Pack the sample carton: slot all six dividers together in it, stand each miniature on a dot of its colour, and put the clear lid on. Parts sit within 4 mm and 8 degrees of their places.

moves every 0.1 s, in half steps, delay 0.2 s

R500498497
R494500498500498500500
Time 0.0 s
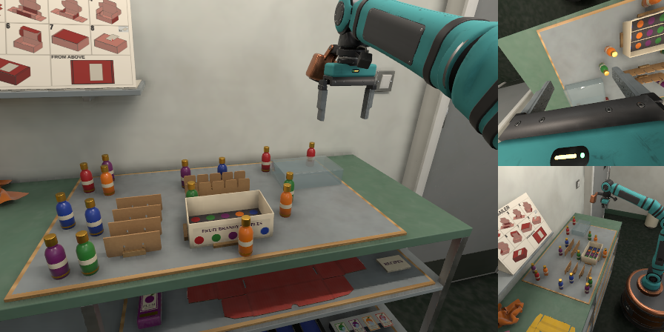C523 R561546430500600500403500478110

R486502499500494500494
R472506502500488500500
R456512503500482500494
R438518504500474500500
R422524505500468500493
R408530508500462500500
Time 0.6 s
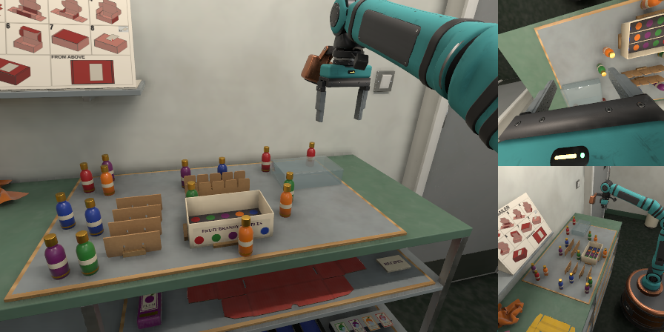C523 R558547430500600500404500473098

R400534509500458500494
R394534510502456501500
R391534510502454501493
R390534509500454503500
R391534510499454502494
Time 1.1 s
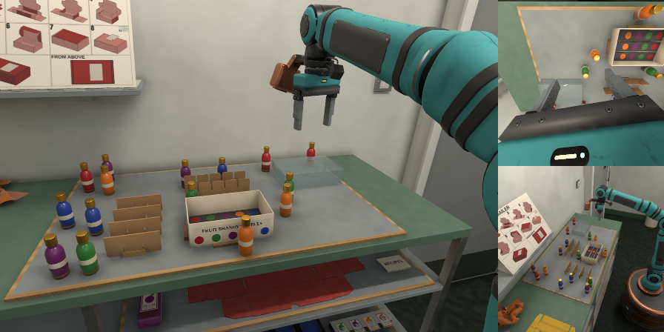C523 R541553432500600500413500450085

R393534512499454502500
R396532511500456500496
R404528510502460501500
R418524508502466501500
R435520505499472502500
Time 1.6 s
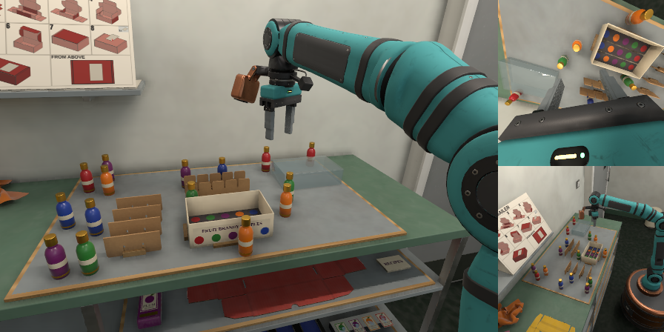C523 R520559435500600500432500426068

R453514503499478502500
R470508501
R484504501502492501503
hold
R498498499500500500495
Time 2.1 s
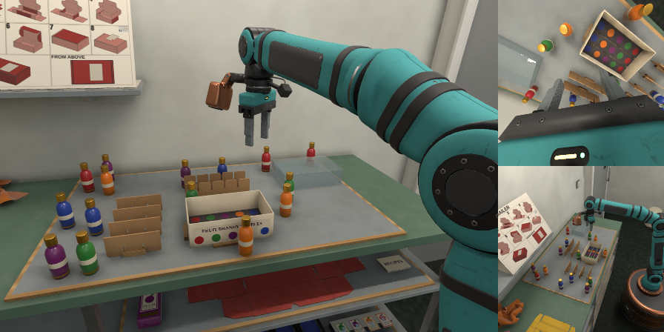C523 R508563436500600500447500415068

hold
hold
hold
hold
hold
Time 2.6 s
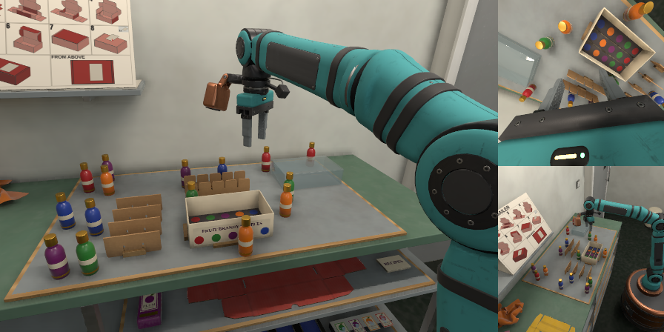C523 R506564436500600500448500415066

hold
R504496498
R505494496
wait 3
R501498498500498500503
R497502500500496500500
R493504503500492500492
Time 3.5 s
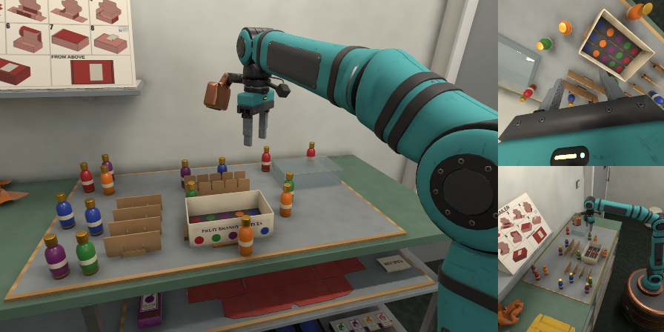C523 R507563436500600500448500415066

R484512508502486501500
R477518511502480501493
R468526517500472500500
R463532520500466500494
R457538526500460500500
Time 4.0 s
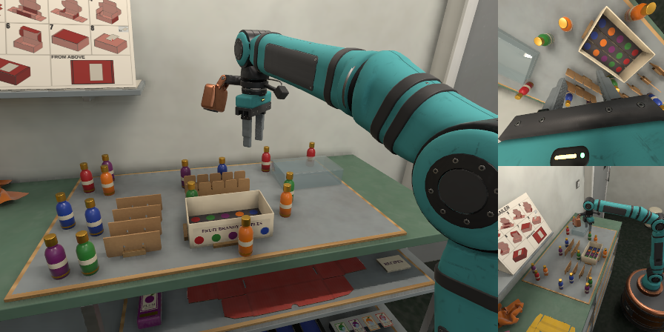C523 R505565437500600500453500412056

R453542528500456500494
R452542529500454500500
R450542528500454500494
R450544528500454500500
R450544528499456502495
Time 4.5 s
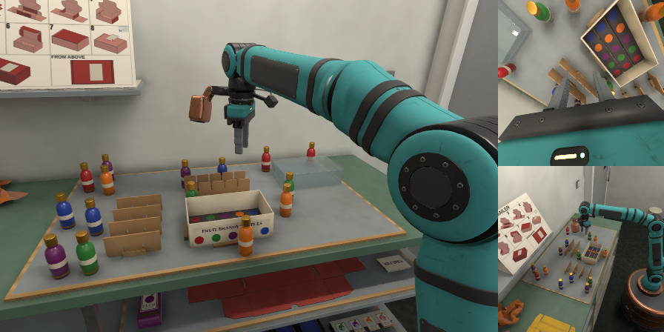C523 R497572441500600500474500403044

R453542528499456502500
R455540529500458503496
R460534525502462501500
R466528520502468501500
R475520514500476500500
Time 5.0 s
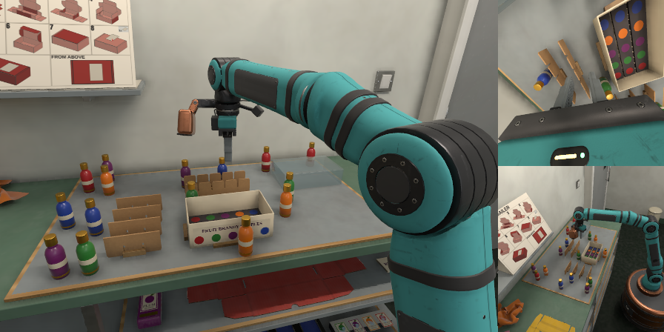C523 R487581448500600499507499400029

R483514510500482500500
R491508506
R496504502500494500503
hold
R501496498500500500496
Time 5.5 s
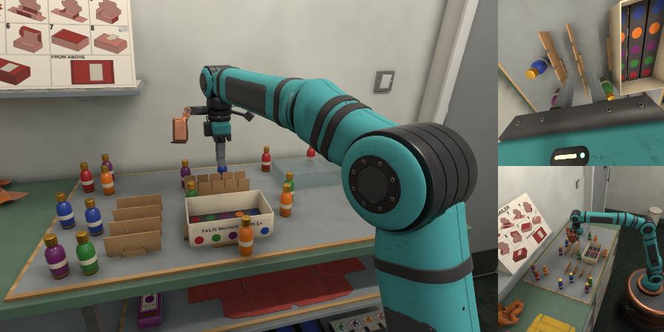C523 R481586451500600500524500403029

hold
hold
hold
hold
R501506498
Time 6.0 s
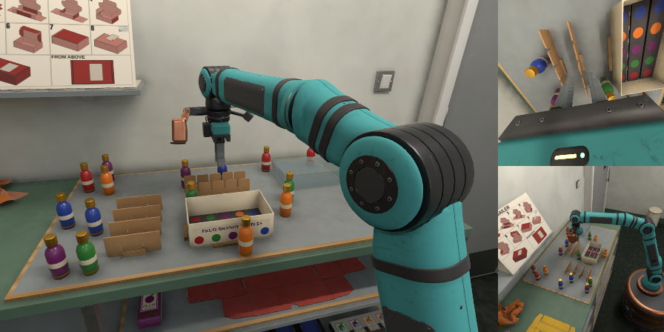C523 R481586451500600500524500403028

R500516500502500501497
R497532500502500501507
R496548502500498503497
R493562503
R494572501499498502497
R497574500500500500500
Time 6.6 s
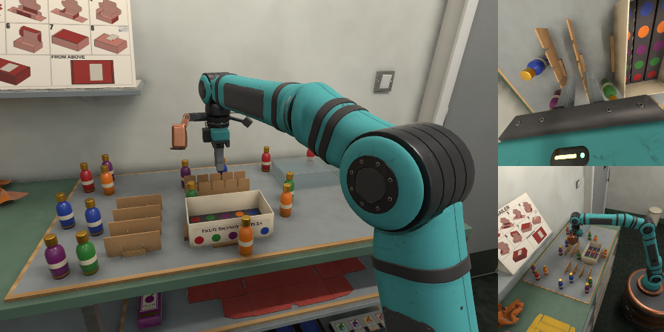C523 R480591451500600500525500403022

R500568497
R501554498
R501540498
R503524500
hold
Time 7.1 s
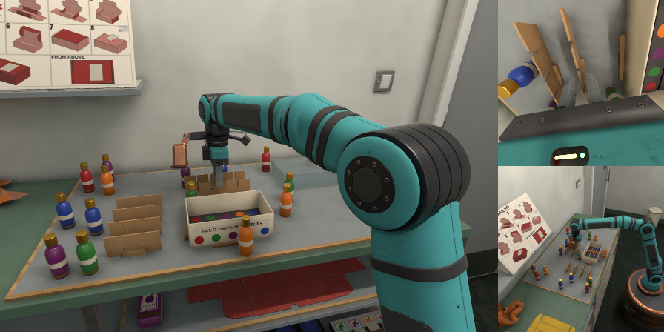C523 R479605452500600500525500403020

hold
hold
hold
R502496497500500500481
hold
hold
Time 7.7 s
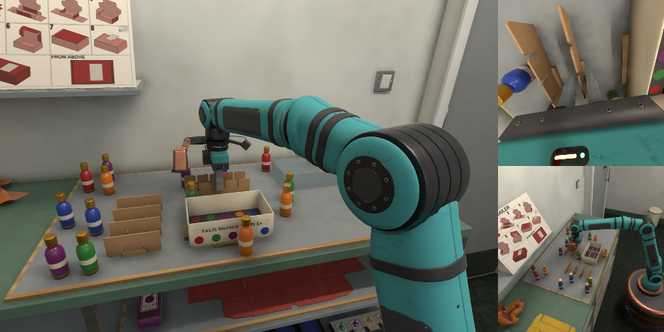C523 R479607452500600500525500403020

hold
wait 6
R501486498
R501474498
R501454498
R504436498
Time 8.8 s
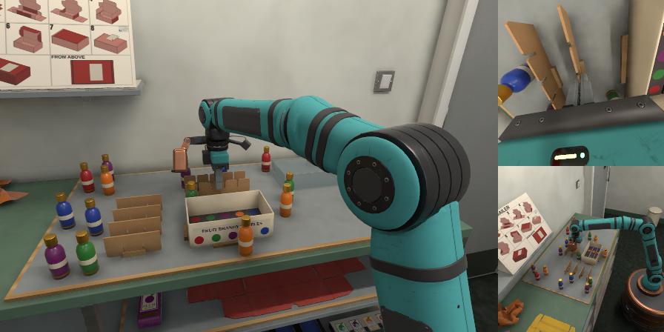C523 R479607451500600500525500403002

R504416498
R503400500
R501390498
R503390492
R509408470
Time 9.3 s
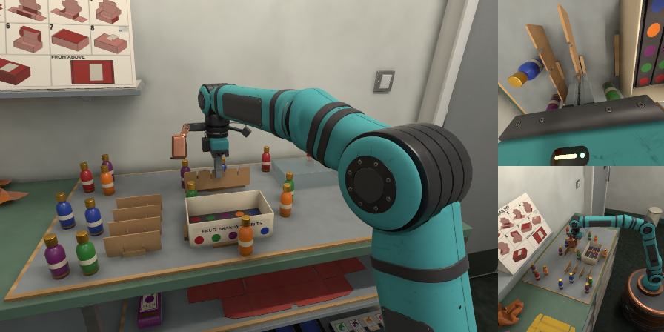C523 R479595451500600500525500403002

R518432441
R525458414
R528478397
R530490391
R528496389
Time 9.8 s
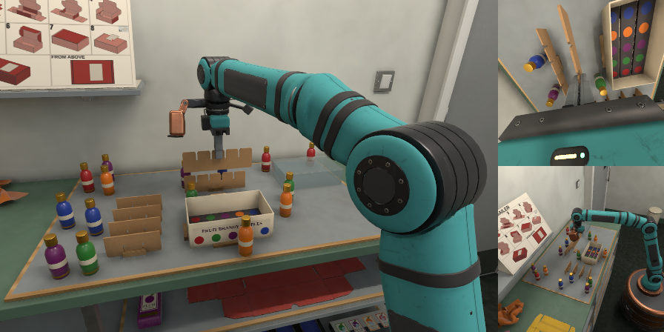C523 R480580447500600500525500403002

R530502391
R528510397
R522528418
R517544446
R511550471
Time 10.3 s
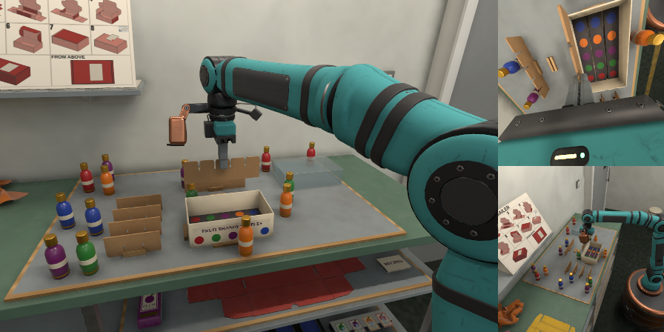C523 R486579425500600500525500403002

R507544487
R505526494
hold
hold
hold
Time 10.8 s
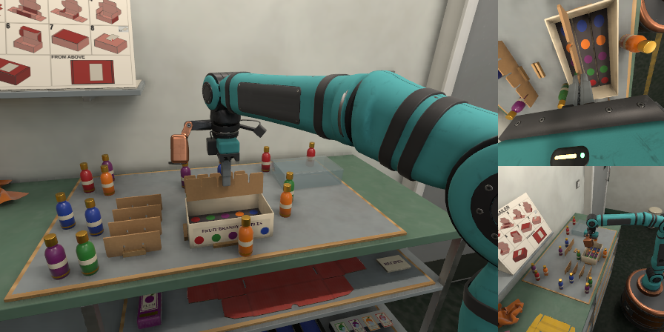C523 R488587418500600500525500403002

R501498498
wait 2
R501502498500498500500
R503506500
R503510500
R503512500
R504512498
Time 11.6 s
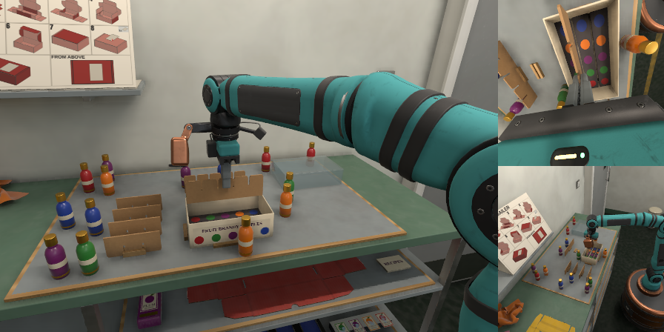C523 R488588418500600500525500403002

R504514498
R504514498
R504514498
R502512497502500501500
R501512498
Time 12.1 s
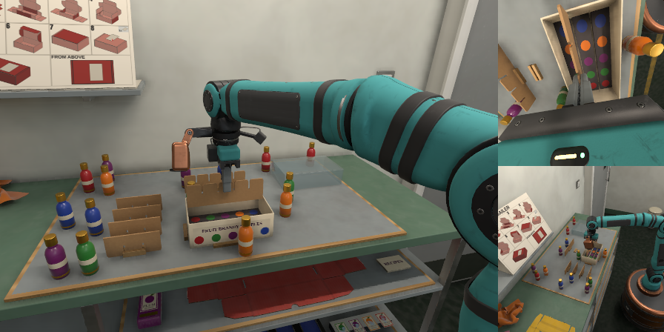C523 R488591418500600500526500403002

R501512498
R501514498
R501514498
R501514498
R503512500
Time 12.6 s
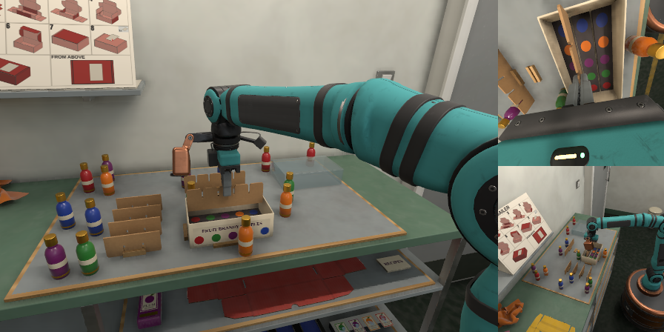C523 R488594418500600500526500403002

R503512500
R503512500
R501514498
R502514497
R502514497
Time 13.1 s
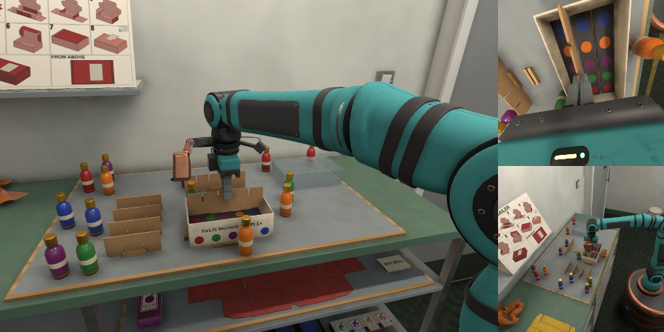C523 R488597418500600500526500403002

R502514497
R503512500
R503514500
R503512500
R501512498
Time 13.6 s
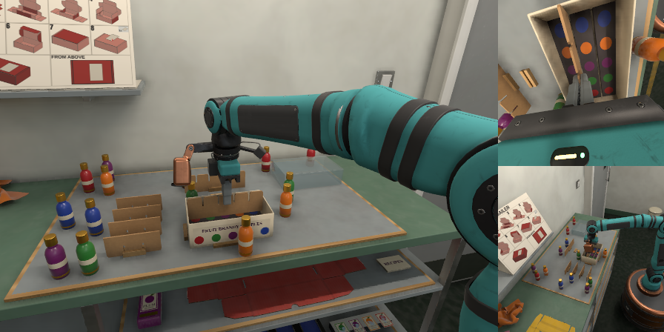C523 R488600418500600500526500403002

R501510498
R501508498
hold
hold
hold
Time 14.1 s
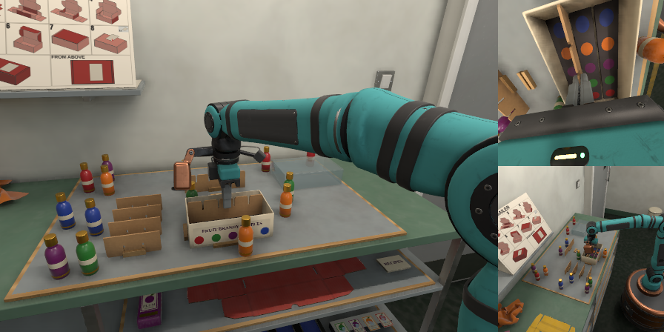C523 R488603418500600500526500403002

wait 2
R504500498
R504500498498502499500
R503502500
R503502500
R501504498
R502504497
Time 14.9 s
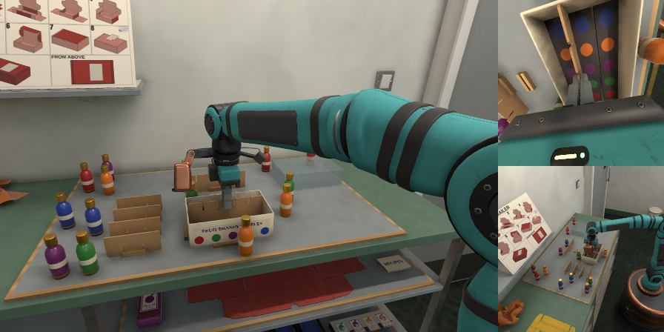C523 R488604418500600500525500403002

R501496498
hold
hold
hold
hold
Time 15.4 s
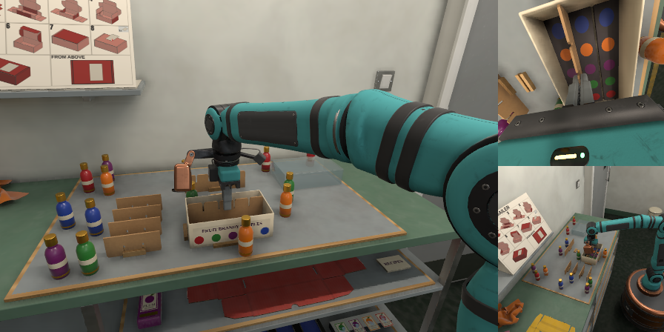C523 R488604418500600500525500403002

hold
hold
R504498498500500503500
hold
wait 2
R501498498
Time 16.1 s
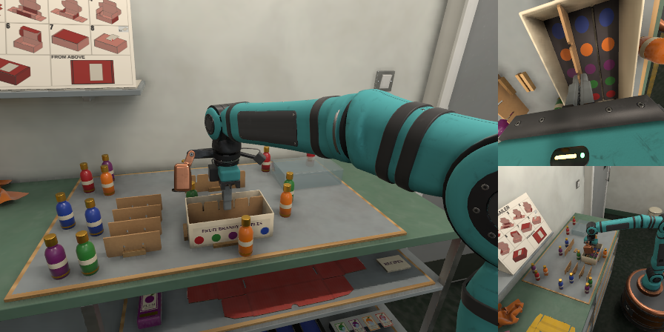C523 R488604418499600500525500403002

R501500498
R501502498
R501502498
R501502498
R501502498
R501502498
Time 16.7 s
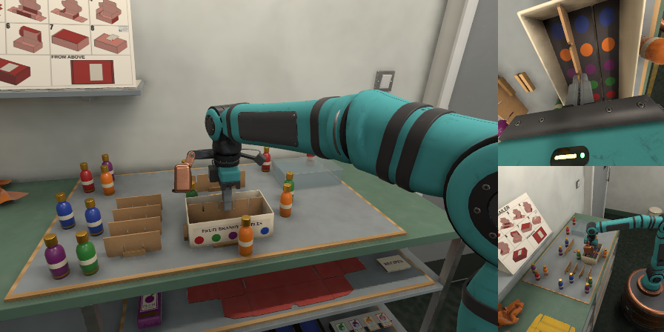C523 R488605418499600500525500403002

R501502498
R503502500
R503502500
R503502500
R501502498
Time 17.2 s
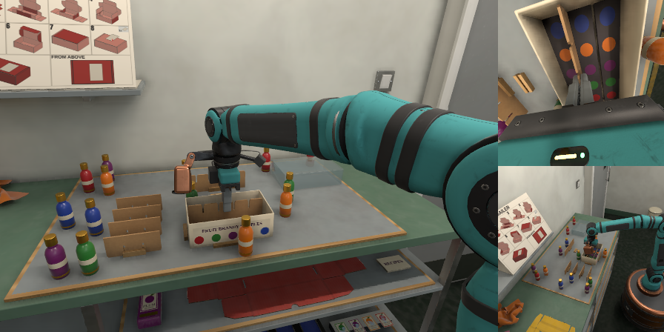C523 R488606418499600500525500403002

R502502497501500498500
R502502497
R502502497
R501498498
hold
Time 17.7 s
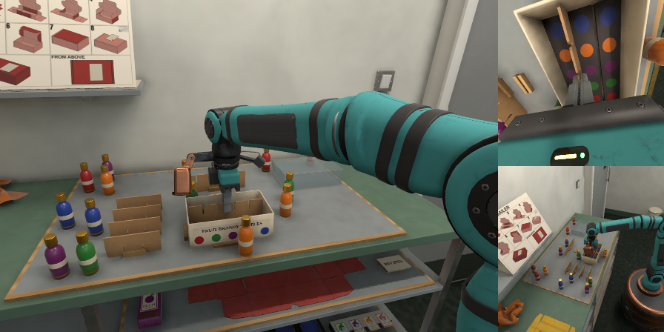C523 R488606418500600500525500403002

hold
hold
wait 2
R504498498500500500515
hold
hold
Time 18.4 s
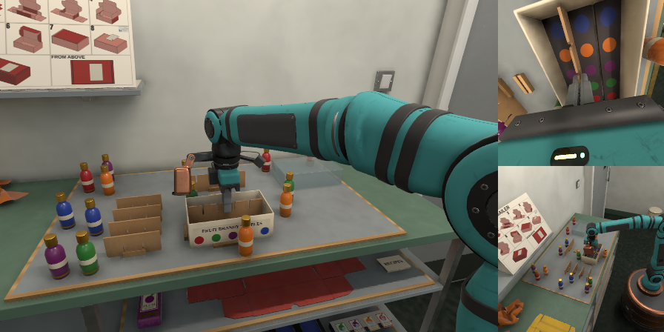C523 R488606418500600500525500403002

R501496498
hold
hold
hold
hold
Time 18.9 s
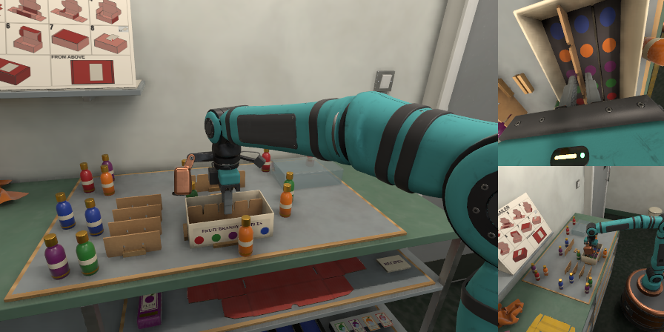C523 R488606418500600500525500403017

R503488500
R503476500
R503454500
R502436501
R499422512
R495422528
R489440556
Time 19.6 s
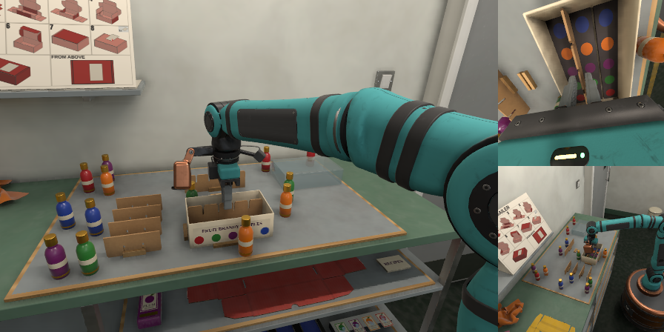C523 R488603418500600500525500403017

R482466580
R477486600
R474496607
R473498609
R473496609
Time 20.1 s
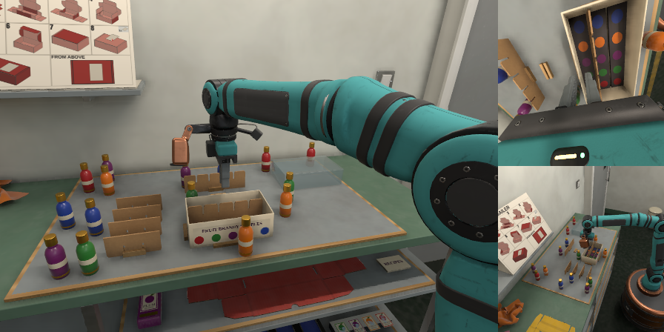C523 R486591428500600500525500403017

R473498609
R473498609
R473498609
R474504605
R480526586
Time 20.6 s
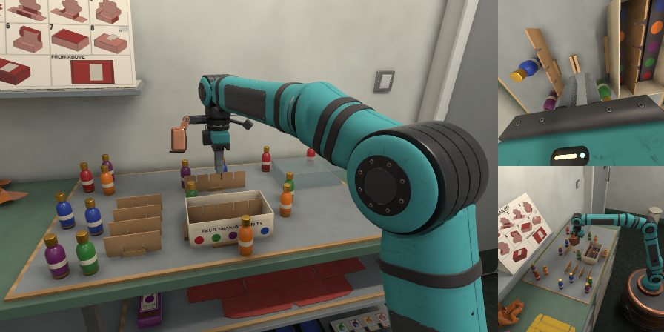C523 R480591450500600500525500403017

R487554562
R494572535
R498576516
R499564504
R500550500
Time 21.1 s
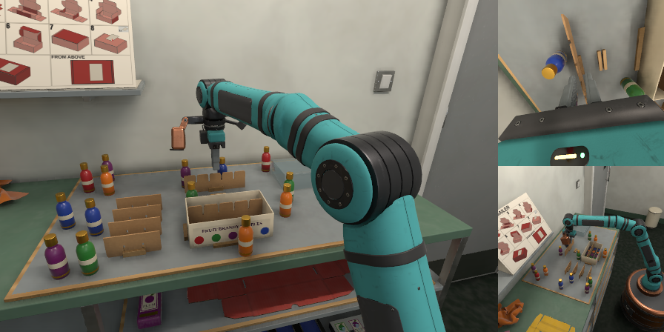C523 R476596465500600499525499403017

R501530498
hold
hold
hold
hold
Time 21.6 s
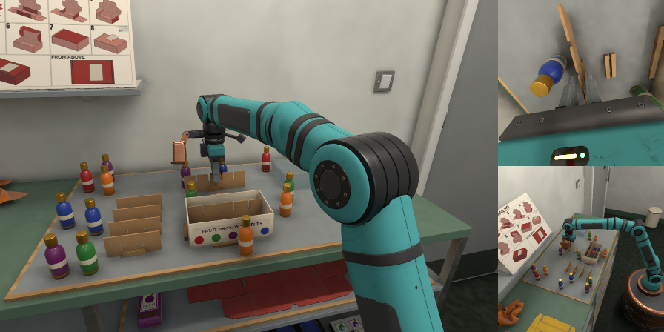C523 R476607466500600500525500403017

R502496497500500500483
hold
hold
hold
hold
hold
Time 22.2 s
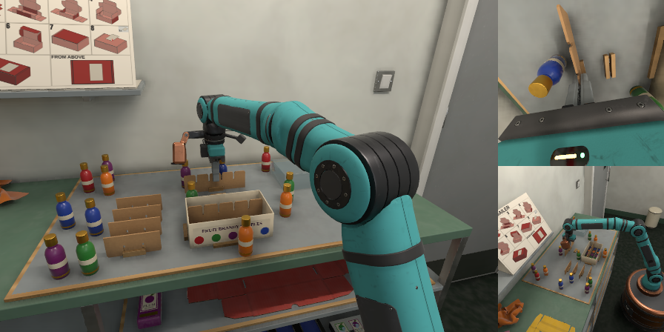C523 R476607466500600500525500403002

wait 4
R503488500
R504476498
R502454497
R502434497
R501414498
R502400497
R504392498
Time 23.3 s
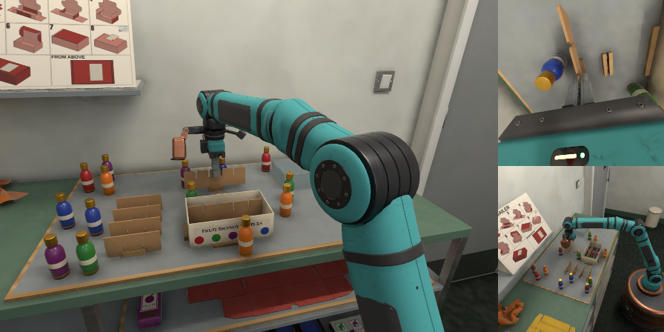C523 R476603466500600500525500403002

R505392494
R510408473
R515432444
R522458418
R528476399
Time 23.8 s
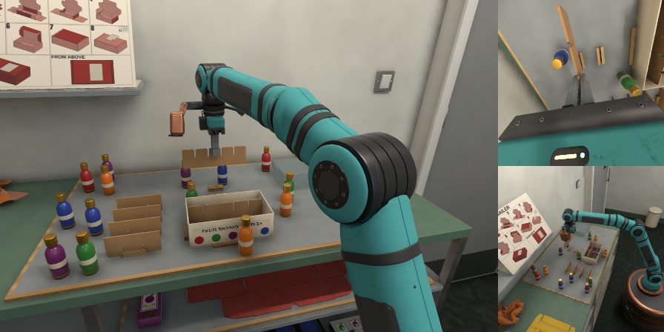C523 R476584465500600500525500403002

R530490393
R530496391
R529498388
R529496388
R531498389
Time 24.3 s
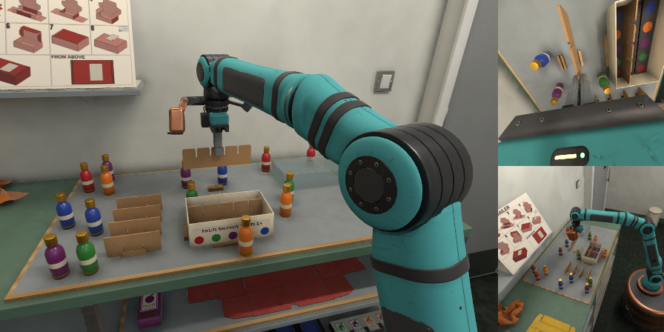C523 R480579448500600500525500403002

R532498390
R531498392
R530498391
R530500391
R529508395
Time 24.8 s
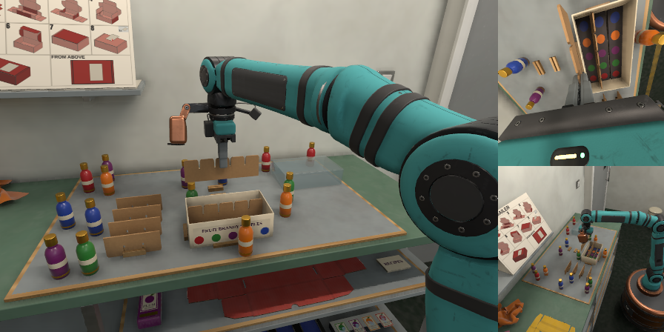C523 R486579427500600500525500403002

R524526419
R515544444
R509550470
R505544486
R505526494
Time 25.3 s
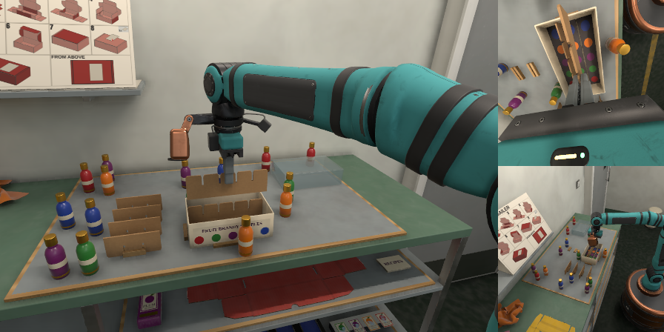C523 R490582409500600500525500403002

hold
hold
hold
hold
hold
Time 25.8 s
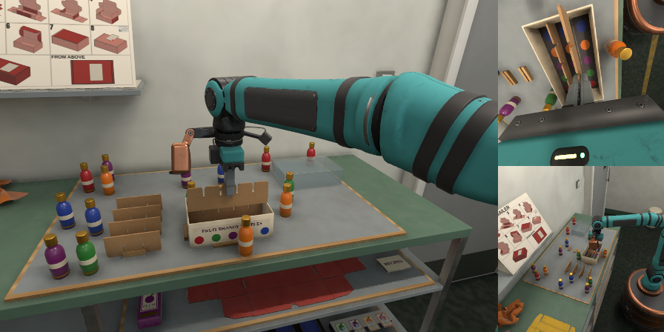C523 R491588408500600500525500403002

R503500500
R503504500
R503506500
R501508498
R501508498
R501508498
R501510498
R503510500
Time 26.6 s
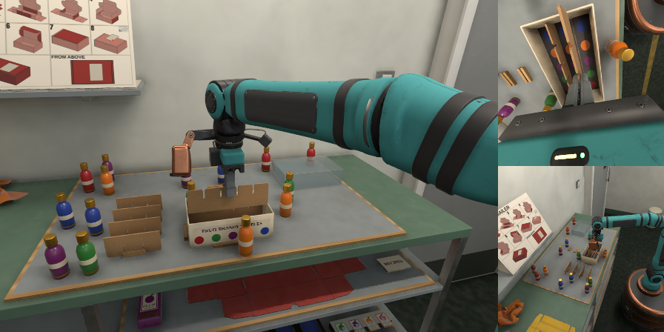C523 R491590408500600500525500403002

R501512498
R503512500
R502514497
R504514498
R502514497
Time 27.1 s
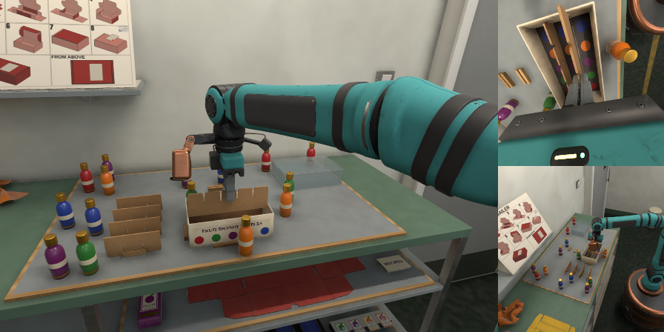C523 R491592408500600500525500403002

R504514498
R501514498
R503514500
R501514498
R501514498
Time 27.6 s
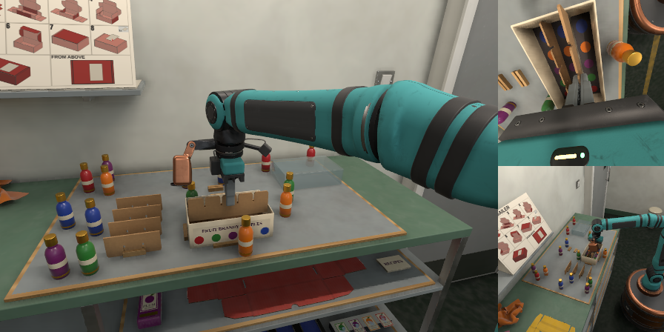C523 R491595408500600500525500403002

R501514498
R503514500
R504514498
R504514498
R502512497499500502500
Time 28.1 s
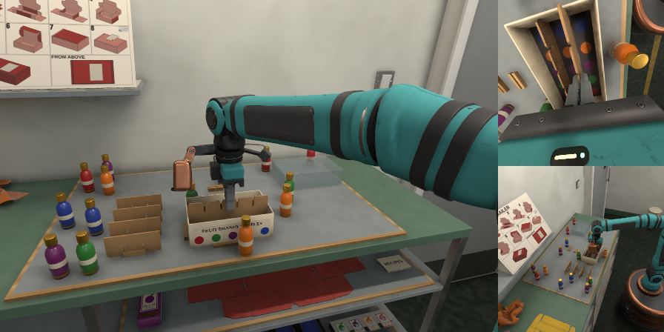C523 R491599408500600500525500403002

R501512498
R501512498
R501512498
R501510498
R501508498
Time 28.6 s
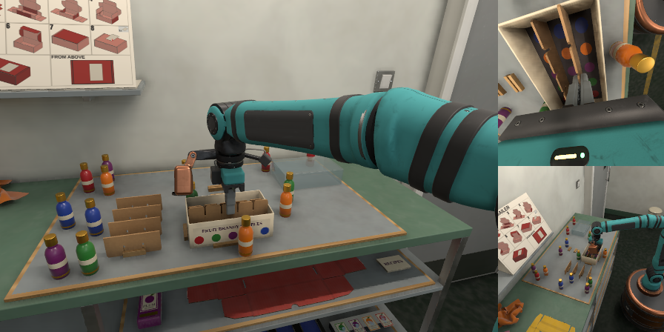C523 R491602408499600499525499403002

R501506498
R501504498
R503504500
hold
R503502500
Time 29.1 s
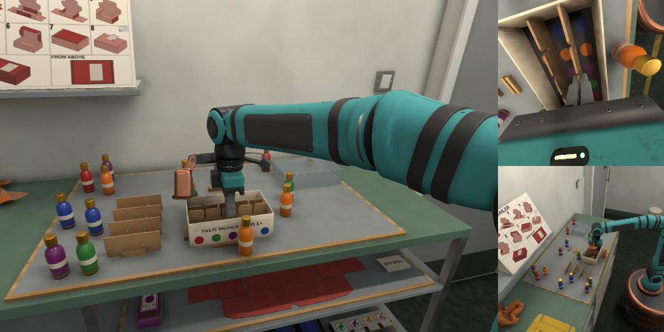C523 R491604408499600499525499403002

R501502498
hold
R501502498
R501502498
hold
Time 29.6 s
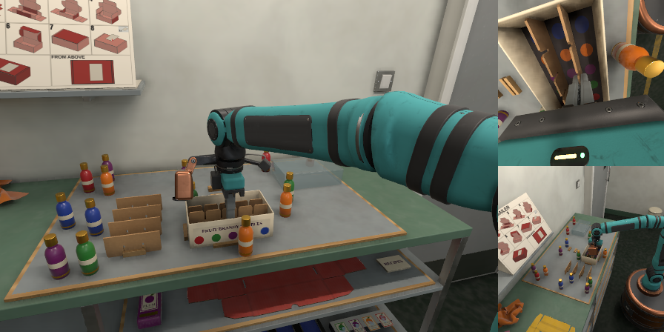C523 R491605408499600499525499403002

R501502498
R501502498
R503502500
R504502498
R504502498
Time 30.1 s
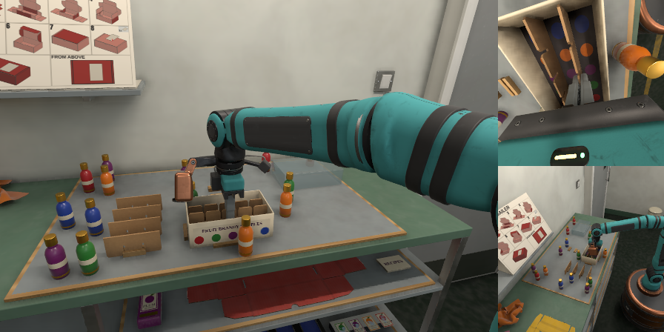C523 R491605408499600499525499403002

R502502497
R501502498
R501502498
R501502498
R501502498
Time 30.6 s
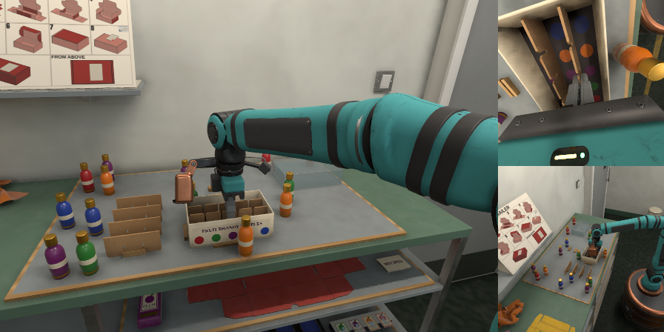C523 R491606408499600499525499403002

R503504500
R501498498500500500500
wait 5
R503498500502500501514
hold
hold
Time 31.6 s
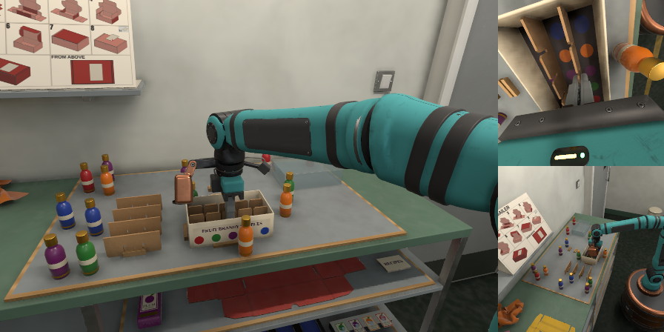C523 R491606408500600499525499403006

R501496498500500500500
hold
hold
hold
hold
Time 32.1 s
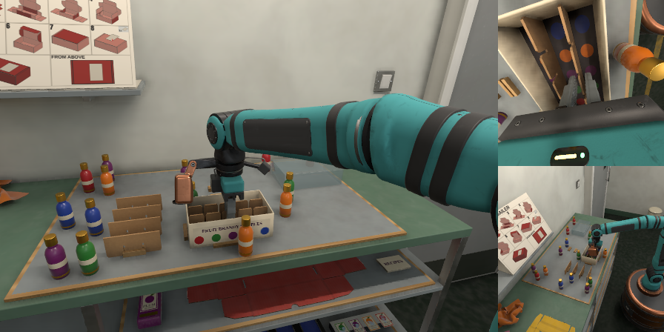C523 R491606408500600500525500403016

R504488498
R504478498
R502458497
R500442497
R491424499
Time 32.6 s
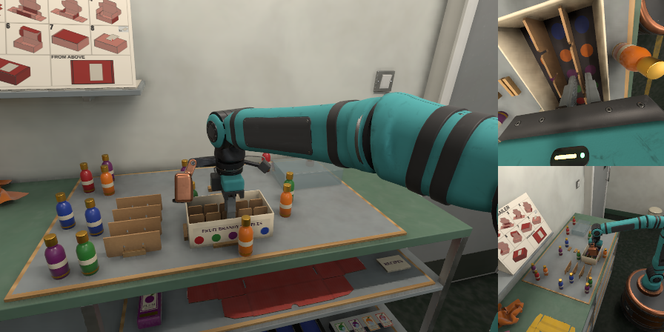C523 R491605408500600500525500403016

R480418498500500500504
R450436494
R424462489
R399484486500500500497
R389496486
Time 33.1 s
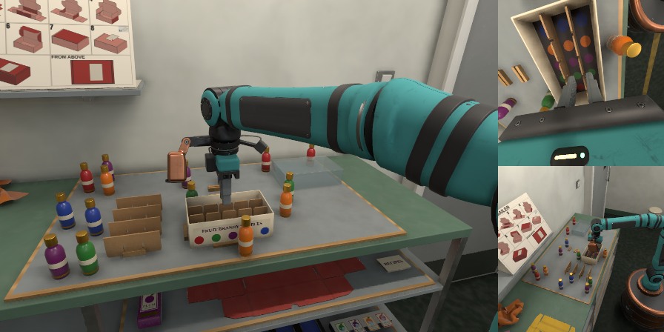C523 R488593408500600500525500403020

R385500486
R386500484
R386502484
R384500483
R384502483
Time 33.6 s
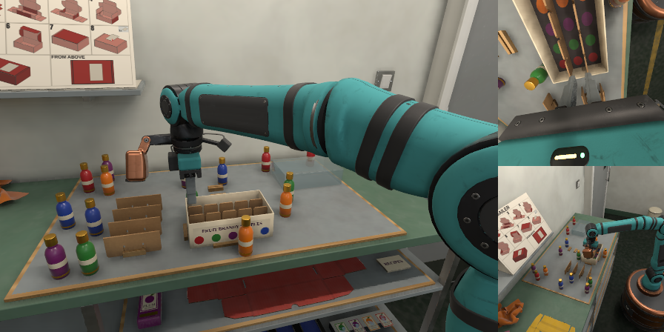C523 R465592405500600500525500403017

R384500483
R387502483
R391508483499500502504
R416534486
R443562491
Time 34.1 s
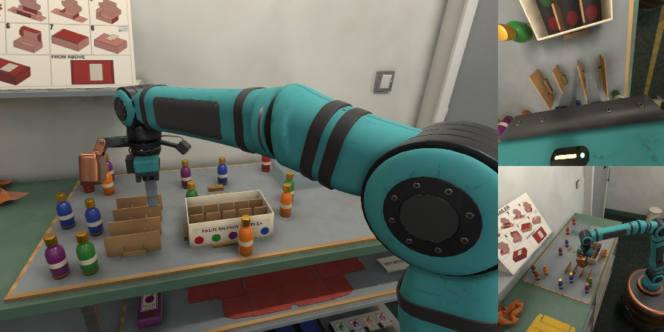C523 R445592402500600500525500403017

R473578493502500501497
R489576495
R498560496
R501544498
R503526500
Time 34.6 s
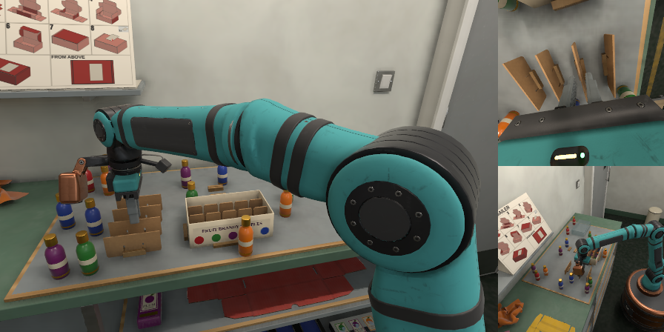C523 R433604401500600500525500403018

hold
hold
hold
hold
R503498500499500502482
hold
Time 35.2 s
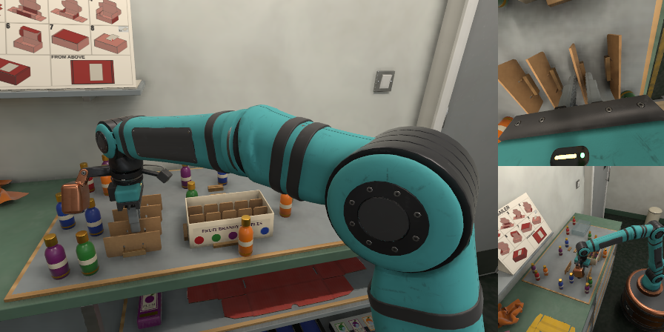C523 R433609401500600500525500403018

hold
hold
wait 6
R501488498
R501476498
R503454500
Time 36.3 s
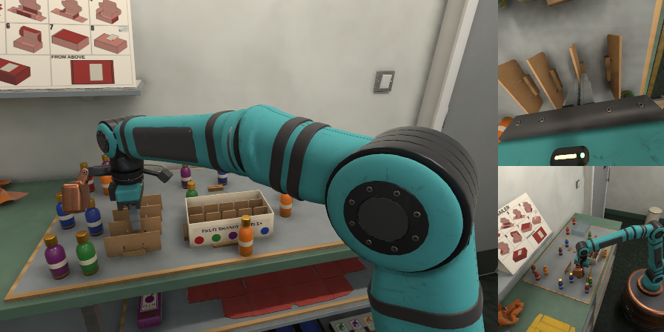C523 R433609401500600500525500403002

R503434500
R504414498
R506400499
R514396501500506500500
R526404504500514500500
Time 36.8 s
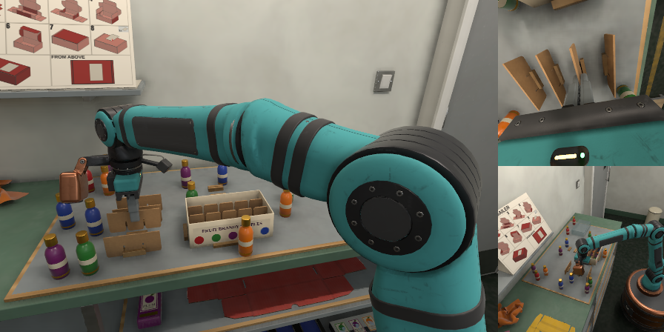C523 R433601401499600500525500403002

R544432507500526500500
R561460512500538500500
R572484513501544498500
R578494515501548498500
R579496513501548498500
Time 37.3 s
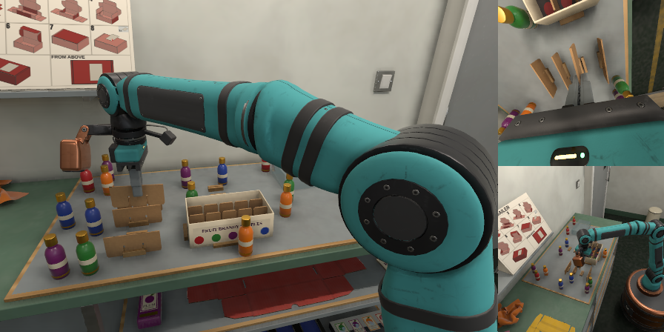C523 R439586402499600500515500401002

R581498514500548500500
R580498516500550500500
R580498516500550500500
R579498517500550500500
R580498516500548500500
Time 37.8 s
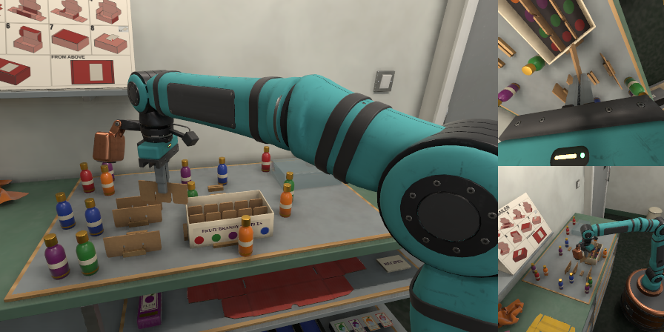C523 R452585405500600500486500401002

R580498516500548500500
R580498516500548500500
R580498516501550498500
R578498515501550498500
R580498516501550498500
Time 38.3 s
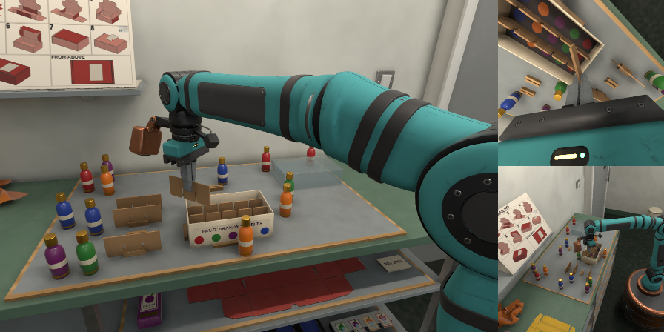C523 R468586409499600499452499413002

R578496515500548500500
R580496516500548500500
R580496516500548500500
R580496516500548500500
R580496516500548500500
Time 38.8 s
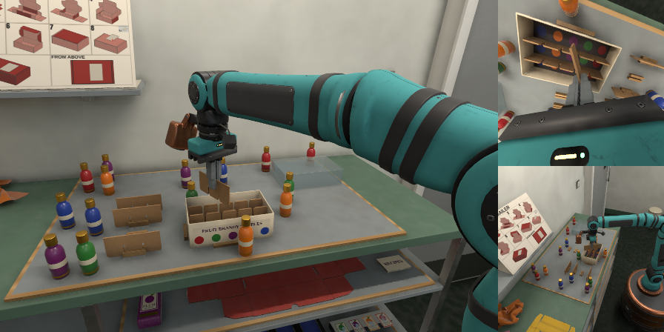C523 R483586412499600500426499433002

R578498515500548500500
R575500515501548498500
R566508511501542498500
R556516508501534498500
R536524504500522500500
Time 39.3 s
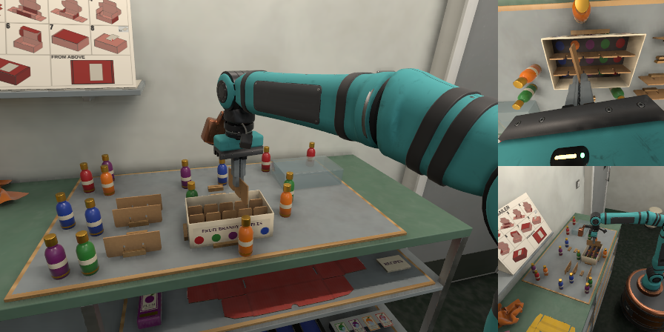C523 R496586415499600500410499457002

R522526504
R510520500
hold
hold
hold
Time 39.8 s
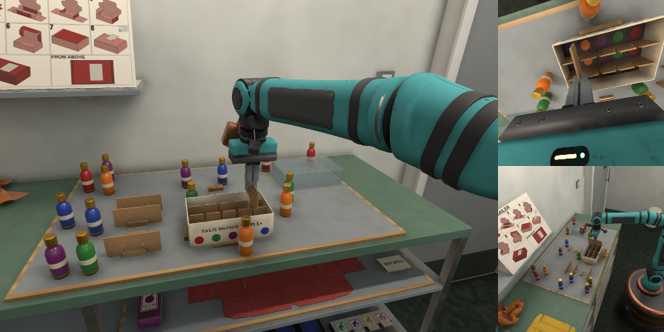C523 R504589416499600500403499475002

hold
R501500498
R500502497
R500504497501500498500
R500506497
R501506498
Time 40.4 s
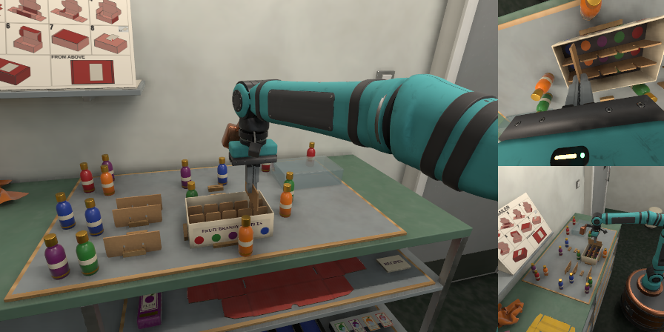C523 R504591416499600500403499475002

R501508498500500500500
R501510498
R501510498
R501512498
R503512500
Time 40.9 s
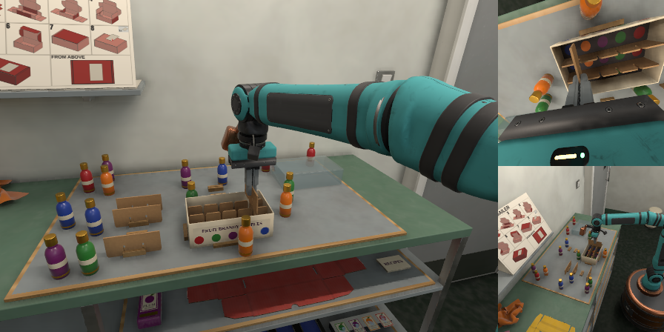C523 R504593416500600500403500475002

R503512500
R501512498
R501514498
R501514498
R501514498
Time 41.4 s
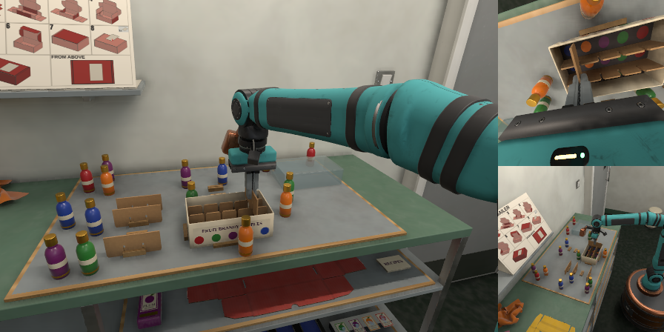C523 R504595416500600500403500475002

R501514498
R502514497
R502514497
R501512498
R501512498
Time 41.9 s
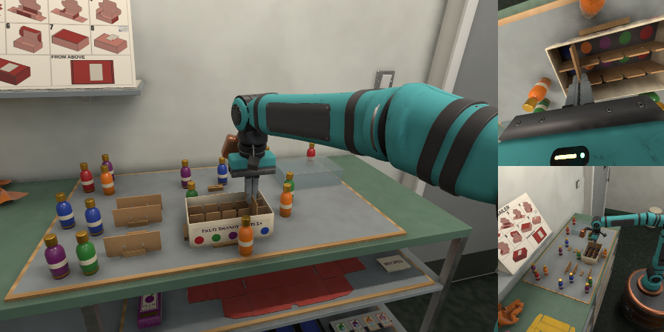C523 R504599416500600500403500475002

R501512498
R501514498
R501514498
R501514498
R501514498
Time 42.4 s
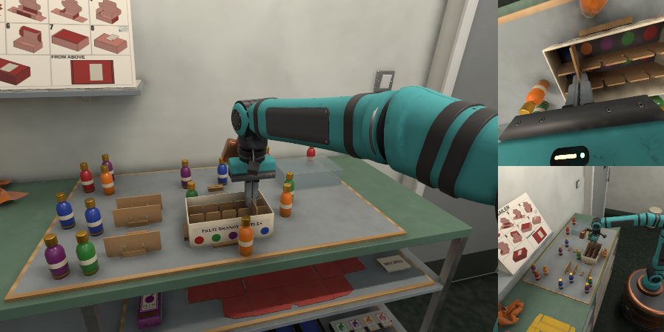C523 R504601416500600500403500475002

R501512498
R501510498
R503510500
R503508500
R503506500
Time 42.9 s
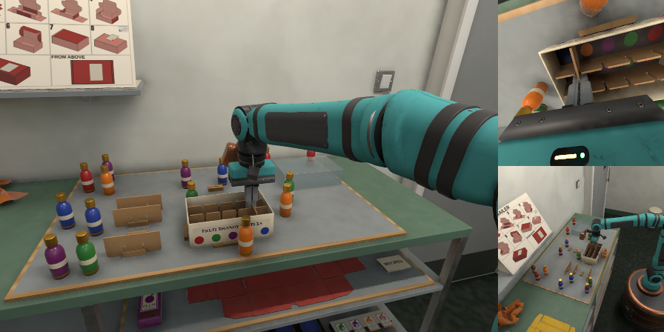C523 R504604416500600500403500475002

R501504498
R501502498
R501502498
R501502498
R501504498
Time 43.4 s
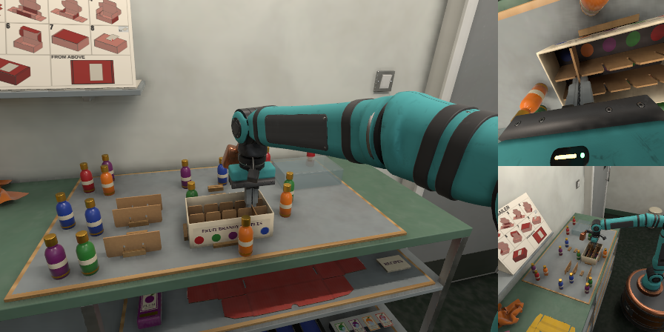C523 R504606416500600500403500475002

hold
R502504497
R502506497
R501498498
hold
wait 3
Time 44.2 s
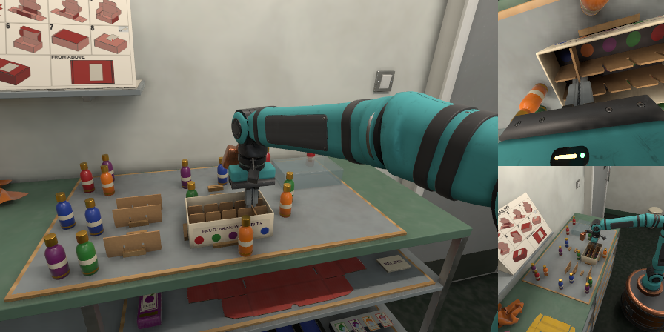C523 R504606416500600500403500475002

hold
R501498498500500500515
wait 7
R502488497
R502478497
R502458497
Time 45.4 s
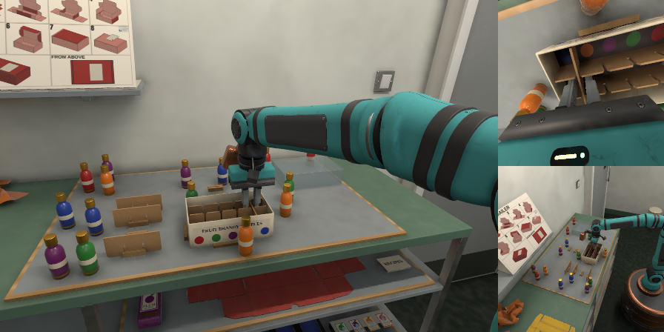C523 R504606416500600500403500475017

R501442498
R497422498500496500500
R491414496500492500500
R472430487500480500500
R454456479500468500500
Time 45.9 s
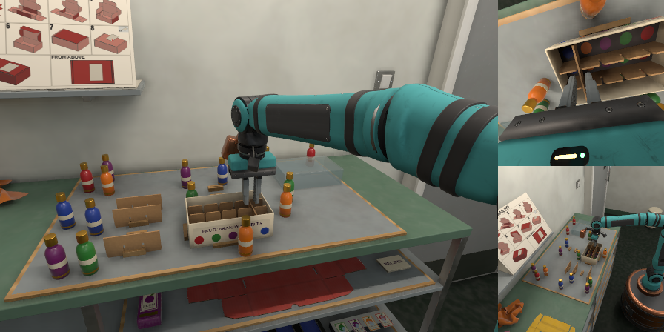C523 R504597416500600500403500474017

R439482471500458500500
R432494468500454500500
R430498464499452502500
R430498464499452502500
R430498464499452502500
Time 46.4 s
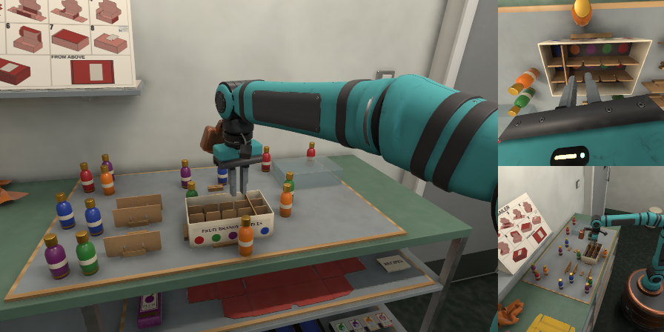C523 R496591413500600500410500456017

R429498466500452500500
R430498467500452500500
R430498467500452500500
R430498467499452502500
R432498468499454502500
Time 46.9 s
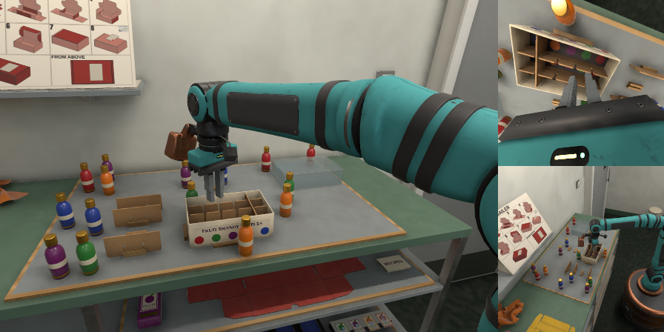C523 R481591406500600500431500428017

R430498467499454502500
R430500467499452502500
R430500467499452502500
R430498467500452503500
R430498467500452503500
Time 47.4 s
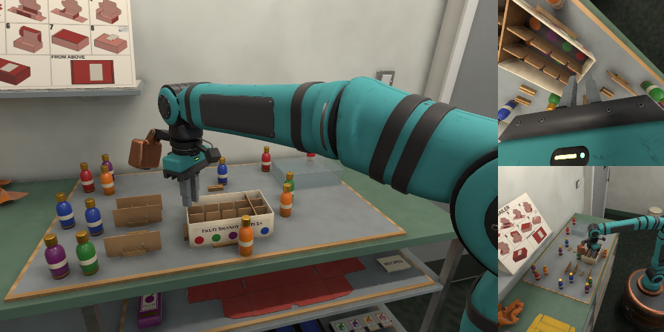C523 R467591400500600500457500410017

R431496465502452501504
R431498465500452500500
R431498465500452500500
R432500468499452502497
R432500468499452502500
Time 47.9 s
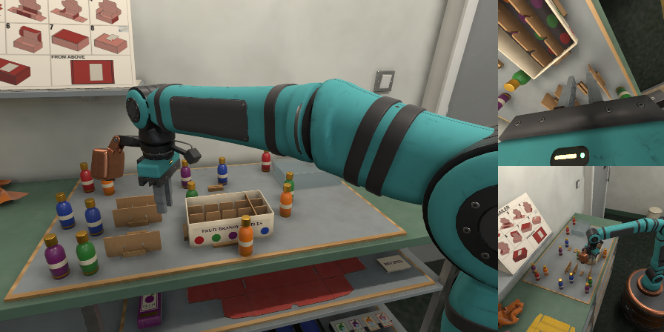C523 R453591394500600500488500401021

R432504468499454502500
R435512468500456500500
R452540475500466500500
R471566482
R490580490
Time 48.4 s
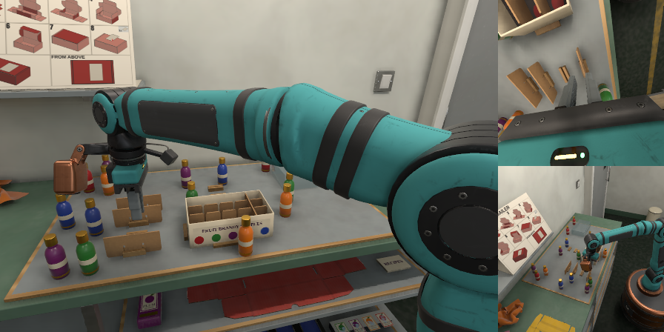C523 R440592388500600500519500402018

R499580494
R501562498
R501544498
R501526498
hold
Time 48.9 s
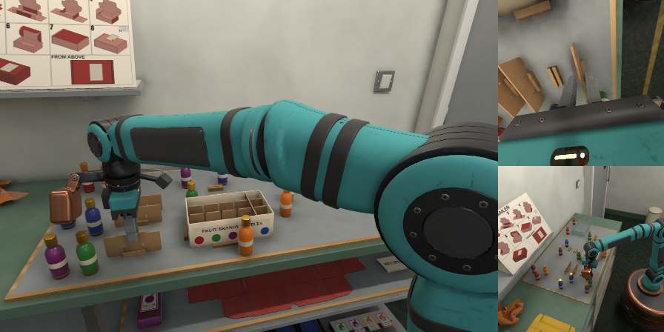C523 R437606386500600500525500403018

hold
hold
hold
R503496500500500500482
hold
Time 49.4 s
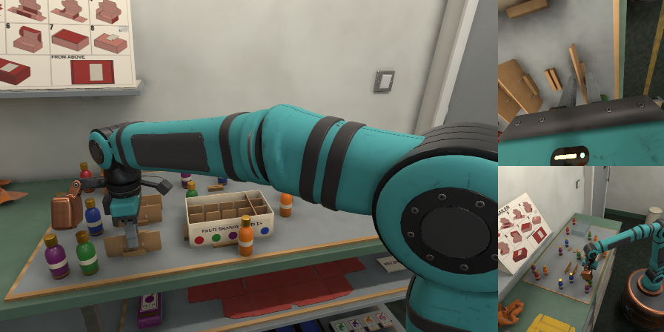C523 R437609386500600500525500403018

hold
R503498500
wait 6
R503488500
R503476500
R503456500
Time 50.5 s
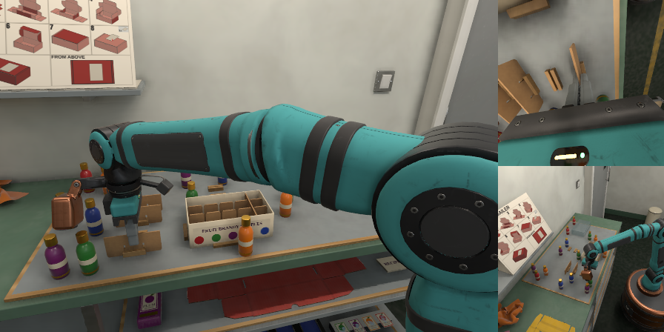C523 R437609386500600500525500403002

R503436500
R502414501
R503400500
R510398503500506500500
R520406507500514500500
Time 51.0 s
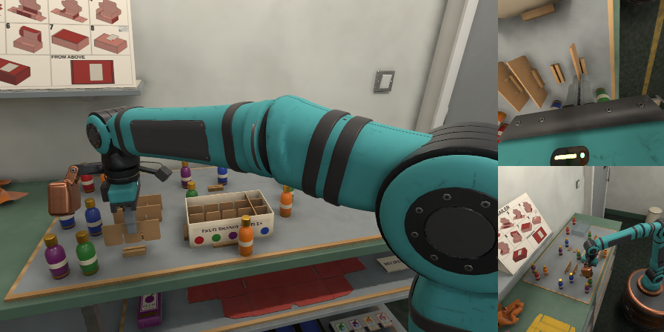C523 R437599387500600500525500403002

R537434514500526500500
R551460522500538500500
R560482526500544500500
R565492527500548500500
R565496527500548500500
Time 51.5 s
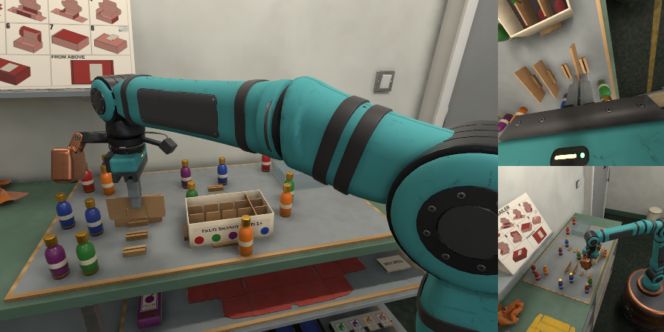C523 R442586389500600500511500401002

R565498527500550500500
R563498528500550500500
R563496528501550498500
R563496528501548498500
R563498528501548498500
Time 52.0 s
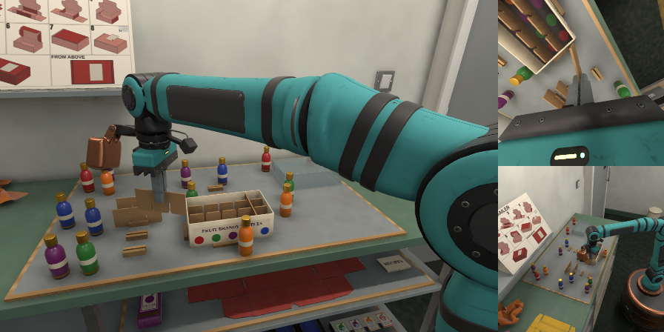C523 R454585395499600499479499402002

R565498527500548500500
R566496528502548501500
R566496528502550501500
R566496528501550498500
R565498527501550498500
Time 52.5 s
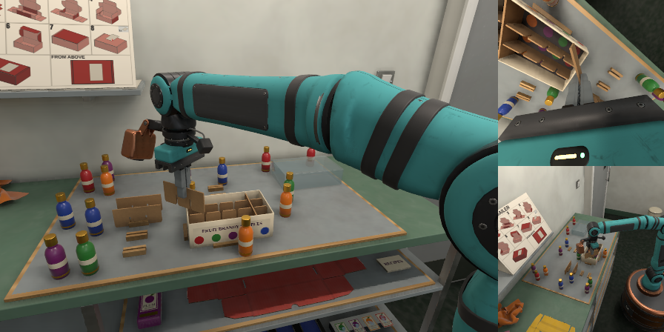C523 R466585400499600499449499414002

R565498527501548498500
R565496527500548500500
R566496528500548500500
R566496528500548500500
R566498528500548500500
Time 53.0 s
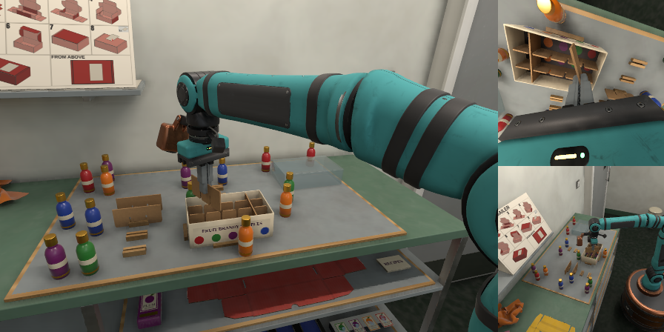C523 R478585406500600500424500435002

R565498527501548498500
R563500526501548498500
R555508523501542498500
R546516518500534500500
R529524511500522500500
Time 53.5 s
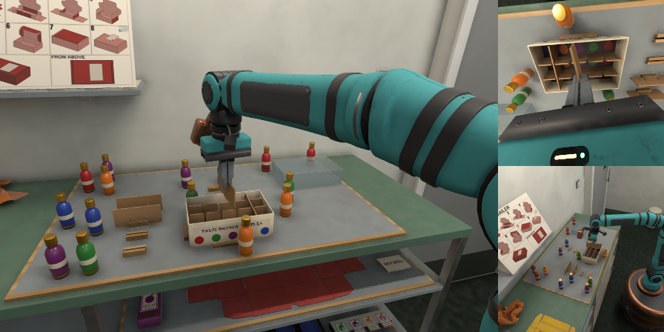C523 R490585411500600500407500463002

R518526506
R507520500
hold
hold
hold
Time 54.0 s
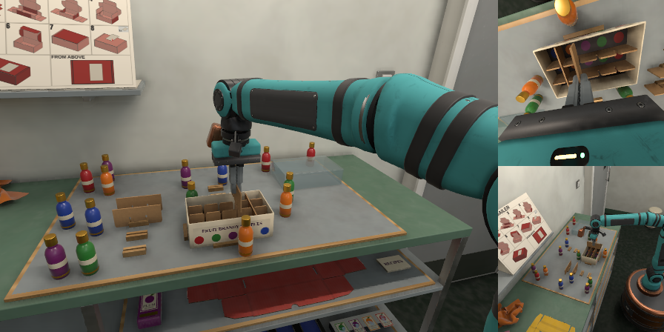C523 R494590414500600500403500475002

hold
R503500500
R502502501
R502504501
R500506500
R501508498
R501510498
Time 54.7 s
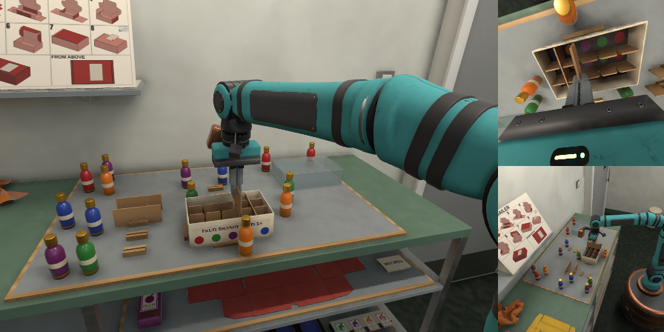C523 R494591414500600500403500475002

R501510498
R501510498
R501510498
R501510498
R501512498
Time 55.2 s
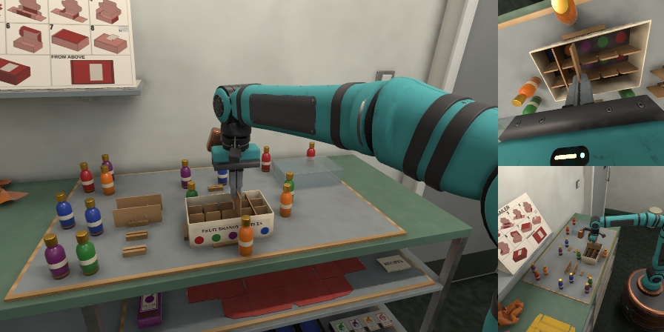C523 R494593414500600500403500475002

R503514500
R503514500
R503514500
R501512498
R501512498
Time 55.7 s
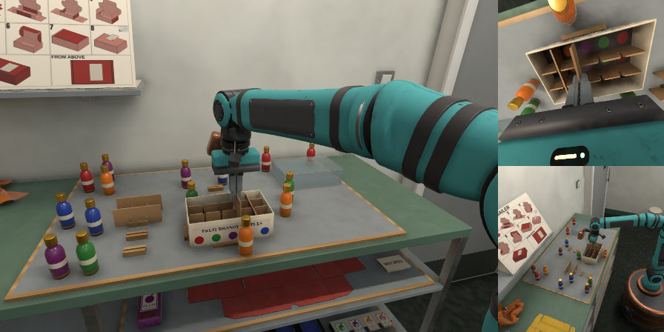C523 R494596414500600500403500475002

R501512498
R501514498
R501514498
R501514498
R501514498
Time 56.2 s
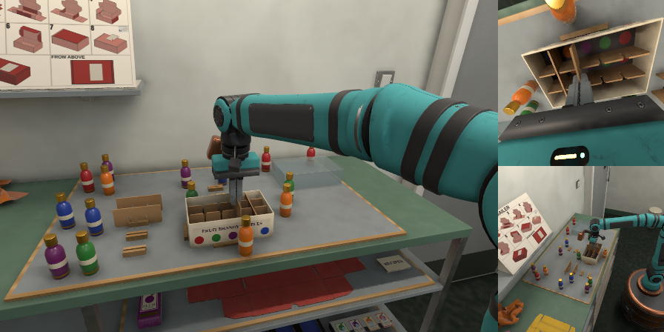C523 R494599414500600500403500475002

R501514498
R501514498
R502514497
R502512497
R502512497
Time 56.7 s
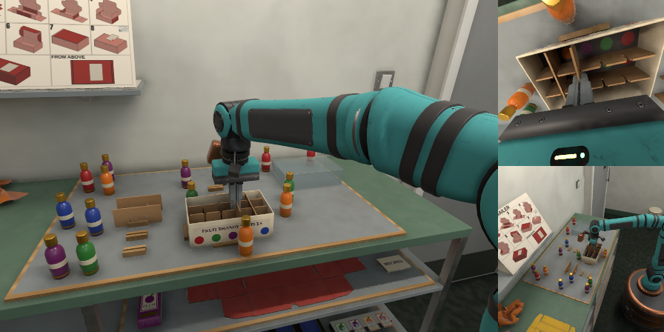C523 R494602414500600500403500475002

R503510500
R503510500
R503508500
R501506498
R501504498
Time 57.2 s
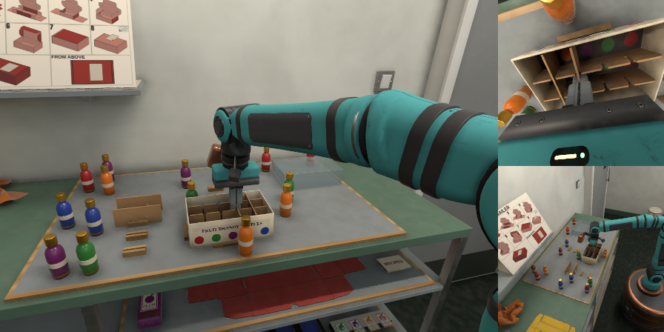C523 R494604414500600500403500475002

R501504498
hold
R501502498
R501504498
hold
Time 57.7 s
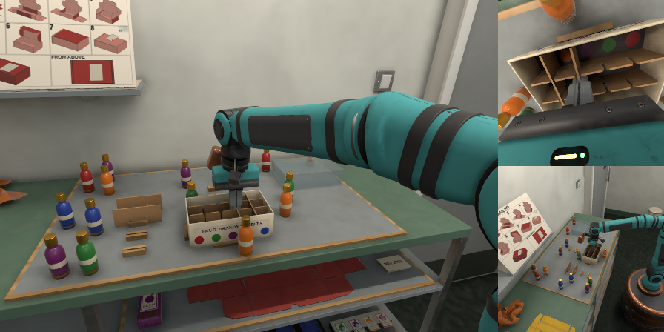C523 R494606414500600500403500475002

R501498498
hold
hold
hold
hold
hold
R501498498500500500515
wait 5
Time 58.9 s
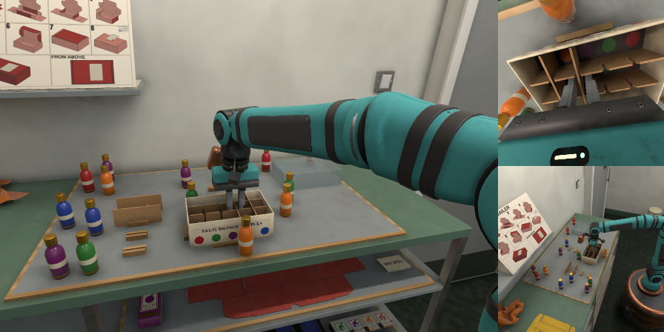C523 R494606414500600500403500475017

R503488500
R503478500
R501458498
R501442498
R497424498500496500500
R490416500500492500500
R473432500500480500500
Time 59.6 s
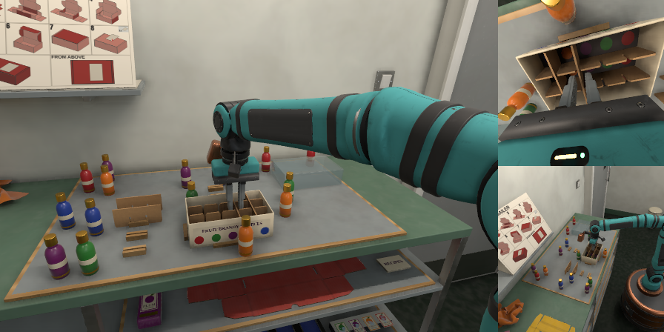C523 R494600414500600500403500475017

R456458500500468500500
R441482500500458500500
R436494500500454500500
R434496499500452500500
R434498499499452502500
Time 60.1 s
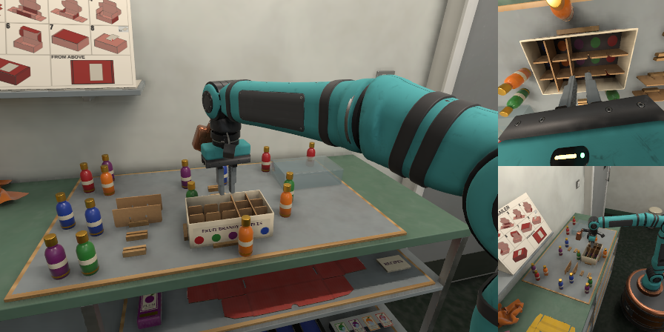C523 R487591414500600500409500459017

R432498498499452502500
R432500498499452502500
R434498499502452501500
R433498501502452501500
R433498501500452500500
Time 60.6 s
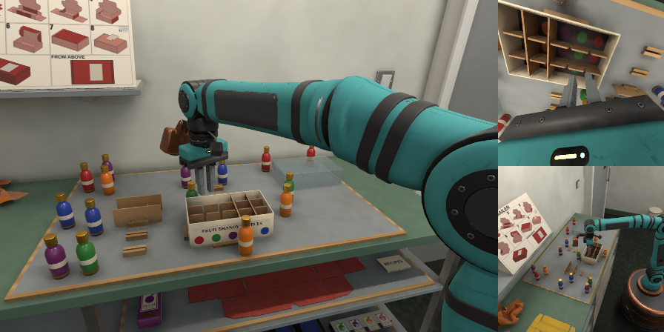C523 R474591414500600500426500432017

R433498501499452502500
R433500501499452502500
R436498500499452502500
R435498498500454500500
R434498499500454500500
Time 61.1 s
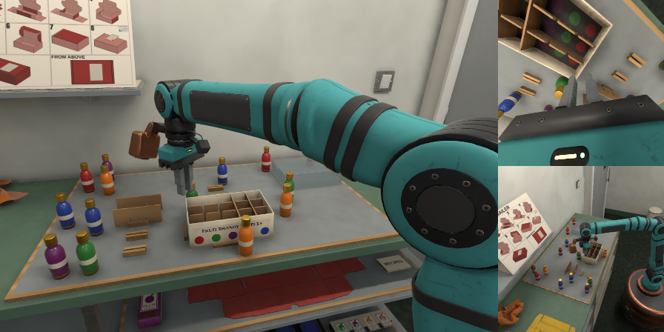C523 R461591415500600500452500412017

R434498499500454500500
R433498501499452502504
R433498501499452502500
R433496501500452503500
R431498500502452501497
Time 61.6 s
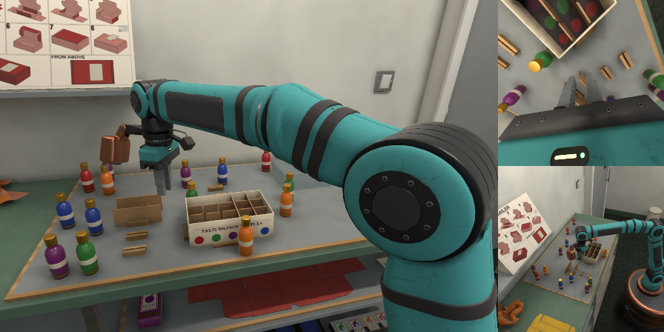C523 R448591415500600500481500402021

R431498500502452501500
R433504501500452500500
R437514499500454500500
R454540499499466502500
R474566498
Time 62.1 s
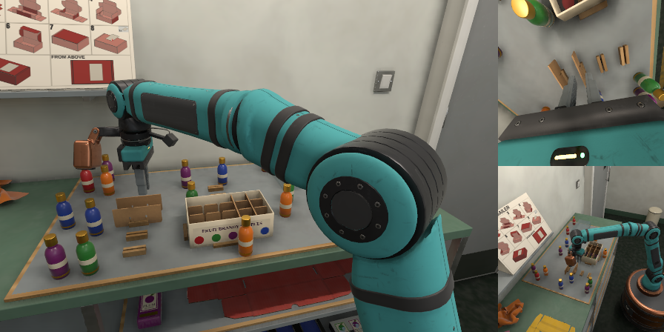C523 R434591415500600500513500401018

R491580499
R498580499500496500500
R501562498
R501546498
hold
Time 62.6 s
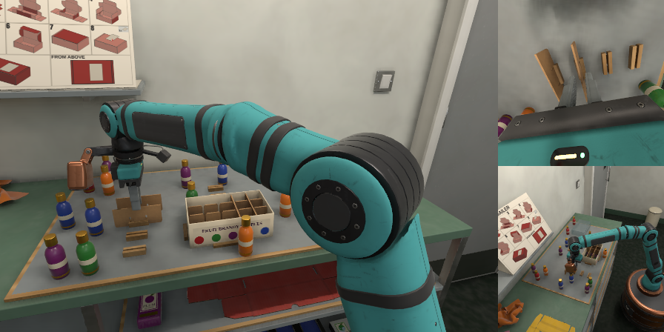C523 R429604415500600499525499403018

R502512497
hold
hold
R503496500
hold
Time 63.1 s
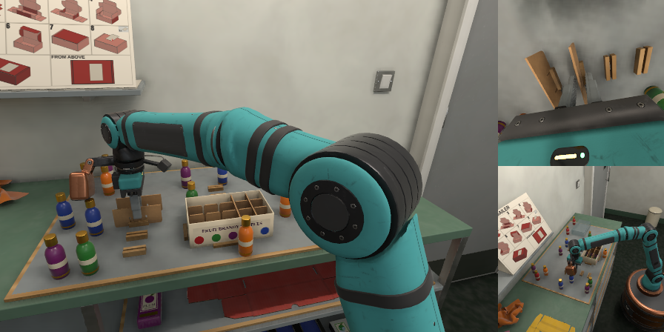C523 R429609415500600500526500403018

hold
hold
R503498500500502500482
R502498501
hold
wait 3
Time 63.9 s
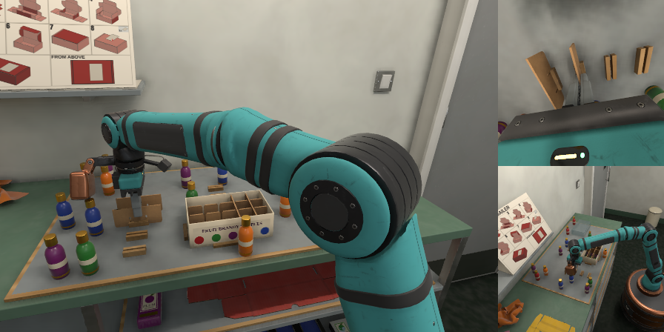C523 R429609415500600499525499403002

hold
R501488498
R501476498
R501456498
R502438501
R503418500
R503402500
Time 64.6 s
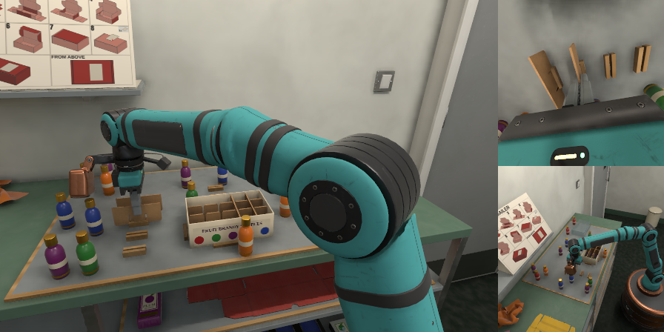C523 R429607415500600499525499403002

R504390498
R507388497500502500500
R520410497500514500500
R538440495500528500500
R553468494500540500500
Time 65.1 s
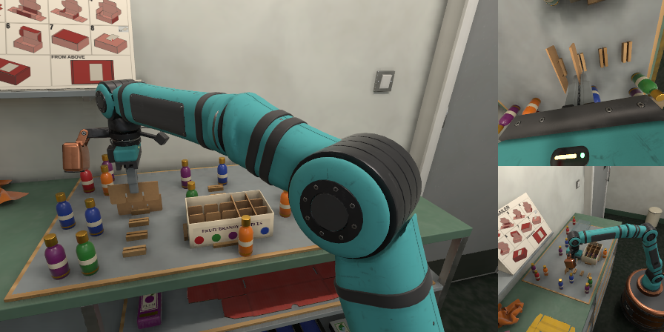C523 R429590416500600500525500403002

R561486494500546500500
R561494494500548500500
R561496494500548500500
R561496494500548500500
R561496494500548500500
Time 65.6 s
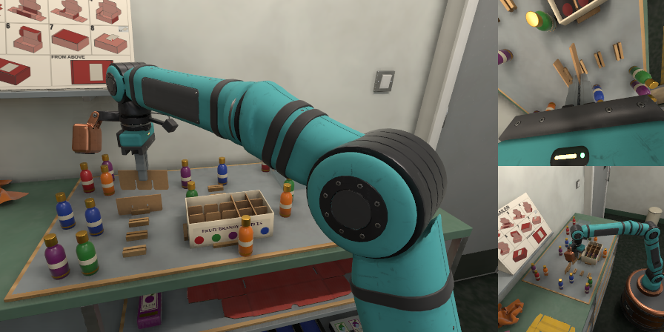C523 R438582415500600499501499400002

R561496494500548500500
R562498493501548498500
R562496493501548498500
R562496493501548498500
R562496493500548500500
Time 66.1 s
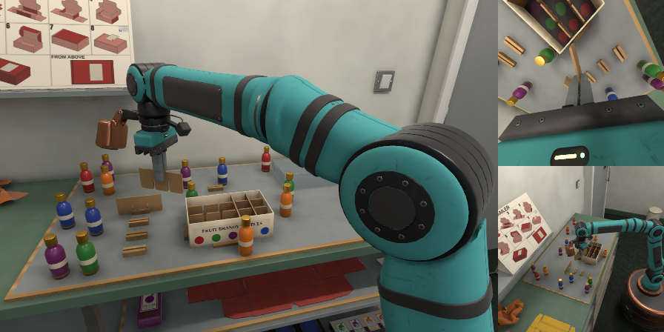C523 R449582414500600499470499405002

R562498493500548500500
R561498494500548500500
R561498494500548500500
R561496494502548501500
R562498493500548500500
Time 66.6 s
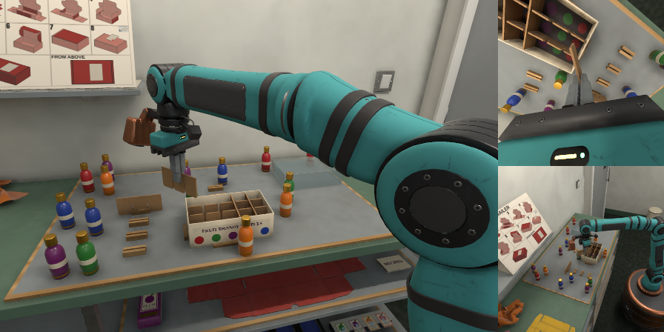C523 R459582413500600499444499417002

R562496493501548498500
R563498494501548498500
R562498496501548498500
R562498493500548500500
R561498494500548500500
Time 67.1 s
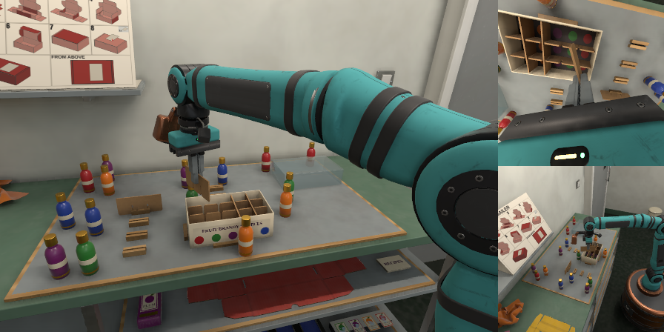C523 R472582412500600500418500442002

R556504494500546500500
R545520493500534500500
R531538495500524500500
R517546497
R508540499
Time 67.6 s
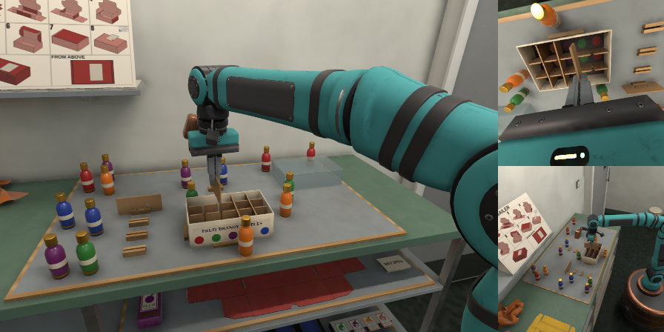C523 R482583411500600500405500470002

R504524498
hold
hold
hold
hold
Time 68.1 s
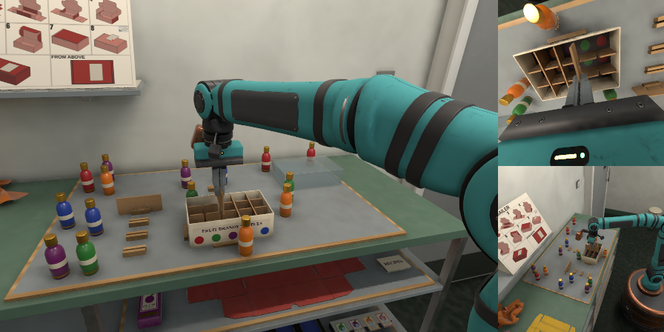C523 R484590411500600500403500475002

R502500497
R504500498
R504502498
R504504498
R504506498
R502508497
R501510498
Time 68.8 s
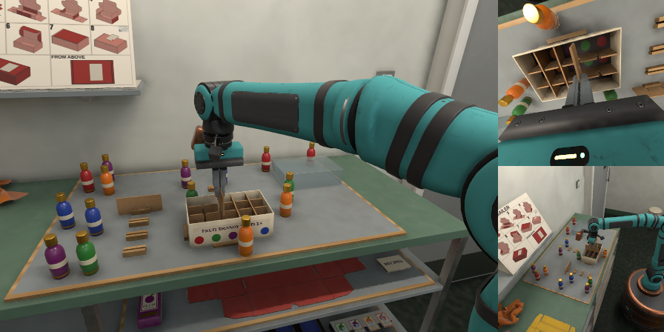C523 R484591411500600500403500475002

R501510498
R503512500
R503512500
R503512500
R501512498
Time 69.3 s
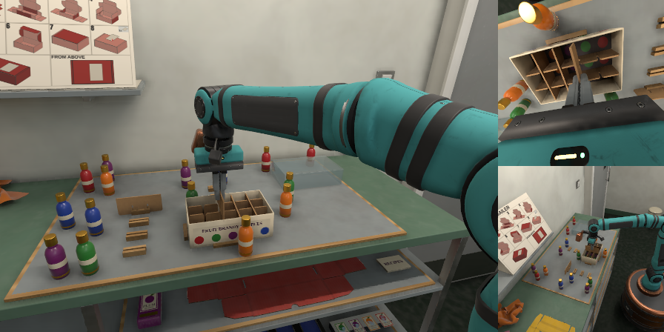C523 R484593411500600500403500475002

R501514498
R501514498
R501514498
R503514500
R503514500
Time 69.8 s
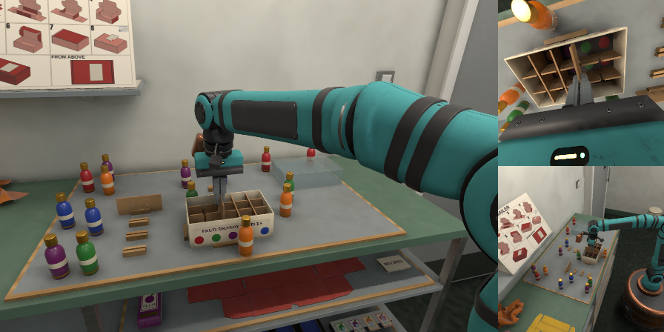C523 R484596411500600500403500475002

R504514498
R502512497
R502512497
R501512498
R503514500
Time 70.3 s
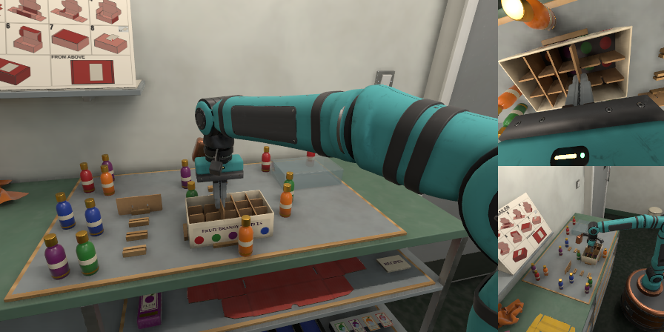C523 R484600411500600500403500475002

R503514500
R503512500
R501512498
R502512497
R502512497
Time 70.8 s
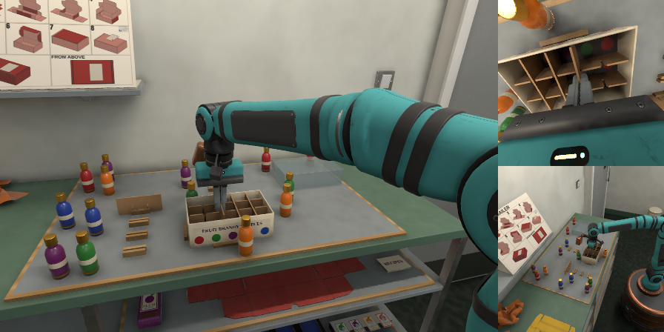C523 R484603411500600500403500475002

R502510497
R501508498
R501506498
hold
R503502500
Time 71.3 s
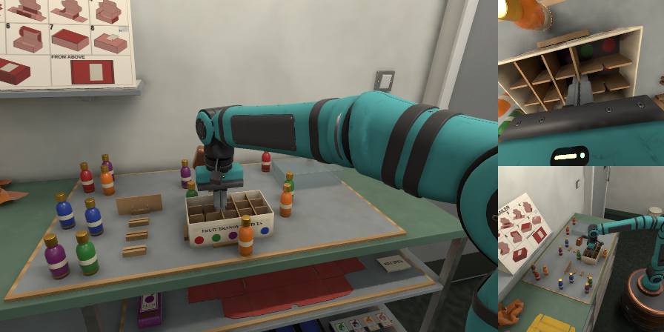C523 R484605411500600500403500475002

hold
R503502500
hold
R501502498
R501504498
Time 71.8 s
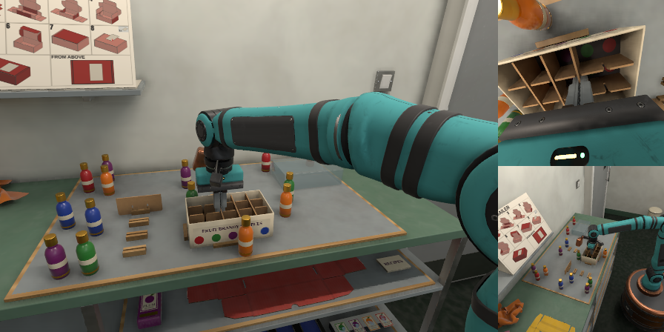C523 R484606411500600500403500475002

hold
R501498498500500500500
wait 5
R503498500500500500515
hold
hold
hold
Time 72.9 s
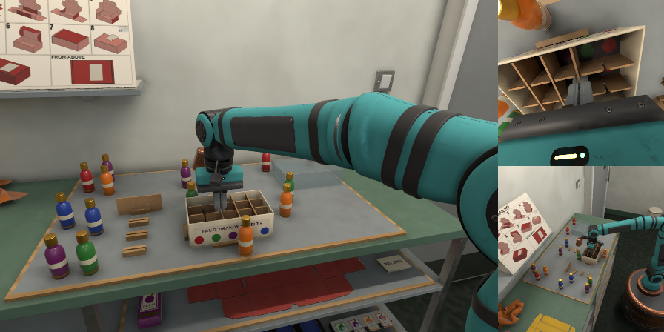C523 R484606411500600500403500475006

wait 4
R501488498
R501476498
R502458497
R501440498
R498424499500498500500
R492414501500492500500
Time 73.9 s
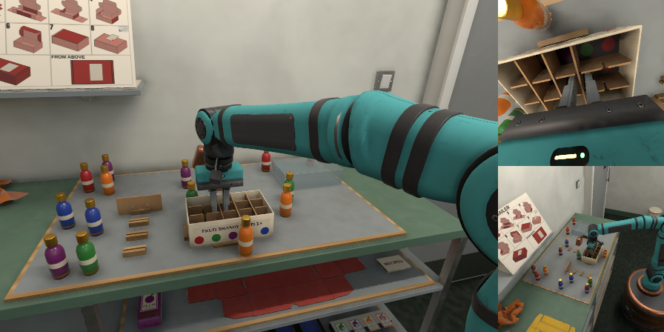C523 R484604411500600500403500475017

R478432506500480500500
R461458514500468500500
R448482517500458500500
R440494518500454500500
R438498517500452500500
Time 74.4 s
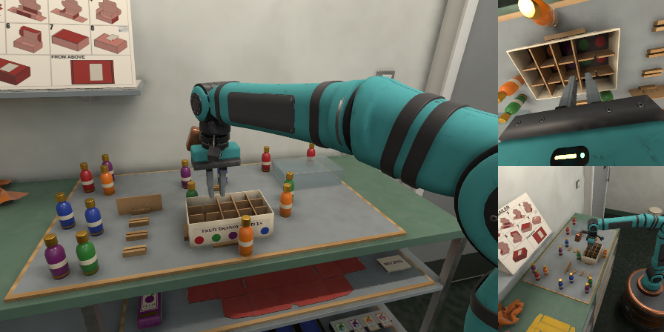C523 R482591412500600500405500467017

R438498517499452502500
R440500518499452502500
R439498520499452502500
R440500518502452501500
R437498519502452501500
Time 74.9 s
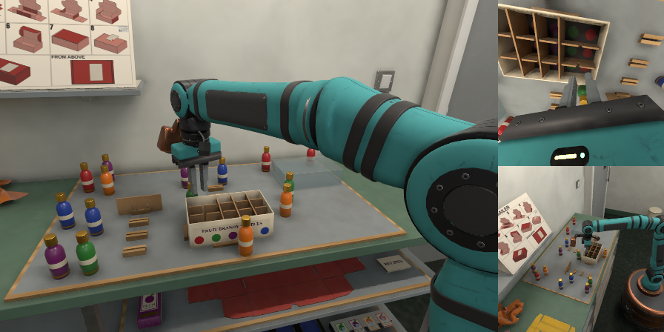C523 R470591416500600500420500440017

R440500518502452501500
R440498518500452500500
R440498518499452502500
R438498517499452502500
R438498517499452502500
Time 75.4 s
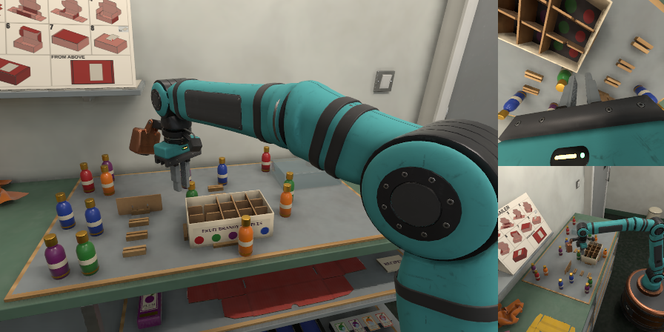C523 R458591420500600500443500418017

R440498518500454500500
R440498518500454500500
R440498518500452500504
R440498518500452500500
R440500518500452500497
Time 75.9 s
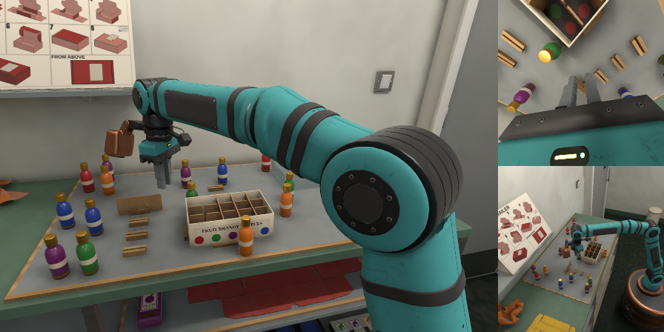C523 R446591423500600500472500404017

R440498518502452501500
R440500518500452503500
R441504517499452502500
R444514516499456502500
R458540514500466500500
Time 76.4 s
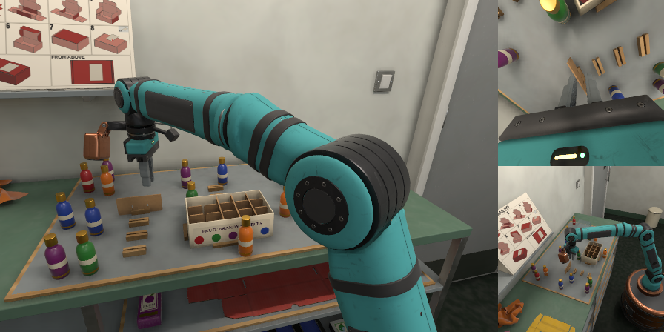C523 R434591427500600500504500400018

R474568508
R490582503
R498578499
R501560498
R504542498
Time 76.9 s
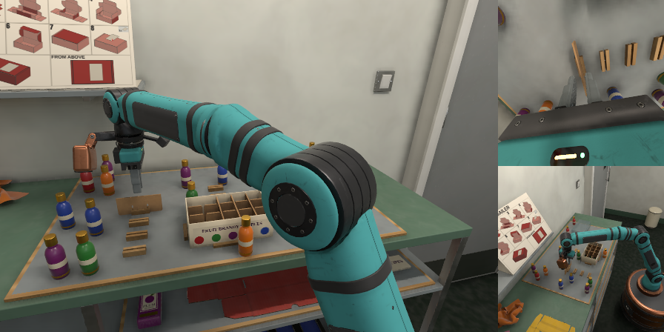C523 R425600430500600500525500403018

R503526500
hold
hold
hold
hold
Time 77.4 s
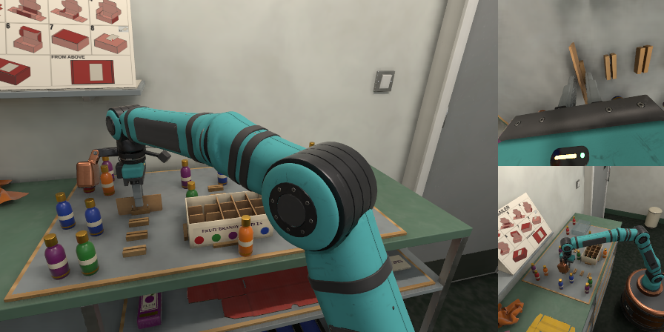C523 R426609430500600500525500403018

R501496498500500500482
hold
hold
hold
hold
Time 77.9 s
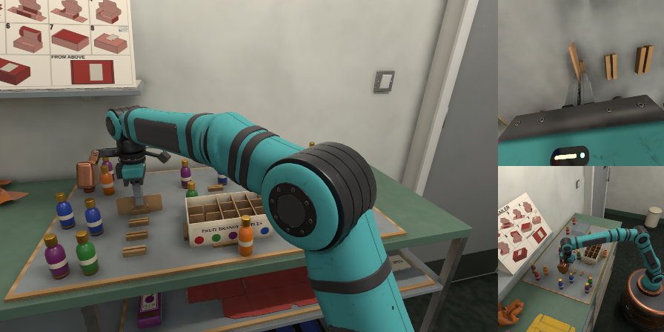C523 R425609430500600500525500403002

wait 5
R503486500
R504474498
R504456498
R504440498
R503418500
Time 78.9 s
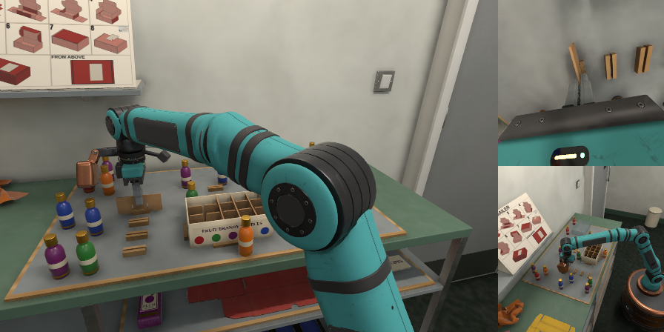C523 R425608430500600500525500403002

R501402498
R501390498
R505388496500502500500
R519410491500514500500
R535440486500528500500
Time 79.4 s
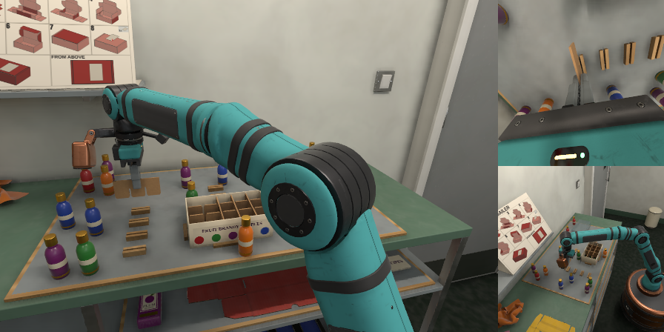C523 R425594430500600500525500403002

R547468480500540500500
R554484477500546500500
R554492477500548500500
R555496475500548500500
R555496475500548500500
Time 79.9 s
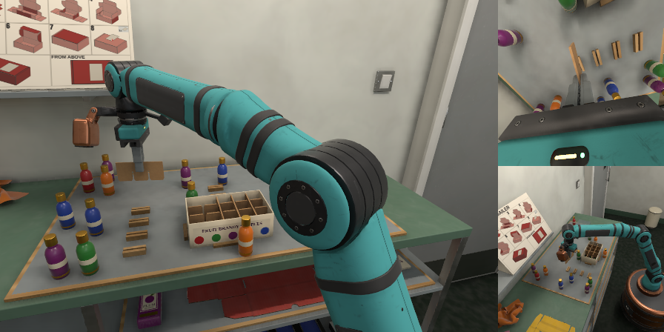C523 R431582428500600500508500400002

R555496475500548500500
R555496475500548500500
R554496477500548500500
R555498475500548500500
R555498475500548500500
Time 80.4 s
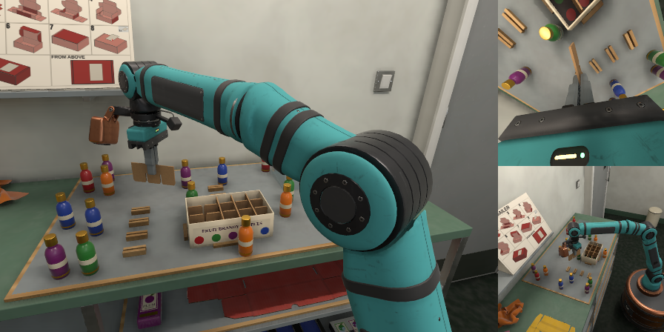C523 R441582423500600500476499403002

R556498477500548500500
R556496477500548500500
R555496475500548500500
R555496475501548498500
R555496475501548498500
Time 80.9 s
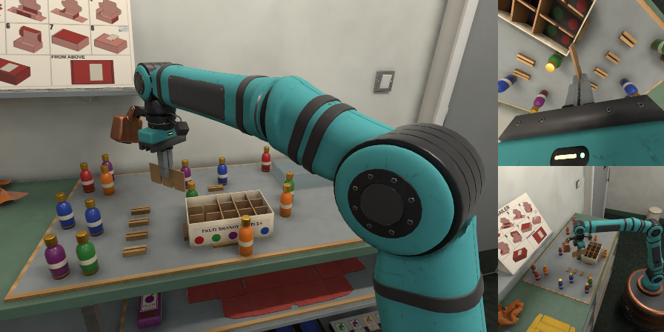C523 R451582419499600499446499416002

R555496475501548498500
R556496477500548500500
R556498477500548500500
R556498477500548500500
R555498475500548500500
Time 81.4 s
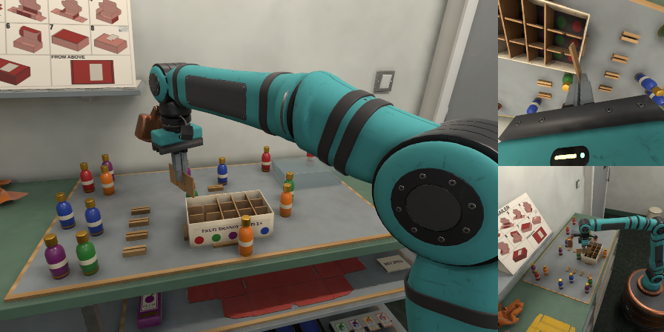C523 R461582415500600500422500437002

R555498475500548500500
R551504477500546500500
R540520482500536500500
R528538485500524500500
R516544492
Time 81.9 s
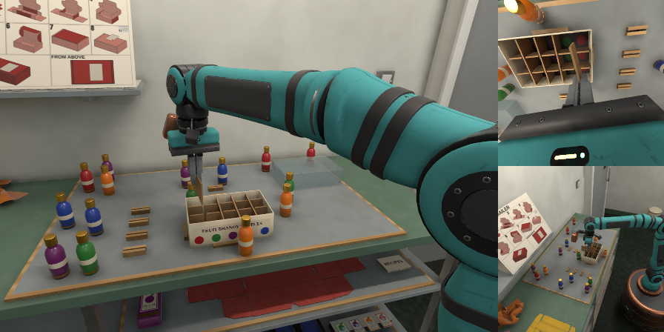C523 R471582410500600500406499465002

R508540496
R505524496
hold
hold
hold
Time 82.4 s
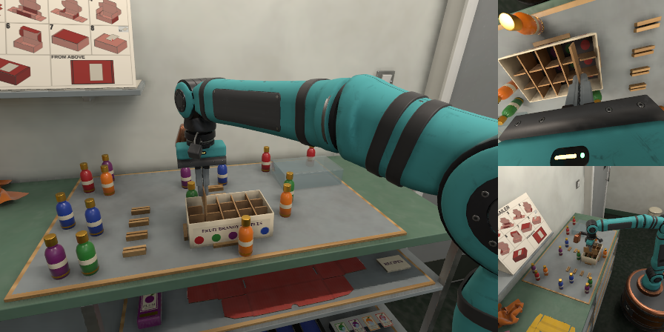C523 R474590409500600500403500475002

hold
R503500500
R501502498
R501504498
R501506498
R503508500
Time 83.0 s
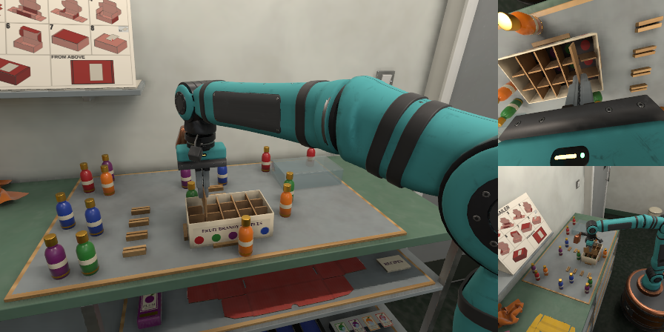C523 R474591409500600500403500475002

R503508500
R503510500
R502508497
R502510497
R502510497
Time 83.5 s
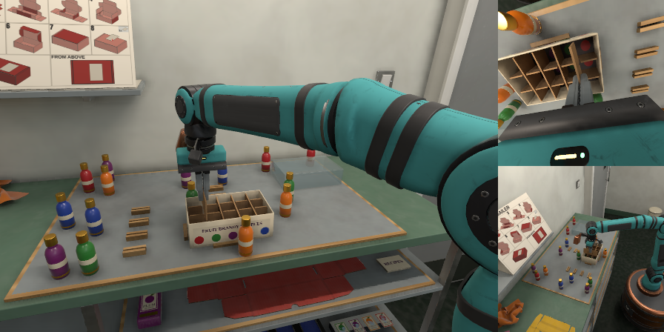C523 R474593409500600500403500475002

R503512500
R503514500
R503514500
R503514500
R501512498
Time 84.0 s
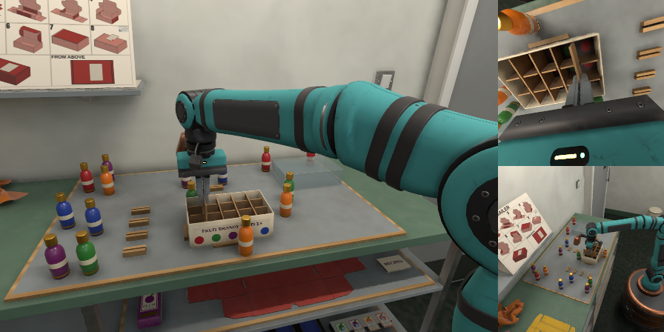C523 R474596409500600500403500475002

R501512498
R501512498
R503514500
R503514500
R503514500
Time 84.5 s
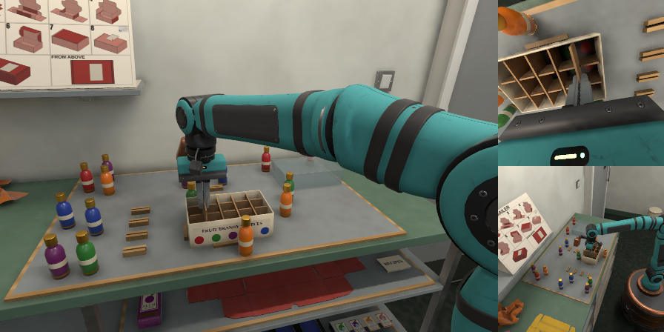C523 R474599409500600500403500475002

R503514500
R501512498
R501512498
R501512498
R502512497
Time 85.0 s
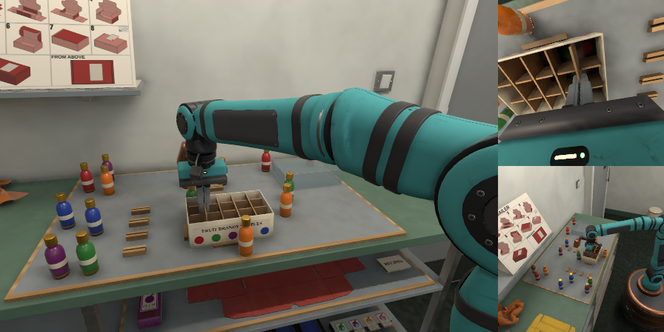C523 R474601409500600500403500475002

R502512497
R502512497
R501510498
R503508500
R503506500
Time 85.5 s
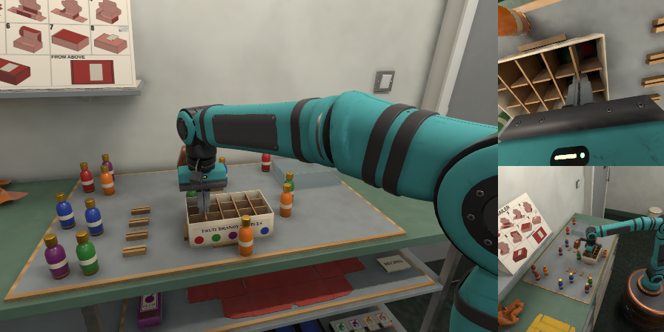C523 R474605409500600500403500475002

hold
R502502497
R501502498
R501502498
R503502500
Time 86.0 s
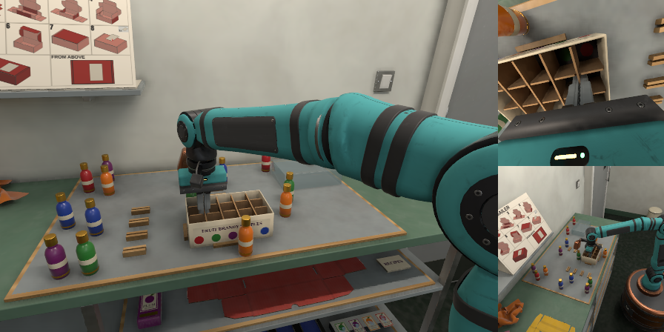C523 R474606409500600500403500475002

R503502500
R503504500
hold
R503498500500500500500
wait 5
R501498498500500500515
hold
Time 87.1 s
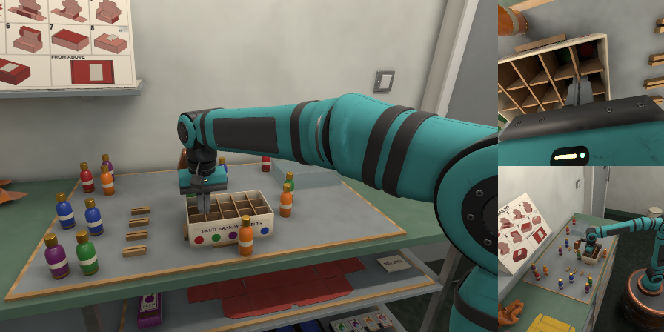C523 R474606409499600500403499475002

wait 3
R504496498
hold
hold
R501488498
R501476498
R501456498
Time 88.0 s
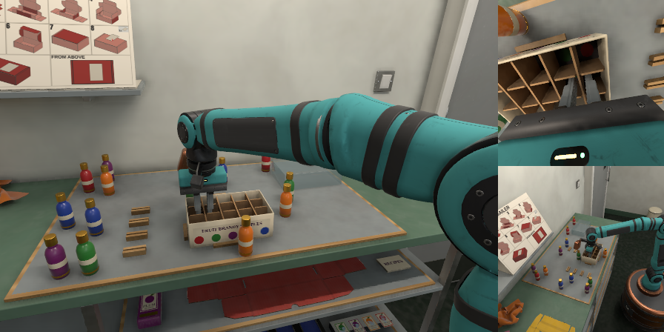C523 R474606409499600500403499475017

R503436500500500500504
R503418500
R498406506500500500508
R488416526
R475432551500500500509
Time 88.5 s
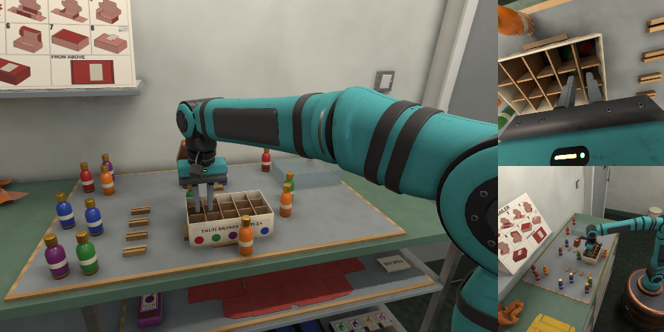C523 R474599409499600500403499475021

R462460576
R453480589
R452496594
R456510589
R469530564
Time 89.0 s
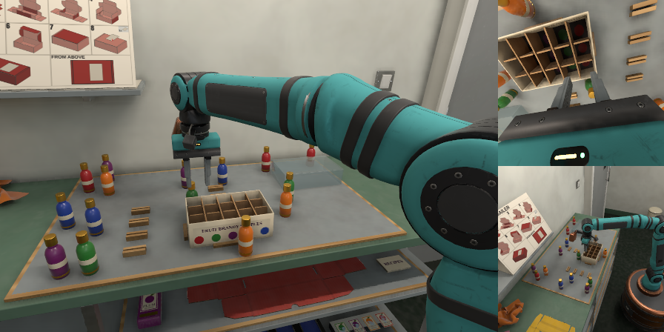C523 R469587418500600500403500475035

R483548537500500500504
R494550515
R499542504502500501497
R502526501
hold
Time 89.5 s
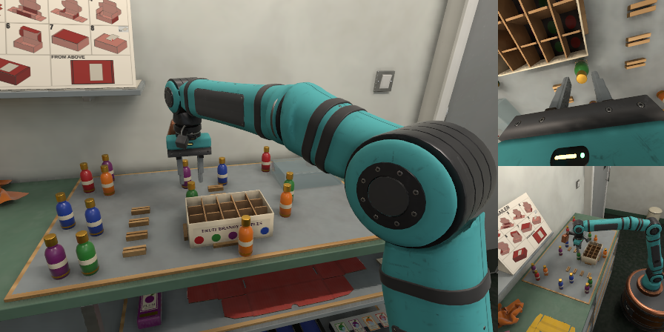C523 R463593430500600499403500475039

hold
hold
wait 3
R501496498500500500497
R500498497500500500496
hold
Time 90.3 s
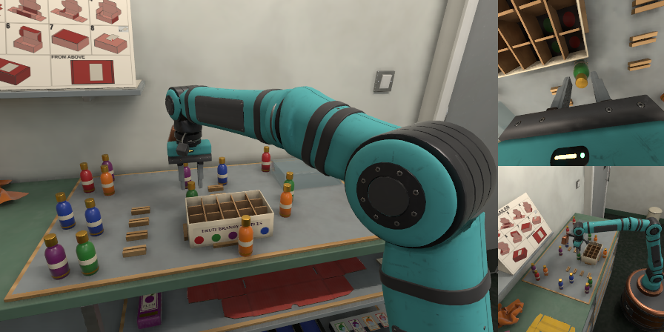C523 R463596431499600500403499475036

R501498498500500500497
hold
R503496500500500500497
hold
R501496498500500500497
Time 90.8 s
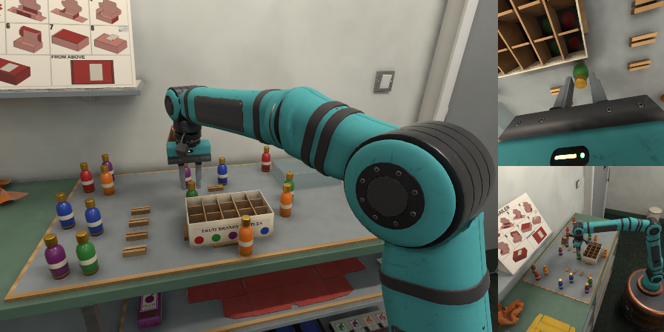C523 R463596431500600500403500475029

hold
R501498498500500500497
hold
R502498497500500500497
hold
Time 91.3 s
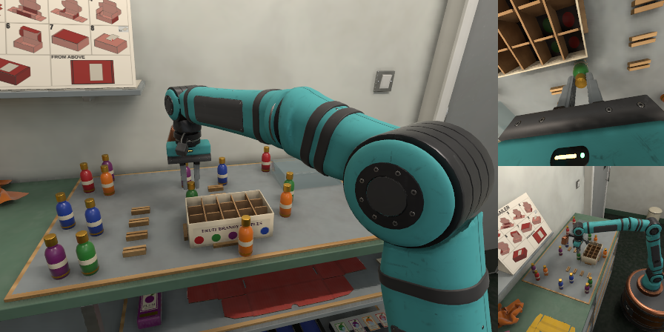C523 R463596431500600500403500475021

hold
R503490500500500500496
R503480500500500500508
R503462500
R501444498
R501428498
R503418500
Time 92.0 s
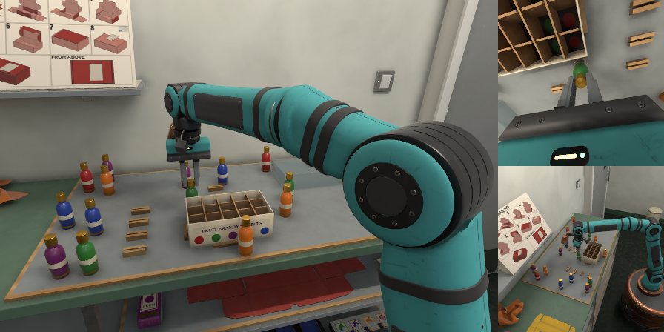C523 R463594431500600500403500475021

R503414500
R508414496
R523432482
R542452469
R559474456
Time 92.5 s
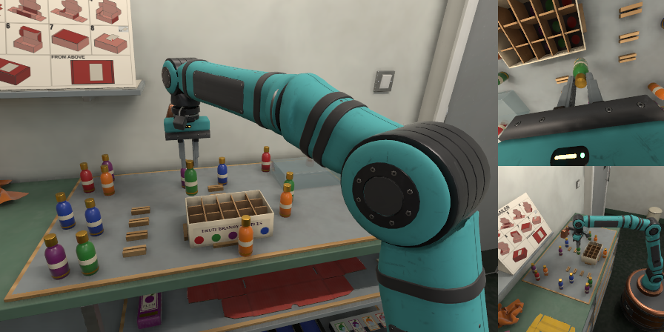C523 R463579431500600500403500475021

R566488449500502500500
R562500451
R555508458
R538516471
R524520483
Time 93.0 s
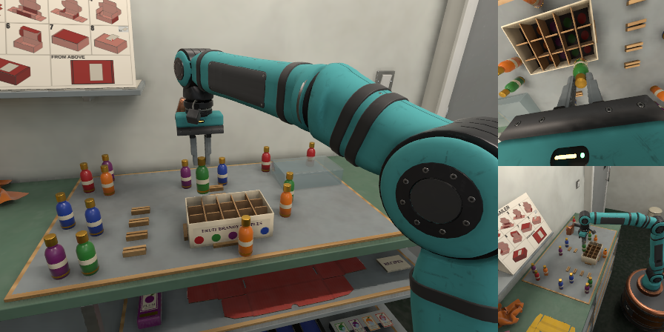C523 R473575423500600500403500475021

R511516491
hold
hold
hold
hold
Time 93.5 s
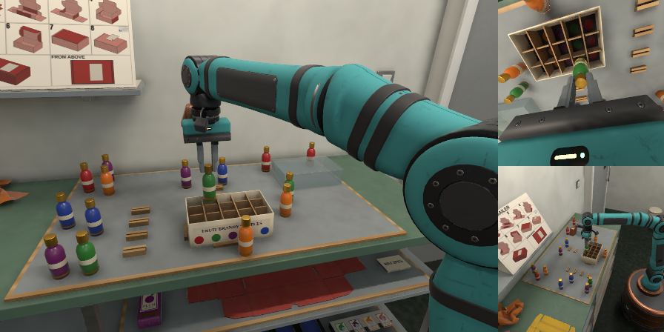C523 R477578420500600500403500475021

R504498498
R504502498
R504506498500498500500
R503508500
R503510500
R503512500
R501512498
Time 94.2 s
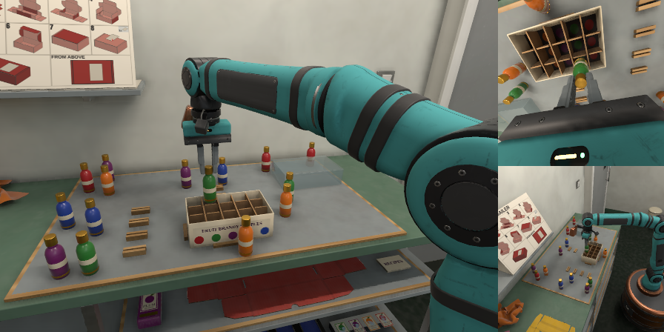C523 R477580420500600500403500475021

R501512498
R501512498
R504512498
R504512498
R504512498
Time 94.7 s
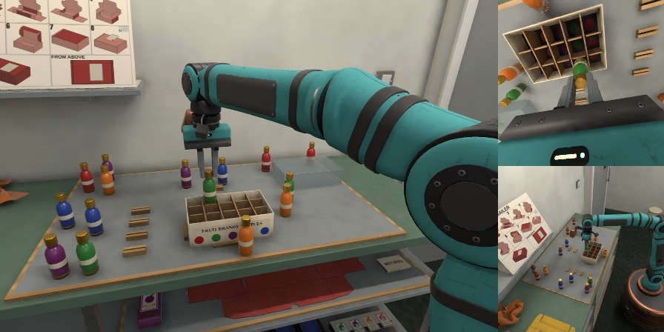C523 R477582420500600500403500475021

R503512500
R503512500
R503512500
R501512498
R501512498
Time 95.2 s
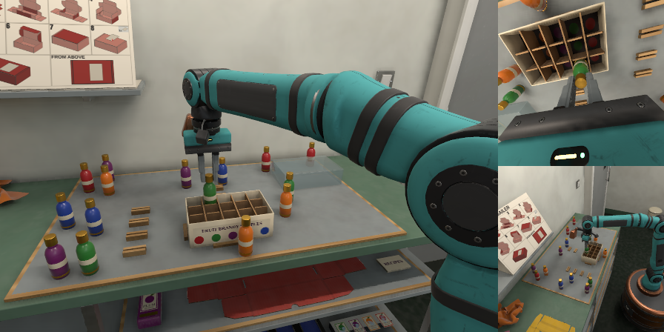C523 R477585420500600500403500475021

R502512497
R502512497
R502512497
R501512498
R501512498
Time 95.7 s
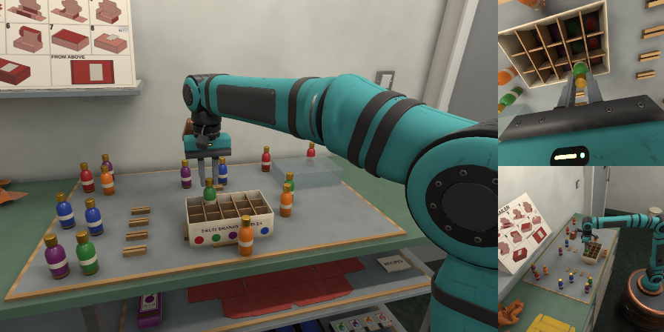C523 R477588420500600500403500475021

R503512500
R504512498
R504510498
R502508497
R501504498
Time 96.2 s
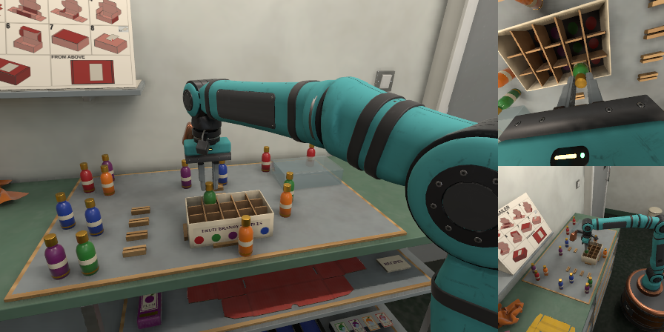C523 R477591420500600500403500475021

hold
hold
hold
hold
R504498498500500500509
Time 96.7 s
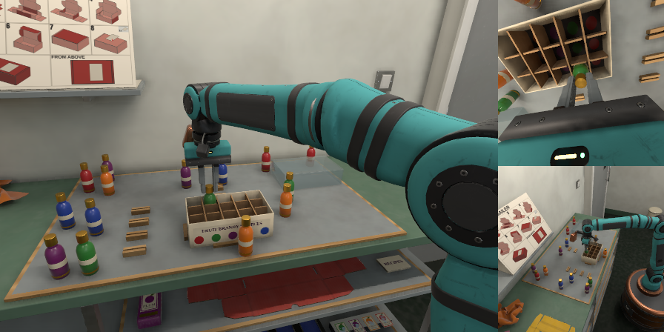C523 R477593420500600500403500475021

R504500498
R503502500
R503502500
R503504500
R503506500
hold
R501508498
R501508498
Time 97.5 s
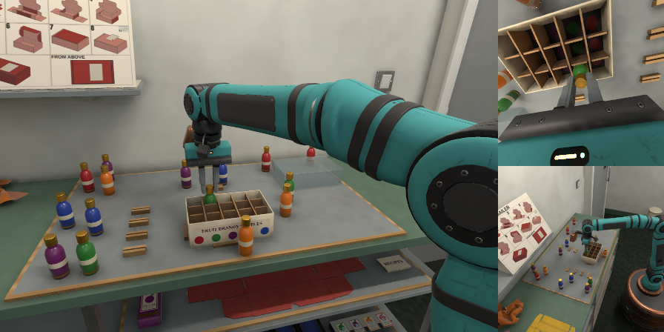C523 R477593420500600500403500475021

R501508498
hold
R501506498
hold
hold
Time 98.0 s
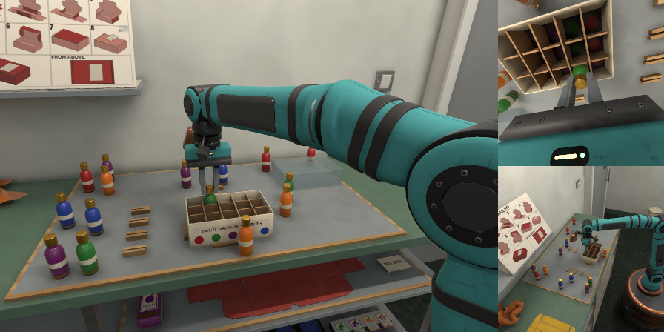C523 R477594420500600500403500475021

hold
hold
R501496498
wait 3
R504498498500500500514
R504498498500500500507
hold
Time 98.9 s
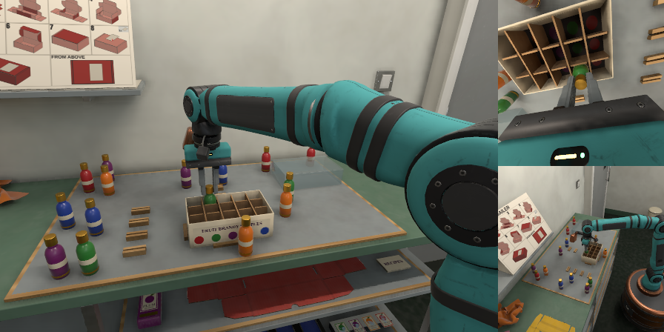C523 R477594420500600500403500475021

hold
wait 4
R501490498
R501482498
R500462500500500503500
R496448495
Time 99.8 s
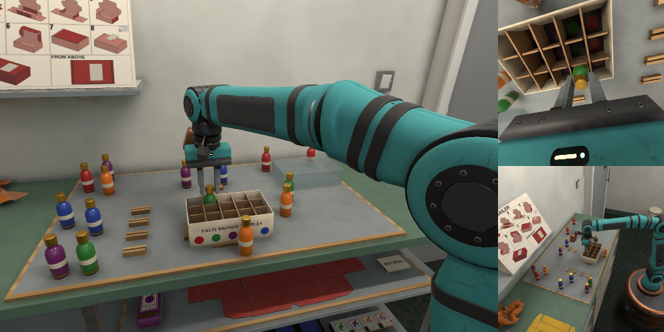C523 R477594420500600500403500475028

R478446479
R453458459500500500505
R428474439
R413488425
R405494417
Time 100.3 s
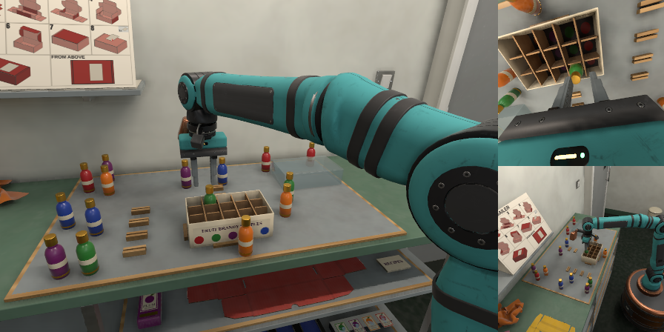C523 R473586417500600500403500475033

R402498414
R402498414
R402500414499500502505
R402500414
R400498416
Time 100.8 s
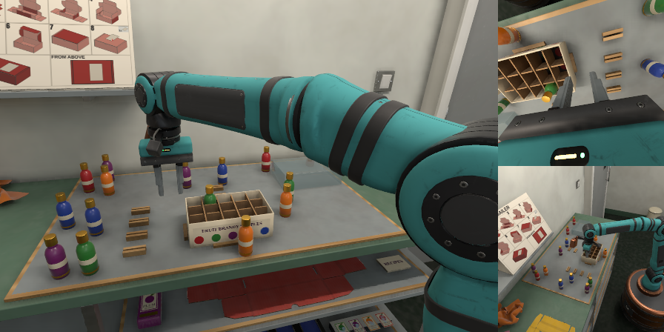C523 R454586402500600500403500475033

R400498416
R402498417
R402498417
R402498417
R408504419
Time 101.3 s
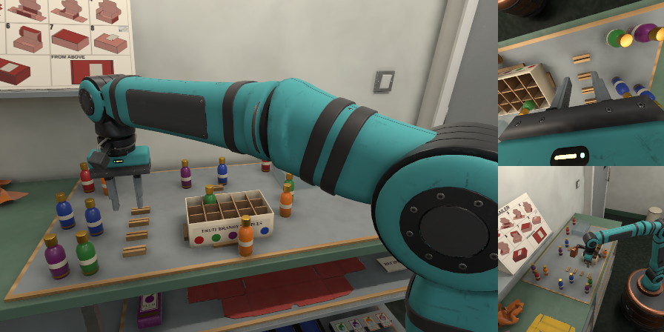C523 R435586386500600500403500475038

R419516427
R443536449
R468550469
R488550486
R497540493
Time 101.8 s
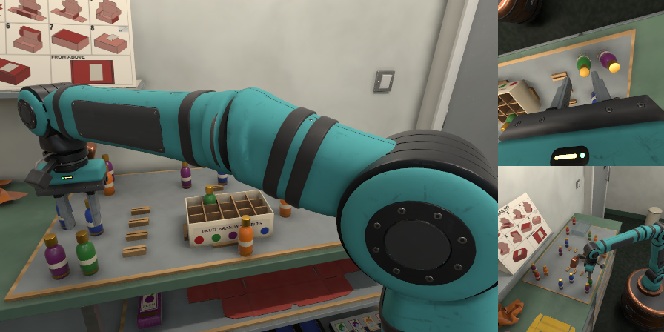C523 R419589373500600500403500475038

R502524497
hold
hold
hold
hold
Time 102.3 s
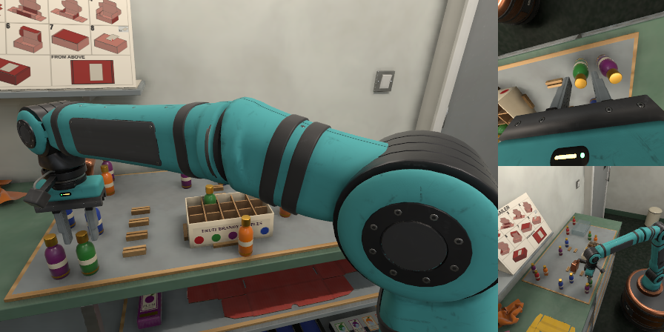C523 R418596372500600500403500475038

R501498498502500501487
hold
hold
hold
R503496500500500500490
hold
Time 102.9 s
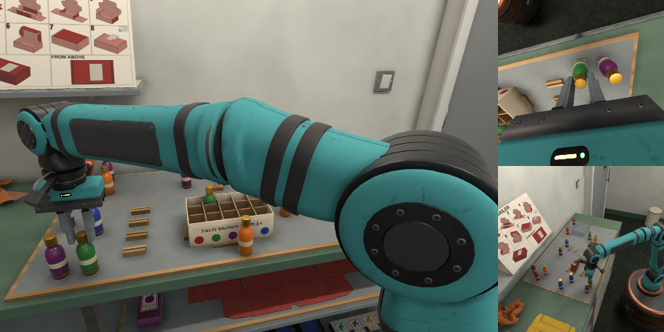C523 R418596372499600500403499475025

hold
hold
R504496498500500500493
R502496497500500500504
hold
hold
hold
R503496500
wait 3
R501486498
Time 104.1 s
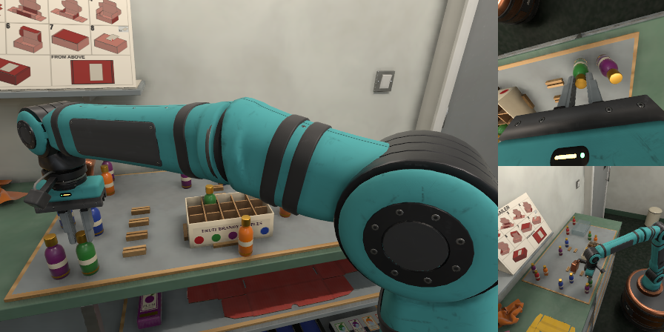C523 R418596372500600500403500475020

R501476498
R501456498
R503438500
R503414500
R507400500
R527408514
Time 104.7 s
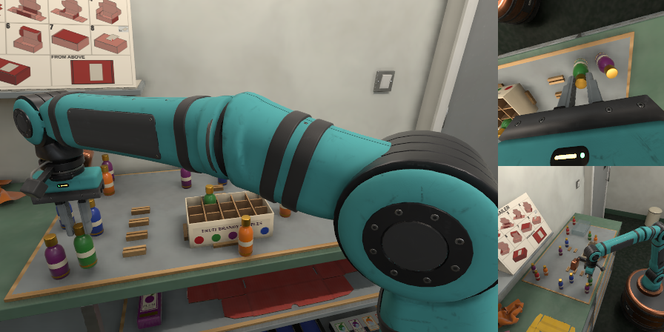C523 R418590372500600500403500475020

R554426531
R581454548
R599474557
R606488562
R609496564
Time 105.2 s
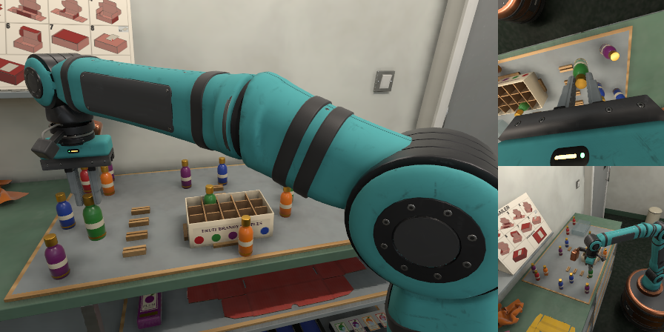C523 R424577376499600500403499475020

R611496565
R612498563
R612496563
R612498563
R612498563
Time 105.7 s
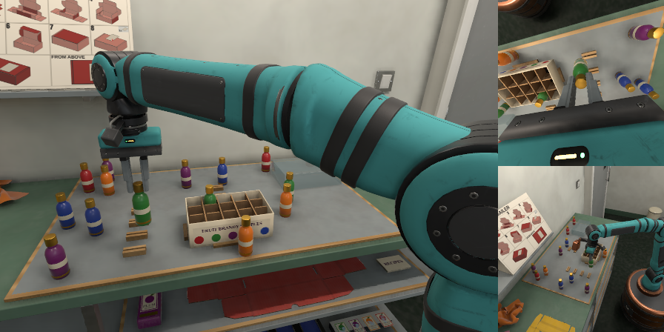C523 R446576389499600499403499475020

R612500563
R609498564
R604498560
R593496555
R580500546
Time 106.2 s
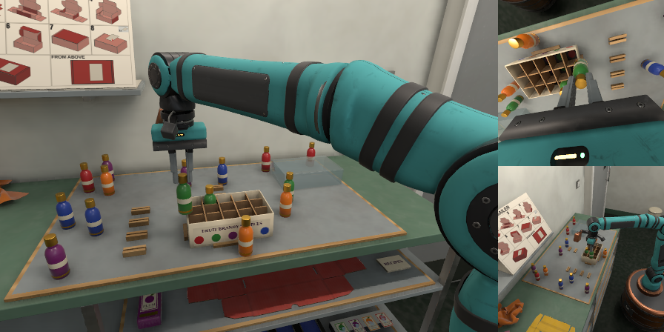C523 R467576402499600499403499475020

R558508532
R538514520
hold
hold
hold
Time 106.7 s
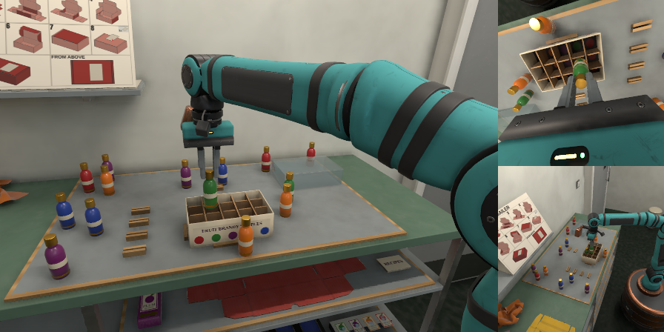C523 R479578409499600500403499475020

R503498500
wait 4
R501500498
R502504501
R502508501
R502510501
R501510498
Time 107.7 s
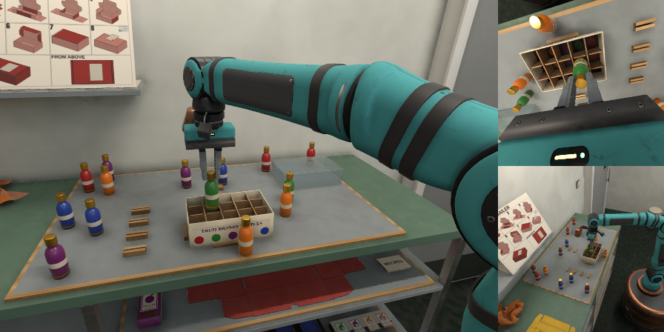C523 R479579410500600500403500475020

R501512498
R501512498
R501512498
R503512500
R504512498
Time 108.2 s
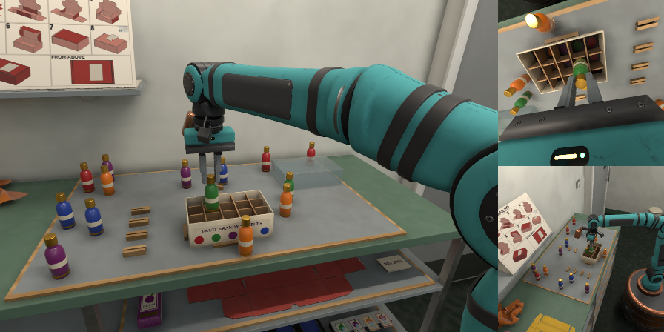C523 R479581410500600500403500475020

R504512498
R502512497
R501512498
R501512498
R503512500
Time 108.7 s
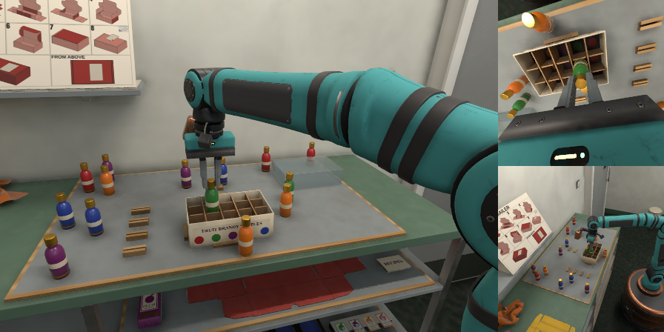C523 R479584410500600500403500475020

R503512500
R503512500
R503512500
R503512500
R504512498
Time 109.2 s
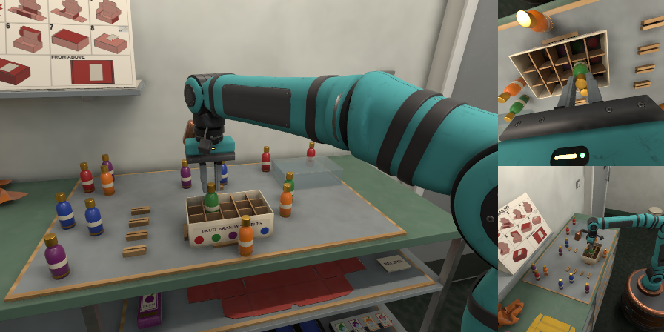C523 R479587410500600500403500475020

R502512497
R502512497
R501512498
R501510498
R501510498
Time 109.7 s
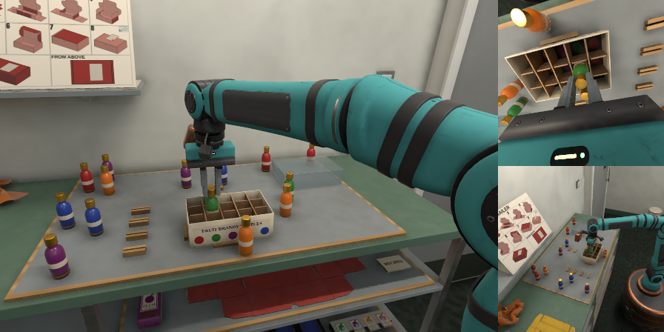C523 R479590410500600500403500475020

R501508498
R503506500
R503504500
R503502500
R501502498
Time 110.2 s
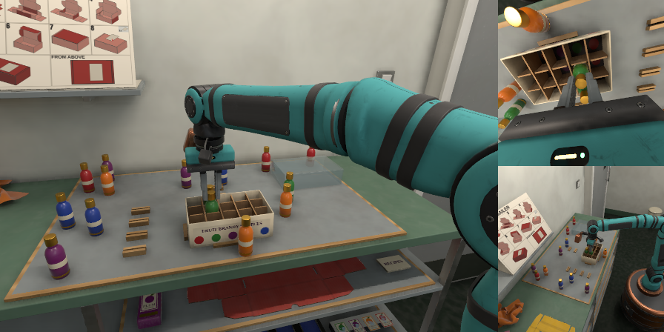C523 R479593410500600500403500475020

hold
R502500497
R504502498
R501496498
hold
R501496498
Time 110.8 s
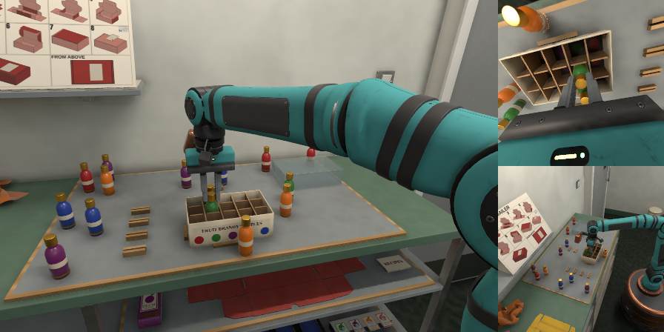C523 R479593410500600500403500475020

hold
hold
hold
R503496500500500500515
R504498498500502500508
hold
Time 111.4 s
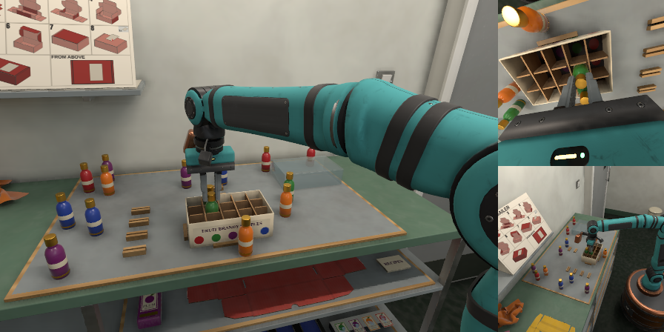C523 R479593410500600500403500475020

hold
hold
hold
R503488500
R501478498
R500460497
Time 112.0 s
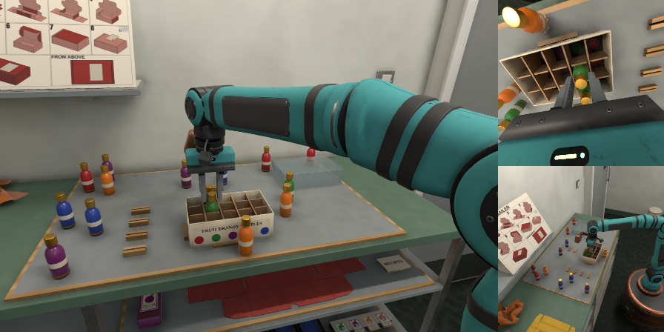C523 R479593410500600500403500475028

R492450494
R467454481
R440466467500500500504
R415484451
R401492443
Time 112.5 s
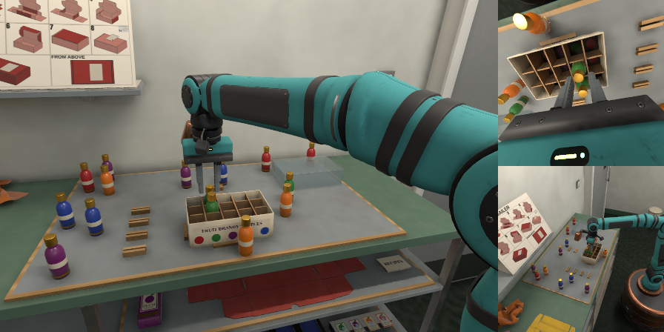C523 R477587409500600500403500475028

R394498438
R392498437
R390498438
R388498437500498500504
R386498435
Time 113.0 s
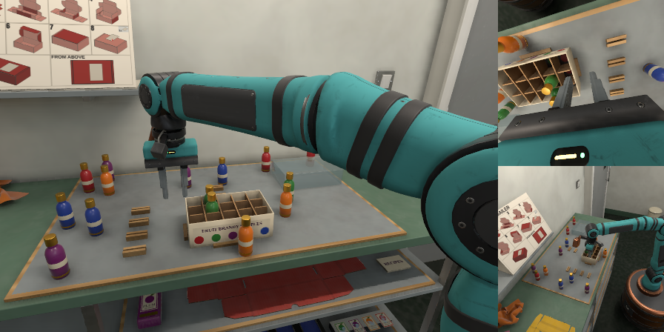C523 R458586398500600500403500475032

R386498435499500502505
R388500437499500502500
R390498438
R391500436
R389498435
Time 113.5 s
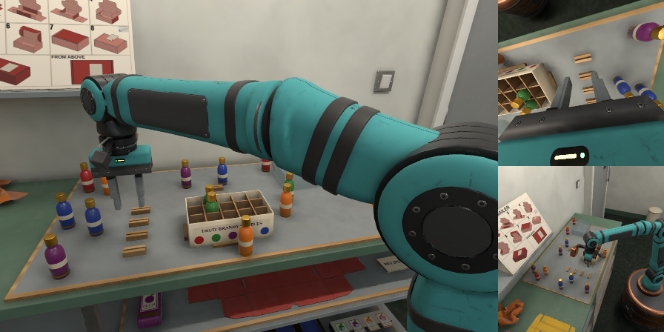C523 R436586387500600500403500475037

R389500435
R390500438
R398508444
R409518449
R438536463
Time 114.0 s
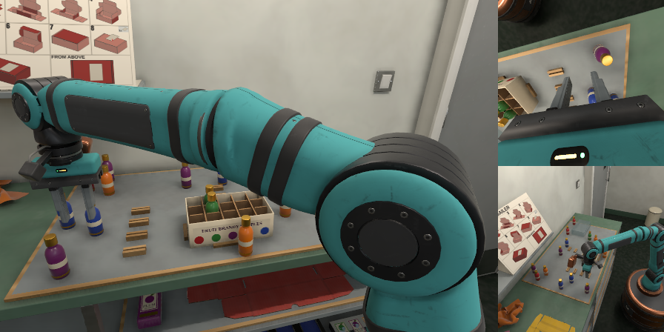C523 R414586375500600500403500475037

R465550477
R487550488
R498540496
R501524498
hold
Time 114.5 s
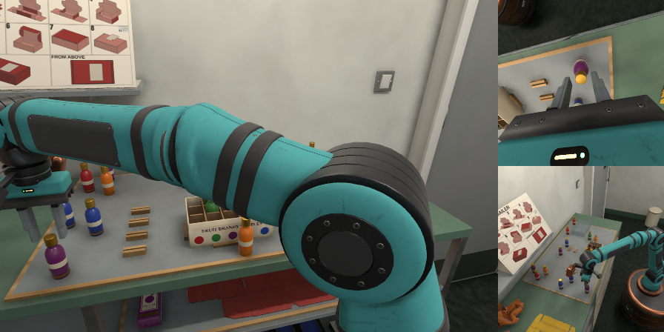C523 R404594369500600500403500475037

hold
hold
hold
R501496498502500501487
R503496500
hold
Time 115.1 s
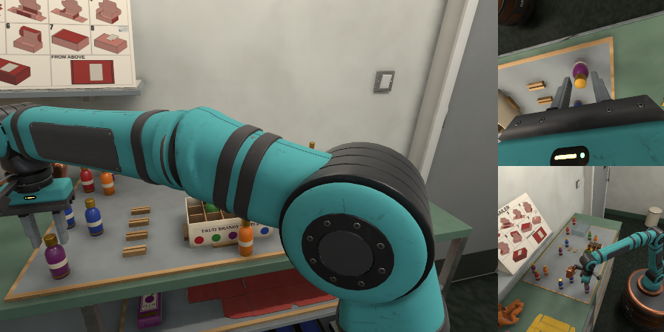C523 R404597369500600500403500475037

R504496498500500500500
hold
R503496500500500500491
hold
hold
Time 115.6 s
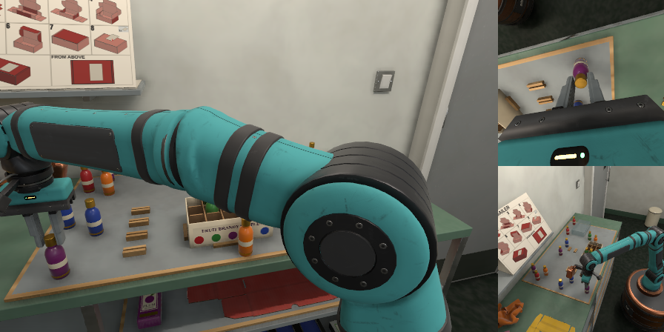C523 R404597369500600500403500475024

hold
R502496497500500500493
R502496497500500500504
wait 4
R503488500
R503476500
R503454500
R504434498
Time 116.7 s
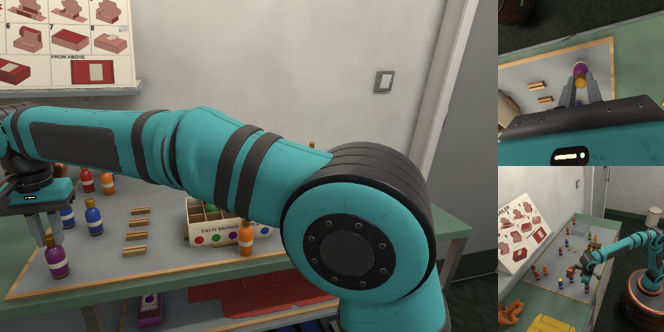C523 R404596369500600500403500475020

R504412498
R504392498
R503380500
R508376503
R534398517
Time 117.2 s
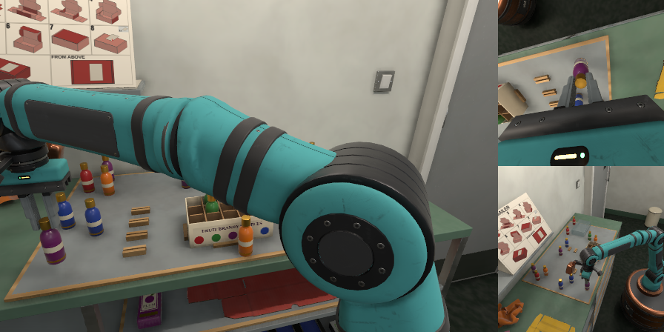C523 R404585369500600500403500475020

R565428532
R595460546
R610478552
R618492555
R619496557
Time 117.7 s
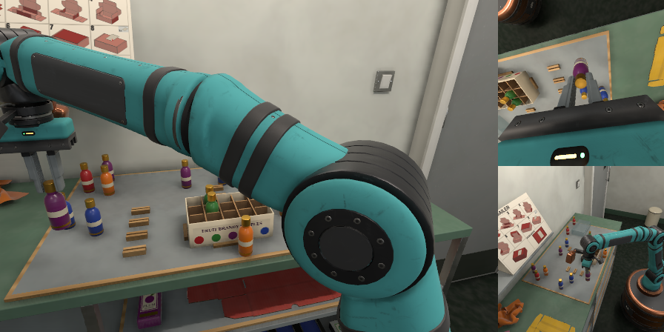C523 R411567373500600500403500475020

R619498557
R619496557
R619496557
R618496555
R618496555
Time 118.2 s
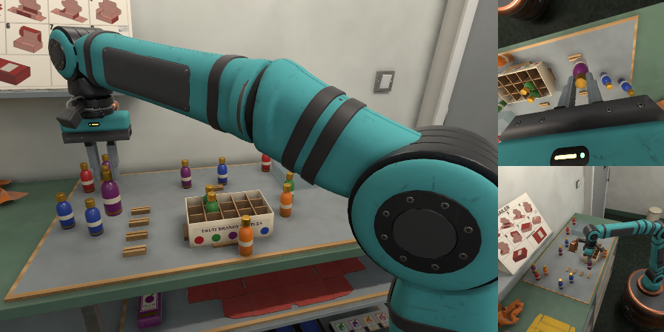C523 R431567383500600500403500475020

R618498555
R617496557
R617496557
R617496557
R618496558
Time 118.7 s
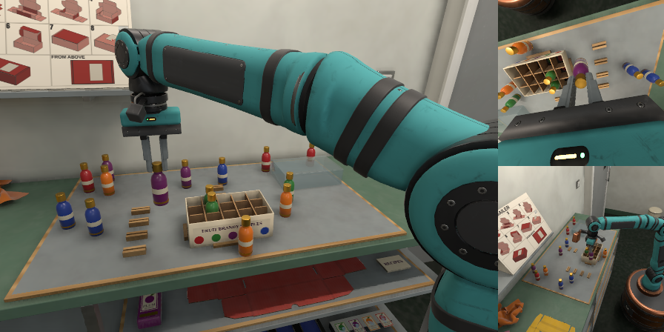C523 R453567394500600500403499475020

R618496558
R617498557
R609510551
R596526545
R567546531
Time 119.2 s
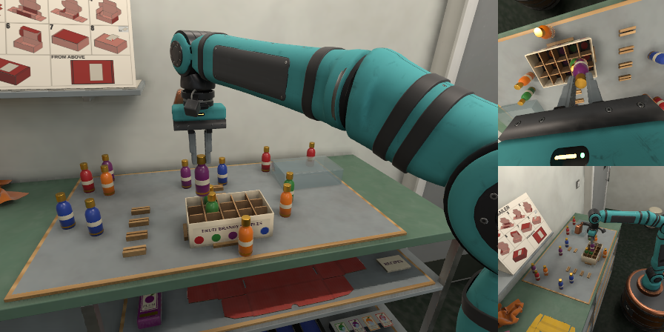C523 R477567407499600500403499475020

R538558515
R516556504
R506546499
R501526498
hold
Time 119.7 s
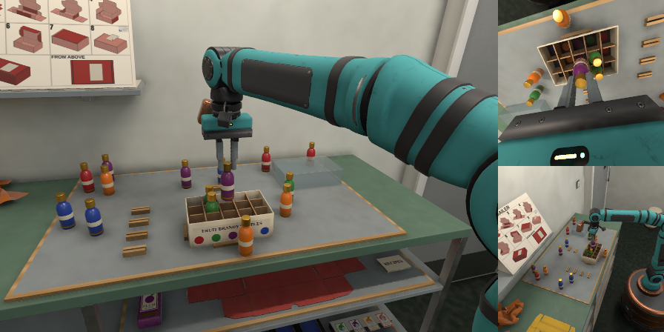C523 R489575413500600500403500475020

hold
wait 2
R501500498
R501502498
R503506500
R504510498
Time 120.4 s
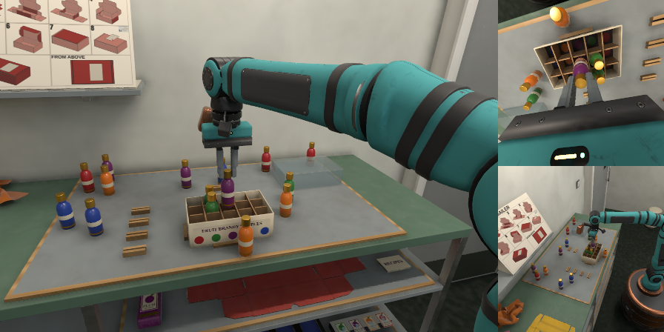C523 R489579413500600500403500475020

R504512498
R502514497
R501512498
R501512498
R501512498
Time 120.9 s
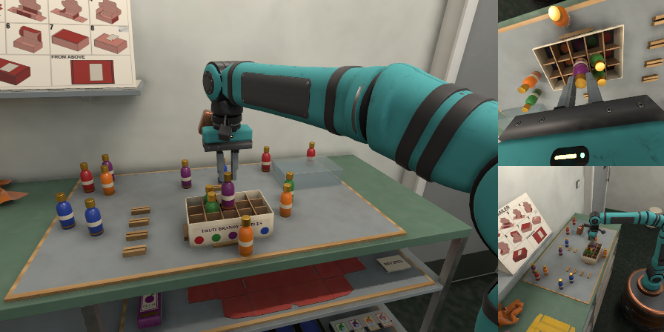C523 R489581413500600500403500475020

R504512498
R504512498
R503512500
R501512498
R501514498
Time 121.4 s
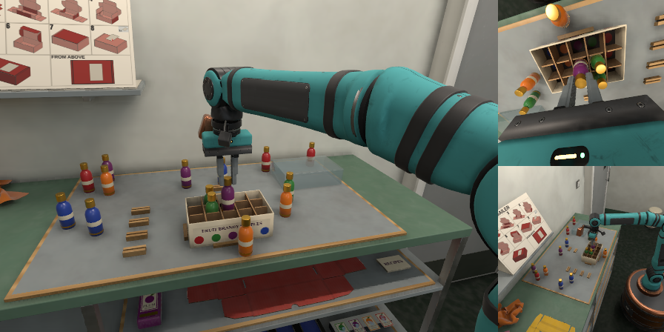C523 R489584413500600500403500475020

R501512498
R501512498
R501512498
R503512500
R503512500
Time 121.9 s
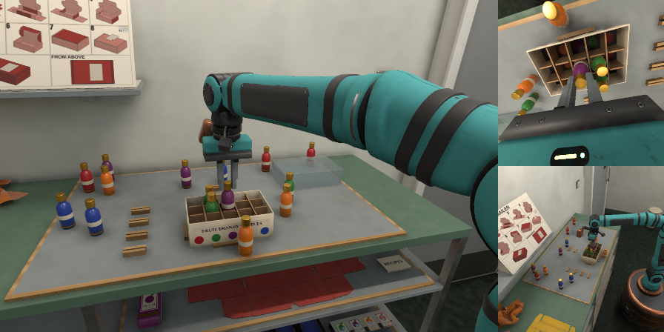C523 R489587413500600500403500475020

R503512500
R502514497
R502514497
R502512497
R503512500
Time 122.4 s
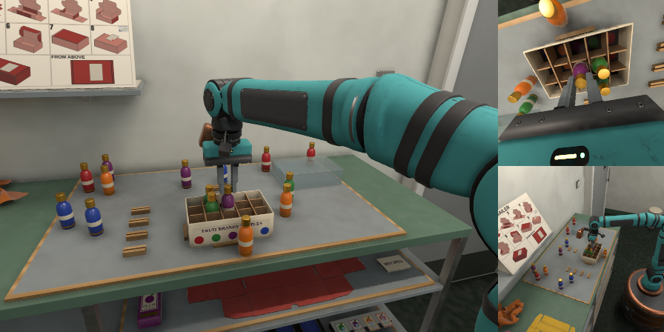C523 R489590413500600500403500475020

R503510500
R503508500
R501506498
R501504498
R501504498
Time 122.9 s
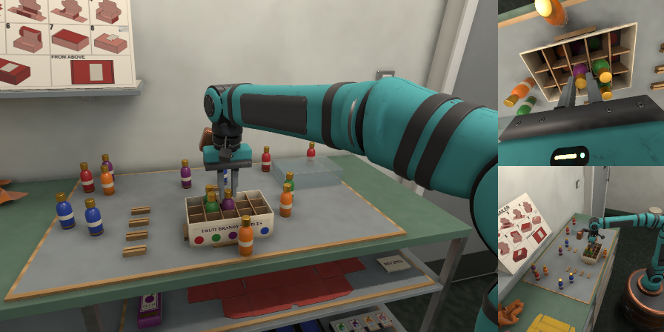C523 R489593413500600500403500475020

hold
R502504497
R501496498
hold
hold
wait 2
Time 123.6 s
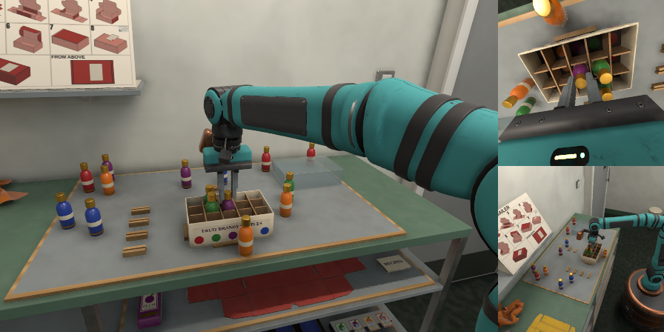C523 R489594413500600500403500475020

hold
R504498498500500500515
R504498498500500500508
hold
hold
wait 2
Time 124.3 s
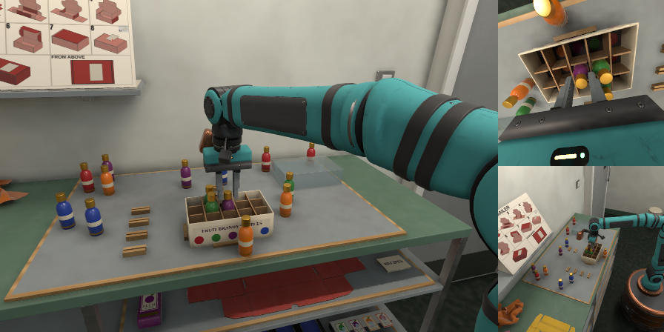C523 R489594413500600500403500475028

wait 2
R501488498
R501478498
R498460499
R490450497
R464454496
R434468492500500500504
R405484491
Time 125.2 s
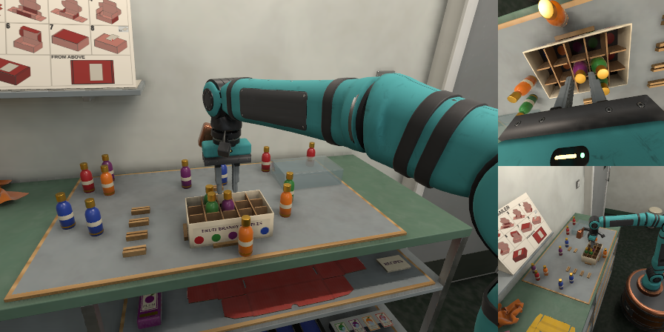C523 R489588413500600500403500475028

R388492488
R379496487
R375498486
R375498486
R376498487500500503504
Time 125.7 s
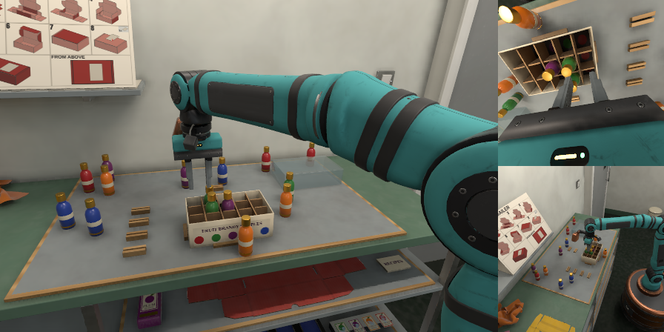C523 R470586411500600500403500475032

R376498487
R377498486
R376498487
R376500487
R375500489
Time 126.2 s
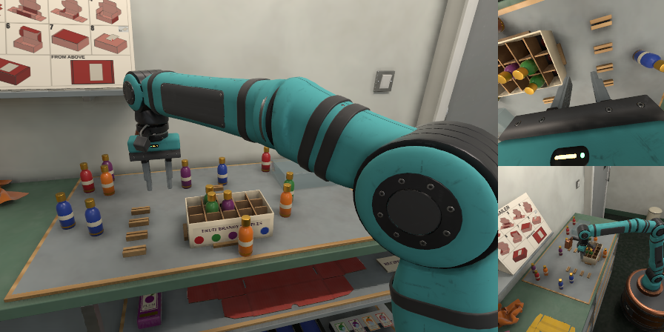C523 R446586409500600500403500475036

R377500490500500500504
R376500487
R379502487
R386508487
R401518487
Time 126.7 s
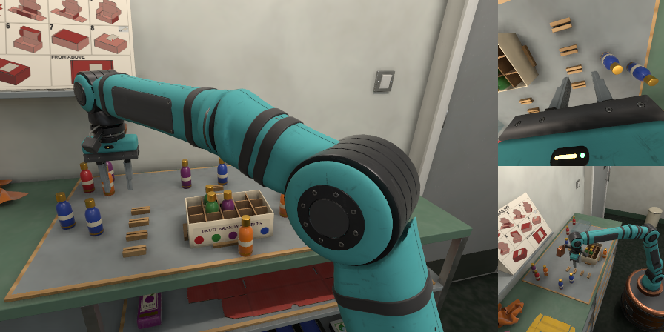C523 R421586407500600500403500475040

R430536491
R460548494499500502503
R485548497
R498538499499500502494
R501524498
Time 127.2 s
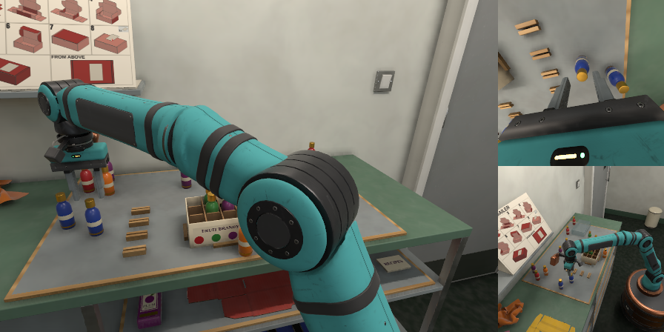C523 R405592405500600500403500475043

hold
hold
R504498498
hold
hold
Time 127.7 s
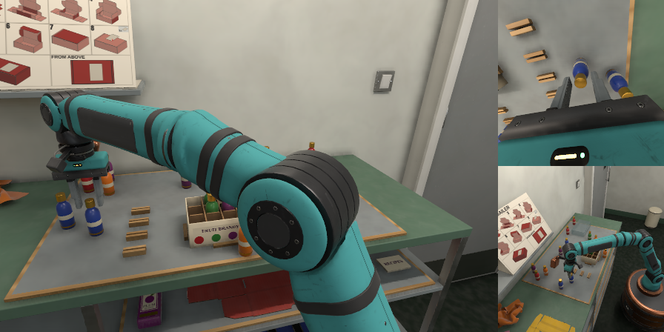C523 R405596405500600500403500475037

hold
hold
R501496498500500500487
hold
hold
hold
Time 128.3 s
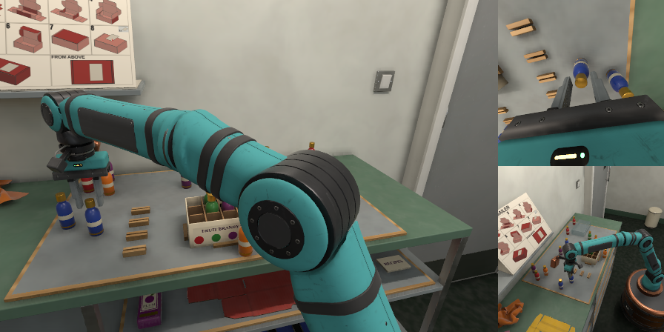C523 R405596405500600500403500475035

R504496498502500501491
hold
hold
hold
R501498498500500500493
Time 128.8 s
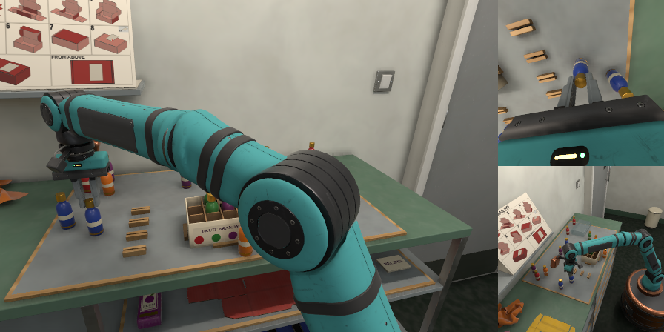C523 R405596405500600500403500475020

R501498498500500500504
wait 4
R503488500
R503476500
R503454500
R504434498
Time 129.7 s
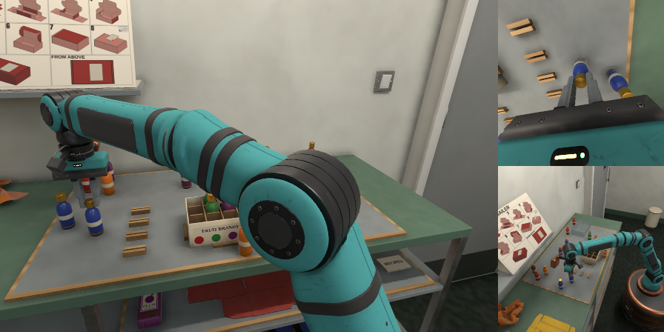C523 R405596405500600500403500475020

R504412498
R504394498
R503380500
R508378499
R535400503
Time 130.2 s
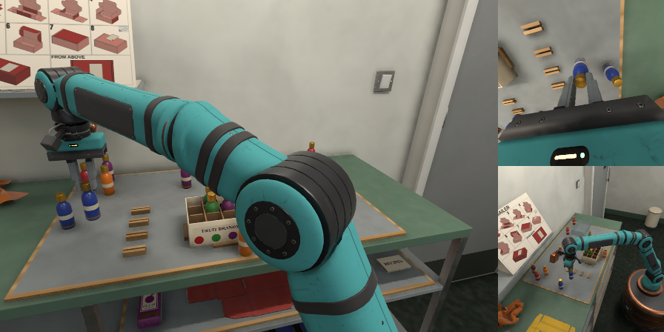C523 R405582405499600500403500475020

R570428506
R602458512
R620476515
R627488515
R630494515
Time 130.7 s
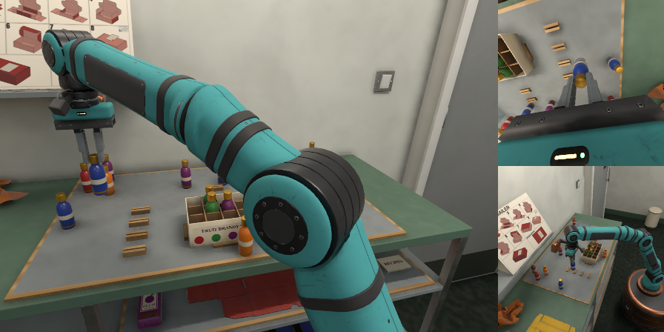C523 R415567407499600500403499475020

R631494513
R631496510
R631496510
R631496510
R631496513
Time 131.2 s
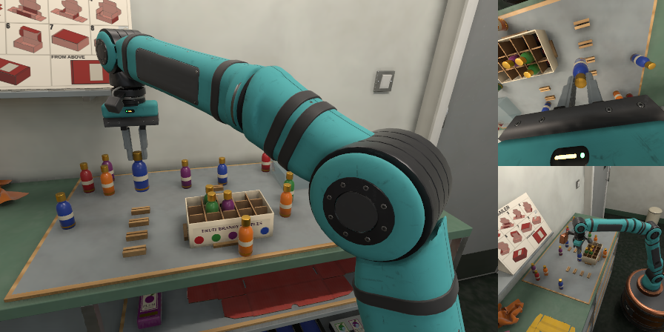C523 R437566410499600500403499475020

R631496513
R630498515
R630498515
R630496515
R630496515
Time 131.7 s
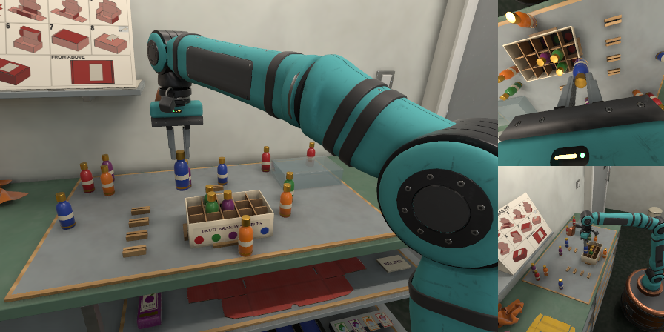C523 R464567413499600500403499475020

R631496513
R631498513
R631498513
R628500514
R619512512
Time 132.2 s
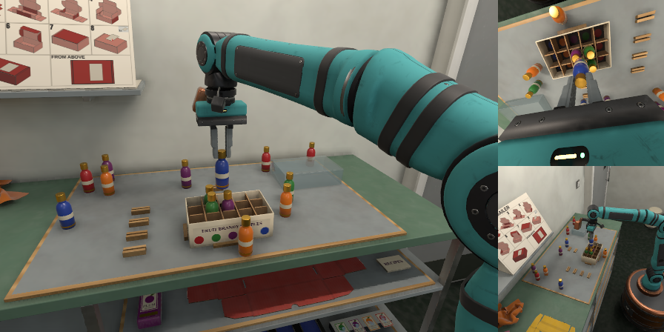C523 R486567415499600500403499475020

R603524510
R571544507
R539556504
R517556500
R504546498
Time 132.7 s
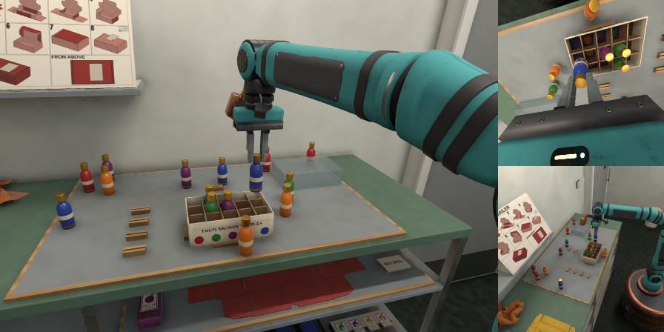C523 R508571418499600500403499475020

R502528497
hold
hold
hold
hold
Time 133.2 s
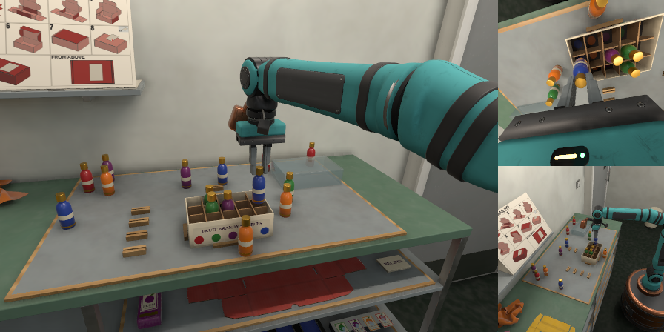C523 R509579418500600500403500475020

hold
R501500498
R501504498
R501508498
R501510498
R501512498
R502512497
R502512497
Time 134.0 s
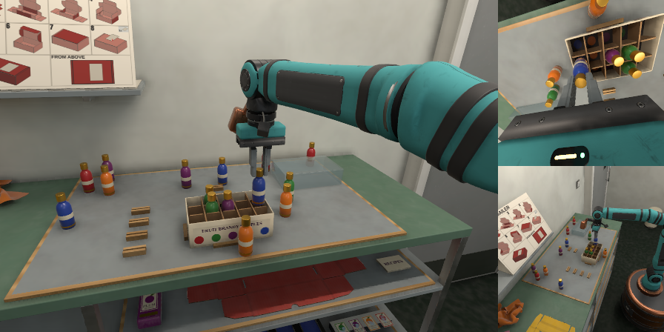C523 R509580418500600500403500475020

R502512497
R502512497
R502512497
R501512498
R501512498
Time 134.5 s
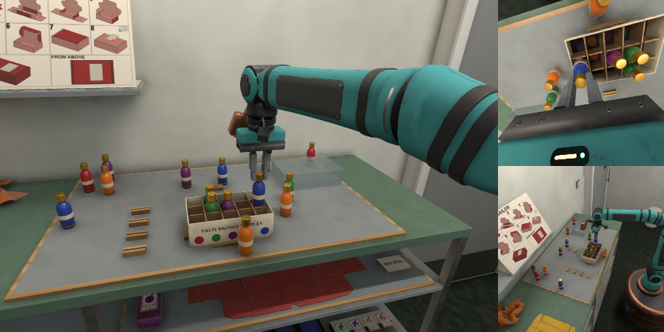C523 R509583418500600500403500475020

R501512498
R501512498
R501512498
R501512498
R501514498
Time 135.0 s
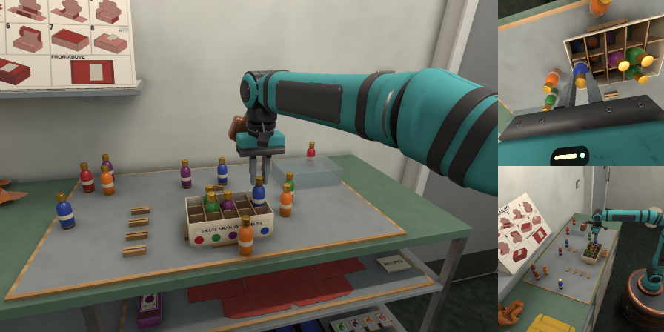C523 R509586418500600500403500475020

R501514498
R501514498
R503512500
R503512500
R503512500
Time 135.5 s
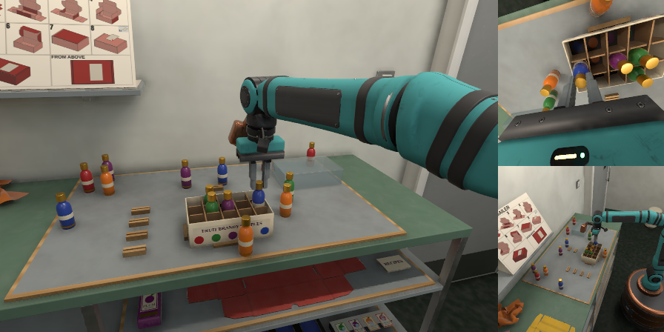C523 R509589418500600500403500475020

R501512498
R501512498
R501510498
R502508497
R502506497
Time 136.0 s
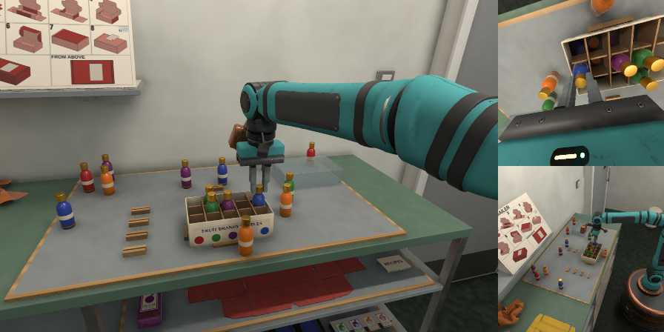C523 R509592418500600500403500475020

R502504497
R501502498
R501502498
R501504498
R501498498
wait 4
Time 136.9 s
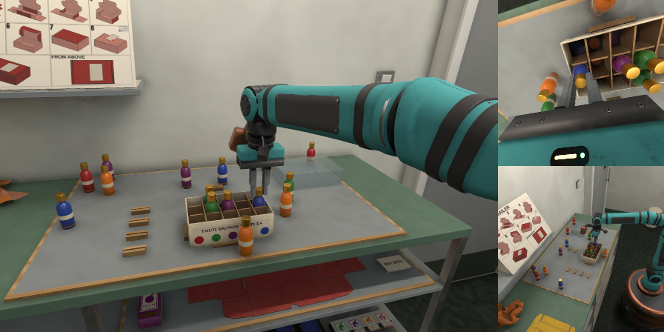C523 R509593418500600500403500475020

hold
R501498498500500500514
R501498498500502500508
hold
hold
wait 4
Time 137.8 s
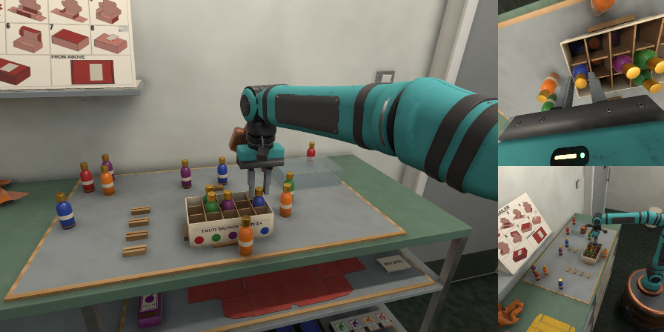C523 R509593418500600500403500476028

R501488498
R501476498
R500456493
R497446480500500500504
R489454450
R480472419500498500508
R472488391
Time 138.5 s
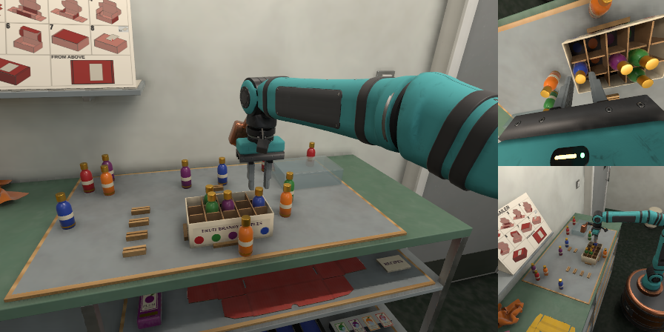C523 R509588417500600500403500476032

R470500377
R468508376500500500500
R471518386
R479534416
R490550449
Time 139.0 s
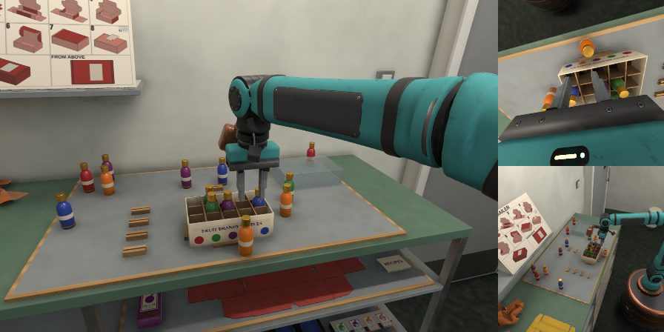C523 R503586397500600500403500475038

R498554476
R500546490
hold
R500512497
hold
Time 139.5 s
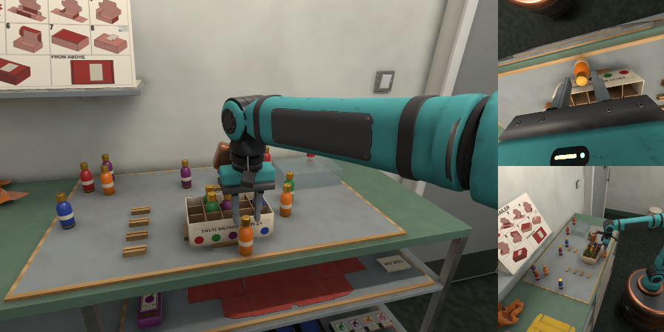C523 R501595388500600500403500475038

R501500498
hold
hold
R501498498500500500487
hold
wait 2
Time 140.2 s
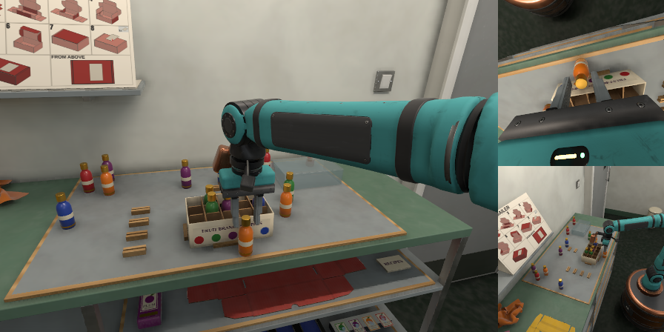C523 R501596388500600500403500475038

R501496498500500500491
hold
hold
hold
R501498498502500501493
R501498498502500501504
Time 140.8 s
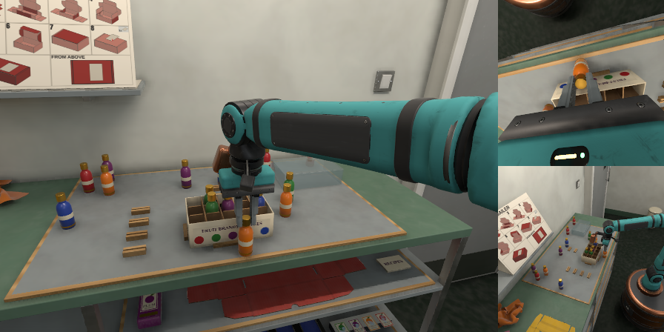C523 R501596388500600500403500475020

hold
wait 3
R502488497
R502478497
R502462497
R501446498
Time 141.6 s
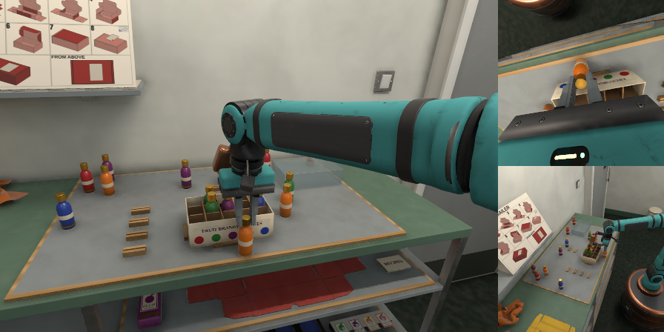C523 R501596388500600500403500475020

R501428498
R502414501
R501410516
R500418537
R498442568
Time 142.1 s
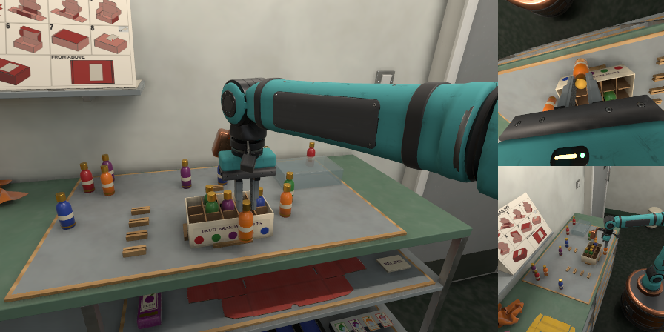C523 R501585388500600501403500475020

R496468591
R495488603
R494496601
R496500591500500500500
R498502575
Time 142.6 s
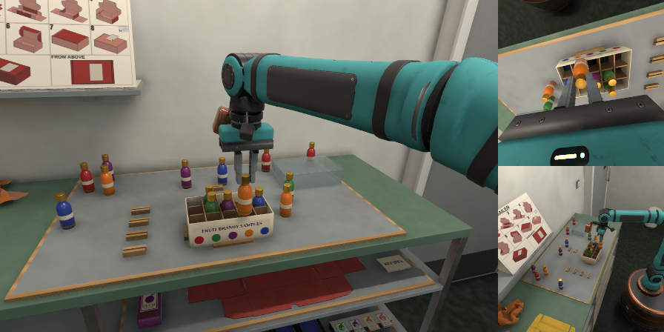C523 R500576402500600500403500475020

R499508553
R499514532
hold
hold
R502500501
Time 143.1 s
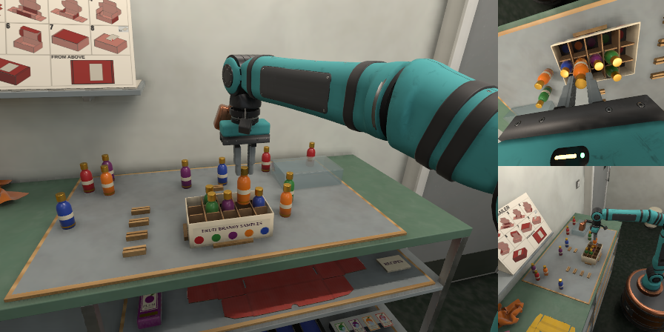C523 R499578415500600500403500475020

hold
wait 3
R502500497
R502504497
R501508498
R501510498
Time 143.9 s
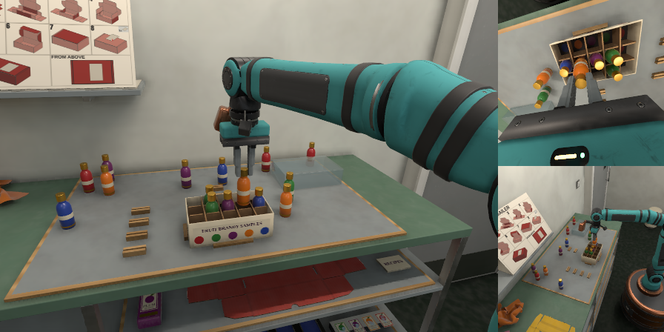C523 R499579415500600500403500475020

R501512498
R501512498
R501512498
R501512498
R501512498
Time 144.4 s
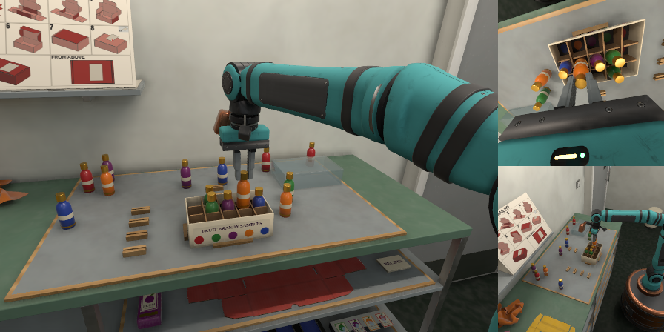C523 R499581415500600500403500475020

R501512498
R501512498
R501512498
R503512500
R504512498
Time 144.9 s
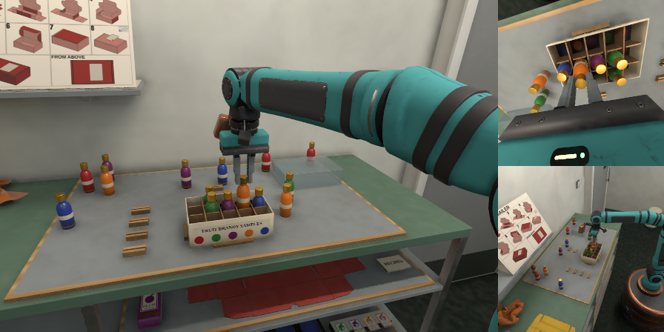C523 R499584415500600500403500475020

R504512498
R502514497
R501512498
R501512498
R501512498
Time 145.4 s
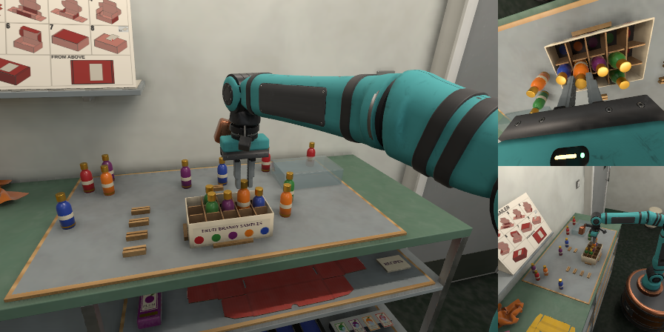C523 R499587415500600500403500475020

R501514498
R501514498
R501512498
R502512497
R502510497
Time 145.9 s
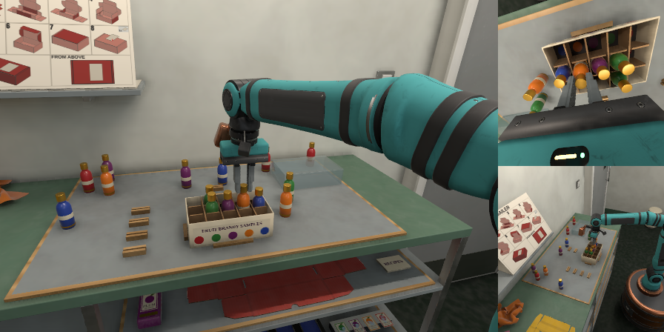C523 R499590415500600500403500475020

R501510498
R503506500
R503506500
hold
R502502497
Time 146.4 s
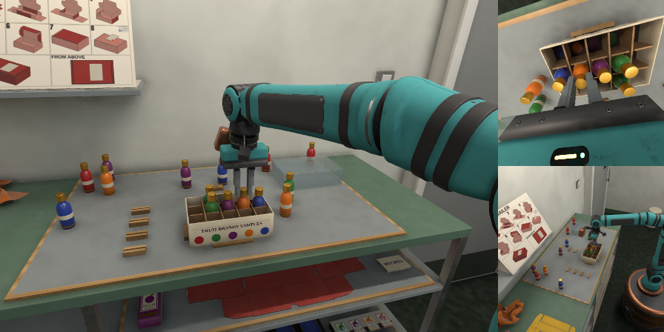C523 R499593415500600500403500475020

R502502497
R501502498
R501502498
hold
R501498498
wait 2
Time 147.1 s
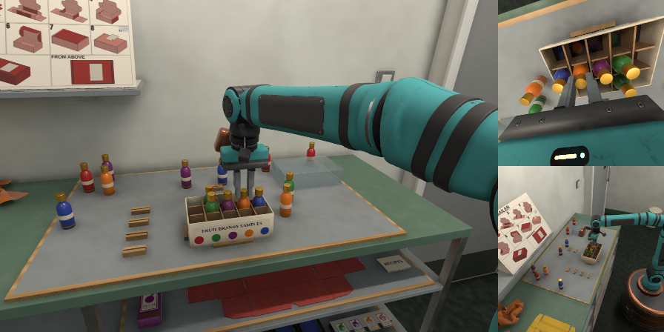C523 R499593415500600500403500475020

hold
hold
hold
R501498498500500500514
R501498498500500500508
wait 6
R503488500
R501476498
R497458498500498500500
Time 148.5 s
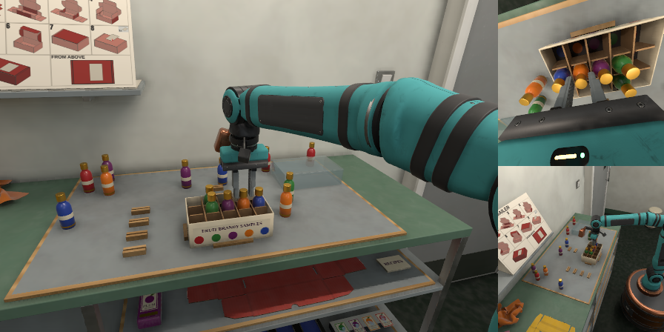C523 R499594415500600500403500475028

R487448498500494500500
R458454500500484500500
R427470499500472500500
R398486498500460500500
R382496496500454500505
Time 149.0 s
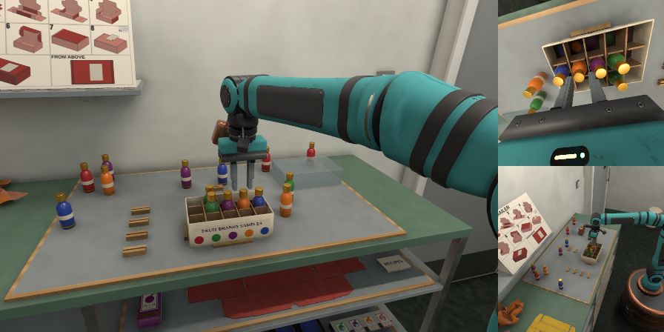C523 R498587415500600500404500472028

R377498496500452500500
R376496494500452503504
R376498494500450503500
R374498493499450502505
R374498493500450500500
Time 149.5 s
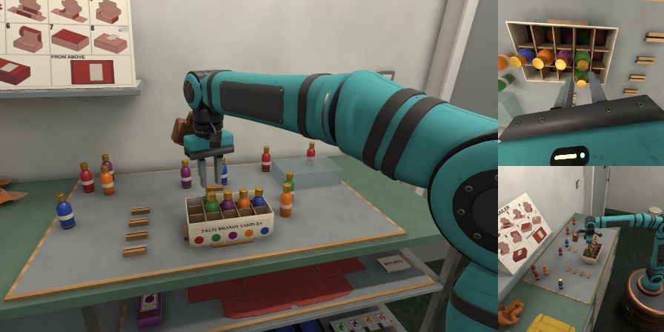C523 R476586415501600500415501447028

R373500495500452500500
R376498494499452502500
R376498494499452502504
R376498494499450502500
R376500494499450502500
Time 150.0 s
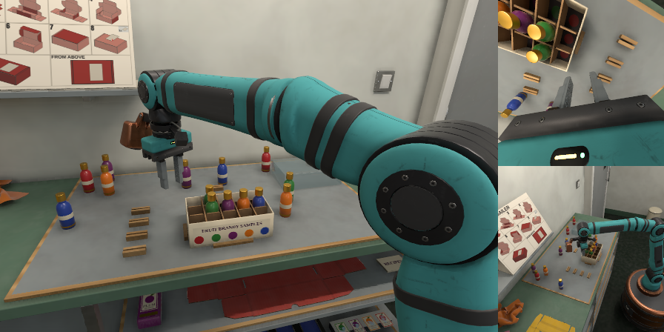C523 R452586414501600500437501422033

R376500494499450502500
R376500494500450503500
R376500494502452501500
R377500493502452501500
R376500494500452500500
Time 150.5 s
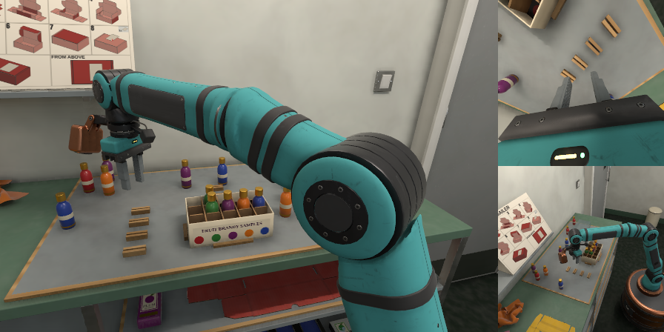C523 R428586414500600500466500406037

R375498496500450500500
R375498496499450502500
R376500494499450502500
R383506495499454502500
R393514494500458500500
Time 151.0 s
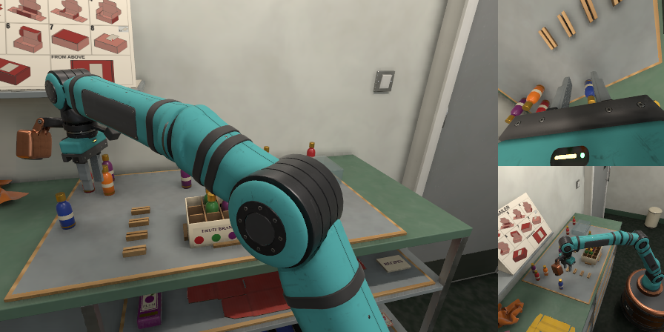C523 R403586413500600500499500400037

R424534497500470500500
R455550497500482500500
R482552497
R497542498
R501526498
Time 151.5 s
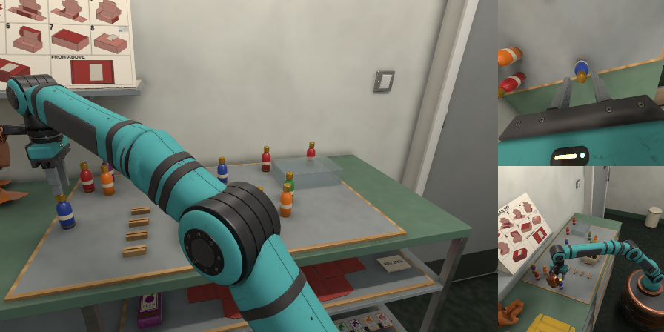C523 R384591412500600500524500403037

hold
hold
hold
hold
R502496497500500500487
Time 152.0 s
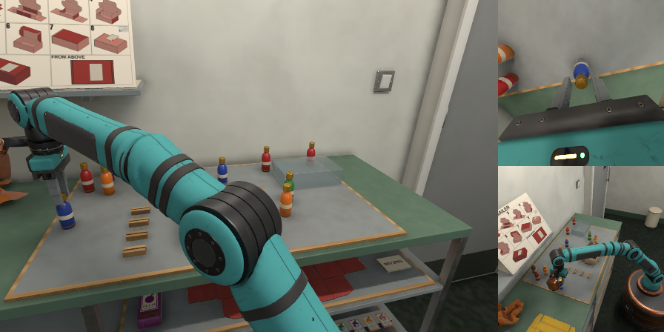C523 R384597412500600500525500403037

hold
hold
hold
R501496498500500500491
hold
hold
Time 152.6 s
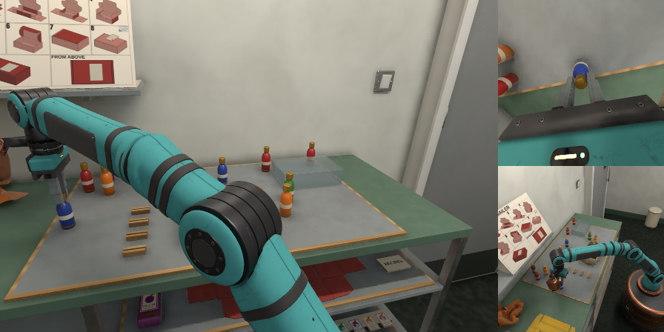C523 R384597412500600500525500403024

hold
R504496498502500501493
R504496498502500501504
hold
R503496500500500500500
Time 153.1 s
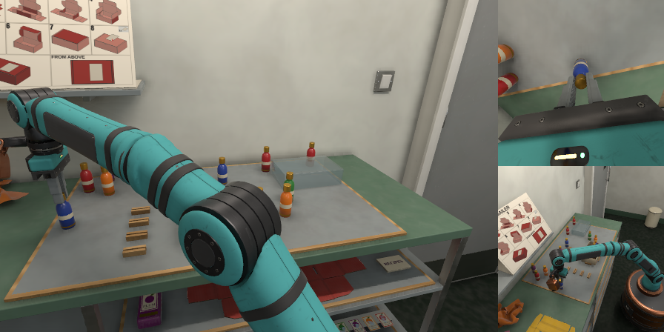C523 R383597412500600500525500403020

hold
hold
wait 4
R502488497
R502476497
R504460498
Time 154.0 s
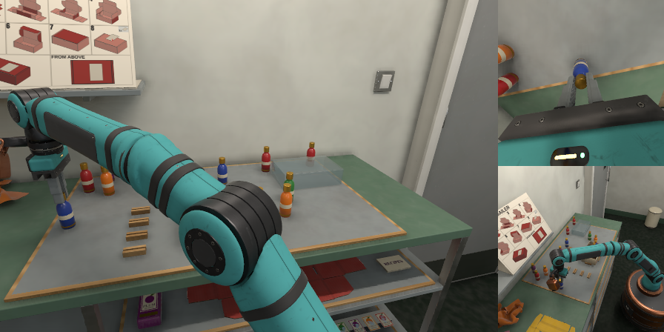C523 R384597412500600500525500403020

R508444499
R520426502500498500500
R536416504
R561416507500496500500
R583422508500494500500
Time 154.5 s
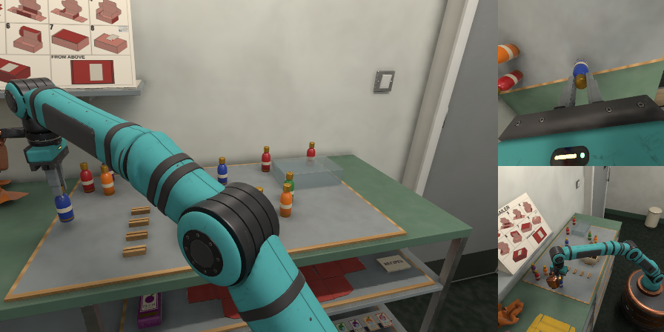C523 R384590412500600500525500403020

R598430511500494500500
R607436513500492500500
R608440514500494500500
R607442513500492500500
R606440510500492500500
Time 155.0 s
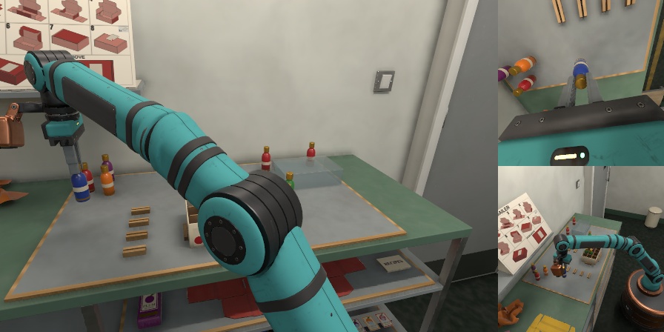C523 R398576414500600500528500404020

R605440512500492500500
R603442510500494500500
R599446513500494500500
R589450510500494500500
R576458508
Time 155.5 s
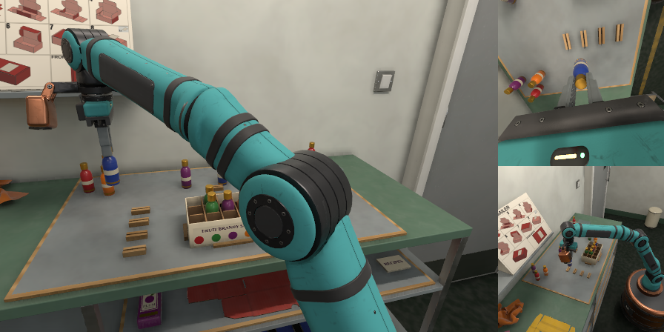C523 R418565417500600500533500406020

R558466505500496500500
R544476504
R528484503
hold
hold
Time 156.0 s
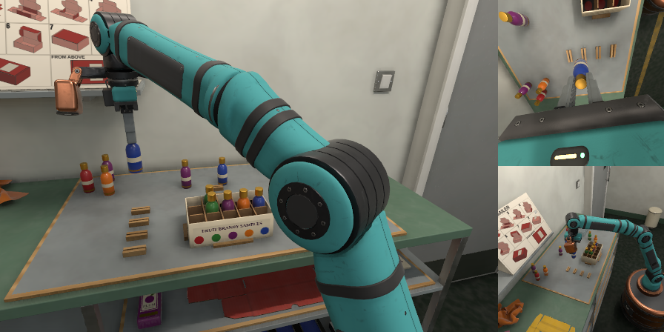C523 R431559419500600499536500407020

hold
R511496498
R523498499
R540500502500502500500
R557502507
R577504509500504500500
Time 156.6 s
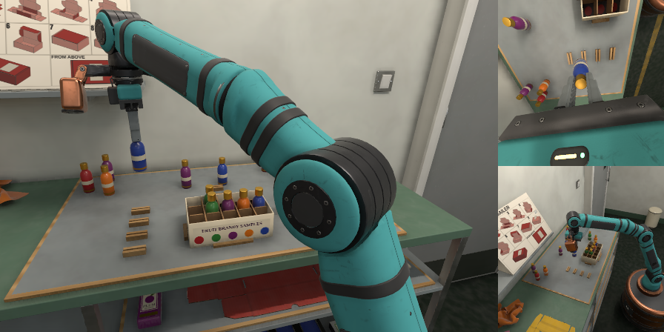C523 R434558419500600499536499407020

R595504509500504500500
R606506510500504500500
R616506510500506500500
R619508512
R622508512500506500500
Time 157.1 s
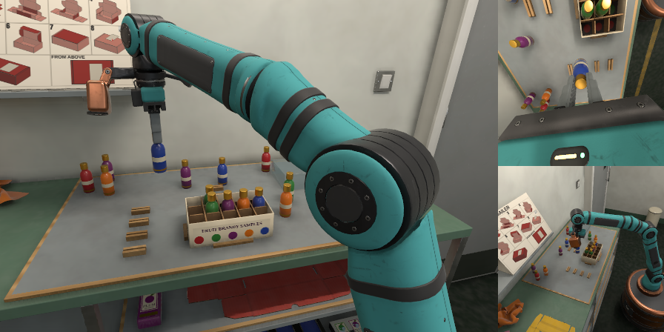C523 R448559421500600499535499406020

R622508512501506498500
R622508512503506500500
R622510512503506500500
R621510511500506500500
R621510511500506500500
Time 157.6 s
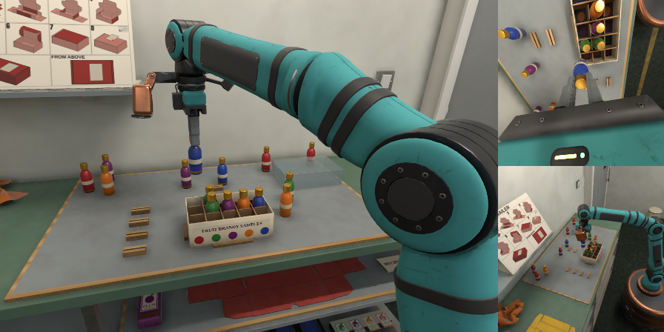C523 R470561424500600499531499405020

R619510512500506500500
R619510512
R617512513500506500500
R599530510
R576548508
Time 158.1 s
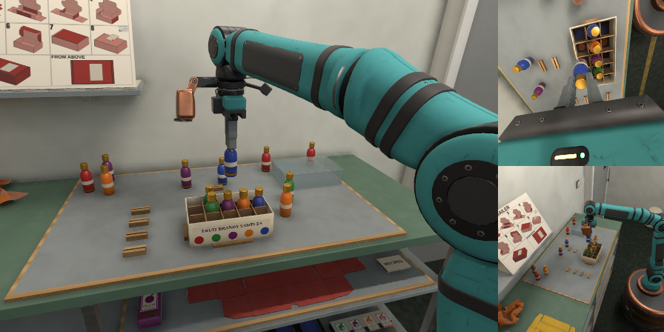C523 R491564426499600500528500404020

R545564503
R522566501
R510556497
R504540498
R503524500
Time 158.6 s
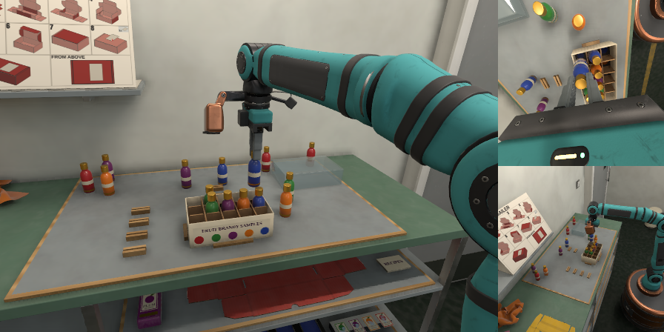C523 R507573428499600499525499403020

hold
R501502498
hold
hold
hold
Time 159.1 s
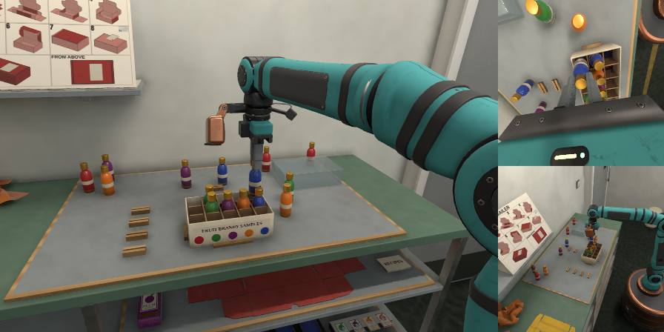C523 R507579428500600499525500403020

hold
R501498498
R503500500
R503504500
R503508500
R501512498
R501512498
R501512498
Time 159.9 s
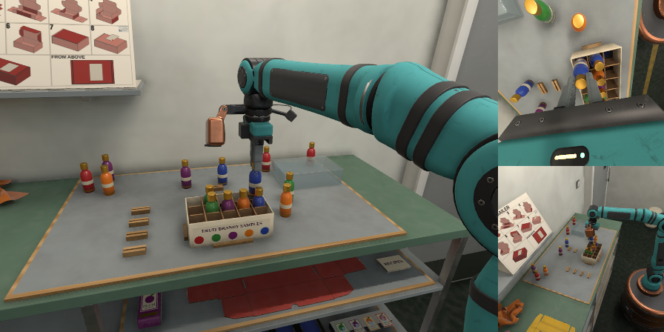C523 R507580428500600499525499403020

R501512498
R501512498
R501512498
R501512498
R501514498
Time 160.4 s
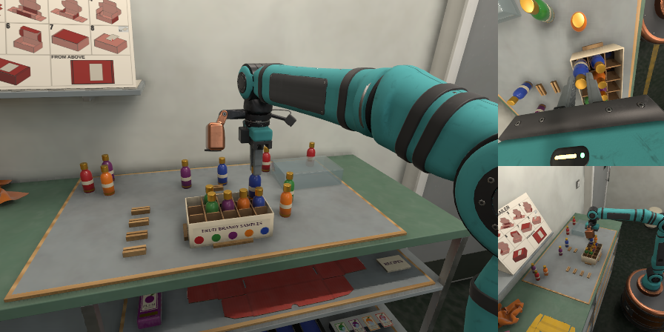C523 R507582428500600499525500403020

R501514498
R501514498
R501514498
R501512498
R501512498
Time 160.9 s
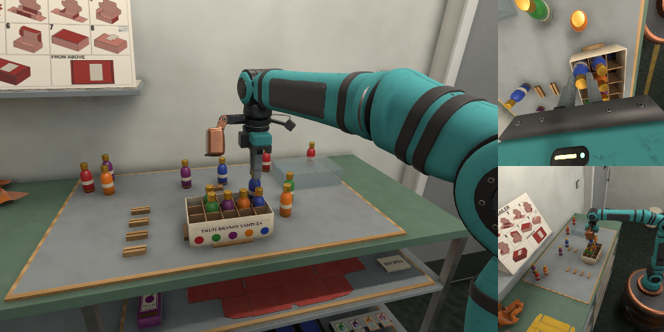C523 R507586428500600499525500403020

R501512498
R501512498
R501512498
R501512498
R501512498
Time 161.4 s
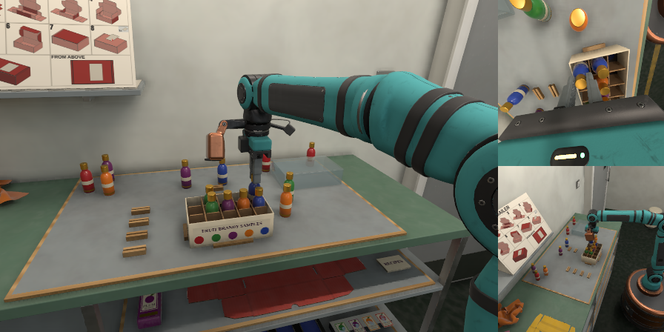C523 R507589428500600499525499403020

R504512498
R504512498
R504510498
R501508498
R501506498
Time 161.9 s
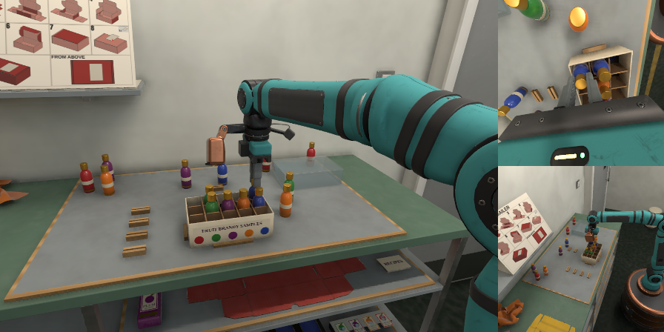C523 R507592428500600499525499403020

R501506498
R501504498
R501502498
R501502498
hold
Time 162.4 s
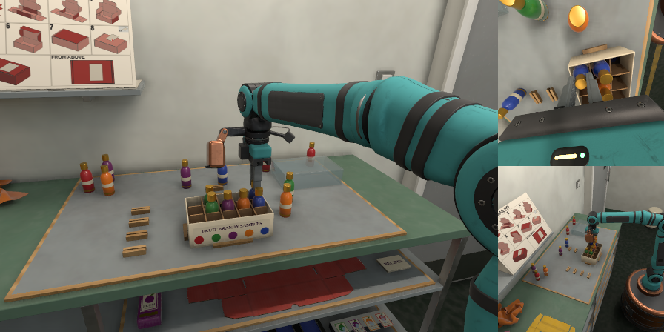C523 R507593428500600499525500403020

R501502498
R501498498
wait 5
R501498498500500500514
R501498498500502500508
hold
hold
hold
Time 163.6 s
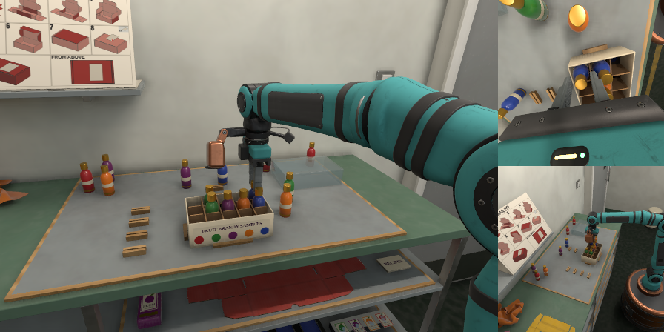C523 R507594428500600499525499403034

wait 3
R502488497
R503476500
R503458502
R503446512
R508454540
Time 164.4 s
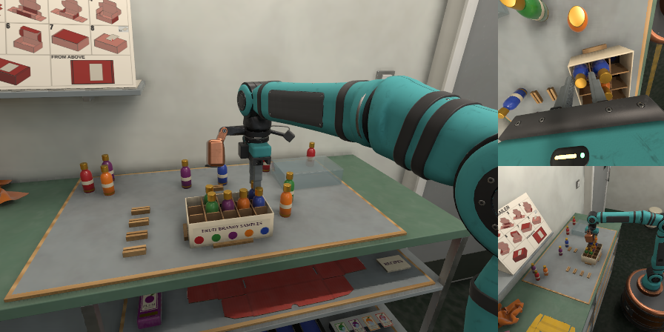C523 R507593428500600499525499403028

R513468571500500500505
R518486602
R518496619
R522500627
R521500628
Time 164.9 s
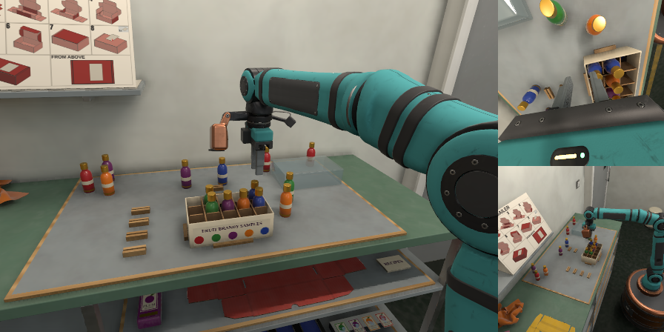C523 R509586439500600499525499403033

R524502628
R524502628503500500504
R524502628
R524502628
R524502628
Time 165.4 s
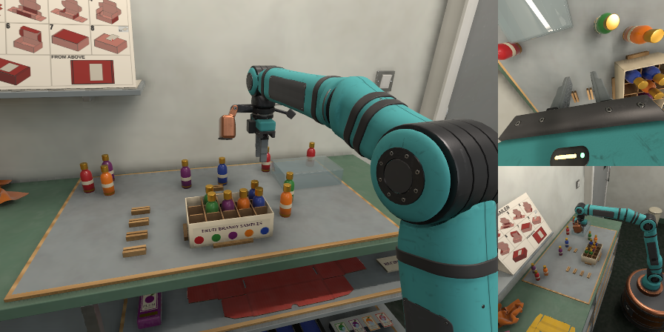C523 R512586464500600499525499403037

R525504629
R524504628
R522504627
R523508622
R520514613
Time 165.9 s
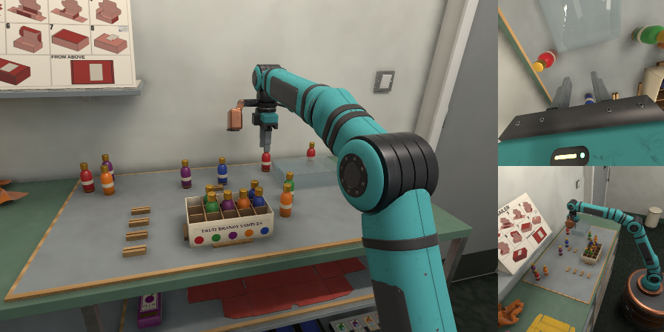C523 R517587489500600500525500403037

R515530585
R511546553
R505548524
R503540507
R500524500
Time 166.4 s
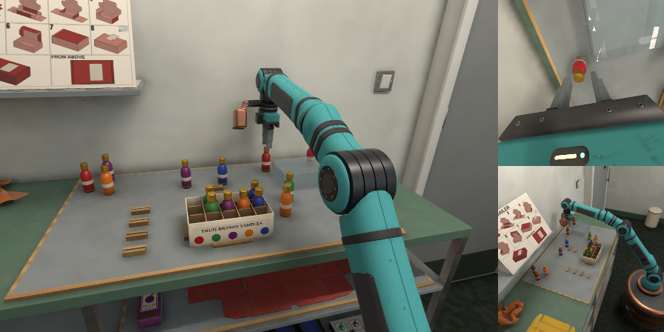C523 R520592507500600500524500403037

hold
hold
hold
hold
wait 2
R498498499
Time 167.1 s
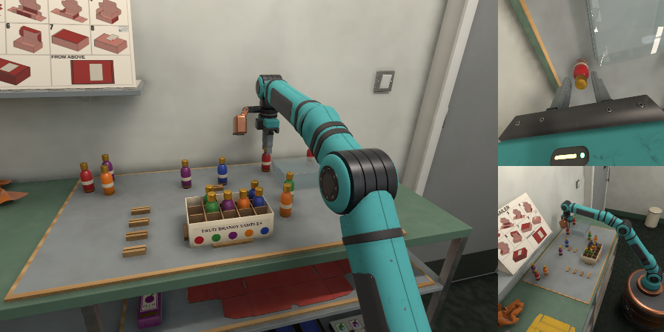C523 R520596507500600500525500403037

hold
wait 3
R501498498500500500487
hold
hold
hold
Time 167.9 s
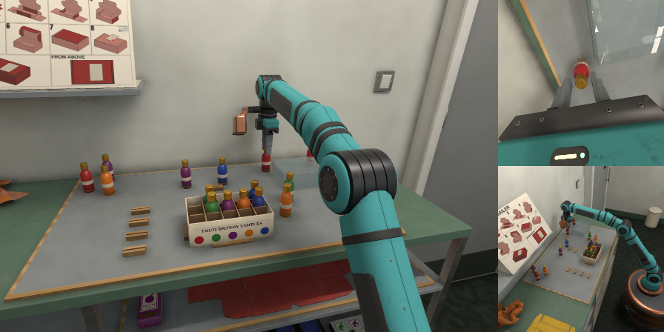C523 R520597507500600500525500403025

R502496497500500500491
hold
hold
hold
R500496497500500500493
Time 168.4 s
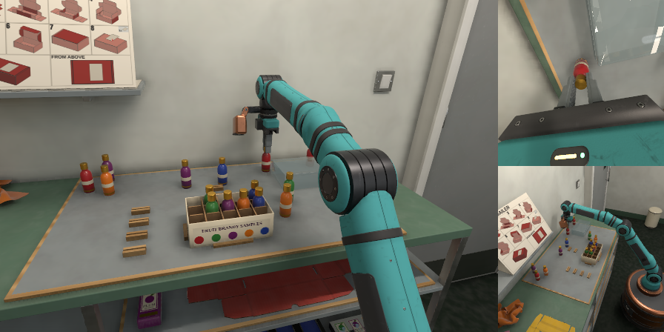C523 R520597507500600500525500403020

R500496497500500500504
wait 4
R501488498
R501476498
R501456498
R498438496
R489420487
R476408475
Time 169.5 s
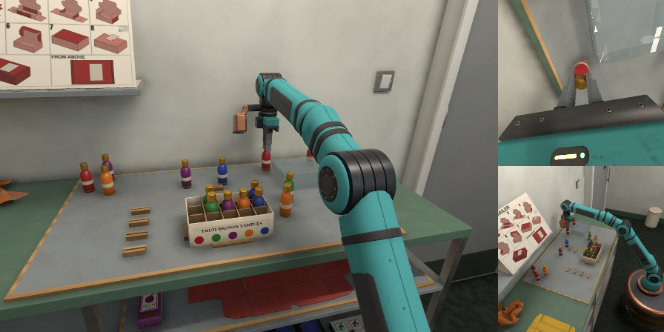C523 R520594507500600500525500403020

R460406456
R447410440
R441422425
R437434413
R435450402
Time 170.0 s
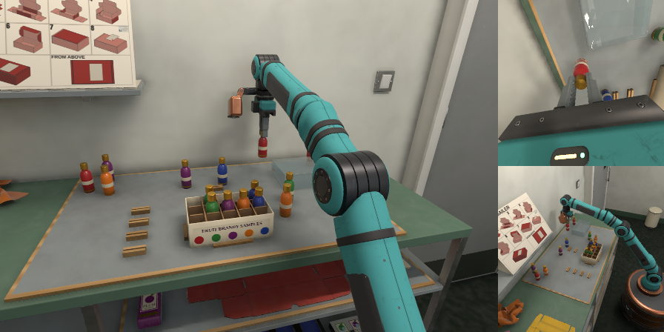C523 R515579503500600500525500403020

R438466394
R440478388
R444486386
R443488385
R443488385
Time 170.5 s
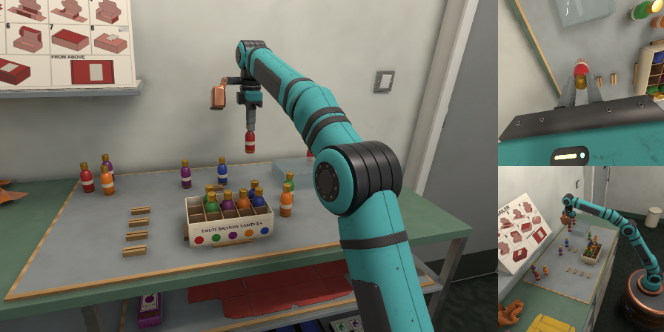C523 R503570485500600500524500403020

R440488385
R441490386499498502500
R443492387
R444492386
R444490386
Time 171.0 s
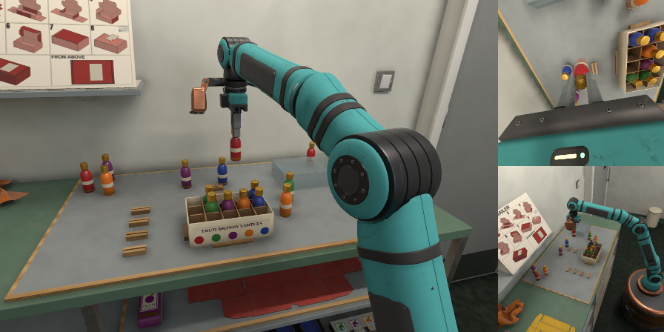C523 R491568463500600500525500403020

R444490386
R444490386
R444492386
R443490385
R443492387
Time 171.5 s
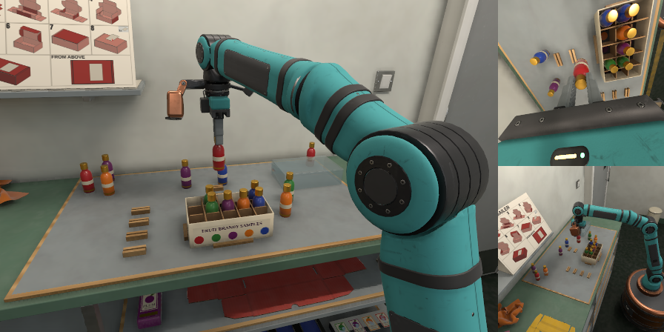C523 R480567442500600500525500403020

R448506398
R456524414
R472546440
R486558468
R498556486
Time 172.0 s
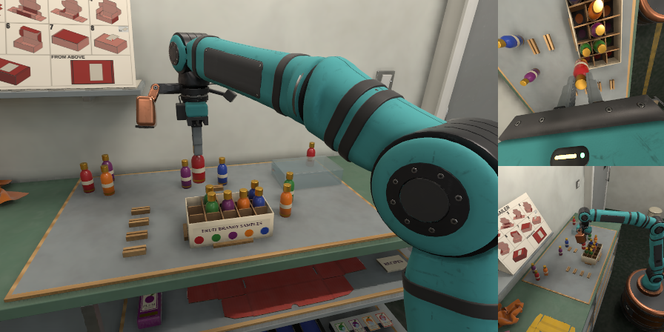C523 R470567423500600500525500403020

R501544496
R501526498
hold
hold
hold
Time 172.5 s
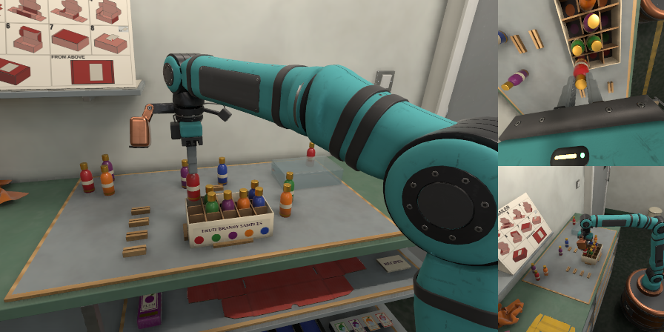C523 R467578418500600499525499403020

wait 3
R504496498
hold
hold
R504498498
R504502498
R504506498
R504510498
R503512500
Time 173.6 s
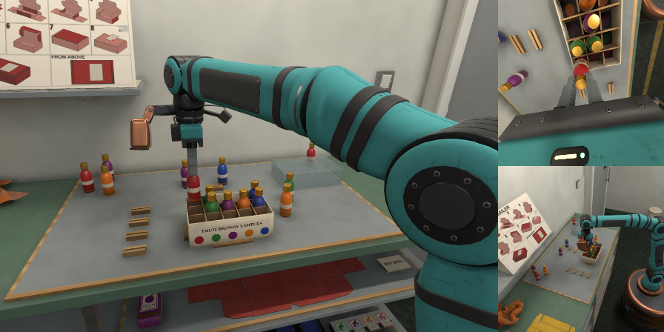C523 R467579418500600499525499403020

R503512500
R503512500
R501512498
R502512497
R501512498
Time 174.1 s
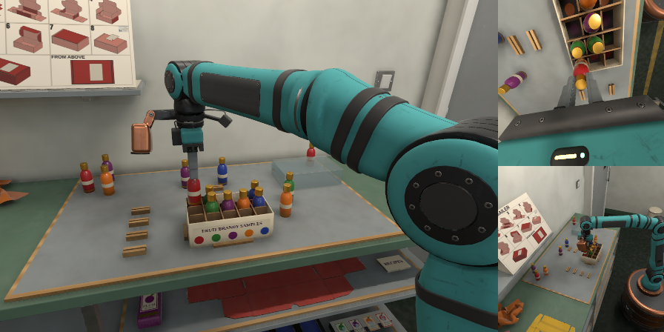C523 R467581418500600499525499403020

R503512500
R503512500
R503512500
R502512497
R502512497
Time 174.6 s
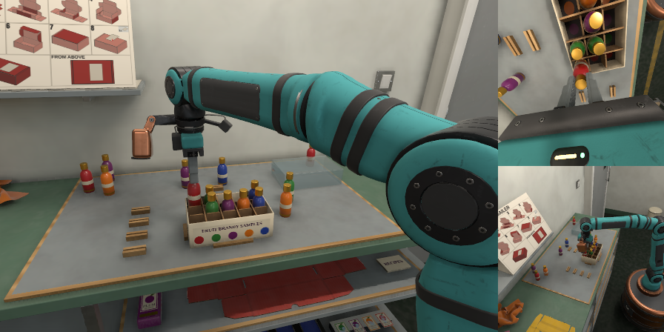C523 R467584418500600499525499403020

R502512497
R502512497
R501512498
R501512498
R503512500
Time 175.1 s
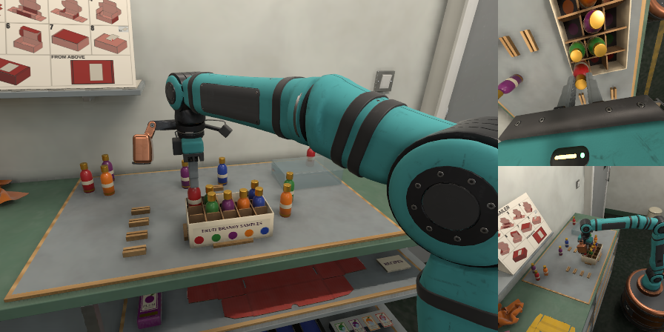C523 R467587418500600499525499403020

R503512500
R504512498
R504512498
R501512498
R501510498
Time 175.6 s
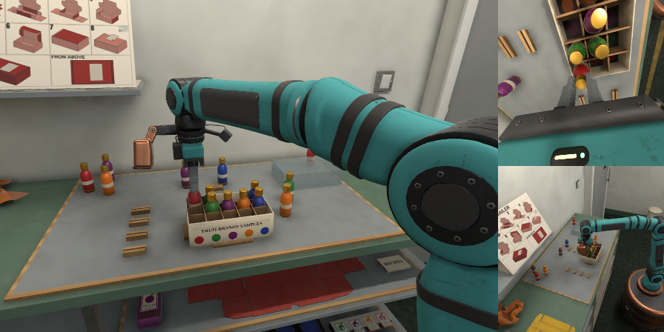C523 R467590418500600499525499403020

R501508498
R503506500
R504504498
R503502500
R502502497
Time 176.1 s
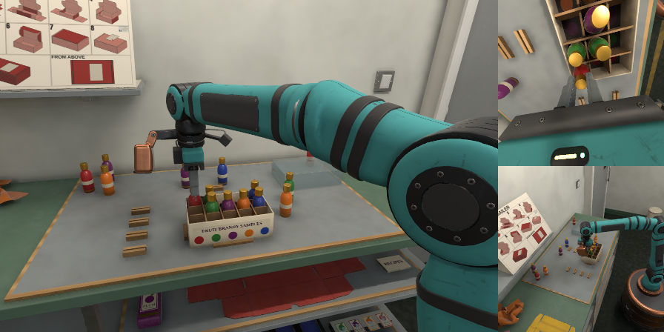C523 R467593418500600499525499403020

R501502498
hold
R501502498
R503496500
hold
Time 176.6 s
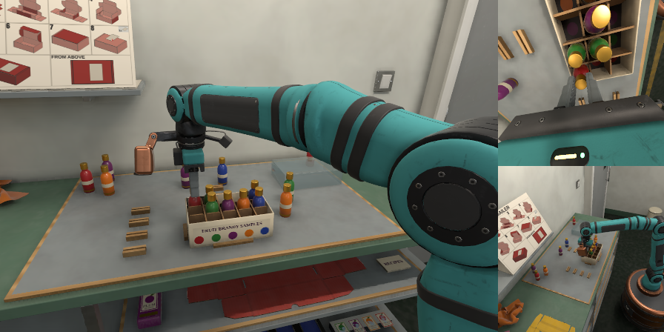C523 R467594418500600500525500403020

hold
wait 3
R502498497500500500514
R502498497501500498508
hold
hold
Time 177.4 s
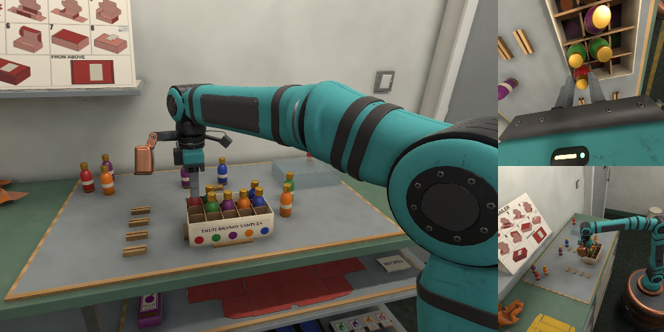C523 R467594418500600499525499403034

hold
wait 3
R501488498
R503476500
R504458501
R511446508
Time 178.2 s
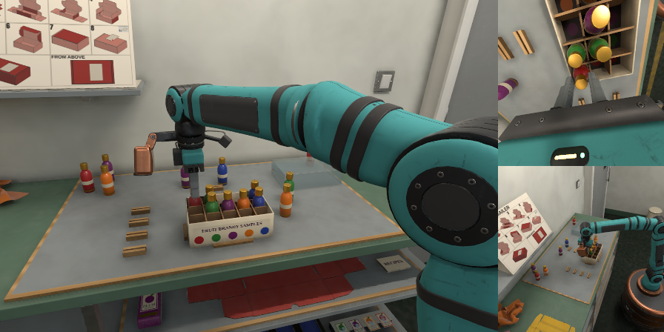C523 R467593418501600500525500403028

R531452529
R555468554
R577486575
R588496586500500500504
R592498591
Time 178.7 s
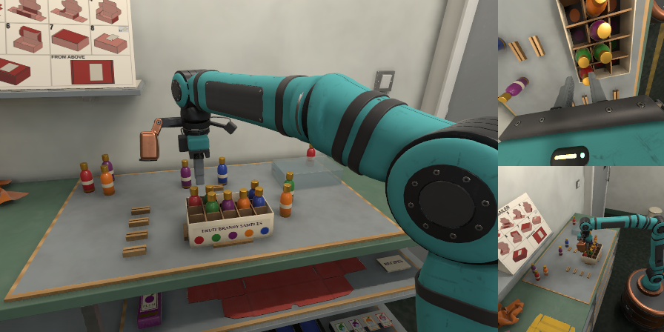C523 R472586423500600500525500403028

R593498594
R594500595
R596500596
R596502596
R596502596
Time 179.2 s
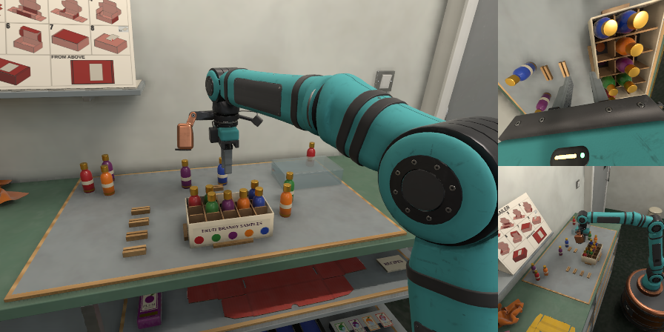C523 R489586440500600500525500403032

R594500595502500501505
R593502597500500500503
R593500597
R593502597
R593502597
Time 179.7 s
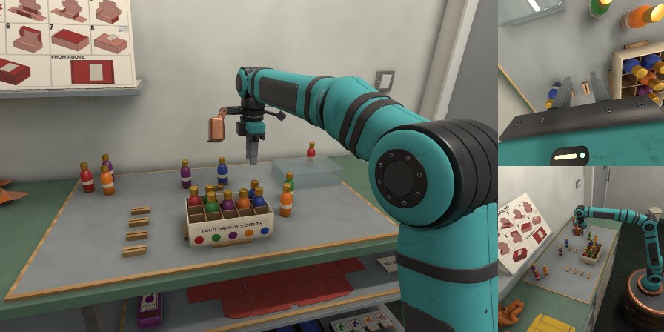C523 R505587457500600500525500403035

R594502595
R594500595
R594502595503502500505
R593500594
R591502595
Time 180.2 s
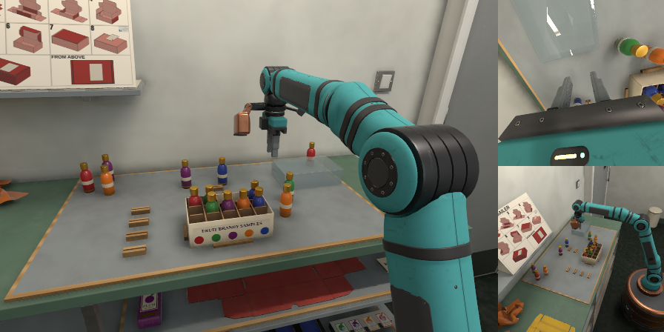C523 R524587478500600499525499403035

R591500595
R591500595
R593500594
R591500595500500500503
R591502595
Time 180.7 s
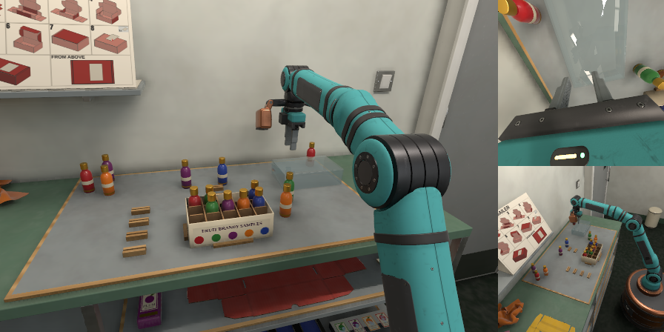C523 R541588496499600500525500403040

R591504595500500500494
R589504592
R584508585
R564522566
R544540544
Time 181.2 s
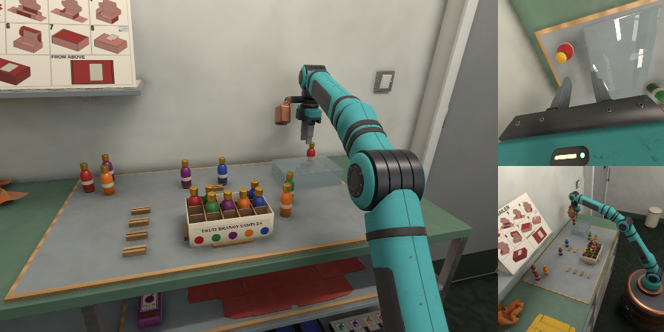C523 R558589515499600500525500403037

R522544521
R510538507
R503524500501500498500
R500512497
hold
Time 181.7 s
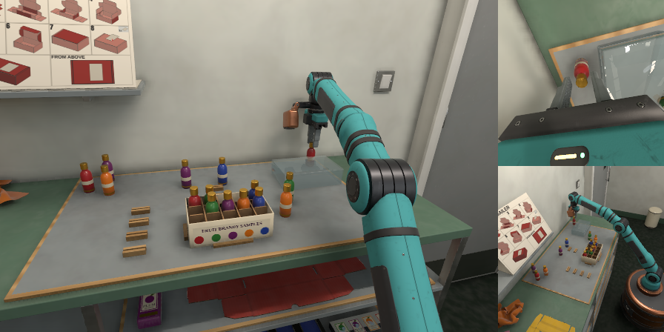C523 R566595522499600500525500403037

hold
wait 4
R497498498
R495498496
hold
hold
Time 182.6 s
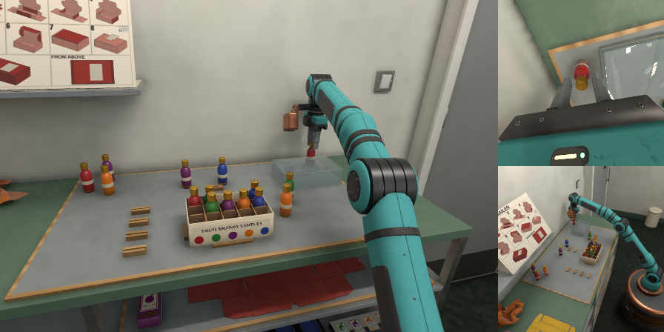C523 R566597522500600500525500403037

hold
hold
R497496498500500500487
R495496496500500500478
hold
R496496495
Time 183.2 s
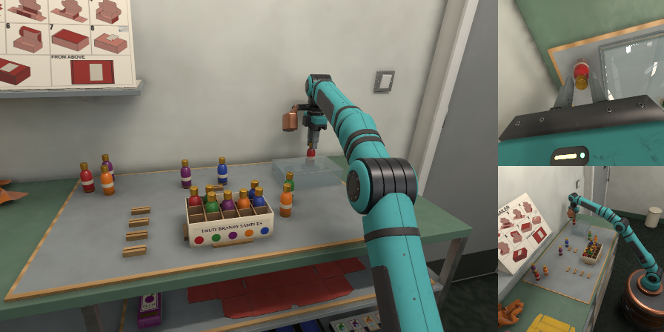C523 R565597522500600500525500403021

hold
R498496496500500500493
R500496497500500500504
hold
hold
hold
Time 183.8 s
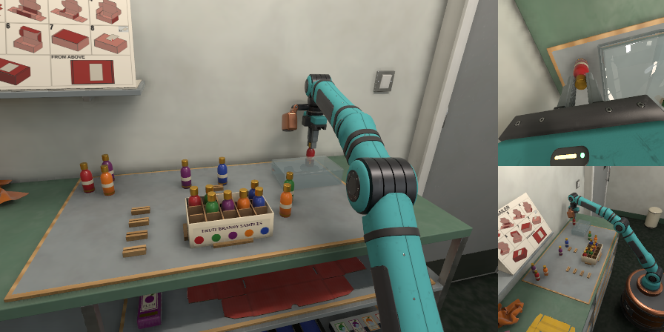C523 R565597522500600500525500403020

hold
R498488496
R498476496
R498456496
R496440495
R492422484
R482410467
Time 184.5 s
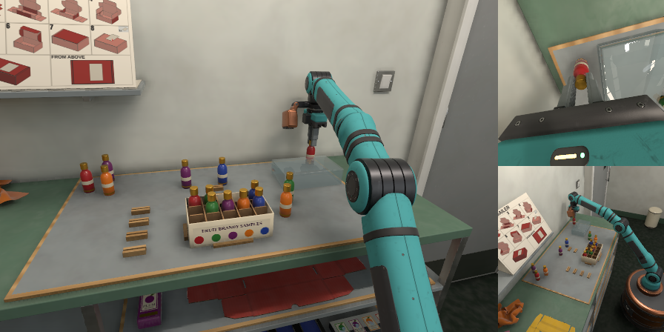C523 R565594522500600500525500403020

R467408444
R452416423
R435434409
R425450402
R419462400
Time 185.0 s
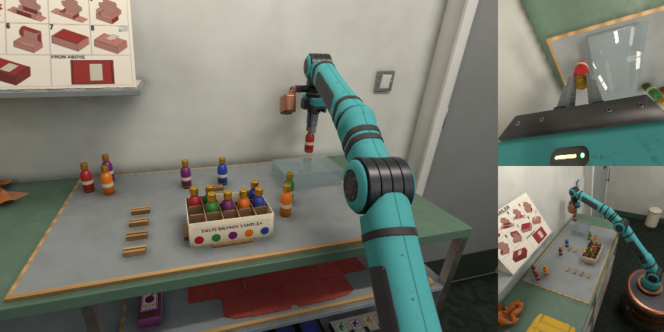C523 R560578514500600500525500403020

R416468398
R414472396
R413476395
R413480395
R413484398
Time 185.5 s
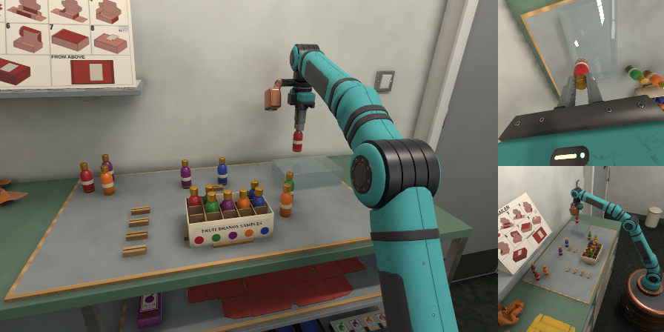C523 R546572498500600500525500403020

R415488399
R415490399
R416492398
R417492396
R416492395
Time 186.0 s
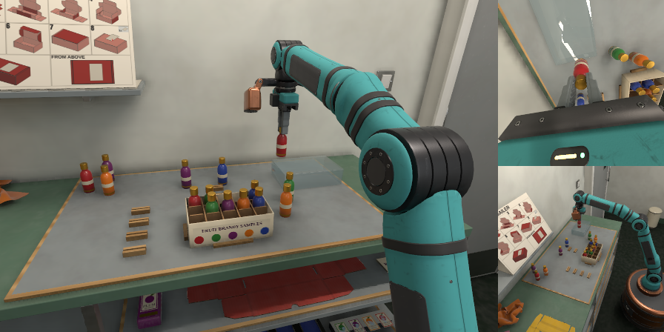C523 R528569477500600500525500403020

R414490396
R416490398
R416490398
R416490398
R414490396
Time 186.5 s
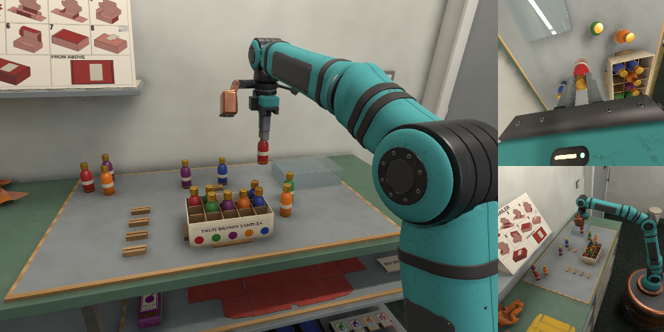C523 R512568457500600500525500403020

R413490398
R413492398
R413492398
R416494398
R416490398
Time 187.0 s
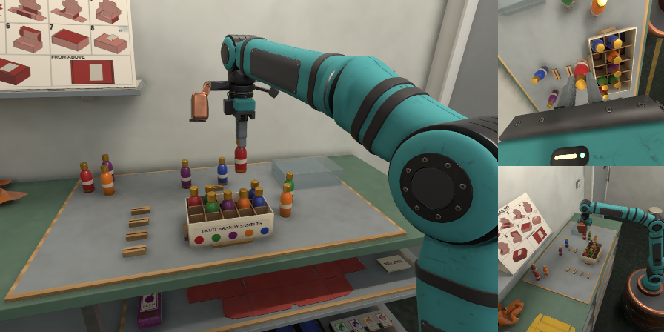C523 R495567438500600500525500403020

R419490397
R416490398
R419494400
R427510413
R443530429
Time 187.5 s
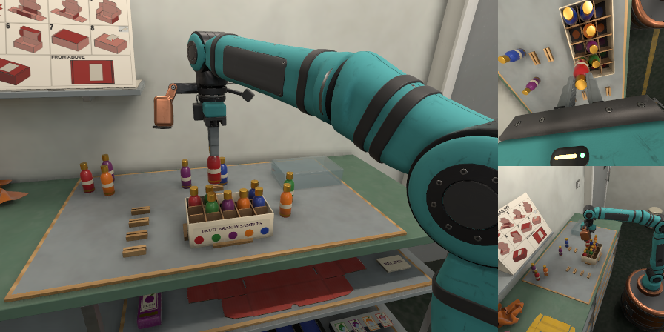C523 R479566419500600500525500403020

R462550453
R482560474
R495556489
R500542497
R501524498
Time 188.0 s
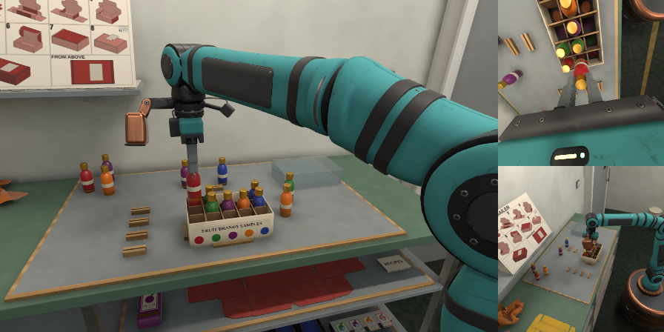C523 R469574408500600500525500403020

hold
hold
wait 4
R506498499
hold
hold
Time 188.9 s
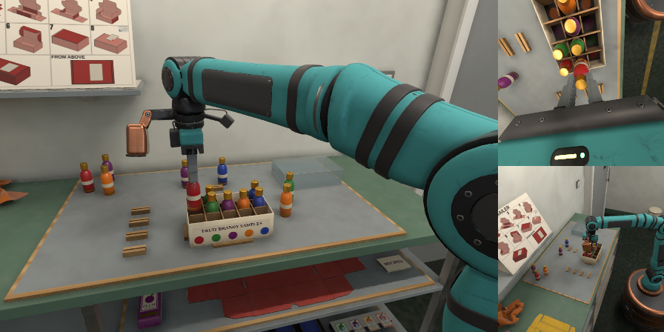C523 R469578408500600500525500403020

R506496499
hold
hold
R504498498
R504504498
R504508498
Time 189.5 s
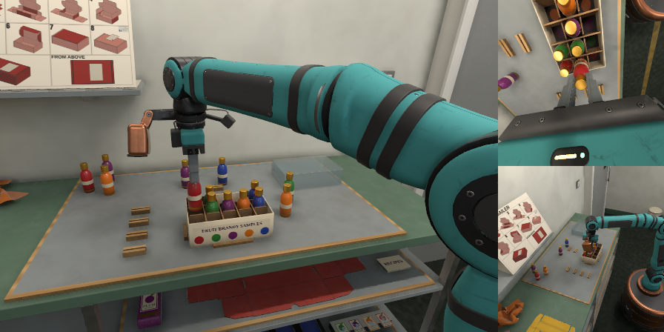C523 R470579408500600500525500403020

R504510498
R503512500
R501512498
R501512498
R501512498
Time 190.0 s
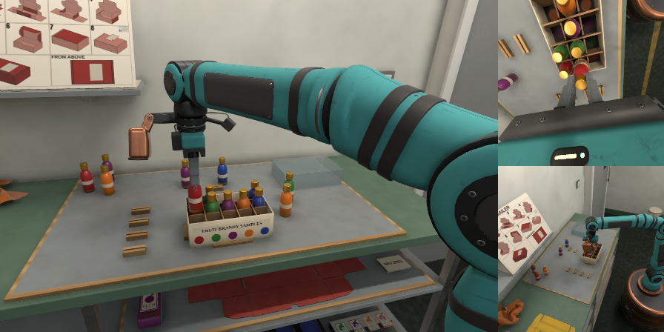C523 R470581408500600500525500403020

R503512500
R503512500
R503512500
R502512497
R502512497
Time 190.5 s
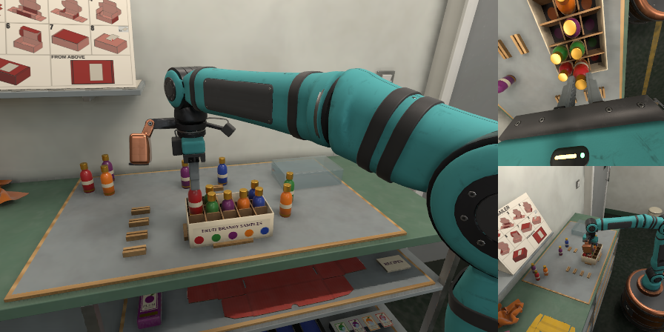C523 R470584408500600500525500403020

R502512497
R503512500
R503512500
R503512500
R503512500
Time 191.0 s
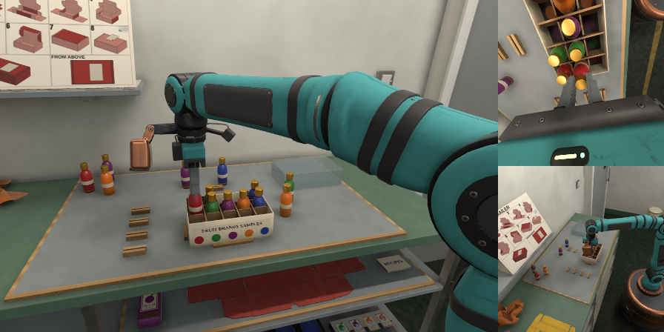C523 R470586408500600500525500403020

R501512498
R501512498
R501512498
R504512498
R504512498
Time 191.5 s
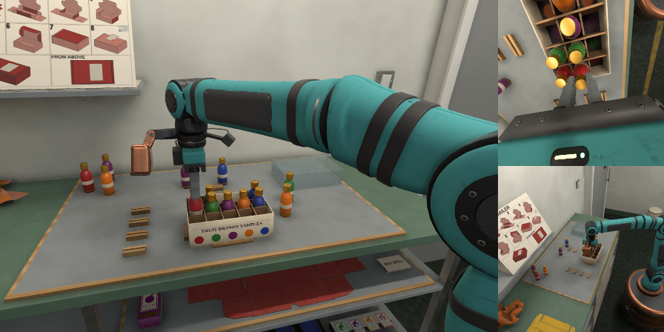C523 R470590408500600500525500403020

R504512498
R502510497
R501508498
R501506498
R503504500
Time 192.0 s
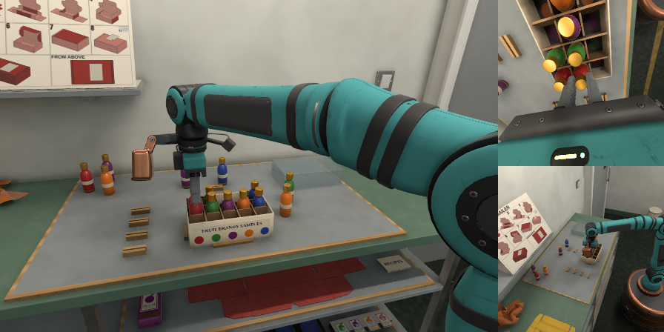C523 R470593408500600500525500403020

R503504500
R504502498
R502502497
R502502497
hold
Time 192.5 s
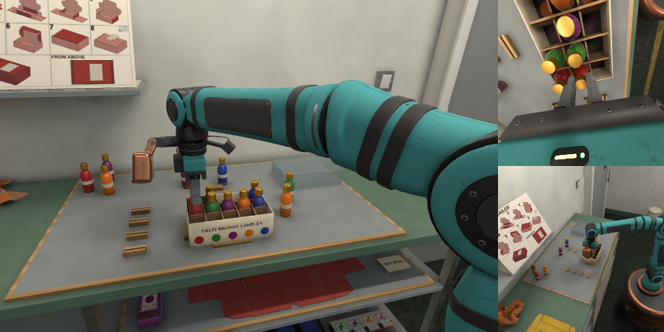C523 R470594408500600500525500403020

R503496500
hold
hold
hold
hold
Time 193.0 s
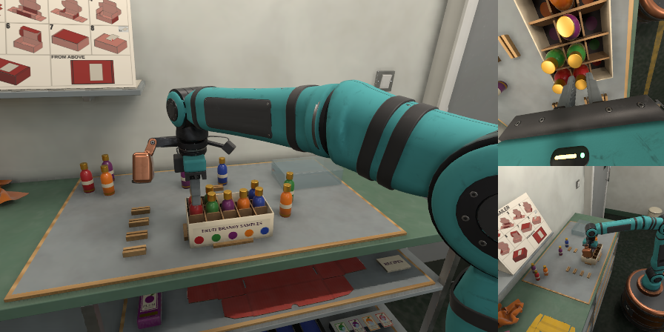C523 R470594408500600500525500403020

hold
R502498497500500500515
R502498497500498500508
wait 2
R503496500500500500500
hold
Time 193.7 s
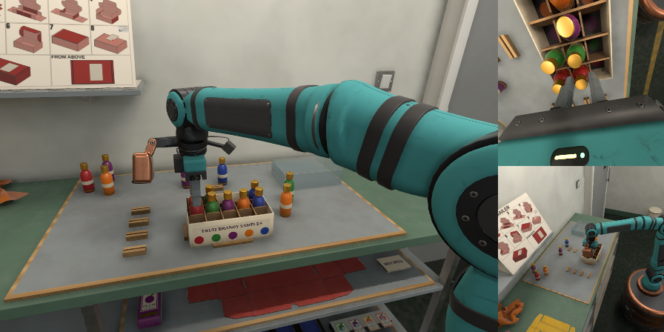C523 R470594408500600500525500403028

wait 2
R501488498
R501478498
R506460499
R512448504
R534452517
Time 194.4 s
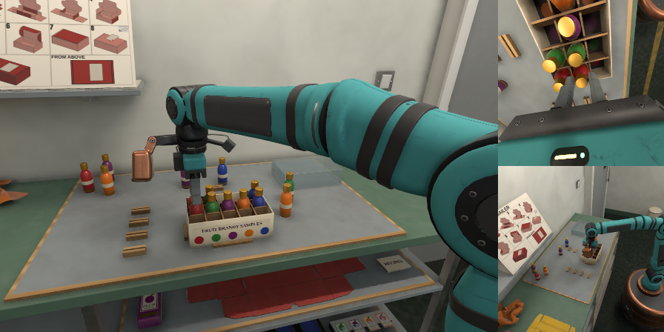C523 R470592408500600500525500403028

R560464536500500500505
R585482554
R599490564
R607496567
R611498568
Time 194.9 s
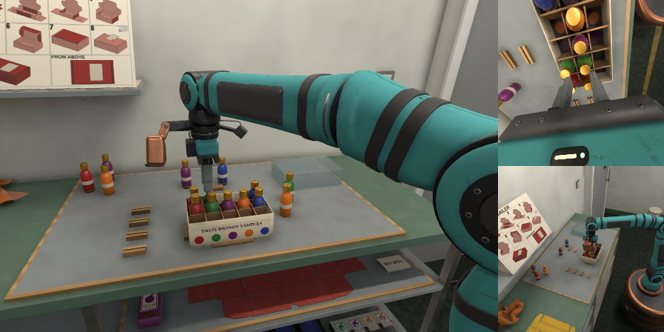C523 R478586413500600499525499403033

R613498569
R613498569501500498504
R611500568
R611500568
R611498568
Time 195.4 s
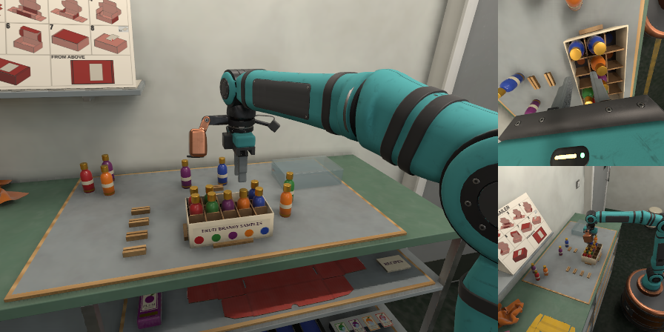C523 R499586427500600499525499403037

R611498568
R613498569
R611502568
R604508565
R592518557502502501500
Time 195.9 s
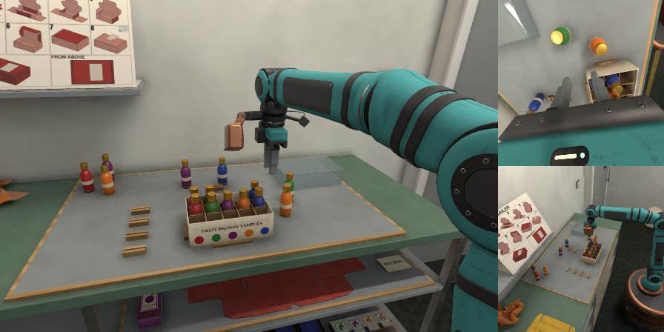C523 R520586440500600499525499403037

R565536540
R539552521
R517552507501500498500
R504542501
R501526498
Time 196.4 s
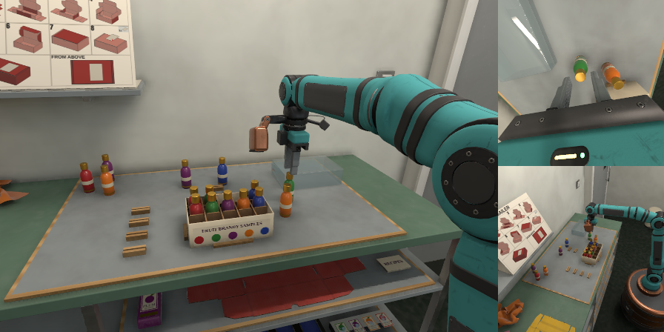C523 R534592449499600500525500403037

hold
hold
hold
hold
hold
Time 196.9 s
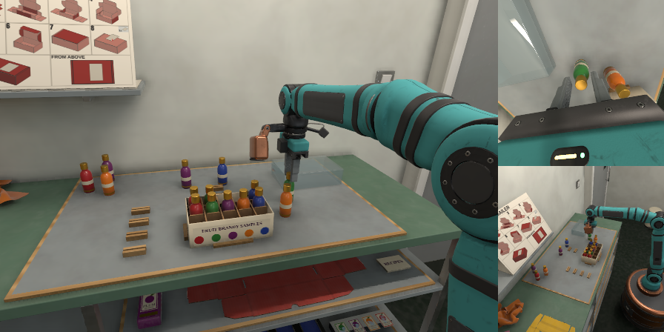C523 R534596449500600500525500403037

hold
R498498499
hold
hold
R497498498500500500487
R494498498500500500478
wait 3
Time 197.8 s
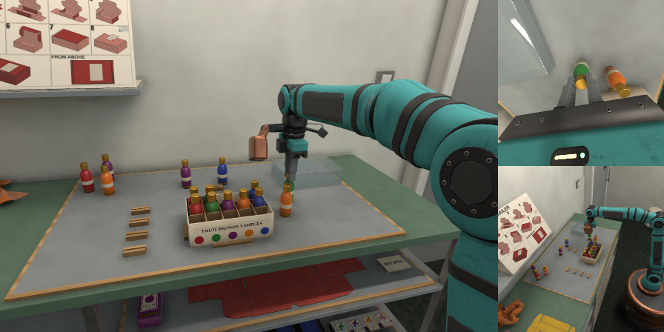C523 R534597449500600500525500403020

R500498497500500500493
R500498497500500500504
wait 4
R500488497
R501478498
R501458498
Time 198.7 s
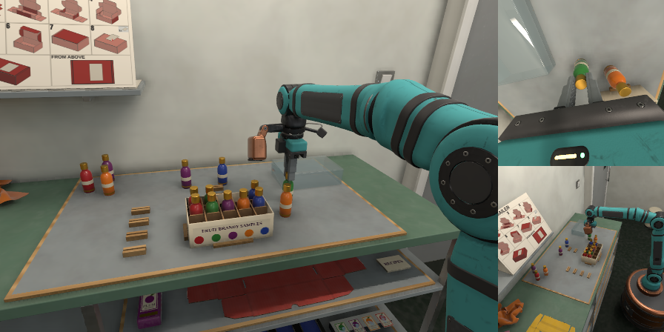C523 R533597449500600500525500403020

R501438498
R501414498
R500398497
R500384497
R496382495
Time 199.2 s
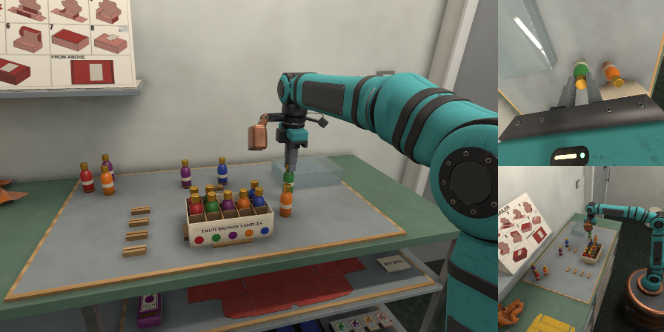C523 R533587449500600500525500403020

R479398478
R457420457
R435450433
R420472420
R412488414
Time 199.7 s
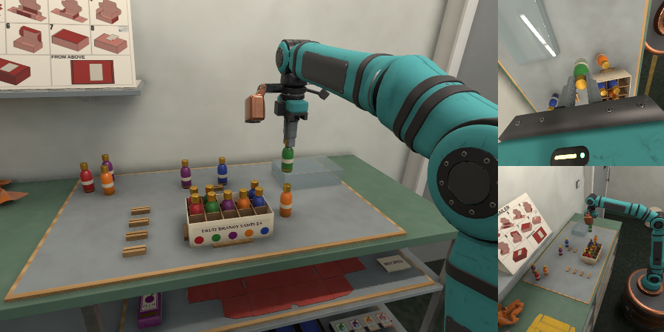C523 R530568446500600500525500403020

R411496411
R411498411
R411498411
R410498413
R410498413
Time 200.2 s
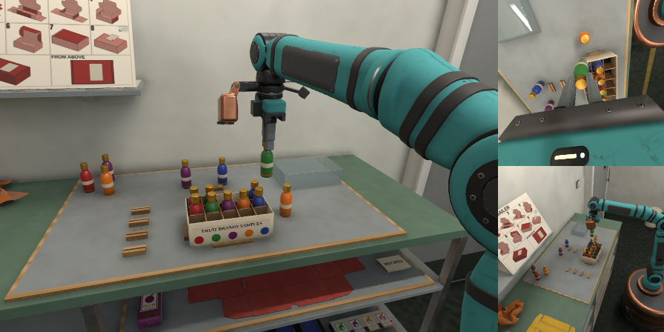C523 R513566430501600500525500403020

R410498413
R412496414
R413496412
R413500415
R421514421
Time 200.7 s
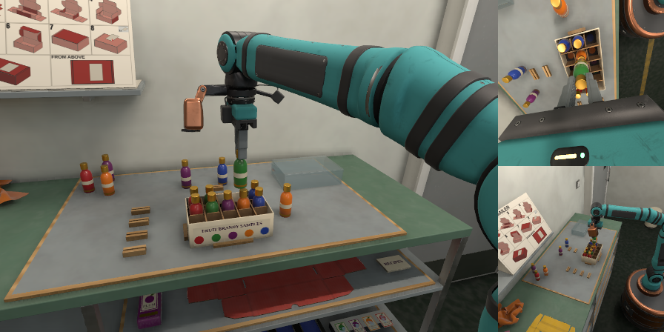C523 R496566414501600500525500403020

R435530433
R458548455
R479558475
R494554491
R501542496
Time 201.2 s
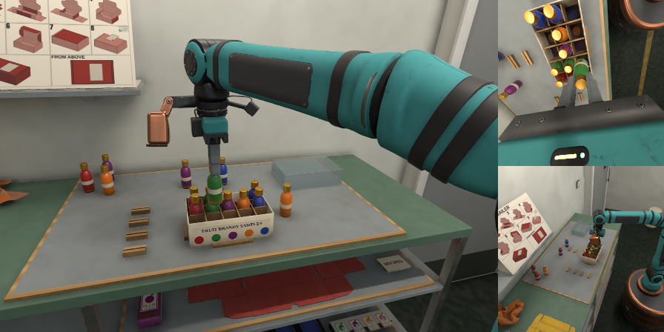C523 R482571401501600500525500403020

R502526497
hold
hold
hold
hold
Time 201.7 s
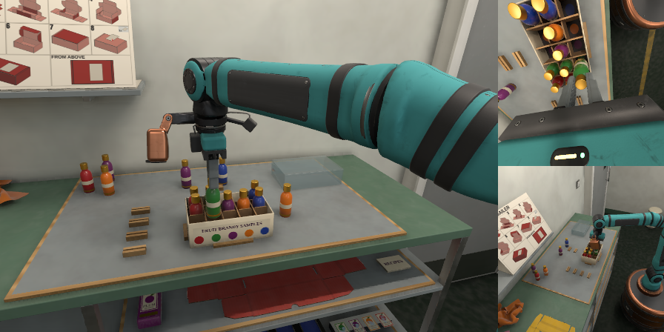C523 R482578400500600500525500403020

R503496500
hold
hold
R504496501
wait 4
R504498498
R504502498
R504506498
R504510498
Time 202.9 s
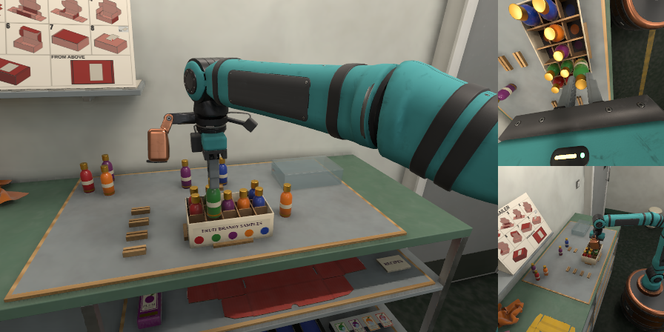C523 R482579401500600500525500403020

R501512498
R502512497
R502512497
R504512498
R503514500
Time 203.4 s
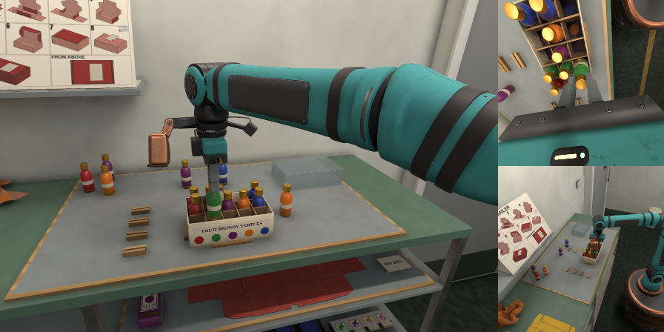C523 R482581401500600500525500403020

R503514500
R501514498
R502512497
R502512497
R503512500
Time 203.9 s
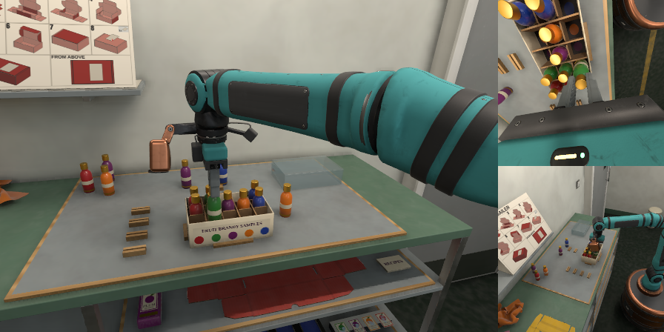C523 R482584401500600500525500403020

R503512500
R503512500
R501512498
R501512498
R501512498
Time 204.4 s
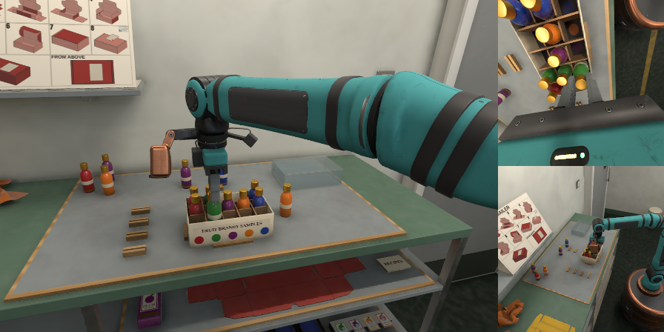C523 R482587401500600500525500403020

R503512500
R504512498
R504512498
R504512498
R503510500
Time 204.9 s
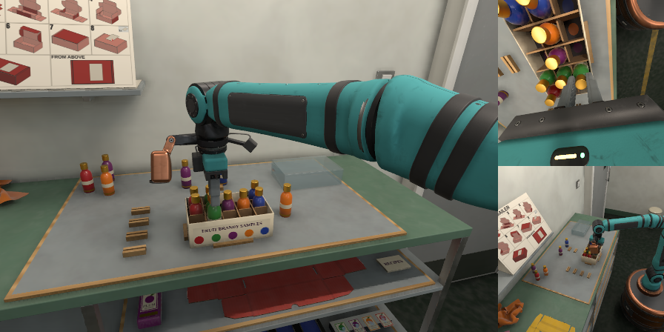C523 R482590401500600500525500403020

R503510500
R501508498
R501506498
R501504498
R501504498
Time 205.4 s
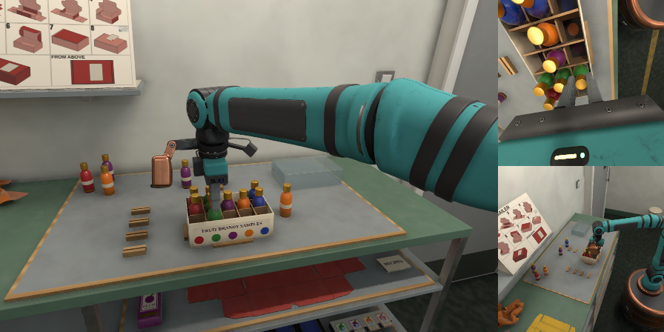C523 R482593401500600500525500403020

hold
R502502497
R503496500
hold
hold
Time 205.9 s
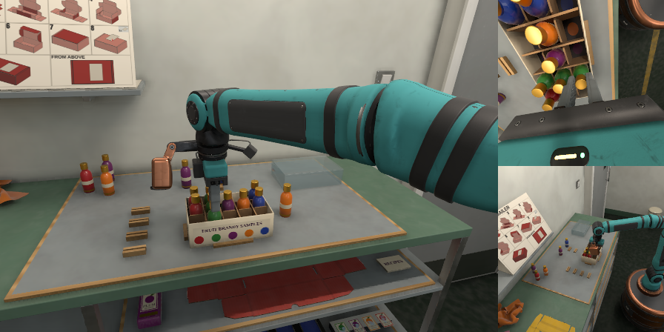C523 R482594401500600500525500403020

hold
R502496497
hold
R502498497499500502515
R502498497500500503508
hold
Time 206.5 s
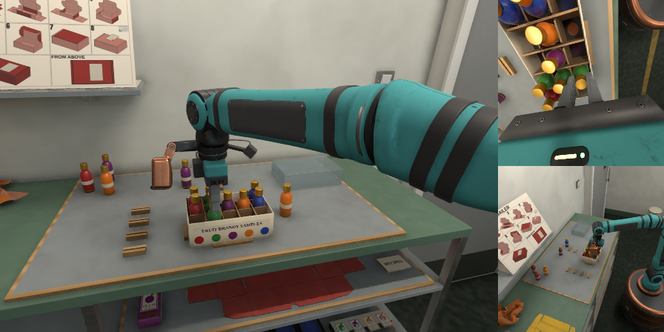C523 R482593401500600500525500403020

hold
R503496500500500500500
hold
hold
hold
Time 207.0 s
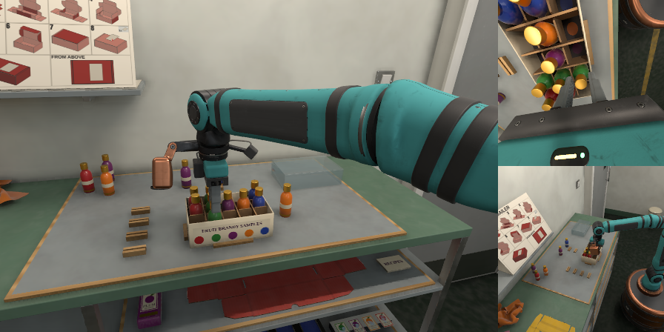C523 R482593400499600500525500403028

R502490497
R504480498
R506462499
R512450504
R533454519
R559468535500500500504
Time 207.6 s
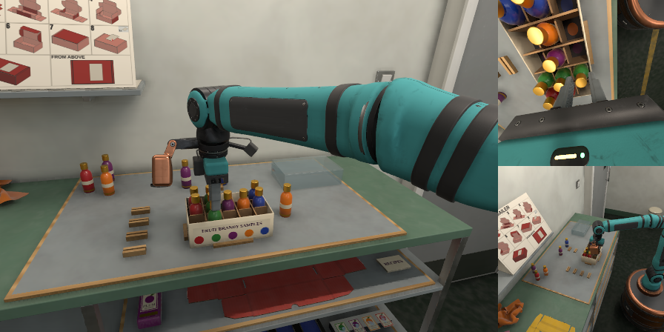C523 R482591400500600500525500403028

R584482551
R600492560500500500507
R608496563
R611498565501500498509
R611500565
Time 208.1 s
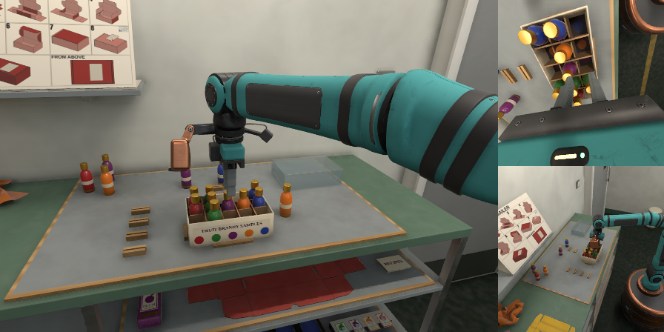C523 R493586407499600499525500403028

R611500568
R612500566
R611502565
R603510559
R589522552
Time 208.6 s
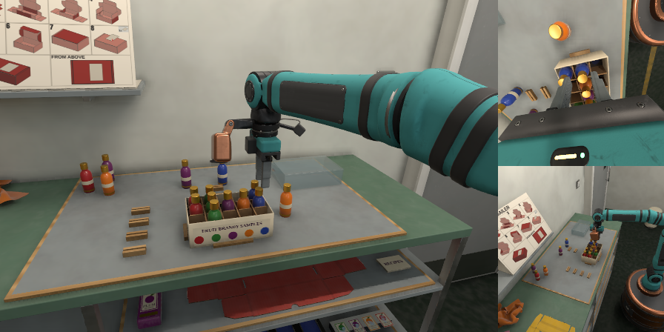C523 R513586420499600500525500403037

R563538536
R536550519
R515550506
R506540499
R501524498
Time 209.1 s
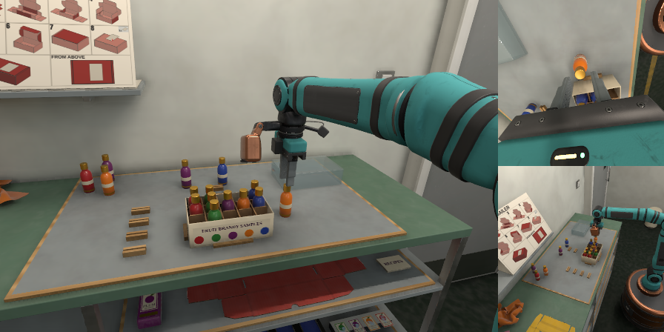C523 R529591430500600500525500403037

hold
hold
hold
R501498498
hold
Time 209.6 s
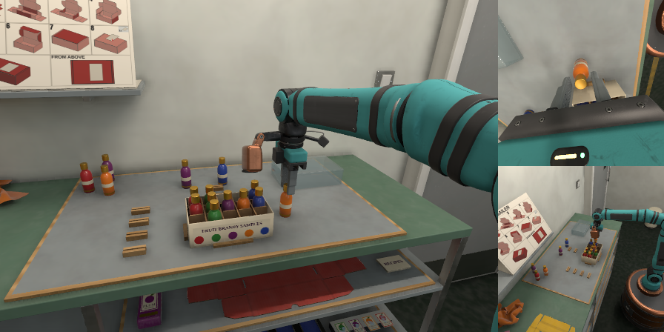C523 R530596430500600500525500403037

hold
hold
R500498497
hold
hold
R500498497500500500489
R500498500
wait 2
R501498498500500500489
hold
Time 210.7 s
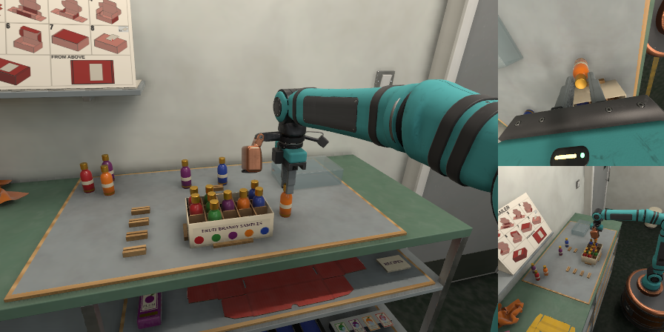C523 R529597430500600500525500403026

hold
hold
R501498498500500500493
R501498498500500500504
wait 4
R501488498
R500478497
R500458497
R500440497
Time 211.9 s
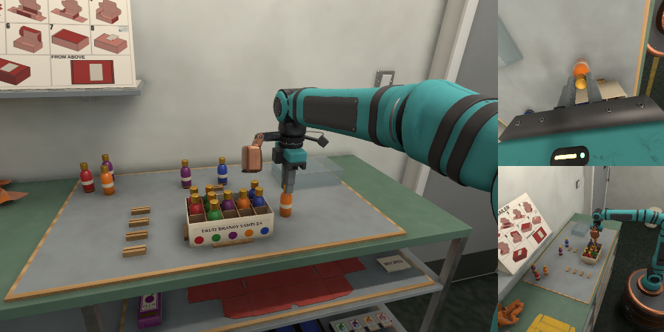C523 R529597430500600500525500403020

R501418498
R503400500
R501386498
R497380498
R472396495
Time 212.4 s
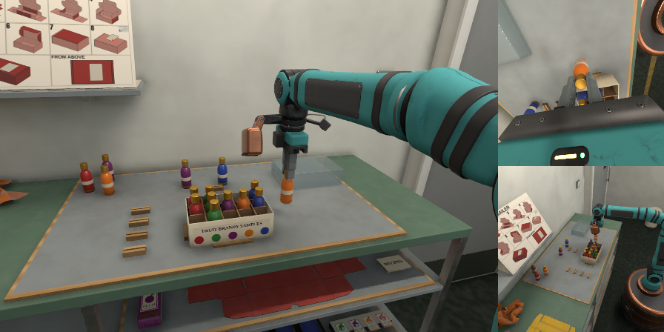C523 R529583430500600500525500403020

R443420491
R412452486
R391476483
R381490481
R379500479
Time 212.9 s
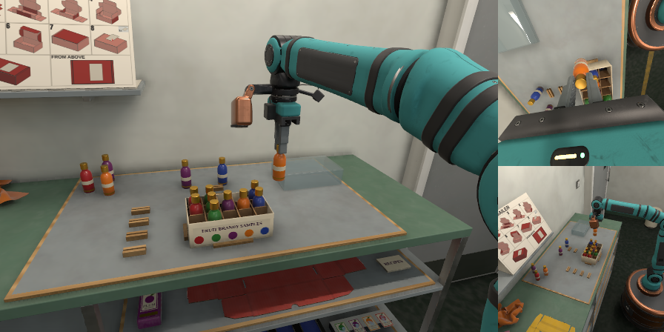C523 R521567429500600500525500403020

R391514480
R407530485
R438548490
R467558494
R488554496
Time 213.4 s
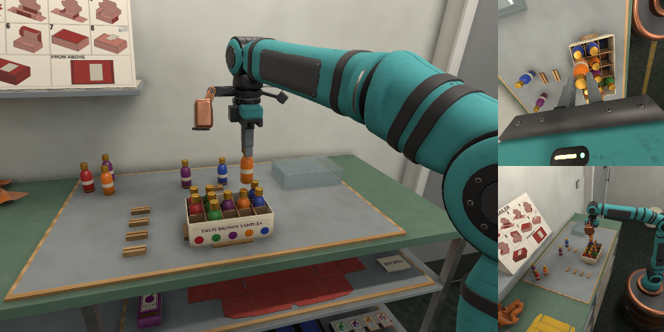C523 R500569426501600500525500403020

R500542497
R503526500
hold
hold
hold
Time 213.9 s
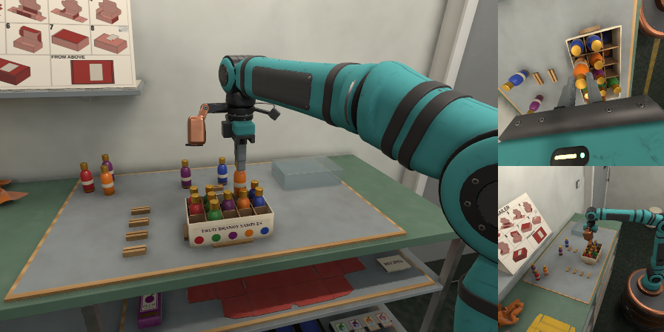C523 R497578425500600500525500403020

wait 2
R502500497
R502502497
R502506497
R501508498
R501510498
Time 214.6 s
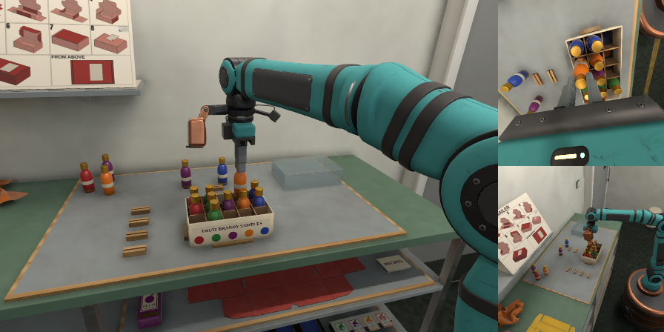C523 R497579425500600500525500403020

R501510498
R501512498
R501512498
R501512498
R501512498
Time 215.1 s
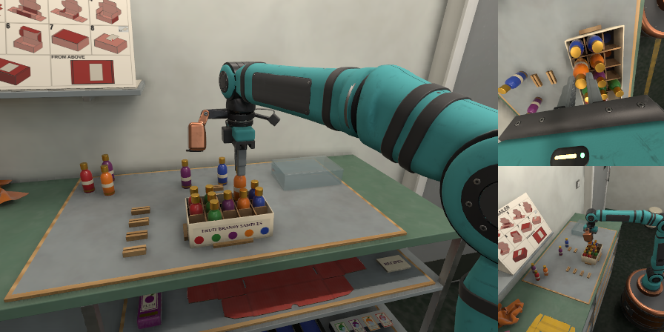C523 R497582425500600500525500403020

R502512497
R502512497
R501512498
R503512500
R503512500
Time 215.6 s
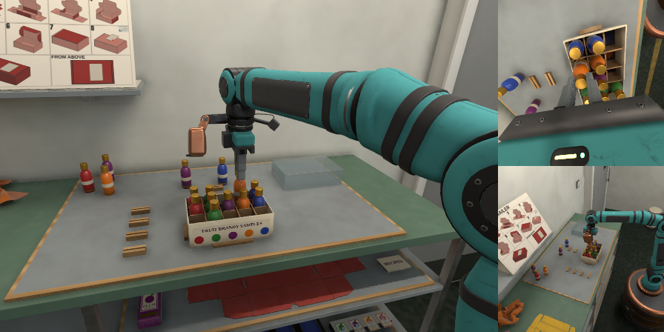C523 R497585425500600500525500403020

R503514500
R501512498
R501512498
R501512498
R501514498
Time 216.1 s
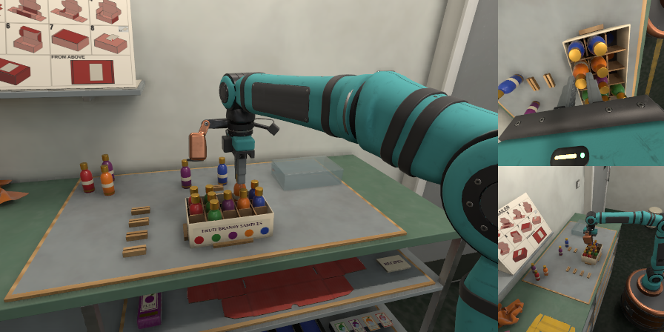C523 R497588425500600500525500403020

R501512498
R501512498
R503512500
R504512498
R503510500
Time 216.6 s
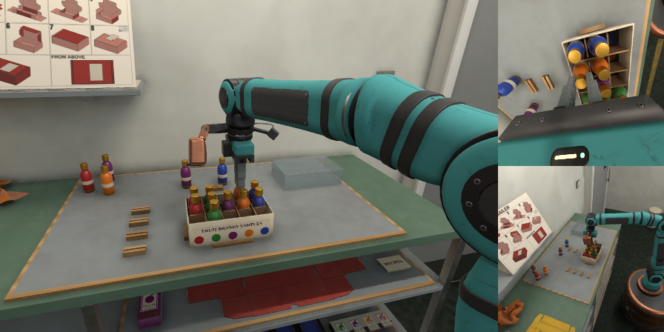C523 R497591425500600500525500403020

R501508498
R501504498
R501504498
hold
R501502498
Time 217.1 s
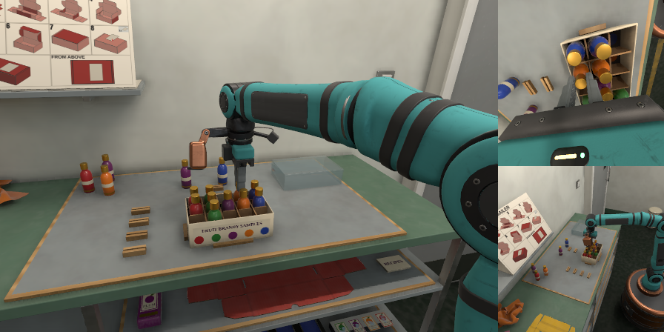C523 R497593425500600500525500403020

hold
R501502498
hold
R501496498
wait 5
R504498498500500500514
R504498498500500500508
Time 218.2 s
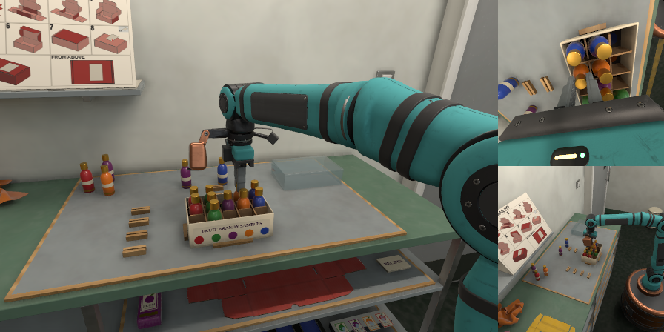C523 R496594425500600500525500403020

hold
hold
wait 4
R501488498
R503476500
R501456506500502500500
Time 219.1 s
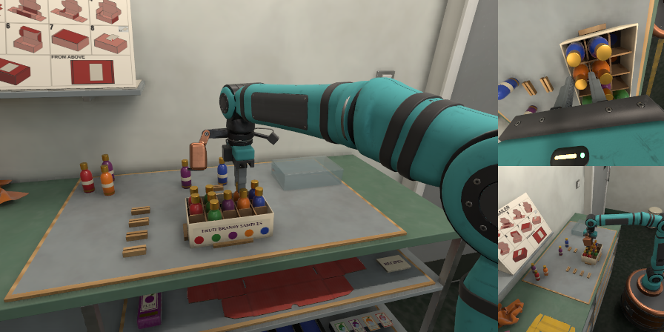C523 R497594425500600500525500403028

R498444513500506500500
R489454539500518500500
R480470565500530500504
R472490591500540500500
R467498604500546500503
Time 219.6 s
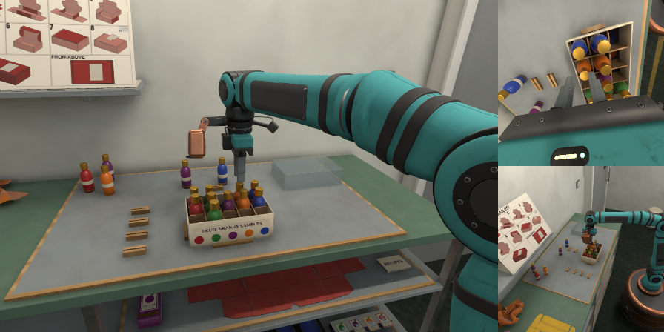C523 R496587427500600500522500403028

R465502610502548501500
R465502610502550501500
R465500613502550501500
R465500613500550500500
R467500614500550500500
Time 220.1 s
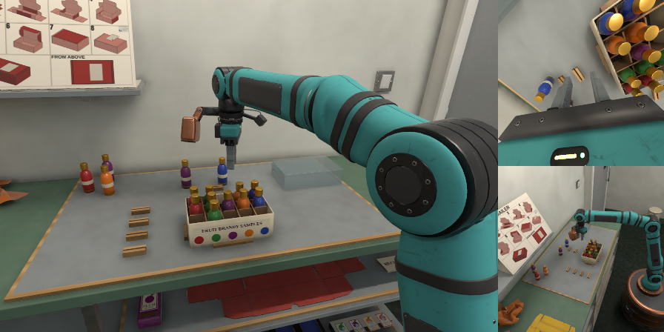C523 R489586448500600500490500400035

R468502613500550500506
R469506608502548501500
R472514601502544501500
R480534572502532501497
R488550543
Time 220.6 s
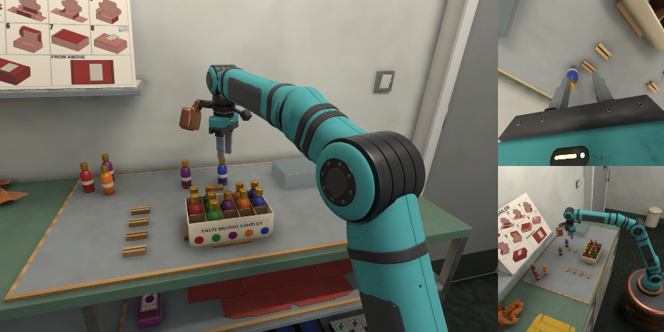C523 R483587470500600499458499409041

R497552518
R501544506
R502528501
hold
hold
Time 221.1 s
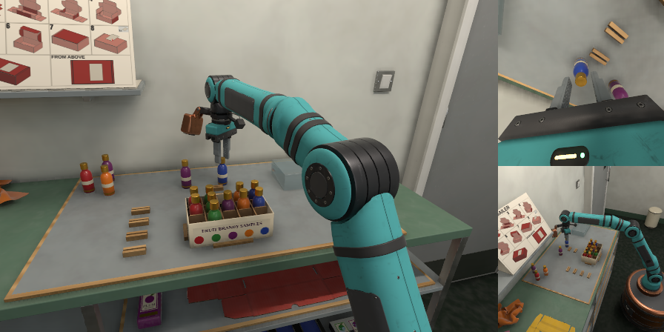C523 R480595478499600500448500414038

hold
hold
R501498498500500500489
hold
hold
hold
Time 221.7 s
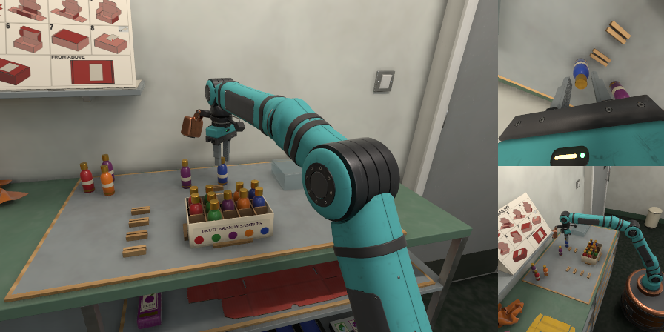C523 R480597478499600500448500414028

R504496498500500500488
hold
hold
hold
R501496498500500500493
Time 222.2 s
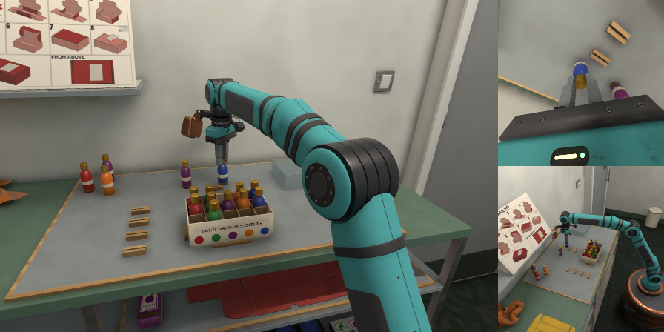C523 R480597478500600500448500414020

R501496498500500500504
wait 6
R504496498
hold
hold
R503484500
R503472500
R503452500
R502434497
R502412497
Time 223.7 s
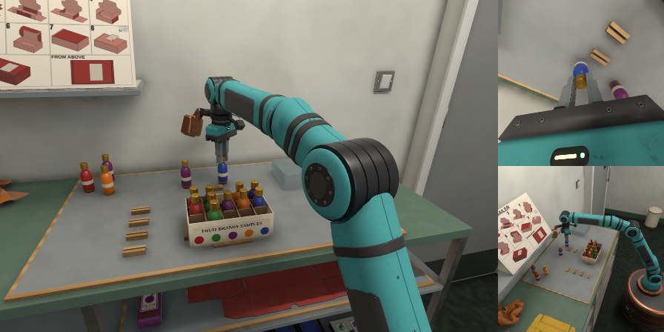C523 R480595478500600500448500414020

R501394496
R502380497500502500500
R507378490500504500500
R520400462500512500500
R533430430500522500500
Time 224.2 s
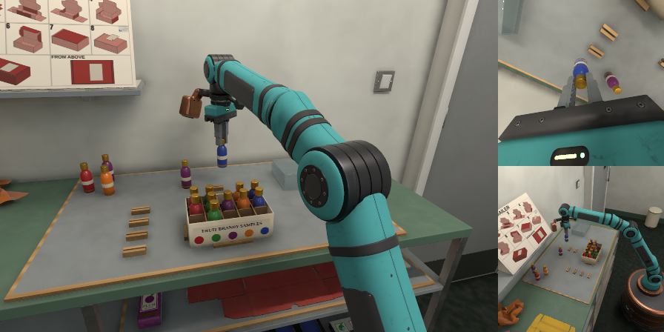C523 R480580478500600500448500414020

R545458400500530500500
R551476384500534500500
R555488379500536500500
R557494381500538500500
R557496381500538500500
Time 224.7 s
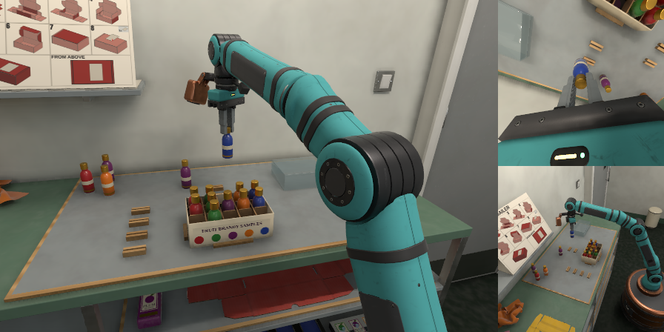C523 R487566463500600500435500424020

R558496382500538500500
R555498382500538500500
R557498381500538500500
R555496379500538500500
R555496379500536500500
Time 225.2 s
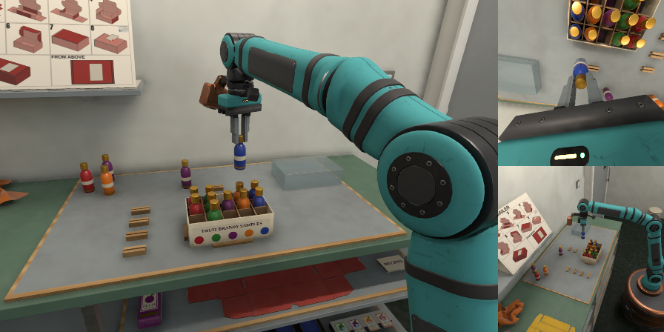C523 R497566441500600500418500442020

R556494378500536500500
R557498381500536500500
R551508389500534500500
R545524404500530500500
R529546432500520500500
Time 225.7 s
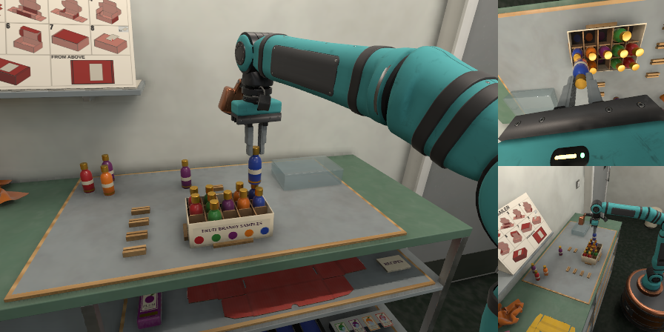C523 R507566418500600500407500464020

R518560461
R507558483
R504548495
hold
R501512498
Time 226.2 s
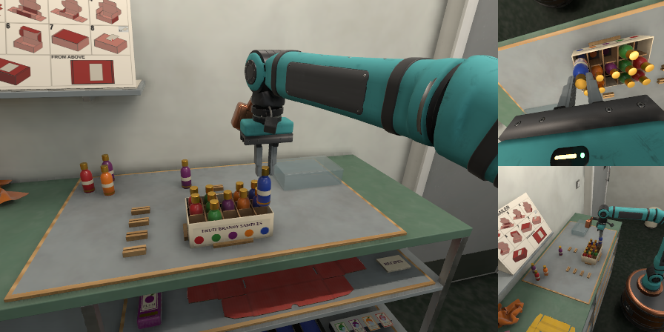C523 R512576408500600500403500475020

hold
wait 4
R501498498
R501502498
R501506498500502500500
R501510498
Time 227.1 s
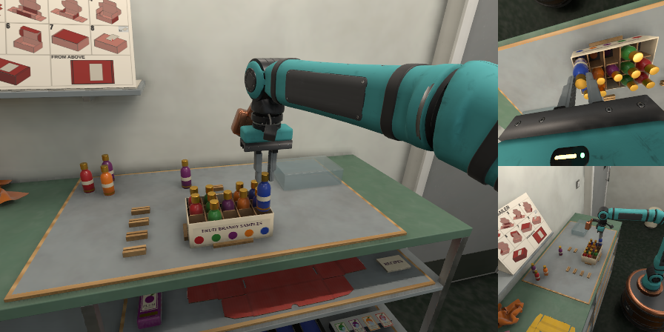C523 R512579408500600500403500475020

R501510498
R502512497
R502512497
R502514497
R501514498
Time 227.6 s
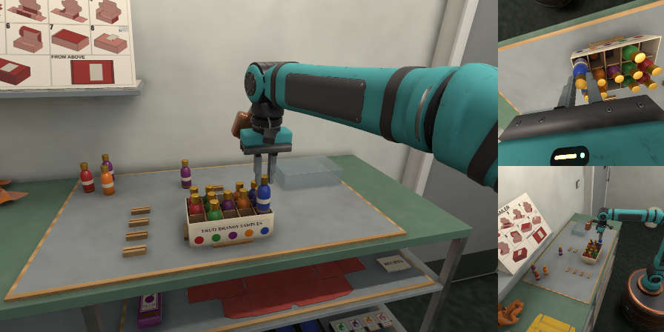C523 R512581408500600500403500475020

R501514498
R501512498
R501512498
R501512498
R501512498
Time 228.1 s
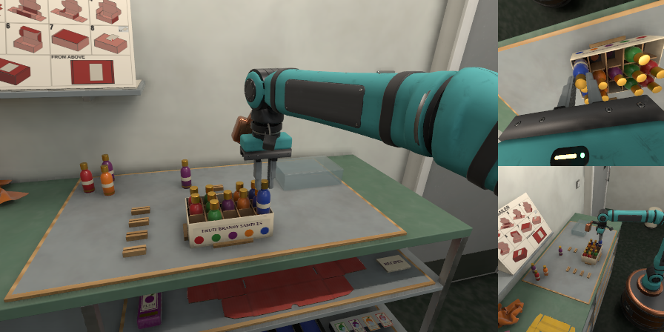C523 R512584408500600500403500475020

R501512498
R501512498
R501512498
R501514498
R501512498
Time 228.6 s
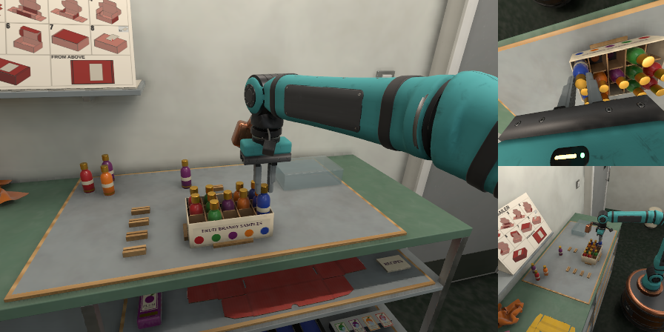C523 R512587408500600500403500475020

R501512498
R501512498
R502514497
R502514497
R502512497
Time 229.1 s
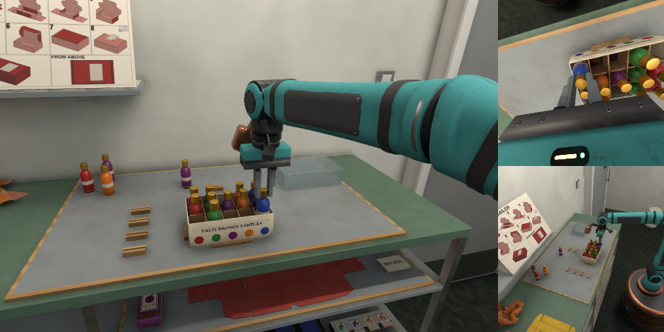C523 R512590408500600500403500475020

R501510498
R501508498
R501506498
R501504498
R501504498
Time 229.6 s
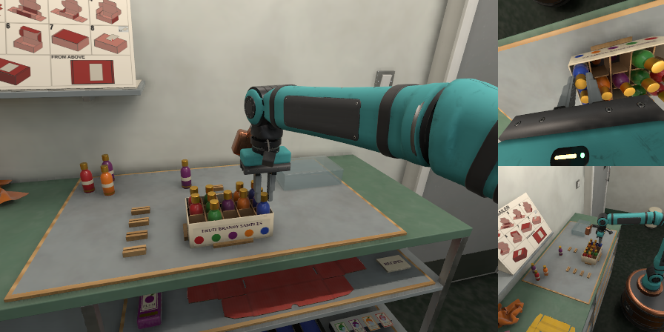C523 R512592408500600500403500475020

hold
R501502498
R501502498
hold
R501502498
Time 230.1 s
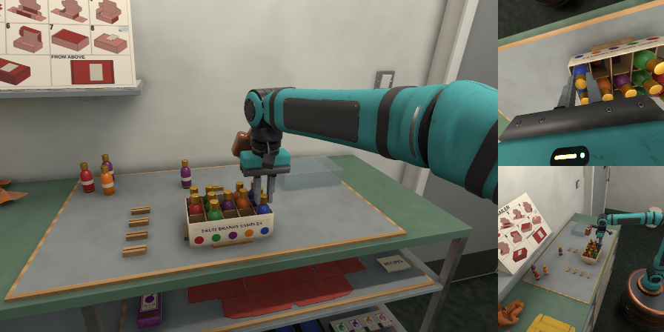C523 R512594408500600500403500475020

hold
R501498498
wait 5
R501498498500500500515
R501498498500500500508
hold
hold
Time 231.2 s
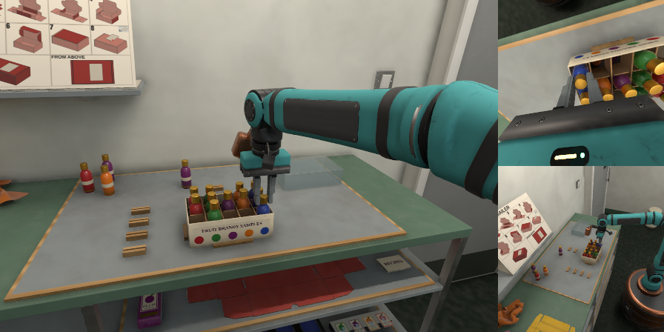C523 R512594408500600500403500475033

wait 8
R500490497
R500478497
R497460500
R493446507
R473452527
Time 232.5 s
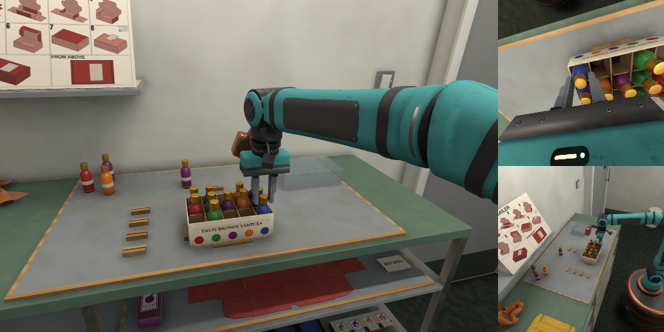C523 R512593408500600500403500475028

R452466549500500500505
R430484573
R416494585
R411500589
R410500591
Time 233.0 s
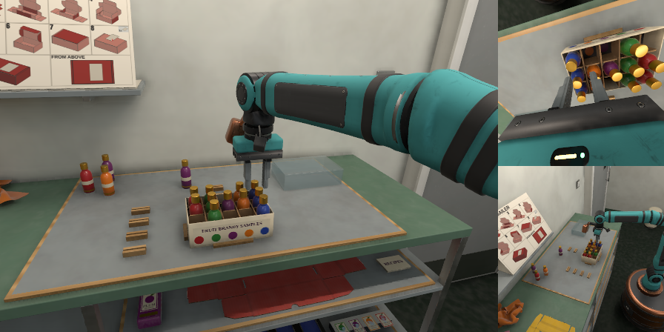C523 R506586414500600500403500476033

R409500592
R411500593502500501503
R409500595
R412500594
R412498594
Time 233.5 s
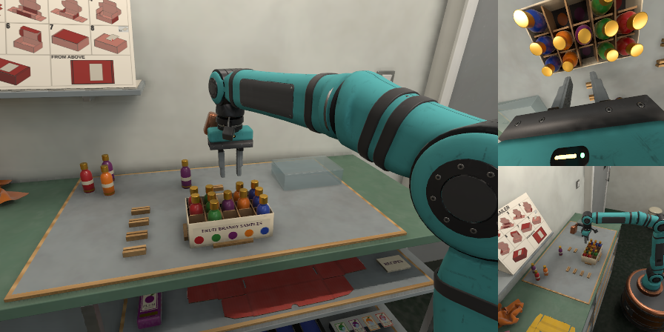C523 R488586431500600500403500475036

R412500594
R411498593
R412500592499498502504
R409500592
R412502592
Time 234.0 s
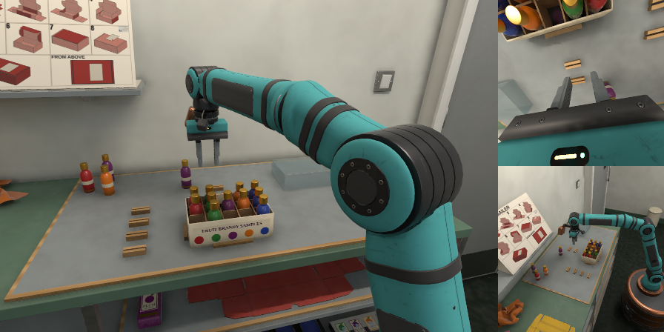C523 R471586450500600500403500476036

R415508587
R427518578
R449536554
R473548530500500500503
R490550510
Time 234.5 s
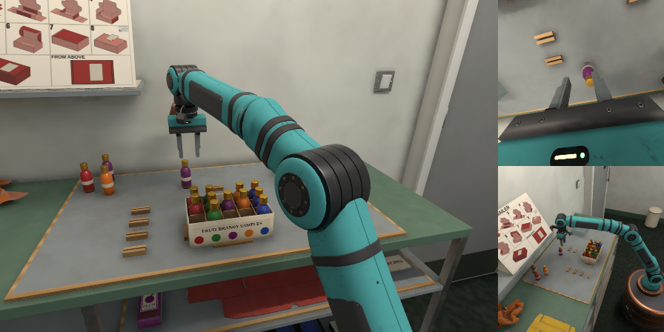C523 R454587467500600500403500475040

R500540500502500501494
R501526498
hold
hold
hold
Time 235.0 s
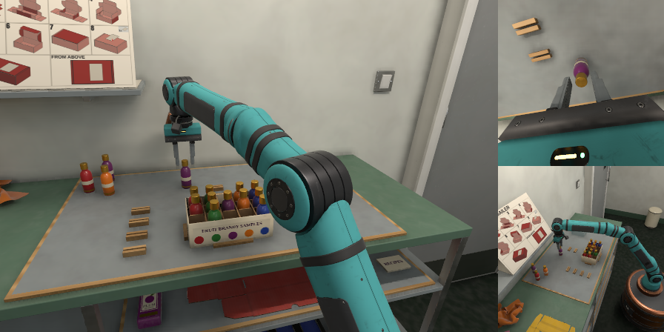C523 R450596471500600500403500475037

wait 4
R501498498500500500489
hold
hold
hold
R502496497500500500489
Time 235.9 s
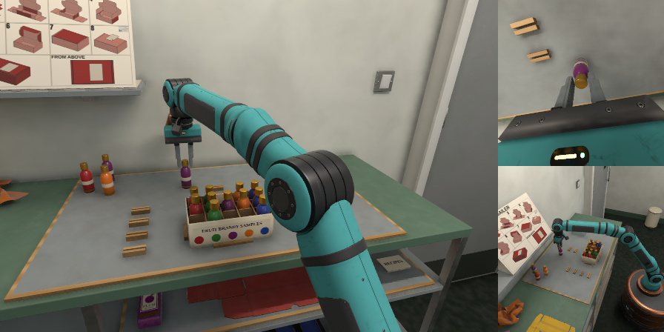C523 R450597471499600500403499475026

hold
hold
hold
R503496500500500500493
R503496500500500500504
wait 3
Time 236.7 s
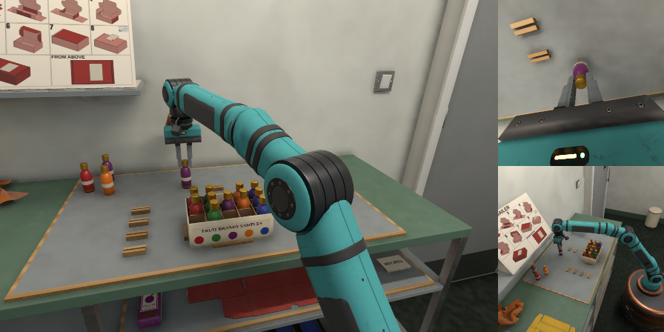C523 R450597471500600500403500475020

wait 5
R504486498
R502474497
R502456497
R502438497
R503418500
R504400498
R504386498
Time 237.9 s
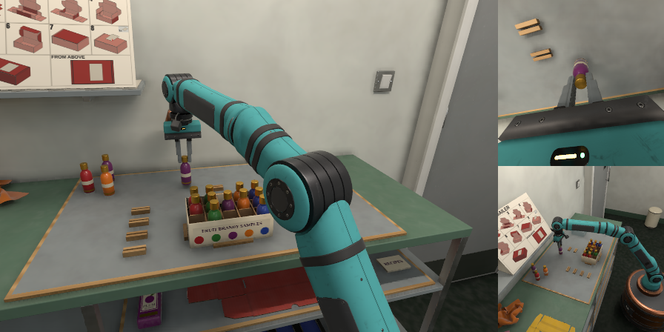C523 R450592471500600500403500475020

R506382492
R522394474
R538418451
R558446426
R570468410
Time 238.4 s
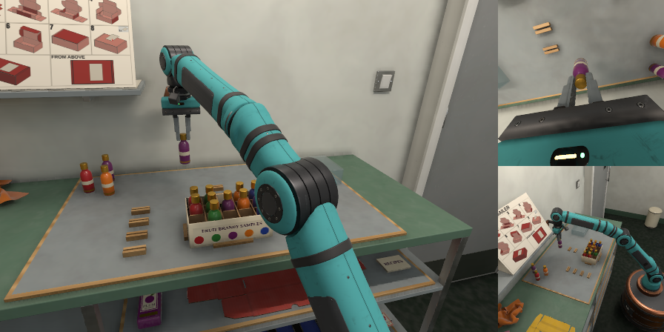C523 R451573470500600500403500475020

R575486403
R577494400
R577496400
R578496399
R576496397
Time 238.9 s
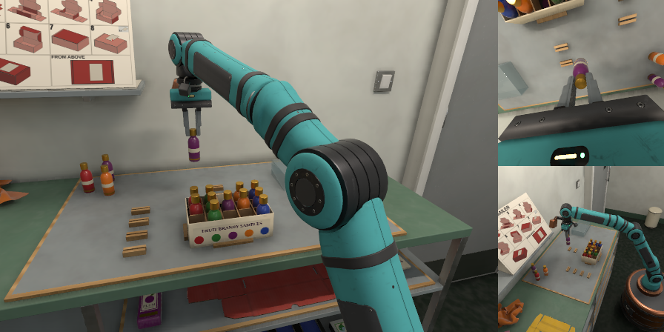C523 R462566455500600500403500475020

R576496397
R575496399
R575500403
R569514411
R558530426
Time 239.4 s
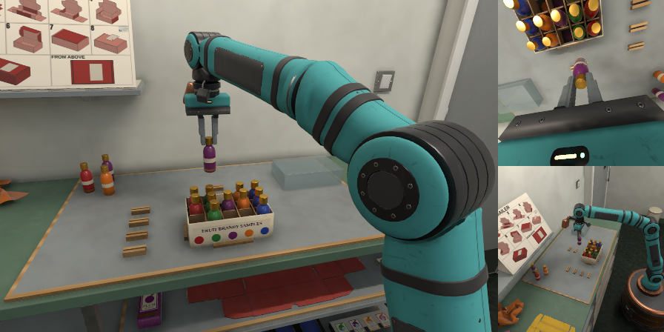C523 R477566436500600500403500475020

R539548449
R523560472
R510556490
R505544496
R502526497
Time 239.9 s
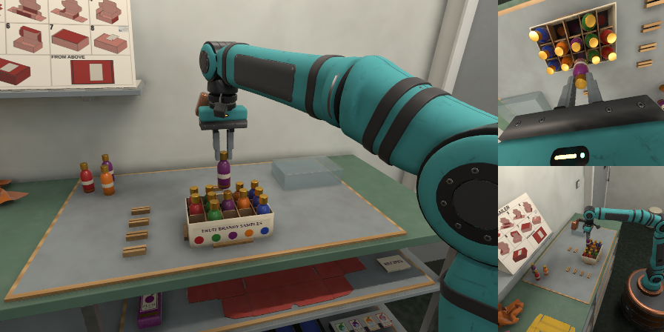C523 R486572423500600500403500475020

hold
hold
R503498500
hold
hold
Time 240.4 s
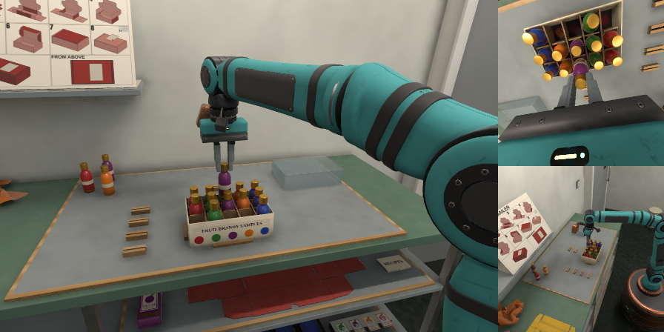C523 R487579423500600500403500475020

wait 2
R501500498
R501502498
R501508498
R503510500
R504512498
R504512498
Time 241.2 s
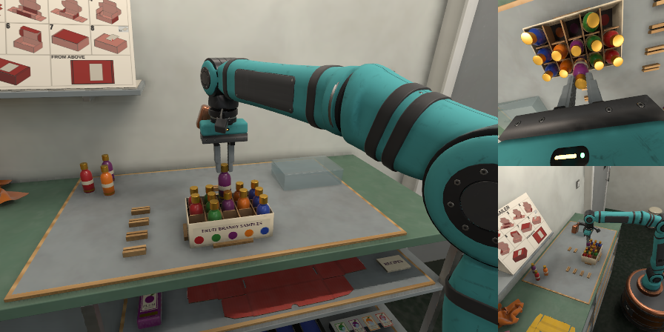C523 R487580423500600500403500475020

R502512497
R501512498
R501512498
R501512498
R504512498
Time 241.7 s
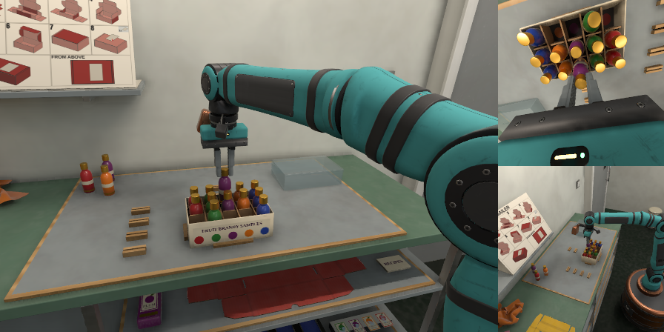C523 R487583423500600500403500475020

R504512498
R504512498
R501512498
R501512498
R501512498
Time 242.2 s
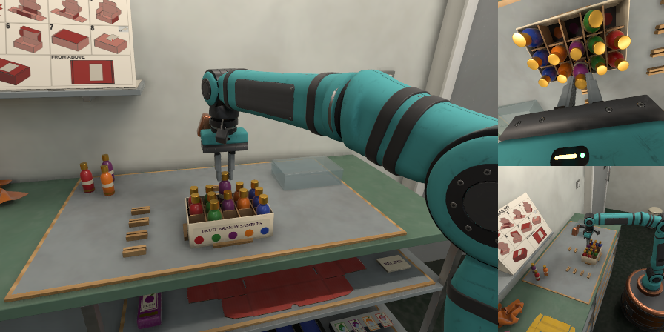C523 R487586423500600500403500475020

R502512497
R504512498
R504512498
R503512500
R501512498
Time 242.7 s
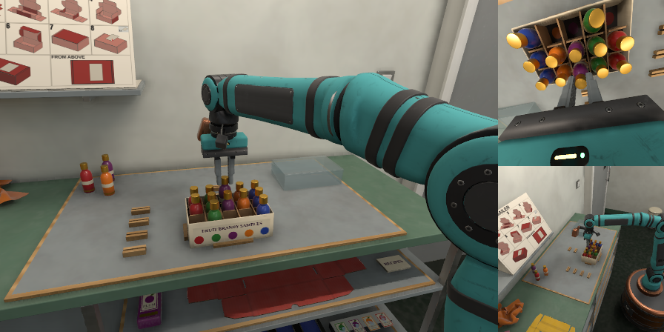C523 R487589423500600500403500475020

R501512498
R501512498
R503512500
R503510500
R503508500
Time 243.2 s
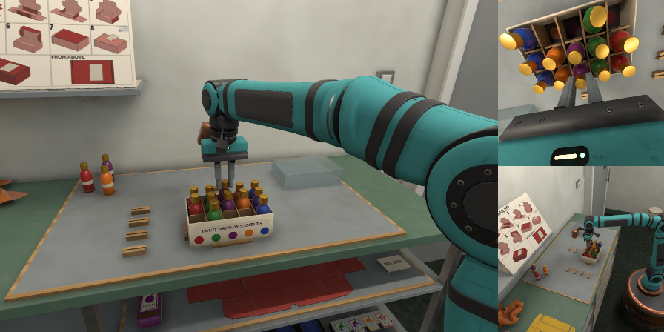C523 R487592423500600500403500475020

hold
R501502498
R501502498
R502502497
R504502498
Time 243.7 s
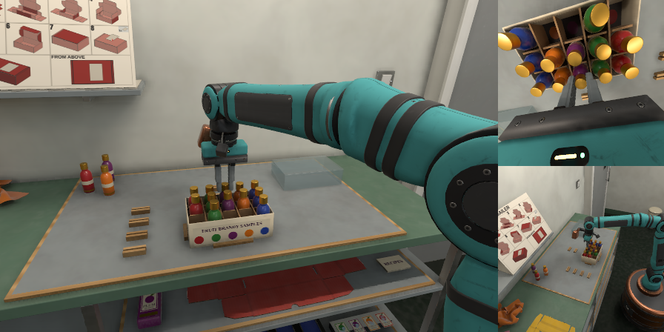C523 R487593423500600500403500475020

R504502498
hold
R503502500
R501496498
hold
hold
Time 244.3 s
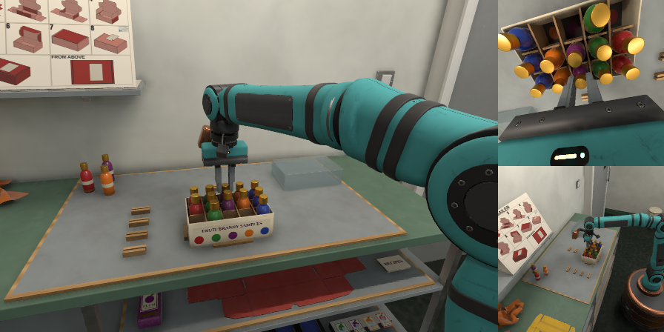C523 R487594423499600500403499475020

hold
hold
hold
R503498500500500500515
R503498500500500500508
hold
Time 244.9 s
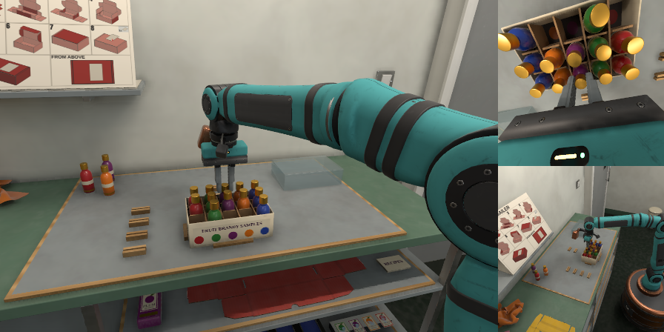C523 R487594423500600500403500475021

hold
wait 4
R502488497
R502476497
R501456498
R496440499502500501500
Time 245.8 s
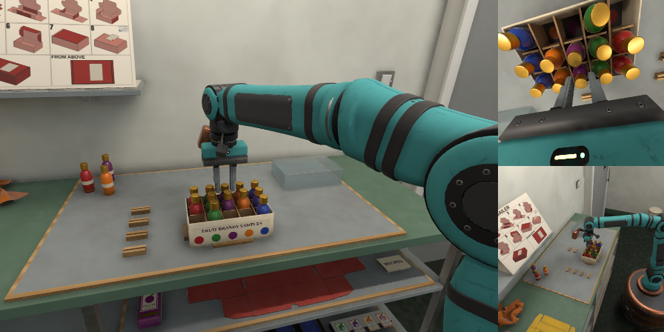C523 R487594423500600500403500475028

R469442502512500504500
R437454502524498508500
R404468503535496510500
R386478501542496513505
R376484502547494514500
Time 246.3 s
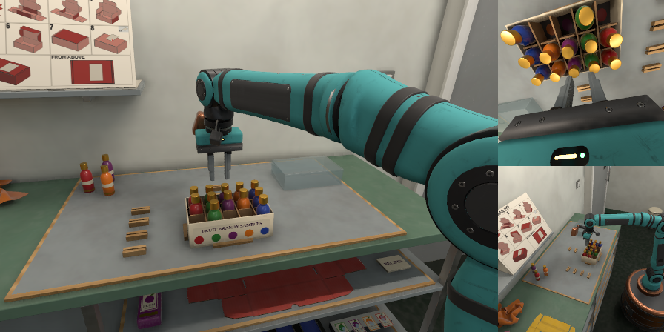C523 R481585423498600507403500474028

R371486501548494515504
R370486502548494515500
R368486501548494515500
R367488503547494517500
R366490502547494517504
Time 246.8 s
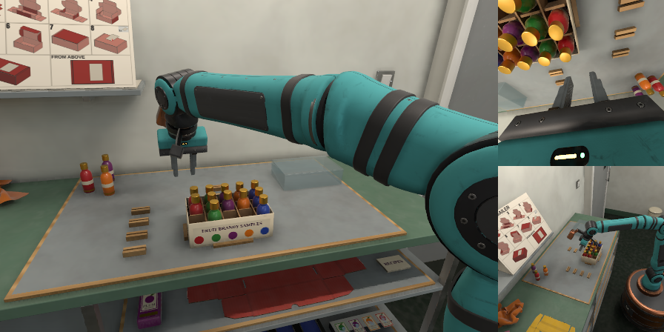C523 R458582424489593535404500471032

R364498503547494517500
R363508505546494516500
R364518503543494516500
R366524505538494515500
R369528511537492514500
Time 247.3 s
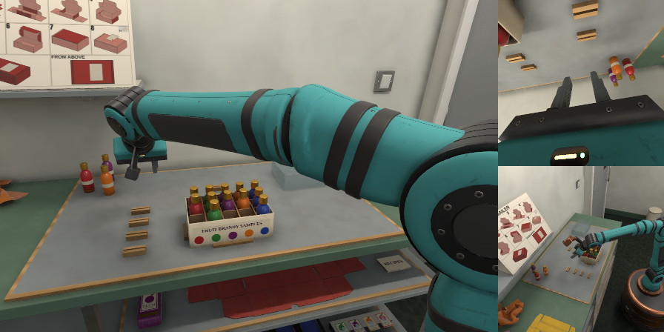C523 R432582425479577561405500468036

R374530520535494513504
R383534539531494512500
R393534559525496510500
R412534582517496507500
R430532600
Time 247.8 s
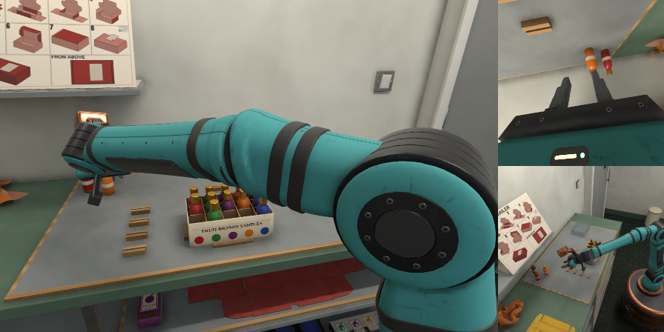C523 R407588429471559575407500464040

R446528609
R455522610503500502503
R461516598
R469512584502500501496
R477506562
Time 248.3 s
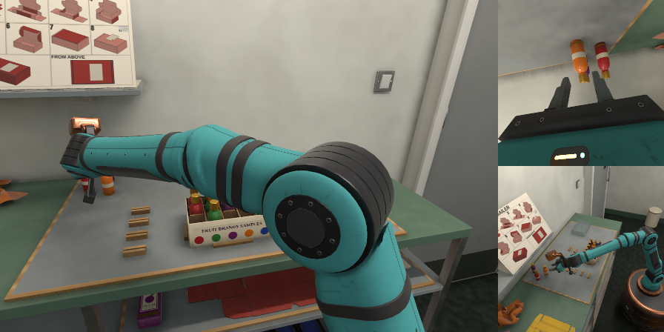C523 R394594448469555578407500463043

R484502546
R493500527
R498498513
hold
hold
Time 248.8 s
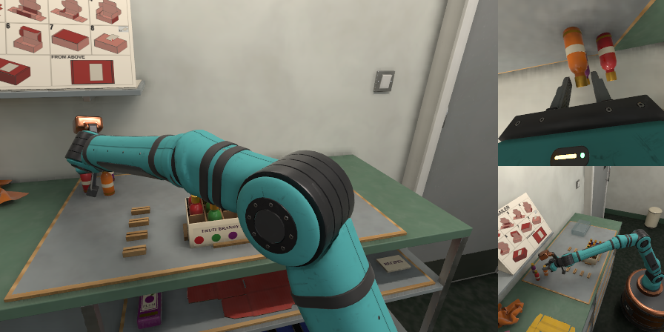C523 R390596459469554578407500463037

hold
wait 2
R501496498500500500489
hold
hold
R501496498
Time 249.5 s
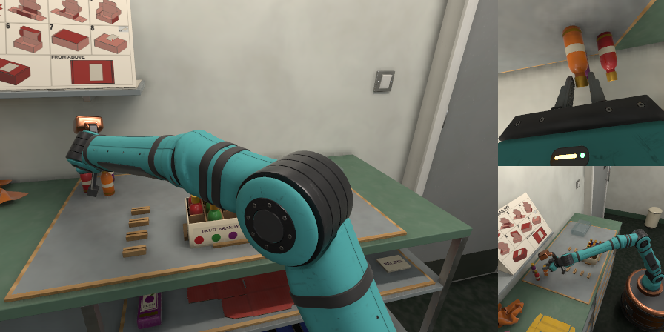C523 R390596459469554578407500463026

R501496498500500500487
hold
hold
hold
R501496498502500501491
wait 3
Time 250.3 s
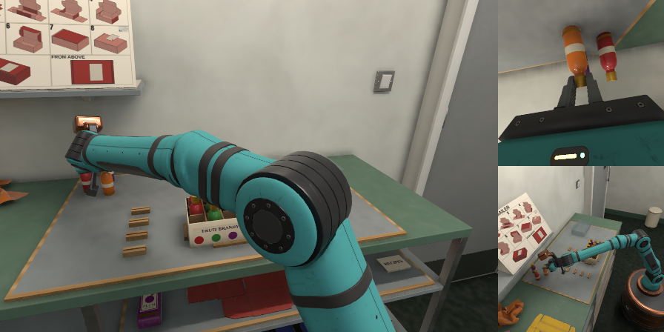C523 R390596459469554578407500463020

R504496498499500502500
hold
hold
hold
hold
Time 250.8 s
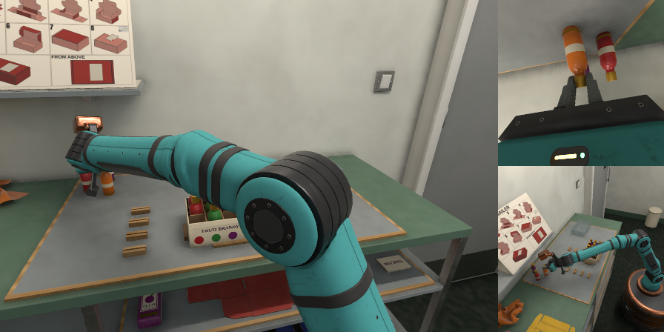C523 R390596459469554578407500463020

R502488497
R506480492
R512476474
R521478451
R531482426
R541484409
R551480399
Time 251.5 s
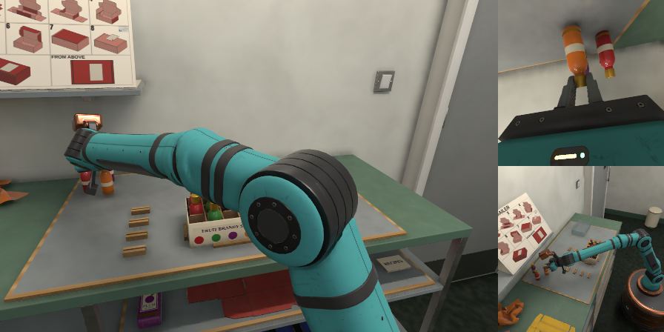C523 R391594457469554578407500463020

R559474397500502500500
R571460405500504500500
R581448418500506500500
R589438428498508499500
R593430436498508499500
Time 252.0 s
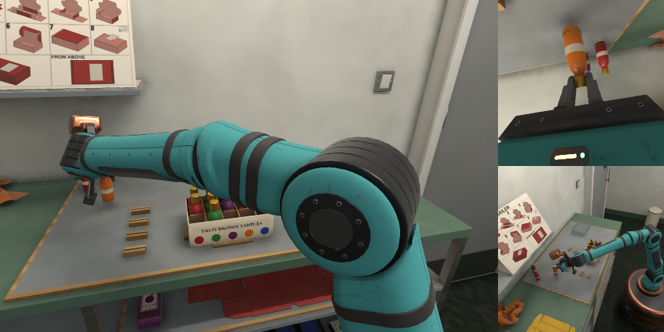C523 R400590439469553579407500464020

R595428440498510499500
R597428441500510500500
R597430441500510500500
R597432441500510500500
R601436445
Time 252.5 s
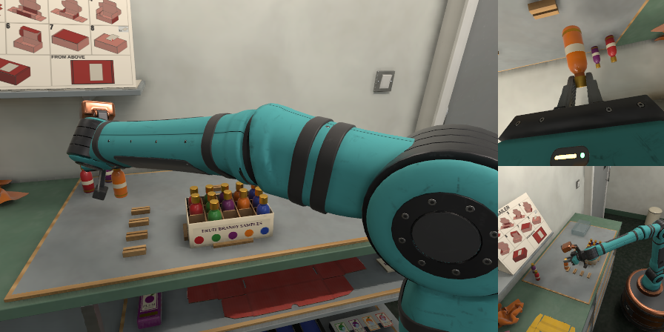C523 R417578426474554580405500469020

R607444451500508500500
R615458460
R621472466
R625486474
R627492478
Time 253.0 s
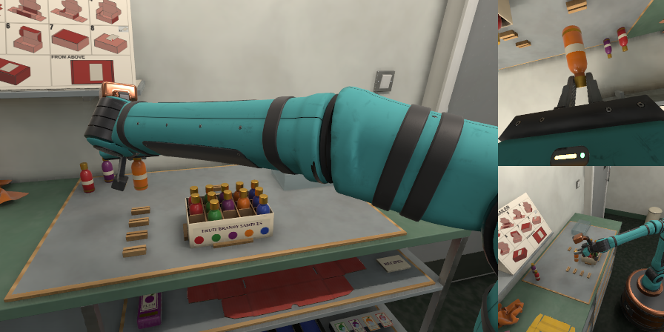C523 R436567417478554581403500474020

R629496482
R631498483
R629498482
R629498482
R629498482
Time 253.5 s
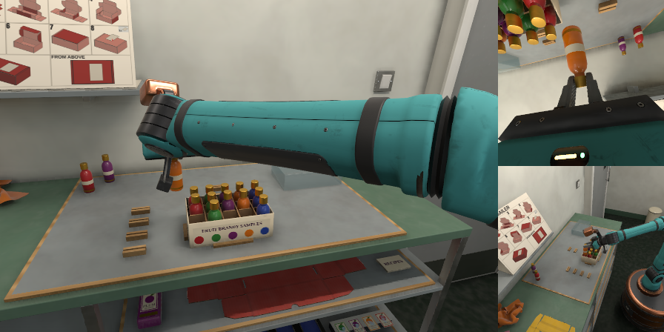C523 R457565413478554581403500474020

R628496484
R628496484
R628500484
R617512485
R598528487
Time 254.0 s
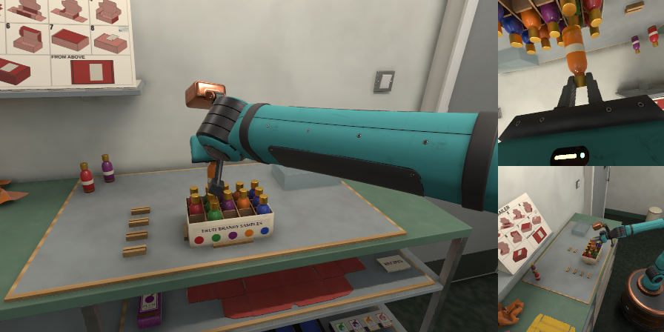C523 R481566410478554581403500474020

R566546491
R535560493
R514556495
R504546498
hold
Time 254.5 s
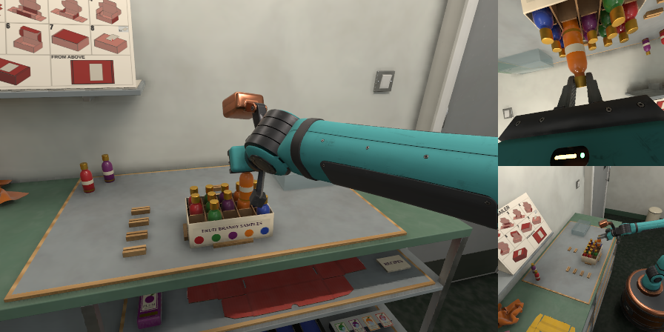C523 R500570408478554581403499474020

R501512498
hold
hold
hold
hold
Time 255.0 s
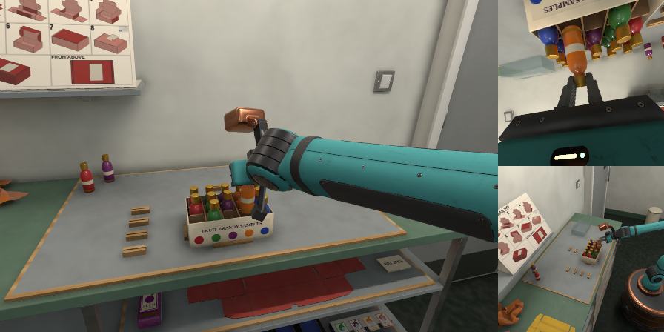C523 R501577408478554581403500475020

hold
hold
R500498497
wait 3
R501498498
R501502498
R501506498
R501510498
R501512498
R501514498
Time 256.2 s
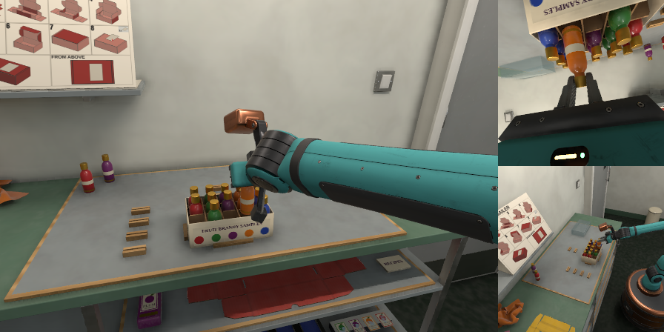C523 R501578408478554581403500475020

R500514497
R500514497
R500512497
R501512498
R501512498
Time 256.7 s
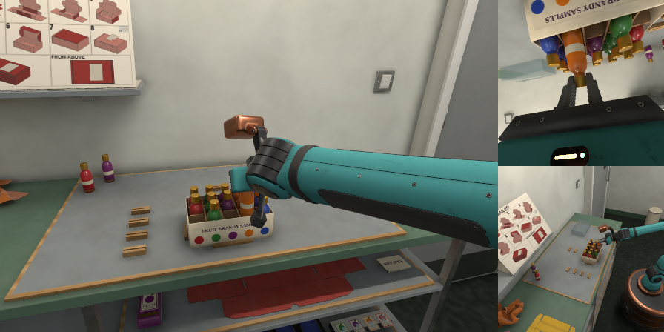C523 R501581408478554581403500475020

R501514498
R501514498
R501514498
R501512498
R501512498
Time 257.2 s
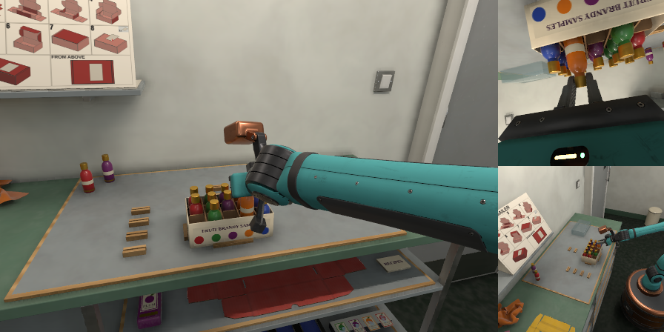C523 R501585408478554581403500475020

R501512498
R501512498
R501514498
R501514498
R501514498
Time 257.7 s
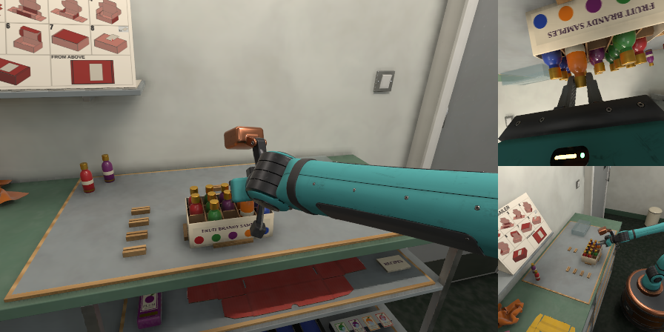C523 R501587408478554581403500475020

R501512498
R502512497
R502512497
R502512497
R500510497
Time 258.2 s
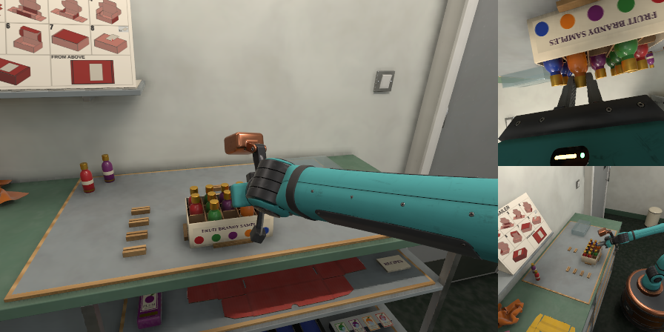C523 R501590408478554581403500475020

R500508497
R500506497
R501504498
R501502498
R501502498
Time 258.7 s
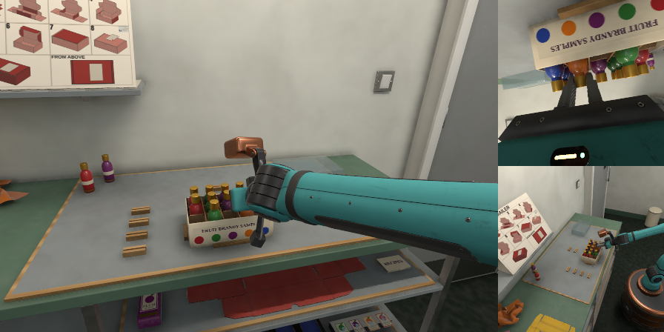C523 R501593408478554581403500475020

R501498498
hold
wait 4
R500498500500500500514
R500498500500500500508
hold
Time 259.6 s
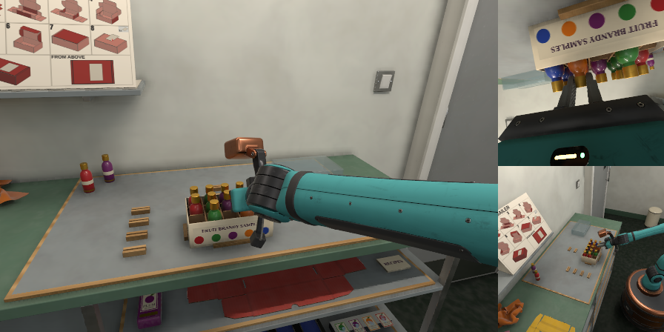C523 R501593408478554581403500475020

hold
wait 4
R503490492
R505480486
R508462476
R505448469
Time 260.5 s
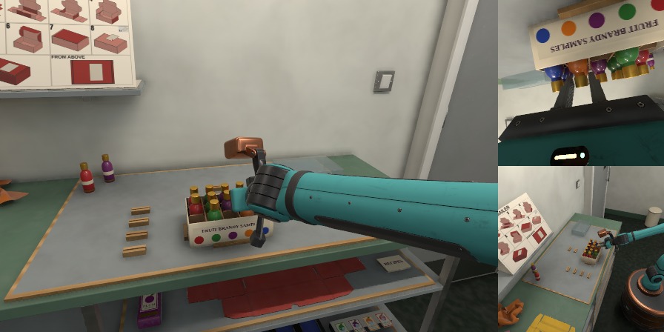C523 R501592408478554581403500475028

R483442473
R454446482500498500500
R420460499
R393474514500496500500
R376486524500496500500
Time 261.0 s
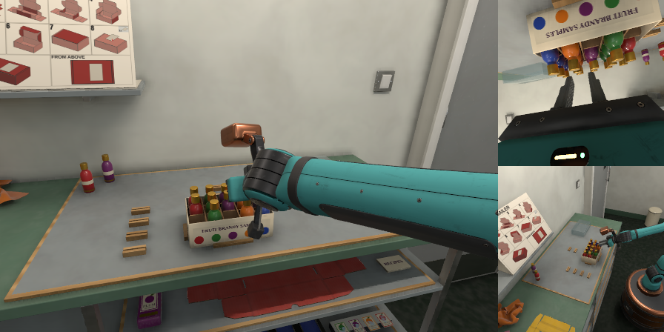C523 R498583403478554581403500474028

R369492528500494500505
R366494529
R366494529500494500500
R369494528
R369494528502494501500
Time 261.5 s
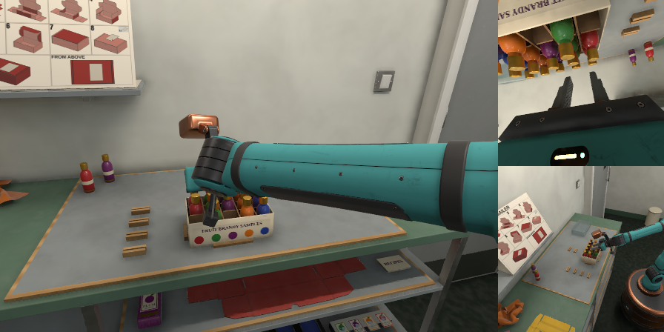C523 R475581408476554581404500472033

R367494527502494501500
R368496526500494503505
R368500523
R369504521500496500500
R368508518502496501500
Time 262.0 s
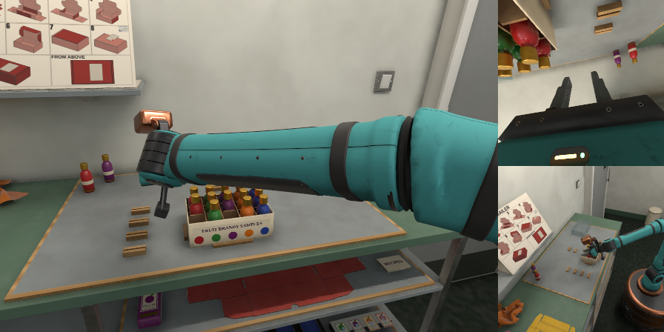C523 R449581414474554580405500469038

R368512518502494501500
R369514517
R369516517
R368514518500496500500
R368514518
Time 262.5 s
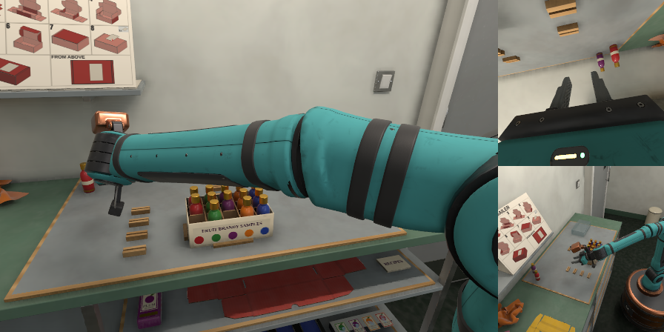C523 R424583418472554579406500466038

R369514524502496501500
R373516529502496501500
R380520544
R391520559
R407522581
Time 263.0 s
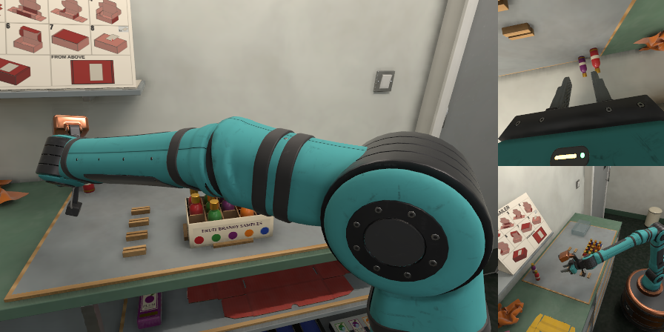C523 R398587422470554579407500464038

R423520597502498501500
R439520609
R447520615
R454520615
R458518613
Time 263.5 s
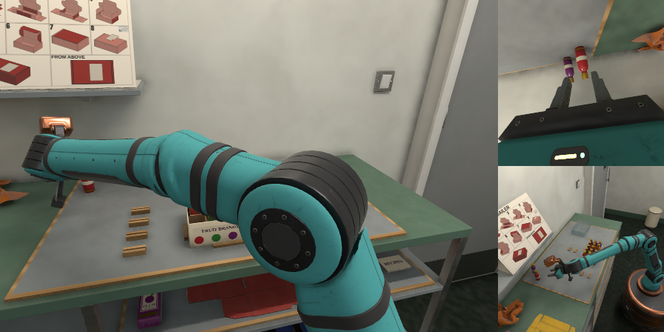C523 R381591439470554578407500464038

R463514599
R471508585
R479504564
R484500546
hold
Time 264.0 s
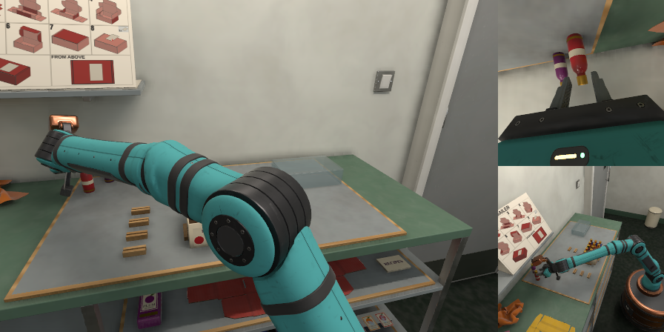C523 R373595459469554578407500463038

R498498513
hold
hold
R501496498
R501496498
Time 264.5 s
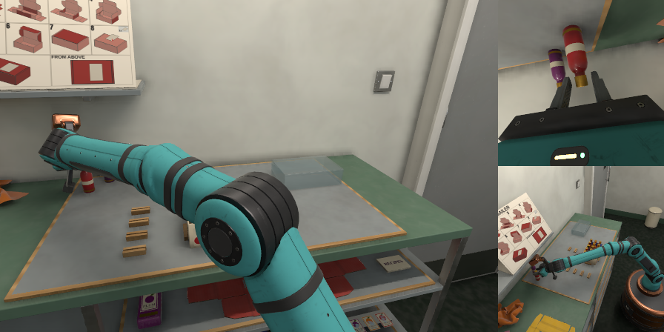C523 R372596464469554579407500463038

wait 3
R504494498
hold
hold
R503494500500500500489
R501496498
hold
hold
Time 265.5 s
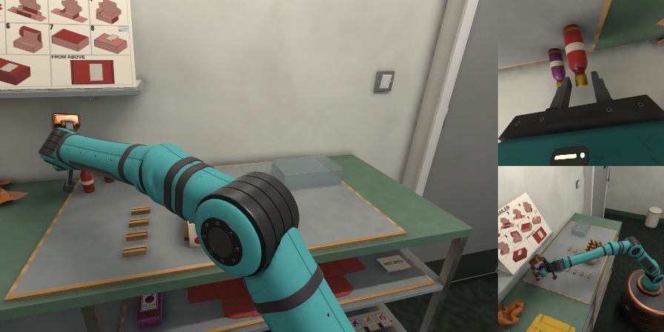C523 R372595464469554579407500463028

R501496498499500502487
hold
hold
hold
R502496497500500500491
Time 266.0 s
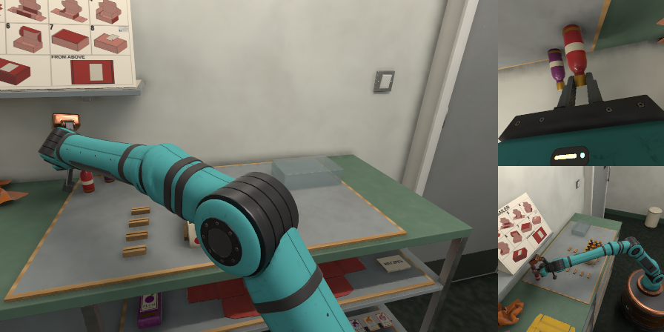C523 R372595464469554578407500463020

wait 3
R505488496
R506480492
R513476472
R521478451
R531484423
R538486406
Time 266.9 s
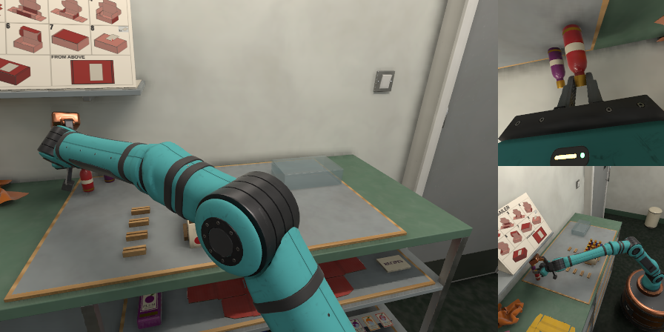C523 R372594463469554578407500463020

R546486392
R549488385
R561482388
R574474398500502500500
R590462417500504500500
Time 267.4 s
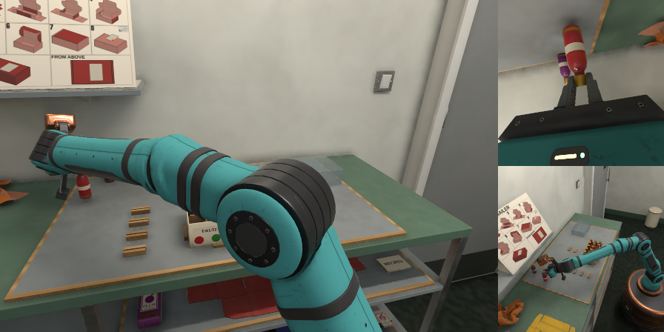C523 R378592446469554578407500463020

R601452435500506500500
R608446450498508499500
R610444456498508499500
R612442457498508499500
R612440457500508500500
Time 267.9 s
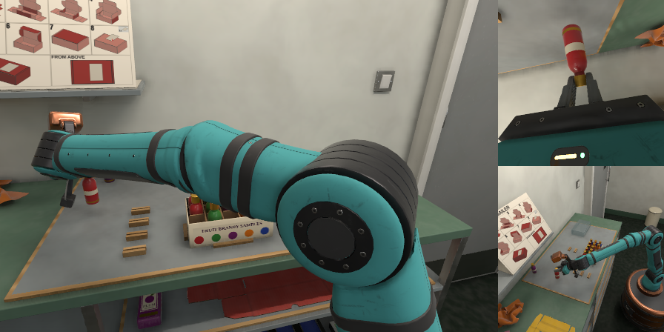C523 R394585430471553579406500465020

R612438457500508500500
R612438457500508500500
R611438459500508500500
R612442457500508500500
R613450456
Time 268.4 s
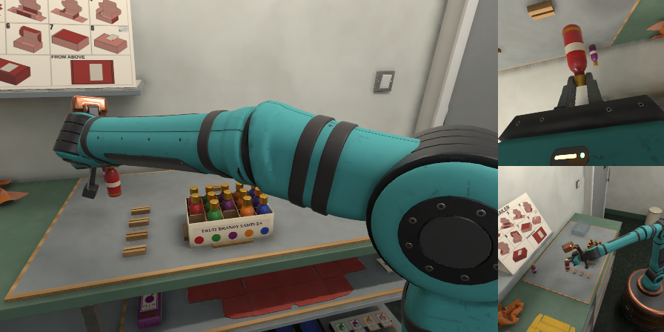C523 R415575422475554580405500470020

R616458455500506500500
R617470454
R620482453
R621490452
R624494451
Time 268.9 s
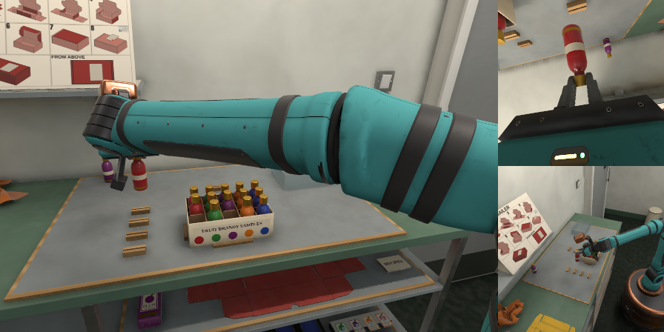C523 R437566414478554581403499474020

R623496448
R619500448
R608512452
R592528461
R563548474
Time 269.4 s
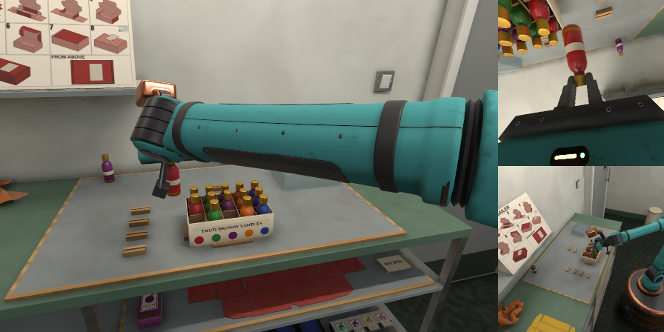C523 R459565405478553582403500474020

R536560484
R515556493
R505544496
R502526497
hold
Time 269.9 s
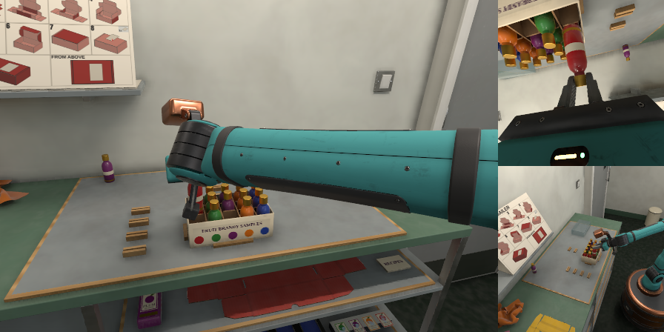C523 R471573401478554582403500475020

hold
hold
hold
hold
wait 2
R501498498
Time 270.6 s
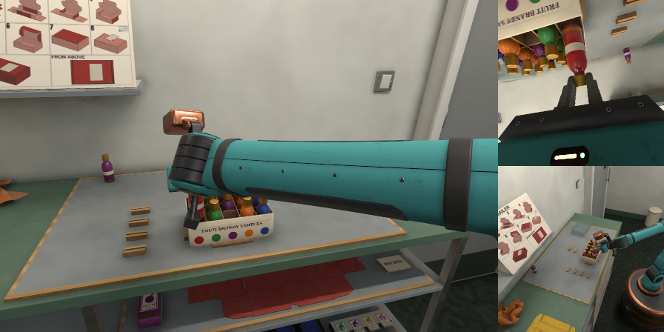C523 R471577400478554581403500475020

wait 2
R503500500
R503504500
R504508498
R504512498
R502512497
R501514498
R501512498
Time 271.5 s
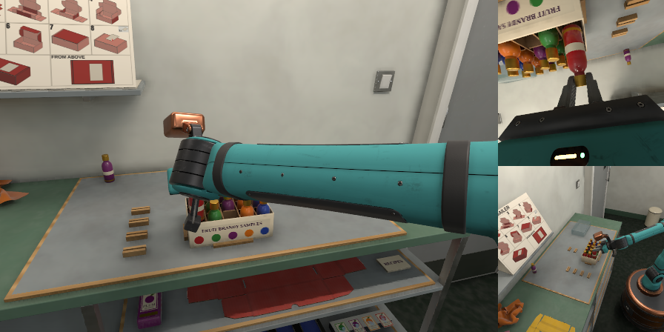C523 R472579400478554581403500475020

R501514498
R503512500
R503514500
R501512498
R502514497
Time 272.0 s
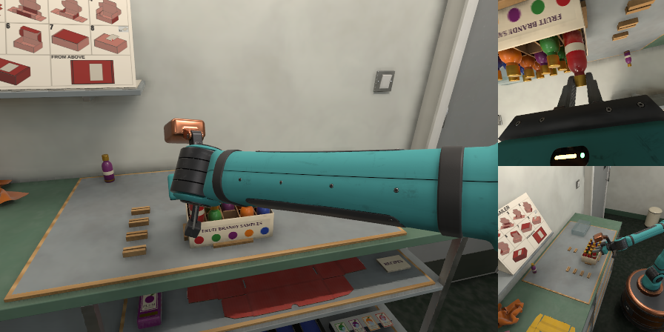C523 R471582400478554581403500475020

R502512497
R502514497
R501512498
R501514498
R501512498
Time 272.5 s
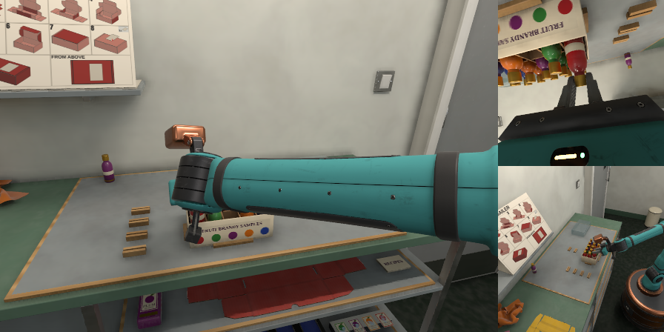C523 R472585400478554581403500475020

R501514498
R503512500
R503514500
R503512500
R502512497
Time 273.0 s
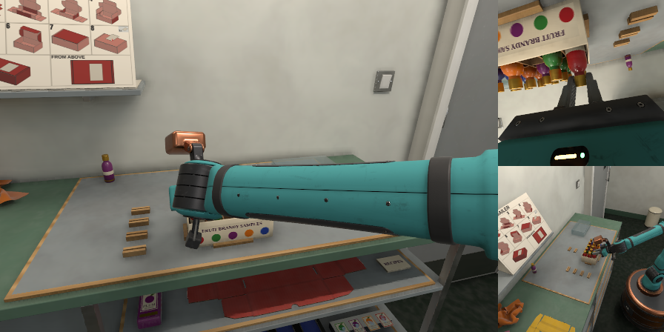C523 R471588400478554581403500475020

R502512497
R501512498
R501510498
R501508498
R502506497
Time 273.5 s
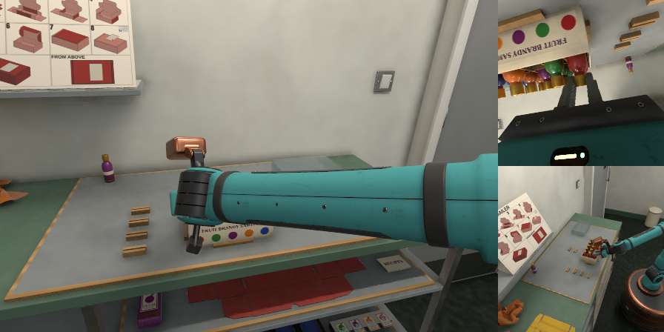C523 R472591400478554581403500475020

R502504497
R501504498
R501502498
R503504500
R501498498
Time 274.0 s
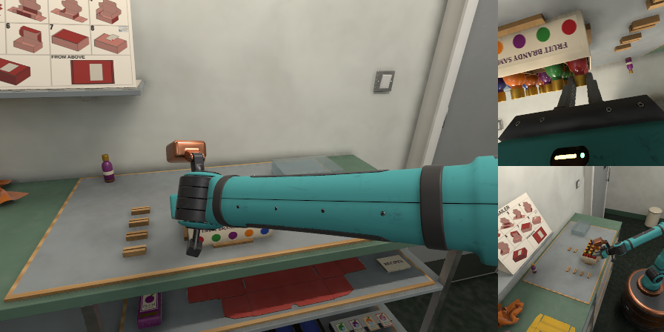C523 R472592400478554582403500475020

hold
hold
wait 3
R503498500500500500514
R503498500500500500508
hold
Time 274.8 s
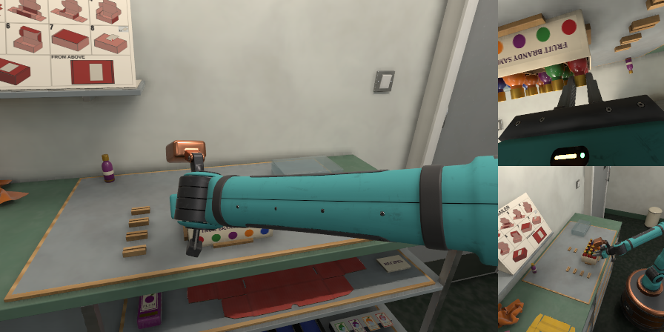C523 R471592400479554582403500475020

hold
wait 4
R502488494
R504478488
R506462477
R505448472
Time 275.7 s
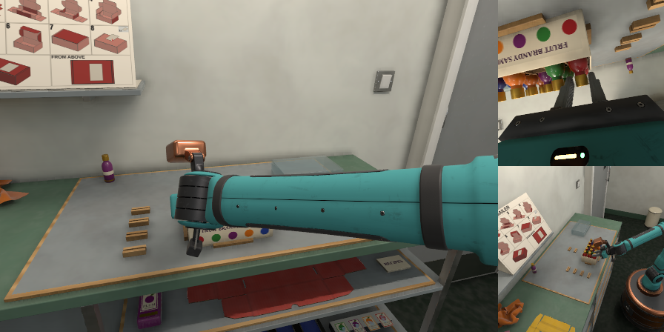C523 R472592400479554582403500475028

R488444482502498501500
R466444503504498501500
R435458532506496502500
R413472556508494503505
R400482571509492504500
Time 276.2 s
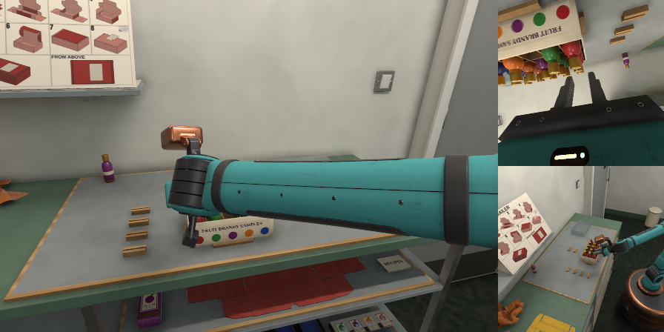C523 R470583398478553582403500474028

R393486576512492504500
R390492574510492503500
R386496569510492503500
R382504558
R379510548505494504504
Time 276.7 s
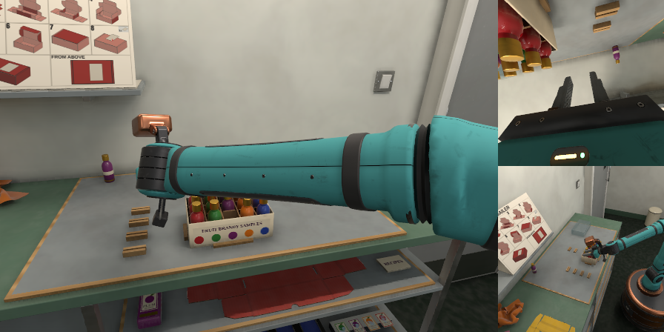C523 R450580411473548584405500470033

R376516542503494502500
R374520538502494501503
R374520535502494501500
R375520536
R381520545502496501500
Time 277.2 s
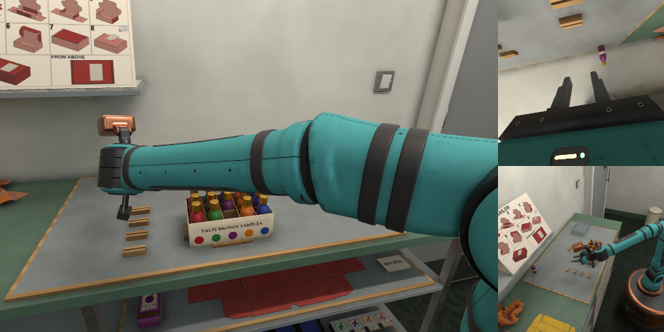C523 R426583420470546584406500466036

R387522557502496501500
R399522575
R410520591502496501505
R425518604
R438516613502498501497
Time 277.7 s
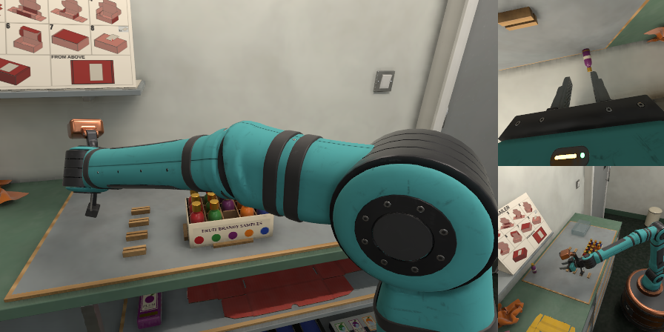C523 R404588431468546583407500464036

R448514620
R451512623
R453510624
R454512622
R455512618
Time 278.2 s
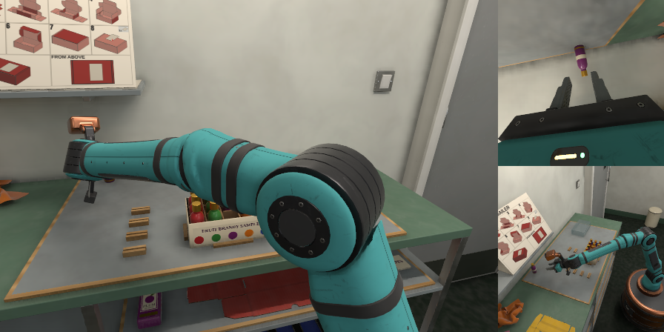C523 R392592453467545583407500463038

R458510613
R463508599
R468506585
R476504564
R484502546
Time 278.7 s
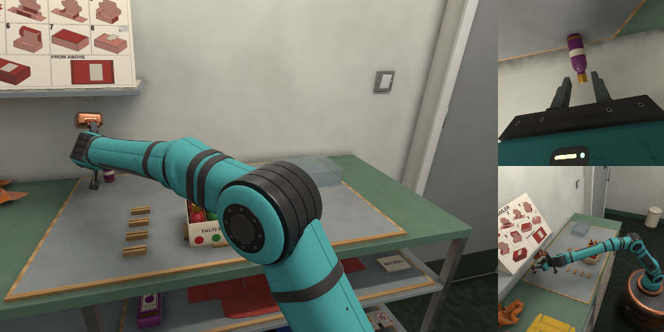C523 R383595475467545583407500463038

R491500526
hold
hold
hold
hold
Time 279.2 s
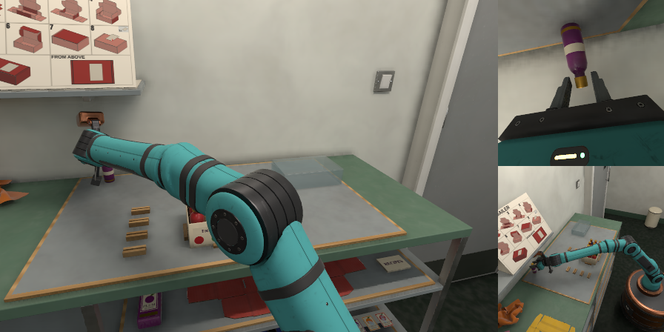C523 R380596482467545583407500463038

R501496498500500500489
hold
hold
hold
R502496497500500500487
hold
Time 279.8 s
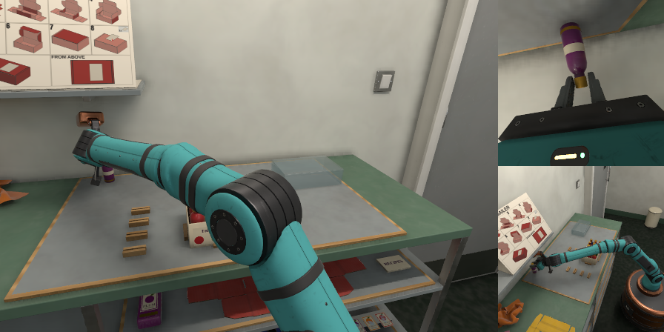C523 R380596483467545583407500463027

hold
hold
R504496498499500502491
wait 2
R501496498500500500500
hold
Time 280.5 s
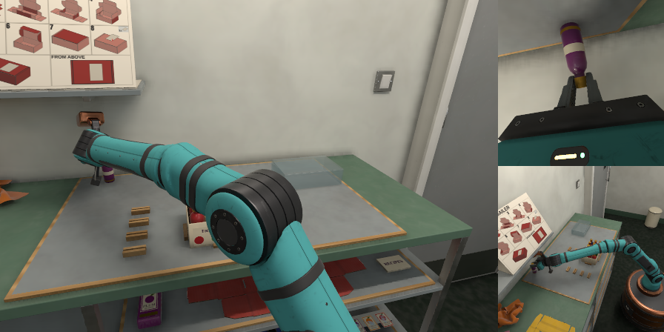C523 R380596482467545583407500463020

hold
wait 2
R504486495
R506478492
R514476473
R521478454
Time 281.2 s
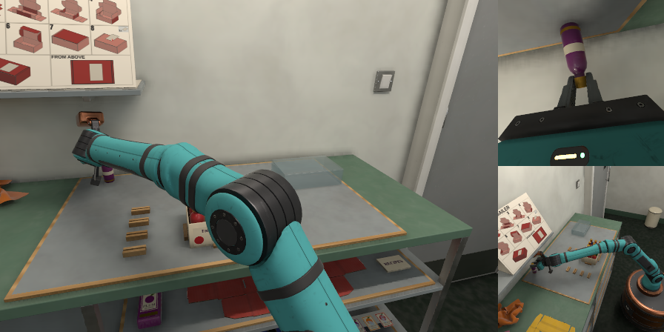C523 R380596482467545583407500463020

R530486428
R538486409
R543492396
R546492388
R547492386
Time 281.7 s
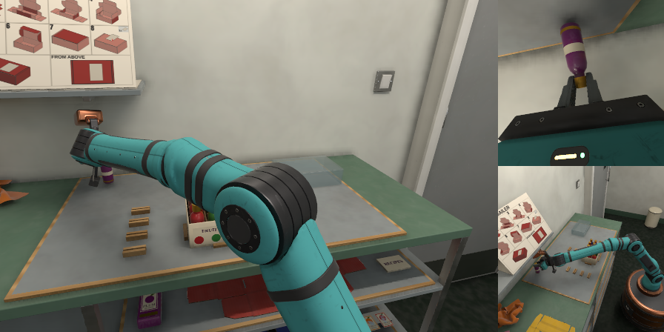C523 R383593474467545583407500463020

R547492383
R550492383
R551490384
R558480389498502499500
R567468400498504499500
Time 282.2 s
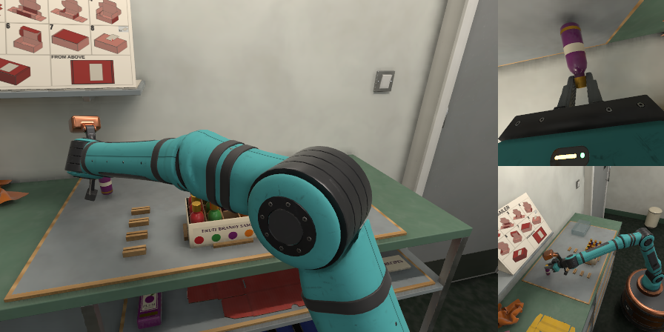C523 R391592455467545583407500463020

R578452416498506499500
R586442429500508500500
R592436438500508500500
R595434440500508500500
R595432443500510500500
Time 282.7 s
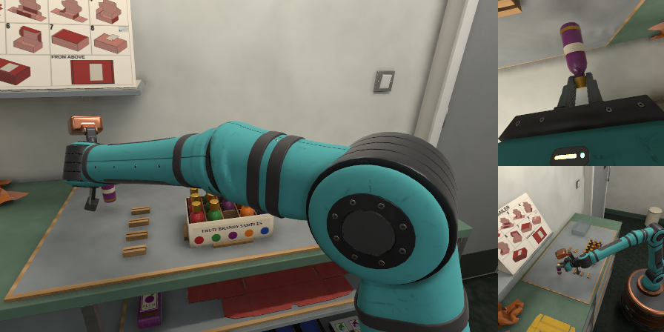C523 R404586434469545584406500465020

R595432443500510500500
R594432445500510500500
R597434444498508499500
R601440445498508499500
R608450450
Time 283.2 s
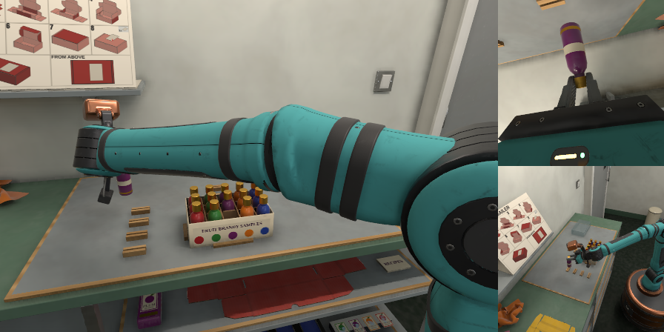C523 R422574423474545585404500471020

R615466457500506500500
R619478465
R621486472
R625492474
R626494475
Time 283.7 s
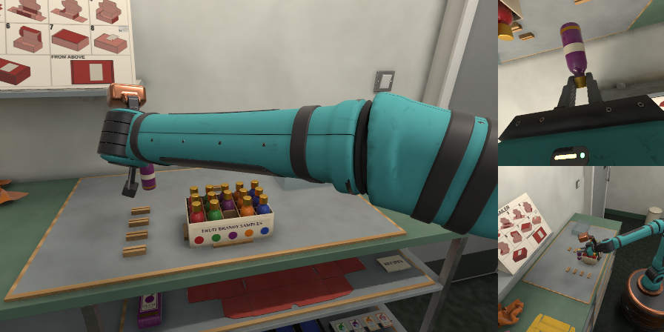C523 R442566414477545586403500474020

R626496475
R628498476
R628498476
R628498476
R624500476
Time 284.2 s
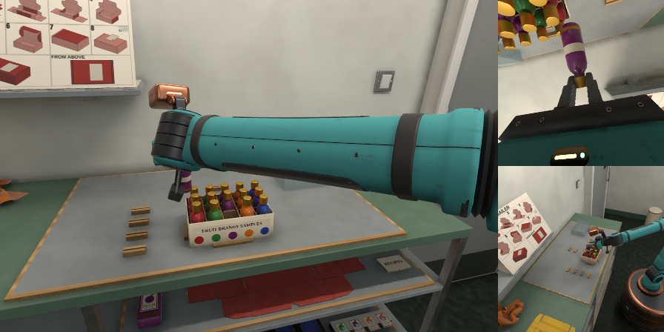C523 R465565410477545586403500475020

R608514480
R591532484
R560550489
R533558492500500500500
R514554495
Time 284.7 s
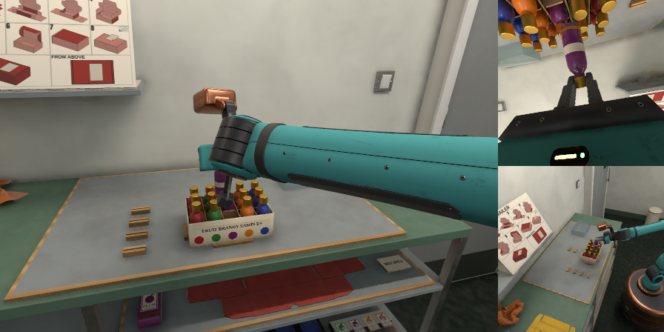C523 R487567406477545586403500475020

R505544496
R502526497
hold
hold
hold
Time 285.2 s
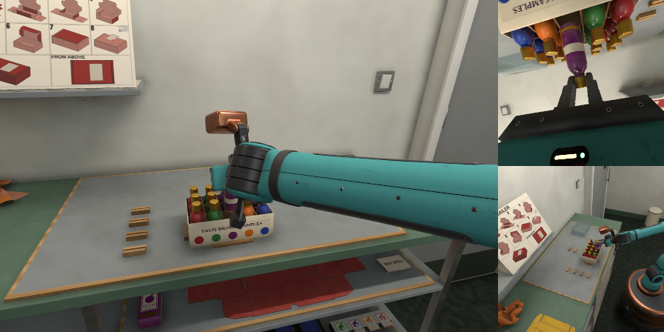C523 R491577406477545586403500475020

hold
R500500500
R500506500
R500510500
R500514500
R501514498
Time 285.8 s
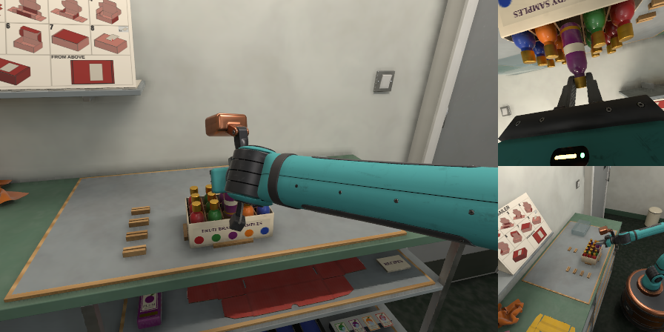C523 R491578406477545586403500475020

R501514498
R501514498
R501514498
R501512498
R501512498
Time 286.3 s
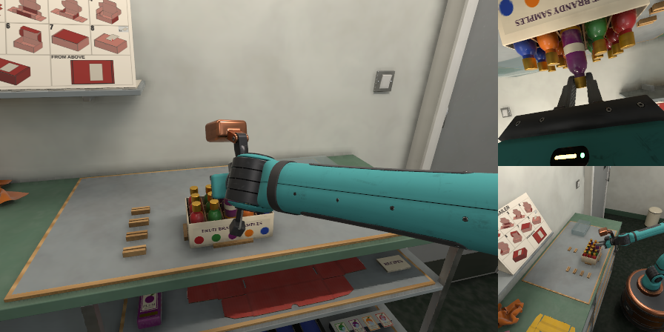C523 R491581406477545586403500475020

R501512498
R501514498
R500514497
R500514497
R500512497
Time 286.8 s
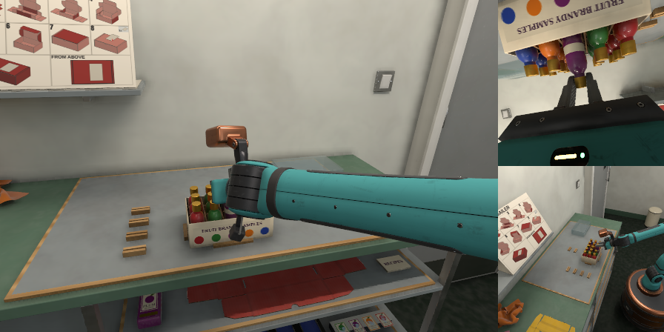C523 R491584406477545586403500475020

R501512498
R501512498
R501514498
R501514498
R501514498
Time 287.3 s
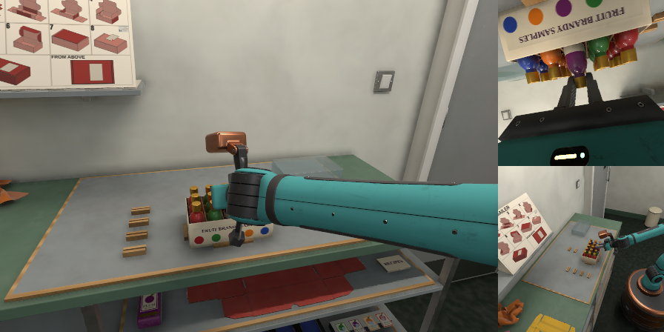C523 R491587406477545586403500475020

R501512498
R502512497
R502512497
R502512497
R501512498
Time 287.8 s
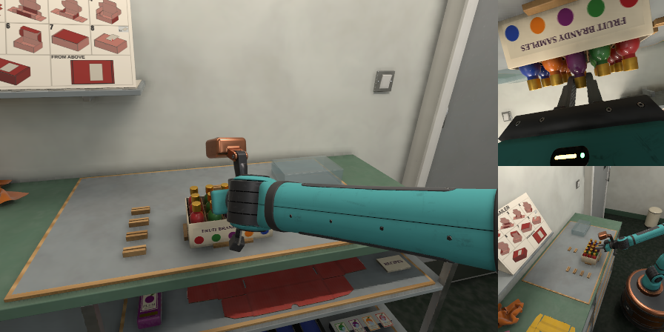C523 R491590406477545586403500475020

R501510498
R501508498
R501504498
R501502498
R501502498
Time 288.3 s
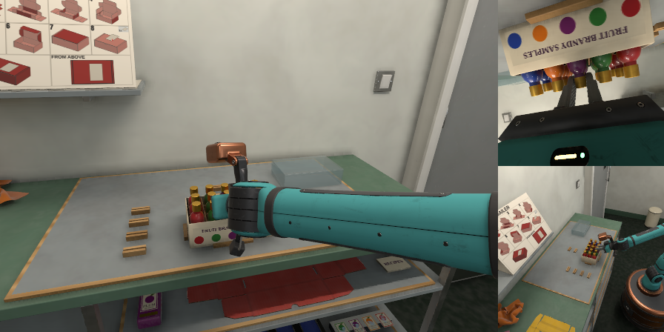C523 R491592406477545586403500475020

hold
R501498498
hold
hold
hold
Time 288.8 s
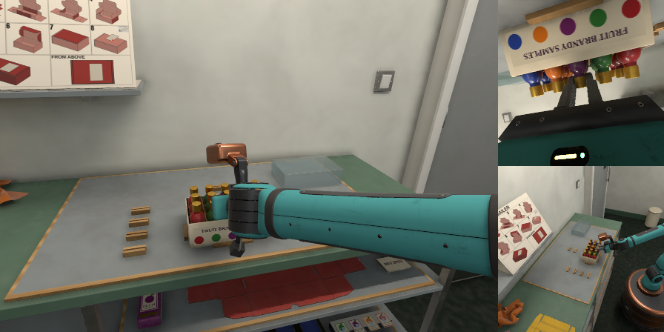C523 R491593406477545586403500475020

hold
hold
R501498498500500500514
R501498498500500500508
hold
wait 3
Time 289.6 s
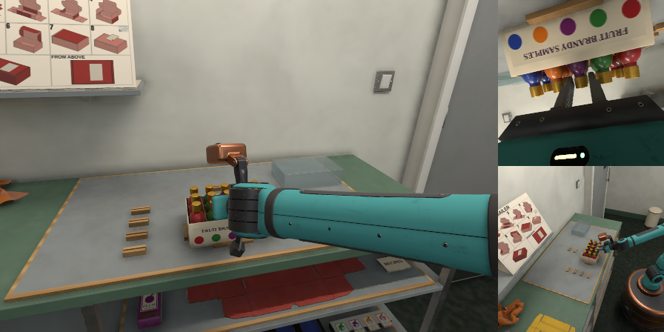C523 R491593406477545586403500475028

R502490494
R504480488
R506466477
R510452473
R521438485491500499500
R531430505484500496500
R543430533470500493500
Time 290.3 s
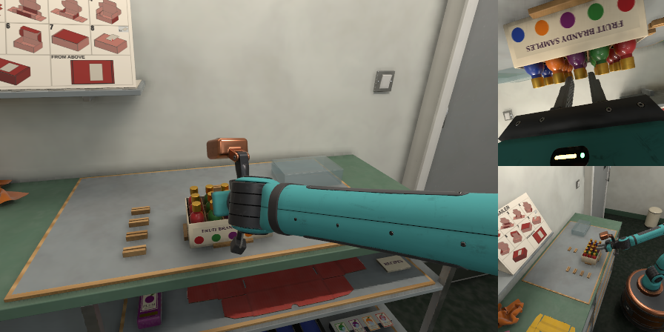C523 R492589403477545586403500475028

R547440558463500490500
R546456580458500490500
R543472595458500490500
R540488602460500491500
R534498606460500491500
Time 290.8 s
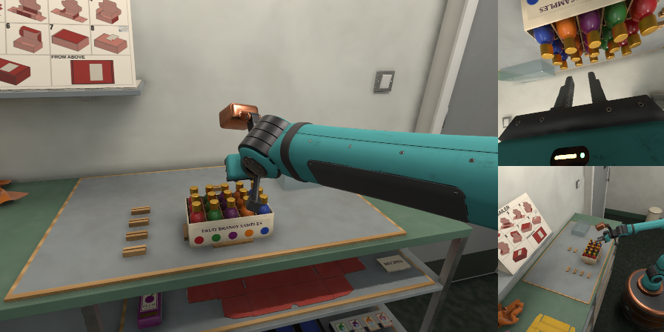C523 R499577410480561577403500475028

R532508609463500490500
R528514611463500490500
R525516612464502491500
R524518611464502491500
R524516611464502491500
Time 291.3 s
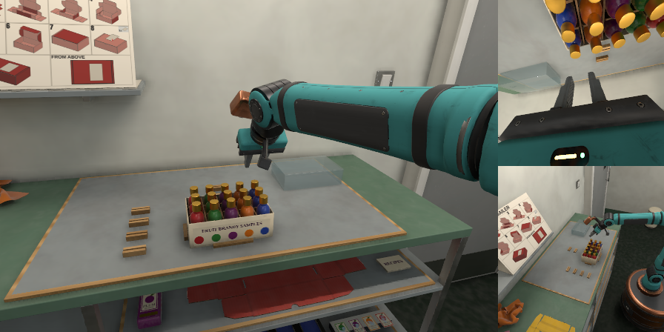C523 R506578432485582556403499475028

R525518609464502491500
R526516610464502491500
R526518610465502490500
R526518610465500490500
R526518610465500490500
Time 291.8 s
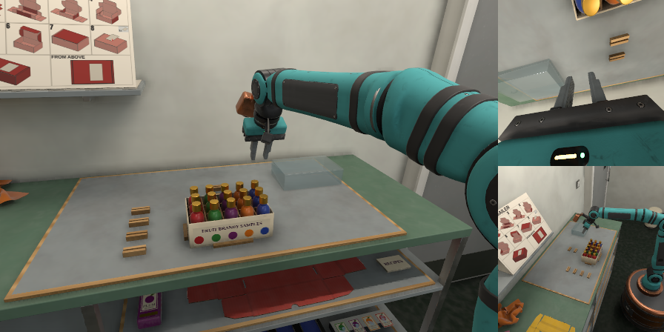C523 R510581454491593535403499477028

R526518610464502491500
R526520610464502491500
R526532605469502492500
R524548594470500493500
R520570571479500495500
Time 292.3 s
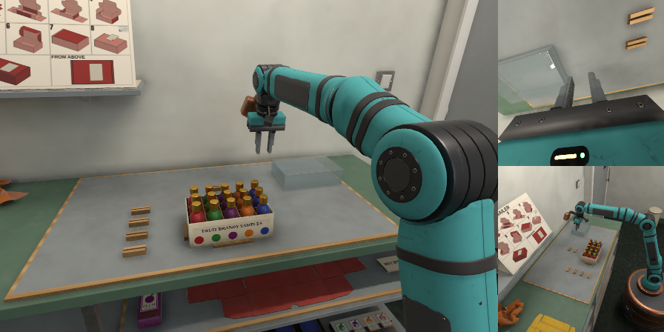C523 R515585473496599514403499477028

R517586549
R512588528494500498500
R508580513
R505564506
R503546502
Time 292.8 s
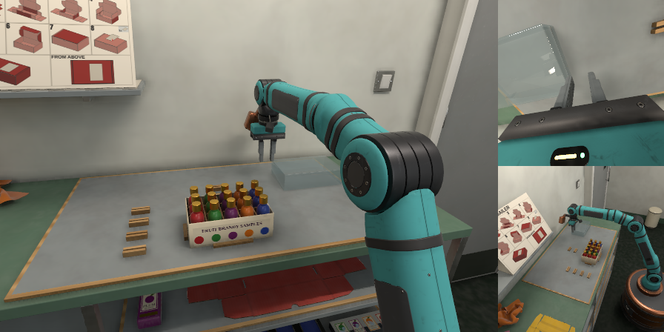C523 R518598487499600500403500478028

R502528501
hold
hold
hold
hold
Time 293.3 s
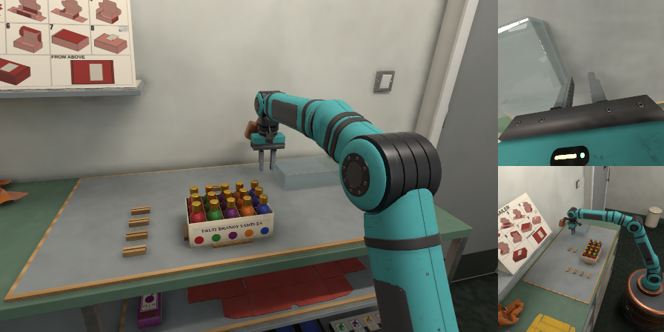C523 R519607488500600500403500478028

R503496500
R507496500
R512496501
R514498501
R516498502
R516498502
R516496502
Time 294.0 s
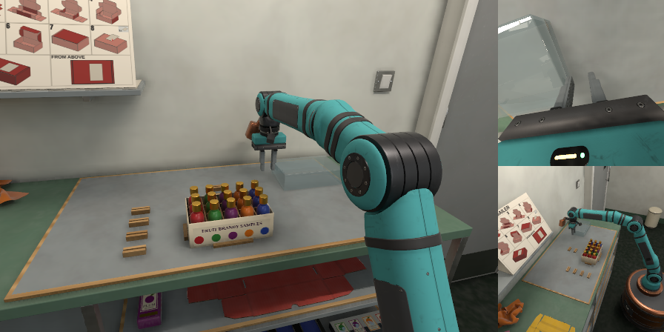C523 R520607489500600500403500478028

R516496502
R516496502
R516498502
R516498502
R515498503
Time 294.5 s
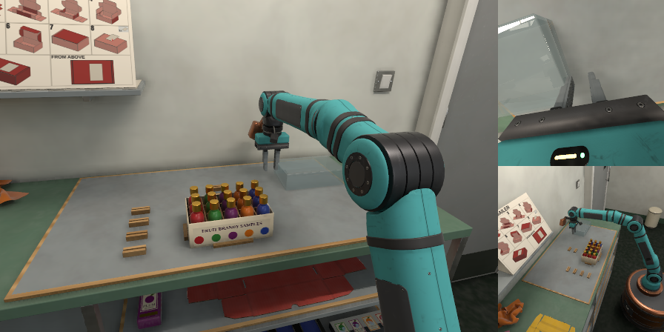C523 R523607489500600500403500478028

R515498503
R516498502
R516498502
R518496503
R518496503
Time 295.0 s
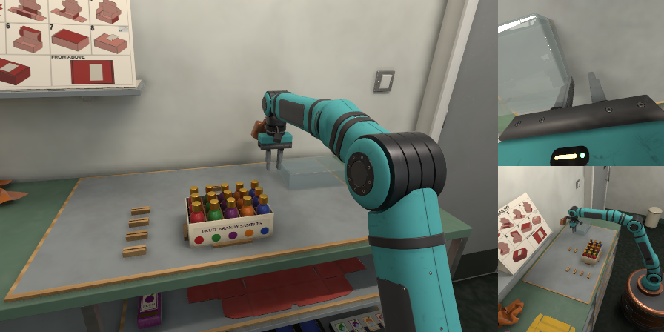C523 R525607490500600500403500478028

R518496503
R516498502
R516498502
R515498503
R512498501
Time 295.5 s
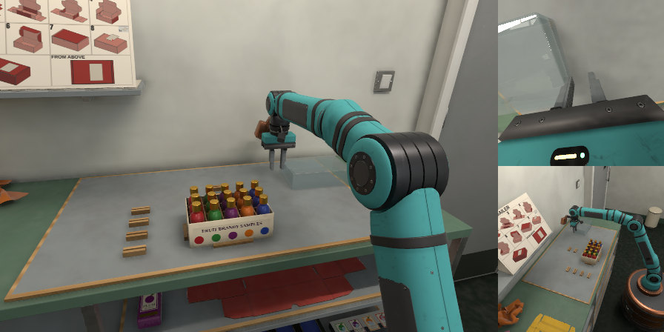C523 R528607491500600500403500478028

hold
hold
hold
R500490497
R497480498499500504500
R492464497498500506500
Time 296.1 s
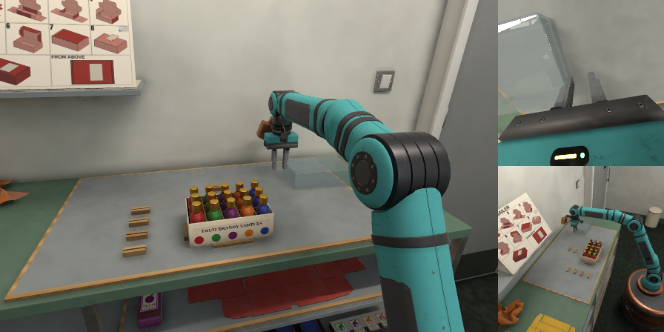C523 R530607491500600500403500478028

R491448496497500510500
R494432495497500515500
R504420495496500519500
R531424498494500525500
R559436503492500531510
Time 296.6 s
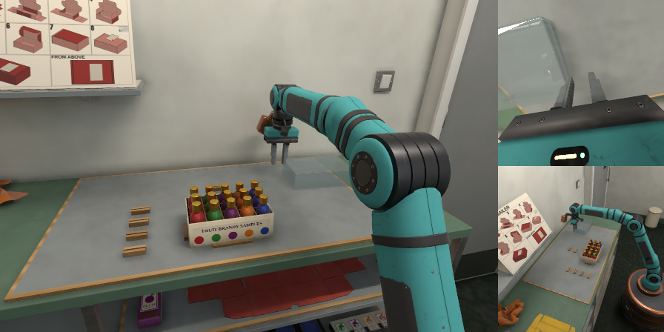C523 R529601491495600499403495478028

R584450506493502534500
R597460506491502536514
R601464504493502537500
R604466503493502537510
R603468505493502537500
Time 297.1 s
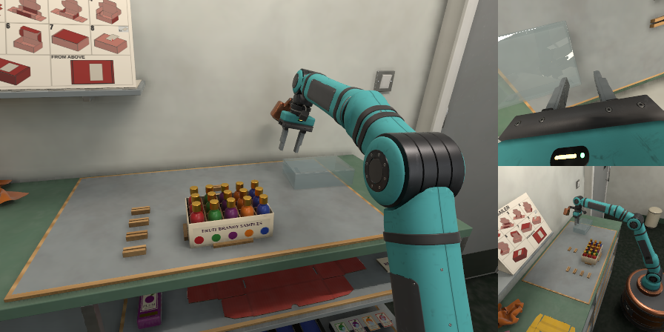C523 R539589492476597495405476479048

R604466506493502534509
R603466505493502534500
R603466505493500534510
R603472505493500537500
R601478506492500539510
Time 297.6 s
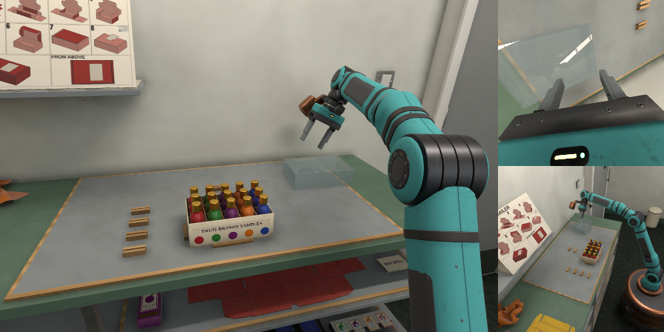C523 R559583493454588491414453482067

R597488506490502542500
R590494506491502543510
R583504505491500543500
R574514507491500543503
R565522505490500545500
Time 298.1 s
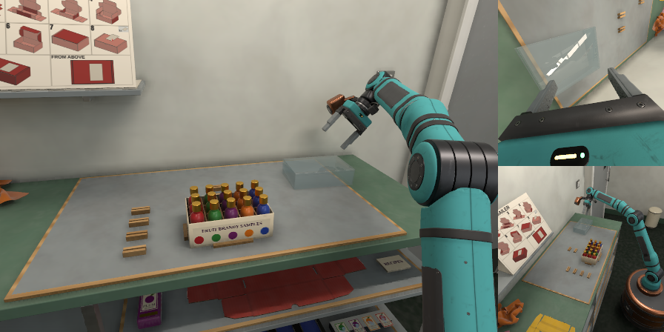C523 R577580495435575487426434485096

R560530506490500545500
R549542503490500545500
R536556501491500543500
R518568498492500539500
R501576496494500533500
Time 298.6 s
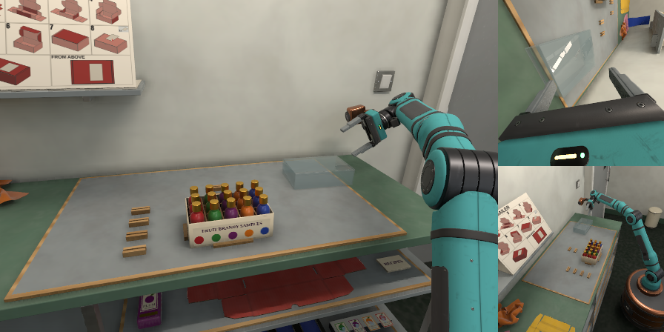C523 R591584496415550483451413490100

R492574494494500525500
R485566494496500519500
R487550493497500515500
R489534495
R494520495
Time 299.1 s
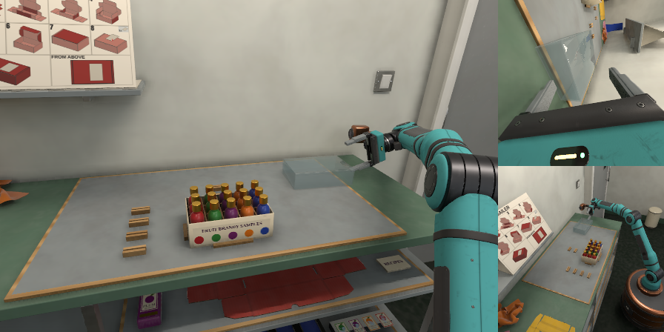C523 R593597496407531481470405494100

R495508496500500503500
hold
hold
hold
hold
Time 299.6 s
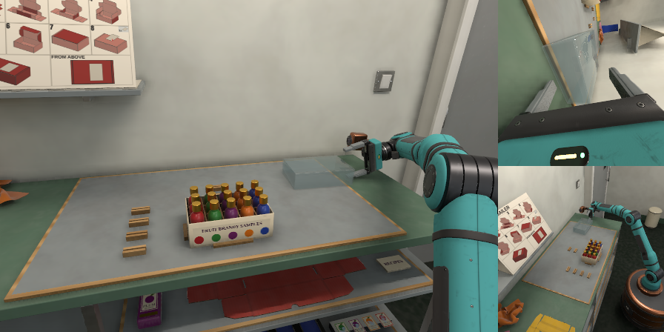C523 R591603496405525481475403495100

hold
R497496498
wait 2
R495496496501498496500
R492496497500498490500
R489494495502498484500
R489494495504500481503
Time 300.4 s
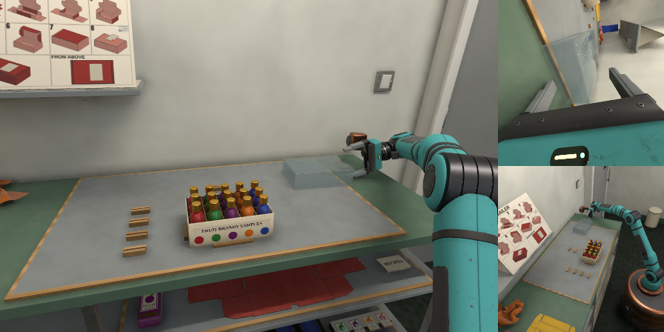C523 R591603496405526481475403495100

R487492493505500476500
R485492494506500475503
R482494494507500470500
R481496496507500470503
R482498494508500469500
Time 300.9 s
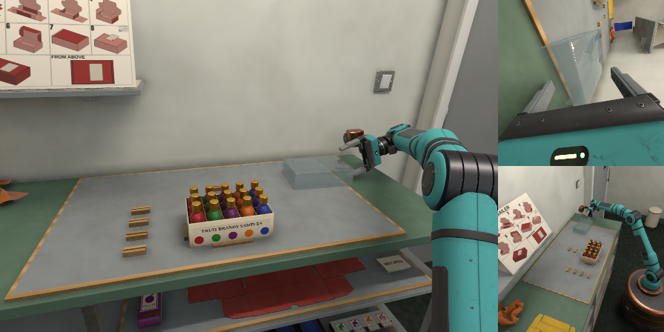C523 R589602495410539481462408493106

R482500494508500469500
R482504494506500467500
R482508494506500467500
R484510496506500467500
R485510497508500469500
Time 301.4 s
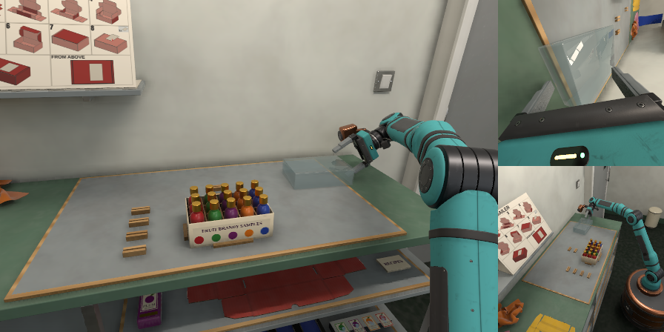C523 R586603495420557483444418489109

R488510496507500473500
R488512496506500475500
R488512496505500479500
R491508496506500482500
R495504496504500488500
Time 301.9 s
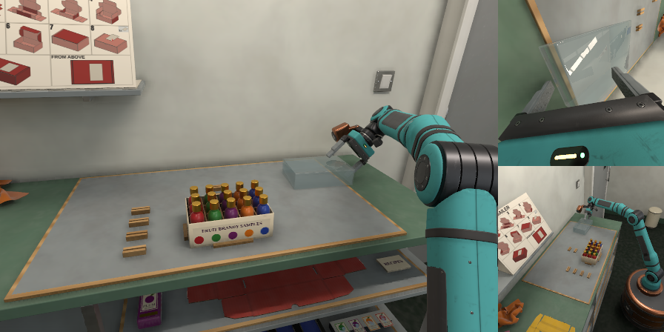C523 R583606494432572486430430486109

hold
hold
hold
hold
hold
R497498498
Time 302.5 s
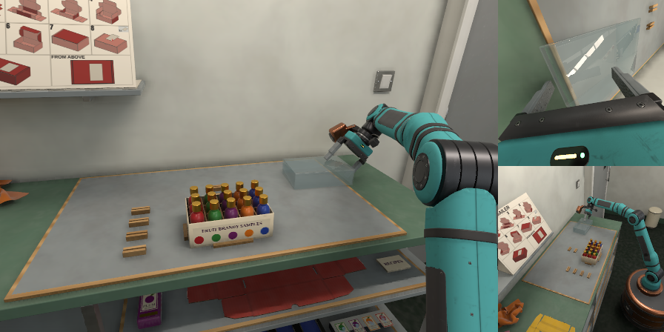C523 R583607494437576487425435485109

R497500498
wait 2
R497500498
hold
R498502496
hold
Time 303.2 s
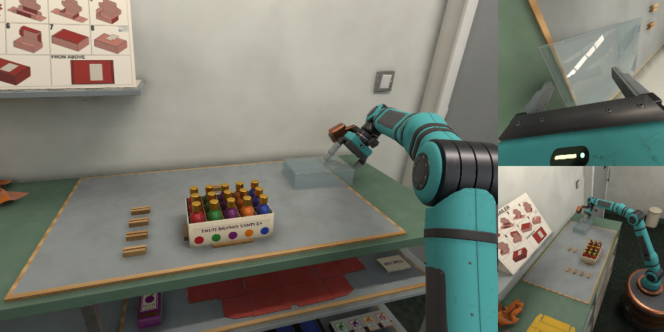C523 R582608494437576487425435485109

R500500497
R498500499
R498500499
hold
R498500496
hold
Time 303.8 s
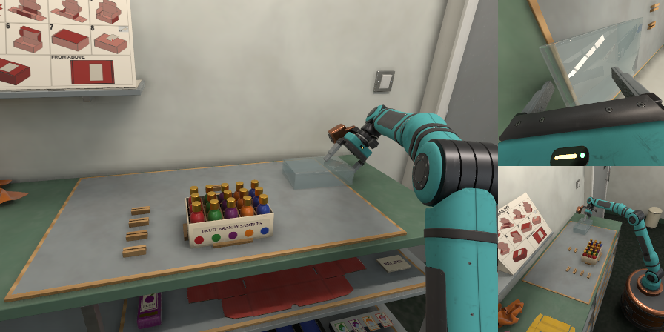C523 R582608494437576487425435485109

R500496497
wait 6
R497498498
R495498496
R492498497
R491498496
hold
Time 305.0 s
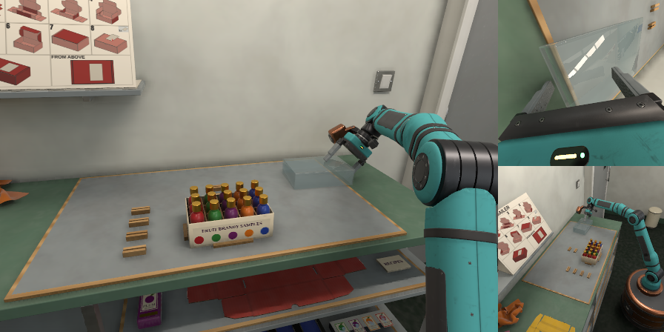C523 R582608494437576487425435485109

R492498497
R492498497
R491498496
R491498496
R491496496
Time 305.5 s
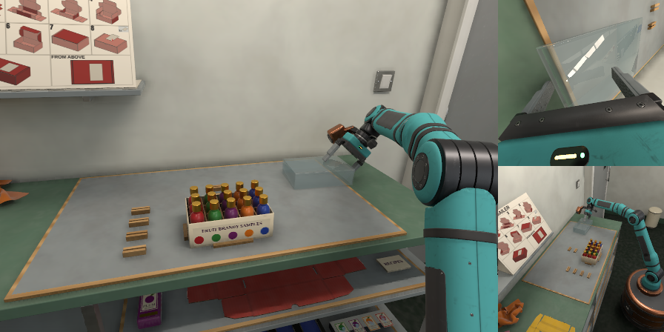C523 R581608494437576487425436485109

R491494496
R491492496
R491492496
R492490494
R491490496
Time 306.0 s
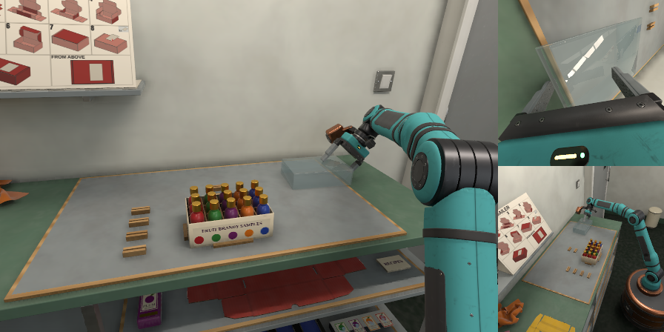C523 R579608493437576487425435485109

R491488496
R492488497
R492488497
R494488495
R495490496
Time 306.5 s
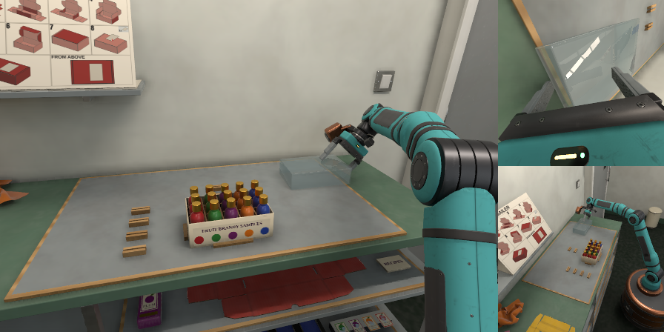C523 R578607493437576487425435485109

R495492496
R497494498
hold
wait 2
R497494498500500503500
R497494498498500506500
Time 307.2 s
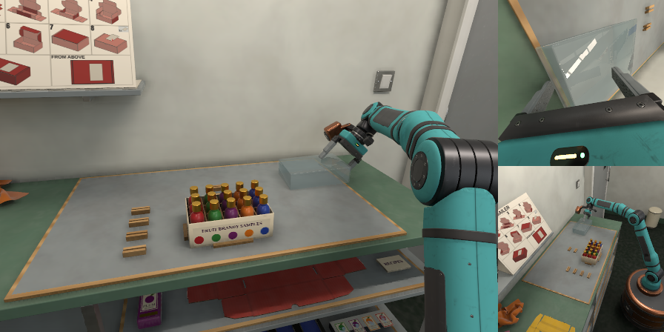C523 R577606493437576487425435485109

R497492498497500510500
R497490498498500513500
R497490498497500515500
R495488496497500518500
R495488496496500519500
R497488498496500519500
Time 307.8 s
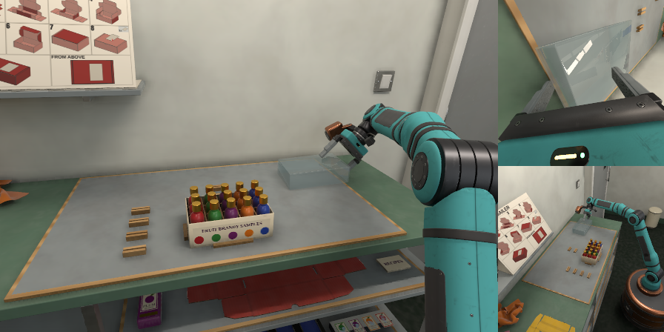C523 R577605493432572486429431485109

R497488498496500519500
R497488498496500519495
R497488498496500522500
R497488498496500522494
R500488497496500522500
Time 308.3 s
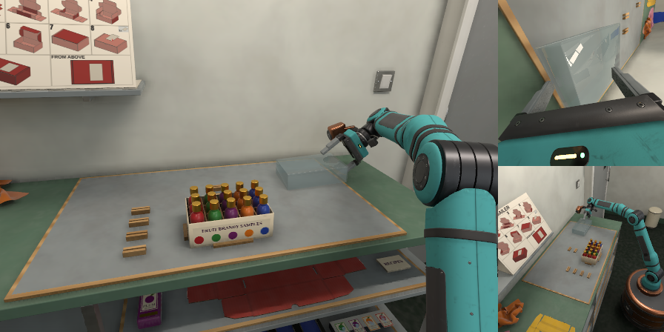C523 R576603493424563484439422487105

R500488497495500521494
R500488497495500521500
R497490498495500521494
R497490498495500521500
R497492498496500519493
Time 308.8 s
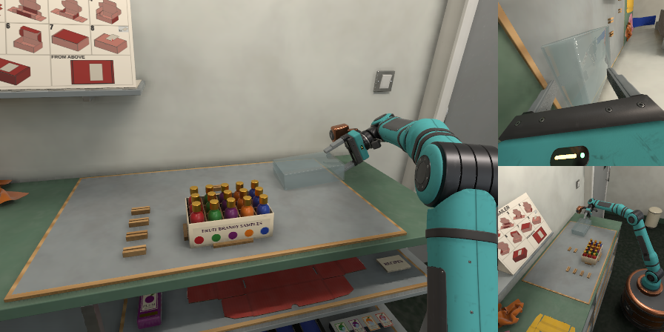C523 R576601493416551483450414490093

R497492498497500518500
R498494496498500516494
R497494498498500513500
R498494496497500510500
R497494498499500509500
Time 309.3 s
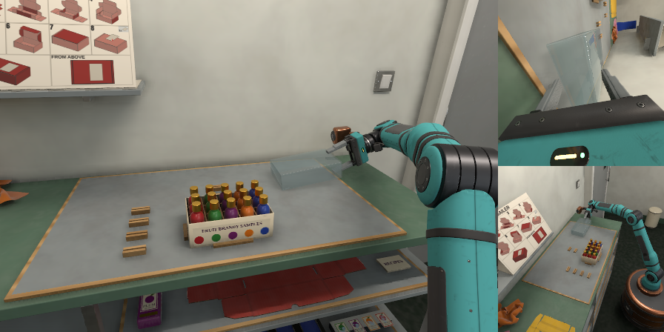C523 R576600493410539481461408492074

hold
hold
hold
R500498497500500500496
hold
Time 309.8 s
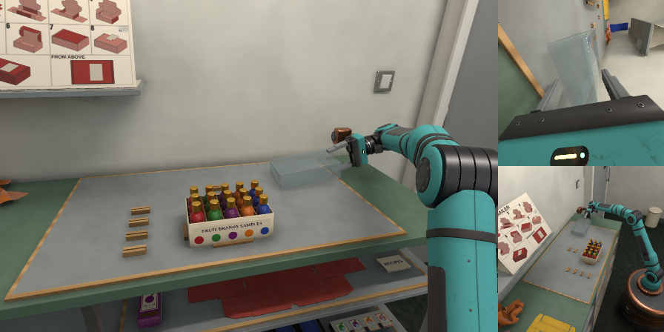C523 R576600493408534481466406493074

R500498497500500500496
hold
R498496499500500500496
hold
R497496498500500500496
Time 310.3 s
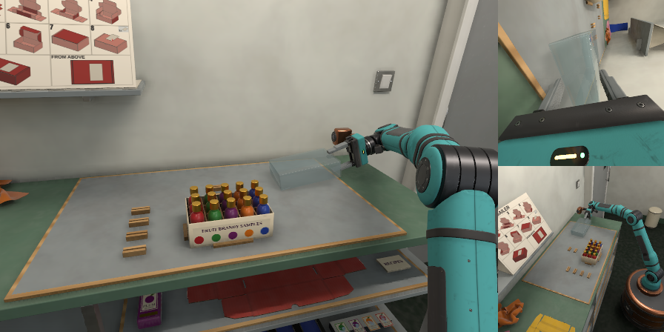C523 R576600493408534481467406493067

hold
R498496496500500500496
hold
hold
hold
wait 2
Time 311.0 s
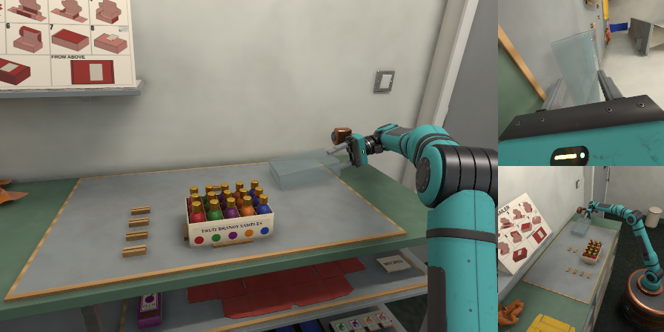C523 R576600493408534481467406493061

R498494496
R496490495499500504500
R493484493500500507500
R490480490497500510500
R488478489497500510500
R487476491496500512500
R487476491498500513500
R488476489498500513500
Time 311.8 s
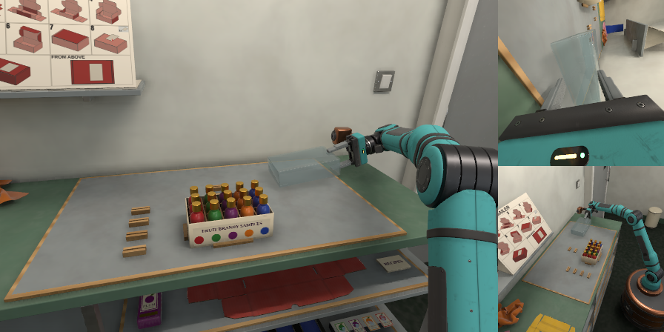C523 R575598492407530481470405494061

R488478489499500512500
R490482490499500509500
hold
R495492496499500504500
hold
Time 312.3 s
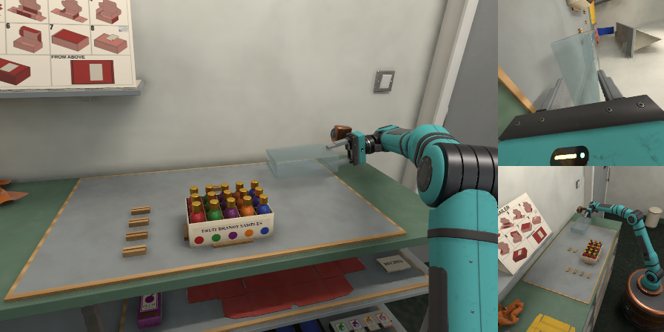C523 R573594490405523480477403495061

hold
hold
R496494495
R494492491
R491486486
R486480478
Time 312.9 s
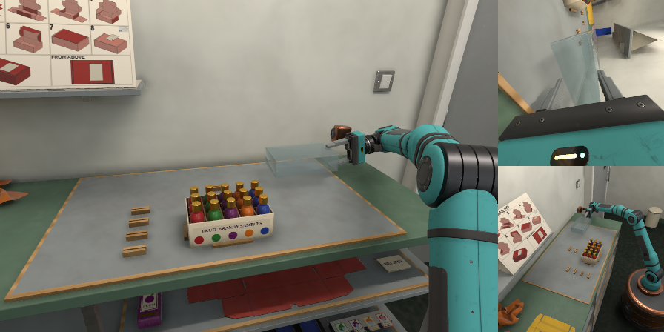C523 R572593490404521480479402496061

R483474473499500502500
R480470466
R476466461
R474464457500498503500
R471460452
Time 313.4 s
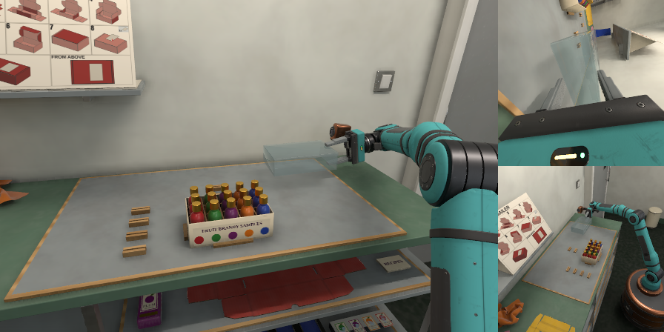C523 R570590486404521480479402496061

R467458447499498504500
R464458444
R462458443
R459462444
R458466442500498503500
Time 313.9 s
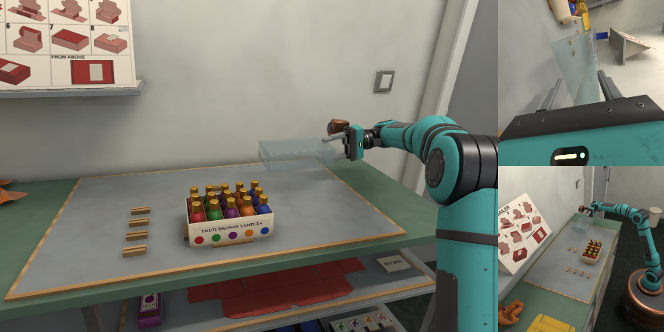C523 R565584478404519479481402496061

R455472443
R453478442
R452482441
R450486439
R450490439
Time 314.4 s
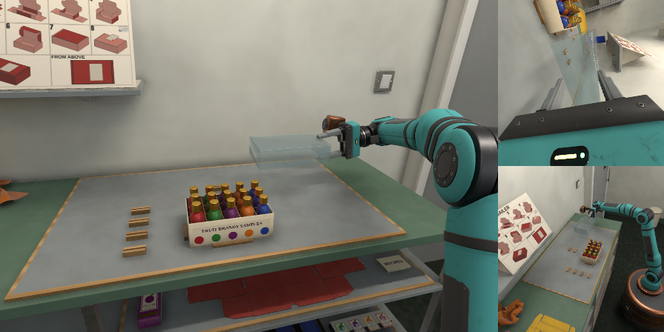C523 R557578467404518479482402496061

R449492441499498502500
R449494441
R448494443
R449494441
R447494440
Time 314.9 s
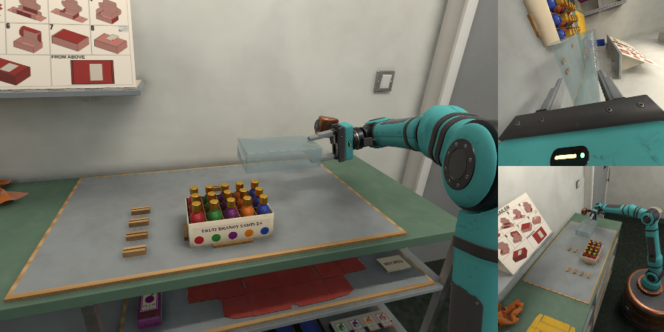C523 R548576457404518478483402496061

R446496439500498500500
R446496441
R448494443
R449494441
R449494441502498501500
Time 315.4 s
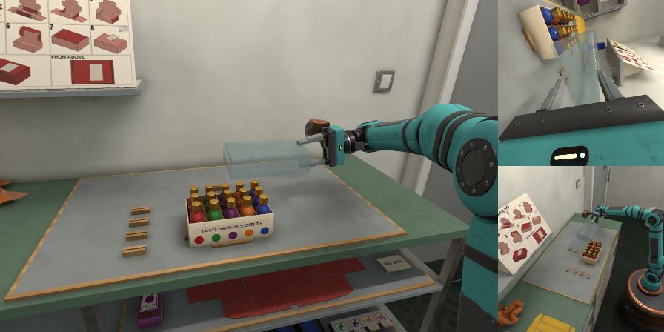C523 R538576445404517477483402496061

R449494441
R448496443
R448496443499498502500
R449498441
R449496441
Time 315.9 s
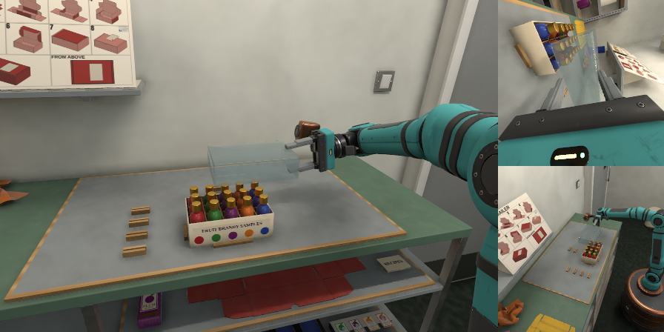C523 R528575435404517476483402496061

R449496441
R450498442
R457510450
R466524461500498500500
R479536475
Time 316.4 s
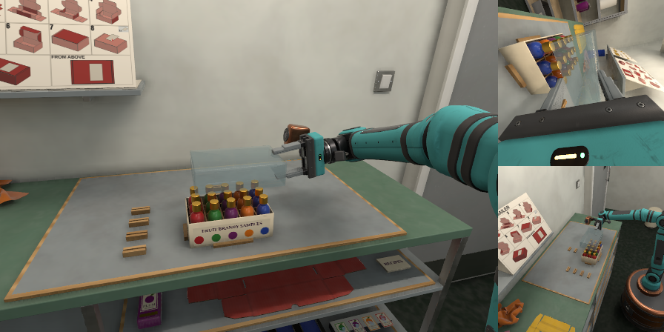C523 R519575425404517476484401496061

R489542487
R496542495
R500536497
R500528497
R501522496
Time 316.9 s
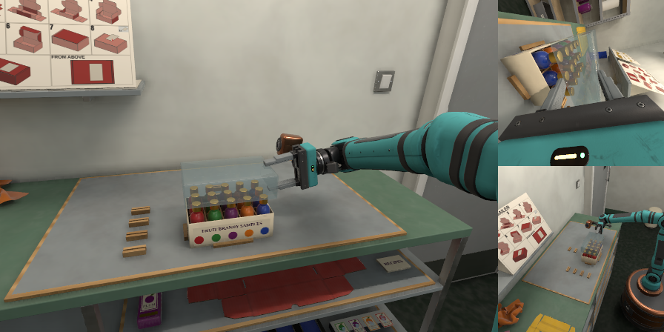C523 R513582419405517475483401496061

hold
hold
hold
hold
hold
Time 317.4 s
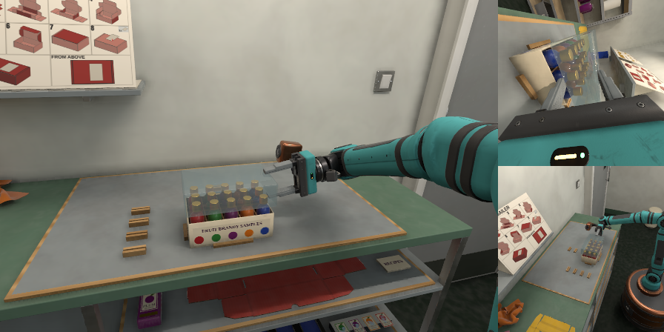C523 R514586419405517475483401496061

hold
R501498498
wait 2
R501500498
R501504498
R501506498
R501510498502500501500
R501510498
R501512498
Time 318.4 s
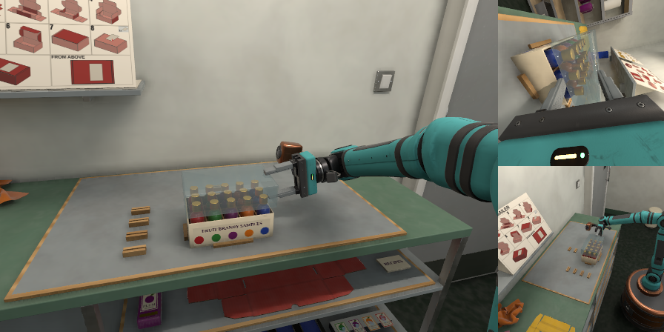C523 R514587419405517475483401496061

R500510497
R500510497
R500508497
R500506497
R500504497
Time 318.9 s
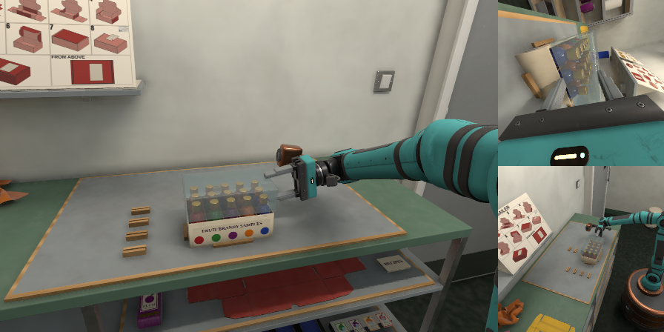C523 R514590419405517475484401495061

R500502497
R498502499
R500502500
R500502500
R501502498
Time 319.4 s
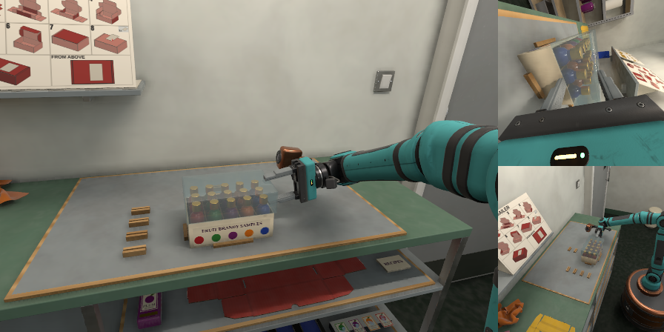C523 R514591419405517475483401496061

R500502497
R500502497
R500502497
R501502498
R501502498
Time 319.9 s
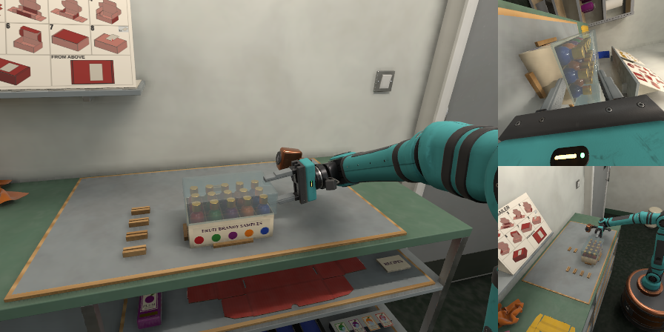C523 R514592419405517475483401495061

R501502498
R500504497
hold
R500502497
R501502498
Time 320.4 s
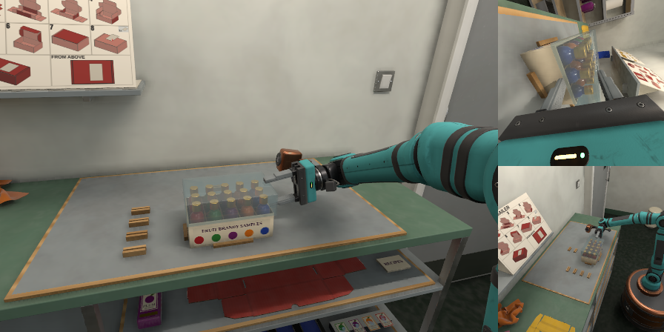C523 R514593419405517475484401496061

R501502498
R500502497
R500502497
R500502497
R501502498
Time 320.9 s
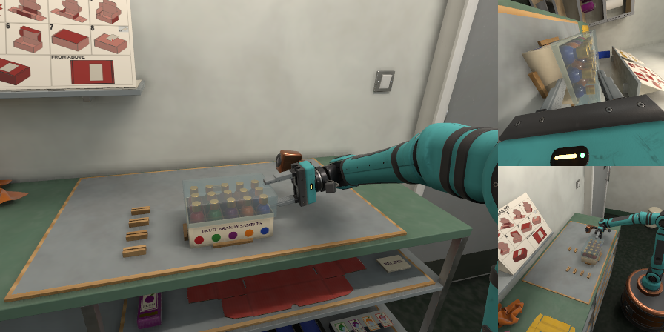C523 R514594419405517475484401496061

R501502498
R501502498
R500504497
hold
R500504497
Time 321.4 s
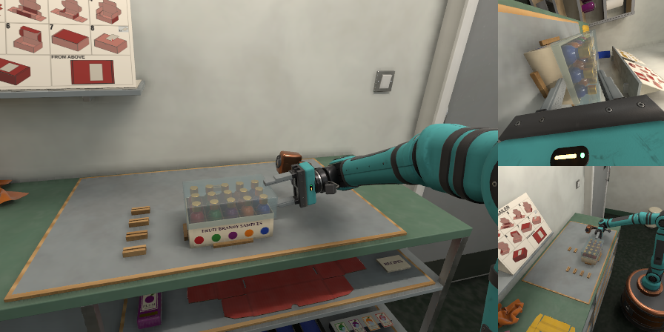C523 R514595419405517475484401496061

hold
R501502498
R501502498
R501504498
R500498497
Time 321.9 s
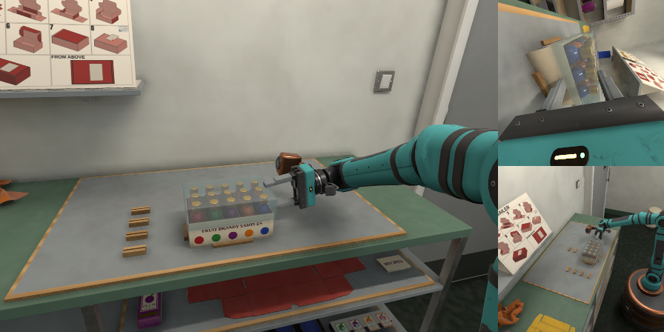C523 R514596419405517475484401496061

hold
hold
hold
hold
hold
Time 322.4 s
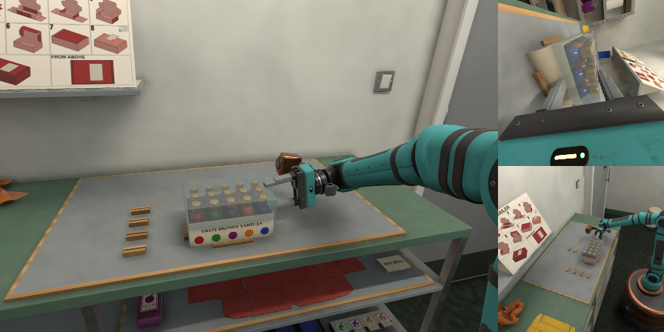C523 R514596419405517475484401496061

R500498500501500498515
R500498500501500498510
hold
hold
hold
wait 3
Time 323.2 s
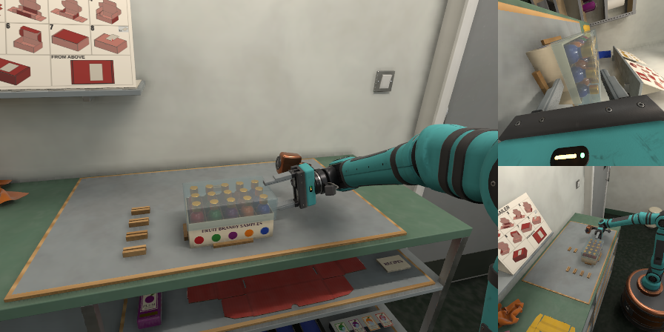C523 R514596419405518475483402495071

R506496499
R514496501
R528494505
R537488507501500498500
R534470507504500488500
R525452503506500477500
R512432501509500467500
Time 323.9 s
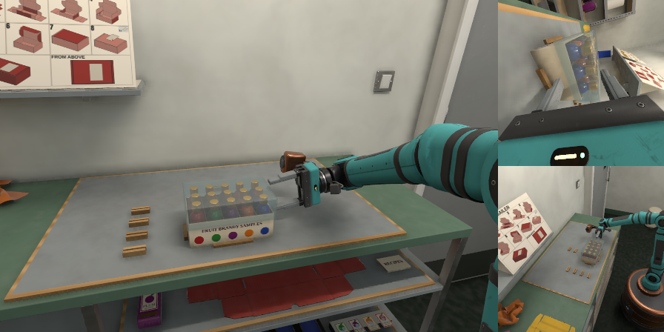C523 R518595420405518475483402495071

R504424498509502460500
R494424498512502457500
R488432496513502455496
R477448494513500455500
R470460491513500455496
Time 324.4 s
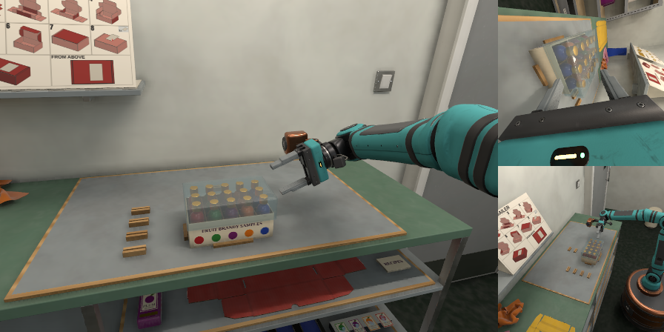C523 R520583421411540477461408490069

R459476488513500455500
R453488486513500455496
R448496483513500455500
R446498483513500455496
R446500483513500455500
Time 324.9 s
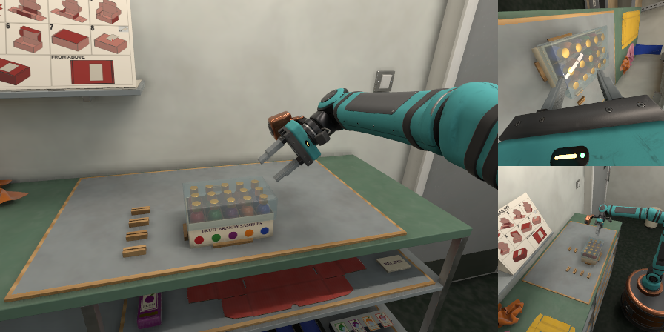C523 R513577419427566481436425483059

R446500483513502455496
R447500484513502455500
R447500484513500455496
R447500484513500455500
R447500484512500457496
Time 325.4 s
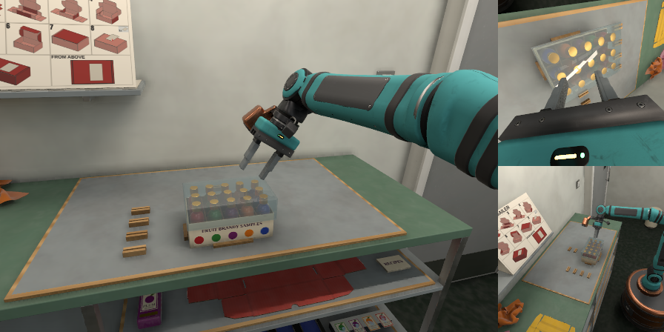C523 R503578416450586488417449479047

R449506485510500458500
R453514486509500464496
R462528488506500475500
R470538491503500485496
R480538493
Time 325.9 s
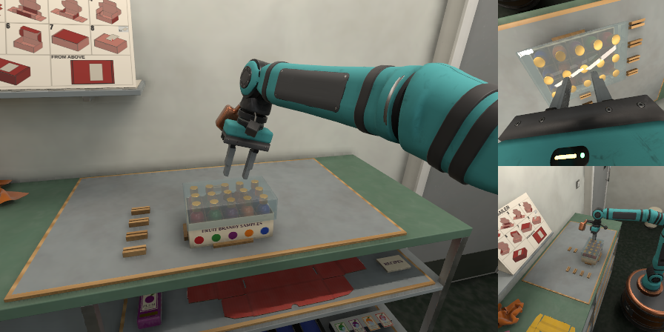C523 R493579414476597494406475476039

R489532495502500497496
R495520496
R500508497502500501496
hold
R501498498500500500496
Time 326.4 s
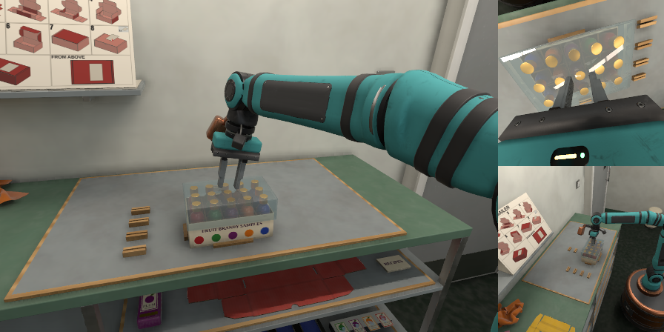C523 R489586413481598495405480476027

R501498498500500500500
R501498498500500500496
hold
R501496498500500500496
hold
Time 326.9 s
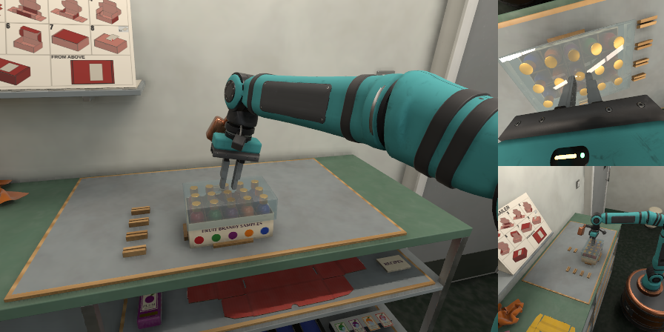C523 R489586413481598495405480476019

R501496498500500500496
hold
R504498498500500500497
hold
R501498498500500500497
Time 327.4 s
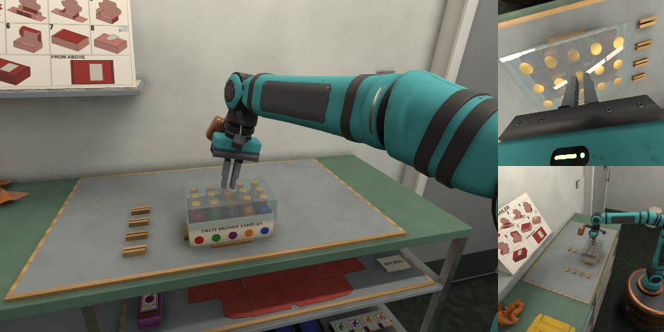C523 R489586413481598495405480476006

R501500498
R501504498
R501506498
R501506498
R501504498
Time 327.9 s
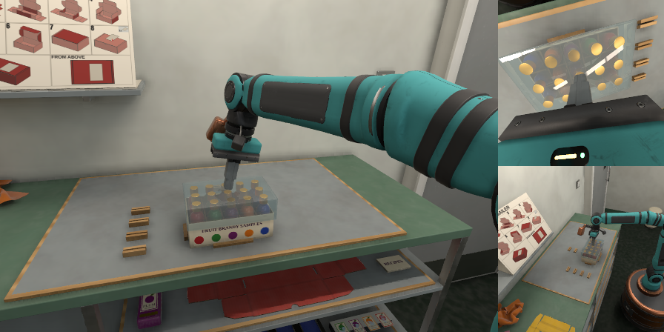C523 R489587413481598495405480476000

R501504498
hold
R501502498
R501504498
hold
R503506500
R503508500
R503510500
R501498498
hold
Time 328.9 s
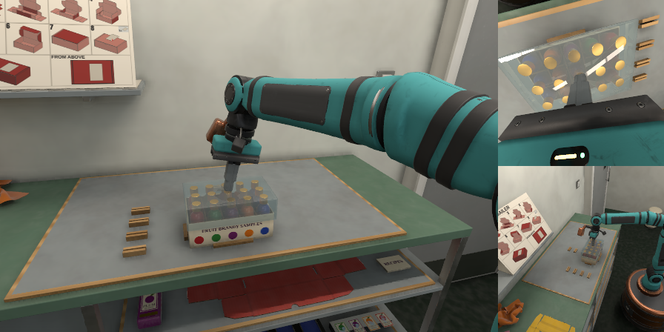C523 R489588413481598495405480476000

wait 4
R503490500
R504480498500500500508
R502464497
R502448494501500498531
R504432488502500497500
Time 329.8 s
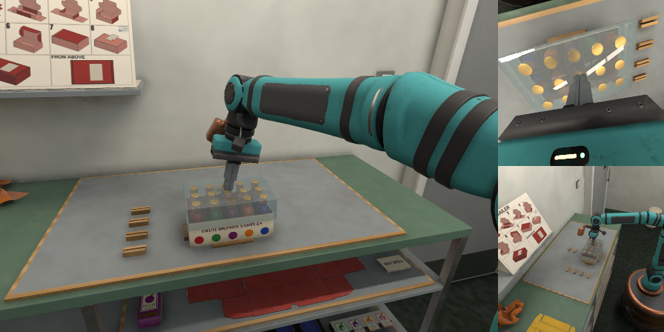C523 R489587413481598495405480476006

R507418480503500492540
R509408470504500488536
R514404461504500484540
R513406455504500481531
R514410456504500481516
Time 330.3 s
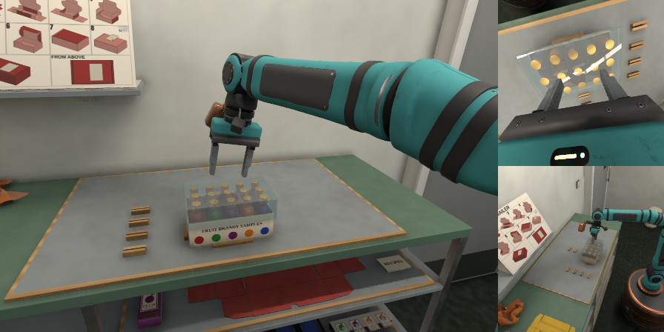C523 R490575410484599496404483476073

R512418459503500482500
R512430467503500485500
R510444473502500487500
R508460479
R507474487
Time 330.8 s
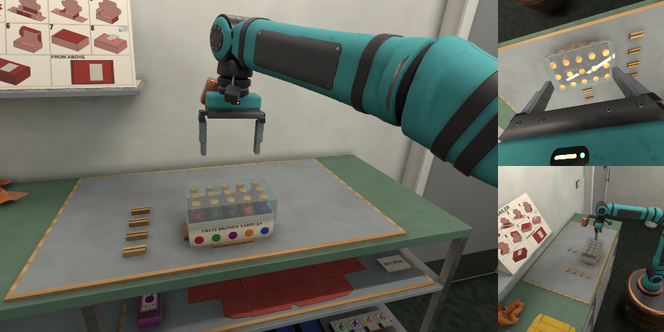C523 R492559403495600499403495475110

hold
hold
hold
hold
hold
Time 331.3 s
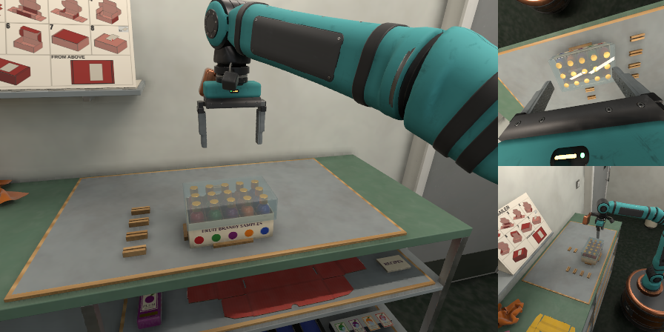C523 R493554401499600500403499475110

hold
hold
hold
hold
hold
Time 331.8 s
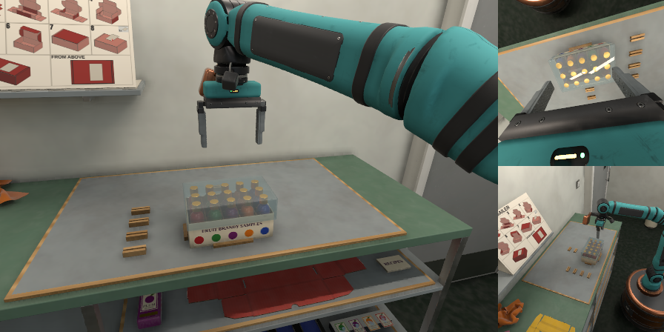C523 R493554401499600500403499475110

hold
hold
hold
hold
hold
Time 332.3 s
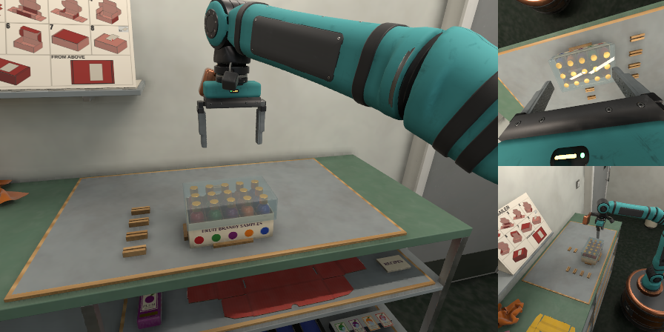C523 R493554401499600500403499475110

done
